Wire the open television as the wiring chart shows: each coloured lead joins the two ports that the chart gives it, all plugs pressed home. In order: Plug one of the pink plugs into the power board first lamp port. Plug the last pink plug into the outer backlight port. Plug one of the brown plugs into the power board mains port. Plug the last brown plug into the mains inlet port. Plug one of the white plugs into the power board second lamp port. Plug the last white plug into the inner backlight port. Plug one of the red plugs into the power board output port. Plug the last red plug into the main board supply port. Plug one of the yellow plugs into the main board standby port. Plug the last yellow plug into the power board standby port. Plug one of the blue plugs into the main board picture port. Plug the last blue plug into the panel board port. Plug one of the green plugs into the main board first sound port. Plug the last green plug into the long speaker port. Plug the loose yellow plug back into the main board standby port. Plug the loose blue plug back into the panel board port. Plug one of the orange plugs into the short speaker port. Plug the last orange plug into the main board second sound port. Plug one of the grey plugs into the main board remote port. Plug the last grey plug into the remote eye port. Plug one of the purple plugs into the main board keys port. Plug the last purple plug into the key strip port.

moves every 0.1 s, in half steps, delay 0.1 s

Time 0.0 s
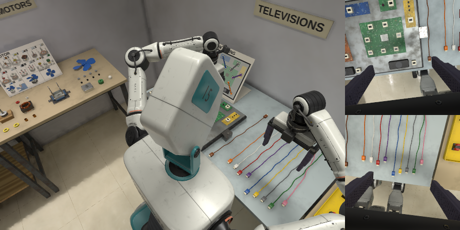C547 R589676355500600501559501420128e605641287 L528675447502600506562503421128e457616436

hold
B500500502
B500500508
B500500516
B500500523
L498500501 B500500531
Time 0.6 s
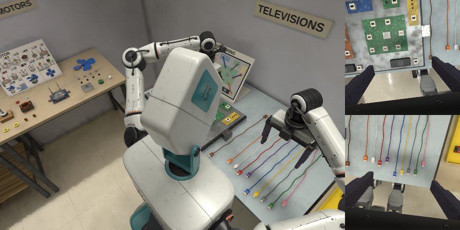C547 R588676359500600502562501422128e605641290 L524675448502600506564503423128e454616436

B500500538
R499500503 L498500501 B500500545
B500500551
L498500501 B500500558
B500500563
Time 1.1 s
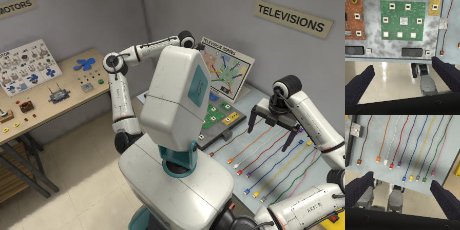C547 R580676374500600501573501431128e608641309 L504675453501600506575503434128e435616430

B500500567
B500500571
B500500575
R498500501 B500500578
B500500580
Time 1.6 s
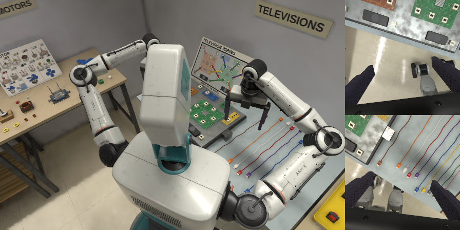C547 R559676399500600501590501456128e605641342 L463675453500600506591503458128e407616413

L499500498 B500500581
B500500582
B500500581
B500500580
B500500579
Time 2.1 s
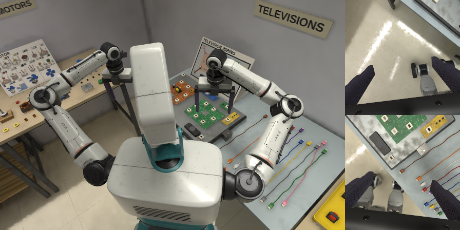C547 R530676419499600501599501486128e591641379 L422675440498600506599503488128e381616384

B500500577
B500500573
B500500569
B500500565
B500500560
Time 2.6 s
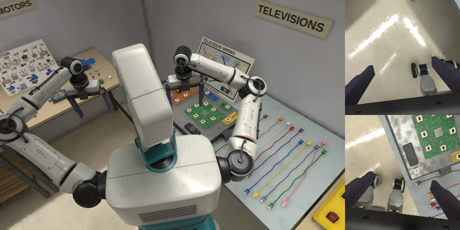C547 R499676427499600501599501514128e569641407 L390675417496600505599503517128e365616352

B500500554
R502500499 L501500502 B500500548
B500500541
B500500534
B500500527
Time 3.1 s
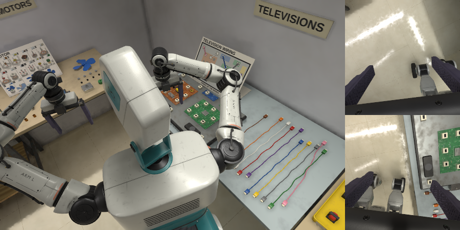C547 R478676428499600501595501532128e549641422 L373675398495600504594503535128e361616328

B500500519
R503500501 L501500502 B500500512
B501500505
B507500500
L501500502 B517500499
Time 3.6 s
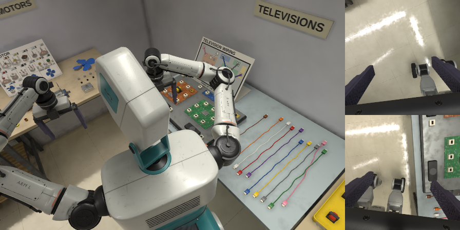C547 R472676428499600501593501537128e542641426 L368675392495600504592503540128e360616320

B529500500
B539500500
B548500500
B555500499
B561500499
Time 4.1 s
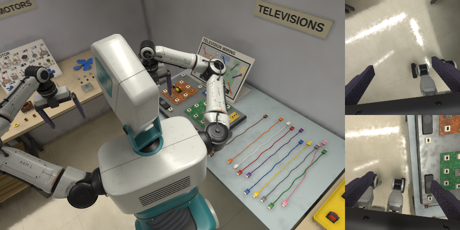C547 R465676446499600501593501537128e536641442 L361674411495600504592503540128e354616336

B564500500
B565500500
B563500499
B560500499
B555500500
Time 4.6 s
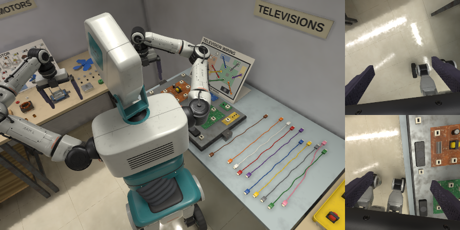C547 R452676479499600501593501537128e523641474 L348675444495600504592503539128e341616369

B549500500
B540500499
B530500499
B519500500
B508500500
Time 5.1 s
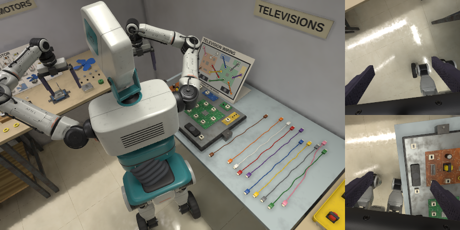C547 R443676501499600500593501537128e514641497 L339675466495600503592503539128e331616393

B501500495
B499500484
B500500472
B501500461
R503500501 L501500502 B501500451
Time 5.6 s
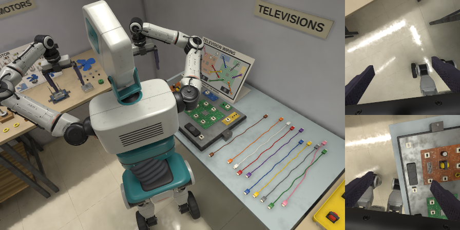C547 R450676502499600501595501531128e518641496 L344675473495600504594503534128e331616400

L503500501 B500500442
B500500435
B500500429
L501500502 B500500426
B500500425
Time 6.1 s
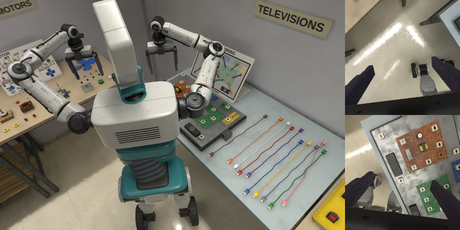C547 R477676499499600501600501507128e541641479 L368675497496600505599503510128e337616428

R502500499 B500500425
B500500427
B500500432
B500500439
B500500447
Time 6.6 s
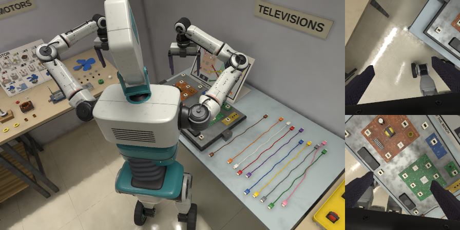C547 R507676488499600501598501479128e562641451 L401675517498600506598503482128e352616459

R498500501 L497500499 B500500456
B500500467
R498500501 B500500478
B500500490
R498500501 L497500499
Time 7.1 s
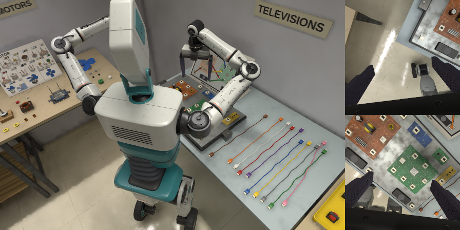C547 R519676481499600502594501467128e570641433 L418675523498600506595503469128e364616474

hold
hold
hold
R508504503504514507460e520492474 L470500490504498489500
R516510505507526514460e535486453 L441498481508496480500
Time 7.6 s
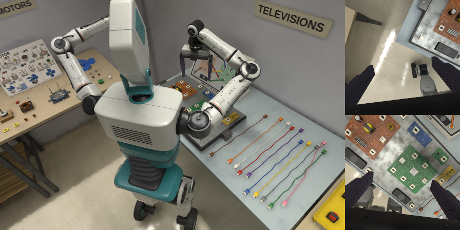C547 R519676481499600501594501467128e570641433 L418675523499600506595503469128e364616474

R519508502509530518460e540494446 L431498474510496475500
R520506504508530521500e537506450 L435498477512496474500
R522508504506532521460 L436500479512496474500
R521508505505532520460 L435500477510496475500
R521508503505530518467 L434500475509496478500
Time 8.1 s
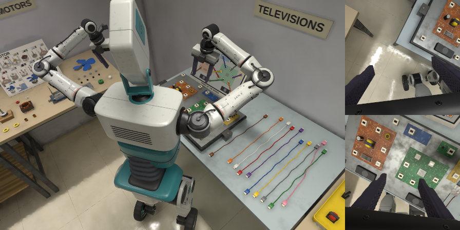C547 R526679482483598512577521440060e580641420 L399675516524596518594482473128e338634459

R528510502503530519500 L436500476507498483500
R540512495500532518500 L461502486504498489500
R551516485496534515500
R561514478496534513500 L500500500
R563512475495534512500
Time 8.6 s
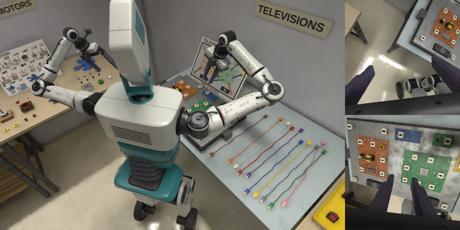C547 R537682480472594519551532420038e587648407 L389676512535591523592471473128e329654450

R565512474495534512500
R565514474495534512500
R565514474495534512500
R563512473495534512500
R561512474495534512500
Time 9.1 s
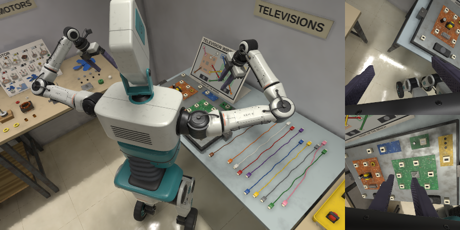C547 R556686472468591525518532407038e592653389 L389676512534591522592472473128e329654451

R560512472497534513500
R560514472497534513500
R560514472497534513500
R559514475497534513500
R558514473497534513500
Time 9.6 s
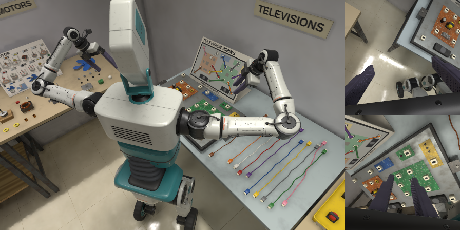C547 R572690463467588534483529406038e592657372 L389676512534591522592472473128e329654451

R558514473499534512500
R559516475501534511500
R561516478501536511500
R563516477501536511500
R562514476503534510500
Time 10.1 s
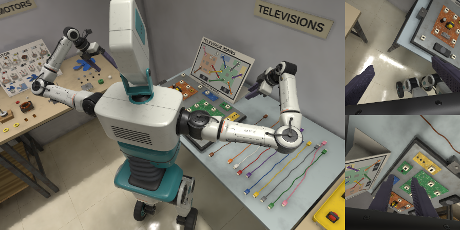C547 R589694456470584544450525417038e589658358 L389676512534591522592472473128e329654451

R559512475504534512500
R559514475504534512500
R563514475503536510500
R563516475504536507500e486506467
R563516473504536507500e486508467
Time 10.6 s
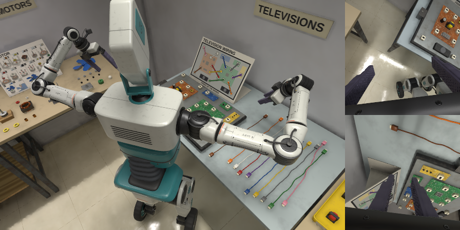C547 R606698448478580556423521440038e584658347 L389676512534591522592472473128e329654451

R561516474505534509500
R563516473506534508500
R563516473506536508500
R565514474505536506500
R566514471505536506500
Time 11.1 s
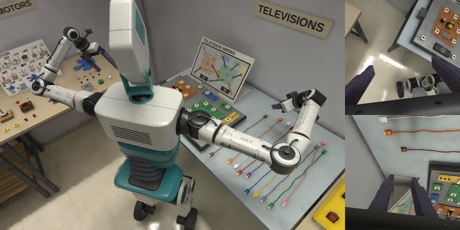C547 R623703440492575565406516470038e580659340 L389676512534591522592472473128e329654451

R566514471505536506500
R565514469505536506500e492506484
R565516469505536506500
R565516469507536505500
R565518469506536504500
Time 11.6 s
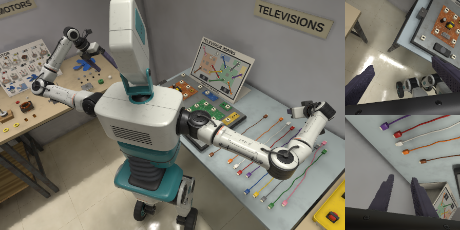C547 R640707431510572569401510504038e577659336 L389676512534591522592472473128e329654451

R564518468506536504500
R566518467506536504500
R567516464508536503500
R568516466507536501500e498504496
R565522465507536501500
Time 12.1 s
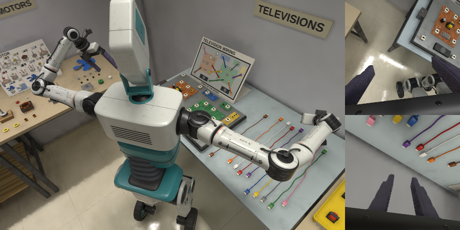C547 R658712422531568567408505538038e576658334 L389676512534591522592472473128e329654451

R562526468509536500500
R561542469507538501500
R557556471507538501500
R554570473504536500500 L500500500
R549574473504534498500
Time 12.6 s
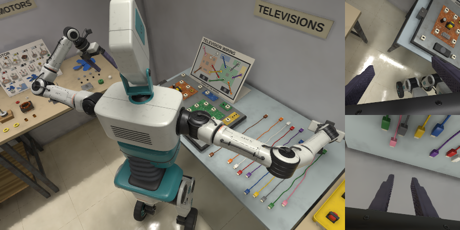C547 R674724413552564557426500568038e578658337 L389676512534591522592472473128e329654451

R534554483504524498500
R518528491502514499500
R507512496
hold
hold
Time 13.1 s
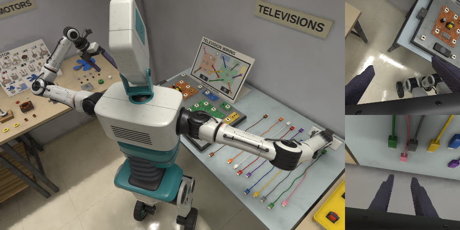C547 R680734410561562549438499578038e582658343 L389676512534591522592472473128e329654451

hold
R498514496499502498494
R499528494499504498500
R500538496498504501500
R502540499500502500504
R500540500
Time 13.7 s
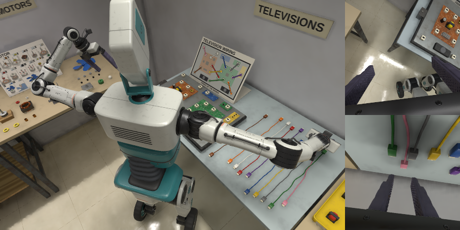C547 R680739409562563547440500580035e583658345 L389676512534591522592472473128e329654451

R500538500
R500526500
R500512500
hold
hold
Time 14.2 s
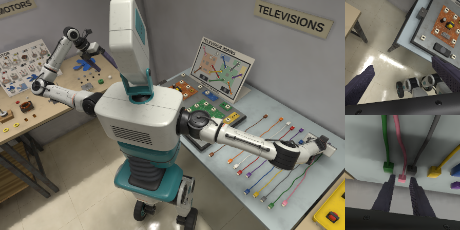C547 R680747409563562547440500580032e584664346 L389676512534591522592472473128e329654451

R499502498498500501468
hold
hold
hold
R504502498
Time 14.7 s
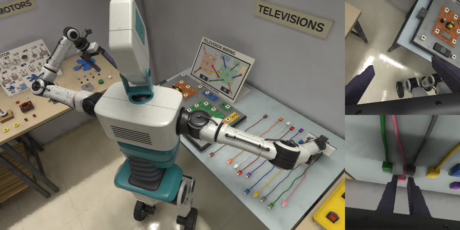C547 R679747409562562547440500580016e584663346 L388676512534591522592472473128e329654451

hold
hold
hold
R497468499501496502500
R493430499502490504500
R482404500503482505500e471494452
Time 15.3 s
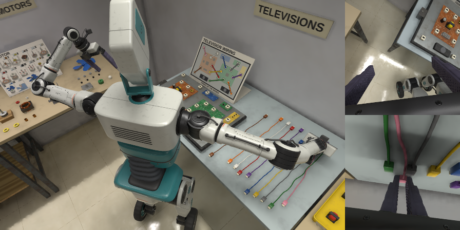C547 R679745409562563548439500579015e583662345 L389676512534591522592472473128e329654451

R474396502505474506500
R469396500506470508500
R464398500508468507500
R458398497509468504500
R453400488510468502500
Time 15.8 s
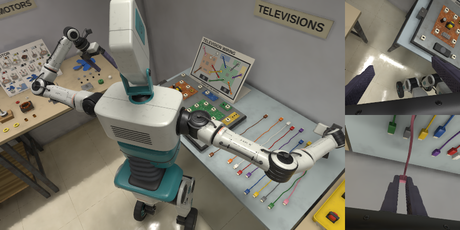C547 R673717408545564562423493563015e576662335 L389676512534591522592472473128e329654451

R450404476511472499500e478510475
R450406467510476497500
R447410462510478497500
R446412460509478495500
R445414458509480495500
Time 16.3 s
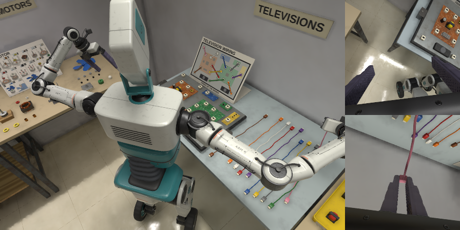C547 R660691401529558576410490542015e570662327 L389676512534591522592472473128e329654451

R443414455509480495500
R442414455510480493500e480502483
R440416456509482491500
R433424460510482488500
R427430461510482488500
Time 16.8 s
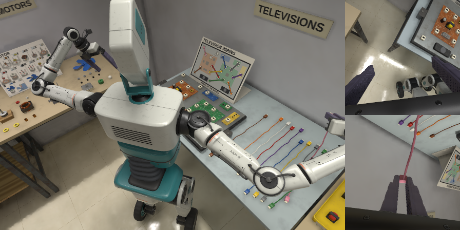C547 R644668389519551584403494525015e563661321 L389676512534591522592472473128e329654451

R426434456511484486500
R426436452511484486500
R422434452511484486500
R423434454511486486500
R425434453511486486500
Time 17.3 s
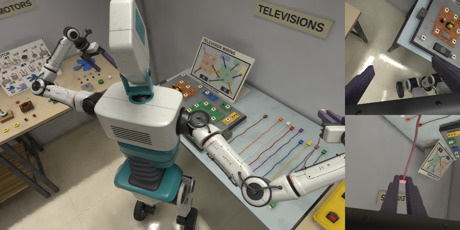C547 R624649376513541590401506511015e553662315 L389676512534591522592472473128e329654451

R431440456511486486500
R458464474
R487488491503496496500
hold
R501500502
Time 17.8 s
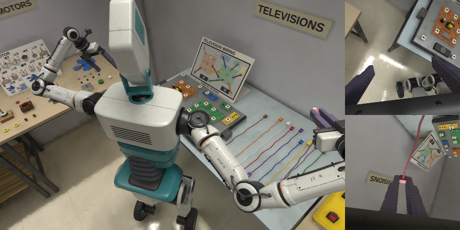C547 R611638367509535593401516504015e548662312 L388676512534591522592472473128e329654451

hold
hold
R488494486502498495500
R478488471504498485500
R481482463504496478500
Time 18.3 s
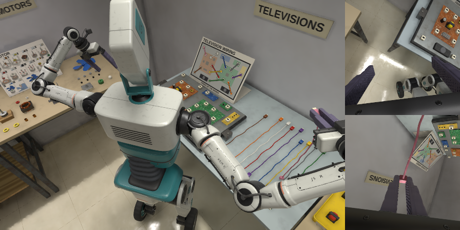C547 R610637367509534594402518503015e548663312 L389676512534591522592472473128e329654451

R487480466504492473500
R484480486503490474500
R475480508501486475500
R461482533497484481500
R448486548495482489500
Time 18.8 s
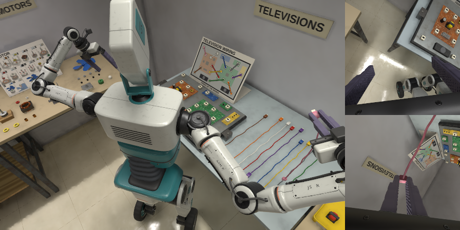C547 R605631361509529595409540496015e547665312 L389676512534591522592472473128e329654451

R431488555494480492500
R417488558496476493500
R407488556496476493500
R405488555496474493500
R404488553499474494500
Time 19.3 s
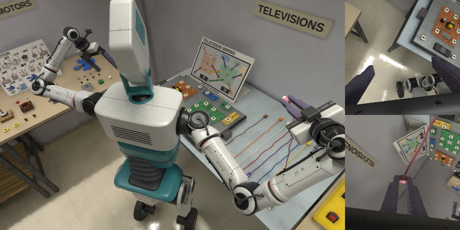C547 R585628377494534594415548477015e547667312 L389676512534591522592472473128e329654451

R405486555500472496500e525512514
R405486561502472495500e541514524
R406488567502474495500
R409490568504474496500
R409488568505474497500
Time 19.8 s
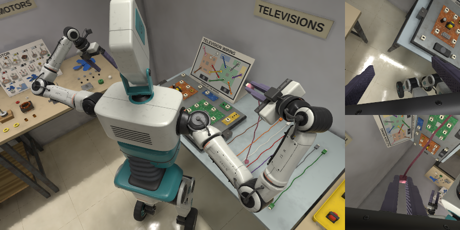C547 R559625394474536590427553457015e554669316 L389676512534591522592472473128e329654451

R407488569507474496500
R405490570507474496500
R405490570506472495500
R408492567507472492500
R415496558507470492500e555466551
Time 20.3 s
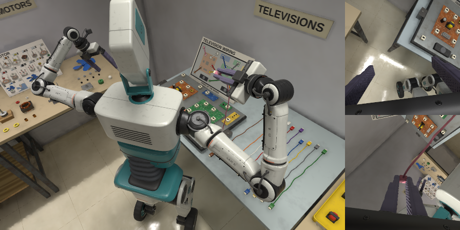C547 R534622413454534582442558443015e565664323 L389676512534591522592472473128e329654451

R422498550506466490500e558464567
R431498550506466490500
R441500552507468492500
R445500550507470492500e566488635
R446498548505474493500e563496670
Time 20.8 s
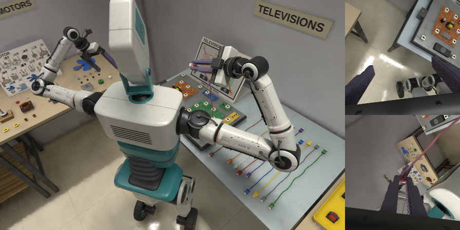C547 R513622429435536567467566432015e582655344 L389676512534591522592472473128e329653450

R443500547504480494500
R438502545502482490500
R433502541500484491500
R431502537500486491500
R433506532500486491500
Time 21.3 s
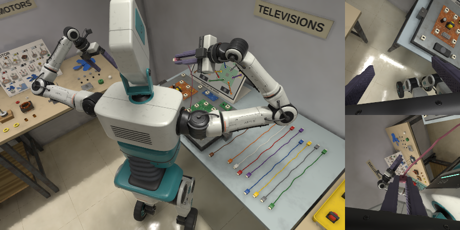C547 R496622442426541553488569429015e592651389 L389676512534591522592472473128e329654451

R437508527500486491500
R445516528499488489500
R453528531498488483500
R463544530496488475500
R474556529496490470500
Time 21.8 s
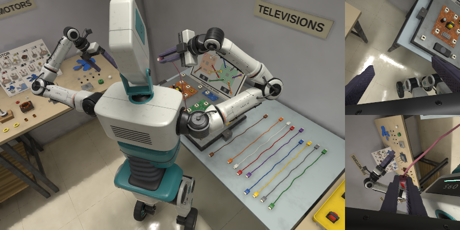C547 R480626451425551543505569428015e584642412 L389676512534591522592472473128e329654451

R485562528497492468500
R493562530496492466500
R500558536498492465500e467478537
R506556539500492464500e468476530
R519556551500496464500
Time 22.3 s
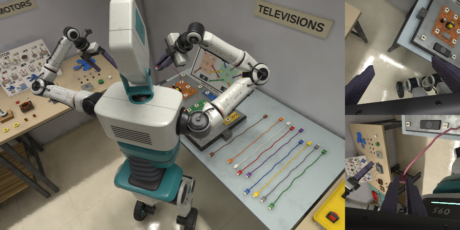C547 R476642460441573534532560427015e575636425 L389676512534591522592472473128e329654451

R530556568499498467500e474488524
R537554582502500472500e482496518
R542552588503502476500e488506517
R547550593504504480500e488512520
R547548593504506480500
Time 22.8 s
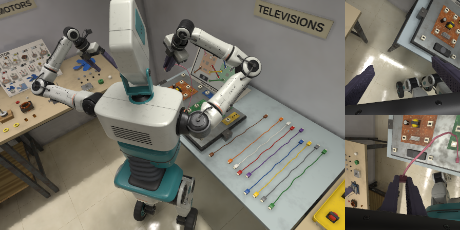C547 R484657479464587532550548428015e568634432 L389676512534591522592472473128e329654451

R532532562503504487500
R513512525
hold
hold
hold
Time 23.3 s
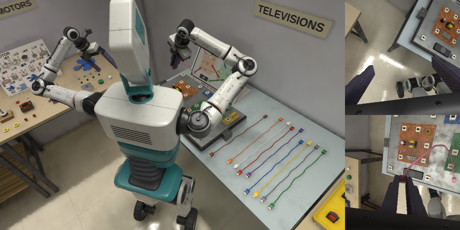C547 R491664492473590534553544427015e567636435 L389676512534591522592472473128e329654451

hold
hold
R497498499
hold
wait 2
R517524538502502490500
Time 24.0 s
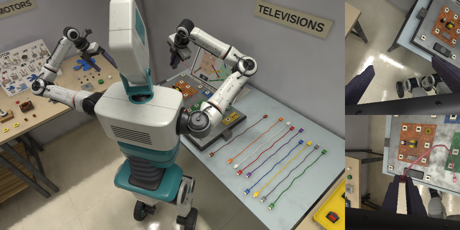C547 R490663492473590534552544427015e567636435 L389676512534591522592472473128e329654451

R530548577503504483500
R527564589504504480500
R520570584506504481500
R514570580506504481500
R509572580506504481500
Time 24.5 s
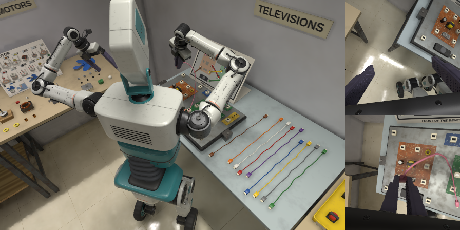C547 R496678512488592537557537426015e561639441 L389676512534591522592472473128e329654451

R508572583506504481500
R507574581507504479500
R502576575507504474500
R496578567507504470500
R494574555505504466500
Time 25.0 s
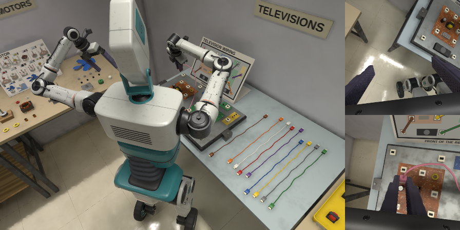C547 R498698533509591541561527425015e546645451 L389676512534591522592472473128e329654451

R493570539503506462500
R497560529502508463500
R501550520500508464500
R504552512501506470500
R504554504500506478500
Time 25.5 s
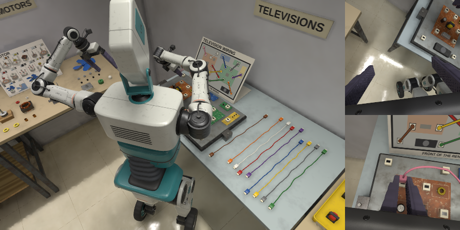C547 R497715542541582539562507422015e521652459 L389676512534591522592472473128e329654451

R503542501500504487500
R500522500
R498508501
hold
hold
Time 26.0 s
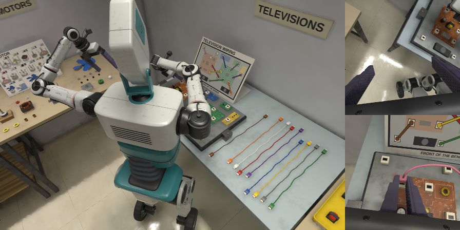C547 R498722542548579539560502420015e513658460 L389676512534591522592472473128e329654451

hold
R498510496501500497500
R496518493502502495500
R498516496
R504508503
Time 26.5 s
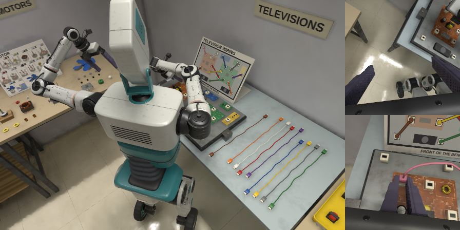C547 R497725541550577539560501420015e512659459 L389676512534591522592472473128e329654451

R504506503e500514500 Le501500502
R501508502e504516498
R500512500e502512499
R499518498e500512500
R499518498
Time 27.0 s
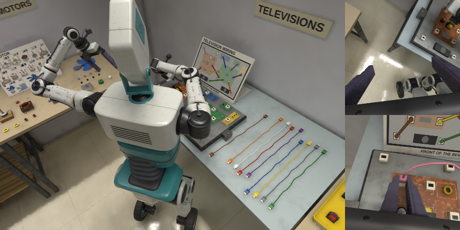C547 R498726542551577539560501420015e511662459 L389676512534591522592472473128e329654451

R499518498
R499516498
hold
hold
hold
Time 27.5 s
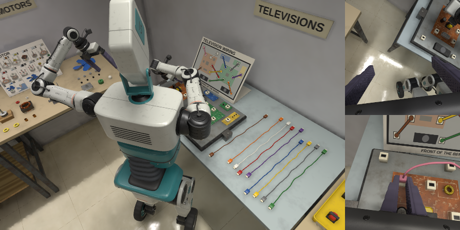C547 R498727542551576540560502420015e511663459 L388675512534591522592472473128e329654451

hold
hold
hold
hold
hold
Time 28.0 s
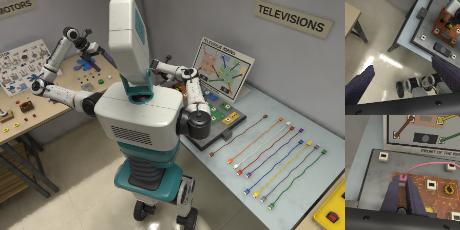C547 R498727542551576540560502420015e512663459 L389676512534591522592472473128e329654451

R499512498
R498508496
R498504496496500502514
R498502496496500502511
hold
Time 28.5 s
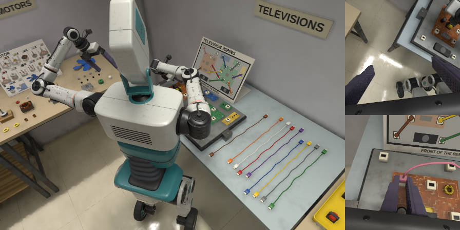C547 R498727542551577539560501420015e512663459 L389676512534591522592472473128e329654451

hold
R498496496
R485472488
R469446478498500501500
R461432472496500504500
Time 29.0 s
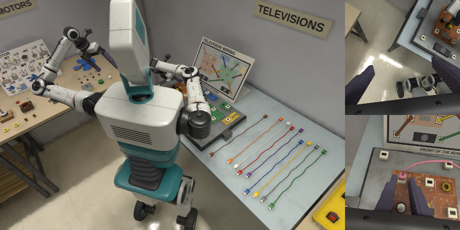C547 R496725540550577538560501420026e512661459 L389676512534591522592472473128e329654451

R461432472492500511500
R466428477488500515500
R472430480485500519500
R483456488
R495486498497500504500
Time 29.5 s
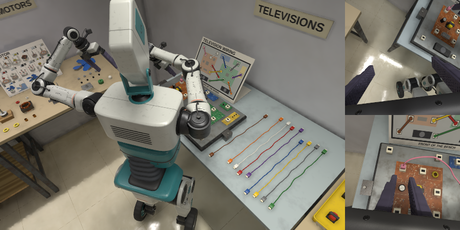C547 R486704534540586531560501420026e512650459 L389676512534591522592472473128e329654451

R498500501
hold
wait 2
R502502499
hold
hold
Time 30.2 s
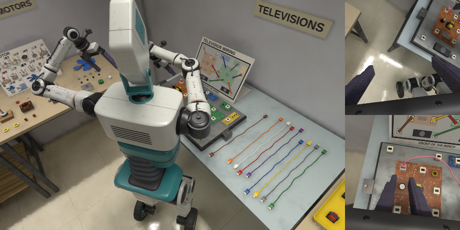C547 R486704533540587531560501420026e512649459 L389676512534591522592472473128e329654451

hold
B500500505
B500500518
R498500501 B500500536
L497500499 B500500551
R496500500 L496500497 B500500559
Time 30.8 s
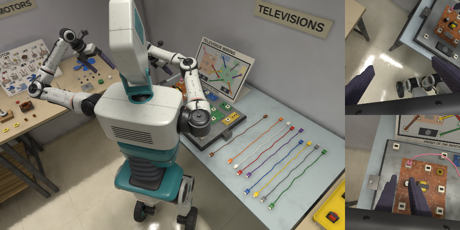C547 R478704535538587533564501424026e508649462 L382676509533591524594472479128e326654444

B500500558
B500500551
B500500537
R503500501 L501500502 B500500518
hold
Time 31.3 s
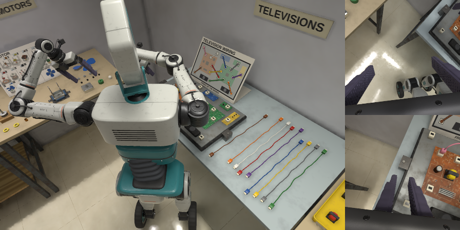C547 R448704537531586540578501438026e492649471 L359676492528591530596472497128e318654417

R505500502 L504500503
hold
hold
R500502487491498513526
R503504474481496525500
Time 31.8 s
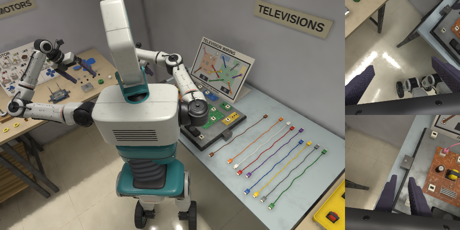C547 R448704537530586540579501438026e492649471 L359676492527591530596472498128e318654417

R507502470480494530500
R503502467478494531500
R504502469478494531500
R509504469480492532500
R512504467483492533500
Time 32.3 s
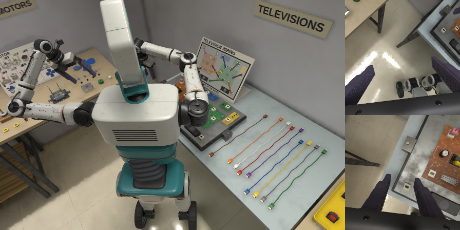C547 R449705529503597524580512441052e511651475 L359676491527591530596472498128e318654416

R514502466483492533500
R516500465483492533500
R520500465486492534500
R525500465489494535500
R528498463489494537500
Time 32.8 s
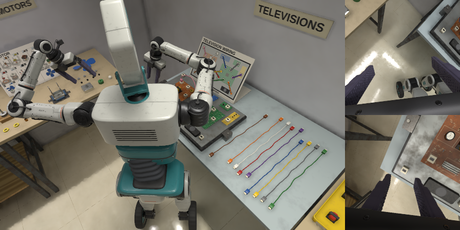C547 R453706520471595509578529445052e534661473 L359676492527591530596472498128e318654416

R532498461491494536500
R536498460493494535500
R541498457496494536500
R546496454499496538500
R556494447501498538500
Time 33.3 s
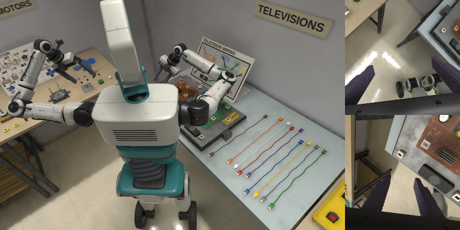C547 R463706509440580502567552446052e558675461 L359676492528591530596472498128e318654416

R565492443503500537500
R570494438505502536500
R574498434505504533500
R576500428507504528500
R574500425506506521500
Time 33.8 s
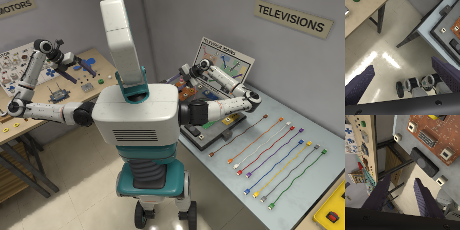C547 R481704493416554506544574449052e582683429 L359676492528591530596472498128e318654416

R568498421505506513500
R561498417503502505500
R552502418501496493500
R545510421497488481500
R532520439493480477500
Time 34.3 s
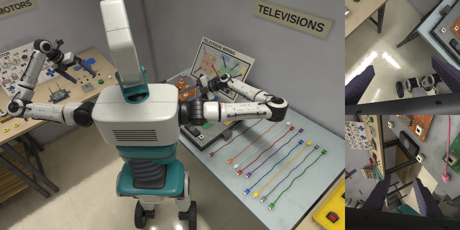C547 R499704471413547512536580451052e592658396 L359676491527591530596472498128e318654416

R521526462490474476500
R515532481486472476500
R511536490484472477500
R509536491485472479500
R507534492485470479500e475582580
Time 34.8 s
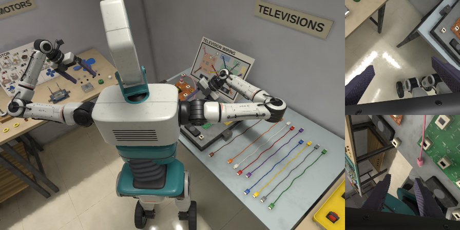C547 R504711461425565488562564455052e592668402 L359676491527591530596472498128e318654417

R506532490484470481500e469564581
R506528490483472484500
R504518491487480488500
R502508495493490495500
hold
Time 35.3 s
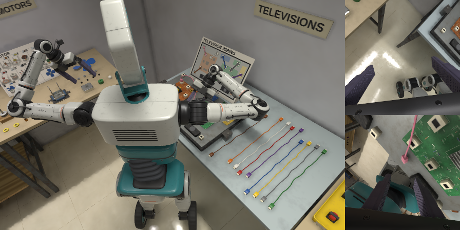C547 R505719458442571461581547466052e584684421 L359676492527591530596472498128e318654417

hold
R500500500
hold
R498494501
R487458505496510500500
R473424509491522500500
R465438515484524495500
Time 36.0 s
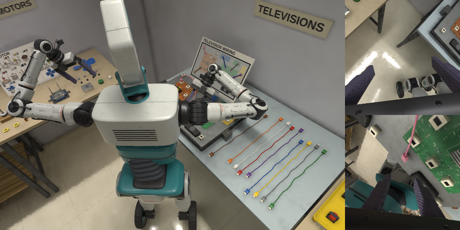C547 R504716458442571460581546463052e584684422 L359676492527591530596472498128e318654417

R462470517477524489500
R460492518475522486500
R462500517475518481500
R464504514477516476500
R468506512478514475500
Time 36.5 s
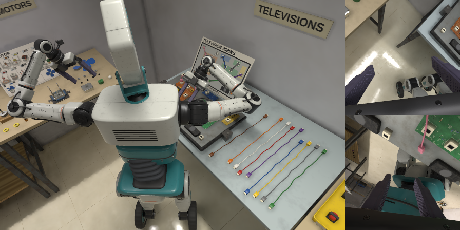C547 R495708462441570458575527439052e578685434 L359676491527591530596472498128e318654417

R474506511481512471500
R484508508482510469500
R496510504484506468500e477468543
R508512503486502469500e485452537
R516518501486496469500e482452536
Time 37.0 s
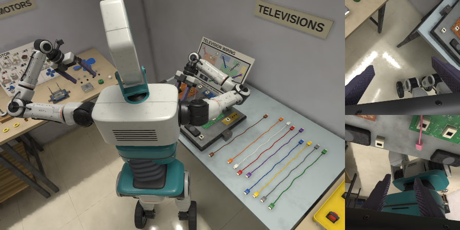C547 R489710464458575450571493430052e569682448 L359676492527591530596472498128e318654417

R519526497485490470500e474460538
R515534499483486471500e464466540
R512538501485484474500e456470542
R507528501491488482500e468476530
R504512500495494491500e483484515
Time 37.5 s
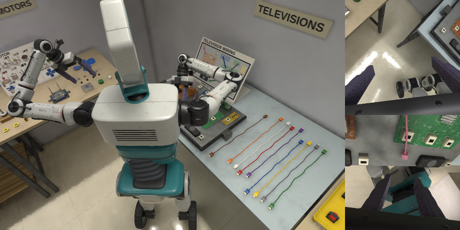C547 R494718464485575435571463440052e561671459 L359675492527591530596472498128e318654417

R502504499498498496500
hold
hold
hold
R512540492503500501480e513498491
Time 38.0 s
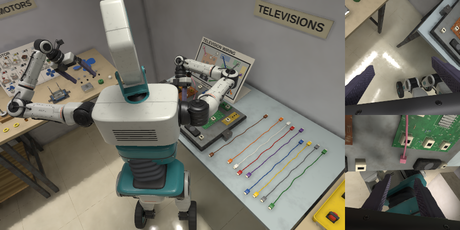C547 R494720464490574433571458443052e559669461 L359676492527591530596472498128e318654417

R521576485504500503500e524510481
R521568485502500504500e521520480
R512542489
R506520495
R504508498
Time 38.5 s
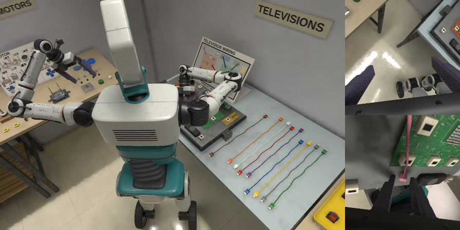C547 R498733461489575434572460443032e563672458 L359675492527591530596472498128e318654417

hold
R502506499499500498468
hold
hold
hold
R500502500
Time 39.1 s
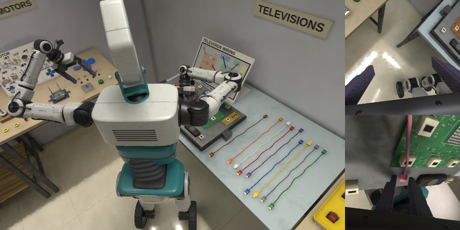C547 R499734461489574434572460443016e563673457 L359676491527591530596472498128e318654416

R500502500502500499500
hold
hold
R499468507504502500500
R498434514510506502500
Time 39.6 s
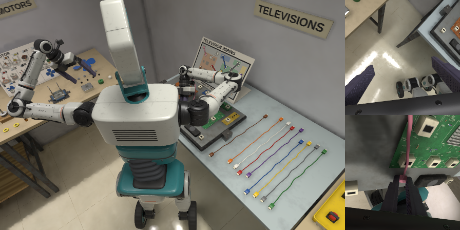C547 R498734461489575434572460443015e563672457 L359676491527591530596472498128e318654417

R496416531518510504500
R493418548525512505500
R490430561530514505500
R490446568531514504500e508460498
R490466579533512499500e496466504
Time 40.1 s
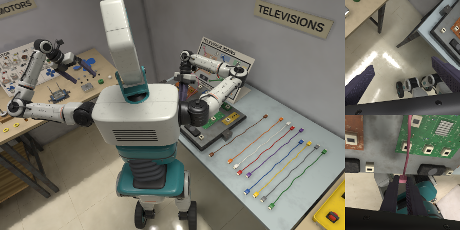C547 R497714472481585452567475430016e567662455 L359676492527591530596472498128e318654417

R492482591532510493500e486468512
R495494601532508488500e471474523
R500500607532506484500e463476528
R506502609532504479500
R508502610531502478500
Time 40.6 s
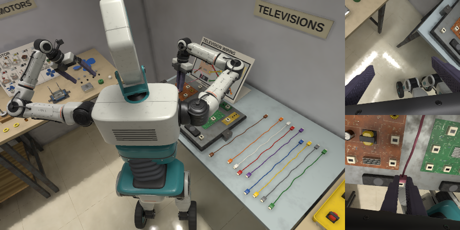C547 R496708497485597481559493420015e561654460 L359676491527591530596472498128e318653416

R509502607528500475500
R509502603527500473500
R511500602526500471500
R511500602526498471500
R508500599528498470500
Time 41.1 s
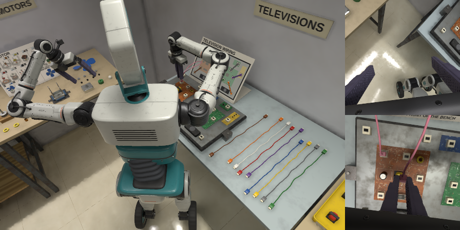C547 R499708526509600505557499418015e545648469 L359676491527591530596472498128e318654417

R506500596529498472500
R507502593527498473500
R507510590527498473500
R505534580524498472500
R505558567520498474500
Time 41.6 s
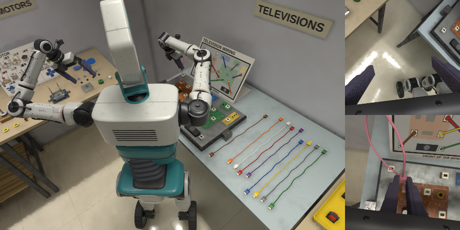C547 R501707552533590528559504419015e525648474 L359676491527591530596472498128e318654417

R502566544513498482500
R500562522508498489500
R502544508
R500526500
R499510498500500500500
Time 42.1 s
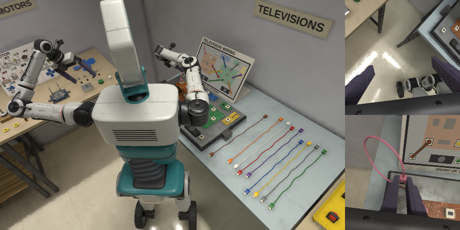C547 R501721562546581538560503420015e513658475 L359676492527591530596472498128e318654417

hold
hold
hold
hold
R513500498
R527500495
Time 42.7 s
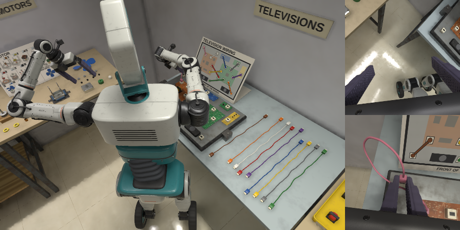C547 R501723562546581538560503420015e513658475 L359676492527591530596472498128e318654417

R533498495
R529498495
R508502498
R487506502
R474504502
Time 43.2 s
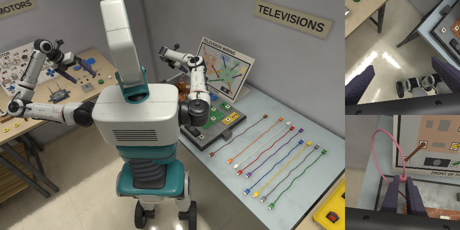C547 R507723561546581538560503420015e520657475 L359675491527591530596472498128e318654417

R472500503
R479500504
R488500504
hold
hold
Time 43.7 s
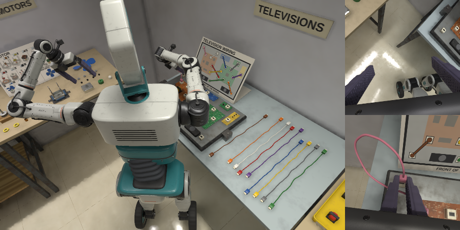C547 R501723562546581537560503420015e513658476 L359676492527591530596472498128e318654417

hold
R496506497506500490500
R494512496512500483500
R498512501509500487500
R506508504
R505508502
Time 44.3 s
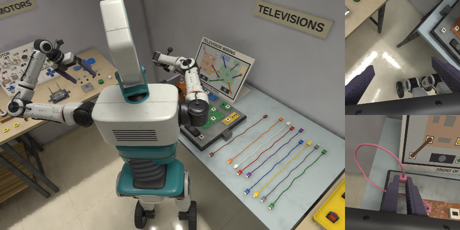C547 R501725562552574542560503420015e511660475 L359676491527591530596472498128e318654417

R500510500
R500514500
R500518500
R500520500
R500520500
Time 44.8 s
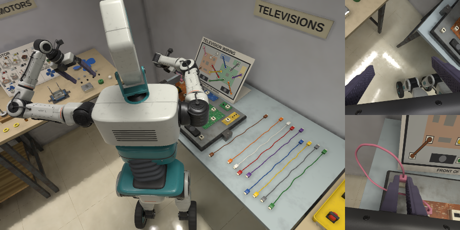C547 R501726562553573542560503420015e510661475 L359675491527591531596472498128e318654416

hold
hold
hold
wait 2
R501508502
R501504502496500502514
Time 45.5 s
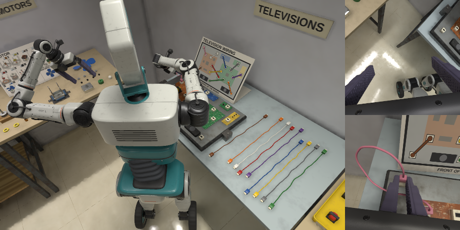C547 R501727562553573542560503420015e510662475 L359676491527591531596472498128e318654416

R501504502498500501511
hold
hold
hold
hold
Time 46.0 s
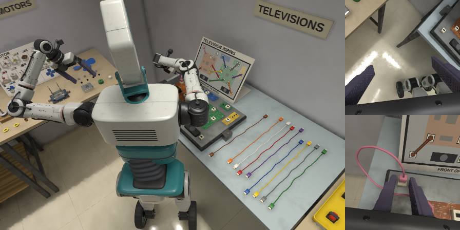C547 R501728562553574542560502420029e510662475 L359676492527591530596472498128e318654417

R496492496
R478466484
R460438469499500503500
R451424460500498504500
R452422459498496505500
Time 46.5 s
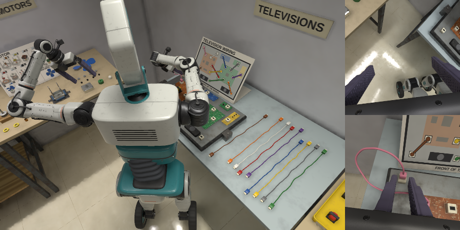C547 R497720558552574542560503420026e511657475 L359676492527591530596472498128e318654417

R452422457497494508500
R447420457497492513500
R444416461496490515500
R444416461496490515500
R450432445492488520500
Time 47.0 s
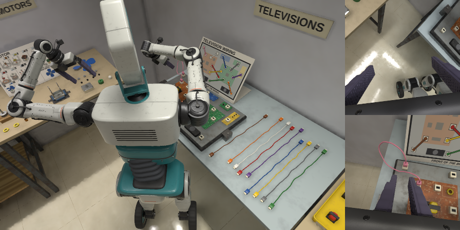C547 R482698547542579544565508425026e515642474 L359676491527591530596472498128e318654417

R462452425485486523500
R486484415480488526500
R508510409475490526500
R530526409472492525500
R549530410471494523500
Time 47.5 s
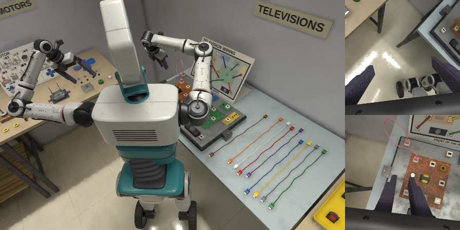C547 R475689527518591536572513431026e530637471 L359676491527591530596472498128e318654416

R560530411471496522500
R564528414471498519500
R562526410471498519500
R560526407471500517500
R557524404471502517500
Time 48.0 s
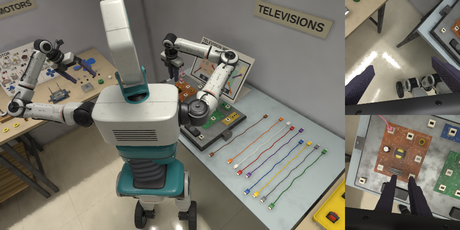C547 R489696506499599516572512432026e558646461 L359676492527591530596472498128e318654416

R553520401471502517500
R551520401472500516500
R551524401472502516500
R552526400471504519500e562524410
R552524400473504518500
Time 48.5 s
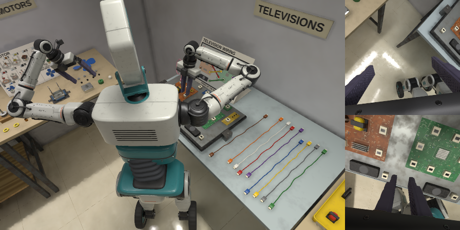C547 R505703476481598490570506429026e578655443 L359676491528591530596472498128e318654416

R551520398474504520500
R549518397474504520500
R547516398474506520500
R543514400477508521512
R538516398479508520500
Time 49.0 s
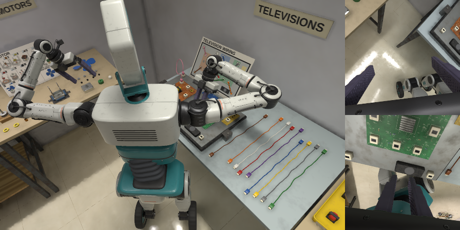C547 R518709448463588470566502425026e591659411 L359676492527591530596472498128e318654417

R533520396479508520500
R528522396480510519500
R526524397484510517500e474482378
R528536405488508511500
R527554417494508505500
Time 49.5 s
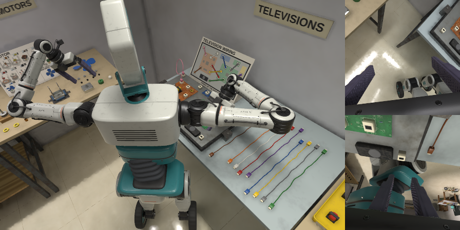C547 R527714420444573460559501419038e589656375 L359675492527591530596472498128e318654417

R527574428497508499500
R524580441502506495500
R517558462504504494500
R509530482
R504512494
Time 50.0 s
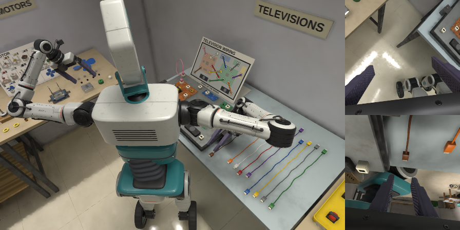C547 R533732402440571463553500415038e581650359 L359676491527591530596472498128e318654416

hold
hold
R500500500
R501506502499500498494
R499538507499498498500
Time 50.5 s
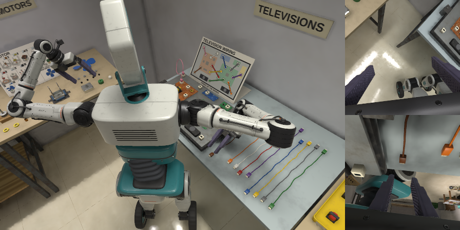C547 R534733401441572463553500415038e581649359 L359676491527591530596472498128e318654417

R499570512502494499500e528524551
R500564509502494499504
R500540504
R500520500
R501508502
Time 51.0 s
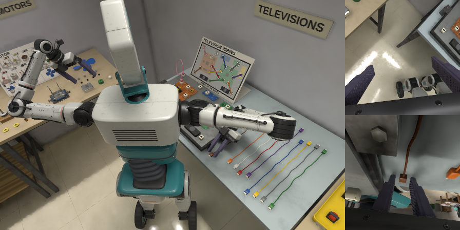C547 R533747403443573461556500417032e586653368 L359676492527591530596472498128e318654417

R501504502
R501504502500502500468
hold
R501504502501500497500
hold
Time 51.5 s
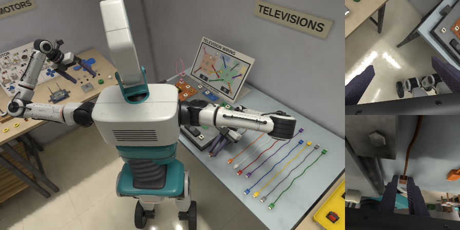C547 R534747403443573462555500417015e586653369 L359676492527591530596472498128e318654417

hold
hold
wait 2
R506468504503502501500
R513432512505504502500
R514412524510508502500e469490439
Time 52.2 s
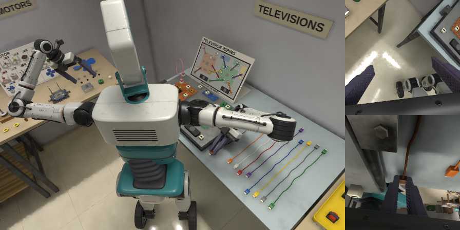C547 R534744404443573463555501416015e585652367 L359676492527591530596472498128e318654417

R521406537513512504500e468498442
R524404544517514507500e470502450
R527402545520516508500e472504458
R532406546523516506500e476508465
R538410548524516503500e483512475
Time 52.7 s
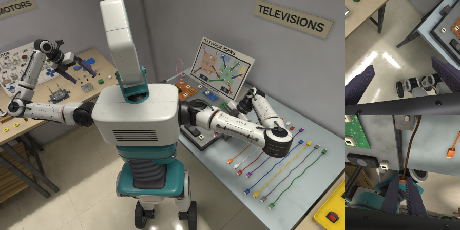C547 R541716415437576484543517411015e577652352 L359675492527591530596472498128e318654417

R546414551528518502500
R554416553529520499500
R556414553530520498500
R556414553531520500500
R557416552531520500500
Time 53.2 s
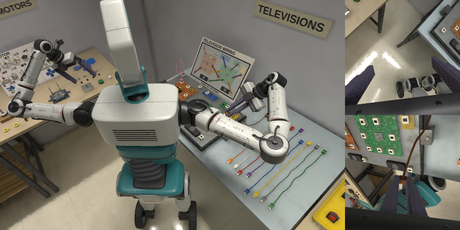C547 R554695427437577512530538412015e573654347 L359676491527591530596472498128e318654416

R563418553531520500500
R566424559530520501500
R569434561529520499500
R574440563528520497500
R579440563527520495500
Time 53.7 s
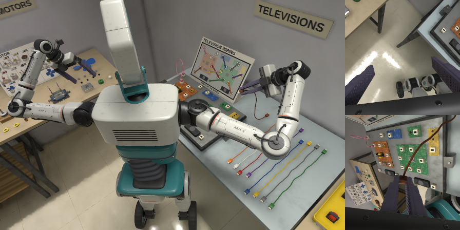C547 R574671444444568547513563424015e577656351 L359676492527591530596472498128e318654416

R581444562525520496500
R581448562526520498500
R578444561526518498500
R578440561526518498500
R580440561526518498500
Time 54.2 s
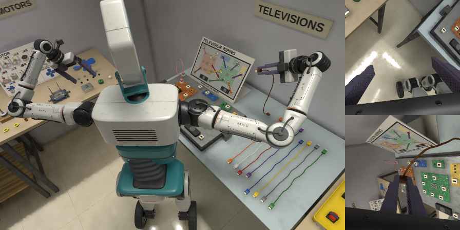C547 R596655460455555570503580439015e583656361 L359676491527591530596472498128e318654416

R575444556526518498500
R547466535518512500500
R515488512
hold
R499500498
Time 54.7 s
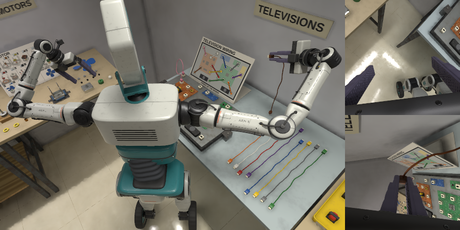C547 R609645470463544582497588452015e587656370 L359676491527591530596472498128e318654416

hold
hold
R496482502504496500500
R493464504510494502500
R491456505511492504500
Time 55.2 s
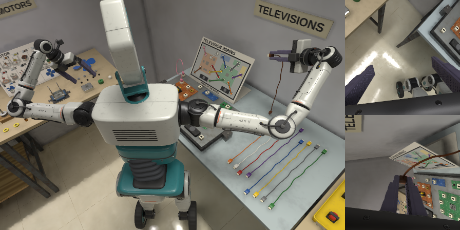C547 R609644470462543582498588453015e587656370 L359676491527591530596472498128e318654416

R489458501511490504500
R484462495508488503500
R472468489505488502500
R453474488503486501500
R435476486503484501500e501506497
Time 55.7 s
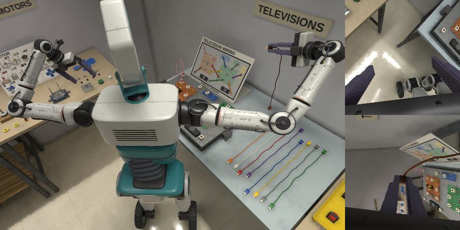C547 R603633469452535581500592461015e589656375 L359676492527591530596472498128e318654416

R418474488501484502500e500506496
R403474491500482500500
R394474493500480500500
R391474492502478504500
R390474491502478504500
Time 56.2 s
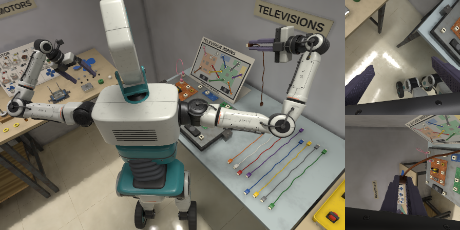C547 R577626467439534572507592462015e588657374 L359676492527591530596472498128e318653416

R389474489502478504500
R385478486501478502500
R384482487500478500500
R386490488498478501500
R387496490497478499500
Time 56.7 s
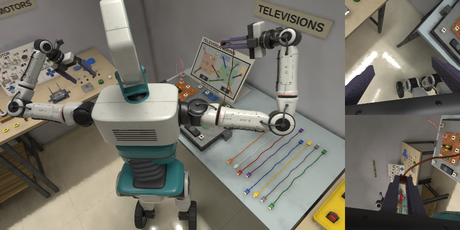C547 R545620464426534558513592464015e589657377 L359676491527591530596472498128e318653416

R389500489497478499500
R393502487497478499500
R402500487497480499500
R411496489496484497500
R420498489495486494500
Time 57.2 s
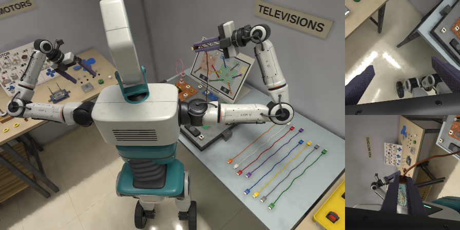C547 R516620461417537542522591464015e592655389 L359676491527591530596472498128e318653416

R429502489495488494500
R439504486495488494500
R446502482495490494500
R450504481495492494500
R452508484496492493500
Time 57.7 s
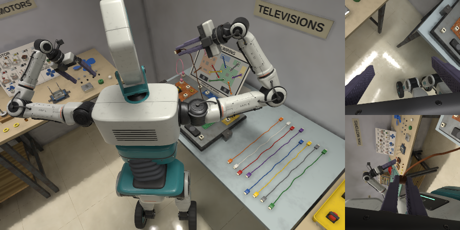C547 R498621457416545531532587462015e591652410 L359676492527591530596472498128e318653416

R454518485495492489500e485476546
R454530485492494484500e480468546
R459544489490498476500
R467558497487502471500
R474562502488504468500
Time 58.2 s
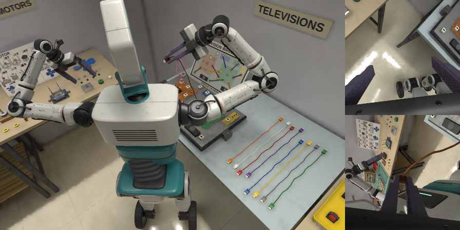C547 R485629453424560523548577457015e586645424 L359676491527591530596472498128e318654417

R479560506490506467500
R482556513492508466500
R485552523493510468500
R489552537495510467500
R495552552497512468500
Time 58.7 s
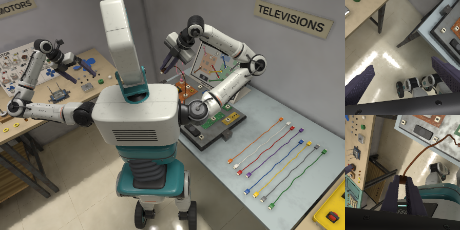C547 R480645458448583521565554447015e576635438 L359676491527591530596472498128e318654417

R498552572499514471500e457480540
R503552590500514473500e460486536
R508550601503514476500
R509548603504514478500
R503548599507514479500
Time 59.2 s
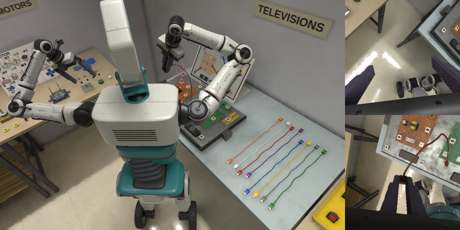C547 R481659480475594524570535438015e564630450 L359676492527591530596472498128e318654417

R497548596509514478500
R489552593511514477500
R479556591512512476500
R472554586513512473500
R471550580515512472500
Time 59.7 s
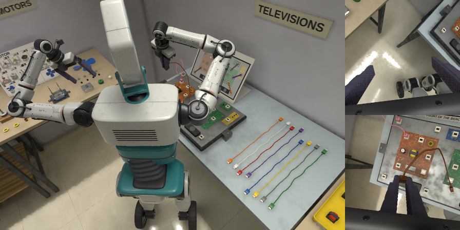C547 R478674506500595533568523431015e549631461 L359676492527591530596472498128e318654417

R470546565517510471500
R471544548516510470500
R474550533516510470500e411492514
R478564522514510470500e409490506
R488582513511510472500e417512508
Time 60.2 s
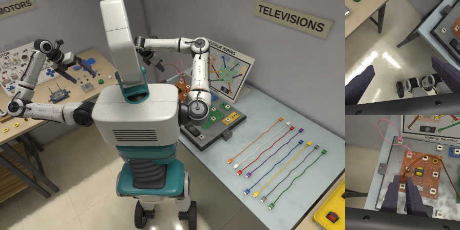C547 R471687519532585543566513426015e524630469 L359676492527591530596472498128e318654417

R498596505507510474500
R501604502506508477500
R497602499505508479500
R497588499502506486500
R497570499501502493500
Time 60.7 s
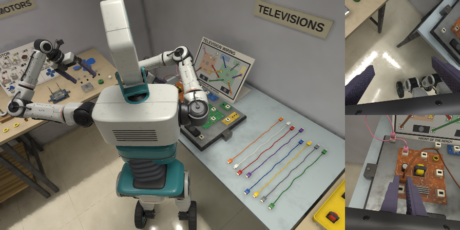C547 R470713520554572544560503420015e503640472 L359676492527591530596472498128e318654417

R500546500501500497500
R499524498
hold
hold
hold
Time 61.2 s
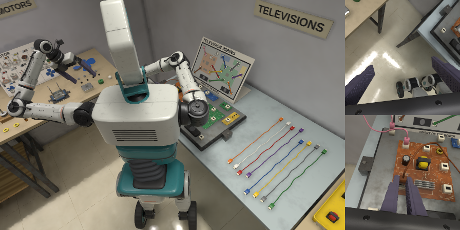C547 R469722520556570544560502420015e498647473 L359676492527591530596472498128e318654417

hold
hold
R503508501504502494500
R504516503506502490500
R504516503
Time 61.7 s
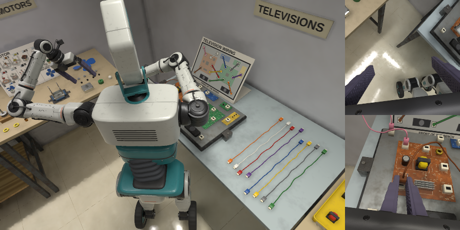C547 R470722520558569544560501420015e497648473 L359675491527591530596472498128e318654417

R504510504
R504508503500500500500
R501508502
R502512504
R502514504
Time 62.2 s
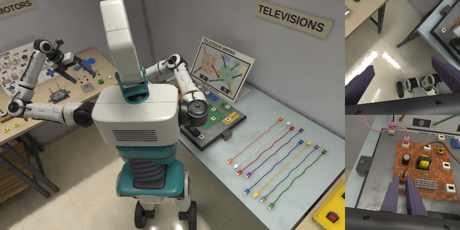C547 R470725521560566545559501420015e495650473 L359676491527591530596472498128e318654417

R502516504
R502518504
hold
hold
R504508503
R504506503498500501514
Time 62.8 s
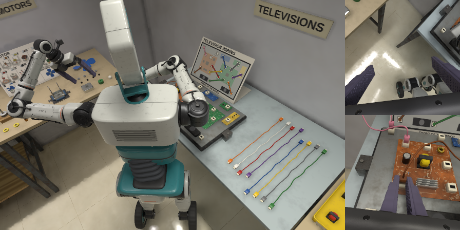C547 R470727521560566545559501419015e494652472 L359675491527591531596472498128e318654417

R504504503498500501511
hold
hold
hold
hold
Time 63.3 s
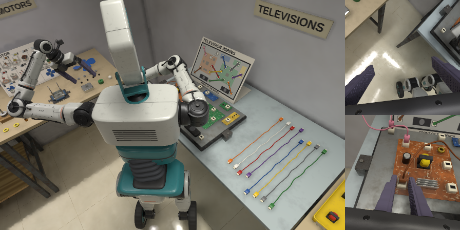C547 R470727521560566545559501419026e495652473 L359676492527591530596472498128e318654417

R496496496
R475470481499498503500
R452442466498498505500
R444424461496496509500
R446414464492492515500
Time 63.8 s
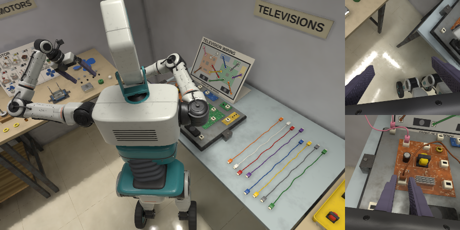C547 R465721517558568545560502420026e493648472 L359676492527591530596472498128e318654417

R453408470488488524500
R457406472486486530500
R461408477487486531500e551440490
R467418479485486532500e552442487
R481438480481486530500e560464494
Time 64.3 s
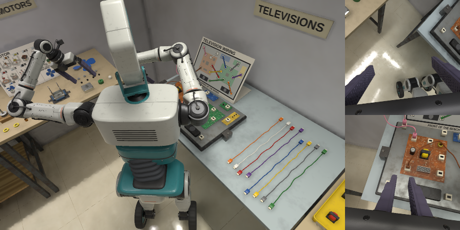C547 R452696509535583543568509427026e501632469 L359676492527591530596472498128e318654417

R499460480479486529500
R519484479475486526500
R533498477473486522500
R539502471471488522500
R543502465471490522500
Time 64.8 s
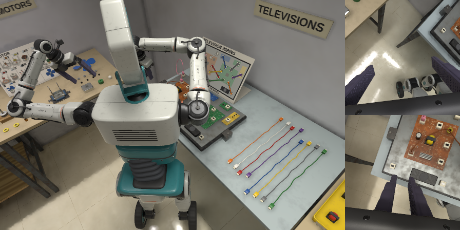C547 R453687504507596527574513435026e521629469 L359676492527591530596472498128e318654416

R545502460471490522500
R545502457469490522500
R547502456469490522500
R548502453471490523500
R550500452472492525500
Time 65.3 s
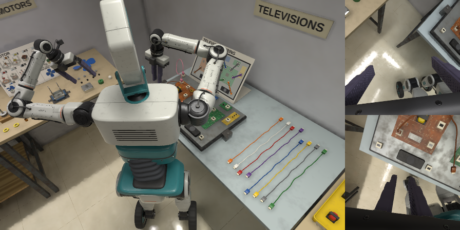C547 R466688493483599499578512439026e544640467 L359676492527591530596472498128e318654416

R552500452472492525500
R553502453472492525500
R552502452473494527500
R554500452474494529500
R554498452477494530526
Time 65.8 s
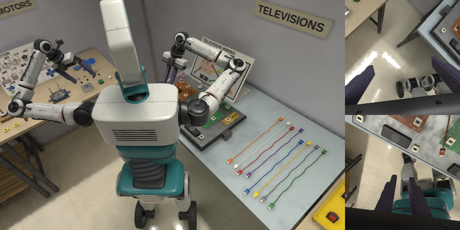C547 R480689479460588473579518441026e565653457 L359676492527591530596472498128e318654416

R553498453477496530500e556536438
R553500453477496530500e552532434
R553516453478498531500e547532429
R550536457479498529500
R538566469484498522500
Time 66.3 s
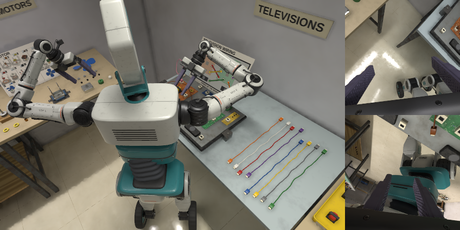C547 R494691466438565455574528439052e581664438 L359676491527591530596472498128e318654416

R525592483489498514500
R516606487489500510500
R514602488493500508500
R513570491496500504500
R508536494
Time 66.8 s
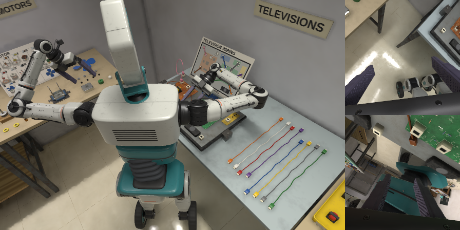C547 R501715460429549448569532436052e585674428 L359676492527591530596472498128e318654417

R503514496
hold
R501500502500500500500
hold
hold
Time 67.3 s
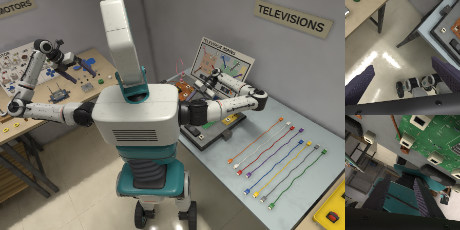C547 R502719459429548448569532435052e584676427 L359676491527591530596472498128e318654417

R494502505496498488500
R489504510493496477500
R488504513491494473500e479490547
R488504513491494473500
R490504512493496472500
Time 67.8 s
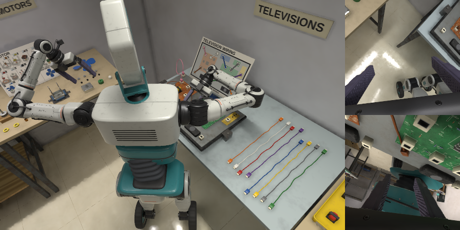C547 R501720461436553445573522436052e581675434 L359676492527591530596472498128e318654417

R492504511493496472500
R495502507495496480500
R497502504497498490500
R498502501500500496500
hold
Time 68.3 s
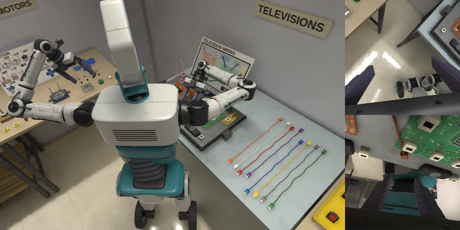C547 R499721463451562438579500438052e576674444 L359676492527591530596472498128e318654417

hold
hold
R500538504501504502470
R499572507501506502500
R500564504500504500500
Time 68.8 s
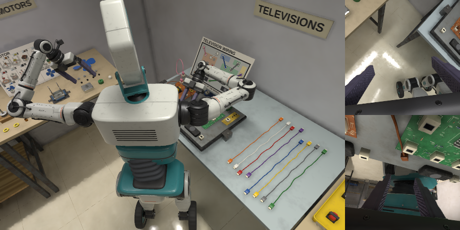C547 R499722464452562439578500438052e576675443 L359676491527591530596472498128e318654417

R499540503
R500522500
R500510500
hold
hold
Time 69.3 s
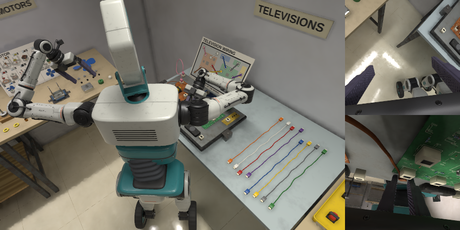C547 R499735464450562440577500436022e574679443 L359676492527591530596472498128e318654417

R500500500500500500478
hold
hold
hold
hold
hold
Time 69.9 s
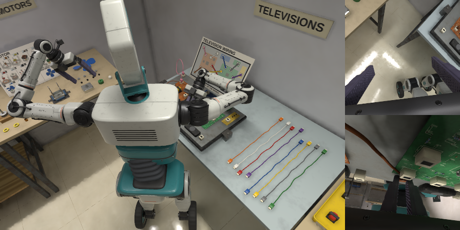C547 R499735465450562440577500436015e574679443 L359676492527591530596472498128e318654417

hold
hold
R496464502499502498500
R494426505498506496500
R490404512497512495500
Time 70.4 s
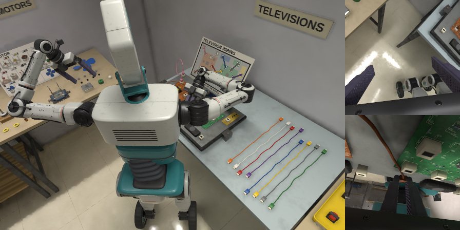C547 R498730465450563440576499435015e575678443 L359676492527591530596472498128e318654417

R485396514495518494500e505458506
R480394519494520492500e501456511
R477394521492522493500e497456513
R476396519491522491500
R478404518488524490500
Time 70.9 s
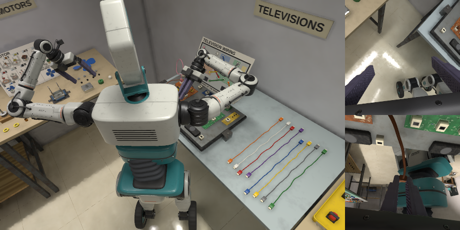C547 R494701469444564447562490423015e576667445 L359675492527591530596472498128e318654417

R479430520487526487500
R477458525483526484500
R475482526480526483500
R477496525481526480500
R480500526481526480500
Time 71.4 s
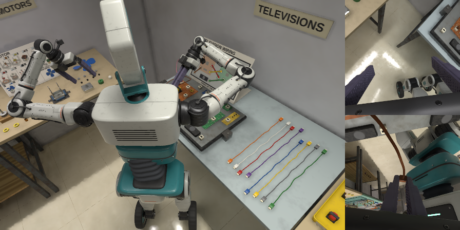C547 R488687475442565451539469413015e572659450 L359676492527591530596472498128e318654416

R480500526481526480500
R480500526481526480500
R480498523483524479500
R482500522483524479500e479478517
R482502522483526479500e482478513
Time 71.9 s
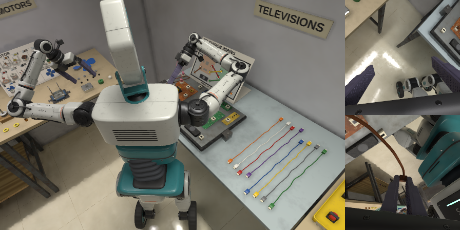C547 R483687481443567452510449415015e567655455 L359676492527591530596472498128e318654416

R482502522481526480500
R482500522482526482500
R480500522484526481500
R478500522483526479500
R480502523483526479500
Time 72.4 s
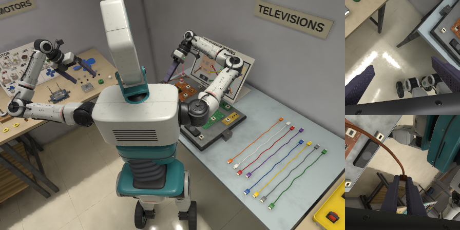C547 R478687487445570454479435427015e561651459 L359675492527591530596472498128e318654417

R480500523484528481500
R480500522484528481500
R478498522484528481500
R478498522484528481500
R480500523485528483500
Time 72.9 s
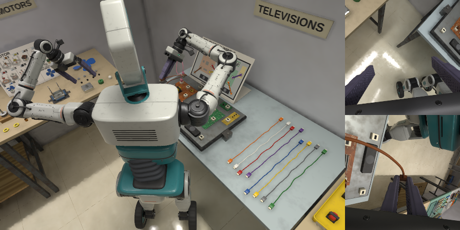C547 R472686492446572457450431448015e554647463 L359676492527591530596472498128e318654417

R480502523485528483500
R480502523484528481500
R480500523484528481500
R480500523485528483500
R480500522486530485500
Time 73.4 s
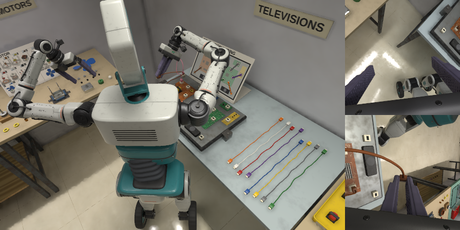C547 R466686498448575459427436475015e546643467 L359676492527591530596472498128e318654417

R480502522485530483500e471480508
R478502522485530483500
R478502522487530482500
R480502523487530484500
R480500523486530485500
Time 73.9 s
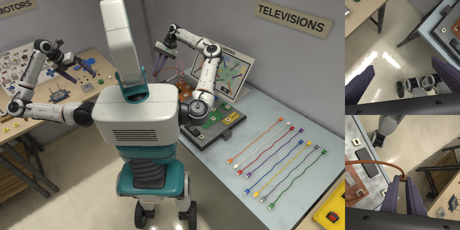C547 R460686504449578463415447507015e538639469 L359676492527591530596472498128e318654416

R480502522486530485500
R480502522487530484500
R480502522487532484500
R480500522487532487500
R480502522487532487500
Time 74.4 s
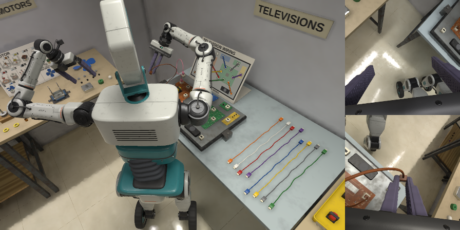C547 R454686510450580467415463539015e529636471 L359676491527591530596472498128e318654416

R481506521486530485500
R482520518487530484500
R483540515487530484500
R487568513485528483500
R493594513485526483500
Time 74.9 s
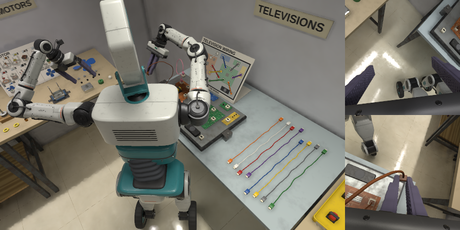C547 R448692515453583470427482566015e521637472 L359676491527591530596472498128e318654417

R492606511487524482500
R491604509487522484500
R493590508492516488500
R497572504496508493500
R503544501
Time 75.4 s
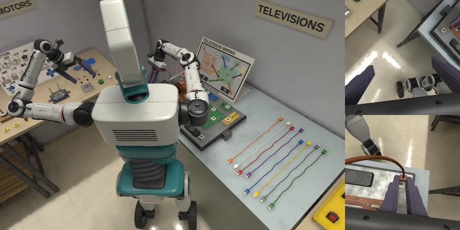C547 R445718518459586468439500580015e511651475 L359676492527591530596472498128e318654416

R503520501
R500506500
hold
R500500500
hold
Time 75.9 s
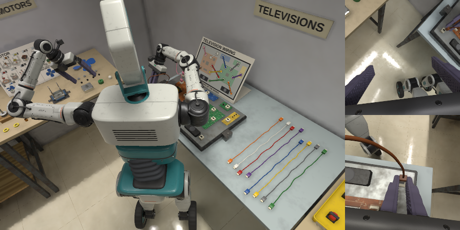C547 R446723518459586469440501580015e511654475 L359676492527591530596472498128e318654416

hold
hold
R504510504496502502500
R509518509495502503500
R504516504
R496510497
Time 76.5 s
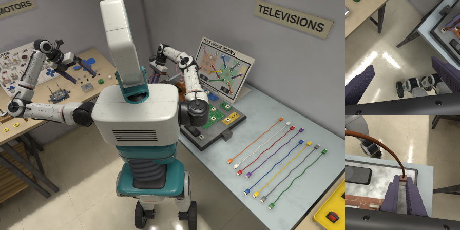C547 R447725519458585467441502580015e509657475 L359676491527591530596472498128e318654416

R496506496500500500500
R500508500
R500512500
R500516500
R500520500
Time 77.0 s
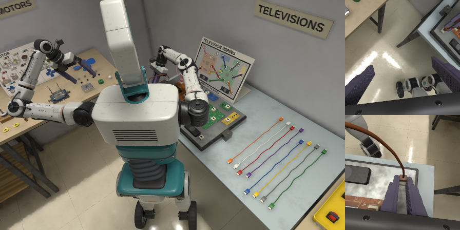C547 R446726518458584467440502580015e508658475 L359675491527591530596472498128e318654416

R498520501
hold
hold
hold
R500508500
R500502500501500497514
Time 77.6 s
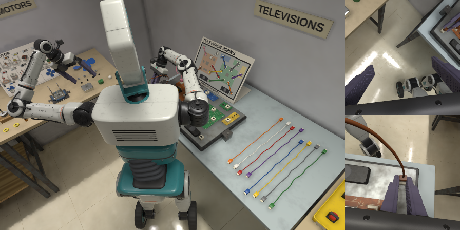C547 R446728518457584466440502580015e508660475 L359675491527591531596472498128e318654416

R500502500501500497511
hold
hold
hold
hold
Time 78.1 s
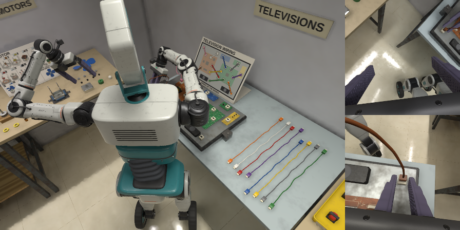C547 R446728518458584467440502580026e508659475 L359676491527591530596472498128e318654416

R503492501
R515464512
R529432526501500502500
R534416532504500504500
R537414533509502509500
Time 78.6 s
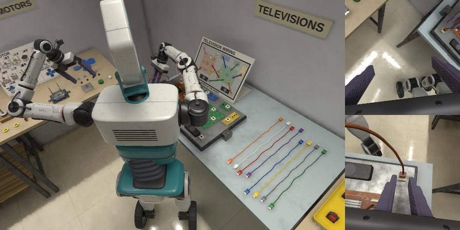C547 R450720521458584467441502580026e508656475 L359676492527591530596472498128e318654417

R539412532514502515500
R539406534519502520500e578442490
R541404533522504522500e584442484
R543408528523504524500
R557420516524500526500
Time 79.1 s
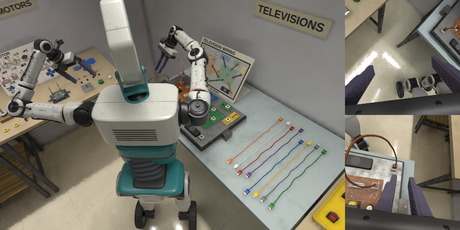C547 R460695530445581481444480580026e524642473 L359676492527591530596472498128e318654416

R573432503524496526500
R585446491522496527500
R590456484521494528500
R595468479522494525500
R596478476522496522500
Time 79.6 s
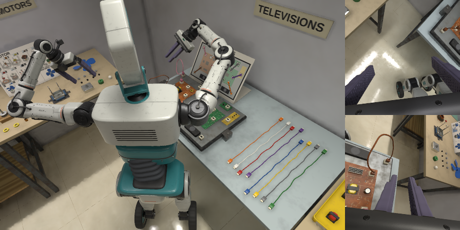C547 R481678530427568497451450571026e554639462 L359676491527591530596472498128e318654416

R593494471523498520500
R593512467524500517500e581530425
R591522467525502514500
R588526469524502512500
R589528468523504511500
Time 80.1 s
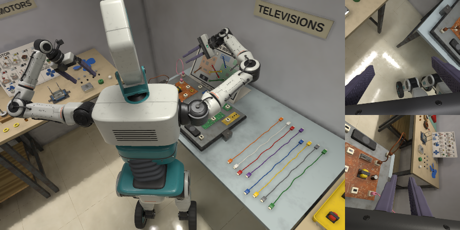C547 R505677523416554509460429557026e577647442 L359676492527591530596472498128e318654416

R594526464525508510500
R596516458525510505500
R594508455526512503500
R593502453527514500500
R595502452526516498500
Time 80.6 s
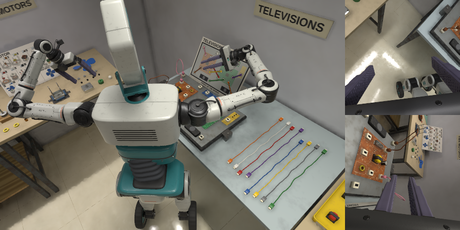C547 R533684511414542530471412538026e590656417 L359676491527591530596472498128e318654416

R595500452525518496500
R593500453526520494500
R593502453521522489500
R596502454520524486500e489512411
R596504456519526484500e484516414
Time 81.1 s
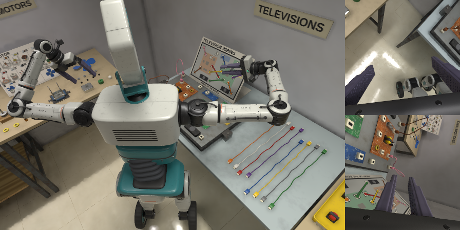C547 R559685498425536555471407521026e592660390 L359676491527591530596472498128e318654417

R595508457516526483500e480516420
R592520456512526483500e478514430
R588536453506526481500e477512436
R586550452501526479500e475510441
R583560451497526477500
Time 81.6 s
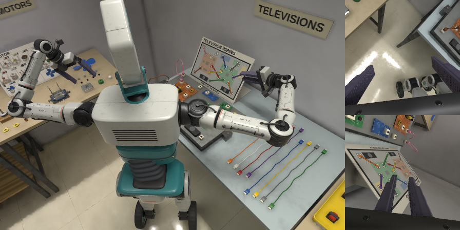C547 R584690486448538576460410518026e586664368 L359676491527591530596472498128e318654417

R582560450497526477500
R580558446495526478500
R583550447495526478500
R585540446497526477500
R584532444496526475500e476502465
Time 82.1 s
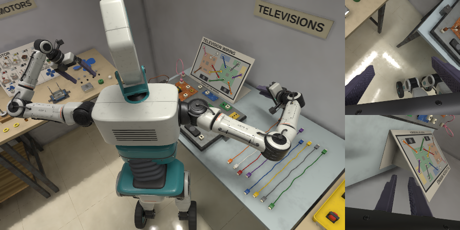C547 R607705472478548585448421532026e579665355 L359676491527591530596472498128e317654416

R580524446494526474512e478494469
R579518444494526474500e475494468
R578518442494526474500
R573524445496528475500
R567534451496528475500
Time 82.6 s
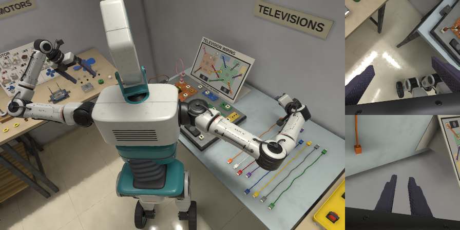C547 R629712456511554584440437549026e572664346 L359676491527591530596472498128e318654417

R558546455494526474500
R551556459494526474500
R547562460496528475500
R545560464496526475500
R530540476497518481500
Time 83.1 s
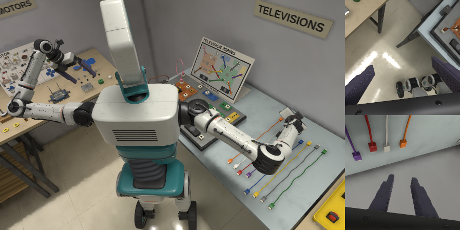C547 R645726444544550574442453566038e569663343 L359676491527591530596472498128e318654417

R516520487498510492500
R507508496499504498500
hold
hold
hold
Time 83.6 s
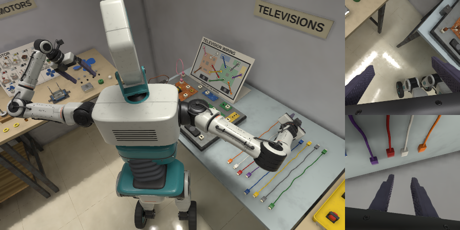C547 R650732441555547569444459572038e571662345 L359676492527591530596472498128e318654417

R498504505491500491484
R495510512480502483500
R490516516476502479500e550410582
R489518514473504478500e541432585
R490516512471504479500e532454578
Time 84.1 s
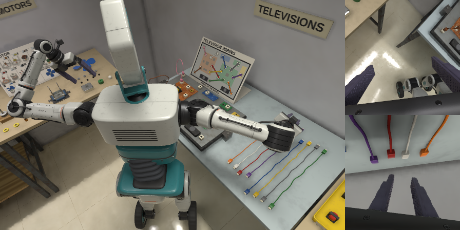C547 R649734443560549563441474576038e579647356 L359676492527591530596472498128e318654416

R488520511471504479500e526472570
R492524506478502484500e520498548
R497536504e515516530
R501538502e514524522
R500540500e513526521
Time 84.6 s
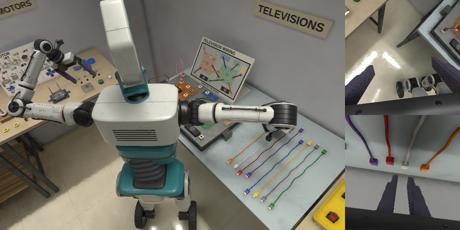C547 R647740445569551551441500581022e586642372 L359676492527591530596472498128e318654417

R498530501e509520513
R500514500
R500504500
hold
R500500500500500500478
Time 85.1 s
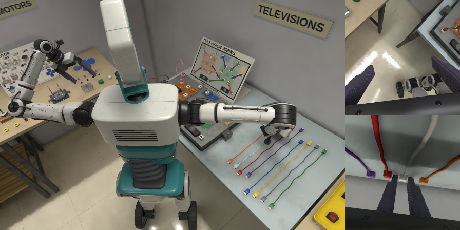C547 R647747445569551551441500581022e588646375 L359676491527591530596472498128e318654416

R500500500
hold
hold
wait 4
R492466511499496503500
R484432522501490506500
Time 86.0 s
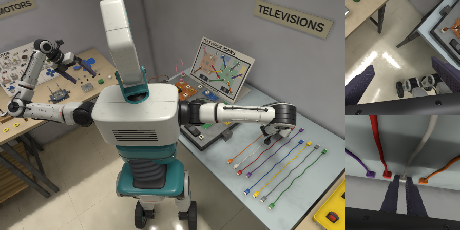C547 R647747445569551551441500581015e588646375 L359676492527591530596472498128e318654416

R474420538504480512500
R468426552507472514500
R465430560507468514500
R465432560510466515500
R464432558512466514500
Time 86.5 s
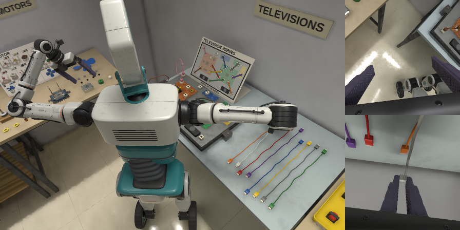C547 R640727456552555565427490567015e581636365 L359676492527591530596472498128e318654416

R460434554513468512500
R457430544512468510500
R453426535511466508500
R447424520508464507500
R441426507507462505500
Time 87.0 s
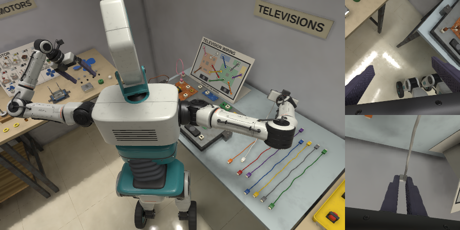C547 R629708469523551583411476540015e578646354 L359676492527591530596472498128e318654416

R437424500507464505500
R434422498509464504500
R434420498512464505500
R436418498513464504500
R431418492513464503500
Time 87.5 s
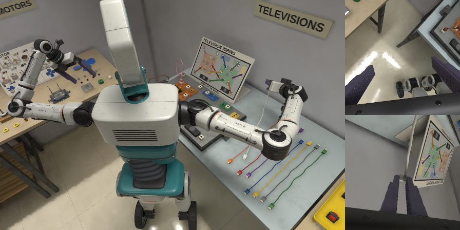C547 R612687470492545589405470506015e575652350 L359676491527591530596472498128e318654416

R426422486511466499500
R422426474509466495500
R420432466506466495500
R419436465505466493500
R417436464505466493500
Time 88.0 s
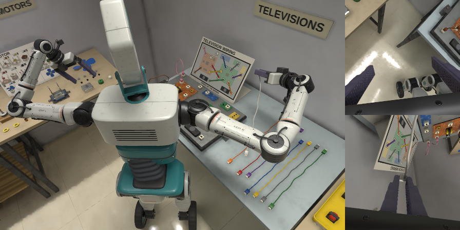C547 R593666465464538585407473473015e574654348 L359676491527591530596472498128e318654416

R416434462506468495500
R415434460509468495500
R417434459512468496500
R427438461513470498500
R454462476507480501500
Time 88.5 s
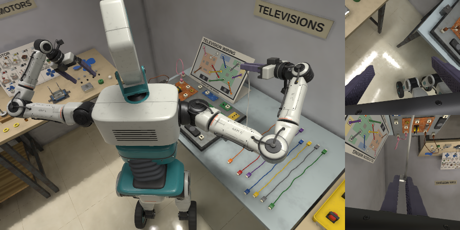C547 R570648454443535574418483445015e573655347 L359676491527591530596472498128e318654416

hold
R498498501
R501500502
R501500497502500499500
R497494468504496496500
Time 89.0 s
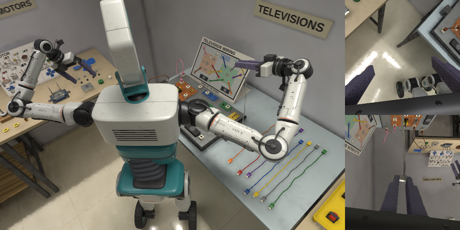C547 R564643451436532570424484437015e574656348 L359676492527591530596472498128e318654416

R491484433505488493500
R485476427510482488500
R479472441512476485500
R470468463515472486500
R458466479516470487500
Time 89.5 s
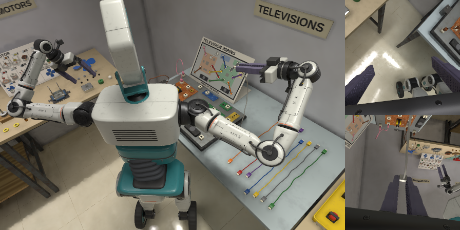C547 R561638437431533564431496428015e572658345 L359676491527591530596472498128e318654416

R449466488516472487500
R441466489519474488500
R431466483520474490500
R422466474518474491500
R420468466521474492500
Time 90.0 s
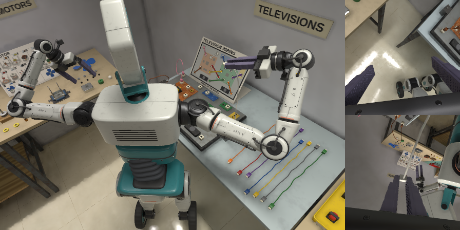C547 R547628433420533550453516413015e578659353 L359676492527591530596472498128e318654416

R420470462521472494500
R419476476521472494500
R415486496519472493500
R420494514518474495500
R427498524518476495500
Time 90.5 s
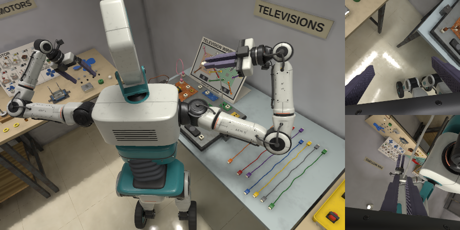C547 R524621428412532535478537410015e583660361 L359676491527591530596472498128e318654416

R428500525516480496500
R426500526513482495500
R427500528512486496500
R429500533508488498500
R437500539508492498500
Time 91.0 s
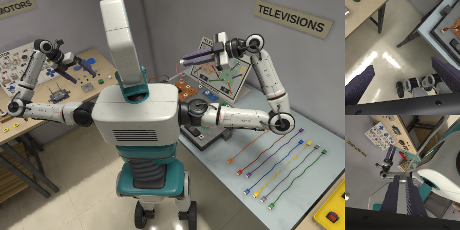C547 R503621435408533521498550413015e590656381 L359676492527591530596472498128e318654416

R445500546506494499500
R454502550506494499500
R460502554505494497500
R463508555504496494500
R464518554504496491500
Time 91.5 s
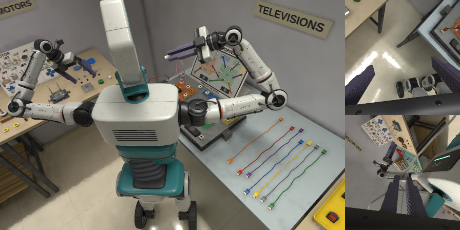C547 R489621446407534516505555416015e591654409 L359676492527591530596472498128e318654416

R469536549504498482500
R472556543504498473500
R476566537503500467500
R483568533503500465500
R491564531504502464500
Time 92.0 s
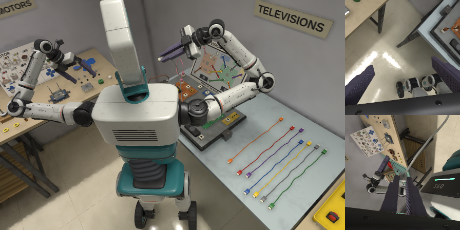C547 R479633460415552514520555419015e585650430 L359676492527591530596472498128e318654416

R498558532504502464500e474472538
R512558541504504464500e477474530
R523560551505506466500
R539560563506506468500
R550558573504506469500
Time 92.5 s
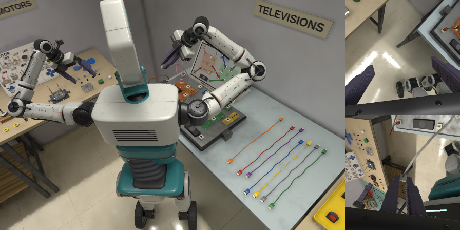C547 R481649471437576518535548420015e578644440 L359676491527591530596472498128e318654416

R555554578503508471500
R556554579504508473500
R555556582506508472500
R550558585508508471500
R542558588507506470500e480498523
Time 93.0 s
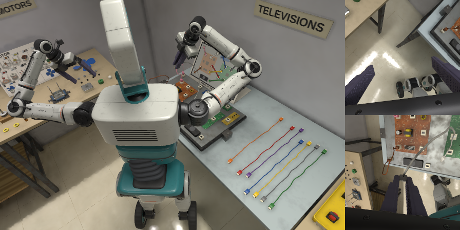C547 R496664492461589524543540419015e575646445 L359676491527591530596472498128e318654416

R535558592507506470500
R530556590508504467500
R525556586509502464500
R519546573509502464500
R513538556509500464500
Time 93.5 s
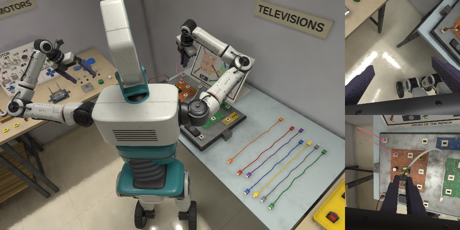C547 R505680517491595530550531419015e566646455 L359676492527591530596472498128e318654417

R505542540506498463500
R501556529503498462500
R503578519501500466500
R503596510499500471500
R504604504496500475500
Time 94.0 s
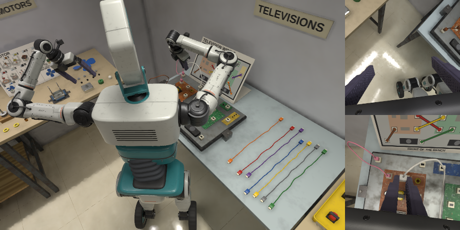C547 R507694527523591533559514420015e553647464 L359676492527591530596472498128e318654417

R504606500495500478500
R502592499499500485500
R500572500500500491500
R500546500
R500524500
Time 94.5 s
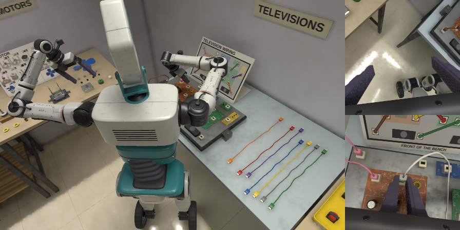C547 R508720528540586531560501420015e546657469 L359676492527591530596472498128e318654417

R500510500
hold
hold
hold
R497506499501500497500
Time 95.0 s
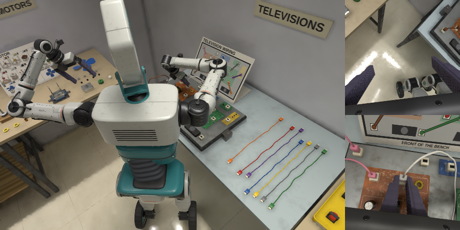C547 R508723528540586531560501420015e545659469 L359676492527591530596472498128e318654417

R496512497
R500514500501498497500
R504510503
R505508502500500500500
R502508499
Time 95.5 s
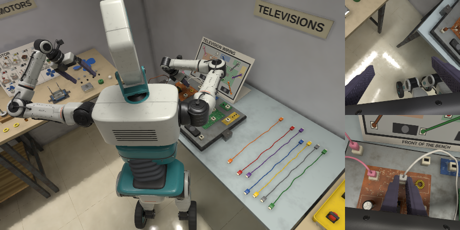C547 R508726528541585532561501420015e545660469 L359676492527591530596472498128e318654417

R500512500
R500518500
R500520500
R500520500
hold
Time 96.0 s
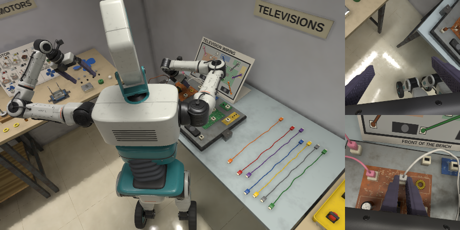C547 R508728528542585532560501420015e544661470 L359675491527591531596472498128e318654416

hold
R500510500
R500506500496500502514
R500504500496500502511
hold
hold
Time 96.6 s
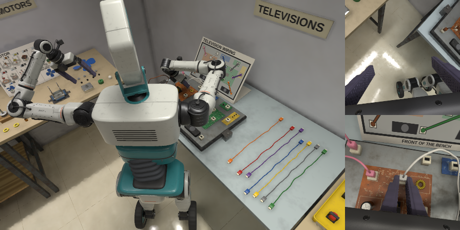C547 R508728528542585532560500420015e544661470 L359676491527591530596472498128e318654417

hold
R500500500501500502500
R497494499
R483464488
R466432477
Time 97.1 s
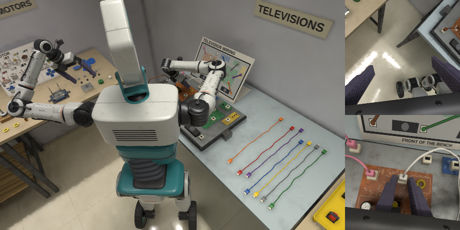C547 R508728528541586532560501420026e545661469 L359676491527591530596472498128e318654417

R457416472500496504500
R458414474499494512500e502440495
R458414474501490520500e513434487
R457414472502488526500
R463424472499486530500
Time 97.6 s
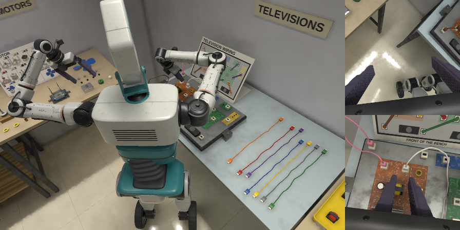C547 R497706521532588535564507423026e544647469 L359676492527591530596472498128e318654417

R476440470496486531500
R494466465492488533500
R506488459488490533500
R507500452483492533500
R503504445482492531500
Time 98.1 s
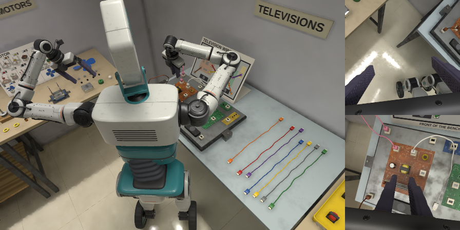C547 R492693512500595532568524430026e559646460 L359676491527591530596472498128e318654417

R502504441482492531500
R502502438483494533500
R502502438485496532500
R504504437485496532500
R507502438485498532500
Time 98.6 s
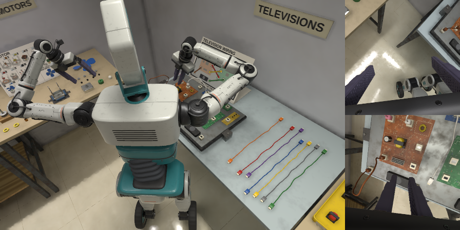C547 R493694496469593517563534430026e575655447 L359676492527591530596472498128e318654417

R509500442486500534526
R509500442489500535500
R509500442491502536500
R507504443491504536500
R506514445493504535500
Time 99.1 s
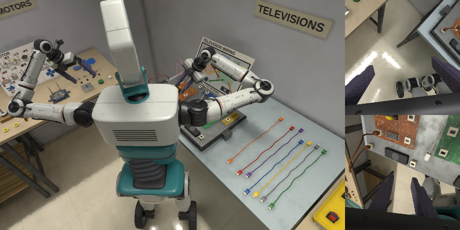C547 R495695481443582508552544427039e588662423 L359676492527591530596472498128e318654417

R506544454497508529500
R506576463497510521500
R505592475499508516500
R506594486500508509500
R504566491500506504500
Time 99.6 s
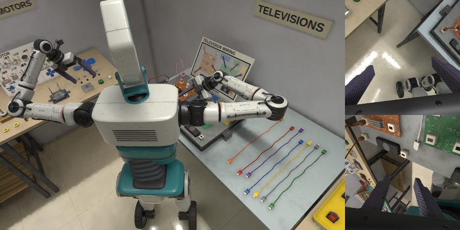C547 R497710468423562511532554422052e592661399 L359676491527591530596472498128e318654417

R504532494
R503512496
hold
hold
hold
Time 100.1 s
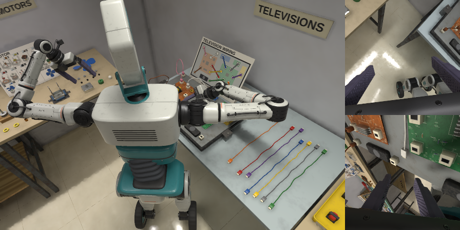C547 R498720466422561513528554421052e592660397 L359676492527591530596472498128e318654417

hold
R497500508485502501500
R494502514469502500500
R493502517463502498500
R493502517463502498500
R493502517465502497500
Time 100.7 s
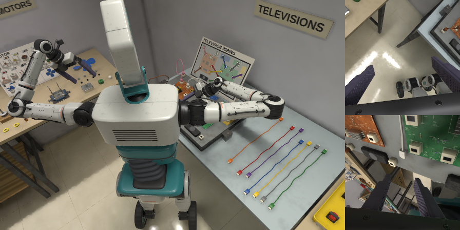C547 R497720468422562503528538412052e592665405 L359676492527591530596472498128e318654417

R492502515464502496500
R492502515464502496500
R494502514466502495500e484510553
R496500511478502496500
R498498505487502497500
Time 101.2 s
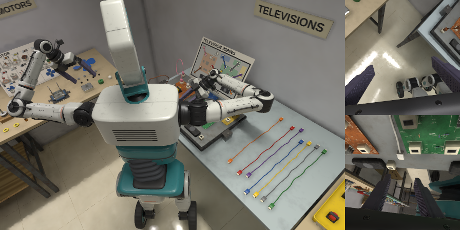C547 R495721472424562482527505404052e588671422 L359675492527591530596472498128e318654417

R498500501
hold
hold
R503534505502502499480
R503566510
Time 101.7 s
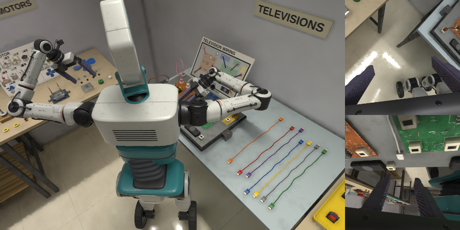C547 R495721473424562479526499403052e587672424 L359676492527591530596472498128e318654417

R502560508501502502500
R502540504
R500520500
R501512497
hold
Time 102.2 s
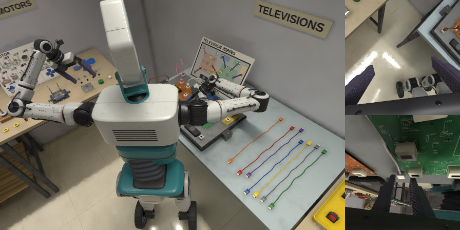C547 R495733474424562481524501403032e586676425 L359676491527591530596472498128e318654417

hold
R500500500499500498468
hold
hold
hold
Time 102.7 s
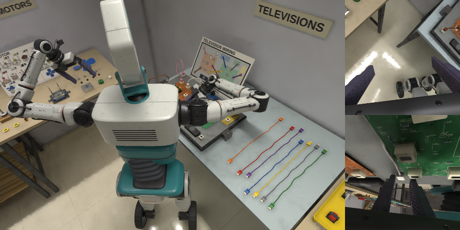C547 R495734474424562481524500403032e585676425 L359676492527591530596472498128e318654417

hold
hold
hold
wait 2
R501462502502500499500
R502424504504500498500
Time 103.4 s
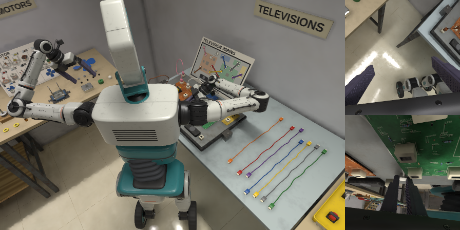C547 R495733474424562481524500403015e585676425 L359676492527591530596472498128e318654417

R504406507505500497500
R504402512505500497500
R506398517507500496500
R508396521509500495500e498464514
R510396524512500492500
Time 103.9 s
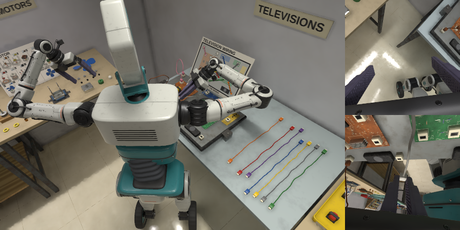C547 R497706477427566486524505403015e587669424 L359676492527591530596472498128e318654417

R512404528513500487500
R515436535517500480500
R520470544520500472500
R523492545520502470500
R523502542520502470500
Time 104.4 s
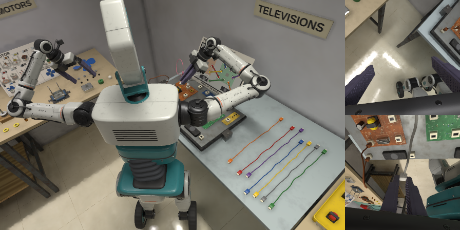C547 R501688487441580497526515405015e584660432 L359676492527591530596472498128e318654416

R525506541520500468500
R526504543520500468500
R525502546521498467500
R528504546520498465500
R528504546519498466500e480476526
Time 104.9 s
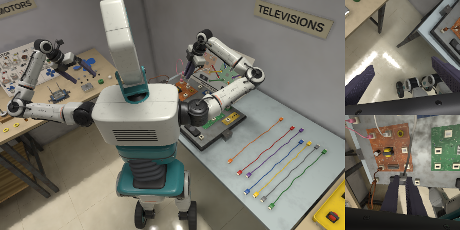C547 R508688498465593512532524408015e579654440 L359676492527591530596472498128e318654417

R528502546520498468500e479476524
R528500546520496468500e481480521
R525500546517494467500
R526498547517494467500
R529498548517494467500
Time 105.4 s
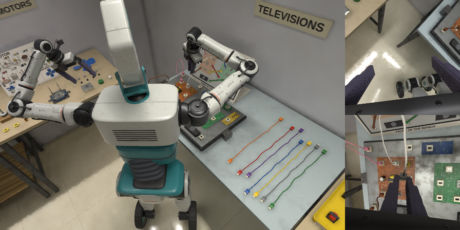C547 R516688512497596529545527415015e573648448 L359676491527591530596472498128e318654417

R531498543516492465500
R530502537513492464500
R528514533509494464500
R527532527506496463500
R522566516501498466500
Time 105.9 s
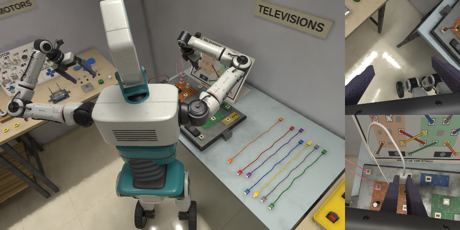C547 R524689523526588540558519421015e567646453 L359676491527591530596472498128e318654417

R513594509498500470500
R510604506495502473500
R507600505495502478500
R506586504497500486500
R504572500498500492500
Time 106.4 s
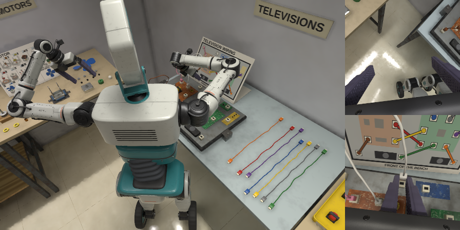C547 R527714525548579537560501420015e559654461 L359676492527591530596472498128e318654417

R502546499
R501522497
R499508498
hold
hold
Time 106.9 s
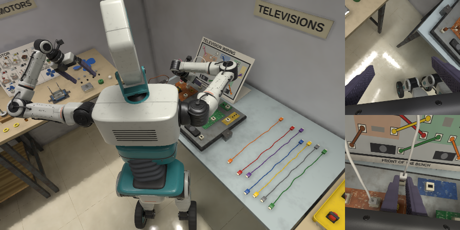C547 R527723525550578537560499420015e557659463 L359676491527591530596472498128e318654417

R500500500
R499506498
R498514496
R502514499
R506510504
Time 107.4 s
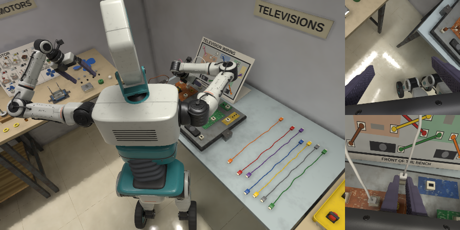C547 R527725525550578537560499420015e557660463 L359676492527591530596472498128e318654417

R505508502
R501508502
R500512500
R500516500
R501520502
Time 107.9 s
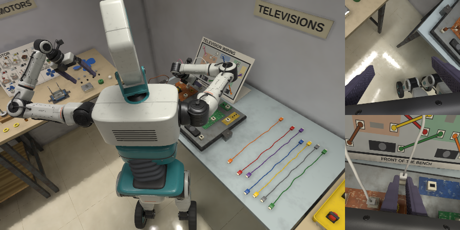C547 R528726525550578537560499420015e557661463 L359675491527591530596472498128e318654417

R501520502
hold
hold
R502506499
R502498499
hold
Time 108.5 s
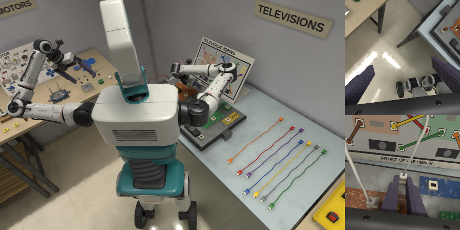C547 R527727525550578537560500420015e557661463 L359676491527591530596472498128e318654416

hold
hold
R502506499
R502514499
R502516499499500498500
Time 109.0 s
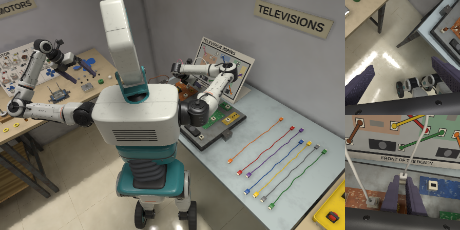C547 R528727525550578537560500420015e557661463 L359675491527591530596472498128e318654417

hold
hold
R502512499
R500508500496500502514
R500506500498500501511
hold
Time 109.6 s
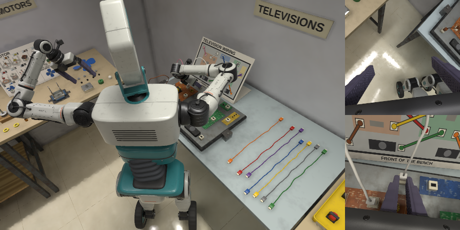C547 R527727525551578538560500420015e557661463 L359676491527591530596472498128e318654417

hold
hold
hold
hold
hold
R496494497
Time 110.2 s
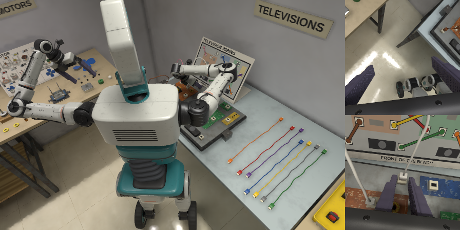C547 R528728525551578537560499420026e557661463 L359676492527591530596472498128e318654417

R478466487499500503500
R459436476498498505500
R454416472497496513500
R457410472496492520500
R461408477494490528500
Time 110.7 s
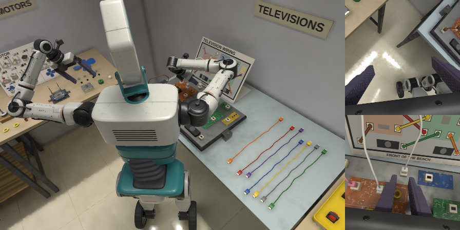C547 R519713520544582538562503422026e557656463 L359676492527591530596472498128e318654417

R462410479495488534500
R466414477494488537500
R474420471493488535500
R489438456490488534500
R502460441489488535500
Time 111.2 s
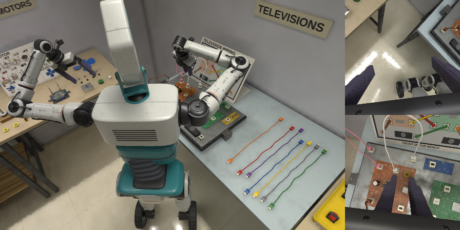C547 R511690513511593536567520429026e565648455 L359676492527591530596472498128e318654417

R516478429484488535500
R527490419483488533500
R534498416483488533500e567522401
R538502416485488532500
R542504414486488534500
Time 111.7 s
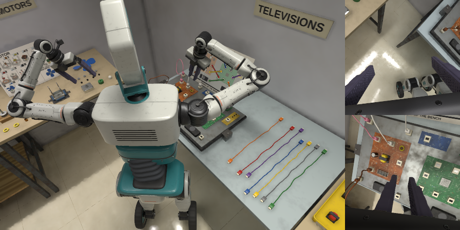C547 R517686492477595523567532433026e583652435 L359676492527591530596472498128e318654417

R545508412487488536500
R547506407489490535500
R547504402489492535500
R543502400489496532500
R541502399488498529500
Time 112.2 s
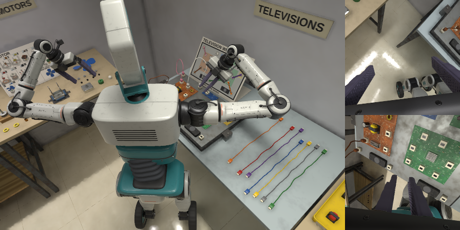C547 R529688467446583511560548435026e592657397 L359676491527591530596472498128e318654417

R536502394484500526500e476500386
R533506392480502522500e470506396
R534522393476502514500
R535542400473502509500
R535564413472502503500
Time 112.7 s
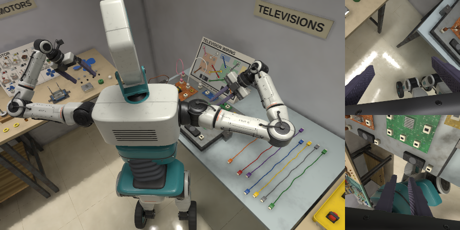C547 R538691438430571501548548427026e585657365 L359675491527591530596472498128e318654417

R533578423473500496500
R535578422472498494500
R536570417472498494512
R539554404472496494500
R542538396472494494500e478460480
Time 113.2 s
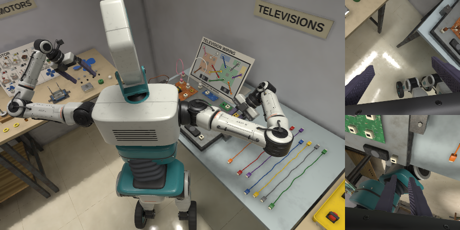C547 R547711415431570483549528417026e578653353 L359676492527591530596472498128e318654416

R543530393472494494500e478444484
R543528395475492495500e484446495
R542536401478492496500
R541550408479490497500
R535566418484490499500
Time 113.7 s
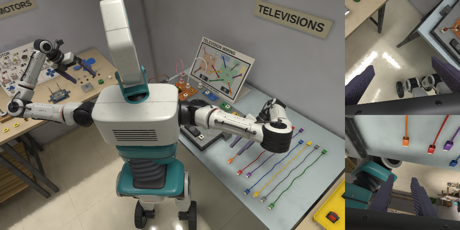C547 R559721386435566463554507416038e573642350 L359676491527591530596472498128e318654416

R527574430487490500500
R519554453491492500500
R512528478497494499500
R504512494
hold
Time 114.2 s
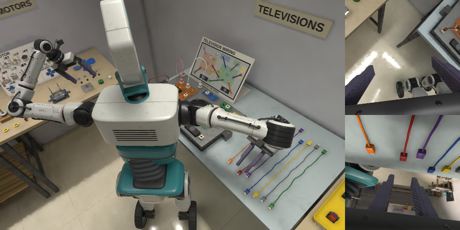C547 R564734373436562454559501420038e576643354 L359676492527591530596472498128e318654416

hold
R501500502499500498500
hold
R500500500
R500502500500500500488
R501514506500502500500
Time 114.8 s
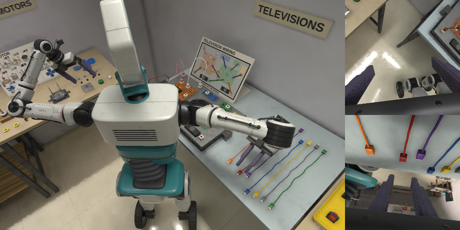C547 R564734373437562453560500420038e576643354 L359676492527591530596472498128e318654416

R500526513
R499532512500502500500
R500538504
R501540502e511518512
R501536502e510520511
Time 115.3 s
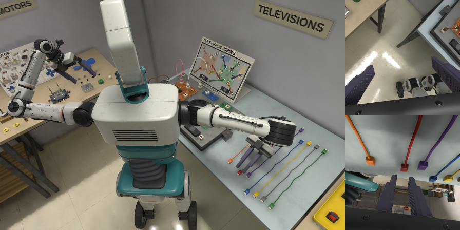C547 R564741375436562454558500419026e580646358 L359676492527591530596472498128e318654416

R501524502502500499500
R500510500
hold
hold
hold
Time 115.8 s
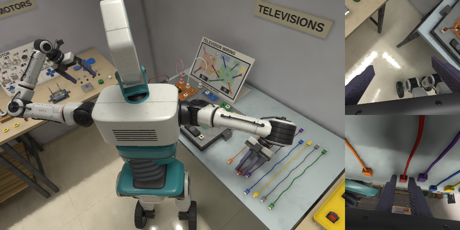C547 R564747375436562454558500419026e581649360 L359676492527591530596472498128e318654416

R500500500500500500474
hold
hold
hold
hold
hold
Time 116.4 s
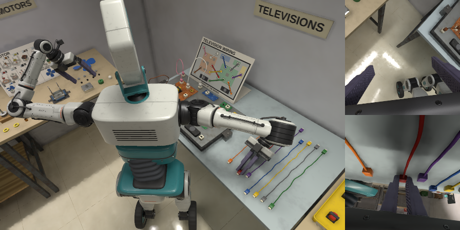C547 R564747375436562454558500419015e581649359 L359676492527591530596472498128e318654416

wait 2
R505468509503502496500
R510434520506504495500
R518420531511510490500
R526420543514514488500
R532422554518516487500e469486464
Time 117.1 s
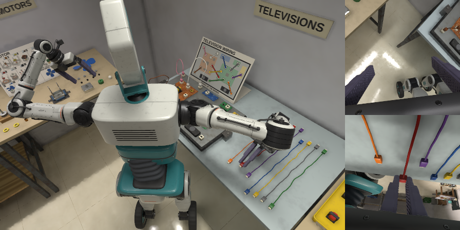C547 R567733381439570462554502416015e576644353 L359676491527591530596472498128e318654416

R537422560520518486500e475494472
R540420562521518485500
R544420561523518484500
R545426558528516484500
R547430553530514485500
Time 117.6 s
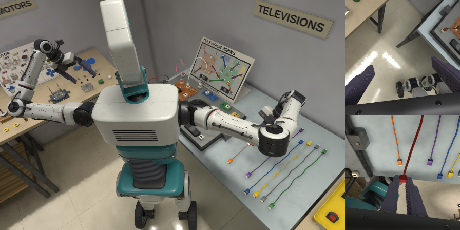C547 R579711397447584487541512410015e569641346 L359676492527591530596472498128e318654417

R548430550530514485500
R548430550530514485500
R548432552530514485500
R548432552530514485500
R553432552531514486500
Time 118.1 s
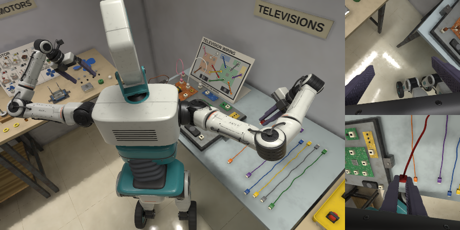C547 R592691411461590518533532411015e567641343 L359676492527591530596472498128e318654417

R556432553531514486500
R560438557531514486500
R565442561531516486500
R572446567531516486500
R574452568529514487500
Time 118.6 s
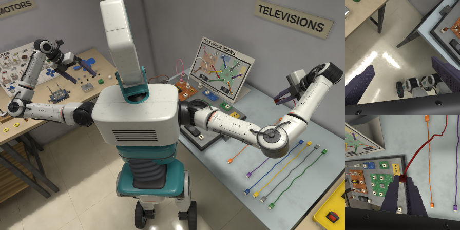C547 R609672426476584548527553420015e570643346 L359676491527591530596472498128e318654417

R575456569529514487500
R578456570531516486500
R577454569533516486500
R577452569532516488500
R577448569532514488500
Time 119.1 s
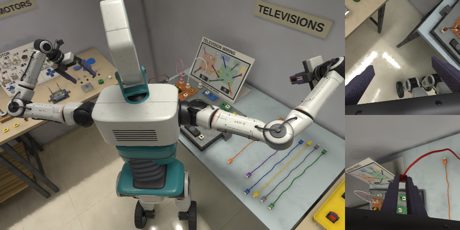C547 R630659444493568573524572435015e578646355 L359676491527591530596472498128e318654417

R574452566530512489500
R546470542521510492500
hold
hold
R501500497500500500500
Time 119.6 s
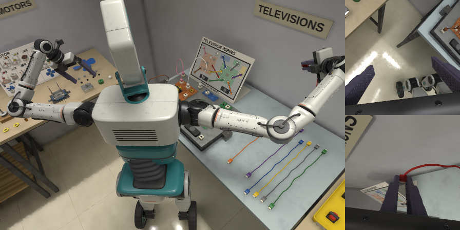C547 R642651455503554584524581447015e583649362 L359676491527591530596472498128e318654417

hold
hold
R496480502510496502500
R496462504521494505500
R496454502523490506500
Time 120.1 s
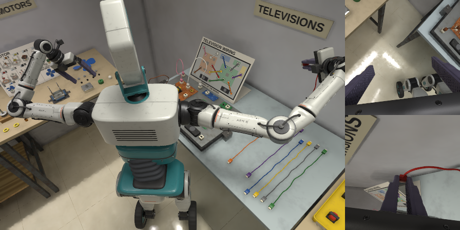C547 R642649455502552586524583449015e583649362 L359676492527591530596472498128e318654417

R496456500523488506500
R487462496518488504500
R469470491510486502500
R442476491504484503500
R419482494499482503500
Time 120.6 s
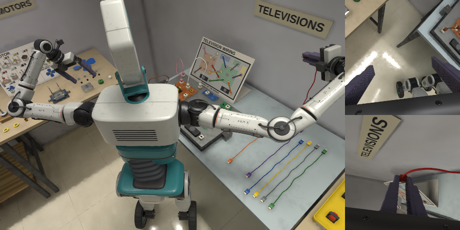C547 R637637454489536593525591468015e584652365 L359676492527591530596472498128e318654417

R399484499496480502500
R387482503498478501500
R383480503499476503500
R380478502500474504500
R380478502500474504500
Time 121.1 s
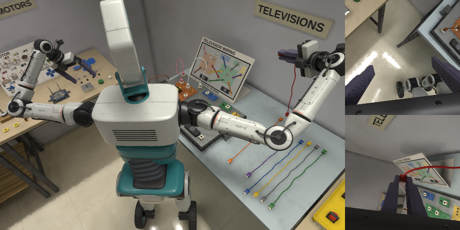C547 R608632455470537588529591472015e580654357 L359676491527591530596472498128e318654417

R384478500502474504500
R384476500504476504500
R382476501504476504500
R383476503504476504500
R386478504505476506500
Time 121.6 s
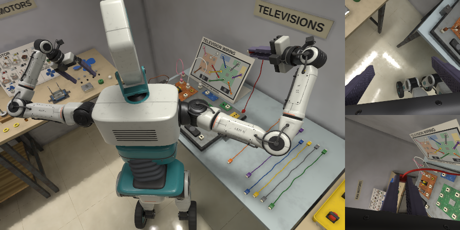C547 R575626455451534580532593481015e579657355 L359676491527591530596472498128e318654417

R386482504505474506500e507506510
R387484503506472504500e510502515
R386488500504472500500
R386492497502470499500
R398496493502468499500
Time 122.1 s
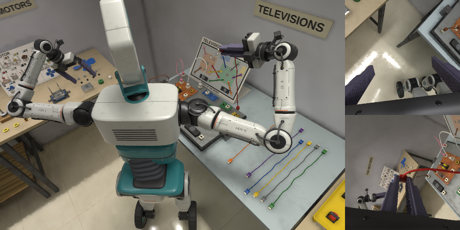C547 R543622456432530567533594492015e581658358 L359676491527591530596472498128e317653416

R410498490504468500500
R419500487504470503500
R424500487502472504500
R426500490501474502500
R425500493500478500500
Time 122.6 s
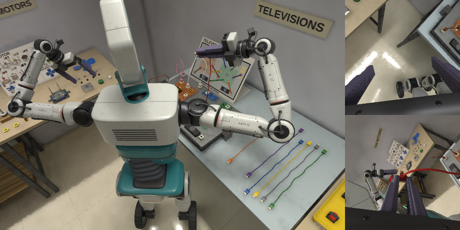C547 R519622454415528545533594504015e587657369 L359676491527591530596472498128e317653416

R426500495497482499500
R428500498497482499500
R432500498498484501500
R436500498498486501500
R441504498497488499500
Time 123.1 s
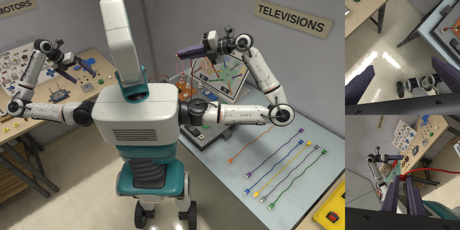C547 R498622453409529530533594507015e591655386 L359676492527591530596472498128e317653416

R445512498495490498500e505500576
R451524500491492491500e499502577
R458534501488494486500e493494580
R464546500483498479500
R470558504480504474500
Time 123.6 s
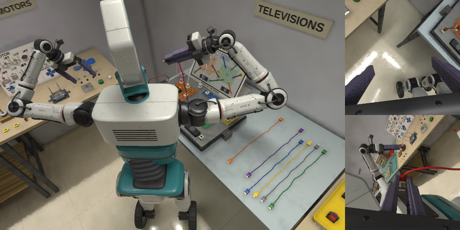C547 R484629453410539519540591502015e592654407 L359675492527591530596472498128e318654417

R477560507481508471500
R484558513481510471500
R494552519486514471500
R500546522487518471500
R505542529488520472500
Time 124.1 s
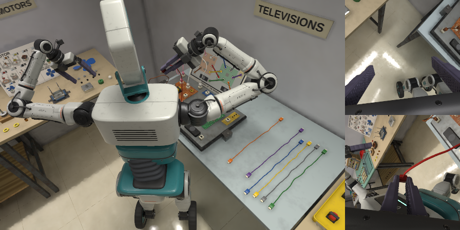C547 R480645457426565518562576482015e586649426 L359676492527591530596472498128e318654416

R513540538490522471500
R526538556493524472500e480474528
R539538572495526473500
R546540582495526473500
R544538583498526474500
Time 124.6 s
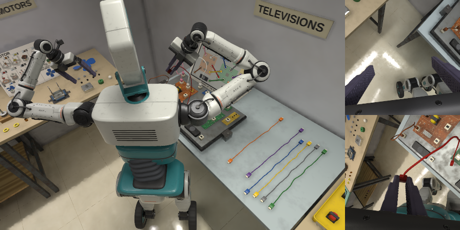C547 R487656471450583525573556461015e580642435 L359676491527591530596472498128e318654417

R528524551501516484500
R511508517502506495500
hold
hold
R516516537499510489500
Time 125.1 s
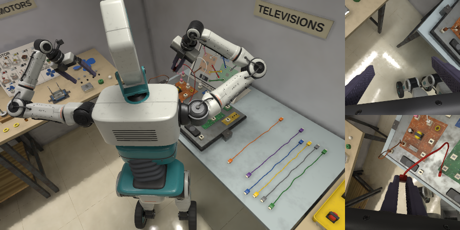C547 R492660481461587530574549454015e578641439 L359675491527591530596472498128e318654417

R532530573500522478500
R535534583502526472500e470482533
R532530576503526471500e467478532
R524534566506526472500
R516546554507524470500
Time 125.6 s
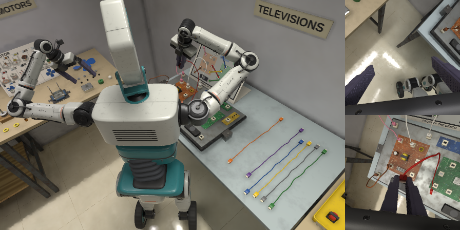C547 R500668498487593535572533439015e571638446 L359675491527591530596472498128e318654417

R507558541506522468500
R500566527506520468500e451482536
R498580519506518468500e447480533
R497590513507516470500e443482533
R502598508506514472500e444496535
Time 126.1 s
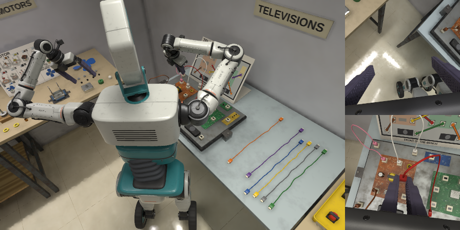C547 R501686507523589539566515426015e558634457 L359676491527591530596472498128e318654417

R507602505504512473500e447516538
R509606500502508477500
R505602497504506480500
R503588496504506485500
R503570496503504492500
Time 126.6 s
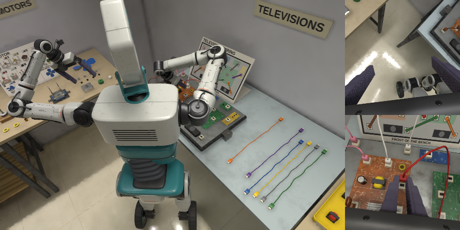C547 R503711508545580539561504421015e543640467 L359676492527591530596472498128e318654417

R502546499501500497500
R500524500
hold
hold
R500500500
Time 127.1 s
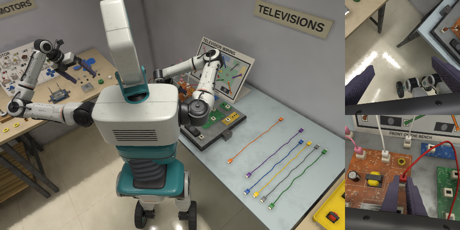C547 R503723507549578539560503420015e539646470 L359676492527591530596472498128e318654417

hold
hold
R498508496
R496514497
R500514500
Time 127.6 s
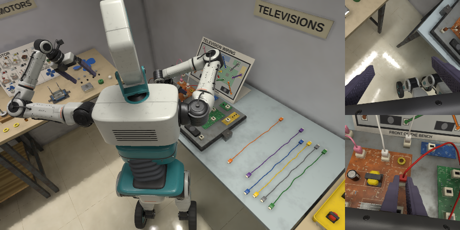C547 R503724507549578539560503420015e539646470 L359676491527591530596472498128e318654417

R504512503
R504508503
R501508502
R499512498
R498516496
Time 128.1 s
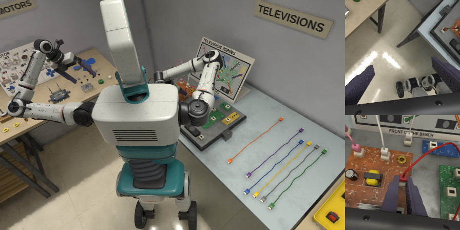C547 R503726508549578539560503420015e539648471 L359675491527591530596472498128e318654417

R498520496
R499520498
hold
hold
hold
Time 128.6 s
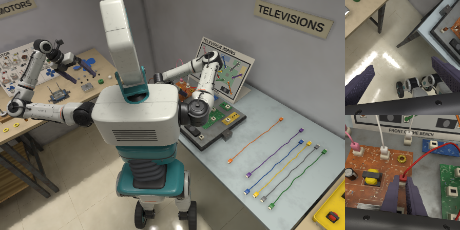C547 R503727507550577540560503420015e538649471 L359675491527591531596472498128e318654416

hold
hold
hold
R497510499
R497506499496500502515
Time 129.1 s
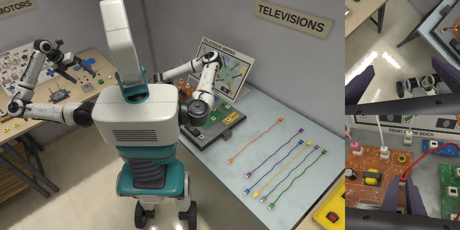C547 R503727507550577540560503420015e538649471 L359676491527591531596472498128e318654416

R497506499496500502511
hold
hold
R500502500
hold
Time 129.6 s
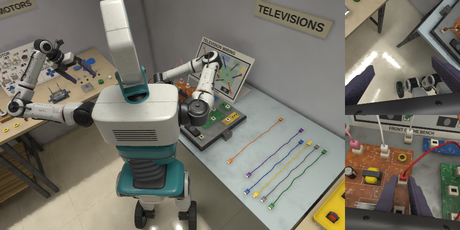C547 R503728507549578539560502420026e538649471 L359676492527591530596472498128e318654417

R496494497
R480466483e487474500
R461438468501500502500e474442497
R452422462501498506500e471430492
R448420464498496510500e478424484
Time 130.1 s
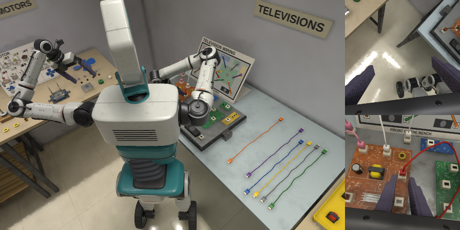C547 R497719503548579539560503420026e535643471 L359676492527591530596472498128e318654417

R449418465497494517500e495430476
R447414466498494523500e514446475
R444414465497492526500e521458476
R444418465497492529500
R456432471494494532500
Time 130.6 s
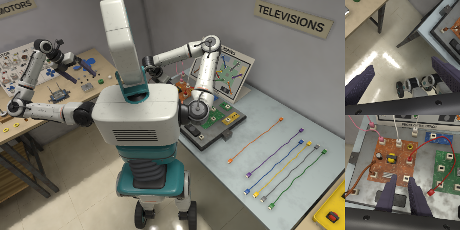C547 R482696493529587541564515424026e535626465 L359675491527591530596472498128e318654417

R474452475490498534500
R498476479488504533500
R519496479485510532500
R532504475480514530500
R536506469478514527500
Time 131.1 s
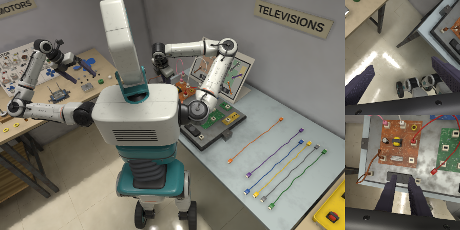C547 R481688486501595531555526420026e551627459 L359676492527591530596472498128e318654416

R536506469478514527500
R534508469478516527526e571550458
R535508471478518527500
R533508472480516526500
R529514474480516526500
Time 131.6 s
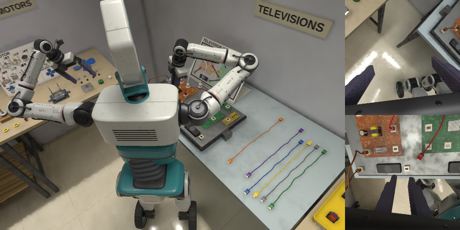C547 R491690478478597513535520409026e572640447 L359676492527591530596472498128e318654416

R525528478480516526500
R521560483483512520500
R517592485486508512500
R511606490488506508500
R506600495491504505500
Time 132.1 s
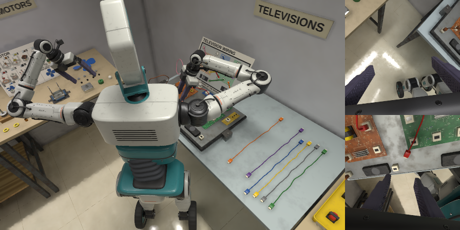C547 R497707472461592501522510403052e584653432 L359676491527591530596472498128e318654416

R504568498495502503500
R504534498498502501500
R502512499
R502504499
hold
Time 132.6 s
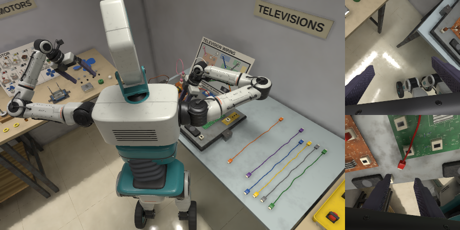C547 R498720471459591498520507402052e586660429 L359676491527591530596472498128e318654417

R500500500
R498502501499500503480
R497510504500506513500
R498518505501514524500
R500522504500516531500
R500524504500514531500
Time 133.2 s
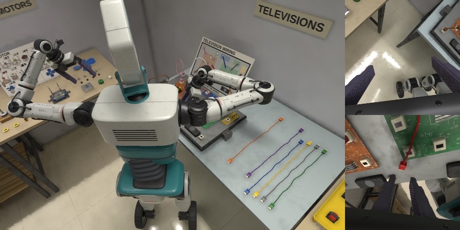C547 R497723472448586501512509401032e588662424 L359676492527591530596472498128e318654417

R499524507500514531500
R499522507499514530500
R500526504500508518500
R500528504
R499520503
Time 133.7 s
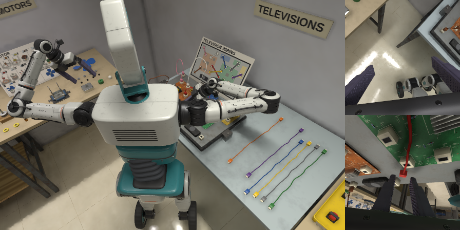C547 R497730473430571507500510401032e591665412 L359675491527591530596472498128e318654416

R500510500
hold
hold
R500500500500500500468
hold
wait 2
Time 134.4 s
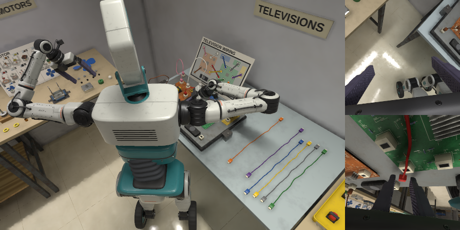C547 R497732473430571507500510401032e591666413 L359676491527591530596472498128e318654416

hold
hold
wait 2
R500466500
R501432502
R500410500503498501500
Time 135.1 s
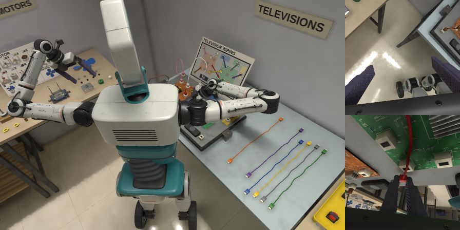C547 R497730473430571507500510401015e591665412 L359676492527591530596472498128e318654416

R498402496505496502500
R499398498506496499500
R499398498506496499500e500476500 Le502500499
R499400498507494496500
R499406498509490491500
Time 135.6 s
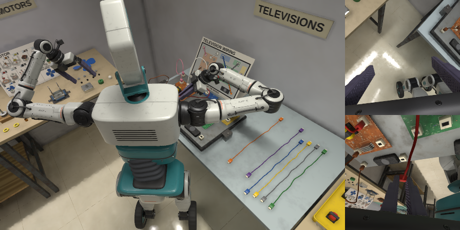C547 R497703473431572509502515401015e591660410 L359676491527591530596472498128e318654416

R501438497509486482500
R503474496510486475500
R504496496510486470500
R504502496509486469500
R505504497506488468500
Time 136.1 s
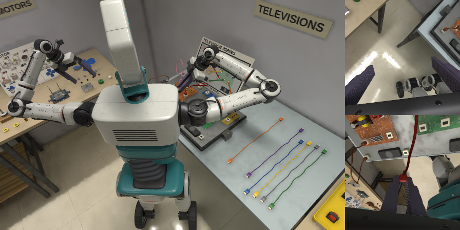C547 R498688472444583509517522404015e589654420 L359676492527591530596472498128e318654416

R506504499508488467500e475470553
R506504499507490465500
R506504499507490465500
R507502501508492467500
R508502503508492467500
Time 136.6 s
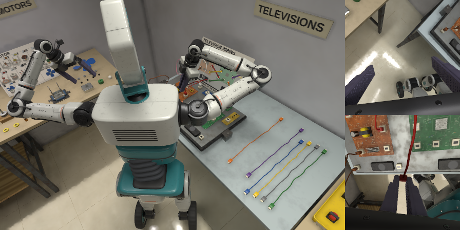C547 R499689472472596510535520408015e582646434 L359676491527591530596472498128e318654416

R508500503510492466500
R509500504510492466500e457458540
R511502504510492466500
R513506503510494466500
R516522501511492468500e455466527
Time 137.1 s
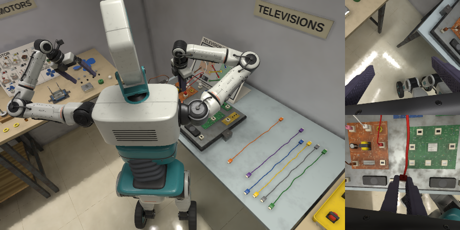C547 R502688473503598518547514413015e571636446 L359676491527591530596472498128e318654417

R517542498511492468500e460468523
R513568498510492470500e455488534
R510592497507492474500e450516548
R508602498504492478500e447528551
R508598498504492480500e444516544
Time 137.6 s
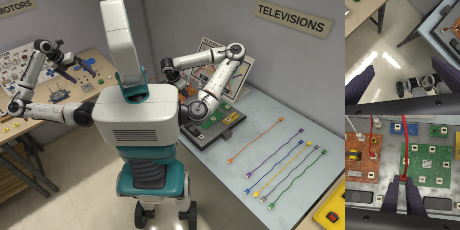C547 R505703473530591528556506418015e558633456 L359675491527591530596472498128e318654417

R505580497504494485500e451516536
R501562497503498492500e464522527
R500540500
R503520501
hold
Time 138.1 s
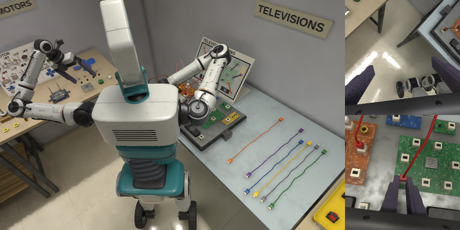C547 R506723473540586531560501420015e547638465 L359676492527591530596472498128e318654416

hold
hold
hold
hold
R500508500
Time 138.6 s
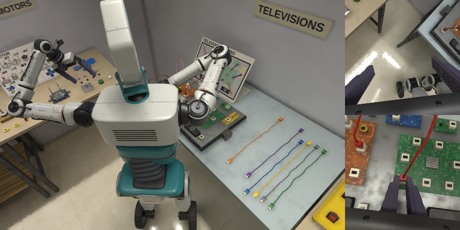C547 R506723473540586531560501420015e547639465 L359676492527591530596472498128e318654416

R500516500
R504514503
R506510504
R504508503
R500508500
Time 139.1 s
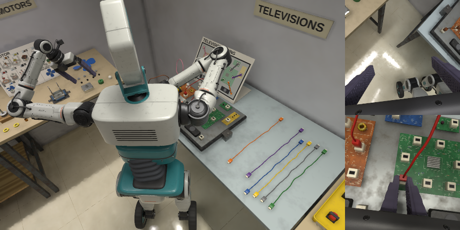C547 R507726473540586531560501420015e547640466 L359676492527591530596472498128e318654416

R500512500
R502516499
R501518502
R500516500
R500514500
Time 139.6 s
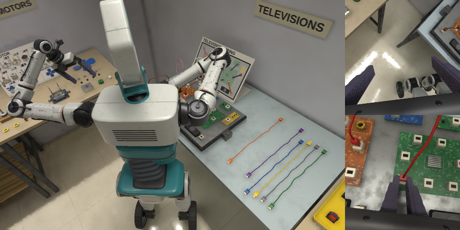C547 R507728473540586532560501420015e547642466 L359676491527591530596472498128e318654416

hold
hold
R501510502
R501508502496498502514
R500508500496498502511
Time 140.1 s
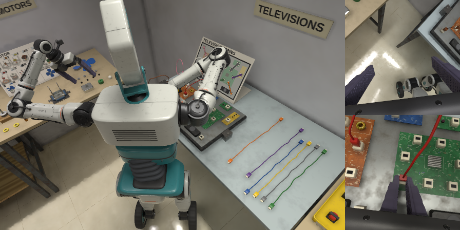C547 R507728473541586532560501420015e546642467 L359676491527591530596472498128e318654416

hold
hold
R499496498
R487468488
R475440481
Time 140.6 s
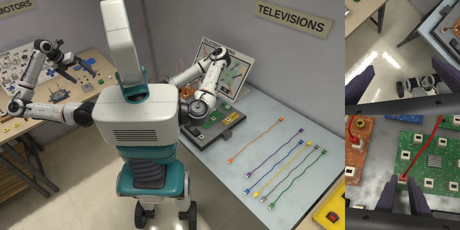C547 R507728472540586531560501420026e547642467 L359676492527591530596472498128e318654417

R469428478
R468426476e466434490
R468424476e463418480
R467420474e467430479
R467418474e469430469
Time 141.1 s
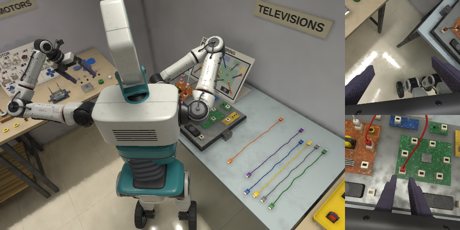C547 R498707466540586532560501420026e539627464 L359676491527591530596472498128e318653417

R468420476e472426463
R475442481e479452472
R489476492
hold
R501502502
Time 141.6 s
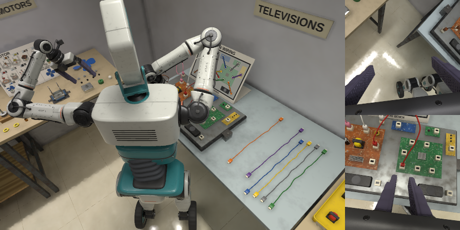C547 R492693462540586531560501420026e534613457 L359676491527591530596472498128e318654416

hold
hold
B496500500
B483500500
B468500500
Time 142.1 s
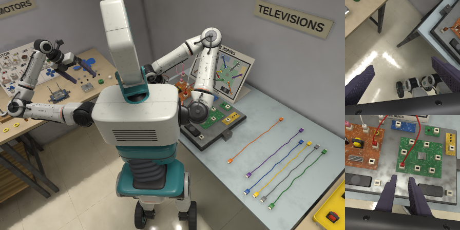C547 R492693461540586531560501420026e534613457 L359676491527591530596472498128e317654416

B456500500
B454500499
B460500499
B474500500
hold
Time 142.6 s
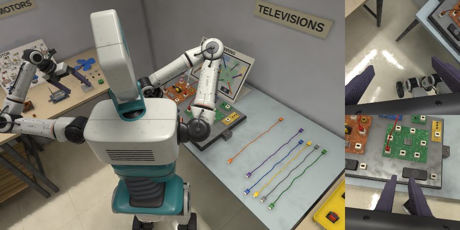C547 R491693438540586531560501420026e532613436 L358675468527591531596472498128e316654395

hold
hold
hold
hold
hold
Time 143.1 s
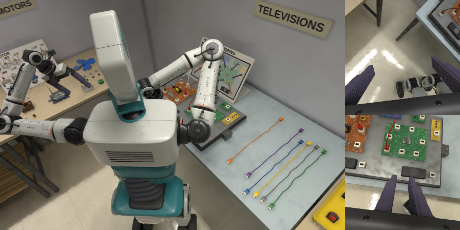C547 R491693438540586531560501420026e532613434 L358676468527591530596472498128e316654393

hold
R508492498495510512512
R515484495490518525500
R520482495488522529500
R520482495487522527500
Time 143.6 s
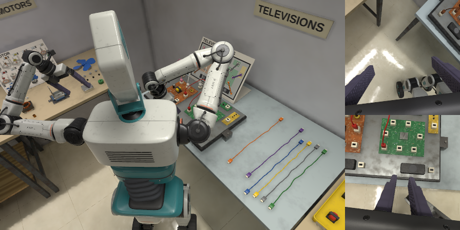C547 R493691437532592523553504415030e541615431 L358676468527591530596472498128e316654393

R521482496488522526500
R526484498490524525500
R533490503492526524500
R537494511495526525500
R541496515497526526500
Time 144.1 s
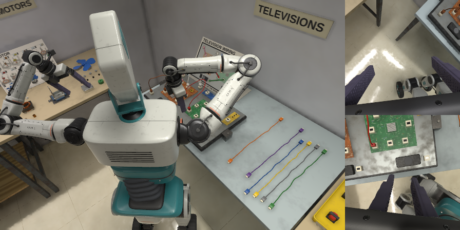C547 R501688437511599509530506405038e564624420 L358676468527591530596472498128e316654393

R544498516497528526500
R544498516497528524500
R544498516496528522500
R547496514499528521500
R553496511501530520500
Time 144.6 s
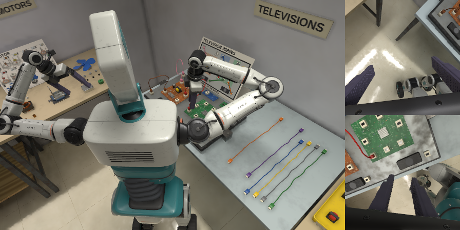C547 R514687440488599506503507400038e582639402 L358676468528591530596472498128e316654393

R557500507502532517500
R558502504502532517500
R558502504502532517500
R558504504501534515500
R559508502501534515500
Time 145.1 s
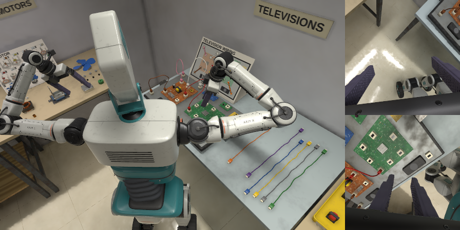C547 R530688441473595514471506405038e590652381 L358676468527591530596472498128e316654393

R562512498502534513500
R563518497500534509500
R565524496499536507500e492538439
R567530495499536507500e489540447
R567532495498536505500e488532445
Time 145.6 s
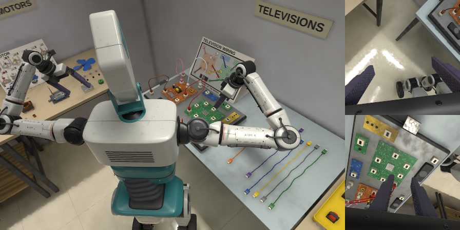C547 R547693440469592525440502420038e590663362 L358675468527591530596472498128e316653393

R569534494498538505500e485526447
R568532493500538504500e483526448
R567530491500536504500e482526451
R568526493499536503500e484524463
R570520492500538500500e484518468
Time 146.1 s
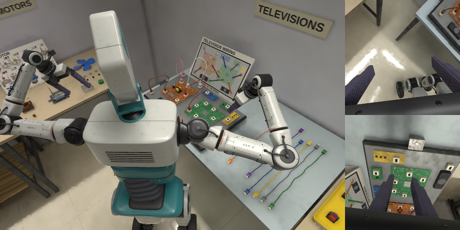C547 R566702437474590534416497445038e585671348 L358676468527591530596472498128e316654393

R572514488502538499500
R572512486502538499500
R572510488502538499500
R572510488502536499500e487510479
R571510489502536499500e488510481
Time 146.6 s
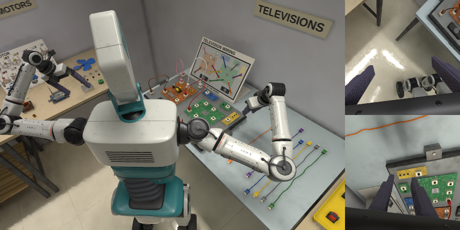C547 R585706433488590542402497478038e581674339 L358676468527591530596472498128e316654393

R573510490504538498500e488506481
R574512487503538496500e489504483
R573512485502536495500e490506485
R572512488504536494500e491506487
R573514490506538495500e490510489
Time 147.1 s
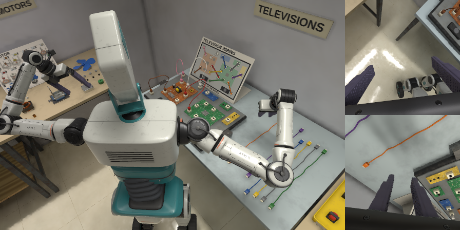C547 R604709429506589546401499514038e578676335 L358676468527591530596472498128e316654393

R576514486506536495500e491510491
R580512480505536493500e492504488
R585512473507536492500e489508488
R588512469508536489500e488508486
R588514465508536489500e488508486
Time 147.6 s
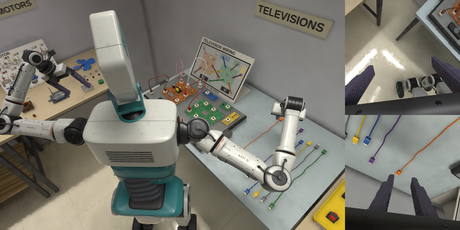C547 R626713424527585546412503547038e575678332 L358676468527591530596472498128e316654393

R588514460510534488500e487514487
R590516461513532487500e485518488
R588534465515530486500e480526488
R581550470519528484500e475540490
R571566476522522482500
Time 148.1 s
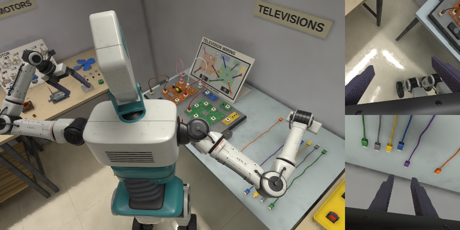C547 R649720414550575543431504572038e572683329 L358675468527591530596472498128e316654393

R557574480523516484500
R537556488519510488500
R518528495510504493500
R506508499503502496500
hold
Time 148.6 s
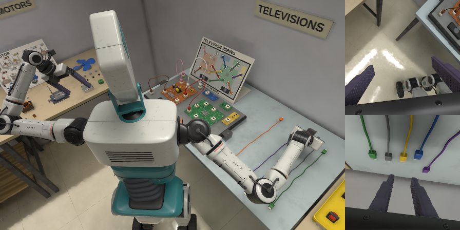C547 R661734411562563548439500579038e565693328 L358676468527591530596472498128e316654393

hold
hold
R501516497500494500484
R504532494500490500500
R505540493
R504540498
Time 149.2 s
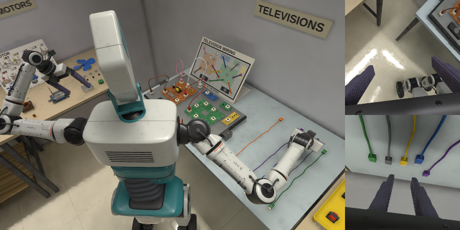C547 R661737410560563550437500577038e565693327 L358676468527591530596472498128e316654393

R502538499e503496501
R501536497e504492498
R499526498
hold
R500502500
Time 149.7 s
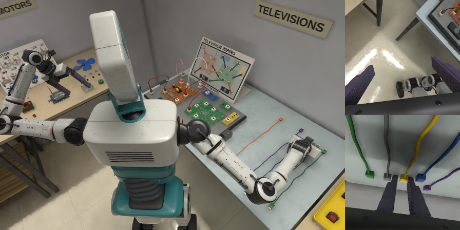C547 R662747409560562550436500577022e566693328 L358676468527591530596472498128e316654393

R500502500500498500478
hold
R500502500500500500500
hold
hold
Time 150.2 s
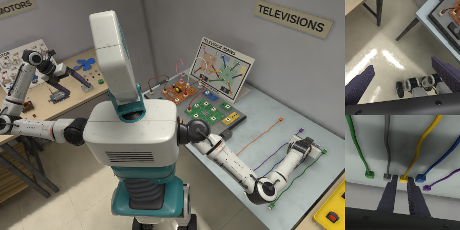C547 R662747409560562551436500576022e566692328 L358676468527591530596472498128e316654393

hold
hold
hold
R496468509499500503500
R488434520500498504500
R479416542500496509500e520470504
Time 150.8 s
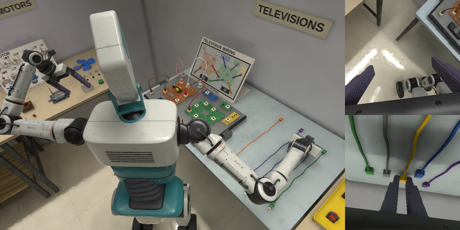C547 R661742410559563551435499576015e566692327 L358675468527591530596472498128e316654393

R471416557500494513500e529472517
R466420566501494515500e533472526
R463424568501494515500
R462422566501492515500
R462422566501492515500
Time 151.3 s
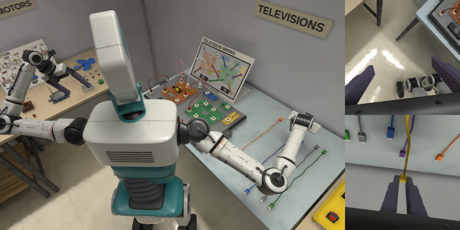C547 R652720427548569554432490573015e574683332 L358675468527591530596472498128e316653393

R464424565501492515500e534474545
R464426565501494515500e534476554
R462424566501494515500
R462426566501494515500
R459428570501492515500
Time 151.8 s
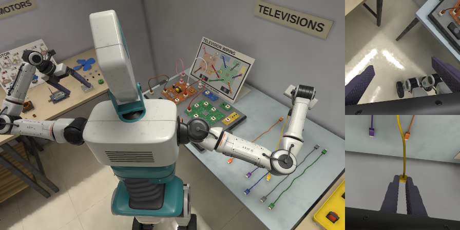C547 R641699445533575557430479568015e583674345 L358676468527591530596472498128e316653393

R453434571499492516500
R436448564496494518500
R420464554491494518500
R408482544488494520500
R399496540486494521500
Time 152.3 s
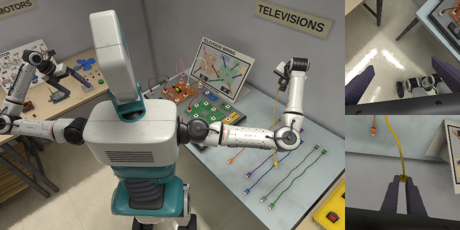C547 R623684462517582555430471565015e589663362 L358676468527591530596472498128e316653393

R396500539486494521500
R396498539486494521500
R397498541486494521500
R397498541486494521500
R396496539487494522500
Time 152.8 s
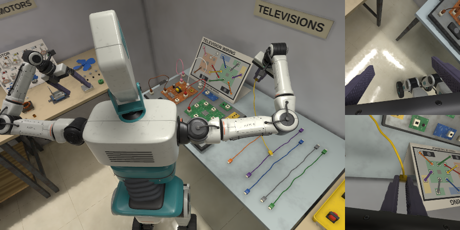C547 R595683473498590543433466566015e590655376 L358676468527591530596472498128e316653393

R395496535486494521500e489466555
R396498530483494520500
R396500521480496519500
R395510510478496518500
R397514500475496517500
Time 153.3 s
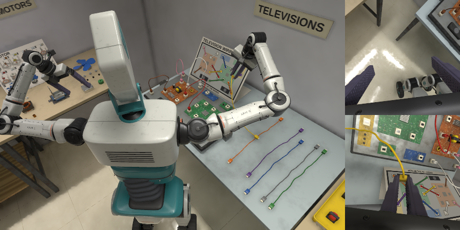C547 R566683481479594527436465569015e587647392 L358676468527591530596472498128e316654393

R398514498472496516500
R397514496472498516500
R397514496472498516500
R402514496472496516500
R411530498471496517500e467496555
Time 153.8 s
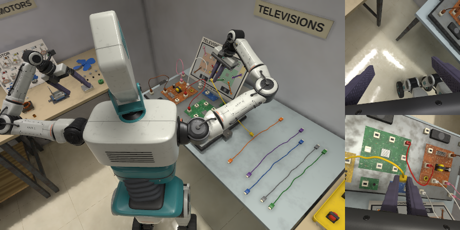C547 R538686480464593502439475575015e581643408 L358676468527591530596472498128e316654393

R425552498470498515500
R445574498468500512500
R466592499467500510500
R476600501469500509500
R482600500472500507500
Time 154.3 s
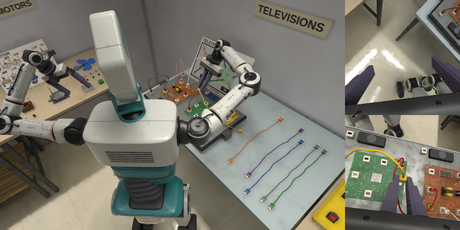C547 R522704480453584473440492579015e571648424 L358676468527591530596472498128e316654393

R488588499481500503500
R493570499489500501500
R497542499
R500522500
R501508502
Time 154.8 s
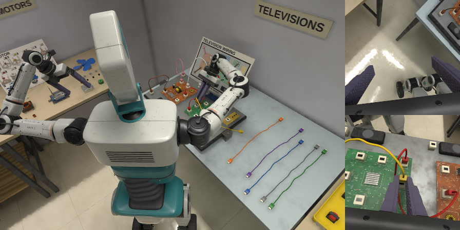C547 R519722480451578462439500580015e564659433 L358676468527591530596472498128e316654393

hold
hold
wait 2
R503508501
R504514503
R500516500
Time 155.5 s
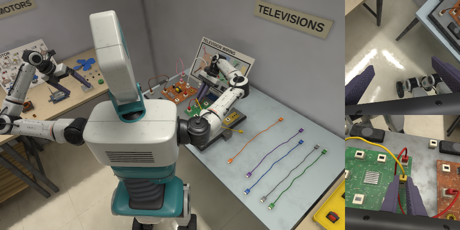C547 R519723480451579462440500580015e564660433 L358676468527591530596472498128e316654393

R494512496
R494508496
R498508501
R498512501
R499516498
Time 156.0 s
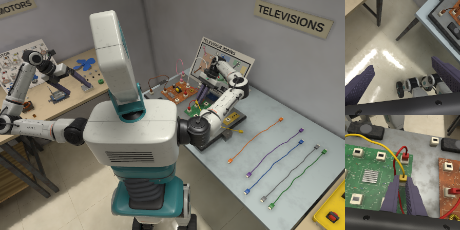C547 R519726480451579462440500580015e563661433 L358676468527591530596472498128e316654393

R499520498
R498520501
hold
hold
R500522500
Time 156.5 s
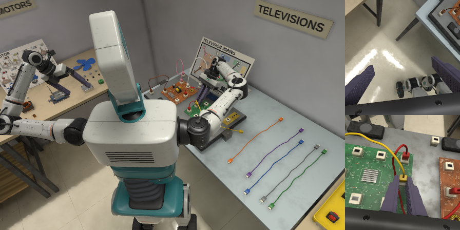C547 R519727480450578462439500580015e563662434 L358675467527591531596472498128e316654393

R500524500
hold
hold
R499512498
R499500498
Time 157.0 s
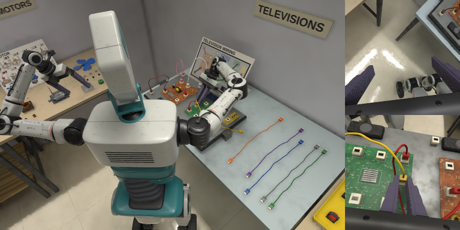C547 R519727480450578462439500580015e562662434 L357676467527591531596472498128e316654393

R499498498
R499498498
hold
hold
R499512498
R500524500
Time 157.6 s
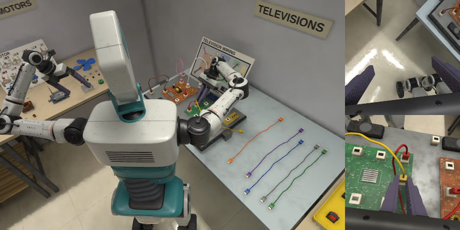C547 R519727480451579463439500580015e564661433 L358676468527591530596472498128e316654393

R500526500
hold
hold
hold
R500516500
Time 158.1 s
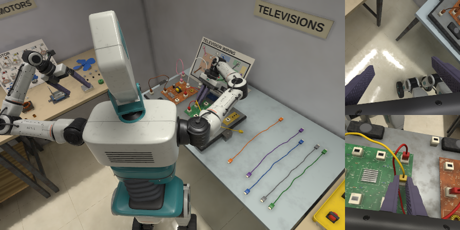C547 R519727480450578462439500580015e563662434 L358676467527591531596472498128e316654393

R500506500501502497514
R500506500502502499507
hold
R499504498
R498498501500500500500
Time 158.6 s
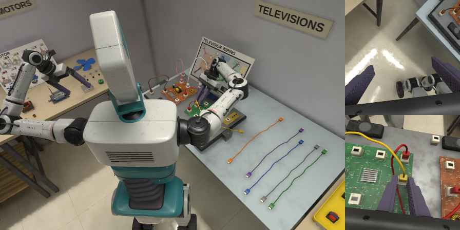C547 R519728480450578463440500580022e563662433 L358676468527591530596472498128e316654393

R498494501
R500492500
R500494500
hold
R500500500500500500478
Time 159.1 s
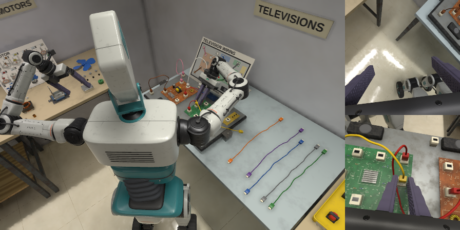C547 R519727480450578462440500580022e563662433 L358675468527591530596472498128e316654393

hold
hold
hold
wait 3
R501504502
R501508502
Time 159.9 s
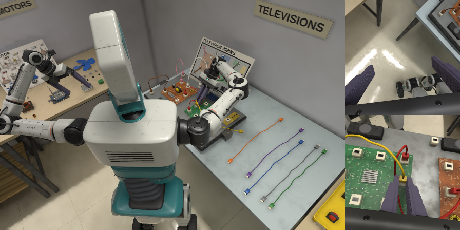C547 R519727480450578462440500580015e564661433 L358676468527591530596472498128e316654393

R499510503
R499512503
hold
hold
hold
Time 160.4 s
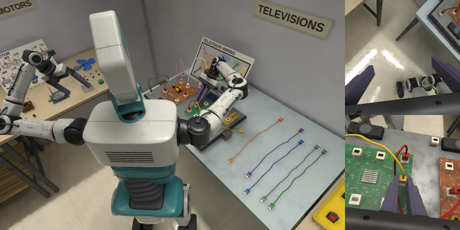C547 R519727480450578462440500580015e563662433 L358676468527591530596472498128e316654393

R500508500
R500506500502500499514
R500504500502500499511
hold
hold
R501496502
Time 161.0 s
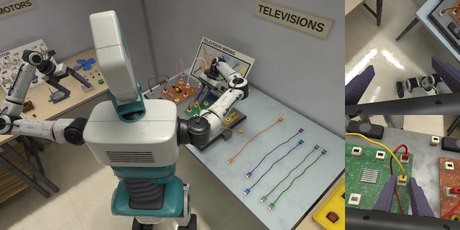C547 R519728480450578462440500580029e563662433 L358676468527591530596472498128e316654393

R516468514502500499500
R529436526504502498500
R525416523509504495500
R517408516514506493500e520444478
R513402512518506491500e525440469
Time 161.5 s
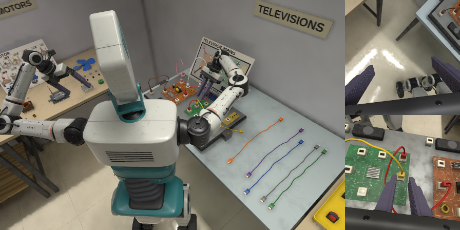C547 R523716484451580466441498581026e563657433 L358676468527591530596472498128e316654393

R509400509520508490500e526442462
R516406501521510489500e533454454
R533416490523512488500e540464446
R559452475520516486500e549476428
R578492459514518484500e555500418
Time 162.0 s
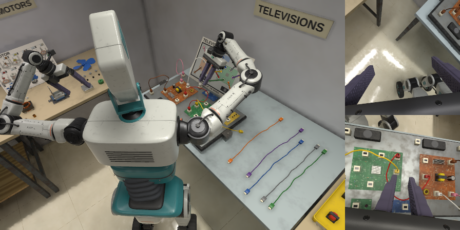C547 R528690484458590488448487584026e572642421 L358676468527591530596472498128e316653393

R574524442510516479500e552512416
R565542434505516475500e544522419
R556550429503518471500e537528423
R554550430503518471500e529524425
R556546434503518471500e523528430
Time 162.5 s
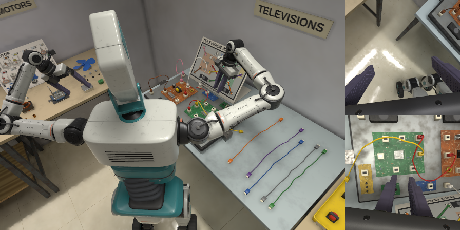C547 R546697469478598503460488591026e586646398 L358675468527591530596472498128e316653393

R557538440506518472526
R557534444506518472500
R556534447506520472500
R554536448505520470500
R553538449503518470500
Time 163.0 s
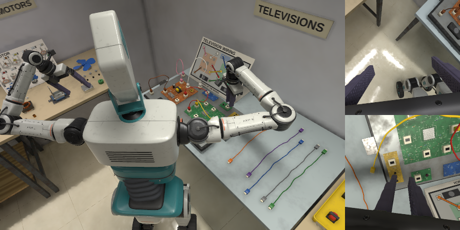C547 R562708453506599511475491596027e590655379 L358676468527591530596472498128e316654393

R548546449498516470500
R542560450495516469500
R534574456495514469500
R527580464494510470500
R518558478495506478500
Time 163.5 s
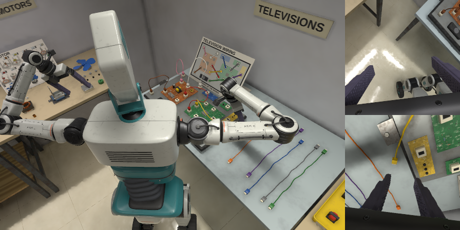C547 R574724439536593507488497599052e591660371 L358676468527591530596472498128e316654393

R508530489497504490500
R502510495498502496500
hold
R500500500
hold
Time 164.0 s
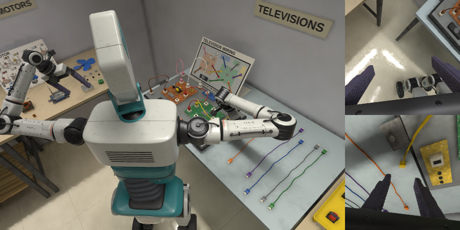C547 R576733436546589503492501600052e591660374 L358676468527591530596472498128e316654393

R500500500500500500480
hold
hold
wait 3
R500502500
R501516497501504502500
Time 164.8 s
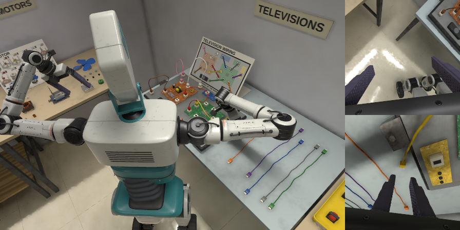C547 R576733436546589503492501600032e591660374 L358676468527591530596472498128e316654393

R501530493501506502500
R501538493500504500500
R501540497500502500500
R500542500
R500538500
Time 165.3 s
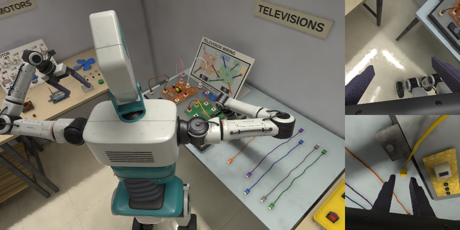C547 R577742435546589502495500600032e591660376 L358676468527591530596472498128e316654393

R500524500
R498510501
hold
hold
R500500500500500500468
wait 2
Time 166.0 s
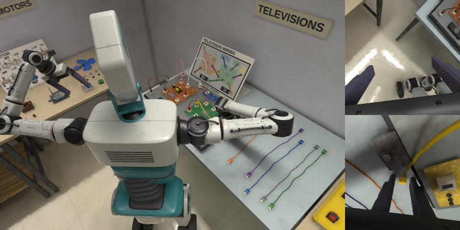C547 R576746435546589502495500600032e590660378 L358676468527591530596472498128e316654393

hold
hold
hold
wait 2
R495464503501496502500
R490428507503492505500
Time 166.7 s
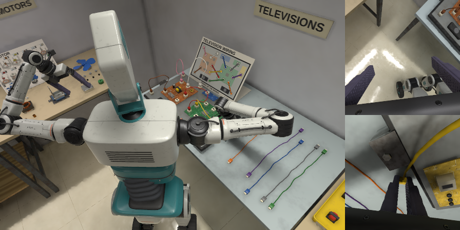C547 R576745435546589502495500600015e590660378 L358676468527591530596472498128e316654393

R484408513505486509500
R479402520505480511500
R476400523506476512500
R475400526508474512500
R474400529510474511500
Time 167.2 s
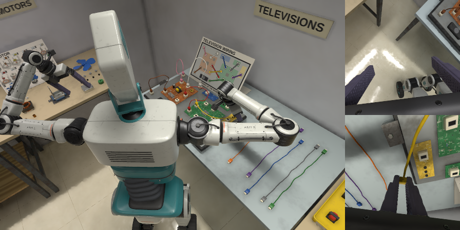C547 R571719440535592515477493597015e590660368 L358676468527591530596472498128e316654393

R472400530511472512500
R472402532510470511500
R469412531508468507500
R467436532505466502500
R468462530504464498500
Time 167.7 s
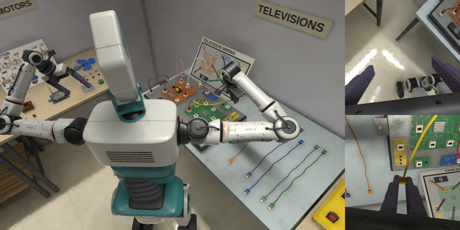C547 R563693448521593531452482586015e590659369 L358676468527591530596472498128e316654393

R467482528500464496500
R467490528499464494500
R466496526498464492500
R467498523498464492500
R468496521497464490500e496482522
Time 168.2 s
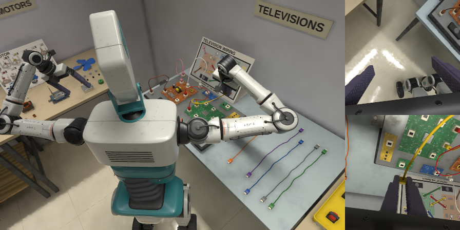C547 R555689455515592536425487564015e590655377 L358676468527591530596472498128e316654393

R468496521497466490500
R469494518499466489500
R468496512496466488500
R468496512495466487500
R468496512495466487500
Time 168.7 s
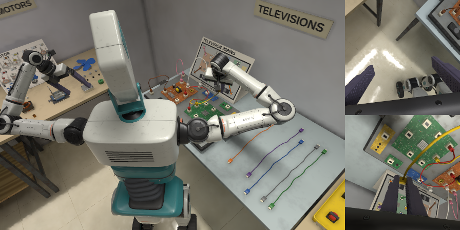C547 R547688459512592538407498536015e589650384 L358676468527591530596472498128e316653393

R469494514496466488500
R471492514496466488500
R471490514497466486500e490476525
R471486514497466486500
R470482515497466486500
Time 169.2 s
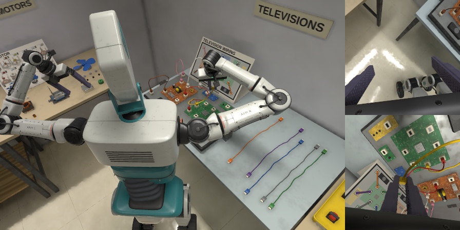C547 R540686463512592538401512504015e587645392 L358676468527591530596472498128e316654393

R471484517499466485500
R471482517499466485500
R472480516499466485500
R471482519499468485500
R471486519498470487500
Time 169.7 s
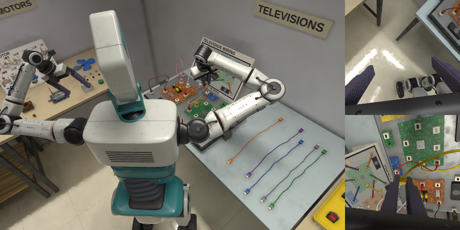C547 R532680468513591541408526472015e583639400 L358676468527591530596472498128e316654393

R481492512498480492500
hold
hold
R488496508501488493500
R473492518498474483500
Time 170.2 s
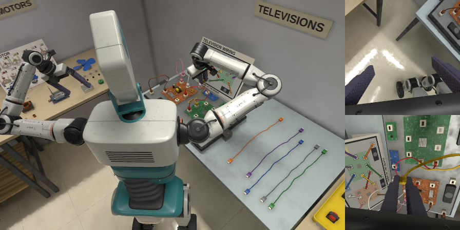C547 R529679471512590541414530460015e581637404 L358675468527591530596472498128e316654393

R466492522495468482500
R464492522495468482500e473476531
R466494522497468481500e472476530
R469494522497468481500e472482530
R469496522495468482500e472486530
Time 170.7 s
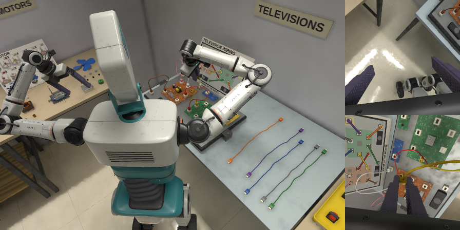C547 R520676477516589543437542435015e574631413 L358676468527591530596472498128e316654393

R468496521495468482500e470484529
R468496521497468481500
R470498520497470481500
R471500522495470480500
R470500524495470480500
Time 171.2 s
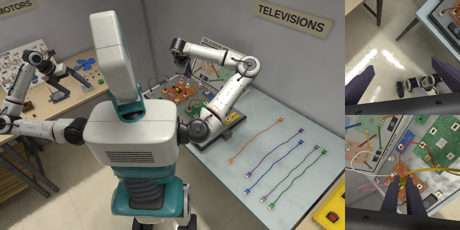C547 R512675484519588544467548419015e565627421 L358676468527591530596472498128e316654393

R469502522495470480500
R470506520494470479500
R471514517494472479500
R472522516491472478500
R473528514489472479500
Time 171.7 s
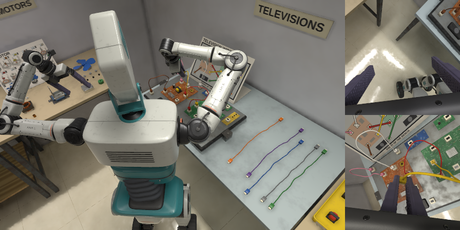C547 R503677490525586544501545411015e555625430 L358676468527591530596472498128e316654393

R473528514489472479500
R471528514491472478500
R473532514491474478500
R475544513488476477500
R479558511486476476500
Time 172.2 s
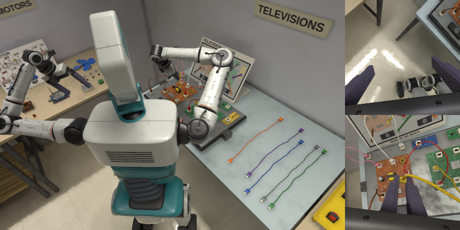C547 R496685495532585542533532411015e543626437 L358676468527591530596472498128e316654393

R484578508484476477500
R488594506484478477500
R489602505484480477500
R491602505486482480500
R495590503488486486500
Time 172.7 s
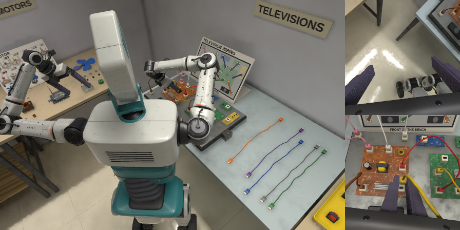C547 R491709497544582536556507417015e530635446 L358676468527591530596472498128e316654393

R496570502494492492500e475530513
R498542501
R499520498
R499508498
hold
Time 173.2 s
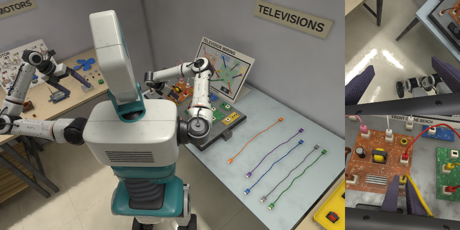C547 R490723498546581535560501420015e525643449 L358676468527591530596472498128e316653393

hold
R500500500497500499500
hold
R500500500500500500500
hold
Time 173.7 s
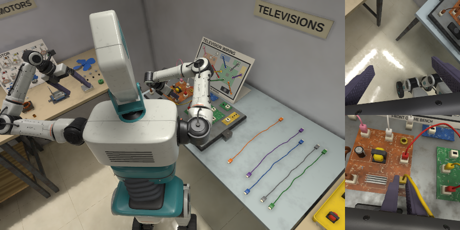C547 R490723498546582534560500420015e524643449 L358676468527591530596472498128e316654393

hold
R499506498
R496512497
R500514500
R504510504
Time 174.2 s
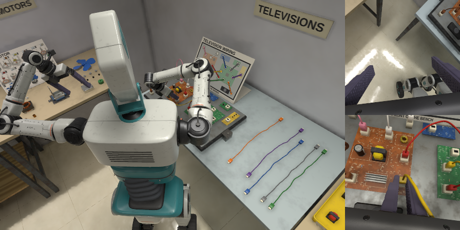C547 R490725497546582535560500420015e524644449 L358676468527591530596472498128e316654393

R504508503
R503506501
R503512501
R502518499
R503520501
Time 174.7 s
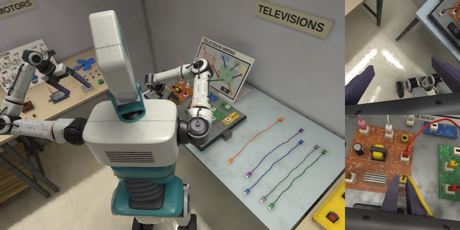C547 R490726498546581535560500420015e524645450 L358675467527591530596472498128e316653393

R503520501
hold
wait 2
R503506501
R503498501
hold
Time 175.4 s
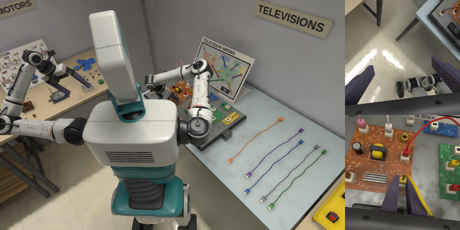C547 R490727498546581535560500420015e524646450 L358676468527591530596472498128e316654393

hold
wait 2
R503506501
R503512501
R503514501
hold
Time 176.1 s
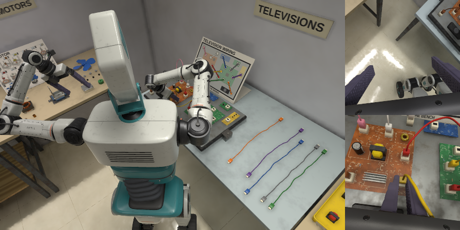C547 R490727498546581535560500420015e524646450 L358675467527591531596472498128e316653393

hold
R503510501
R503506501498500501514
R503504501498500501511
hold
hold
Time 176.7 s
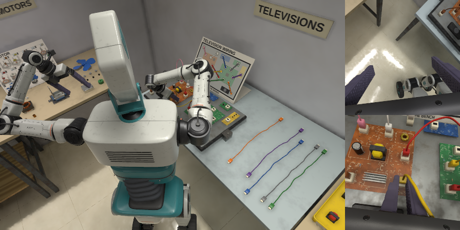C547 R490727498546582535560500420019e524646450 L358676468527591530596472498128e316654393

hold
hold
R496494497
R479466486
R461436472
R454420467498500505500
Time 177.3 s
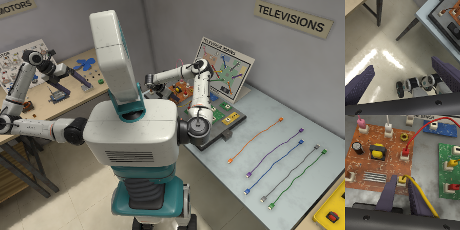C547 R489725496546582535560500420026e523644449 L358676468527591530596472498128e316653393

R453416465497502513500
R453414465496504522500
R451412464494504528500
R452410466492504533500
R460412469491504536500
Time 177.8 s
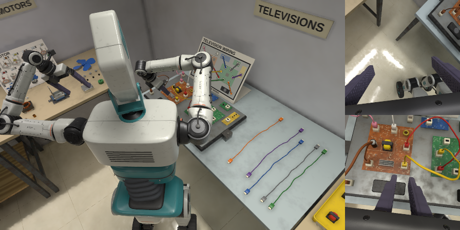C547 R476701487533589532558507419026e524633446 L358676468527591530596472498128e316653393

R486426471490508534500
R516442474490510534500
R545458482489512535500
R563470486488514533500
R569474490485514532500
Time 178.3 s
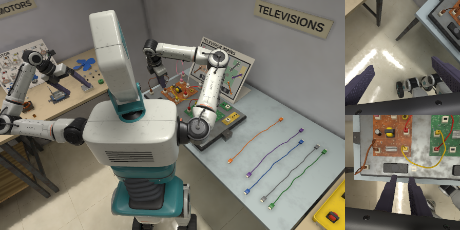C547 R476683480504597523547518414026e542630440 L358676468528591530596472498128e316654393

R569474490485514532500
R570478487487514531500
R570484483489514532500e582532436
R568492479492516533500
R564498477494516532500
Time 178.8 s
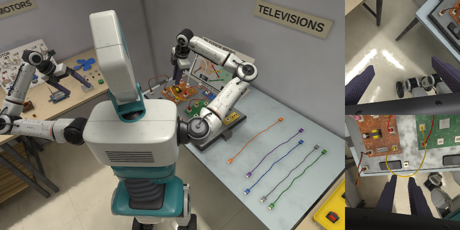C547 R495678476475596513529520406026e568639425 L358676468528591530596472498128e316654393

R563504475497516533500
R563506475497516533500
R567508473495514534500
R568508475495514534500
R569510476498518532500
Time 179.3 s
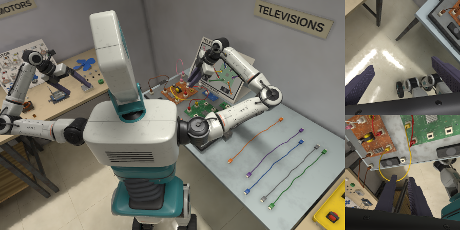C547 R513679468447584515507522403026e586652400 L358675468528591530596472498128e316654393

R566512480499522530500
R559512484503524528500
R555510490505526527500
R555510490505526524500
R554510491506524521500
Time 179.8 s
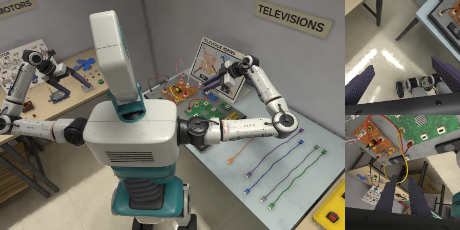C547 R531682463430565530480522405026e591658372 L358676468527591530596472498128e316654393

R533508495503516514500
R511502499
R500502500500500500500
hold
R500500500
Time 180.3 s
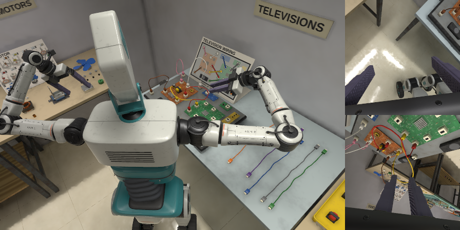C547 R538684461427556540466522408026e589658360 L358676468527591530596472498128e316654393

R504500500501502502500
R522506495502510513500e495506473
R546514490502520521500e489508447
R563520488502528521500e485506438
R571528489500532518500e482502437
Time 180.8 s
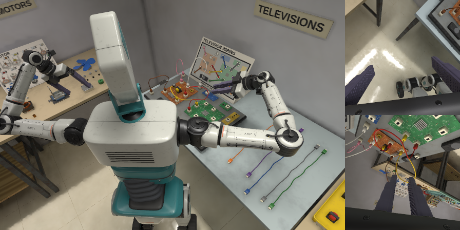C547 R543686460426549546458519412026e588659354 L358676468527591530596472498128e316654393

R574536487496536511500e481500440
R576542486495536507500e478498444
R574542487496536509500e479500450
R574542487496536509500e479504454
R576540486497536508500e477506460 Le500500500
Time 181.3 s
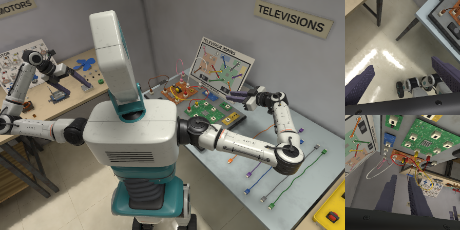C547 R563696456440542568429511430026e582659339 L358676468527591530596472498128e316654393

R579536487498536510500e480504465
R580530489495538507500e482498473
R579524492492538506500e486494476
R579518492493536504500e488492481
R580516489495536503500
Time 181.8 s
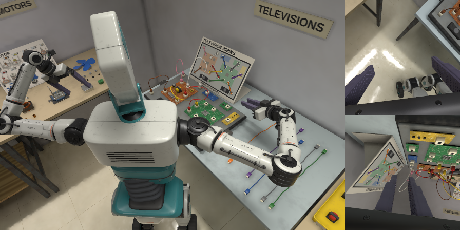C547 R585705452464541584409502459026e577660330 L358675468527591530596472498128e316654393

R580516489496538504500
R579514487498538505500
R579512483500538504500
R579514474497538504500
R576514464493538504500
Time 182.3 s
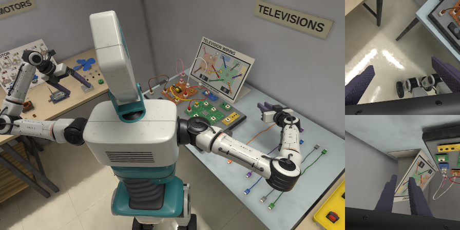C547 R606709448493543590400497493026e574658326 L358676468527591530596472498128e316654393

R574512456493538504500
R572514448493538504500
R570516444494538501512
R568514443496538500500
R567516446497538499500
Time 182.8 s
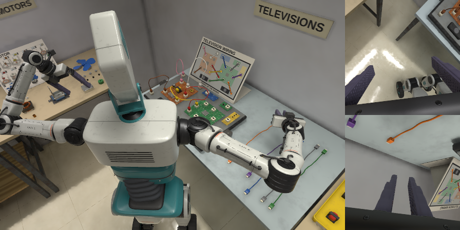C547 R626713435523548584405495529026e570650322 L358676468527591530596472498128e316654393

R566526449499538498500
R563536452497538499500
R558548460496538500500
R550558466495538498500
R547562465495538498500
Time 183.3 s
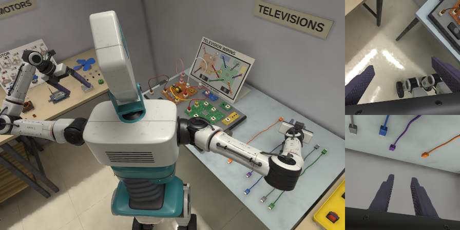C547 R643721421551550570421496561038e571648323 L358676468527591530596472498128e316654393

R543558465495536498500
R530540476496524497500
R516520487498512496500
R506506495499506498500
hold
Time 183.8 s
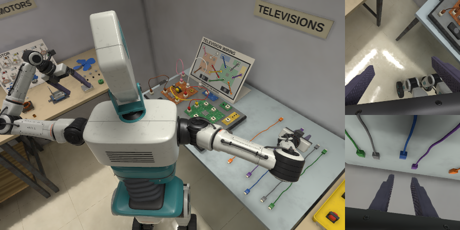C547 R652734414569551552439500580038e576651330 L358676468527591530596472498128e316654393

hold
hold
R501538497500502500494
R503572492499502503500
R504564496
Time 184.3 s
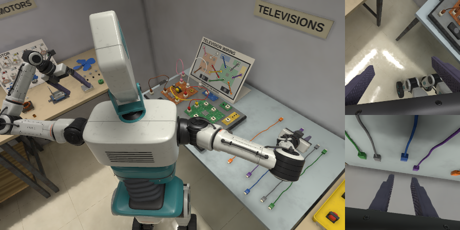C547 R652737413569551551441500581038e577653331 L357676468527591530596472498128e316654393

R501538497500500500504
R497518499
R499508498
hold
R502502499498500501468
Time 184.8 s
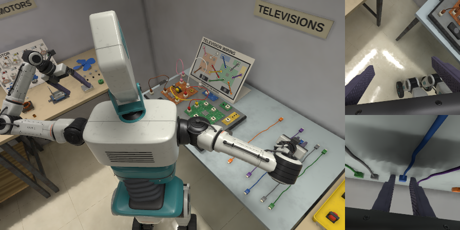C547 R653747413569551551441499581032e578660332 L358676468527591530596472498128e316654393

Re500502500
hold
hold
hold
hold
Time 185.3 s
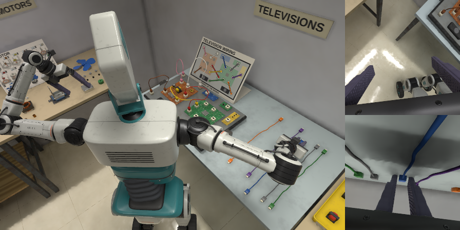C547 R653747413569551551441500581015e578660332 L358676468527591530596472498128e316654393

hold
hold
R496468513503502501500
R493434530505502502500
R489422553509504504500
R484422571513506504500
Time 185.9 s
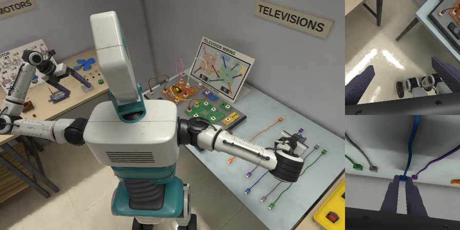C547 R652740416569551551442498581015e578655332 L358675468527591530596472498128e316654393

R482424581515506504500e511484521
R484426584517506503500e514494527
R488426587518506504500e515496530
R488428587516504505500
R490424586518506504500
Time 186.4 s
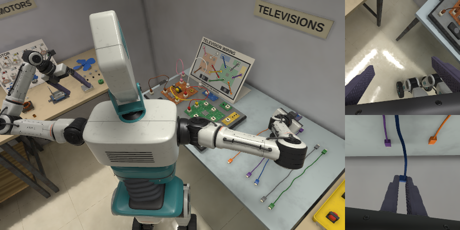C547 R648719438570547554447484583015e582649340 L358676468527591530596472498128e316654393

R487424585518506504500
R487424585516506505500
R488424587516504505500
R487428585518504504500
R485430581516504505500
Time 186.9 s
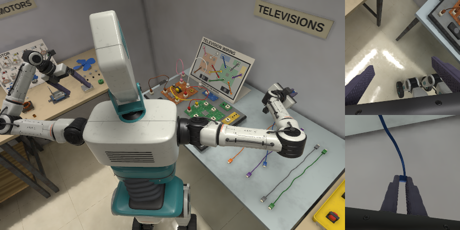C547 R644699462570542557453468582015e587651352 L358676468527591530596472498128e316654393

R474434578512504510500
R462442571505500515500
R445464550496496522500
R431486528487490527500
R422498515483486529500
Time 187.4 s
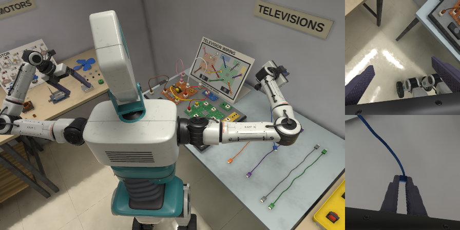C547 R635683482565548559459457580015e590656367 L358676468527591530596472498128e316654393

R420500511482486531500
R420502511482486531500
R420504511482486531500
R421504508482486531500
R419504507482484531500
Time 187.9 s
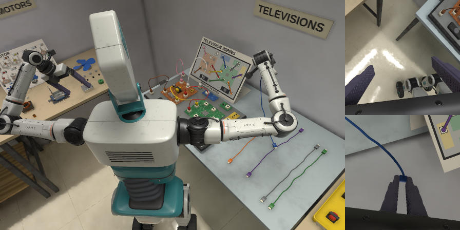C547 R612682485540573556461459582015e591658377 L358676468527591530596472498128e316654393

R409506506481484530500e495496547 Le502500499
R401508503480486528500e493494548
R397510500479486524500e489496553
R396516499477484525500
R396516499479484524500
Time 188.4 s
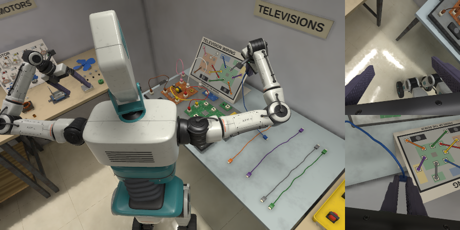C547 R586683485511589545459463584015e589658390 L358676468527591530596472498128e316653393

R394516498479484524500
R393514496479484524500
R393514496480484523500
R394516495480486523500
R398522493479486524500e479506547
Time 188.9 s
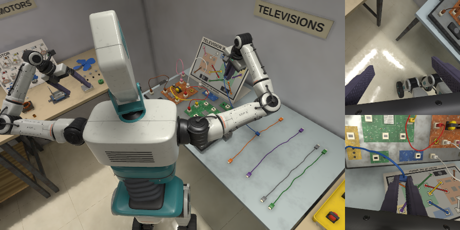C547 R557687484484595525454470584015e584659404 L358676468527591530596472498128e316653393

R416540493473484522500e475508548
R436558494469486518500e472514548
R460572496466488513500
R479578497467488510500
R487582496468488507500
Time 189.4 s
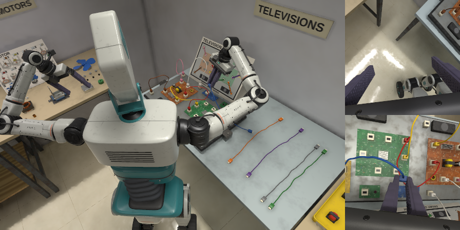C547 R537699483465594496448484584015e577663418 L358676468527591530596472498128e316654393

R488582495468488507500e457520548
R490578498476492505500e463516539
R491568500486496503500e474516524
R496548500
R500524500
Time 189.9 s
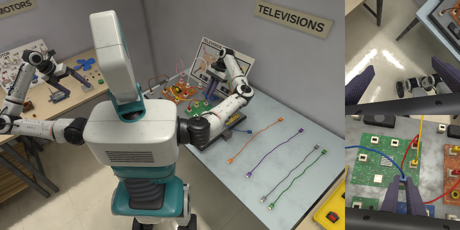C547 R534720482460586469441501580015e567669429 L358675468527591530596472498128e316653393

hold
R500502500
hold
hold
R504508504494498505500
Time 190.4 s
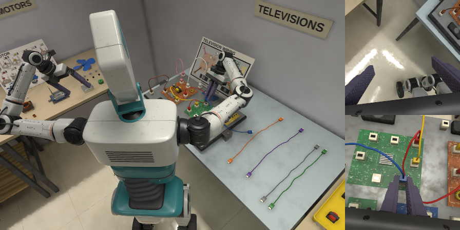C547 R534723482461587469441502580015e567670429 L358676468527591530596472498128e316653393

R505514506489498510500
R501514502
R496510497498500501500
R496506497
R498508501
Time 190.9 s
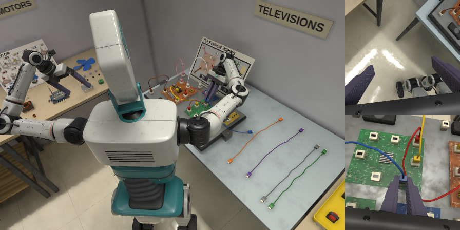C547 R534725482457583465440503580015e563671432 L358676468527591530596472498128e316653393

R499512503
R500516500
R500518500
R502518499
R502514499
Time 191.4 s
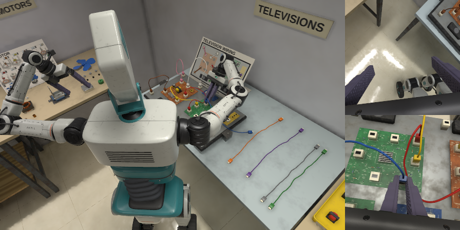C547 R534727483456583465440503580015e562672432 L358676468527591530596472498128e316653393

hold
hold
R500508500
R500504500499500498514
R500502500499500498511
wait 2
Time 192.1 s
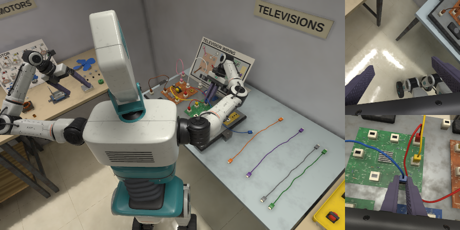C547 R534728483456583464440503580015e562672432 L358676468527591530596472498128e316654393

hold
hold
R504494503
R515462512504502498500
R525428523508504498500
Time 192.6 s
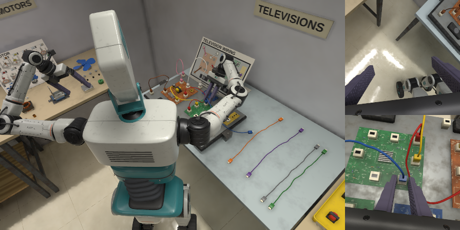C547 R534727483457583464440503580026e562672433 L358676468527591530596472498128e316653393

R521406523517506498500
R510398520527510495500e545454466
R506398517531514495500
R505404513534514496500
R506420508533516495500
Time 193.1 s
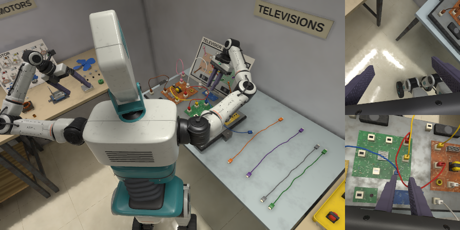C547 R538703488458589484446489584026e570661427 L358675468527591530596472498128e316653393

R514438497529518492500
R535472480525520487500
R554504464521522483500
R566530444512522478500
R569540429504522473500
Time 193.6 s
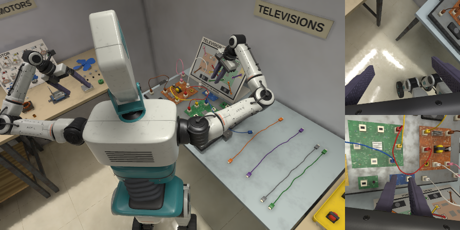C547 R545692485469594516459472587026e583659408 L358676468527591530596472498128e316653393

R571542424499522471500
R569538423498520470500
R568538426495520469500
R567536428495520469526
R566536431495520469500
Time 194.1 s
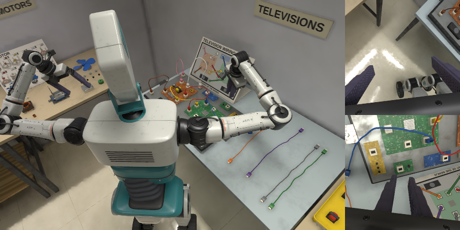C547 R564703465500598521471480594026e590659384 L358676468527591530596472498128e316653393

R564536432495520469500
R559534430495518467500
R553534431495518467500
R544542437495516467500
R537556445492516466500
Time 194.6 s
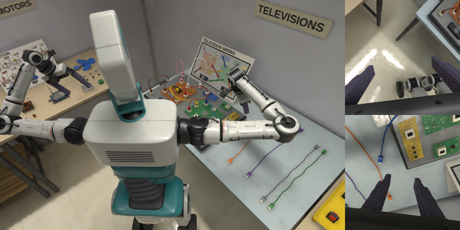C547 R581713446533593515485490598052e590657368 L358676468527591530596472498128e316653393

R531576455492514466500
R524588468491510469500
R516564478494508479500
R507532487497504490500
R502510495498502496500
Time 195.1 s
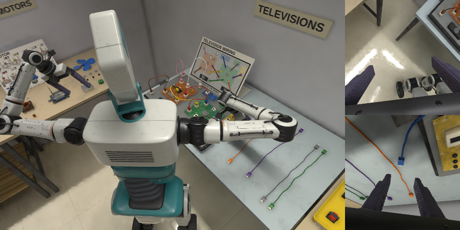C547 R589732435559580504495500600052e591660372 L358676468527591530596472498128e316653393

R500502500499500498500
hold
hold
R502534495501498502480
R504562494
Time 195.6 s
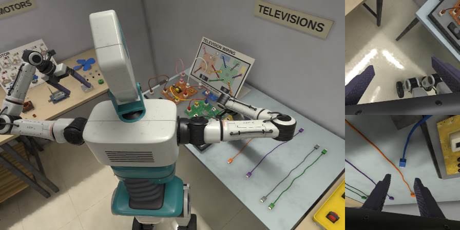C547 R589734435561579503495500600052e591661373 L358676468527591530596472498128e316653393

R502558495
R499538498
R499520498
R499508498
R500502500
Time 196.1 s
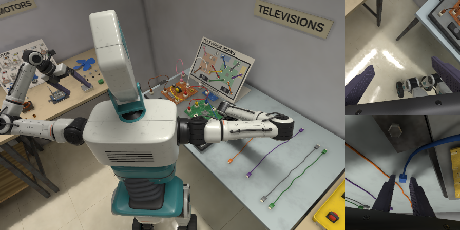C547 R589746433561579503494500600032e590663375 L358676468527591530596472498128e316653393

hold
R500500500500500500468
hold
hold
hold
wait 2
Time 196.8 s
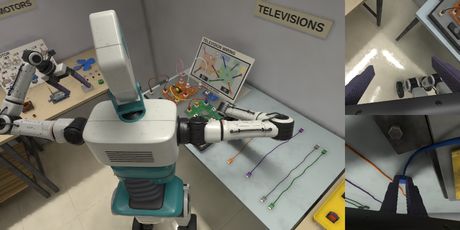C547 R589746433561579503494500600015e590663375 L358676468527591530596472498128e316653393

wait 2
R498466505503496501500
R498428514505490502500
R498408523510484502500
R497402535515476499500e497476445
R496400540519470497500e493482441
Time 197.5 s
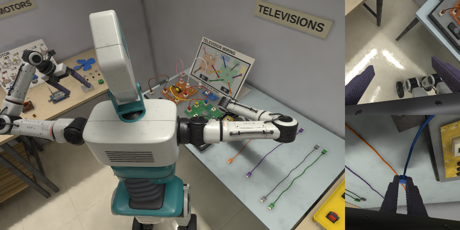C547 R589733436559580511487495599016e590658369 L358676468527591530596472498128e316653393

R493400544519470497500
R492402547521470496500
R493412548520468495500
R495432547519468493500
R495454547519468493500
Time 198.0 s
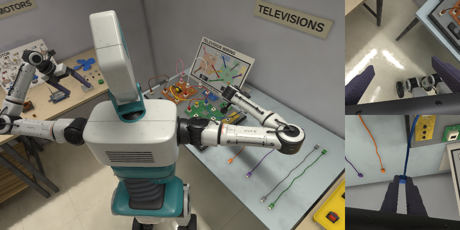C547 R588707448554573542459479589015e588654355 L358676468527591530596472498128e316654393

R492472547519466493500
R492484547518466491500e488498463
R494490546518468491500
R494490546518470491500
R491490545519472488500
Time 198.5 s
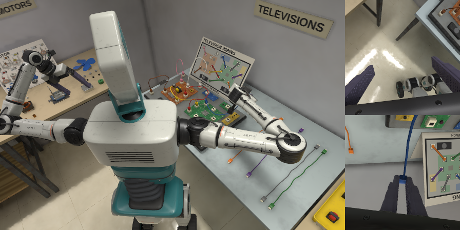C547 R586700460543561566435471570015e585652346 L358676468527591530596472498128e316654393

R493490544521472485500
R495490543521472485500
R491488540521472485500
R485490532516472483500
R476494523510470484500
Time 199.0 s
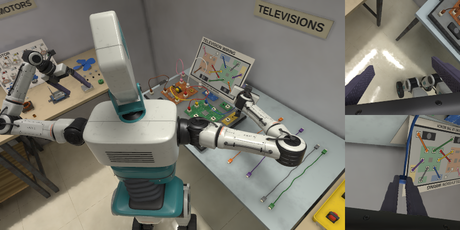C547 R585697473528540587413471541015e584653344 L358676468527591530596472498128e316654393

R467492514505468484500
R463494507504468485500
R461496506504466485500
R462498506505466484500
R462496506507468483500
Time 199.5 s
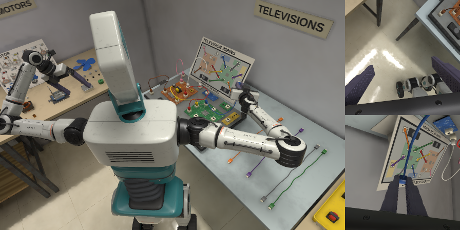C547 R577695478505532595402484511015e584652343 L358676468527591530596472498128e316654393

R462494506510468484500
R462494506512468483500
R464494505511470481500
R468494507508472480500
R471496508507472479500
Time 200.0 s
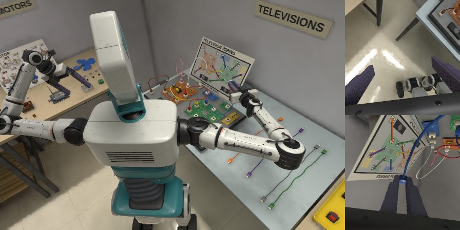C547 R568694479483525595401499483015e584657343 L358676468527591530596472498128e316654393

R473496509503472476500e508484525
R474496511503472476500e510480529
R472496512504472478500
R472494512507472479500
R473494509509472478500
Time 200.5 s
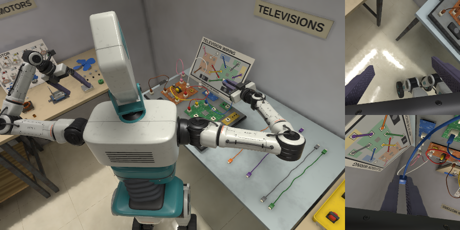C547 R560692483462527588414524455015e587654351 L358676468527591530596472498128e316654393

R476494510509474478500
R486496507504484487500
R495500503
hold
hold
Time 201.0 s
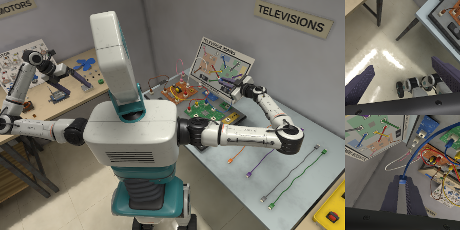C547 R555691485450529582428538442015e588655356 L358676468527591530596472498128e316654393

hold
hold
R492498506501490488500
R482498513501480475500
R477500516500478469500
R479500515498478470500
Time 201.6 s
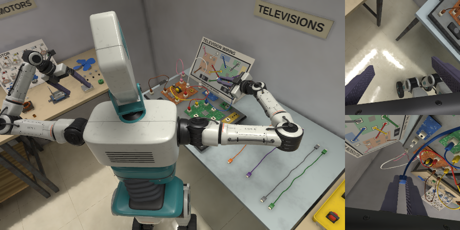C547 R553690487446535577439546436015e589656360 L358676468527591530596472498128e316654393

R480498514499478471500
R480500514499478471500
R480500514498478470500
R486498516495482469500
R490500516495486467500
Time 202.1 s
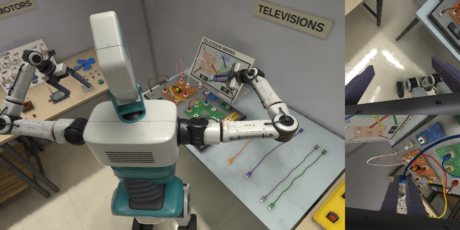C547 R548690492444552564469559425015e591659372 L358676468527591530596472498128e316654393

R492502515494490465500
R496502515492492466500e498500555
R497502517491492464500
R497502517491490464500
R498502514491490464500
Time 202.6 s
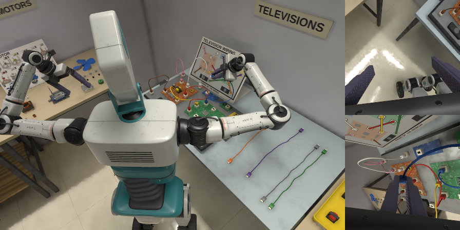C547 R546690496459573554496558419015e589660387 L358676468527591530596472498128e316653393

R496500515492490466500
R494500514492492466500
R492500515495494464500
R488500515497494463500
R488498515497494463500
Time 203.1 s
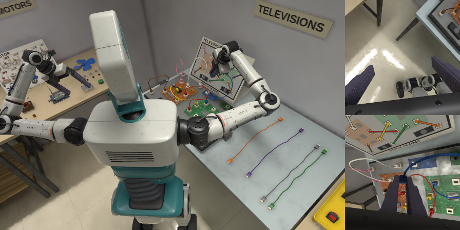C547 R545689501482587547521550416015e585659404 L358676468527591530596472498128e316654393

R488498515496494462500
R488496515497494463500
R489496514497496463500
R491500513497496463500
R491506513495494464500e465478542
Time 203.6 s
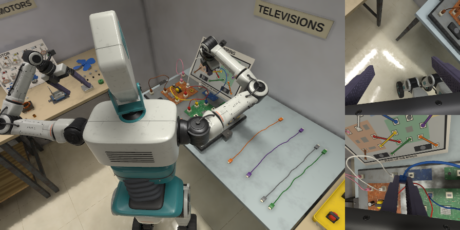C547 R541687505511589543541536416015e577654418 L358676468527591530596472498128e316653393

R493524513495494464500
R495544512497494463500
R496566511499494462500
R500580509500494464500
R499592507500494464500
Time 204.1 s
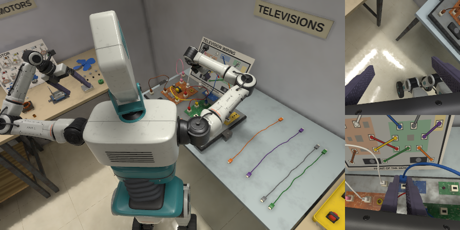C547 R539699508539582542555516418015e568653429 L358676468527591530596472498128e316654393

R499594507501494466500
R499584507501496475500
R500566504500498487500
R501542502499498494500
R500522500
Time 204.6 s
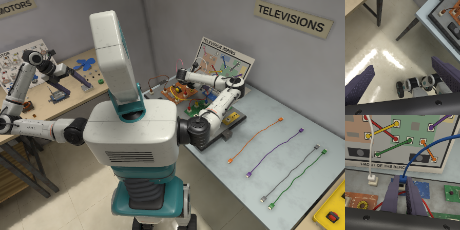C547 R539720510556571543560502420015e560663435 L358676468527591530596472498128e316654393

R500508500
hold
hold
hold
R499506498503502496500
R498512496505502493500
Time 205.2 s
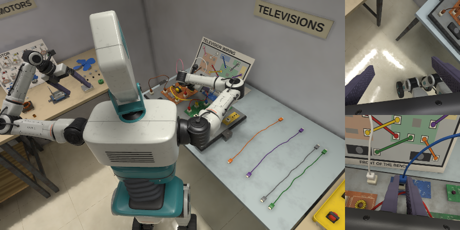C547 R539722510556571544560502420015e560664436 L358676468527591530596472498128e316654393

R500514500
R502510504
R502508504
R501508502502498499500
R501512502
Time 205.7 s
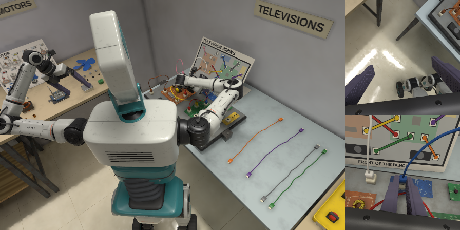C547 R539725510558568545560502420015e559666436 L358676468527591530596472498128e316654393

R503516501500500500500
R503520501
R503522501
R502518504
hold
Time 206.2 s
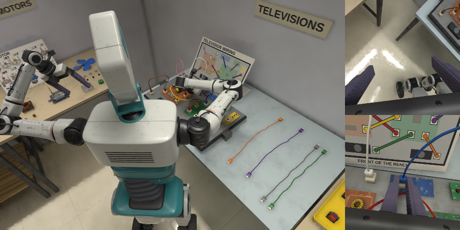C547 R539727510559566546560502420015e558667436 L358676467527591531596472498128e316654393

hold
hold
R502510504
R503506501499500503515
R503506501499500503511
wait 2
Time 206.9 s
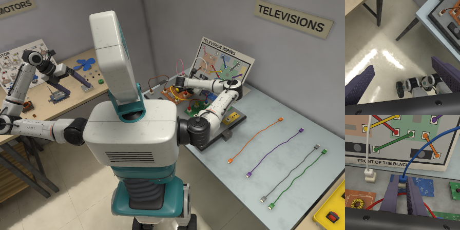C547 R539727510559567545560502420027e558667436 L358676468527591530596472498128e316654393

hold
R498498501
hold
hold
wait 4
R496496497
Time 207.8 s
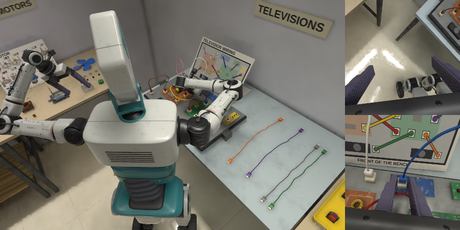C547 R539727510558567545560502420026e558667436 L358676468527591530596472498128e316654393

R475472481
R453444465500498504500e493462508
R447428462496496515500e506446499
R455422464492496524500e518450487
R461422471491494531500
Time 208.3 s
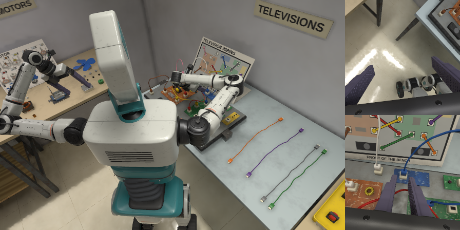C547 R530715504552572546561506421026e559660437 L357675468527591530596472498128e316653393

R463422476491492536500
R460412478490490538500
R466420481490492538500
R475428481492494538500
R486436478494494537500
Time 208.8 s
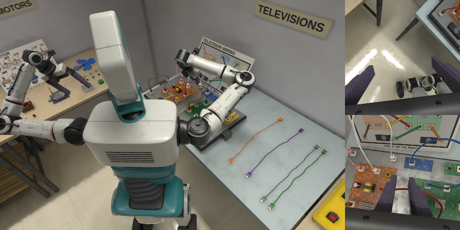C547 R520693498522588543562521425026e566651430 L358676468527591530596472498128e316654393

R511450472497498538500
R535464471497502539500
R549470469497504538500
R552470465497504538500
R554472464497506538500
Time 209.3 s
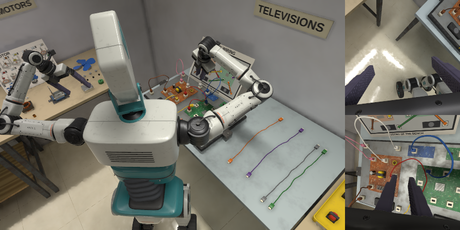C547 R528681490489591540551540424026e579652414 L358676468527591530596472498128e316654393

R558476464497506538500
R558482464498506537500
R556490465500510536500
R553502467505512536500
R550514470506514535500
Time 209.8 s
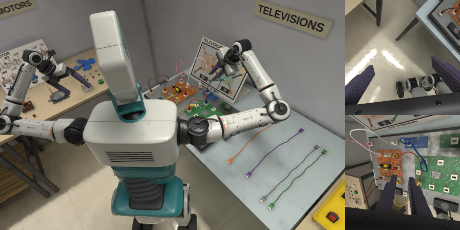C547 R543677480461582542528554421026e589656390 L358676468527591530596472498128e316654393

R550522470505514533500
R552524469505514533500
R554522468506516535500
R555518468505516533500
R558512468505520531500
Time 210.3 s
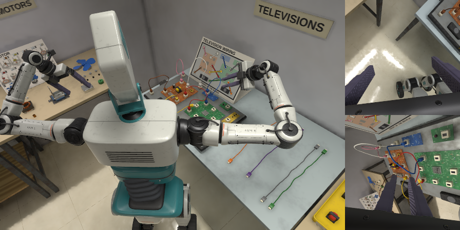C547 R558683471444563554497564423026e590656362 L358676468527591530596472498128e316654393

R561508469505524527500
R562502471504528525500
R563496473505530522500
R563494473505530522500
R563496470503528523500
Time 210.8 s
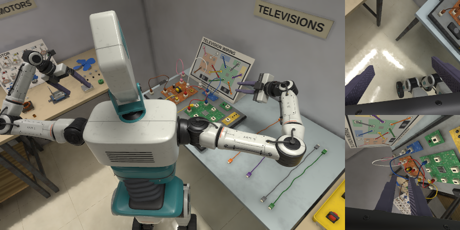C547 R575685462446545571463563432026e585655345 L358676468527591530596472498128e316654393

R566506471502528521500e482514460
R571516471499530521500e482514464
R572530470496532518500
R575540471493534517500
R574544474493534517500
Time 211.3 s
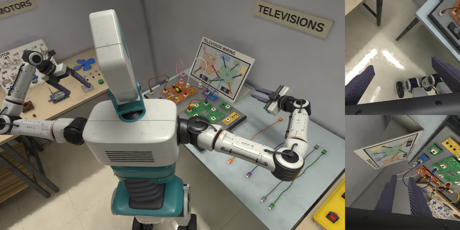C547 R594689453461536585433552447026e579657334 L358676468527591530596472498128e316653393

R574546474493534517500
R573544472495534516500
R575540471496534515500
R572534470496534515500
R572528470494536514500
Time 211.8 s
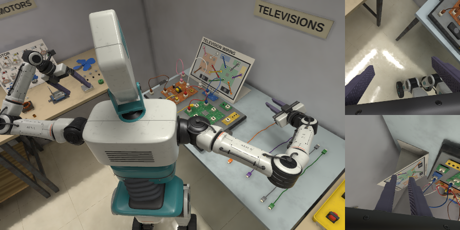C547 R615701444484536592412537470026e576658329 L358676468527591530596472498128e316653393

R575522471494536514500
R578520472496536513500
R579520469500536513500
R577518466500536513500
R575516458500534513500
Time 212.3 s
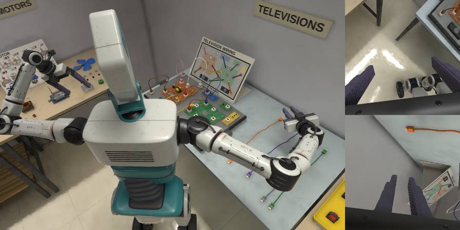C547 R635708435510538592403523501026e574658326 L358676468527591530596472498128e316653393

R571516451498534514500
R569516441498536514500
R566516435497536513512
R563516434499536512500
R562516437501538511500
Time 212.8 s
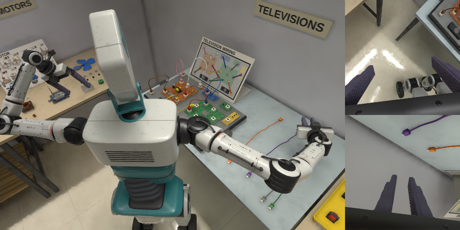C547 R653712419534542584406511533026e573656324 L358676468527591530596472498128e316653393

R560522436501538511500
R554532439499536512500
R548546449498536510500
R543558460497536508500
R540564464497538508500
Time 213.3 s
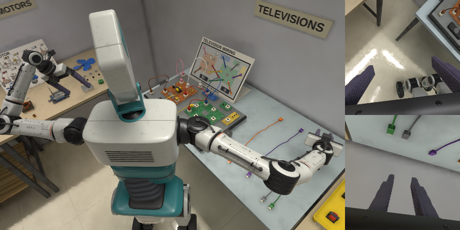C547 R668722404557547568423502564038e572656323 L358676468527591530596472498128e316653393

R535564467497536508500
R522546478498526505500
R512522487498514501500
R504508496
hold
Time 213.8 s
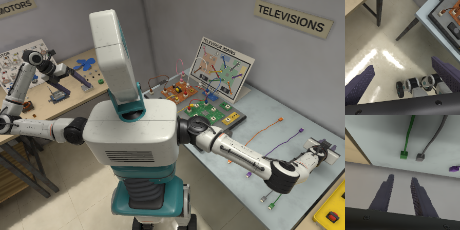C547 R674733397569550552440500580038e574661326 L358676468527591530596472498128e316653393

hold
hold
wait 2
R503516496501500502494
R504534494
R503540496
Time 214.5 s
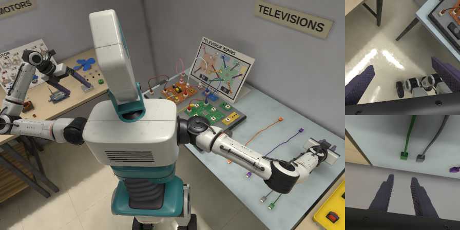C547 R674735397569551552440499580038e574662326 L358676468527591530596472498128e316653393

R501540497498502501504
R500542500
R500540500
R500526500
R501510497
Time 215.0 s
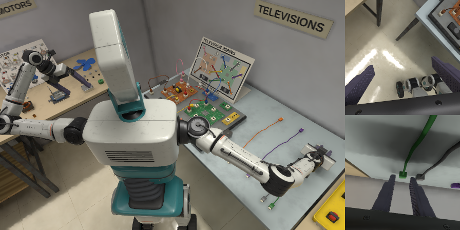C547 R675746397569551552440499580032e574673328 L358676468527591530596472498128e316653393

R500504500
hold
hold
R500504500500500500468
hold
hold
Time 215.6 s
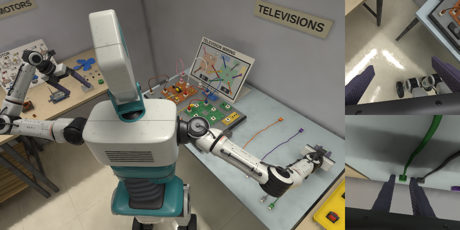C547 R675747396569551552440500580032e574674328 L357676468527591530596472498128e316653393

hold
hold
hold
hold
hold
R496468513501500502500
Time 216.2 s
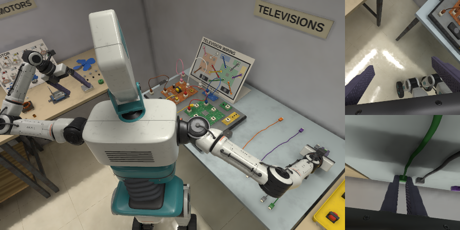C547 R675747397569551552440500580015e574674328 L357676468527591530596472498128e316653393

R489434532504500503500
R482424558508502503500
R478432576511504504500
R476434586513504504500
R474434590513502504500e515468521 Le501500502
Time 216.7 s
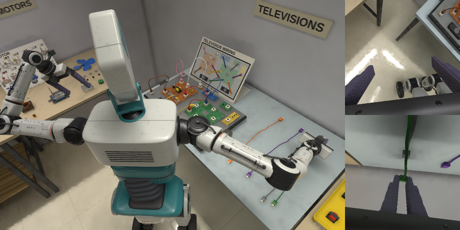C547 R671732408569550553442494581015e577661329 L358676468527591530596472498128e316653393

R473434588513502504500e514476524
R473434588513502504500e513472525
R474436587513502504500
R474438587513502504500
R476436586515504504500
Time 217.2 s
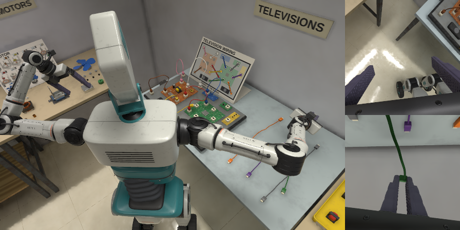C547 R663715433568546557444481581015e581652337 L358676468527591530596472498128e316654393

R474436587515504504500
R471438589513502503500
R472440590513502503500e519516542
R473440588513502504500
R472438586514502506500
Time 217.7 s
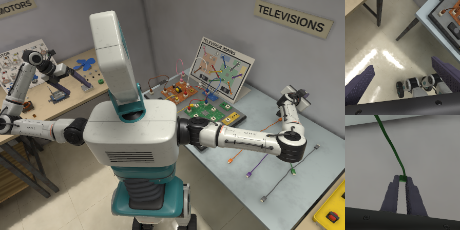C547 R656698457568541561448469579015e586652348 L358675468527591530596472498128e316653393

R464442583511500508500
R455444579507500510500
R433462558497496517500
R411482536490492525500
R398494520485490528500
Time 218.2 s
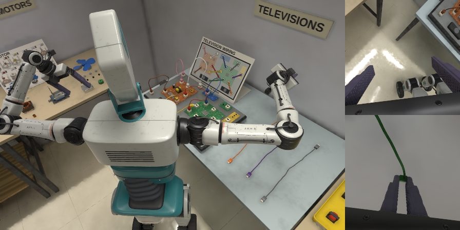C547 R643683479563544564452458577015e590655362 L358676468527591530596472498128e316653393

R395500510481488530500
R394502507480486532500
R394502507482486531500
R394502507482486531500
R394502507482486531500
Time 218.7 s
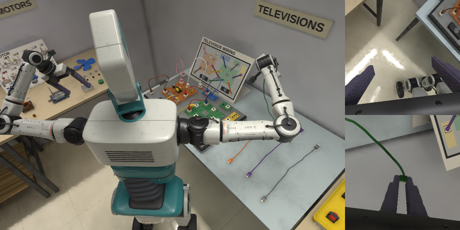C547 R614682482540569560455457578015e590656370 L358676468527591530596472498128e316653393

R391504501482486531500
R391508492479486529500
R394510482479488524500
R399512473478490522500
R399512468477490521500
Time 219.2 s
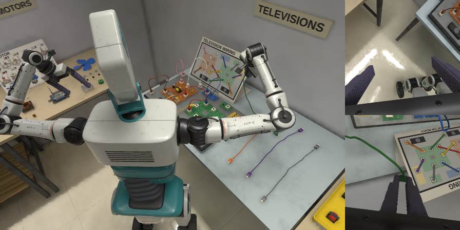C547 R584682480512586550456460580015e590658381 L358676468527591530596472498128e316653393

R396514467476488519500
R393514466479488520500e494496532 Le501500502
R393514466479488520500e493496530
R395514466479488520500
R396514467479488520500
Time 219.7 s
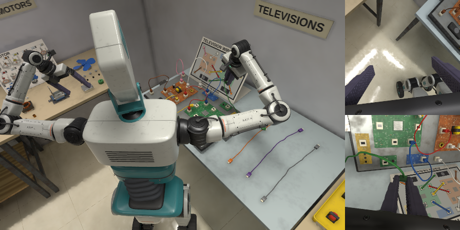C547 R555685471491595531453469583015e589657390 L358676468527591530596472498128e316654393

R396512467480490522500
R399514468478488522500
R409528474475488522500
R422546479471488519500
R443570484469488514500e482522540
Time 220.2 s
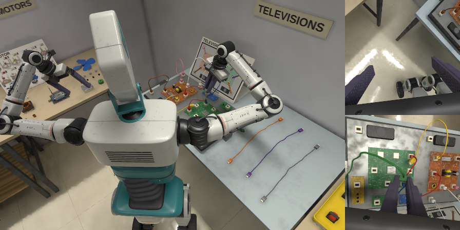C547 R528689462471595509449477583015e586660401 L358676468527591530596472498128e316654393

R462588488467488510500e482526536
R473596491466490508500e479534538
R479598493468490507500e476540537
R487586496478492505500e481534525
R495570498487496502500
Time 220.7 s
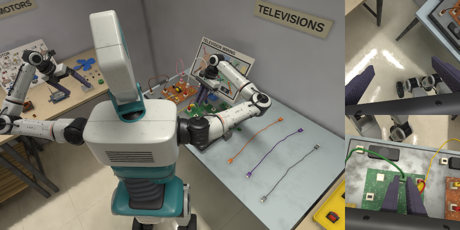C547 R517712459462589475442498581015e580668413 L358676468527591530596472498128e316654393

R499544498
R500522500
hold
hold
R501500502
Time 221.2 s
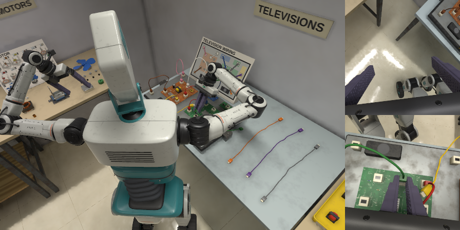C547 R516723458461587469440502580015e578672414 L358676468527591530596472498128e316654393

hold
hold
R503506501
R506514504
R505516502
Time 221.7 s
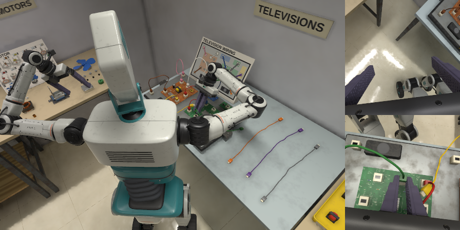C547 R516723459461587469440502580015e578672414 L358676468527591530596472498128e316654393

R499514498
R497510495
R498506496
R501510497
R503516501
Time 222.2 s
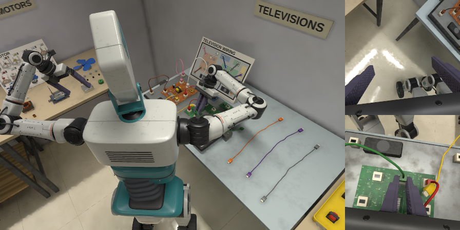C547 R516726458461587469440502580015e578673413 L358676468527591530596472498128e316654393

R503518501
R503518501
R503516501
hold
hold
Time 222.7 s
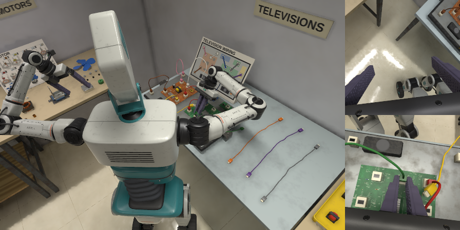C547 R516728458460586469440501580015e578674414 L357676467527591531596472498128e316654393

R503508501
R503502501501500497515
R503500501501500497511
hold
hold
R501494502
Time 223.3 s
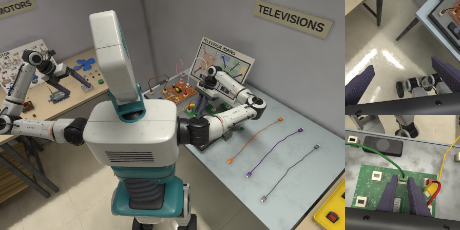C547 R517728458461587469440502580030e578674414 L358676468527591530596472498128e316654393

R510462511503502501500
R521428519505502502500
R523412520512504501500
R517406516516506501500e516460483
R513390518527512500500
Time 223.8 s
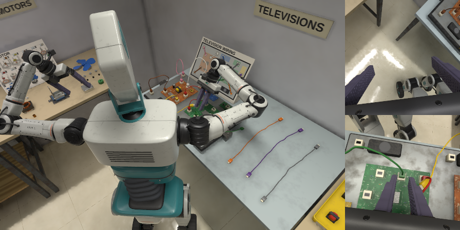C547 R519716461460587471440499580026e579671414 L358676468527591530596472498128e316654393

R506398508530512501500
R511414499529512499500
R521432487530512496500
R546472472525512487500
R571510462520512478500
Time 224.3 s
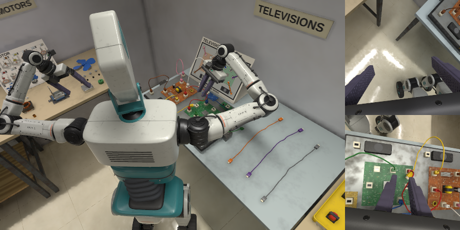C547 R524691462459591499449478583026e585661403 L358676468527591530596472498128e316654393

R583534465515510472500
R588542471512508470500
R587542476506506468500
R585540477503508467526
R584538476503508465500
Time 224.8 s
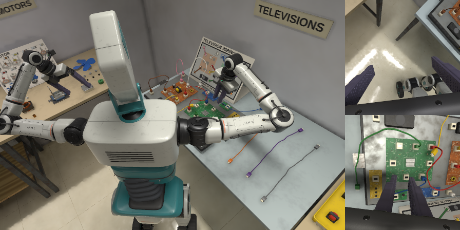C547 R545699453484598516451478584026e590659381 L358676468527591530596472498128e316654393

R582538472503506465500
R579538471503506465500
R579540469501506466500
R572550470501504466500
R563566473503502467500
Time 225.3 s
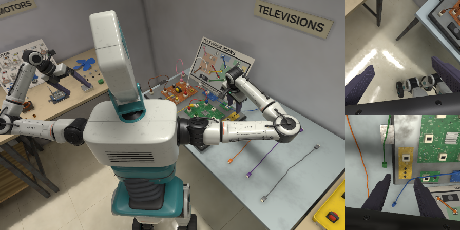C547 R566710446514597518451491587052e590656368 L358676468527591530596472498128e316654393

R546580479506502472500
R529584486507500479500
R516562492504498487500e500504500
R508534494503498492500e500506500
Re500504500
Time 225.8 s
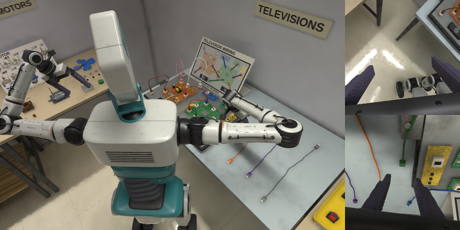C547 R579731440539589521451500587052e590655362 L358676468527591530596472498128e316654393

hold
R500500500
hold
hold
R500500500
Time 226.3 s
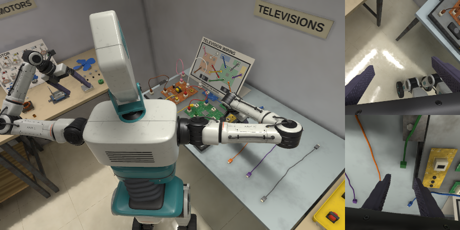C547 R579732440541589522451500587052e590655362 L358676468527591530596472498128e316654393

hold
hold
hold
hold
hold
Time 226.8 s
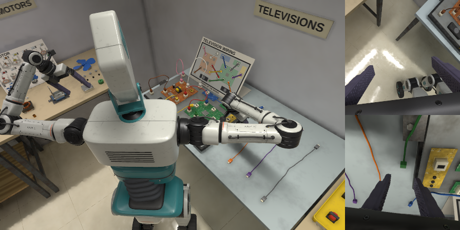C547 R580732440541589522451500587052e590655362 L358676468527591530596472498128e316654393

hold
hold
hold
hold
hold
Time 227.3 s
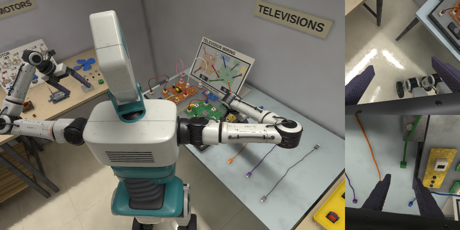C547 R579732440541589522451500587052e590655362 L358676468527591530596472498128e316654393

hold
hold
hold
hold
hold
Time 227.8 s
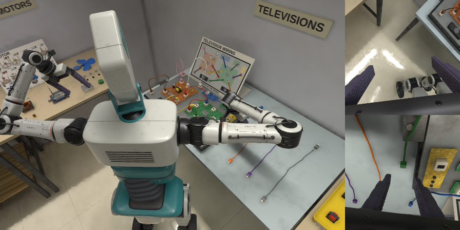C547 R579732440541589522451500587052e590655362 L358676468527591530596472498128e316654393

hold
R500500500500500500474
hold
hold
hold
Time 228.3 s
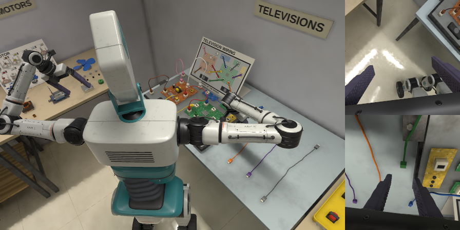C547 R579732440541589522451500587037e590655362 L358676468527591530596472498128e316654393

hold
hold
R500506500
R504520500500494500500
R506534499498492501500
R504540498
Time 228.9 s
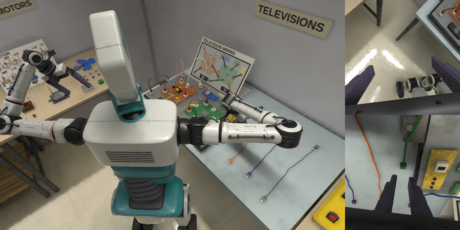C547 R580734440540589523449501586026e590655362 L358676468527591530596472498128e316654393

R500540500501498502500
R498542501
R500534500
R499520498
R498508501
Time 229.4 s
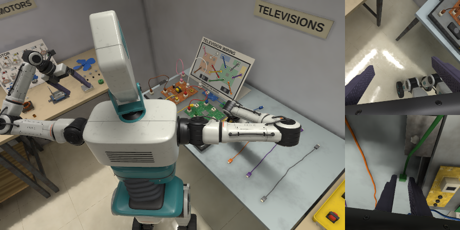C547 R580745440539589524448500585026e590656364 L358676468527591530596472498128e316654393

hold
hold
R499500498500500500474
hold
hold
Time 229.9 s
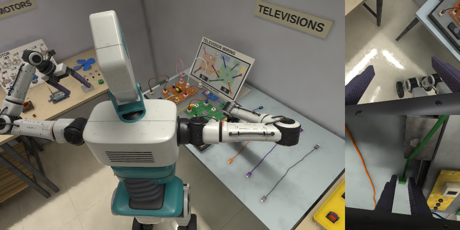C547 R580746440539589524447500585026e590656365 L358676468527591530596472498128e316654393

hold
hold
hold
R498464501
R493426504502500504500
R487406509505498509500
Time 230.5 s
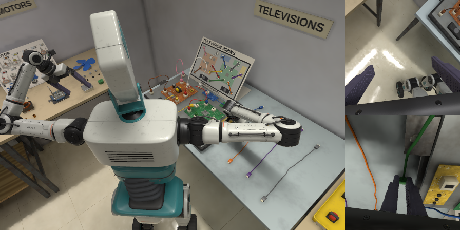C547 R580741440538589524447500585015e590656364 L358676468527591530596472498128e316654393

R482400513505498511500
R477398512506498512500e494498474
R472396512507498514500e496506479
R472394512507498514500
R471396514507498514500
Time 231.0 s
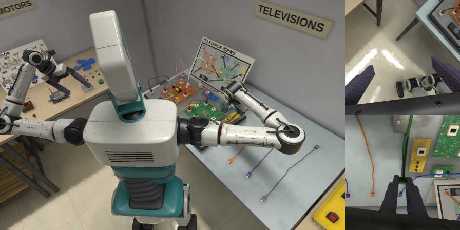C547 R573712443528591531447488584015e588653356 L358675468527591530596472498128e316654393

R463400521506498517500
R450410525505496522500
R430436531501494529500
R412464533498492532500
R397482536495490534500
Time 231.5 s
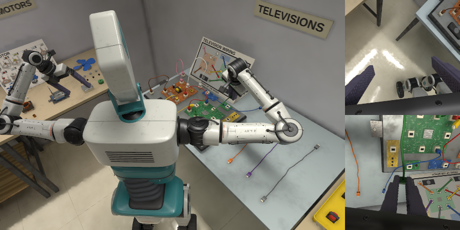C547 R559689449507594535447474581015e590655365 L358676468527591530596472498128e316654393

R393490536491490536500
R392490534489490535500
R391484533489490535500
R390474531488490533500e482502588 Le502500499
R393466532486492530500
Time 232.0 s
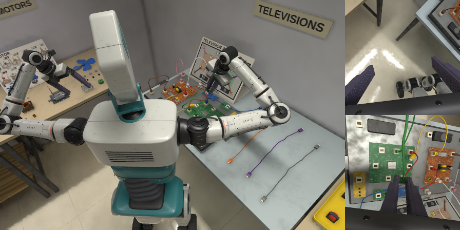C547 R529684458473593524450465579015e589659389 L358676468527591530596472498128e316654393

R398462533487492527500
R401468534486492525500
R400480533483492520500
R399494531480492514500
R405516530476492510500e442502581
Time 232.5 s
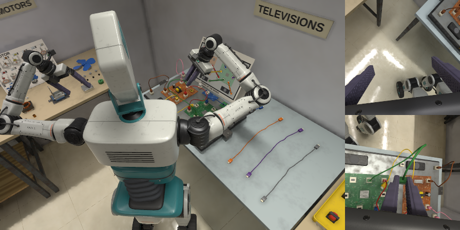C547 R501676467452587506451467581015e579659415 L358675468527591530596472498128e316654393

R413538528474492506500
R429562523474492502500
R446582516476492497500
R464596509479494495500
R479602504481494494500
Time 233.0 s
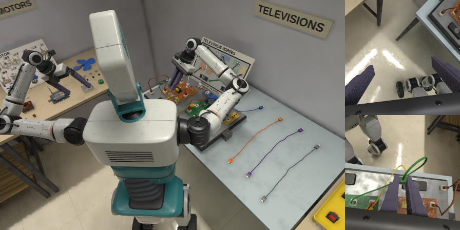C547 R481691473451585480445487582015e562663434 L358676468527591530596472498128e316653393

R487606500483494493500e475536513
R488606499486494494500
R492592502491496496500
R495572503496498496500
R498544501
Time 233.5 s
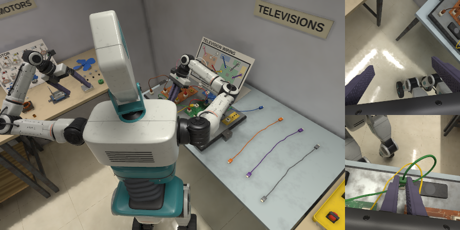C547 R478718474457584466440501580015e554674438 L358676468527591530596472498128e316653393

R498522501500500500500
hold
R500502500
hold
R500500500
R499500498
R497498486495500507500
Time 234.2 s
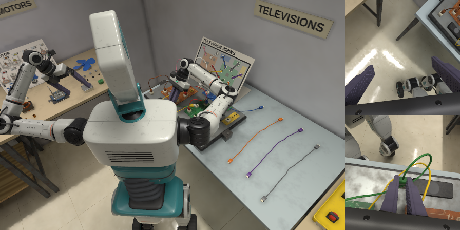C547 R478723474457584466440502580015e553677438 L358676468527591530596472498128e316653393

R495496471489500514500
R495498467487500518500
R496500470486502516500
R498502492490502512500
R502504517496500504500
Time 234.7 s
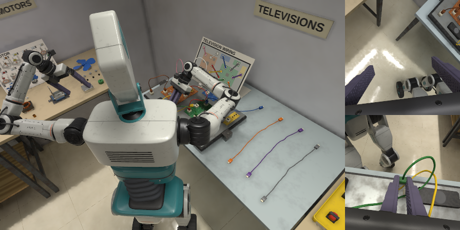C547 R477722468448575459441502580015e556681435 L358676468527591530596472498128e316653393

R504504530
R505502531
R503500523
R500500513
hold
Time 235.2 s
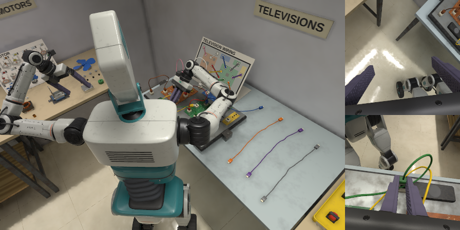C547 R478723474446573457440503580015e551681438 L358676468527591530596472498128e316653393

hold
hold
R504480504e504484503
R508460507e504474504
R511450508
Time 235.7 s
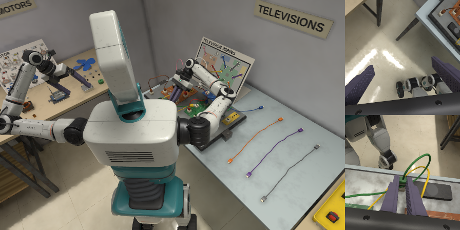C547 R478720475446573458441502580015e551679438 L358676468527591530596472498128e316654393

R511452508
R511454508
R509458504
R506468504
R504482503
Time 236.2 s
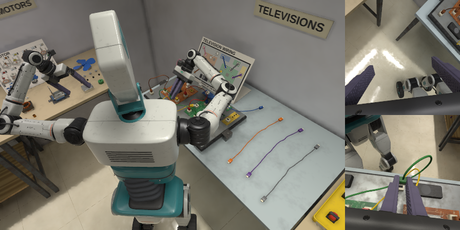C547 R481707477446573458441503580015e551673440 L358676468527591530596472498128e316653393

hold
R500498500
hold
hold
R507518505
R515536512
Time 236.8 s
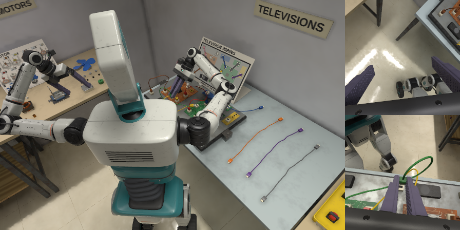C547 R481706477446573458441502580015e551672440 L358676468527591530596472498128e316653393

R516544514
R513544512
R508546507
R501546502
R493542495e504514494
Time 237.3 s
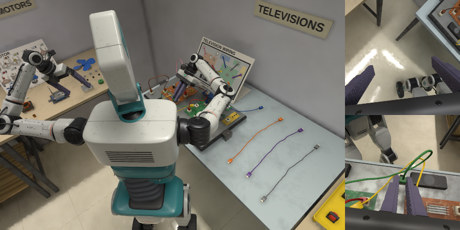C547 R485718480446573458440503580015e550676440 L358676468527591530596472498128e316653393

R485534488e505514493
R475518481e505512493
R469506478e505510493
R476498483e504504496
R486498489
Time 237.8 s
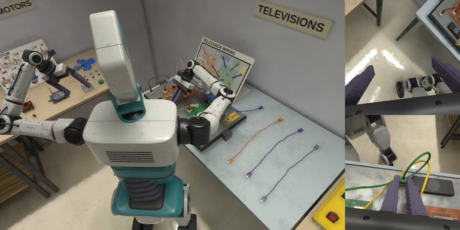C547 R479724476446573458441503580015e551680439 L358676468527591530596472498128e316653393

hold
hold
hold
R505464502500504496500
R512432505500510491500
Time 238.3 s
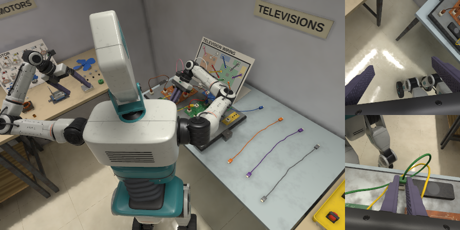C547 R478723475446573458441503581015e551680438 L358676468527591530596472498128e316653393

R513434504500518482500
R514452502498524479500
R512460501499528476500
R513464503499528476500
R512466501500528478500e513460498
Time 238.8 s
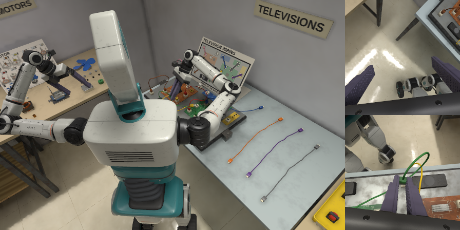C547 R481708476453583469461512591015e555671438 L358676468527591530596472498128e316653393

R513468503501530479500
R513472503501530479500
R512478501499530480500
R512482501500532482500
R513484503501534484500
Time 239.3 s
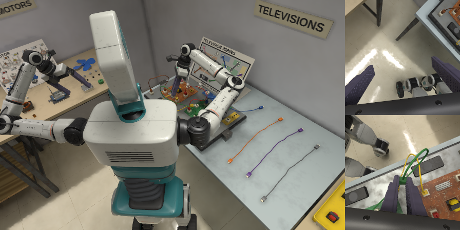C547 R483701477462590480488517598015e558662437 L358676468527591530596472498128e316654393

R512488501501534484500
R511490499501532484500
R511490499501532484500
R513488500502534486500
R512490501503534487500
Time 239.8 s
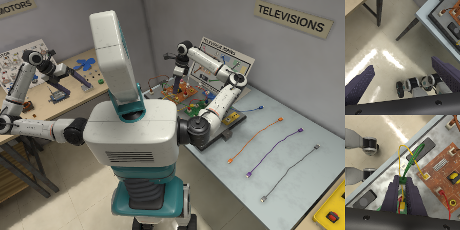C547 R486698478474596493526514596015e560657436 L358676468527591530596472498128e316654393

R509490500503534487500e503478496
R507492501501536488500e501478497
R507494501502536490500
R505496502504536491500
R505494502504536491500
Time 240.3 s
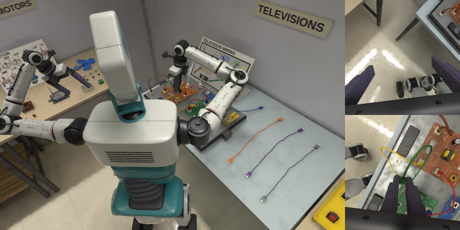C547 R489696479483599503558508581015e560652435 L358676468527591530596472498128e316654393

R506494504505534493500
R506496504505534493500
R505498502505536493500
R503498501505536493500
R501498502508536494500
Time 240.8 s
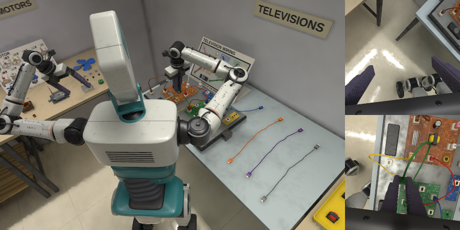C547 R491695480493599512582499557015e560649435 L358676468527591530596472498128e316654393

R498500501508536494500
R498504501506536495500
R498506501507536496500e488488506
R498504501509536495500
R498504501509536495500
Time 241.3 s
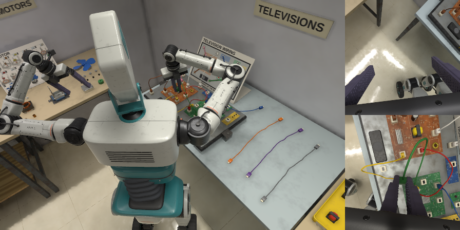C547 R491696481504598520596491525015e557646437 L358675468527591530596472498128e316653393

R498506501510534497500
R496506500512534496500
R491506500512536496500
R489508501512534496500e473474509
R487510502514534497500e474468506
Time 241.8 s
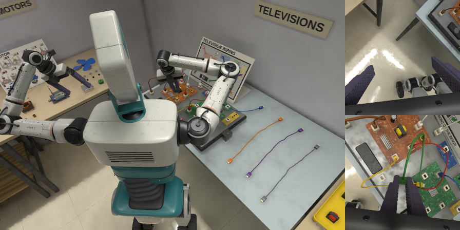C547 R490697482516595526599487490015e552644440 L358676468527591530596472498128e316653393

R487512500514534497500e470480511
R486514498514534497500e467492514
R487514500515534499500e465484511
R487516500517532498500e460476509
R486518498519532497500e456482511
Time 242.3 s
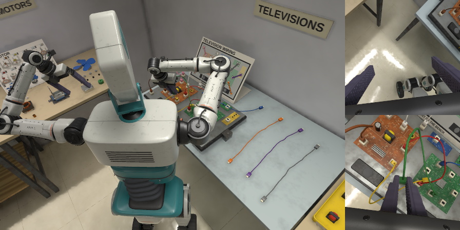C547 R487700482528590533590488457015e543638443 L358676468527591530596472498128e316653393

R482522496520530495500e443476511
R481528494519530493500e437480512
R480528492521530494500e429486511
R480530492521528494500e426488508
R481530494523528493500e426498508
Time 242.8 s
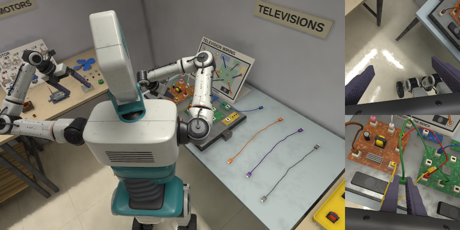C547 R483707480544581539572494431015e526633446 L358676468527591530596472498128e316653393

R483530493524526495500e430512508
R488520495516516496500e453508504
R494508496508508498500e472496498
hold
hold
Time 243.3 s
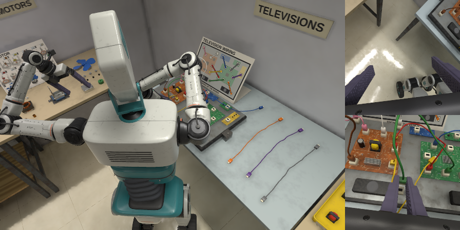C547 R480712478554573542560502420015e511633447 L358676468527591530596472498128e316653393

R500500500
hold
R500506500
R498532501
R498558501
R498550501
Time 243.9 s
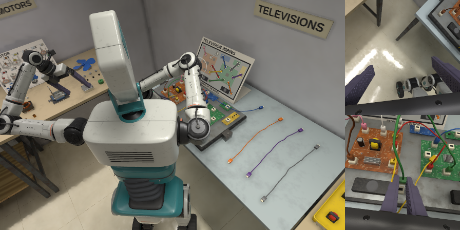C547 R480715478554573542560502420015e510635448 L358676468527591530596472498128e316653393

R500526500
hold
R502502499
hold
hold
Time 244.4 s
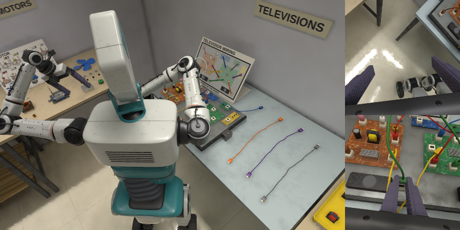C547 R480722478554573542560502420015e509639449 L358676468527591530596472498128e316653393

R498506496
R497512495
R500514500
R504510504
R504506503
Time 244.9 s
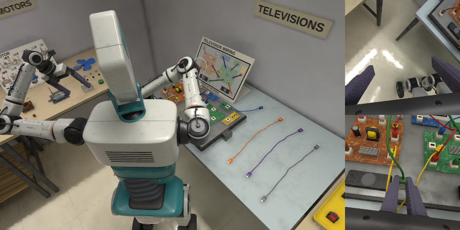C547 R479724478554573542560502420015e508641449 L358676468527591530596472498128e316653393

R501506502
R501512502
R503516501e491504500
R503518501
R503518501
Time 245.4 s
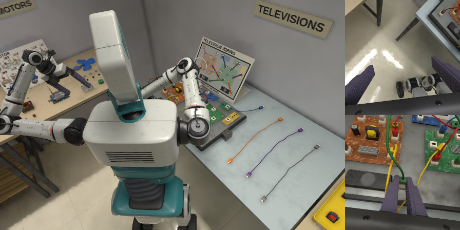C547 R480726478554572543560502420015e507641449 L358675467527591530596472498128e316653393

hold
hold
hold
R503504501
R503498501
R503496501
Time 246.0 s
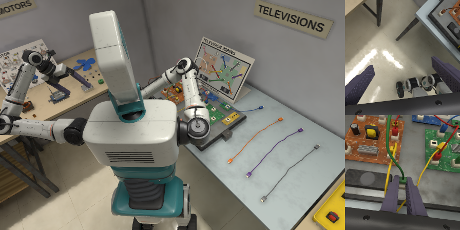C547 R480727478554572543560502420015e507641449 L358676468527591530596472498128e316654393

hold
hold
hold
R503504501
R503510501
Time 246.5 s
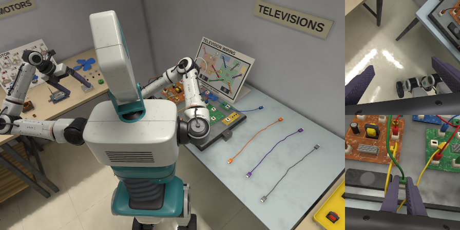C547 R480727478553573542560502420015e508641449 L358676468527591530596472498128e316653393

R503512501
hold
hold
R503508501
R503504501498502501514
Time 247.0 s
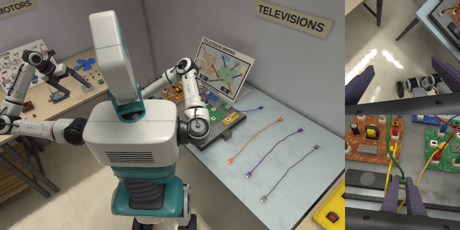C547 R480727478554572543560503420015e507642449 L358676467527591531596472498128e316654393

R503504501498502501511
R503504501500500500500
hold
hold
hold
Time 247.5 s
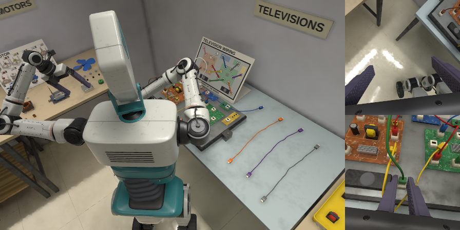C547 R480727478554572542559502420028e507642449 L358676468527591530596472498128e316654393

R496494497
R476468483498498501500
R456438471496496500500
R452422466491488500500
R458420470485482501500e494438479
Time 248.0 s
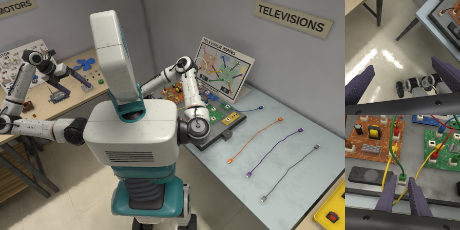C547 R476723476553573542560502420026e505638448 L358676468527591530596472498128e316653393

R468422476481476503500e503426471
R470426480481470503500e517442476
R472426480480468501500e525460483
R473426482480468501500e525464483
R477426485481468503500e523452475
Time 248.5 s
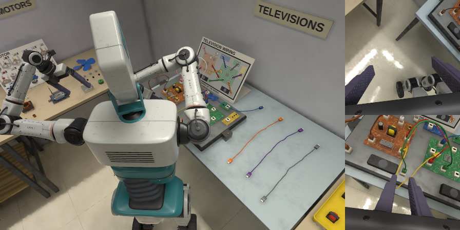C547 R465699468542581541579491439026e508623442 L358676468527591530596472498128e316654393

R482428487483468502500e524454472
R498440492483468497500e533472481
R520456499484468495500e543490492
R539472507485468492500e554498495
R554484513484468490500
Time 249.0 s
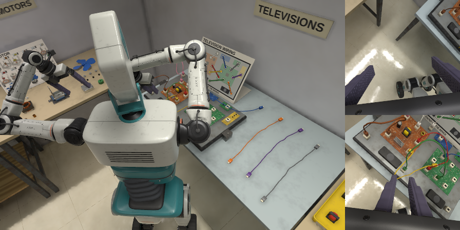C547 R462682466529588538593482468026e517614437 L358676468527591530596472498128e316653393

R561488514485468488500e561502492
R562486516487468487500e556488478
R559486515487468487500e554490477
R556488514486468489500e554504484
R558490513486468489500
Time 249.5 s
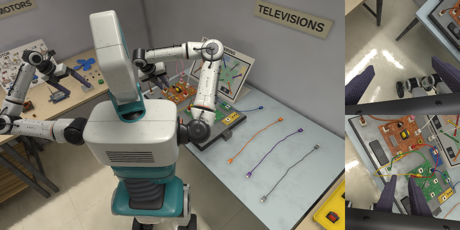C547 R477678469527590534595470502026e534614433 L358676468527591530596472498128e316654393

R559490515486466489500
R556492514486466489500
R553498511483468488500
R547506510483468488500
R547512508482468491500
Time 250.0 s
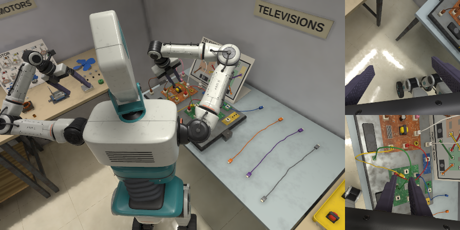C547 R492676473525592529586465536026e548618430 L358676468527591530596472498128e316654393

R547516508483468493500
R547514508483470493500
R545514504481468494500
R545514504481468494500
R545516504483468493500e527516486
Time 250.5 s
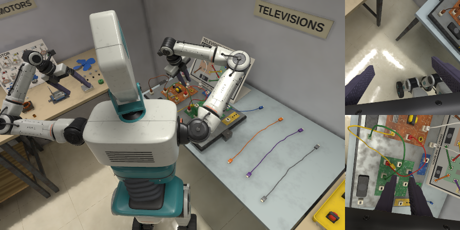C547 R505681474524595521568469566026e558625428 L358676468527591530596472498128e316654393

R543516505482468496500e524514486
R543516505482468496500
R542520503482468496500e519510488
R533534503481468498500e512504489
R523552502479470497500e507512501
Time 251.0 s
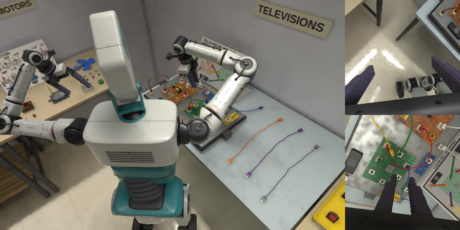C547 R517686474523597511543480588026e564630424 L358675468527591530596472498128e316653393

R513570498478470496500e497526517
R503582496477474494508e488532529
R494580496479480486500e467526541
R488568499485488474500
R487552500490494467500e430504553
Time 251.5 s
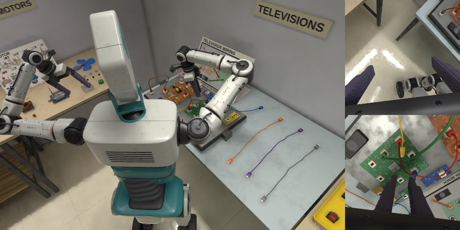C547 R520705473528596496518499598026e562636430 L358676468527591530596472498128e316654393

R486538498495498464500e417488549
R486522498497500463500e413488544
R485512501495500464500e407490538
R485510501495500464500e403496533
R487506500495500464500e411506527
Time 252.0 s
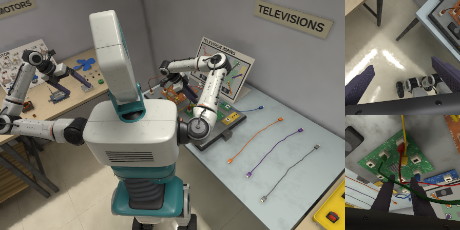C547 R516715473558581490516501599034e539634443 L358676468527591530596472498128e316653393

R489504496496500475500
R495502498498500487500
hold
R500500500
hold
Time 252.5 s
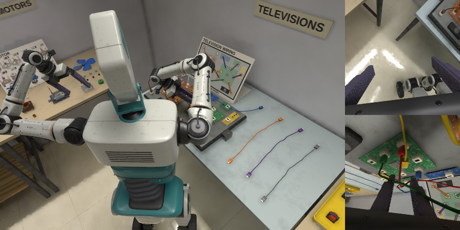C547 R514716473573567488516500599034e525636447 L358676468527591530596472498128e316653393

hold
R500500500500500500496
hold
hold
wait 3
R498504501
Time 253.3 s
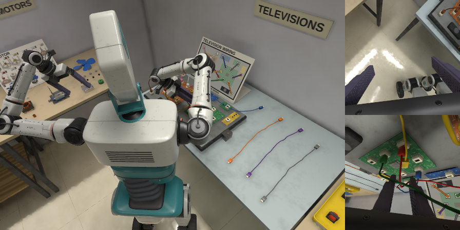C547 R514716473573567488516500599030e525636447 L358676468527591530596472498128e316653393

R487516502501498502500
R479530502503496501500
R482536500
R495532498
R500520500
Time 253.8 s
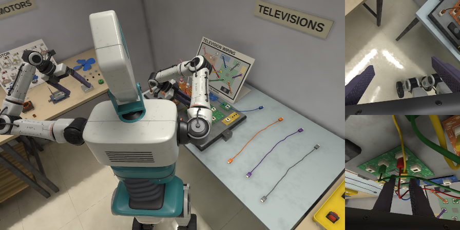C547 R511723473573568490514499599030e522640449 L358676468527591530596472498128e316653393

R500508500
R500502500
R500502500500500500470
hold
hold
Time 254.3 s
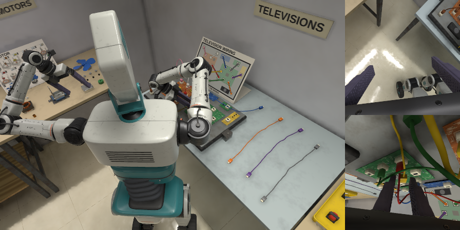C547 R511725473573568490514499599030e521642449 L358676468527591530596472498128e316653393

hold
hold
hold
hold
hold
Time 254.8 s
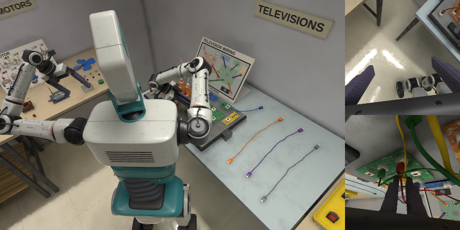C547 R511725473573568490514499599015e521642449 L358676468527591530596472498128e316653393

R504494500494494514500
R508490503490490530500
R511490504491488536500e575470476
R510492502490488534500
R507494505490488534500
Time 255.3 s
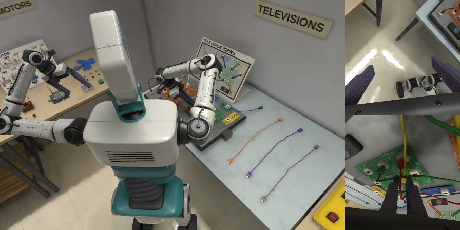C547 R512723473558581491505507600015e532638446 L358676468527591530596472498128e316654393

R506498508490488534500
R507500505490488534500
R507498505490488534500
R505496506490488534500
R505498506492488533500
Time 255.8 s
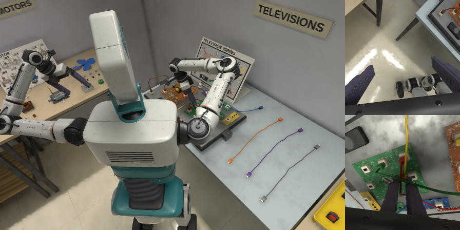C547 R514721474530595488490516598015e551638438 L358676468527591530596472498128e316654393

R505498506492488533500
R504500507490488534500
R505500506490488534500
R506500508490486534500e527518482
R506500508491486536500
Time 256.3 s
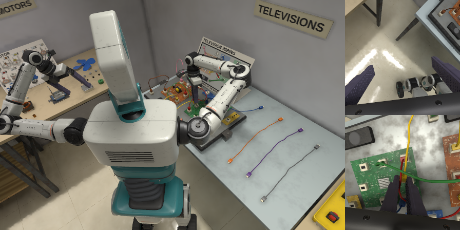C547 R516720476500598481472518594015e563644431 L358676468527591530596472498128e316654393

R505500506493488535500
R505502506492488533500
R505502506492488533500
R502504508490488534500
R502506508490488534500
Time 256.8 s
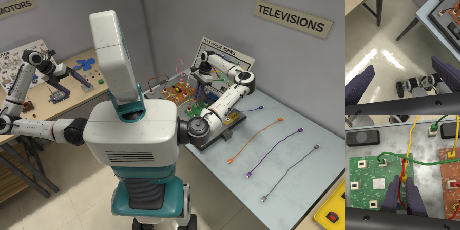C547 R517719478471591472456513589015e568651429 L358676468527591530596472498128e316654393

R501506506492486533500
R501506506492488533500
R503512505492488533500
R503518505492488533500
R501514502494492523500
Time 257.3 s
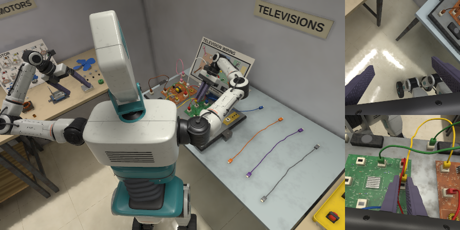C547 R519721479447575460442504582015e564661433 L358676468527591530596472498128e316654393

R500508500496496511500
hold
hold
hold
R504508503
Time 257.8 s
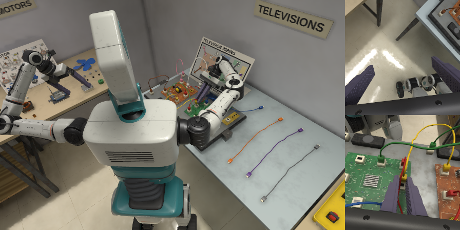C547 R519722480443569456440501580015e560665436 L358676468527591530596472498128e316653393

R507514505
R504514503
R497508499
R496506497e501494502
R497508499
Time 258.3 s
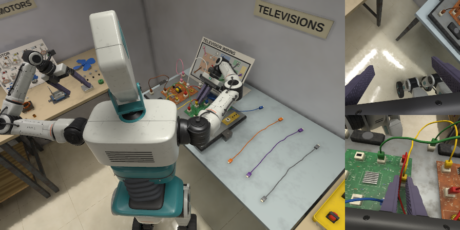C547 R520725480443570456440501580015e558667436 L358676468527591530596472498128e316653393

R497512499
R497518499
R497520499500500500500
R496520497
hold
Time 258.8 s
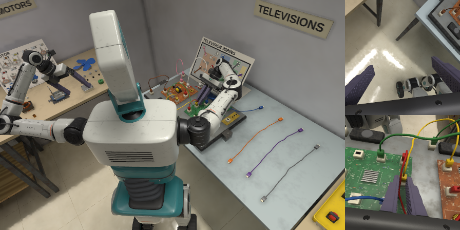C547 R520727480442569456440500580015e558667437 L358676468527591530596472498128e316653393

hold
R496506497
R498498496
hold
hold
R496506497
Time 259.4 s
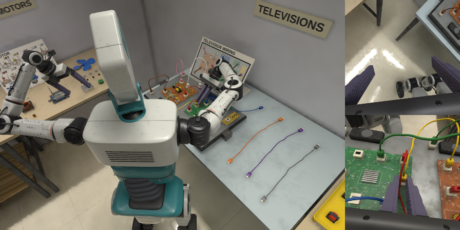C547 R520727480443570457440500580015e559666436 L358676468527591530596472498128e316653393

R496514497
R496516497
hold
hold
R496510497
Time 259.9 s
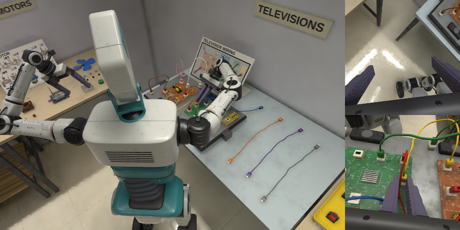C547 R520727480442569456440500580015e558667437 L358676468527591530596472498128e316653393

R496506497499500498514
R496504497499500498507
hold
hold
hold
R500502500500500500500
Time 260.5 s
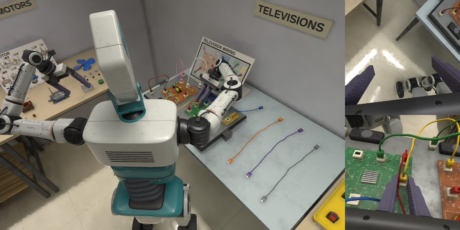C547 R519727480443569456440501580022e558667437 L358676468527591530596472498128e316653393

R502500499
R500494500
R500490500
hold
hold
R500500500500500500478
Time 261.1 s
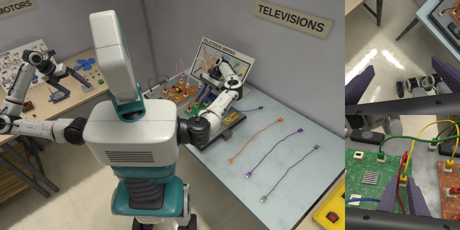C547 R519726480443569456440501580022e558667436 L358676468527591530596472498128e316653393

hold
hold
R500500500
hold
R501504502
R501508502
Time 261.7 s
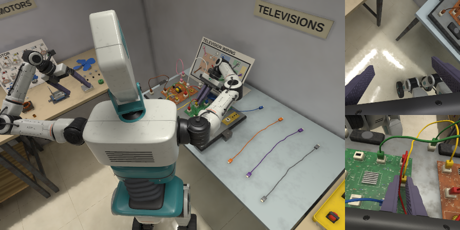C547 R519726480443569456440501580015e558667436 L358676468527591530596472498128e316653393

R501510502
R501512502
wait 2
R501508502
R503506501501500497514
R502504499502500499511
hold
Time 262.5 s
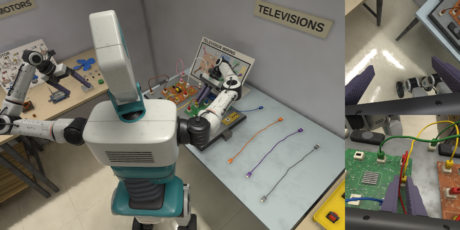C547 R519726480442568455440501580015e557667437 L358676468527591530596472498128e316653393

hold
hold
R501502502
R501498502503500496500
R504482504509500487500
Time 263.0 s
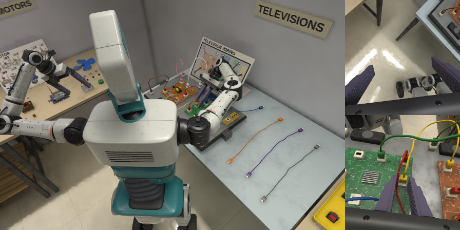C547 R520727480442569456440500580026e558667436 L358676468527591530596472498128e316653393

R510466506515500477526
R518464504519500475500e536446473 Le500502500
R530474501517500476500
R540486491512500483500
R546496484507500492500
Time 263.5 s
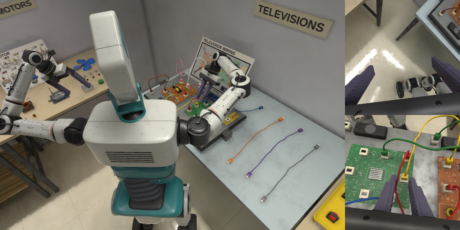C547 R523720480457584466440501580039e566657431 L358676468527591530596472498128e316654393

R547504478504500496500
R543504478504500496500
R530502485
R516500492501500497500
R505502497499500498500
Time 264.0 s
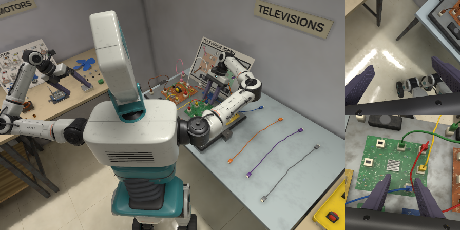C547 R534720475462588471440501580052e573656422 L358675468527591530596472498128e316654393

hold
hold
R500500500
hold
R503504501
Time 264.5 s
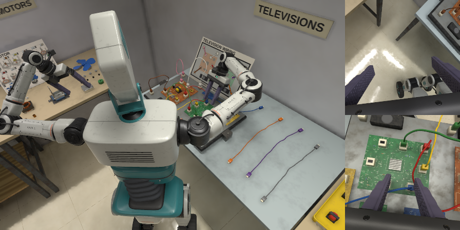C547 R535720475462588471440501580052e574656422 L358676468527591530596472498128e316654393

R504510503
R502512504
R497510504
R496508504
R496510502
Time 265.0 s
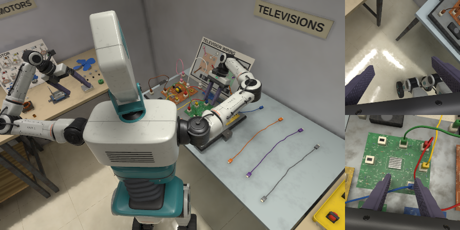C547 R535722476462588471440501580052e573656423 L358676468527591530596472498128e316654393

R497512499
R499512498
R501512497
hold
hold
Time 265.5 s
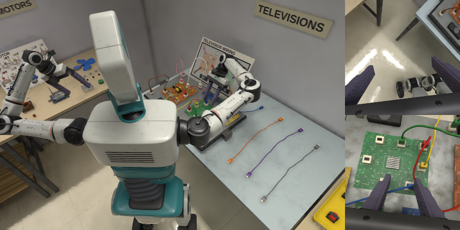C547 R535723477462588471440500580052e573657423 L358676468527591530596472498128e316654393

R501512493
R500512491
hold
hold
hold
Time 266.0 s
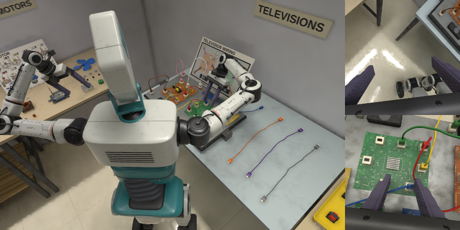C547 R534723476462588472440500580052e573657422 L358676468527591530596472498128e316654393

R503478501501500493500e499476498
R501444506506500486500
R488420520511500486500
R475418531512502487474
R458428541508502494500
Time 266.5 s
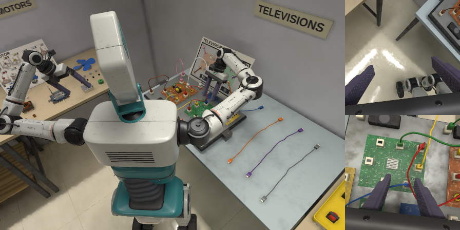C547 R533713478468592476440500580052e573651422 L358675468527591530596472498128e316654393

R442438545505502502500
R429452545503502505500e454478541
R420464545501502506500e445480546
R413482541497500508500e438494549
R410502534494500510500e435504549
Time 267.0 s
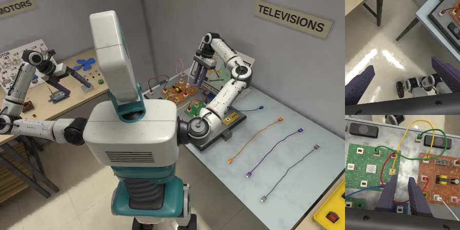C547 R517697490468593481442497581026e562643432 L358675468527591530596472498128e316653393

R413528519493500508500e446518540
R420548502492498506500e461528529
R436566485491498505500
R453576474492498502500
R465572475496498500500
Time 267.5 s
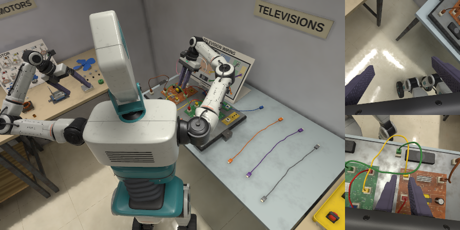C547 R495706493463589473441500581026e548649442 L358676468527591530596472498128e316653393

R475560481498498501500
R485538488
R493520495
hold
hold
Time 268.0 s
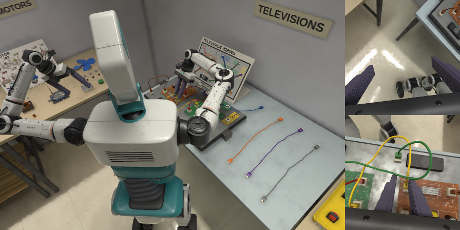C547 R489720489462588470440501580026e549656443 L358676468527591530596472498128e316654393

hold
hold
R499508503
R498516505e493502504
R497516508e489502505
R498512510e489506505
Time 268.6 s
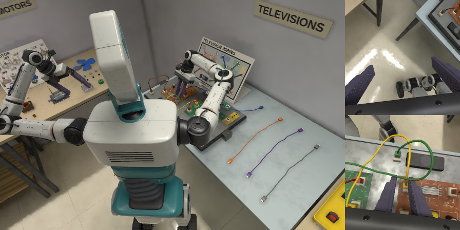C547 R488722489462588470440501580026e548657443 L358675468527591530596472498128e316653393

R500514509e489508505
R501516506e491508505
R501516502e495506503
R502516499
hold
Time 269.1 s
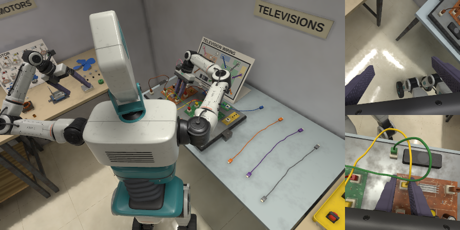C547 R488723492462588471440500580026e546657444 L358676468527591530596472498128e316654393

hold
hold
R504516496
R505516493
hold
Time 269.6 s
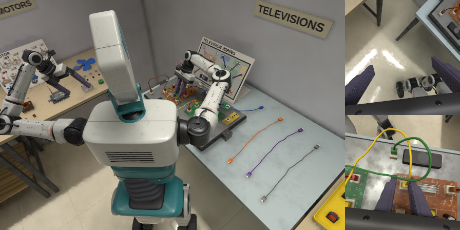C547 R488723492461588471440500580026e546657444 L358676467527591530596472498128e316654393

hold
hold
R504506496
R507492496
R517462507
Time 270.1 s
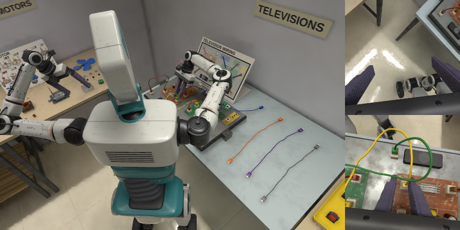C547 R488723491462588471440500580026e547657444 L358676468527591530596472498128e316654393

R528428520501502497500
R531408525505502497500e495452498
R529404526512502496500e501442493
R527402522518504495500
R530402519521506494500
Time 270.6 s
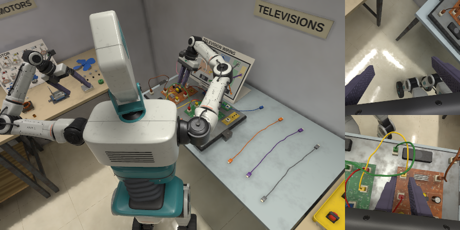C547 R496702497464590477441497581026e546648443 L358675468527591530596472498128e316654393

R541408515522506491500
R556418512521506489500
R574436505521506489500e544460458
R593454498520506486500
R603480491516506483500
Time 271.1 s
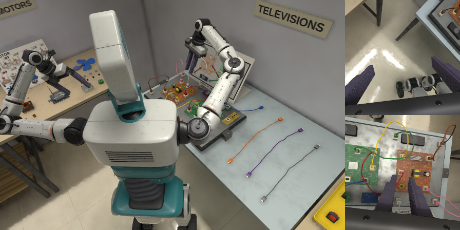C547 R511680499472596499446485582026e555635434 L358676468527591530596472498128e316653393

R605506485511506481500
R606524484508506480500e547504456
R608528483507506479500e543504456
R610528483505506475500e537508459
R610526483506508472500e534508461
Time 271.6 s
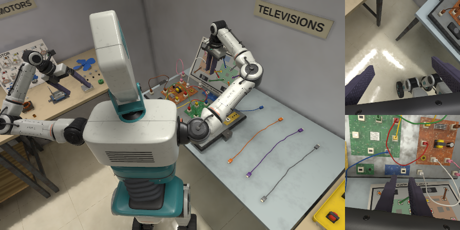C547 R541684495491599510448486584026e569634421 L358676468527591530596472498128e316654393

R610522483507508470500e531508460
R609516485508510467500e528508461
R607522486511510468500e527512464
R603534486509508469500
R594550486506508472500
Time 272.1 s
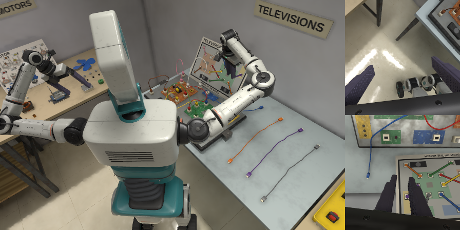C547 R571691491521596518452494588026e578637410 L358676468527591530596472498128e316653393

R586564488505508475526
R582570485505508475500
R582566481505506475500
R587558476508506471500e518526469
R590550475511506468500e517522462
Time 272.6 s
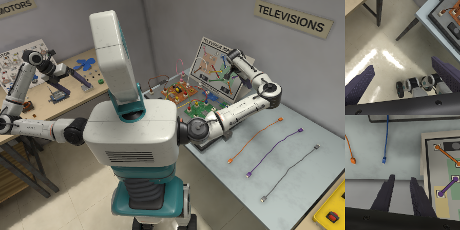C547 R595709487545587520458501591045e584646402 L358676468527591530596472498128e316654393

R585552477514504466500
R574562483515502468500
R558576486515498472500
R544580489515496477500e506538490
R528560493510496484500e504532496
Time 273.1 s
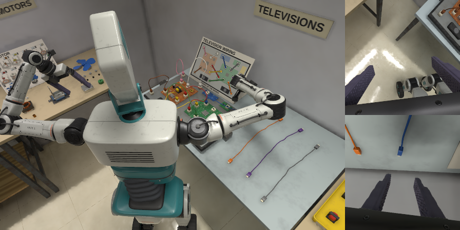C547 R615727481568567529460501591052e588654394 L358676468527591530596472498128e316654393

R516532496505498493500
R506512499
hold
hold
R502534495501514497480
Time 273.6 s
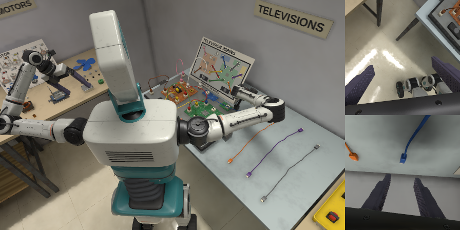C547 R618734481571562533459499591052e588658394 L358676468527591530596472498128e316654393

R502564490500526496500
R500562496499518498500
R501540497500506500500
R501520497
R499510498
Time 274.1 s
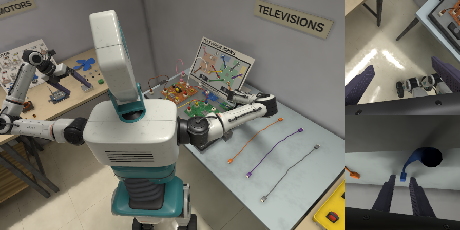C547 R619746479576561523470500596032e585662404 L358676468527591530596472498128e316654393

hold
hold
R500500500500500500468
hold
hold
hold
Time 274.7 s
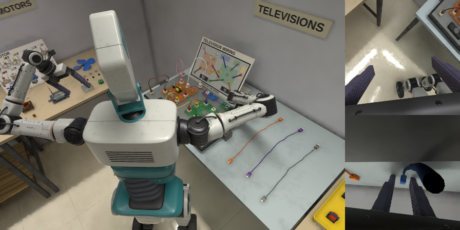C547 R618747479576561524470500595031e584662404 L358676468527591530596472498128e316653393

hold
hold
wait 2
R498464501501500502500
R495426503504502503500
R488406504505504506500
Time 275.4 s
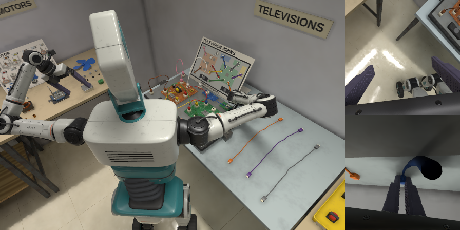C547 R618744480575561524470500595011e585661403 L358676468527591530596472498128e316654393

R483400506508506507500
R479396511509508509500
R475396513509508509500e501474493
R473398514511510512500e499472498
R470404515513510516500e496470502
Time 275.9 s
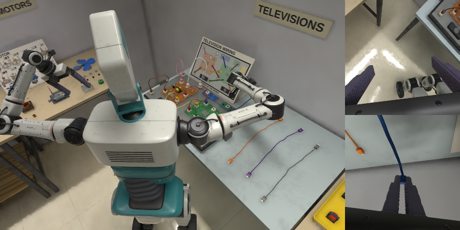C547 R613716482572565525476490596011e587655396 L358675468527591530596472498128e316653393

R460428518515510521500e496480506
R451456518516512528500e496486506
R451480518518512531500
R450490521518510531500
R447494520516510532500
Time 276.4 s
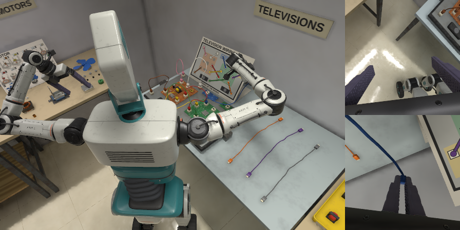C547 R601699487558576529490472595011e587650397 L358676468527591530596472498128e316654393

R447494520516512532500
R446494521514512533500
R444494522514512533500
R443492520514512533500
R442490518513512534500
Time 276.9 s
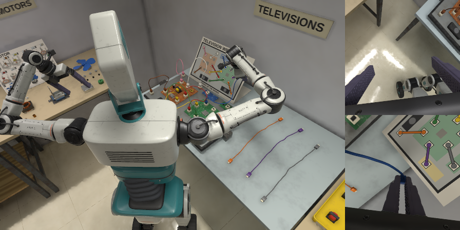C547 R586697493537586536512458590011e586649398 L358676468527591530596472498128e316654393

R444490517511512535500
R444492517511512535500
R445492519511514535500e498492501
R445490519508514534500e497492504
R442488518508514534500
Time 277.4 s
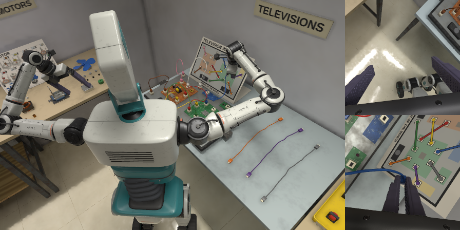C547 R570693499513590542537456582011e585648400 L358676468527591530596472498128e316654393

R440492519506514535500
R440492519506514535500
R442490518505514536500
R442488518502512535500
R443490515502512535500
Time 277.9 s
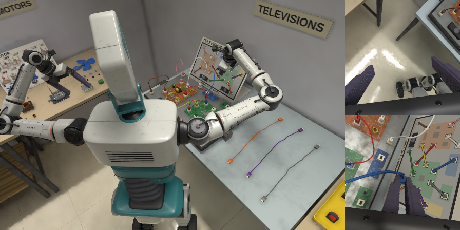C547 R554690504490587548561468572011e585649402 L358676468527591530596472498128e316654393

R443504515500514536500
R447522515499514534500
R460558514496512527500e501516502
R474592506495510521500e503524501
R483606502495508516500e504532498
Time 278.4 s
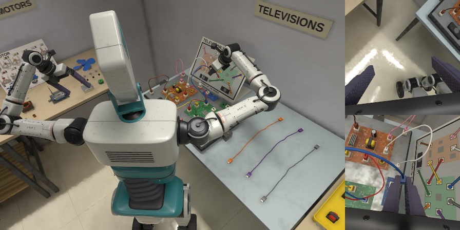C547 R540694509470582549576490564011e584651404 L358676468527591530596472498128e316654393

R488604499495506512500e501532502
R493590499496504509500e498524505
R498570501498502505500
R503544501
R502524499
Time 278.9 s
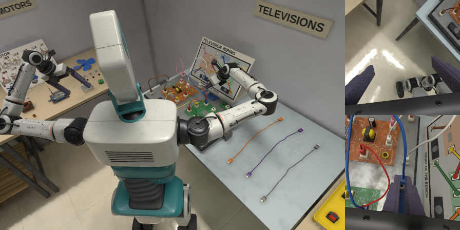C547 R537719509463580548580501560011e584659405 L358676468527591530596472498128e316654393

R500508500
hold
hold
hold
hold
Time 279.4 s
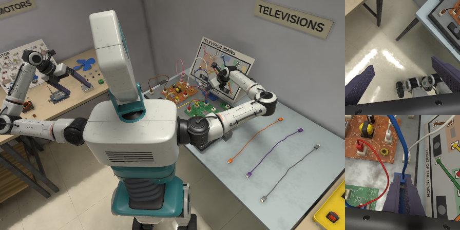C547 R537723509463580548580501560011e584660405 L358676468527591530596472498128e316653393

R504506498
R505512497
R502514499
R497510504
R497508504
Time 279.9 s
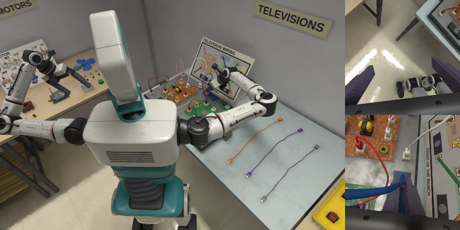C547 R538725509463580548580501560011e584660405 L358676468527591530596472498128e316654393

R501508502
R503512501
R502516499
R502518499
R502520499
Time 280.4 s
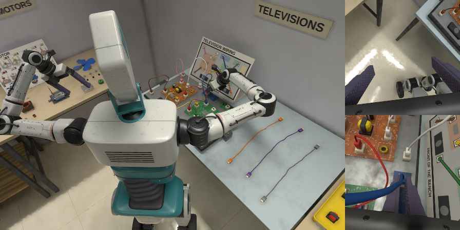C547 R537726510463579548580501560011e584661405 L358675467527591530596472498128e316653393

hold
hold
hold
R503508501
R501506502497500499515
R500504500497500499511
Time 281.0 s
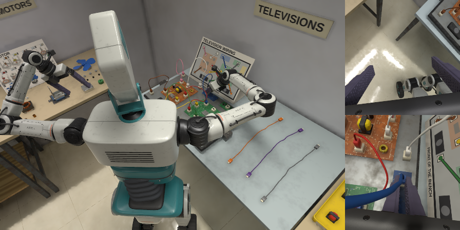C547 R537727510463579548580501560011e584662406 L358676468527591530596472498128e316654393

hold
hold
R504494498
R515466481
R527438464500502500500
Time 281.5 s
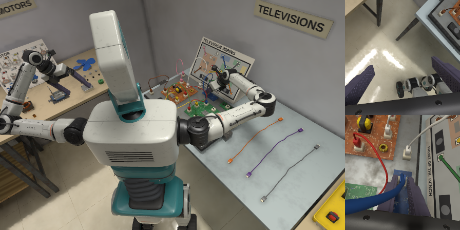C547 R538727509463580547580502560022e584662406 L358676468527591530596472498128e316653393

R534422456
R534416456499502503500
R535412453497506508500
R533410450496508511500
R535408449496508511500
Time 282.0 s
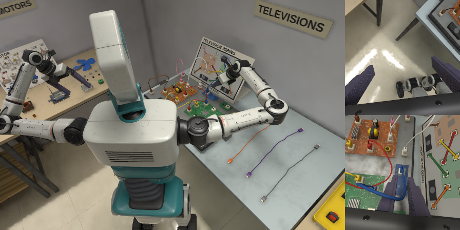C547 R547704497462579549583505556022e589658391 L358676468527591530596472498128e316654393

R535412449496508511500
R532428439491512513500
R526448427485518519500
R517474422480520522500
R511494425478518522500
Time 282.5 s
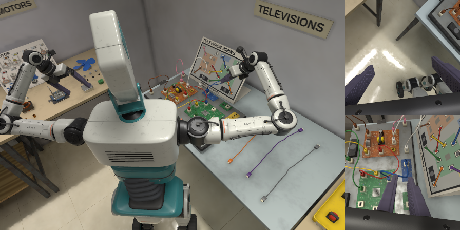C547 R556685480458577548588520544022e591657377 L358676468527591530596472498128e316654393

R502502429475518522500
R496504435473518522500
R489504438472518521500e496510470
R485502440474518520500e498514474 Le499502503
R488500441473518518500
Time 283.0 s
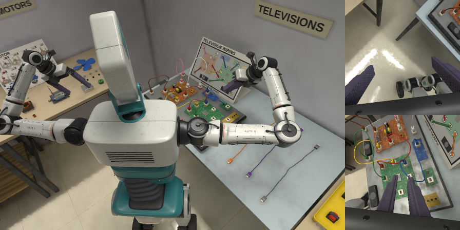C547 R556685462450578538587545520022e590659365 L358676468527591530596472498128e316654393

R490500440471518517500
R493500441471518517500
R491500442472518516500
R490502445471516514500
R489506447471516513500e494510483
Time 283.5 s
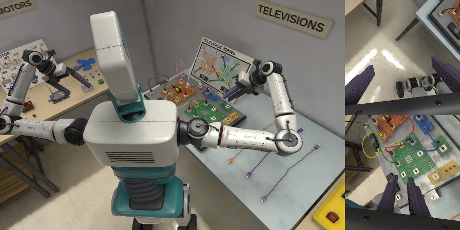C547 R554686446444578527579560491022e589661357 L358676468527591530596472498128e316654393

R490514449468516512500
R494526447468516512500
R499548445466514508500
R503562445466512504500
R508570445465510502500
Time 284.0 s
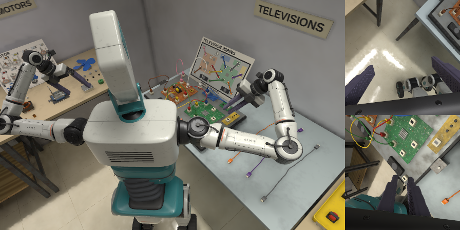C547 R553695431439578512570560461022e587663350 L358676468527591530596472498128e316654393

R507570443465510502500
R506560441465510502500
R503548440464510500516e495498485
R502536436464510500500e495498485
R500528433464508500500e495496489
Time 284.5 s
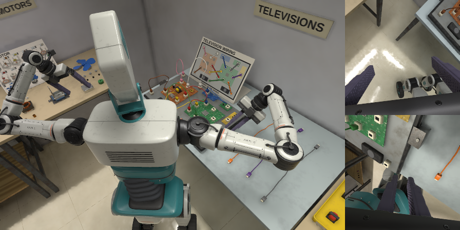C547 R554712415438578492563544436026e585662345 L358676468527591530596472498128e316654393

R500528433462506501500
R502532436463504498500
R504542446463500498500
R506552454463498498500
R506560459463496498500
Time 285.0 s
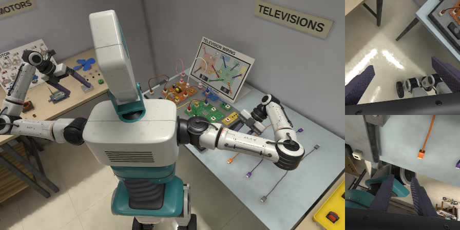C547 R555722398437571468560518422038e585659344 L358676468527591530596472498128e316654393

R505560462465494497500
R504542473476494497500
R503522487490496498500
R500508496497498499500
hold
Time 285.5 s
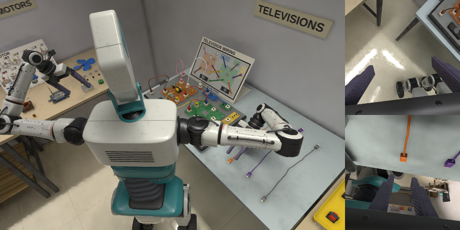C547 R556734390439562450563500423038e588658355 L358676468527591530596472498128e316654393

hold
hold
hold
R501536506500500500494
R499568512
R500562509
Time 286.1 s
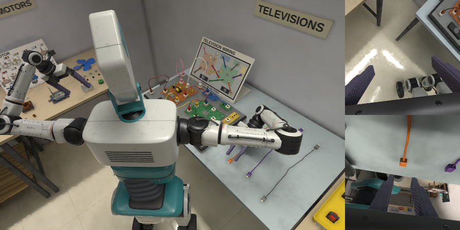C547 R555739391440562450564500423038e589658357 L358676468527591530596472498128e316653393

R502538504502500499504
R500518500
R498508501
hold
hold
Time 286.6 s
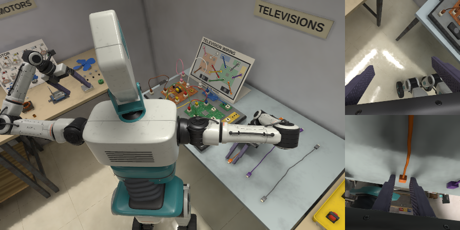C547 R555747392440562450564500423032e590660364 L358676468527591530596472498128e316653393

R500500500500502500468
hold
hold
hold
hold
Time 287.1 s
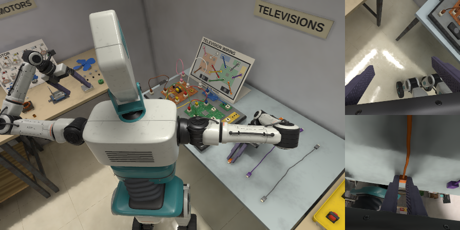C547 R555747392439562450563500422015e590660364 L358676468527591530596472498128e316654393

hold
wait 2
R502466508507500501500e495500471
R505432518514500502500e493496450
R510426529524500503500e489498447
R513434538532498506500e489500456
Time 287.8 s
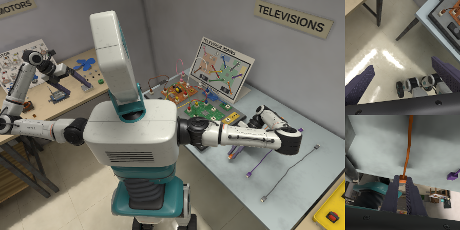C547 R556737395439566456563507423015e589659358 L358675468527591530596472498128e316654393

R515442544535498507500e490504462
R515446544536500504500
R515448544536500504500
R515446544538498503500
R517446543538498503500
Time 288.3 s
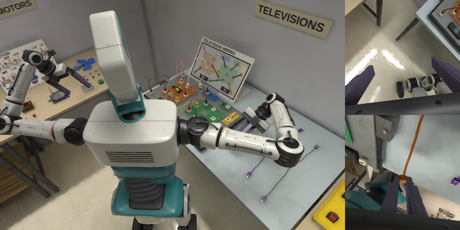C547 R560721407437575480563535431015e586660347 L358676468527591530596472498128e316654393

R519446542537500502500
R519446542537500502500
R519448542537498502500
R518446545536498500500e497514495
R518444545536498500500e499518503
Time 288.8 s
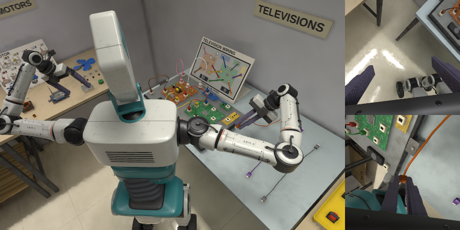C547 R566705419436576506564557448015e584662343 L358676468527591530596472498128e316654393

R521444541537498497500
R524446539538496494500
R527448536537496493500
R532448533535494489500
R533448530534494487500
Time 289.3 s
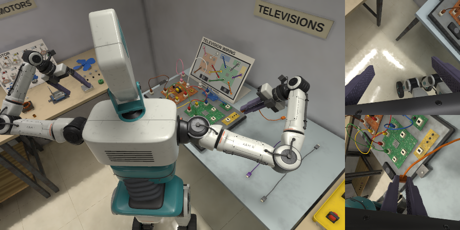C547 R572689430439573530568568473015e584665343 L358676468527591530596472498128e316653392

R533446530534494487500
R533446530534494487500
R534446532533496486500
R536448531532496484500e505510515
R534450528534494483500
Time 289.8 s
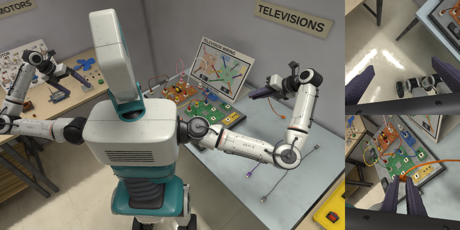C547 R581675437445569548577564496015e585666346 L358676468527591530596472498128e316653392

R535450525532494484500
R536452518531494482500
R534462501529494478500
R535474480528494475500
R536484460525492474500
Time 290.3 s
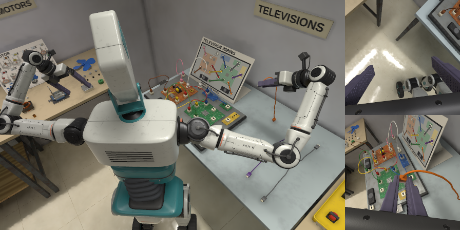C547 R591661440454560565587544520015e586667349 L358676468527591530596472498128e316654393

R536492446522490473500
R536496444520490472500
R533496450518490473500
R519498470512494483500
hold
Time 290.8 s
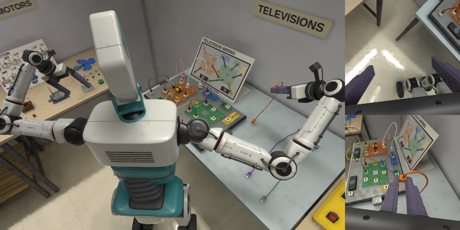C547 R600658426463557574593516534015e582673342 L358676468527591530596472498128e316654393

hold
hold
R500500500
hold
R506498490504498494500
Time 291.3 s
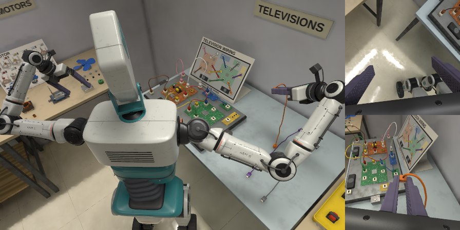C547 R600659426463557574593515535015e582673341 L358676468527591530596472498128e316654393

R520496470512494483500e489500479
R519498457514488475500e482496464
R499506462510484470500e482494464
R470514481502478472500e484488468
R443522498494472479500e489488479
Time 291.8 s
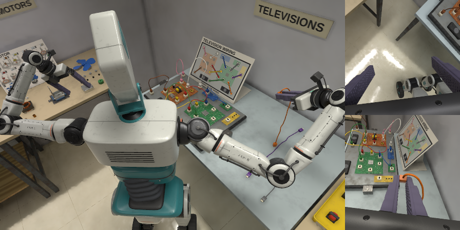C547 R601659418467557575589493544015e579673335 L358675468527591530596472498128e316654393

R425528507488470481500
R420532509487468484500
R419532507489468488500
R417530508490466489500
R417528508490466489500
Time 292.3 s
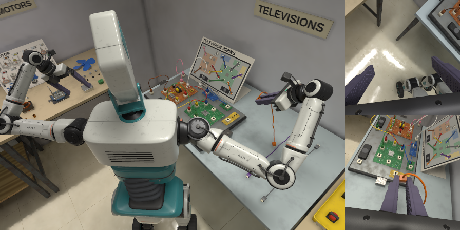C547 R579668419458570558571485569015e578671333 L358676468527591530596472498128e316654393

R418528510491466491500
R420528509492464493500
R421530508493464495500e515496526
R420528507494464496500
R422524506494464496500
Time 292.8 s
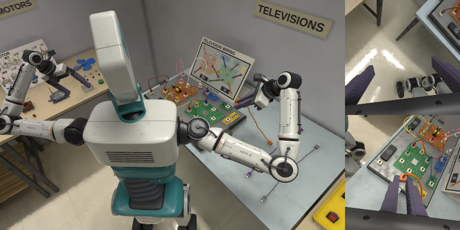C547 R556676421448578535542487590015e581669337 L358676468527591530596472498128e316654393

R422524506493464499500
R420524507495462503500
R423526507497462504500
R428532507497464504500
R437538505496464502500
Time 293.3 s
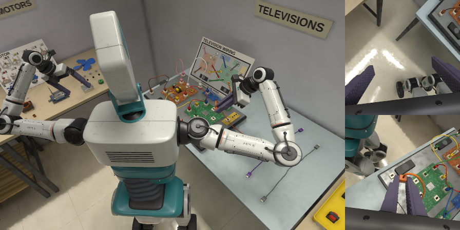C547 R537682423440579513511492599015e586665348 L358676468527591530596472498128e316654393

R454548498496464497500
R468556494497466495500
R477560494497466495500
R482560496496464496500
R484560495494464496500
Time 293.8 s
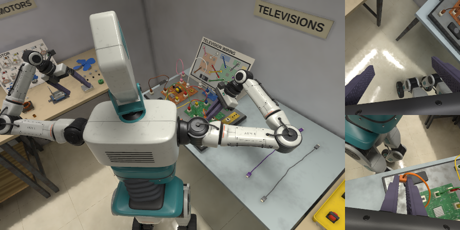C547 R525698422442581487473497596015e589661361 L358676468527591530596472498128e316654393

R483560493495464498500
R482564491496464500500
R483566493494470501500
R488566495496478500500
R494556496498486501500
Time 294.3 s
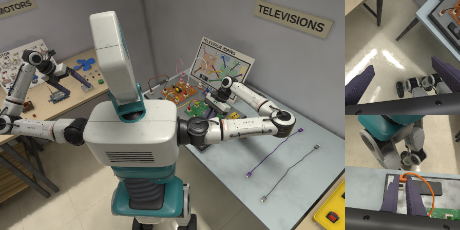C547 R520715419450579464444503583015e591659377 L358676468527591530596472498128e316654393

R499536498
R500518500
hold
hold
hold
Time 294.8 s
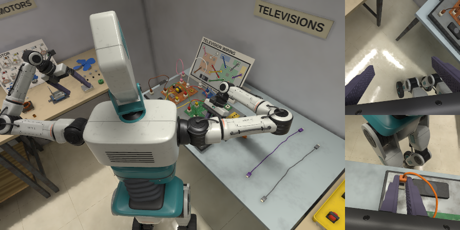C547 R520723419452579461440503580015e590661381 L358676468527591530596472498128e316654393

hold
hold
R501498502
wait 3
R504510504e502496504
R511520508e501496506
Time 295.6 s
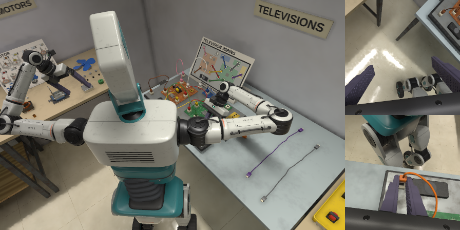C547 R520722419452579462440503580015e590661381 L358676468527591530596472498128e316654393

R506518504e501500506
R499510498
R498506496
R501506497
R503512501
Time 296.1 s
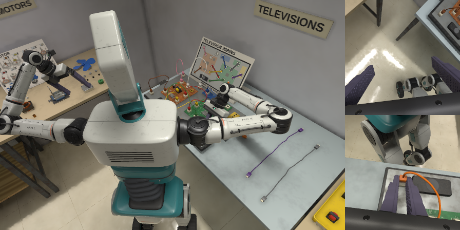C547 R521726419452579461440503580015e590660382 L358676468527591530596472498128e316654393

R503518501
R503518501
R504516503
R504516503
hold
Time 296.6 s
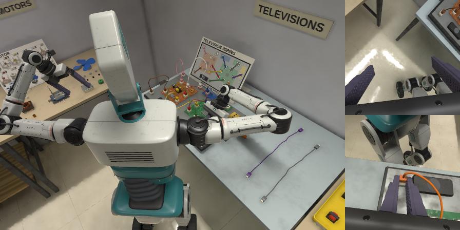C547 R521727419451578461440502580015e590661382 L357676468527591530596472498128e316654393

hold
R503510501
R503504501503500496515
R503504501503500496511
hold
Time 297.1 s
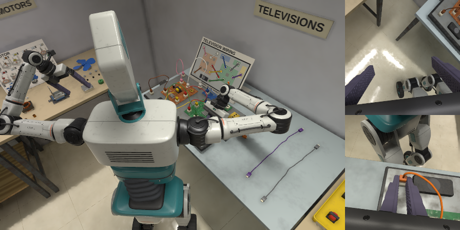C547 R521727419451578461440502580015e590661382 L358676468527591530596472498128e316654393

hold
hold
R500500500
R501492502
R516464514501500497500
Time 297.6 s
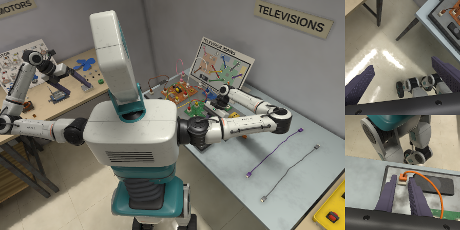C547 R521728420452579461440503580026e590661382 L358676468527591530596472498128e316654393

R531432525503500496500
R528412524507500492500
R520404517511500486500
R513400509513500482500
R507400505514500479500
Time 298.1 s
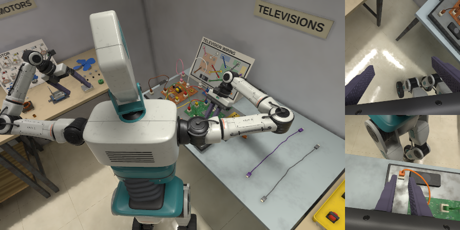C547 R527709424457584466441502580026e590658381 L358675468527591530596472498128e316654393

R504400504516498478500e495470521
R502408504515498481500
R498444501507500487500
hold
R500500500
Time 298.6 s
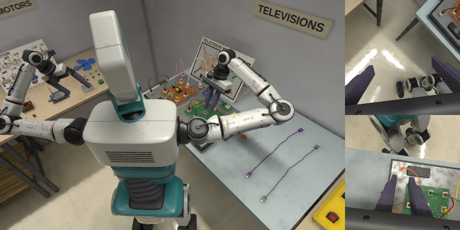C547 R528686425473594478441502581026e589652385 L358676468527591530596472498128e316654393

hold
R500500500 B500500499
B494500490
B483500473
L503498496 B472501456
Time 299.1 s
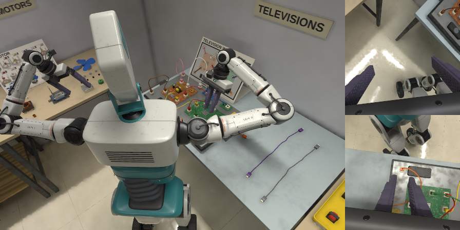C547 R528686424473594477442503581026e589651384 L359676468528591530596472497128e316654393

L503496496 B465502444
R501500497 B462502440
B464502444
B471501455
B482501470
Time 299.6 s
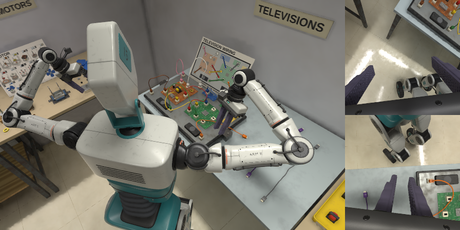C547 R536686389469594484459502591026e587652338 L378675466533591524593472478128e321653402

R500500504500500500500
R498500505 L499502503
L498502501
hold
hold
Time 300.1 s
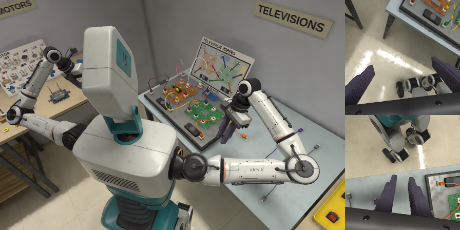C547 R536686381468594486464502593026e585652326 L383676466534591522592472473128e323654404

hold
R497500504500502500526
R484504517498514505500
R469506531495528512500
R463506539491534513500
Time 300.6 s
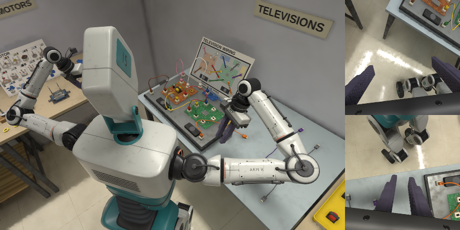C547 R534686382466593487468502595032e585651327 L383675466534591522592472473128e323654404

R465504538491536513500
R474502533490536512500
R485502528487534509500
R496500522484532508500
R501500520483532506500
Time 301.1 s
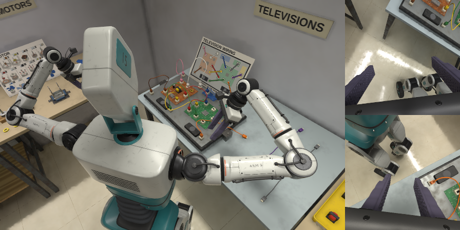C547 R527687392452587491500510599052e585651331 L383675466534591522592472473128e323654404

R505500518481532503500
R505500520479532504500
R504500521479532504500
R503500519479530502500
R503500519478530500500e498488519
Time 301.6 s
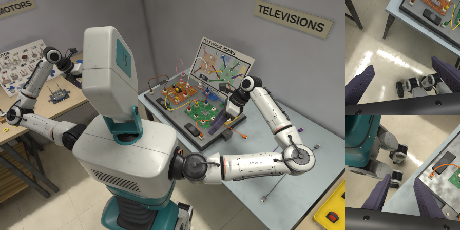C547 R527687399445583491529529591052e585651335 L383676466534591522592472473128e323654404

R501500520478530500500
R500500522477528498500
R500502522477528498500
R499500521477530498500
R498500519476530497500
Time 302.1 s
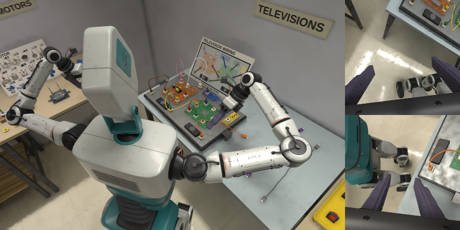C547 R528687405443581488553547571052e585649341 L383676466534591522592472473128e323654404

R498500519476528497500
R499500521476528497500
R496502520475528495500
R495502521475528495500
R495502521477526494500e491482527
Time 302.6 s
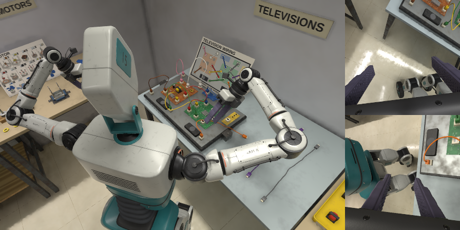C547 R528687411442580485570559540052e584647348 L383675466534591522592472473128e323654404

R496502520476526492500
R496500520476528492500
R496502520476526492500
R500502518475526490500
R503502514475526490500
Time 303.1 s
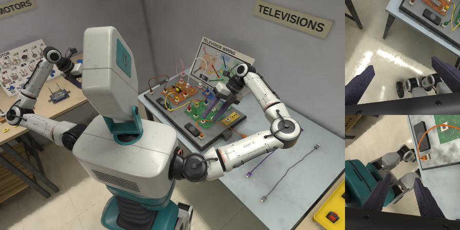C547 R527689418443580481580559506052e581643356 L383675466534591522592472473128e323654404

R505502511475524490500
R509506509472522489500
R511520508470520488500
R507540505470518488500
R504568503468512489500e482514545
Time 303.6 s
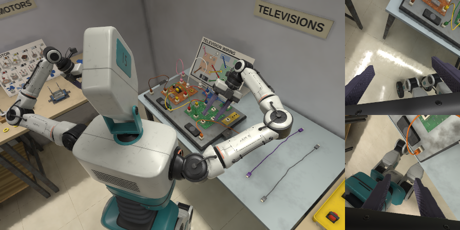C547 R529691421446579472584548473052e578642364 L383675466534591522592472473128e323654404

R504590503466508490500e477528556
R505602502466506490500e473540561
R506600499469504491500e470546560
R504570500480502492500
R503536501491500496500
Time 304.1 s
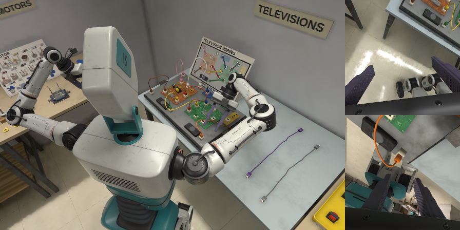C547 R531716421449571451584528454052e571650379 L383675466534591522592472473128e323654404

R501514502
hold
hold
hold
R497454504510504497500
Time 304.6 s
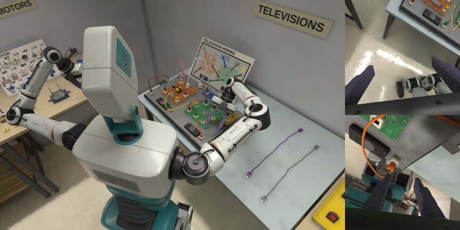C547 R531721421451570448585524453052e569653382 L383676466534591522592472473128e323654404

R495410507518510495500
R496394506522510495500e524440445
R496398509523510497500e517446453
R485408519524510495500e508450462
R476424528525506487500
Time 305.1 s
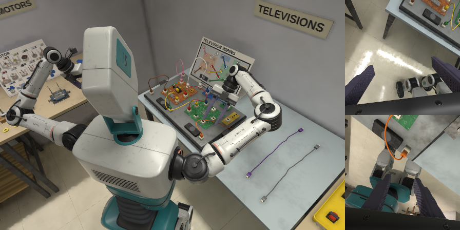C547 R531699423450579464582529451052e574641371 L383676466534591522592472473128e323654404

R472458532520500477500
R472490532514496470500
R475506526504492469500
R480510519497488468500
R489510510490486467500
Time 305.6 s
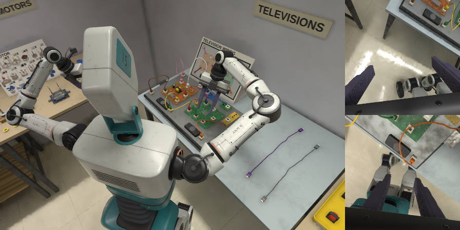C547 R524689431470593477588518456052e569630374 L383675466534591522592472473128e323654404

R496512502486488469500
R503526496480488474500e450492548
R506544490473488478500
R507566492470490481500
R508586494470492484500
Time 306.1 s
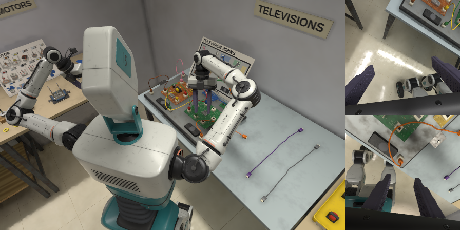C547 R523696431499592460594487467052e555628389 L383675466534591522592472473128e323653404

R505596493469492487500
R504594494470492488500e443572556
R501564497479494493500
R499530498489496496500
R501510497
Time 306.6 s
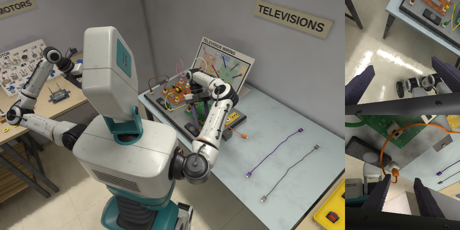C547 R524719430512576436593469480052e541645404 L383676466534591522592472473128e323654404

R502504499
hold
hold
R496464506515498504486
R494426510530496510500
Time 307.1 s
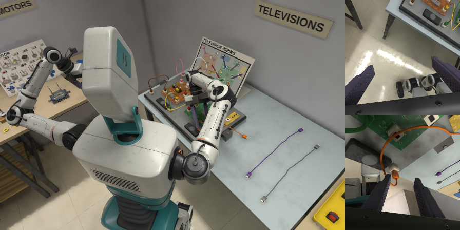C547 R524721429513575436593468481052e540646404 L383675466534591522592472473128e323654404

R494408510535496511500e547418447
R494410510533496512500e539424444
R494416510530494512500e537440445
R493426508530490512500e534454447
R491448509530486512500
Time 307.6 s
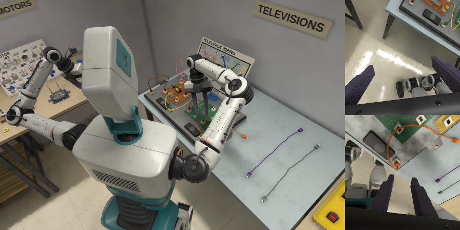C547 R522697432508592462596483479038e552627390 L383675466534591522592472473128e323654404

R488470508526480512500
R490488503521476510500
R496498496517472507500
R501502488511468504500
R504504485505464502500
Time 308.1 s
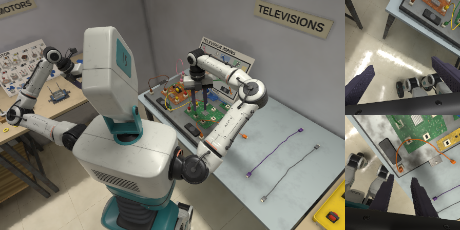C547 R519689433504599486600496496038e560623379 L383676466534591522592472473128e323654404

R503504483501464502500
R501504484498466501500
R498506483497464499500e503498496
R497506481495464498500
R501516479491466496500
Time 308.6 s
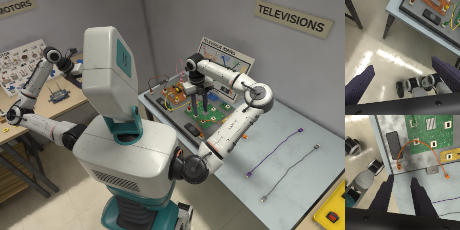C547 R519690428507599490595497530038e563624376 L383675466534591522592472473128e323654404

R505534479486470494500
R508562485484476495500
R505586488484482495500e492534533
R505600488483486493500e488538538
R506596490486490494500e487540536
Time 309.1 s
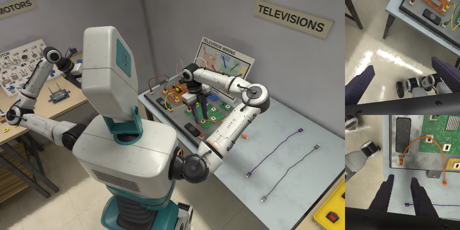C547 R519704423515597480584498554038e562629382 L383675466534591522592472473128e323654404

R504566494492494497500
R501534497495496498500
R499512498
hold
R500500500
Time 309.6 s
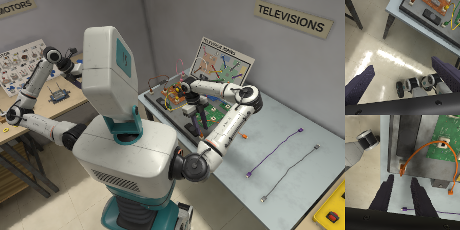C547 R520719421520594472581500559038e560636388 L383675466534591522592472473128e323654404

hold
R500500500500500500490
hold
hold
hold
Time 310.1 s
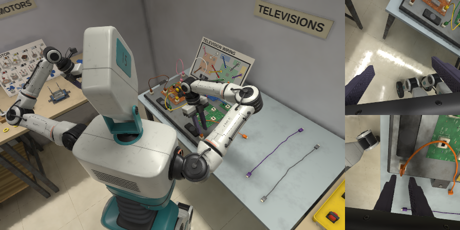C547 R520719421520594473581500559028e560636388 L383675466534591522592472473128e323654404

R498504501
R493524504501500502500
R489544505
R493546504
R496540502
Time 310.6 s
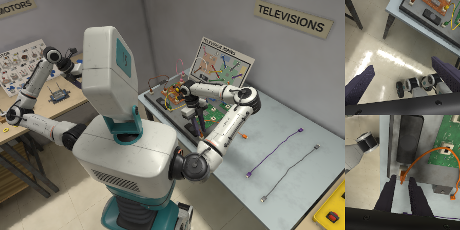C547 R519726422519594473581501559028e559639390 L383675466534591522592472473128e323654404

R500532500
R500528500
R500518500
R500508500
hold
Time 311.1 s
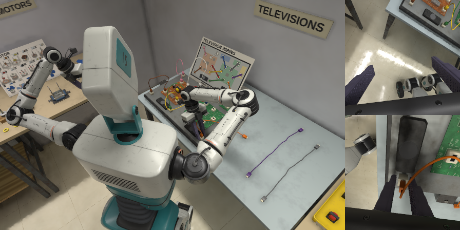C547 R518733422519594473581501559028e559644391 L383675466534591522592472473128e323654404

hold
R500500500500500500472
hold
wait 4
R507500501
R523500502e512494487
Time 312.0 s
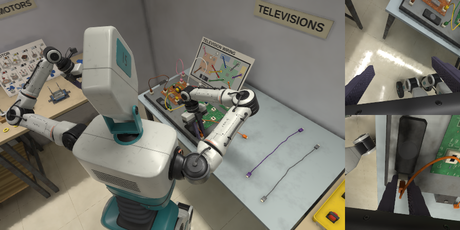C547 R519733422519594473581501559021e559644391 L383675466534591522592472473128e323654404

R540500504e518494482
R557498507
R574498510500500496500
R589498513
R506504499500500500500e500500500 B500500500
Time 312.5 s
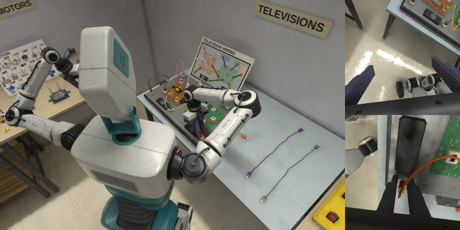C547 R519733422514595473581505559021e562644389 L381676465535591522592471473128e323654404

R507504501501500497500
R507504501501498497500
hold
R509504500 L498500501
R507502501
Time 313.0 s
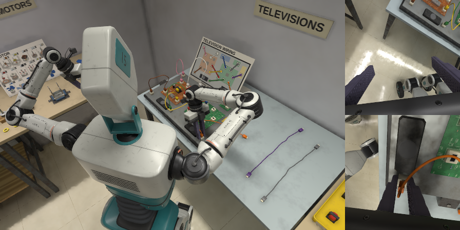C547 R519733422510596472581508558021e562644388 L382676466534591522592472473128e323654404

R504502500
R503500501
R504490500 L502500499
R503478501
R502464499
R500448500
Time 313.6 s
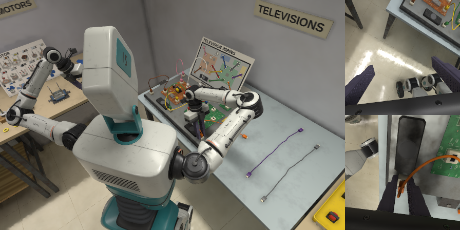C547 R519733422511595472581508558021e562644388 L382676466534591522592472473128e322654404

R500444500
R497496495502500499500
hold
hold
hold
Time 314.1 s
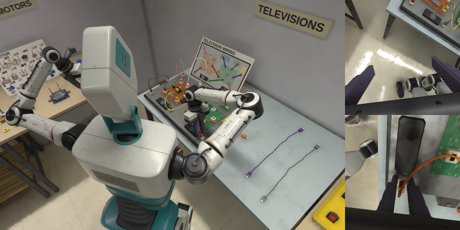C547 R519733422511596474581506558021e562644388 L382675465534591522592472473128e323653404

hold
hold
R498498496
R498498496498500501515
hold
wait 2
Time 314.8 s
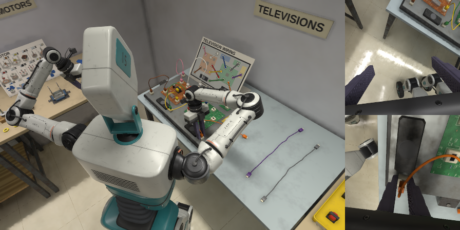C547 R519733422511596474581506558021e562644388 L382676466534591522592472473128e322654404

R498492501
R495462512
R490428521
R487412527503498501500e484456499
R487406527507498501500e484450495
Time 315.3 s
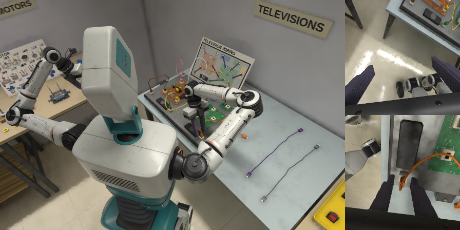C547 R518727424511596473581507558036e561641388 L382676466534591522592472473128e322654404

R488402529511496504500e489452488
R493400530515494504500
R503404532519490502500
R516418532521486501500
R550462524516480496500
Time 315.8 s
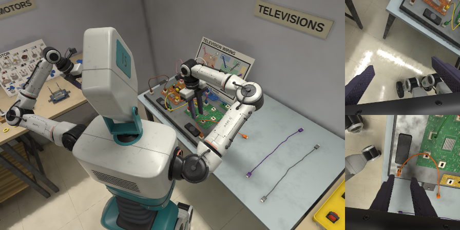C547 R515698432510599486578501563036e559629384 L382676465534591522592472473128e323654404

R582508517512474489500e534504465
R598534511505472484500e535514467
R599540506500472482500e529520474
R600542499495474478500e525522478
R600542494493476477516e521518483
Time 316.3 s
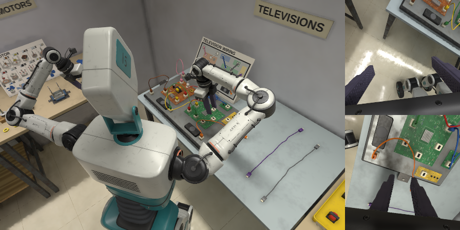C547 R536698436521598498560489579036e567630376 L382676465534591522592472473128e323654404

R599544492488478477500e516518487
R597544492485480474500e511518495
R591540490484482472500e505516502
R582538485482484473500e502516508
R571548482478488473500e496520518
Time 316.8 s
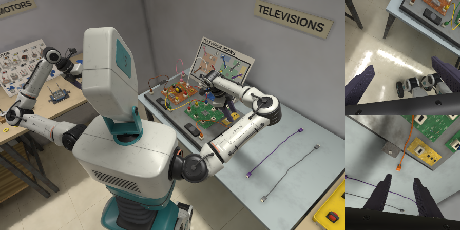C547 R563711433543590493539488591052e571635373 L382676466534591522592472473128e323654404

R560562481478490473500e488526530
R545578482479494477500
R530584485481496480500
R518564491488498486500
R510534497495498494500
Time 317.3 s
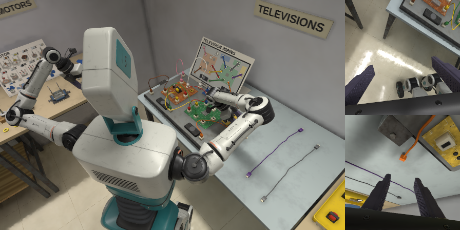C547 R578730428563575480530500595052e568644381 L382675465534591522592472473128e323654404

hold
R500502500
R500500500
hold
R500502500501502502480
R501516497505510509500
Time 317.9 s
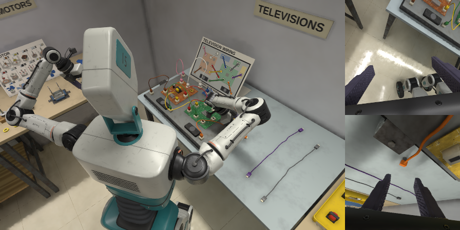C547 R579734427565573479530501596052e567647383 L382676465534591522592472473128e323654404

R504530494508520516500
R505536493510524520500
R504536494509524518500
R501536497505516511500
R500530500e496510506
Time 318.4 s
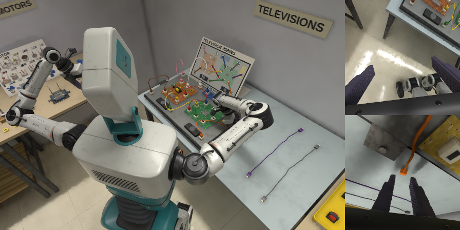C547 R580741427551582474545500589032e570651380 L382675465534591522592472473128e323654404

R501520502
R501508502
hold
hold
R500500500501500502468
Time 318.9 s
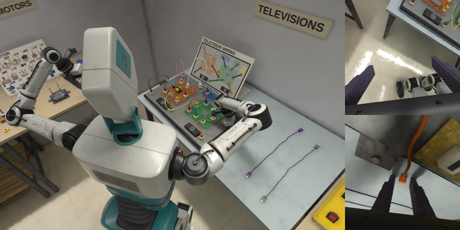C547 R580746427549583473548500588032e570653382 L382676465534591522592472473128e323654404

hold
hold
hold
hold
hold
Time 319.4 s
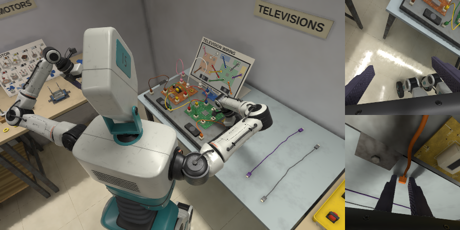C547 R580746427548584474548500588026e570653381 L382676465534591522592472473128e323654404

hold
hold
R499464503501498502500
R496428506502496504500
R488406508502494508500
R485400510504494512500e510450470
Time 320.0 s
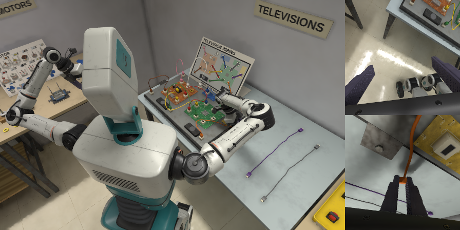C547 R580738428548585476546500589015e571649379 L382676466534591522592472473128e323654404

R484396513505492513500e508448467
R482398513505490515500e506456468
R479402515506488517500e504466473
R472408521506484521500e501468479
R463434525504480525500
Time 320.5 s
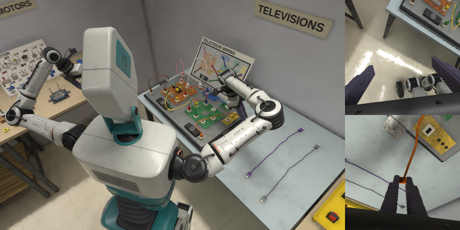C547 R575710431537591485538500593015e573637370 L382676465534591522592472473128e323654404

R456462524503478528500
R451482523503476528500
R450490521503474528500
R449490519502474526500
R448490517500474527500
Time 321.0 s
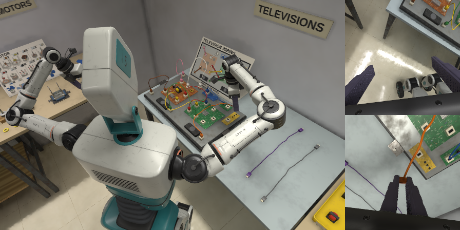C547 R562698437515599493516504599015e573635369 L382676465534591522592472473128e323654404

R446490516500474527500e495502512
R446488518502474526500e493500513
R446486521502474526500
R446486521502474526500
R446486521504472525500
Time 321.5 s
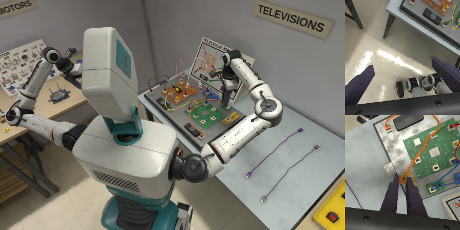C547 R548694441492600495489504599015e572636372 L382676465534591522592472473128e323654404

R443484520504472525500
R442484518503472523500
R442486518501472524500e480504530
R444500513498472523500
R450520507495472521500
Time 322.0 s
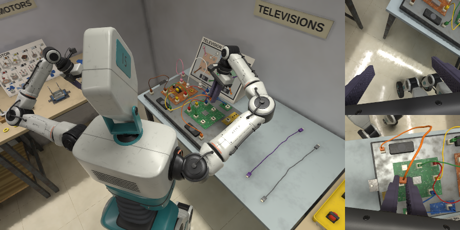C547 R533690446470595492463496593015e568639380 L382675465534591522592472473128e323654404

R466556504490476516500
R482586505486480512500
R491602500486484507500e476552537
R494602496487486505500e475550531
R496588496490490503500e480546522
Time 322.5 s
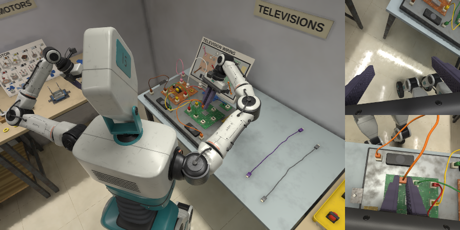C547 R525706447461588474444499583015e561650391 L382675466534591522592472473128e323654404

R496570497e490536512
R497544499500500500500e498520505
R498522501
R500508500500500500500
R500502500
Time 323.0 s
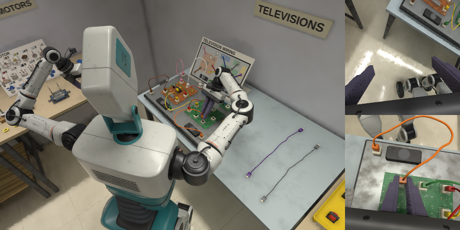C547 R524723446460586469440502580015e558658394 L382675465534591522592472473128e322654404

hold
hold
R502500499
R507508501
R509514500
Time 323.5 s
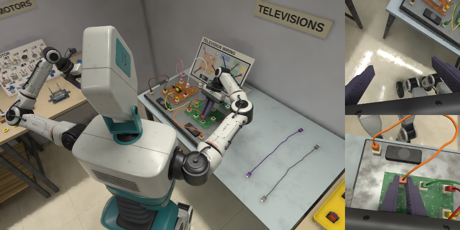C547 R524723446460586468440502580015e558658394 L382676465534591522592472473128e322654404

R504514498
R500510496
R498508496
R499508498
R498512501
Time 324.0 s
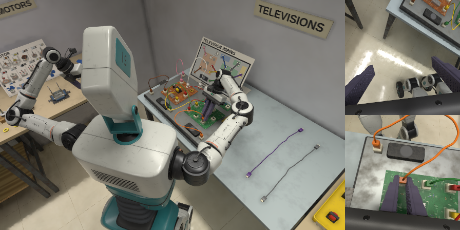C547 R525726446460586468440502580015e559660394 L382675465534591522592472473128e322654404

R501516502
R501520502
R503518501
R503514501
hold
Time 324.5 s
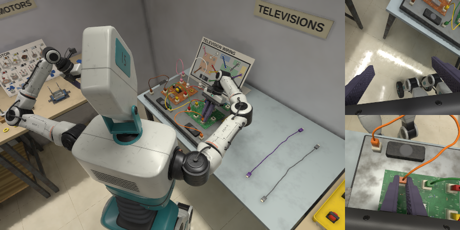C547 R525728446460586468440501580015e558661394 L382675465534591522592472473128e322654404

hold
R503508501
R502506499501500497515
R502504499501500497511
hold
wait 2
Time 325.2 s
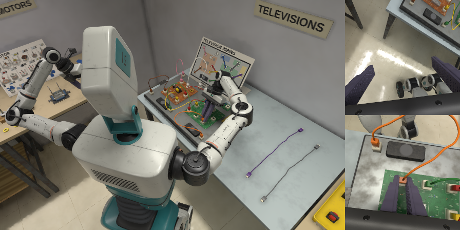C547 R525728446460586468440501580015e558661394 L382676465534591522592472473128e322654404

hold
R503494501
R514464511
R524430517502500499500
R522410516504500496500e493446504
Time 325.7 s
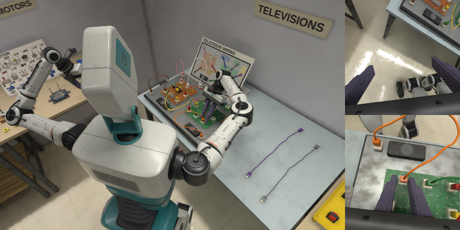C547 R526725447461586468440502580026e558660394 L382675465534591522592472473128e322654404

R514402511505500493500
R508398507506500490500
R504400504507500487500
R503400505509500487500
R501406506508500489500e485442496
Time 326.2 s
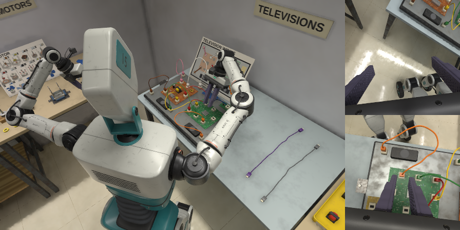C547 R530699449467591474440502580026e557645394 L382675465534591522592472473128e323654404

R500444504
R501484502
R502502499500500500500
hold
hold
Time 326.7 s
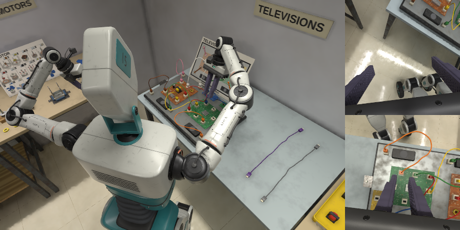C547 R530686450472593477440502580026e555638393 L382676466534591522592472473128e323654404

hold
hold
R500502500
hold
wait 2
B500500505
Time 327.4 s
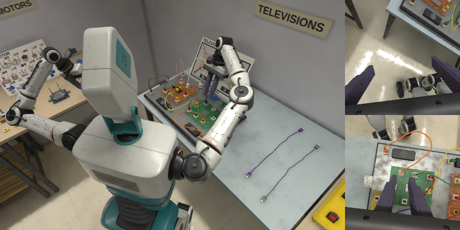C547 R530686450472593477440502580026e555638393 L382676465534591522592472473128e323654404

B500500518
R498500501 B500500536
R496500502 L497500499 B500500551
R496500502 B500500559
R498500501500498500500 L497500499 B500500558
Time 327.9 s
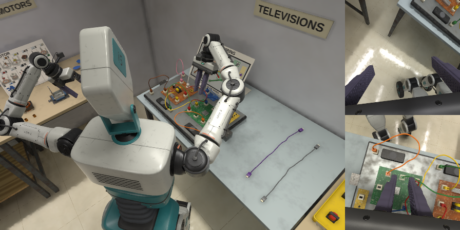C547 R516686460475593474431502572026e549638403 L368675457531591526595472485128e317654391

B500500550
B500500537
B500500519
R504500500 L503500501
R504500500500502500500 L505500502
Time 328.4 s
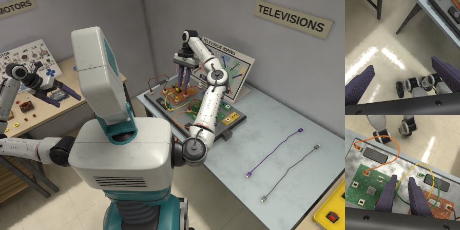C547 R499686468479593470421502561026e537638420 L352676444528591531596472498128e311654369

L503500501
hold
hold
hold
R495486491500512509512
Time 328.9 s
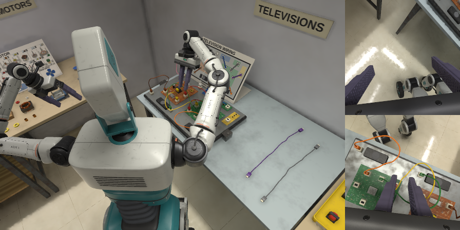C547 R499686468479593471422502562026e538638419 L353675445527591530596472498128e311654370

R492474484501526520500
R493468481501530524500
R494466479499530525500
R494466479497530524500
R498468479495528525500
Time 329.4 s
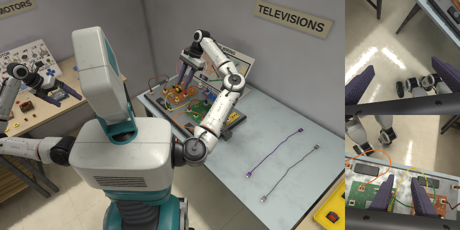C547 R497678464456587479440489579038e551639412 L353675445527591530596472498128e311654370

R512474474492528524500e557512453
R527480469489528523500e562514444
R545486460488528520500
R557494453485528519500
R563496452483528520500
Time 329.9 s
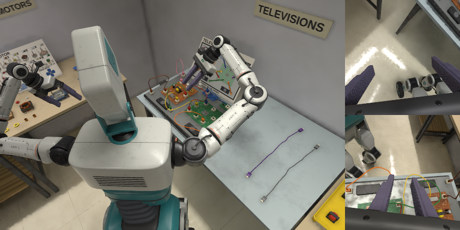C547 R504672455435575487466486593038e568643397 L353675445527591530596472498128e311654370

R564498454482528518500
R562500451482528513500
R562500449481530512500
R562498446481530512500
R562502446482530509500
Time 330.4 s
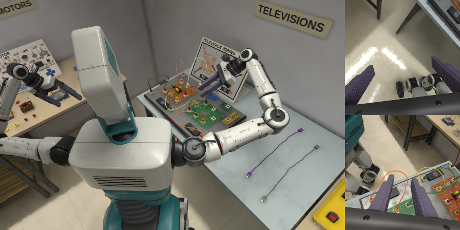C547 R521672442422562498496499600038e581651375 L353675445528591530596472498128e311654370

R559514443479528508500
R556530438477528507500
R553552435473526505500
R550566435472524503500
R548572435470522504500e493522429
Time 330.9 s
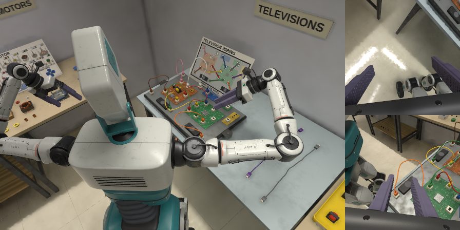C547 R537680426419558507523521595038e586658350 L353675445527591530596472498128e311654370

R546572436470522504500e490520436
R544566440471522501500e489516438
R539554444471524501500e488512445
R530542449471524501500
R524528454470524499500
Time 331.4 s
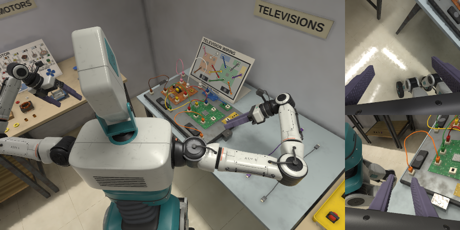C547 R549697410419557510542546578038e583663332 L353675445527591530596472498128e311654370

R519516457471524497500
R517510458472524498500
R515510459472524498500
R515510459472524498500
R515510459472524498500
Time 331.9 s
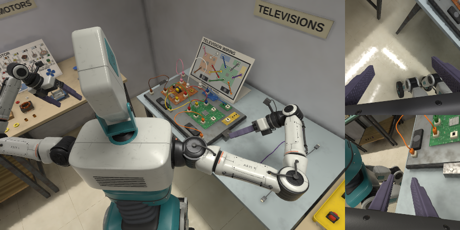C547 R554702399422562513559563551038e579663320 L353675445527591530596472498128e311654370

R516510461471522497500
R518512460470522497500
R520514461469522496500
R519512461470520495500e488494481
R519512461472520494500
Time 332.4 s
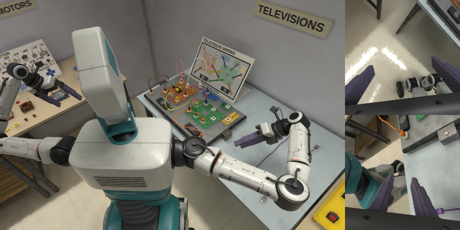C547 R559706389427568512569571517038e575660312 L353675445527591530596472498128e311654370

R521512462470522495500
R521512462470522493500
R522510460470522493500
R522510455470520493500
R523512453468518494500
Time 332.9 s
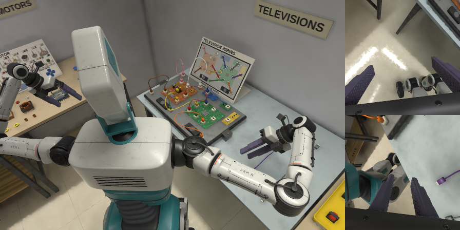C547 R566709378434574506573566482038e572656308 L353676445527591530596472498128e311654370

R523512453468516494500
R525512452468516494500e497460504
R528512448467516492500e497446508
R529510447467516492500e500452513
R529510447467516492500e500462513
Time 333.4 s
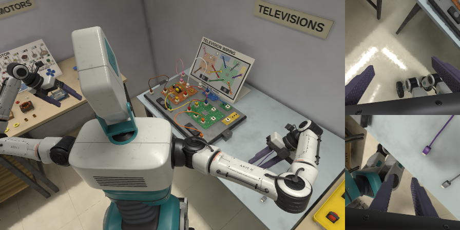C547 R573713364438578493571551452038e571647307 L353675445527591530596472498128e311654370

R528514448467514492500e501458520
R525516452467512492500e506466526
R521526458464512496500
R520536463463510498500
R519542466463506498500
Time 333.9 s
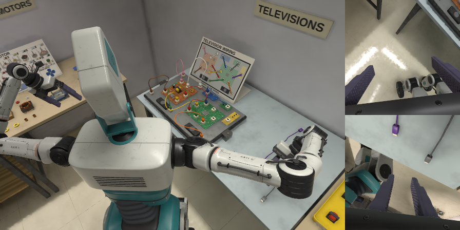C547 R580720351440576475565528429038e573638313 L353675445527591530596472498128e311654370

R515544468464504500500
R515546468462504501500
R515544472464502500500
R511530481475500499500
R506516490487500497500
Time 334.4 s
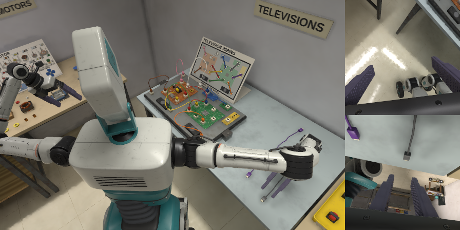C547 R584732342438563453562503422038e581645328 L353675445527591530596472498128e311654370

hold
R502502499500500500500
R500500500
hold
hold
hold
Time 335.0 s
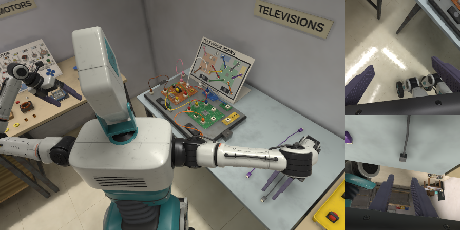C547 R585733341438562451562500421038e582647330 L353675445527591530596472498128e311654370

hold
R500498500
hold
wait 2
R494538501499502498494
R488574504499504498500
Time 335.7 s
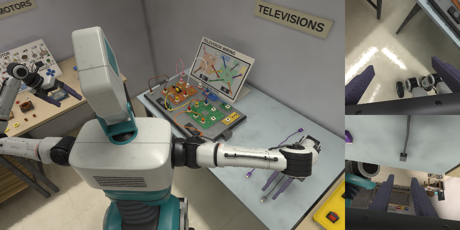C547 R585734341439562452562500421038e582646330 L353675445527591530596472498128e311654370

R493566504
R500540500500502500504
R500520500
R500508500
hold
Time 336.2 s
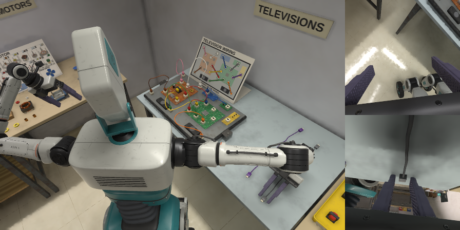C547 R583747342437562453560499420032e584652336 L353675445527591530596472498128e311654370

hold
R500500500500500500468
hold
hold
hold
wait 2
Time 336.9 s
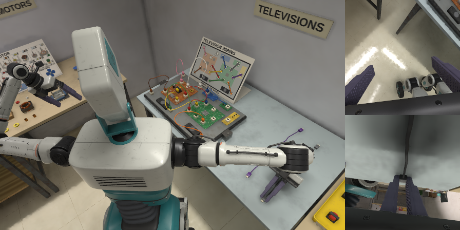C547 R583747341438562453560499420015e584652336 L353675445527591530596472498128e311654370

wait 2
R506468512505500497500
R514434527511502495500
R520424548519506488500
R524430566527510486500
R529436575530510485500
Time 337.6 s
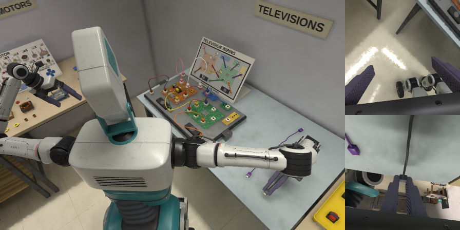C547 R586736348440569459559503419015e582646330 L353675445527591530596472498128e311654370

R530440577532512484500e488492468
R529440579532512484500
R531440579533510486500
R532438580533510486500
R532436580533512486500
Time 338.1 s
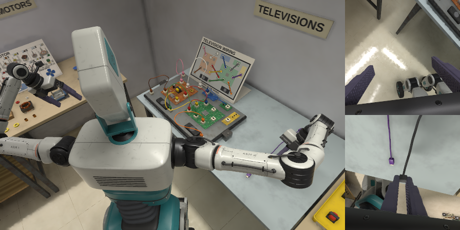C547 R595718369450586488552519417015e578643322 L353675445527591530596472498128e311654370

R532434578533512486500
R536432576533512486500
R534434577533512486500
R531436579534510487500
R528436578536510491500
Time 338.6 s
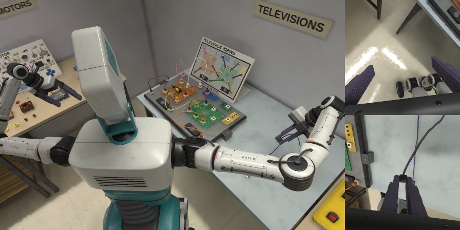C547 R605698391463591521547537420015e578643320 L353675445527591530596472498128e311654370

R527436576536510491500
R526436574536510491500
R524436573537510493500
R525436572537510493500
R526434574537510493500
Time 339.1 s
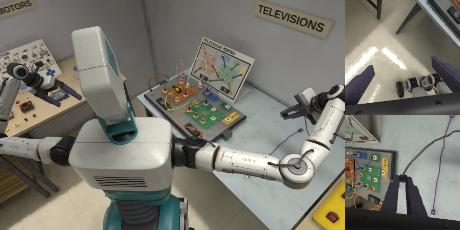C547 R612680411474581553544559432015e579646322 L353675445527591530596472498128e311654370

R520434575537508493500
R507436577536506495500
R474448578530500498500
R441462574522492500500
R419476566513488503500
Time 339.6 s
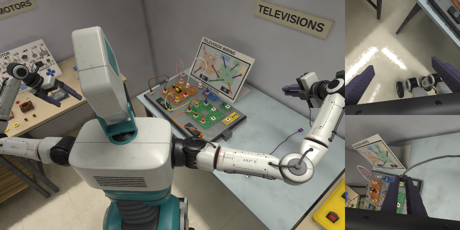C547 R614662432481561577544575452015e581650326 L353675445527591530596472498128e311654370

R407484556509484504500
R404490553507484505500
R404492553507484505500
R402506550503486501500
R405522543496492496500
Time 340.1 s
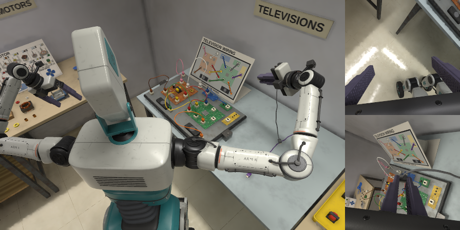C547 R589657448468553579547581465015e582652330 L353675445527591530596472498128e311654370

R412536538488496490500
R418546533484500486500
R422552528483502484500
R425554524480502483500
R424554523480502483500
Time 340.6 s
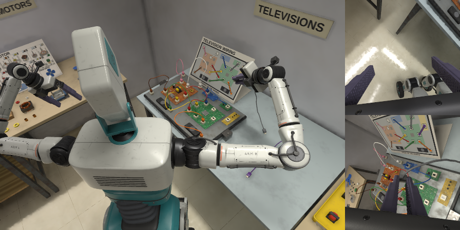C547 R565668459472564571556571458015e585653340 L353675445527591530596472498128e311654370

R425552524480502483500
R427554524479502481500
R430558522478506480500e484532611
R446556516481510476500
R463550512486512471500
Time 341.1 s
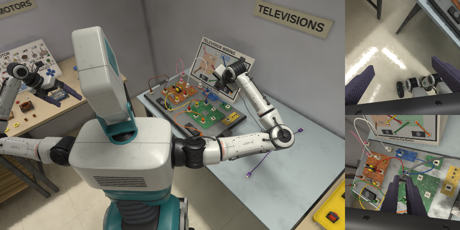C547 R544683465487581557565550444015e584663366 L353675445527591530596472498128e311654370

R481546507488514468500
R493544504490516467500
R498542501493518468500
R498544501493518468500
R500548504493516468500
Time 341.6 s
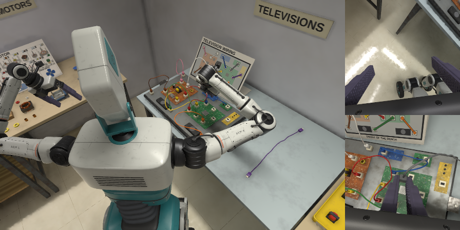C547 R539696467519586547567524430015e576667387 L353675445527591530596472498128e311654370

R504556507494516470500e466510548
R511570508495512476500e480504528
R518576509496508484500e488512513
R522572512498504492500
R523560515
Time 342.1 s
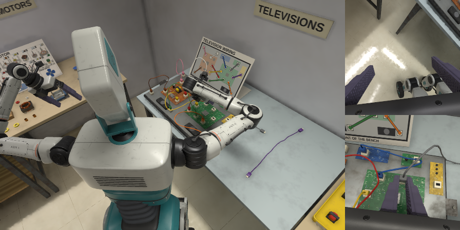C547 R541713469546580538560503420015e569671398 L353676445527591530596472498128e311654370

R518538513500500500500
R508518507
R504506503
hold
hold
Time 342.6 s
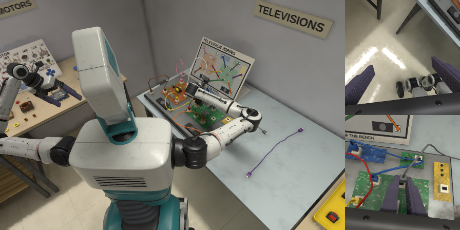C547 R545722472547580538560502420015e569674397 L353675445527591530596472498128e311654370

hold
R492512497501500497500
R488522495
R495518498
R502510504502500499500
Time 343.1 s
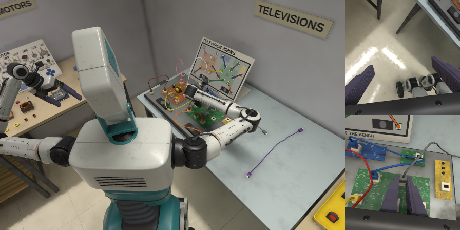C547 R543725471548579538560502420015e568676397 L353675445527591530596472498128e311654370

R502508504
R498508501
R499512498
R499518498
R499520498
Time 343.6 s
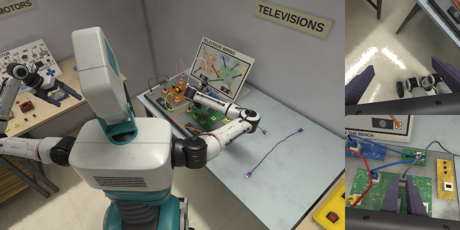C547 R544727472549578539560502420015e568677397 L353675444527591530596472498128e311654370

R497520499
R497516499
R497514499497500504500
hold
hold
R497508499
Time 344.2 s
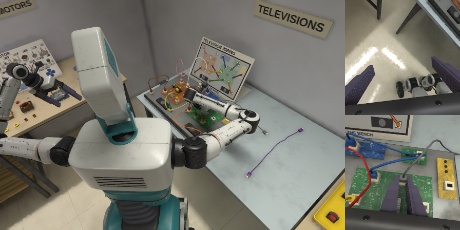C547 R544728472550578539559502420015e568677397 L353675444527591530596472498128e311654370

R496502500497500504514
R496500500497500504510
hold
hold
hold
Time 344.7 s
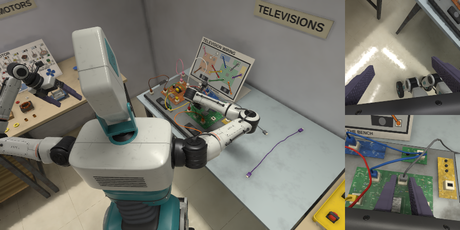C547 R543728472549579538559502420029e567677397 L353675445527591530596472498128e311654370

hold
R499494498
R481474485500498500500
R464448473501496502500e499480507
R459424472501490506500e507470501
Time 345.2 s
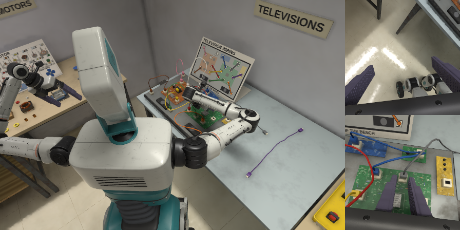C547 R540724470548579539560503420025e568677398 L353675445527591530596472498128e311654370

R461408477501482511500e514464493
R462402483503474514500e521460483
R465400489505470515500
R471398492506468512500
R482402496507466510500
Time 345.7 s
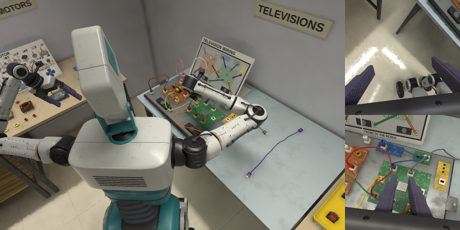C547 R531701465531581549573512433025e571667395 L353675445527591530596472498128e311654370

R519410506505466502500
R557424516501466493500
R580452516496468484500
R587480512492472479500
R580506502486474478500
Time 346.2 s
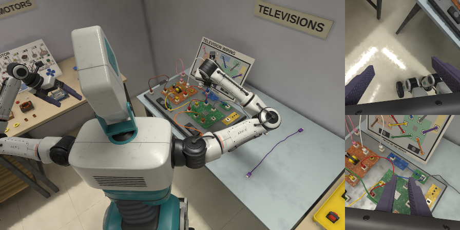C547 R541679467516580557592509462025e579660383 L353675445527591530596472498128e311654370

R572522491482476478500
R570526483480476479500
R572522479479474481500
R580518480479474481500
R585516482479474481500
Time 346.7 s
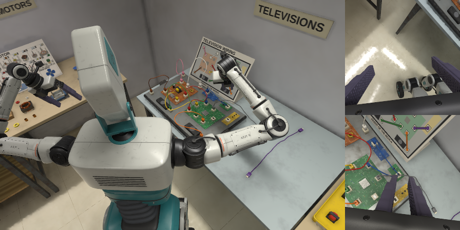C547 R560684464518586547598486487025e582660373 L353675445527591530596472498128e311654370

R588516483478474482500
R586522484477476485500
R580540482475478486500
R573558476471480488500
R563572473468482489500
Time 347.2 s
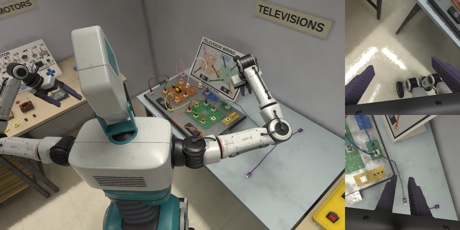C547 R583693458522593531595473515025e584660368 L353675445527591530596472498128e311654370

R554578473468484489500
R548572471466486490500e497504517
R545556469467486492500
R543538465467486492500
R541530461465488493527
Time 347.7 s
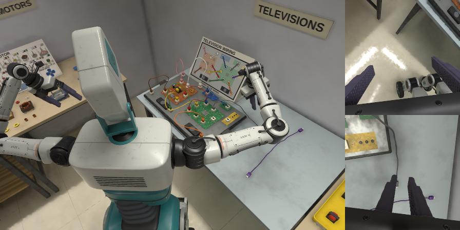C547 R597712450526596504589474538025e583662372 L353676445527591530596472498128e311654370

R537526463465490493500
R532526466465490493500
R526532471463494494500
R521538476462496492500
R515542481462498492500
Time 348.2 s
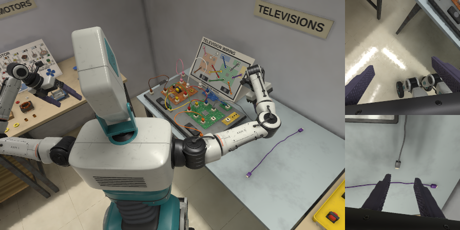C547 R606721440532591473584486552052e579664381 L353675445527591530596472498128e311654370

R514542484464500491500
R512542485464500491500
R511538486465498493500
R508526489476498497500
R506512495487500497500
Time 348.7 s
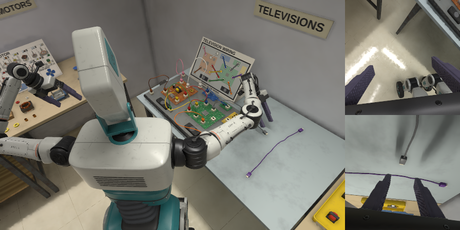C547 R609732435537575445583499556052e569670398 L353675445527591530596472498128e311654370

R504504498
hold
hold
R499518498508498489480
R496534496514494479500
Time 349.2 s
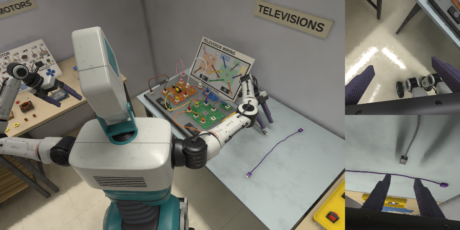C547 R610734435539573443583499556052e566672401 L353675445527591530596472498128e311654370

R495542491518494478500
R495540494517496480500
R499538498510498488500
R504532503
R504520503
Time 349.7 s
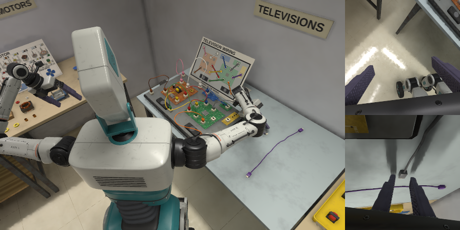C547 R609745434553571454579478558032e572676391 L353675445527591530596472498128e311654370

R501510502
hold
hold
R500506500501500502468
hold
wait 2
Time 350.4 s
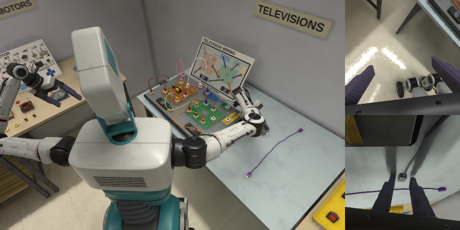C547 R610746434553571454579479557032e572677392 L352676444527591530596472498128e311654370

hold
hold
hold
hold
R502468499504498500500
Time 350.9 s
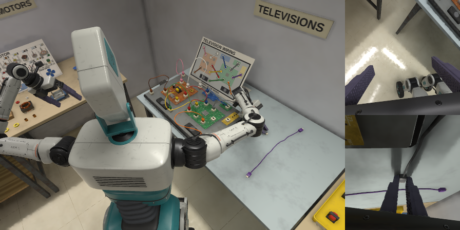C547 R609746434553571454579479557015e571677392 L352676444527591530596472498128e311654370

R499432503512496501500e528460468
R496412511522496504500
R494410519530496507500
R494412523532494506500
R494416523534492505500
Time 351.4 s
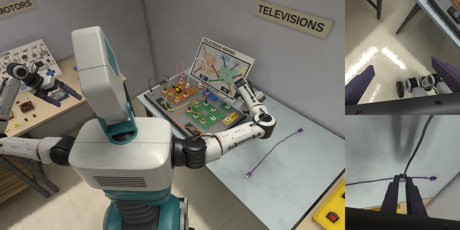C547 R609729437552579468577471556015e578668382 L353675445527591530596472498128e311654370

R491418522535492507500
R491420522537494506500
R488430526536496504500
R486442530536500504500
R480458530536506504500
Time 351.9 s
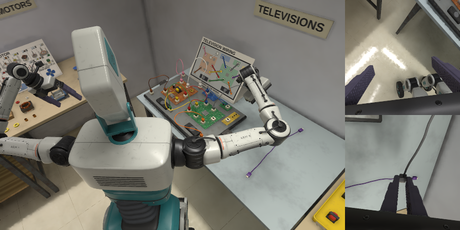C547 R606706444550587501576456549015e583661369 L353675445527591530596472498128e311654370

R475472531536510504500
R473482531533512503500
R468486530532514506500
R463488528532518506500
R461488524530520507500
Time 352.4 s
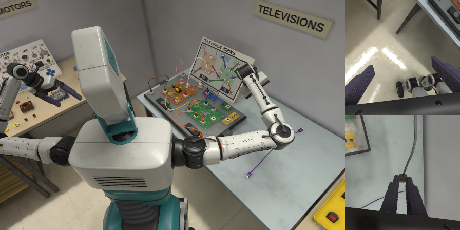C547 R599697452548584525581447525015e584660364 L353675445527591530596472498128e311654370

R460486523529520508500
R460486523528522511500
R462488526528522511500
R463488528528522511500
R462488526528522511500
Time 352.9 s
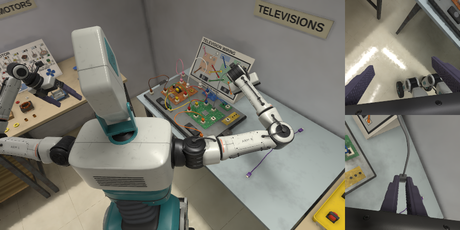C547 R589693459548579538587451492015e584661365 L353675445527591530596472498128e311654370

R463488525529522512500e498498514
R464488527527520513500e496496515
R466486526527520513500
R469486527525522514500
R471486526526522516500
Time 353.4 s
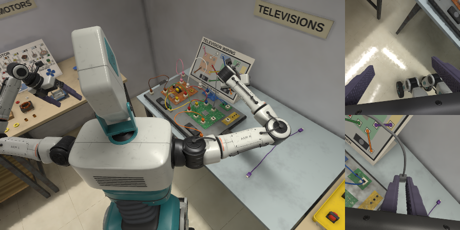C547 R579689467548573548587467463015e583661370 L353675445527591530596472498128e311654370

R479488524525524514500
R485490523525524514500
R493500521522526513500
R500516518520528512500
R497554513512528510500
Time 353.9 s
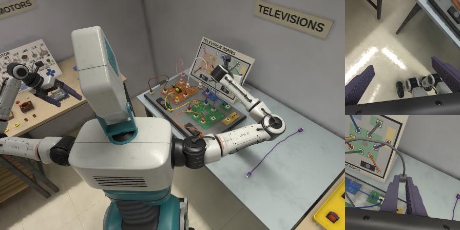C547 R575685472550568554580489441015e581663376 L353675445527591530596472498128e311654370

R495588507505526506500
R491600505502522504500
R492598502500516504500e488526520
R495584498499510503500e492520511
R496568497e495520503
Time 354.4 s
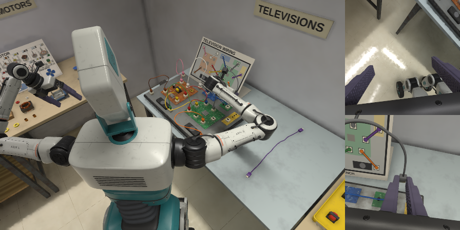C547 R574707475557568545562499422015e578670383 L353676445527591530596472498128e311654370

R490562498500502500500e495520503
R480552501
R467532501
R460512500
R469500500
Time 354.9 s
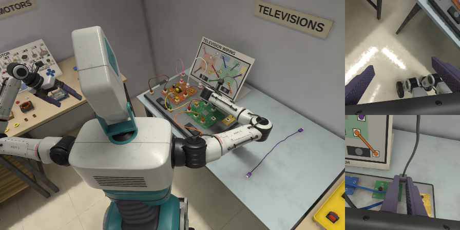C547 R569723475559568544560499420015e575676385 L353675445527591530596472498128e311654370

R484498499
R494500501
R498500501
hold
hold
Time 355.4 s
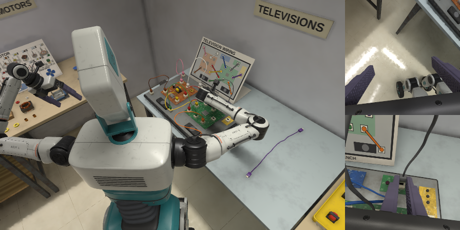C547 R565723475559568544560499420015e574677388 L353675445527591530596472498128e311654370

hold
hold
hold
hold
R497504499
R495508498501500502500
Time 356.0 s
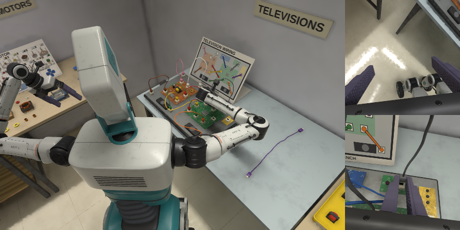C547 R565723475559568544560499420015e574677388 L353675445527591530596472498128e311654370

R496512500
R502510504
R504508504
R504508503
R504512503
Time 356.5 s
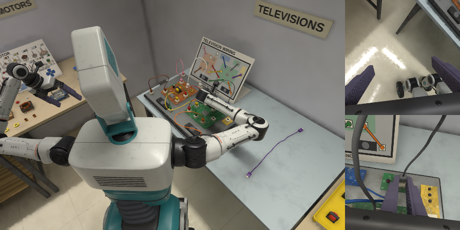C547 R564725475558569544560500420015e574678388 L352675444527591530596472498128e311654370

R504520503
R505524502
R505526502
hold
hold
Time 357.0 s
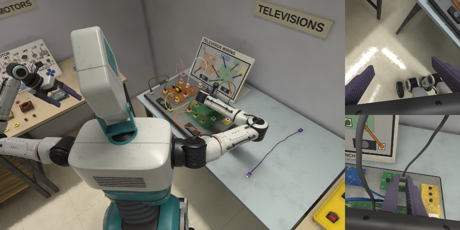C547 R564726475559568544560500420015e573678388 L352675444527591531596472498128e311654370

R504504504
R504496504
R504494504
hold
R504494504
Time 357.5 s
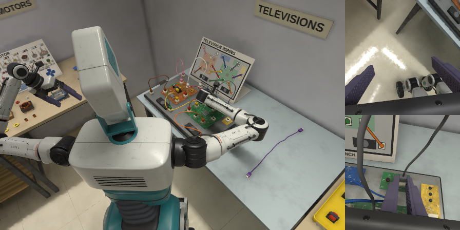C547 R564726475557570543560500420015e574678388 L353675445527591530596472498128e311654370

hold
R504496504
R504504504
R504514504
R504516504
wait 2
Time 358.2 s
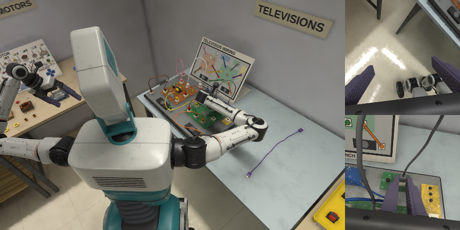C547 R564726475559568544560500420015e573679388 L352675444527591531596472498128e311654370

hold
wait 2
R504508504
R504502504498500501515
R503500505498500501511
hold
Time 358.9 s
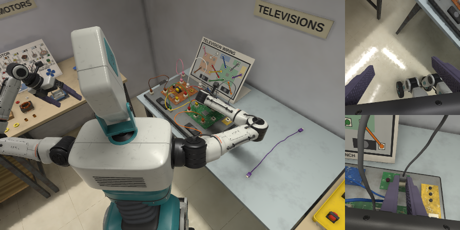C547 R564726475558568544560500420015e573679388 L353676444527591530596472498128e311654370

hold
hold
hold
R497496495
R481468480e506484499
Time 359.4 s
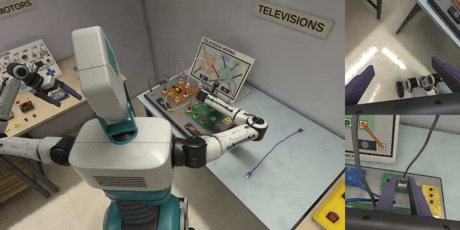C547 R565726476558569543560500420026e573679388 L353675445527591530596472498128e311654370

R466438463501498502500
R474418453501496506500
R494412447501494511500
R509412446503492514500
R516412447504492516500
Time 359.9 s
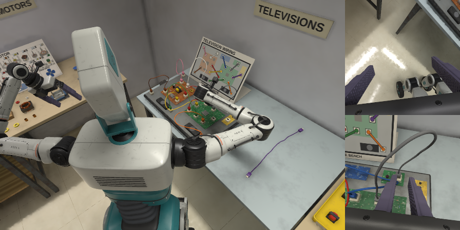C547 R560710466554571546563503422026e578672383 L353675445527591530596472498128e311654370

R517412444502492517500
R519418441500492518500
R524436427495492521500
R526462413487494527500
R521496413479496529500
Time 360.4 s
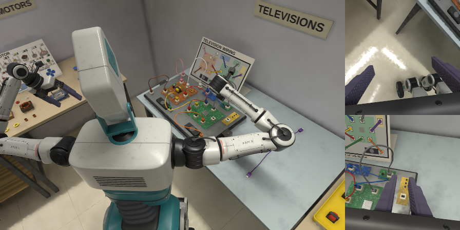C547 R565688449537578550567515427026e585660360 L353676445527591530596472498128e311654370

R515524419476496528500
R510542423474496529500
R509546424471498528500
R507542425471500528500e492494453
R507538425473500527500
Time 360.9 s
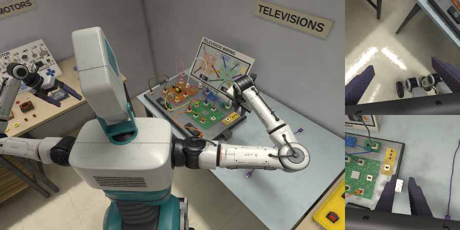C547 R569695427512594532565517426026e584654336 L353675445527591530596472498128e311654370

R507532425473500527500
R507530425474500529500
R508530427474500529500
R508532427474502529500
R508530427475504531500
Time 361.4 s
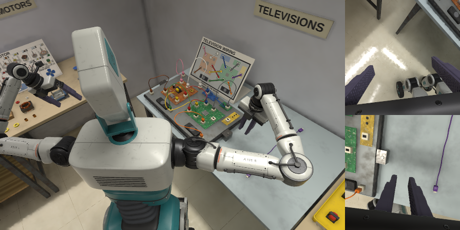C547 R571705406486599508561515422026e581651326 L353675445527591530596472498128e311654370

R506528428477504530512e493498481
R506526428476504528500
R509526428473502527500
R509530433473500527500
R509536442472498525500
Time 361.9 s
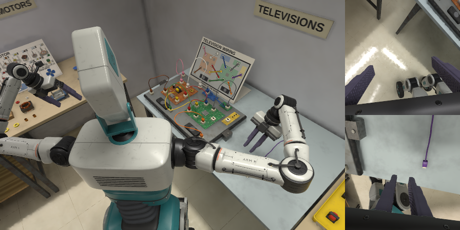C547 R573714386458590487554513417027e579650321 L353675445527591530596472498128e311654370

R507544452471496523500
R505552462471494522500
R504558469471492522500
R504556473472492521500
R503538483480494514500
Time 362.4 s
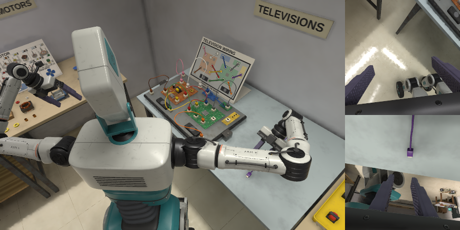C547 R574727373440571463555504417038e583653333 L353675445527591530596472498128e311654370

R501520493489496505500
R501508497
hold
R500500500
hold
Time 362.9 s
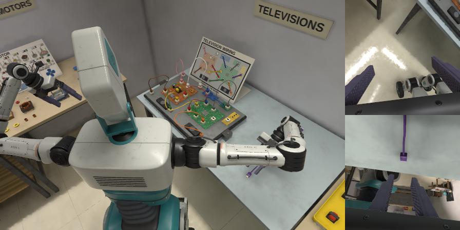C547 R574733370436562455558500418038e585657341 L353675445527591530596472498128e311654370

R500506500500498500494
R497538504501488502500
R496570506501480502500
R498564505500486500504
R499542503
R500522500
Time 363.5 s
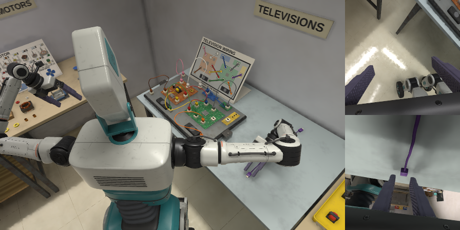C547 R574744372440561448566500425032e585661348 L353676445527591530596472498128e311654370

hold
R500502500
R500502500502500499468
hold
hold
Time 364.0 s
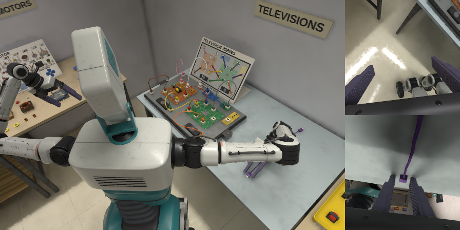C547 R574747372441562449566500425032e586662349 L353675445527591530596472498128e311654370

hold
hold
hold
hold
hold
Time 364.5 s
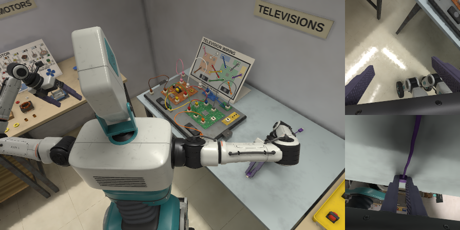C547 R574747371441562448566500425015e586662349 L353676445527591530596472498128e311654370

hold
R496470511504502498500
R492436524510502497500
R487418540517504494500
R480416557523508493500
R475420566525510492500
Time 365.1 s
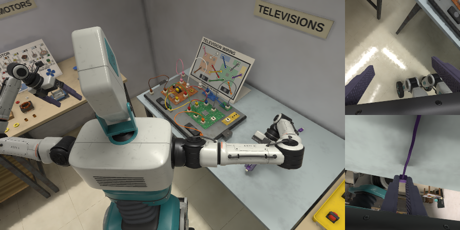C547 R572735377443568455565504424015e585658343 L353675445527591530596472498128e311654370

R474424569528510493500e496494470
R475426571529508492500
R475424571529510492500
R473424572528510493500
R472422573528510493500
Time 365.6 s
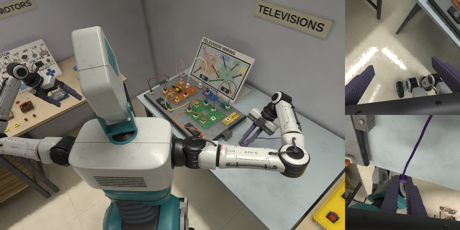C547 R566713396447582480559519421015e584655335 L353675445527591530596472498128e311654370

R474422573529510492500
R477424574529508492500
R478426576531508491500
R480432575529510487500
R486450565529510481500
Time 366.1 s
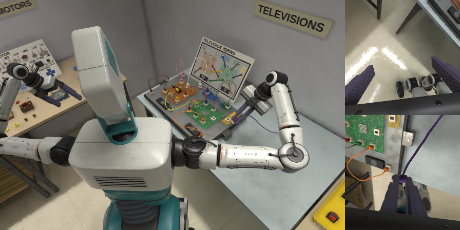C547 R560691417454589508555535424015e585656339 L353675445527591530596472498128e311654370

R491468558526510476500
R491482554522510473500
R485490555520510472500
R472504559519508470500
R458516564515506468500
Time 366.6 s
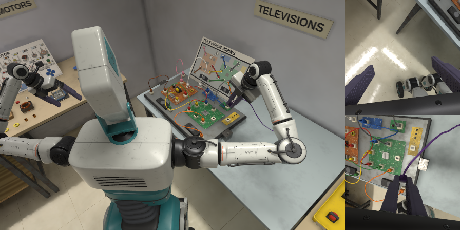C547 R556682433478592532557539427015e585656347 L353675445527591530596472498128e311654370

R449522564512506467500
R447528563512508467500
R456544551508508467500e483506591 Le502500499
R470560538504508464500
R487574527502508463500
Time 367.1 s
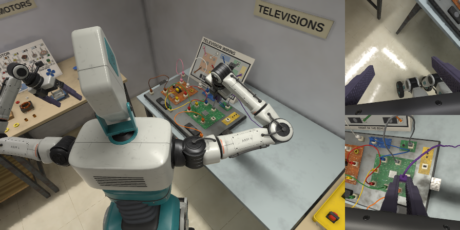C547 R543689449509590542562527427015e583659370 L353676445527591530596472498128e311654370

R499586516498508465500
R505592509499510467500
R504594504499510467500
R501584502499506476500
R499568503500502487500
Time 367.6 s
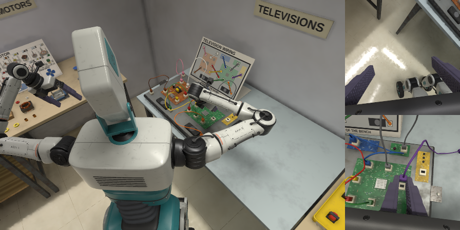C547 R542709454539583540562508422015e576667387 L353675445527591530596472498128e311654370

R498544501499502494500
R499520498
R497506499
hold
R500500500
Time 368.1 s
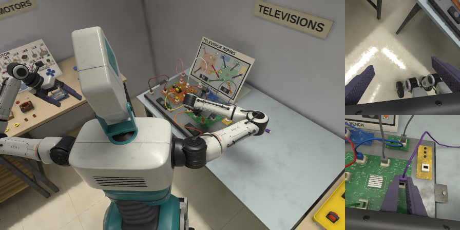C547 R541722454548579538560502420015e573672391 L353675445527591530596472498128e311654370

hold
hold
R498508496e504494498
R495516494
R496516497
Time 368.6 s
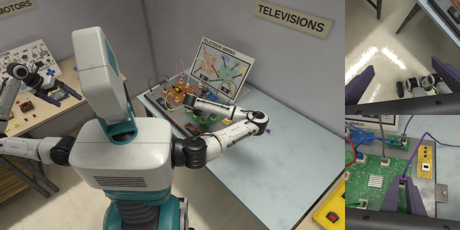C547 R541723454548579538560502420015e573672390 L353675445527591530596472498128e311654370

R501514502
R504510503
R503506501
R502510499
R502516499
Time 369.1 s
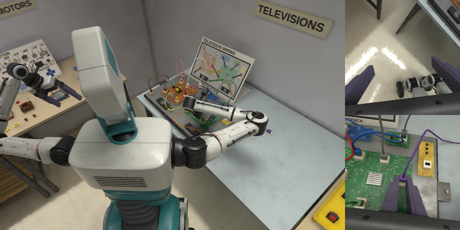C547 R541726454548579538560502420015e573673390 L353675445527591530596472498128e311654370

R502520499
R503520501
hold
R503514501
hold
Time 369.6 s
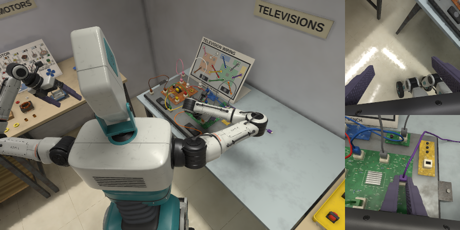C547 R541728453549578539560502420015e573674390 L352676444527591530596472498128e311654370

hold
R503508501
R503502501496498502514
R503500501498498501511
hold
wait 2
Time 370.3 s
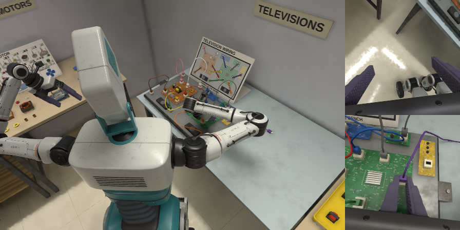C547 R541728453548579538561502421015e573674390 L353676445527591530596472498128e311654370

hold
R495496498
R479474486499500503500
R464446473500498504500
R458426470498492510500e500460509
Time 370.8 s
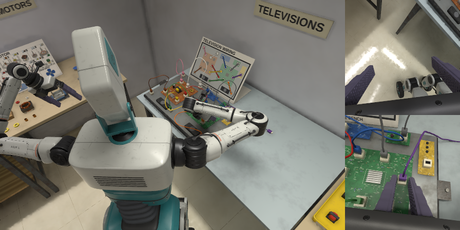C547 R539726452547579538561502421026e573673391 L353675445527591530596472498128e311654370

R458416474496484515500e512432494
R467410483496478520500e522430473
R472408489497474524500e526446458 Le500504500
R475406490497472526500e524462450
R479404490498472523500
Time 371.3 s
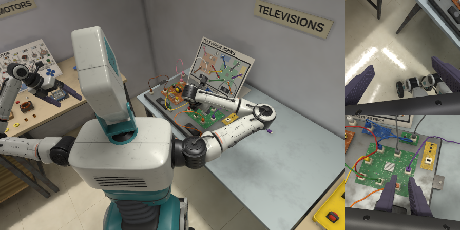C547 R529703447528586543572511431026e577659386 L353676445527591530596472498128e311654370

R500406500504470516500
R523412511508468507500
R554428518509466495500
R579448518509468487500
R589474509504470480500
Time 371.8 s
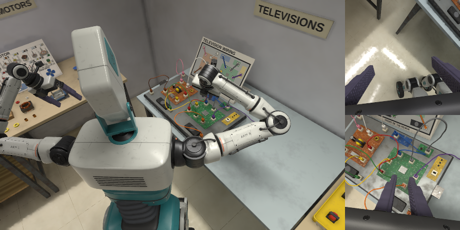C547 R532678448505586551587521456026e583654371 L353675445527591530596472498128e311654370

R591494499497472477500
R593510493492474475500
R596518490489476474500
R598522491486476473500
R599524492485476474500
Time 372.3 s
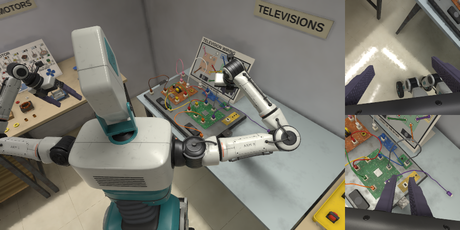C547 R557677447509586549598501481026e585656356 L353675445527591530596472498128e311654370

R594528500484476477500
R584530507482476478500
R575536511480476479500
R567544513478476482500
R560556508476478483500
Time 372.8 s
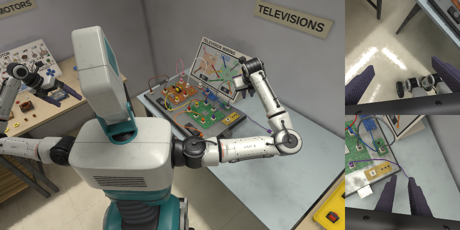C547 R581685448517591538598479506026e585657355 L353675445527591530596472498128e311654370

R557566502471480483500
R553572498470482486500
R551572494470484486500
R549564491470484486500e494504532 Le501500502
R545552486470484488500e493502535
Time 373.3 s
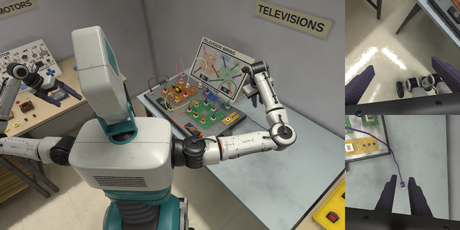C547 R596704448524596516591472531026e585659363 L353675445527591530596472498128e311654370

R543536483470484488500e493504535
R543528478468484489526e493504535
R541524479468486489500
R536526482466488490500
R529532483466490490500
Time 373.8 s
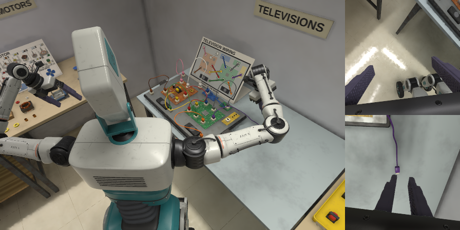C547 R608715442533594491582477553026e582660373 L353676445527591530596472498128e311654370

R523538484466494490500
R520542486464496491500
R518546491464498491500
R516546492464498491500
R513542491467498492500
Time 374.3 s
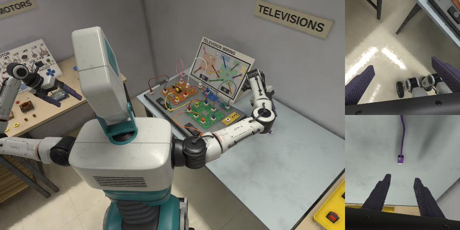C547 R615727438540583462577491563052e575665389 L353675445527591530596472498128e311654370

R510528493477498494500
R505512497489500496500
R504504498496500497500
R500502500
hold
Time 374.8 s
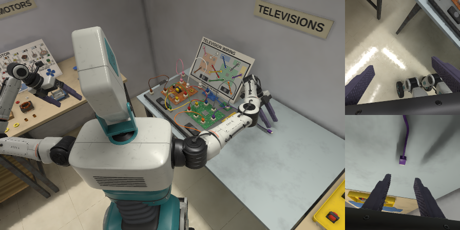C547 R617733436544573447577500564052e567670400 L353675445527591530596472498128e311654370

hold
R497536495500500500480
R495570491
R497564495498502501500
R499538498
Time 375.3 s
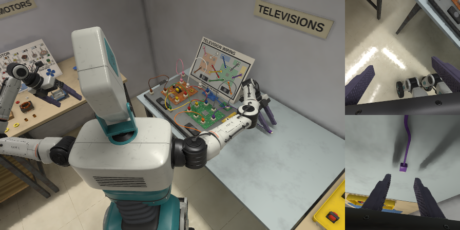C547 R616741435544572447577500564052e566673400 L353675445527591530596472498128e311654370

R498520501
R499510503
hold
hold
R500502500500498500468
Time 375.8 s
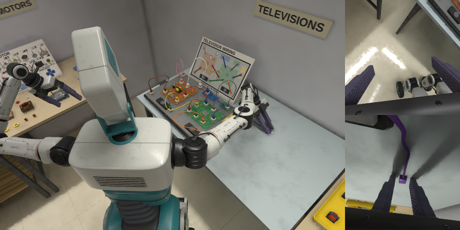C547 R616747435544572446577501564032e564677402 L353675445527591530596472498128e311654370

hold
hold
hold
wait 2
R498464501505500502500
R494428505513500503500
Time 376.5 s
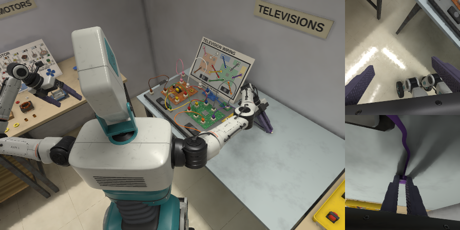C547 R616747435544572447577500564015e564676402 L353676445527591530596472498128e311654370

R494408510523498502500e554442443
R493406513530496503500
R493408513536496504500
R492408515536496504500
R491408518536496504500
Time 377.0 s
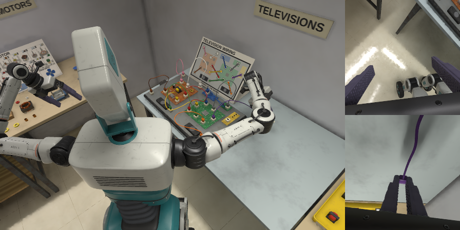C547 R614724438544583467574486565015e578663385 L353675445527591530596472498128e311654370

R490414521536496504500
R488430520537500502500
R482446518537504502500
R478466518537508502500
R475480517535512503500
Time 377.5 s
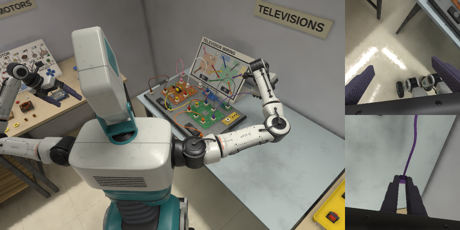C547 R611702444543590499574465558015e583658370 L353675445527591530596472498128e311654370

R471488514533516503500
R466490513532518506500
R459490507530520507500
R452490502530522507500
R451488500529522508500
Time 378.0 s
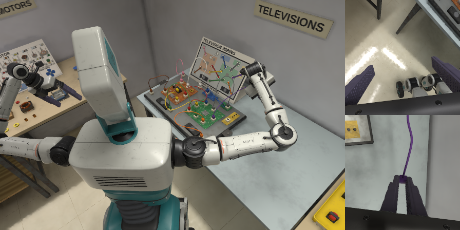C547 R602697448542588521582453532015e585658360 L353675445527591530596472498128e311654370

R453486499527524509500
R454486503526524512500
R458486501526526512500
R462482499526526512500
R464480496526524512500
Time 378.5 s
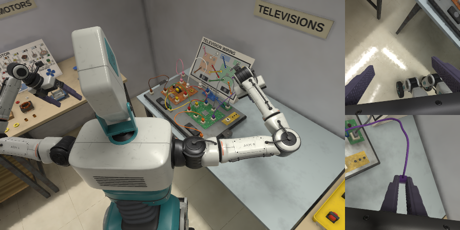C547 R590693448542584535590456499015e585658355 L353675445527591530596472498128e311654370

R468478494526524512500
R472474494524524512500
R471472497525524514500
R470472499527524513500
R468474503527524513500
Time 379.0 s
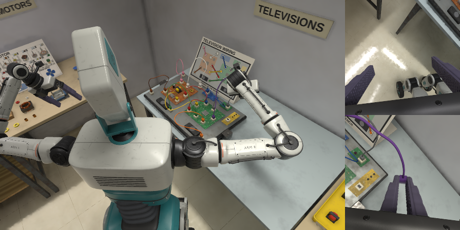C547 R581685447542579546590470468015e586658351 L353675445527591530596472498128e311654370

R463478507524522517500
R457492513522522518500
R451510518522524518500
R447536520519528515500
R446560518514528515500e495504552
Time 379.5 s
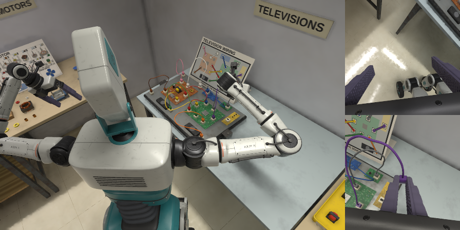C547 R571681449542573554582494444015e585658355 L353675445527591530596472498128e311654370

R461584511509526509500e496510549
R476600501504524503500e491518545
R486606494501522497500e488526547
R489602492498520496500e489528544
R492588493499514498500
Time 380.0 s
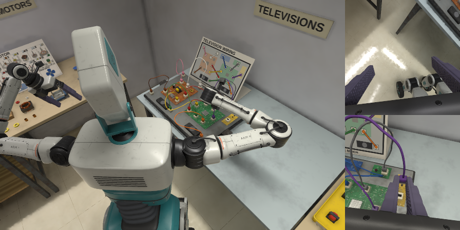C547 R562705451551571548566503425015e583662369 L353676445527591530596472498128e311654370

R496572496499508498500
R499546498
R500522500
R500508500501500502500
hold
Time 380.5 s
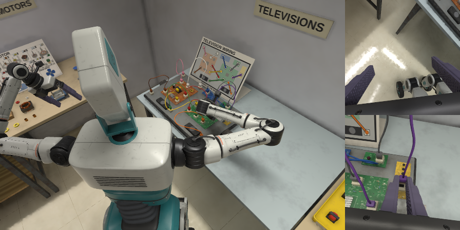C547 R561721450556571543560501420015e582667374 L353675445527591530596472498128e311654370

hold
hold
hold
hold
hold
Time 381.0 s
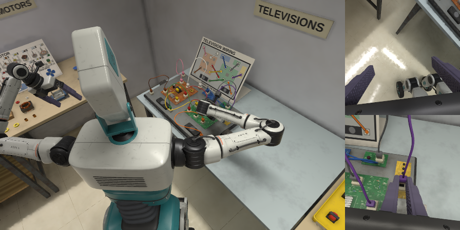C547 R561722450556571544560502420015e582667374 L353675445527591530596472498128e311654370

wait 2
R496508497
R495518494
R498518496
R503512501
R504508503
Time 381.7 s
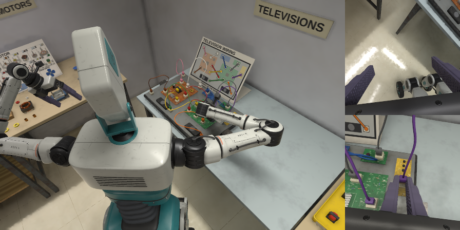C547 R561724449556571544560502420015e582668374 L353675445527591530596472498128e311654370

R503508501
R500512500
R500516500
R500518500
R500518500498500501500
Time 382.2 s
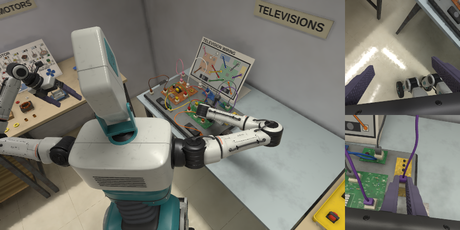C547 R561726450556570544560502420015e581669374 L352675444527591530596472498128e311654370

R500516500
hold
hold
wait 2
R500506500
R502500499496500502514
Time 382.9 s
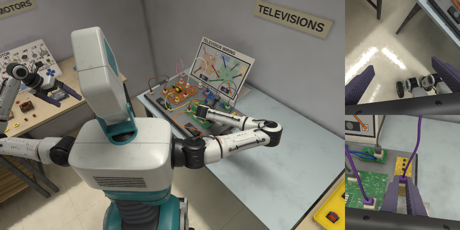C547 R561727450557569544560502420015e581670374 L352676444527591530596472498128e311654370

R502500499496500502511
hold
hold
R496494497
R478470482500498500500
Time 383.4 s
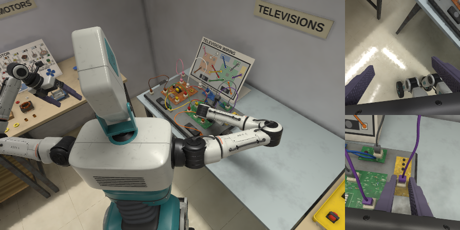C547 R561727450556571543560501420026e581669374 L353675445527591530596472498128e311654370

R461444466498494501500
R469436464488486504500
R486440469480478505500
R499450476479472506500
R506458481480470505500
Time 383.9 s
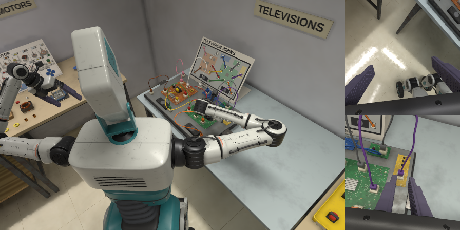C547 R555714443550575543568497427026e583665370 L353675445527591530596472498128e311654370

R511460481481470507500
R512460480481470507500
R513460482483468506500
R512460483486468507540
R512460483486468507540
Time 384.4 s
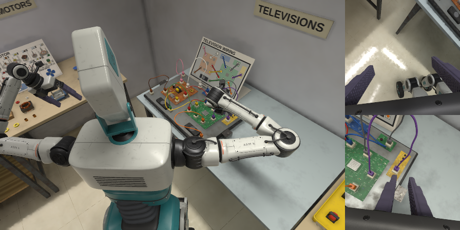C547 R557703437532585541587491451026e586659354 L353675445527591530596472498128e311654370

R512460483488466506540
R512460483488466508540
R512460483490466507540
R512460483491466509540
R512460483493466508540
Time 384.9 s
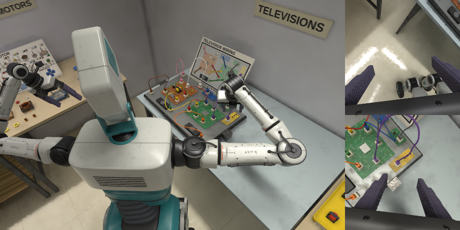C547 R559692433512592538598494483066e585657344 L353675445527591530596472498128e311654370

R513460482495464507540
R512462483495466507522
R508476489498480505500
hold
hold
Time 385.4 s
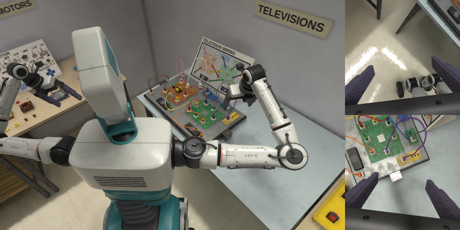C547 R562682428494593535599502512106e585657341 L353675445527591530596472498128e311654370

hold
hold
R500500500
hold
hold
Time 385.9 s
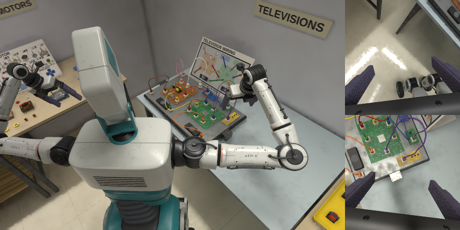C547 R562682428494593535599502512120e585657341 L353675445527591530596472498128e311654370

hold
hold
hold
hold
hold
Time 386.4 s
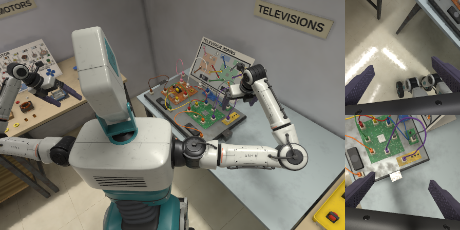C547 R562682428494593535599501512120e585657341 L353675445527591530596472498128e311654370

done
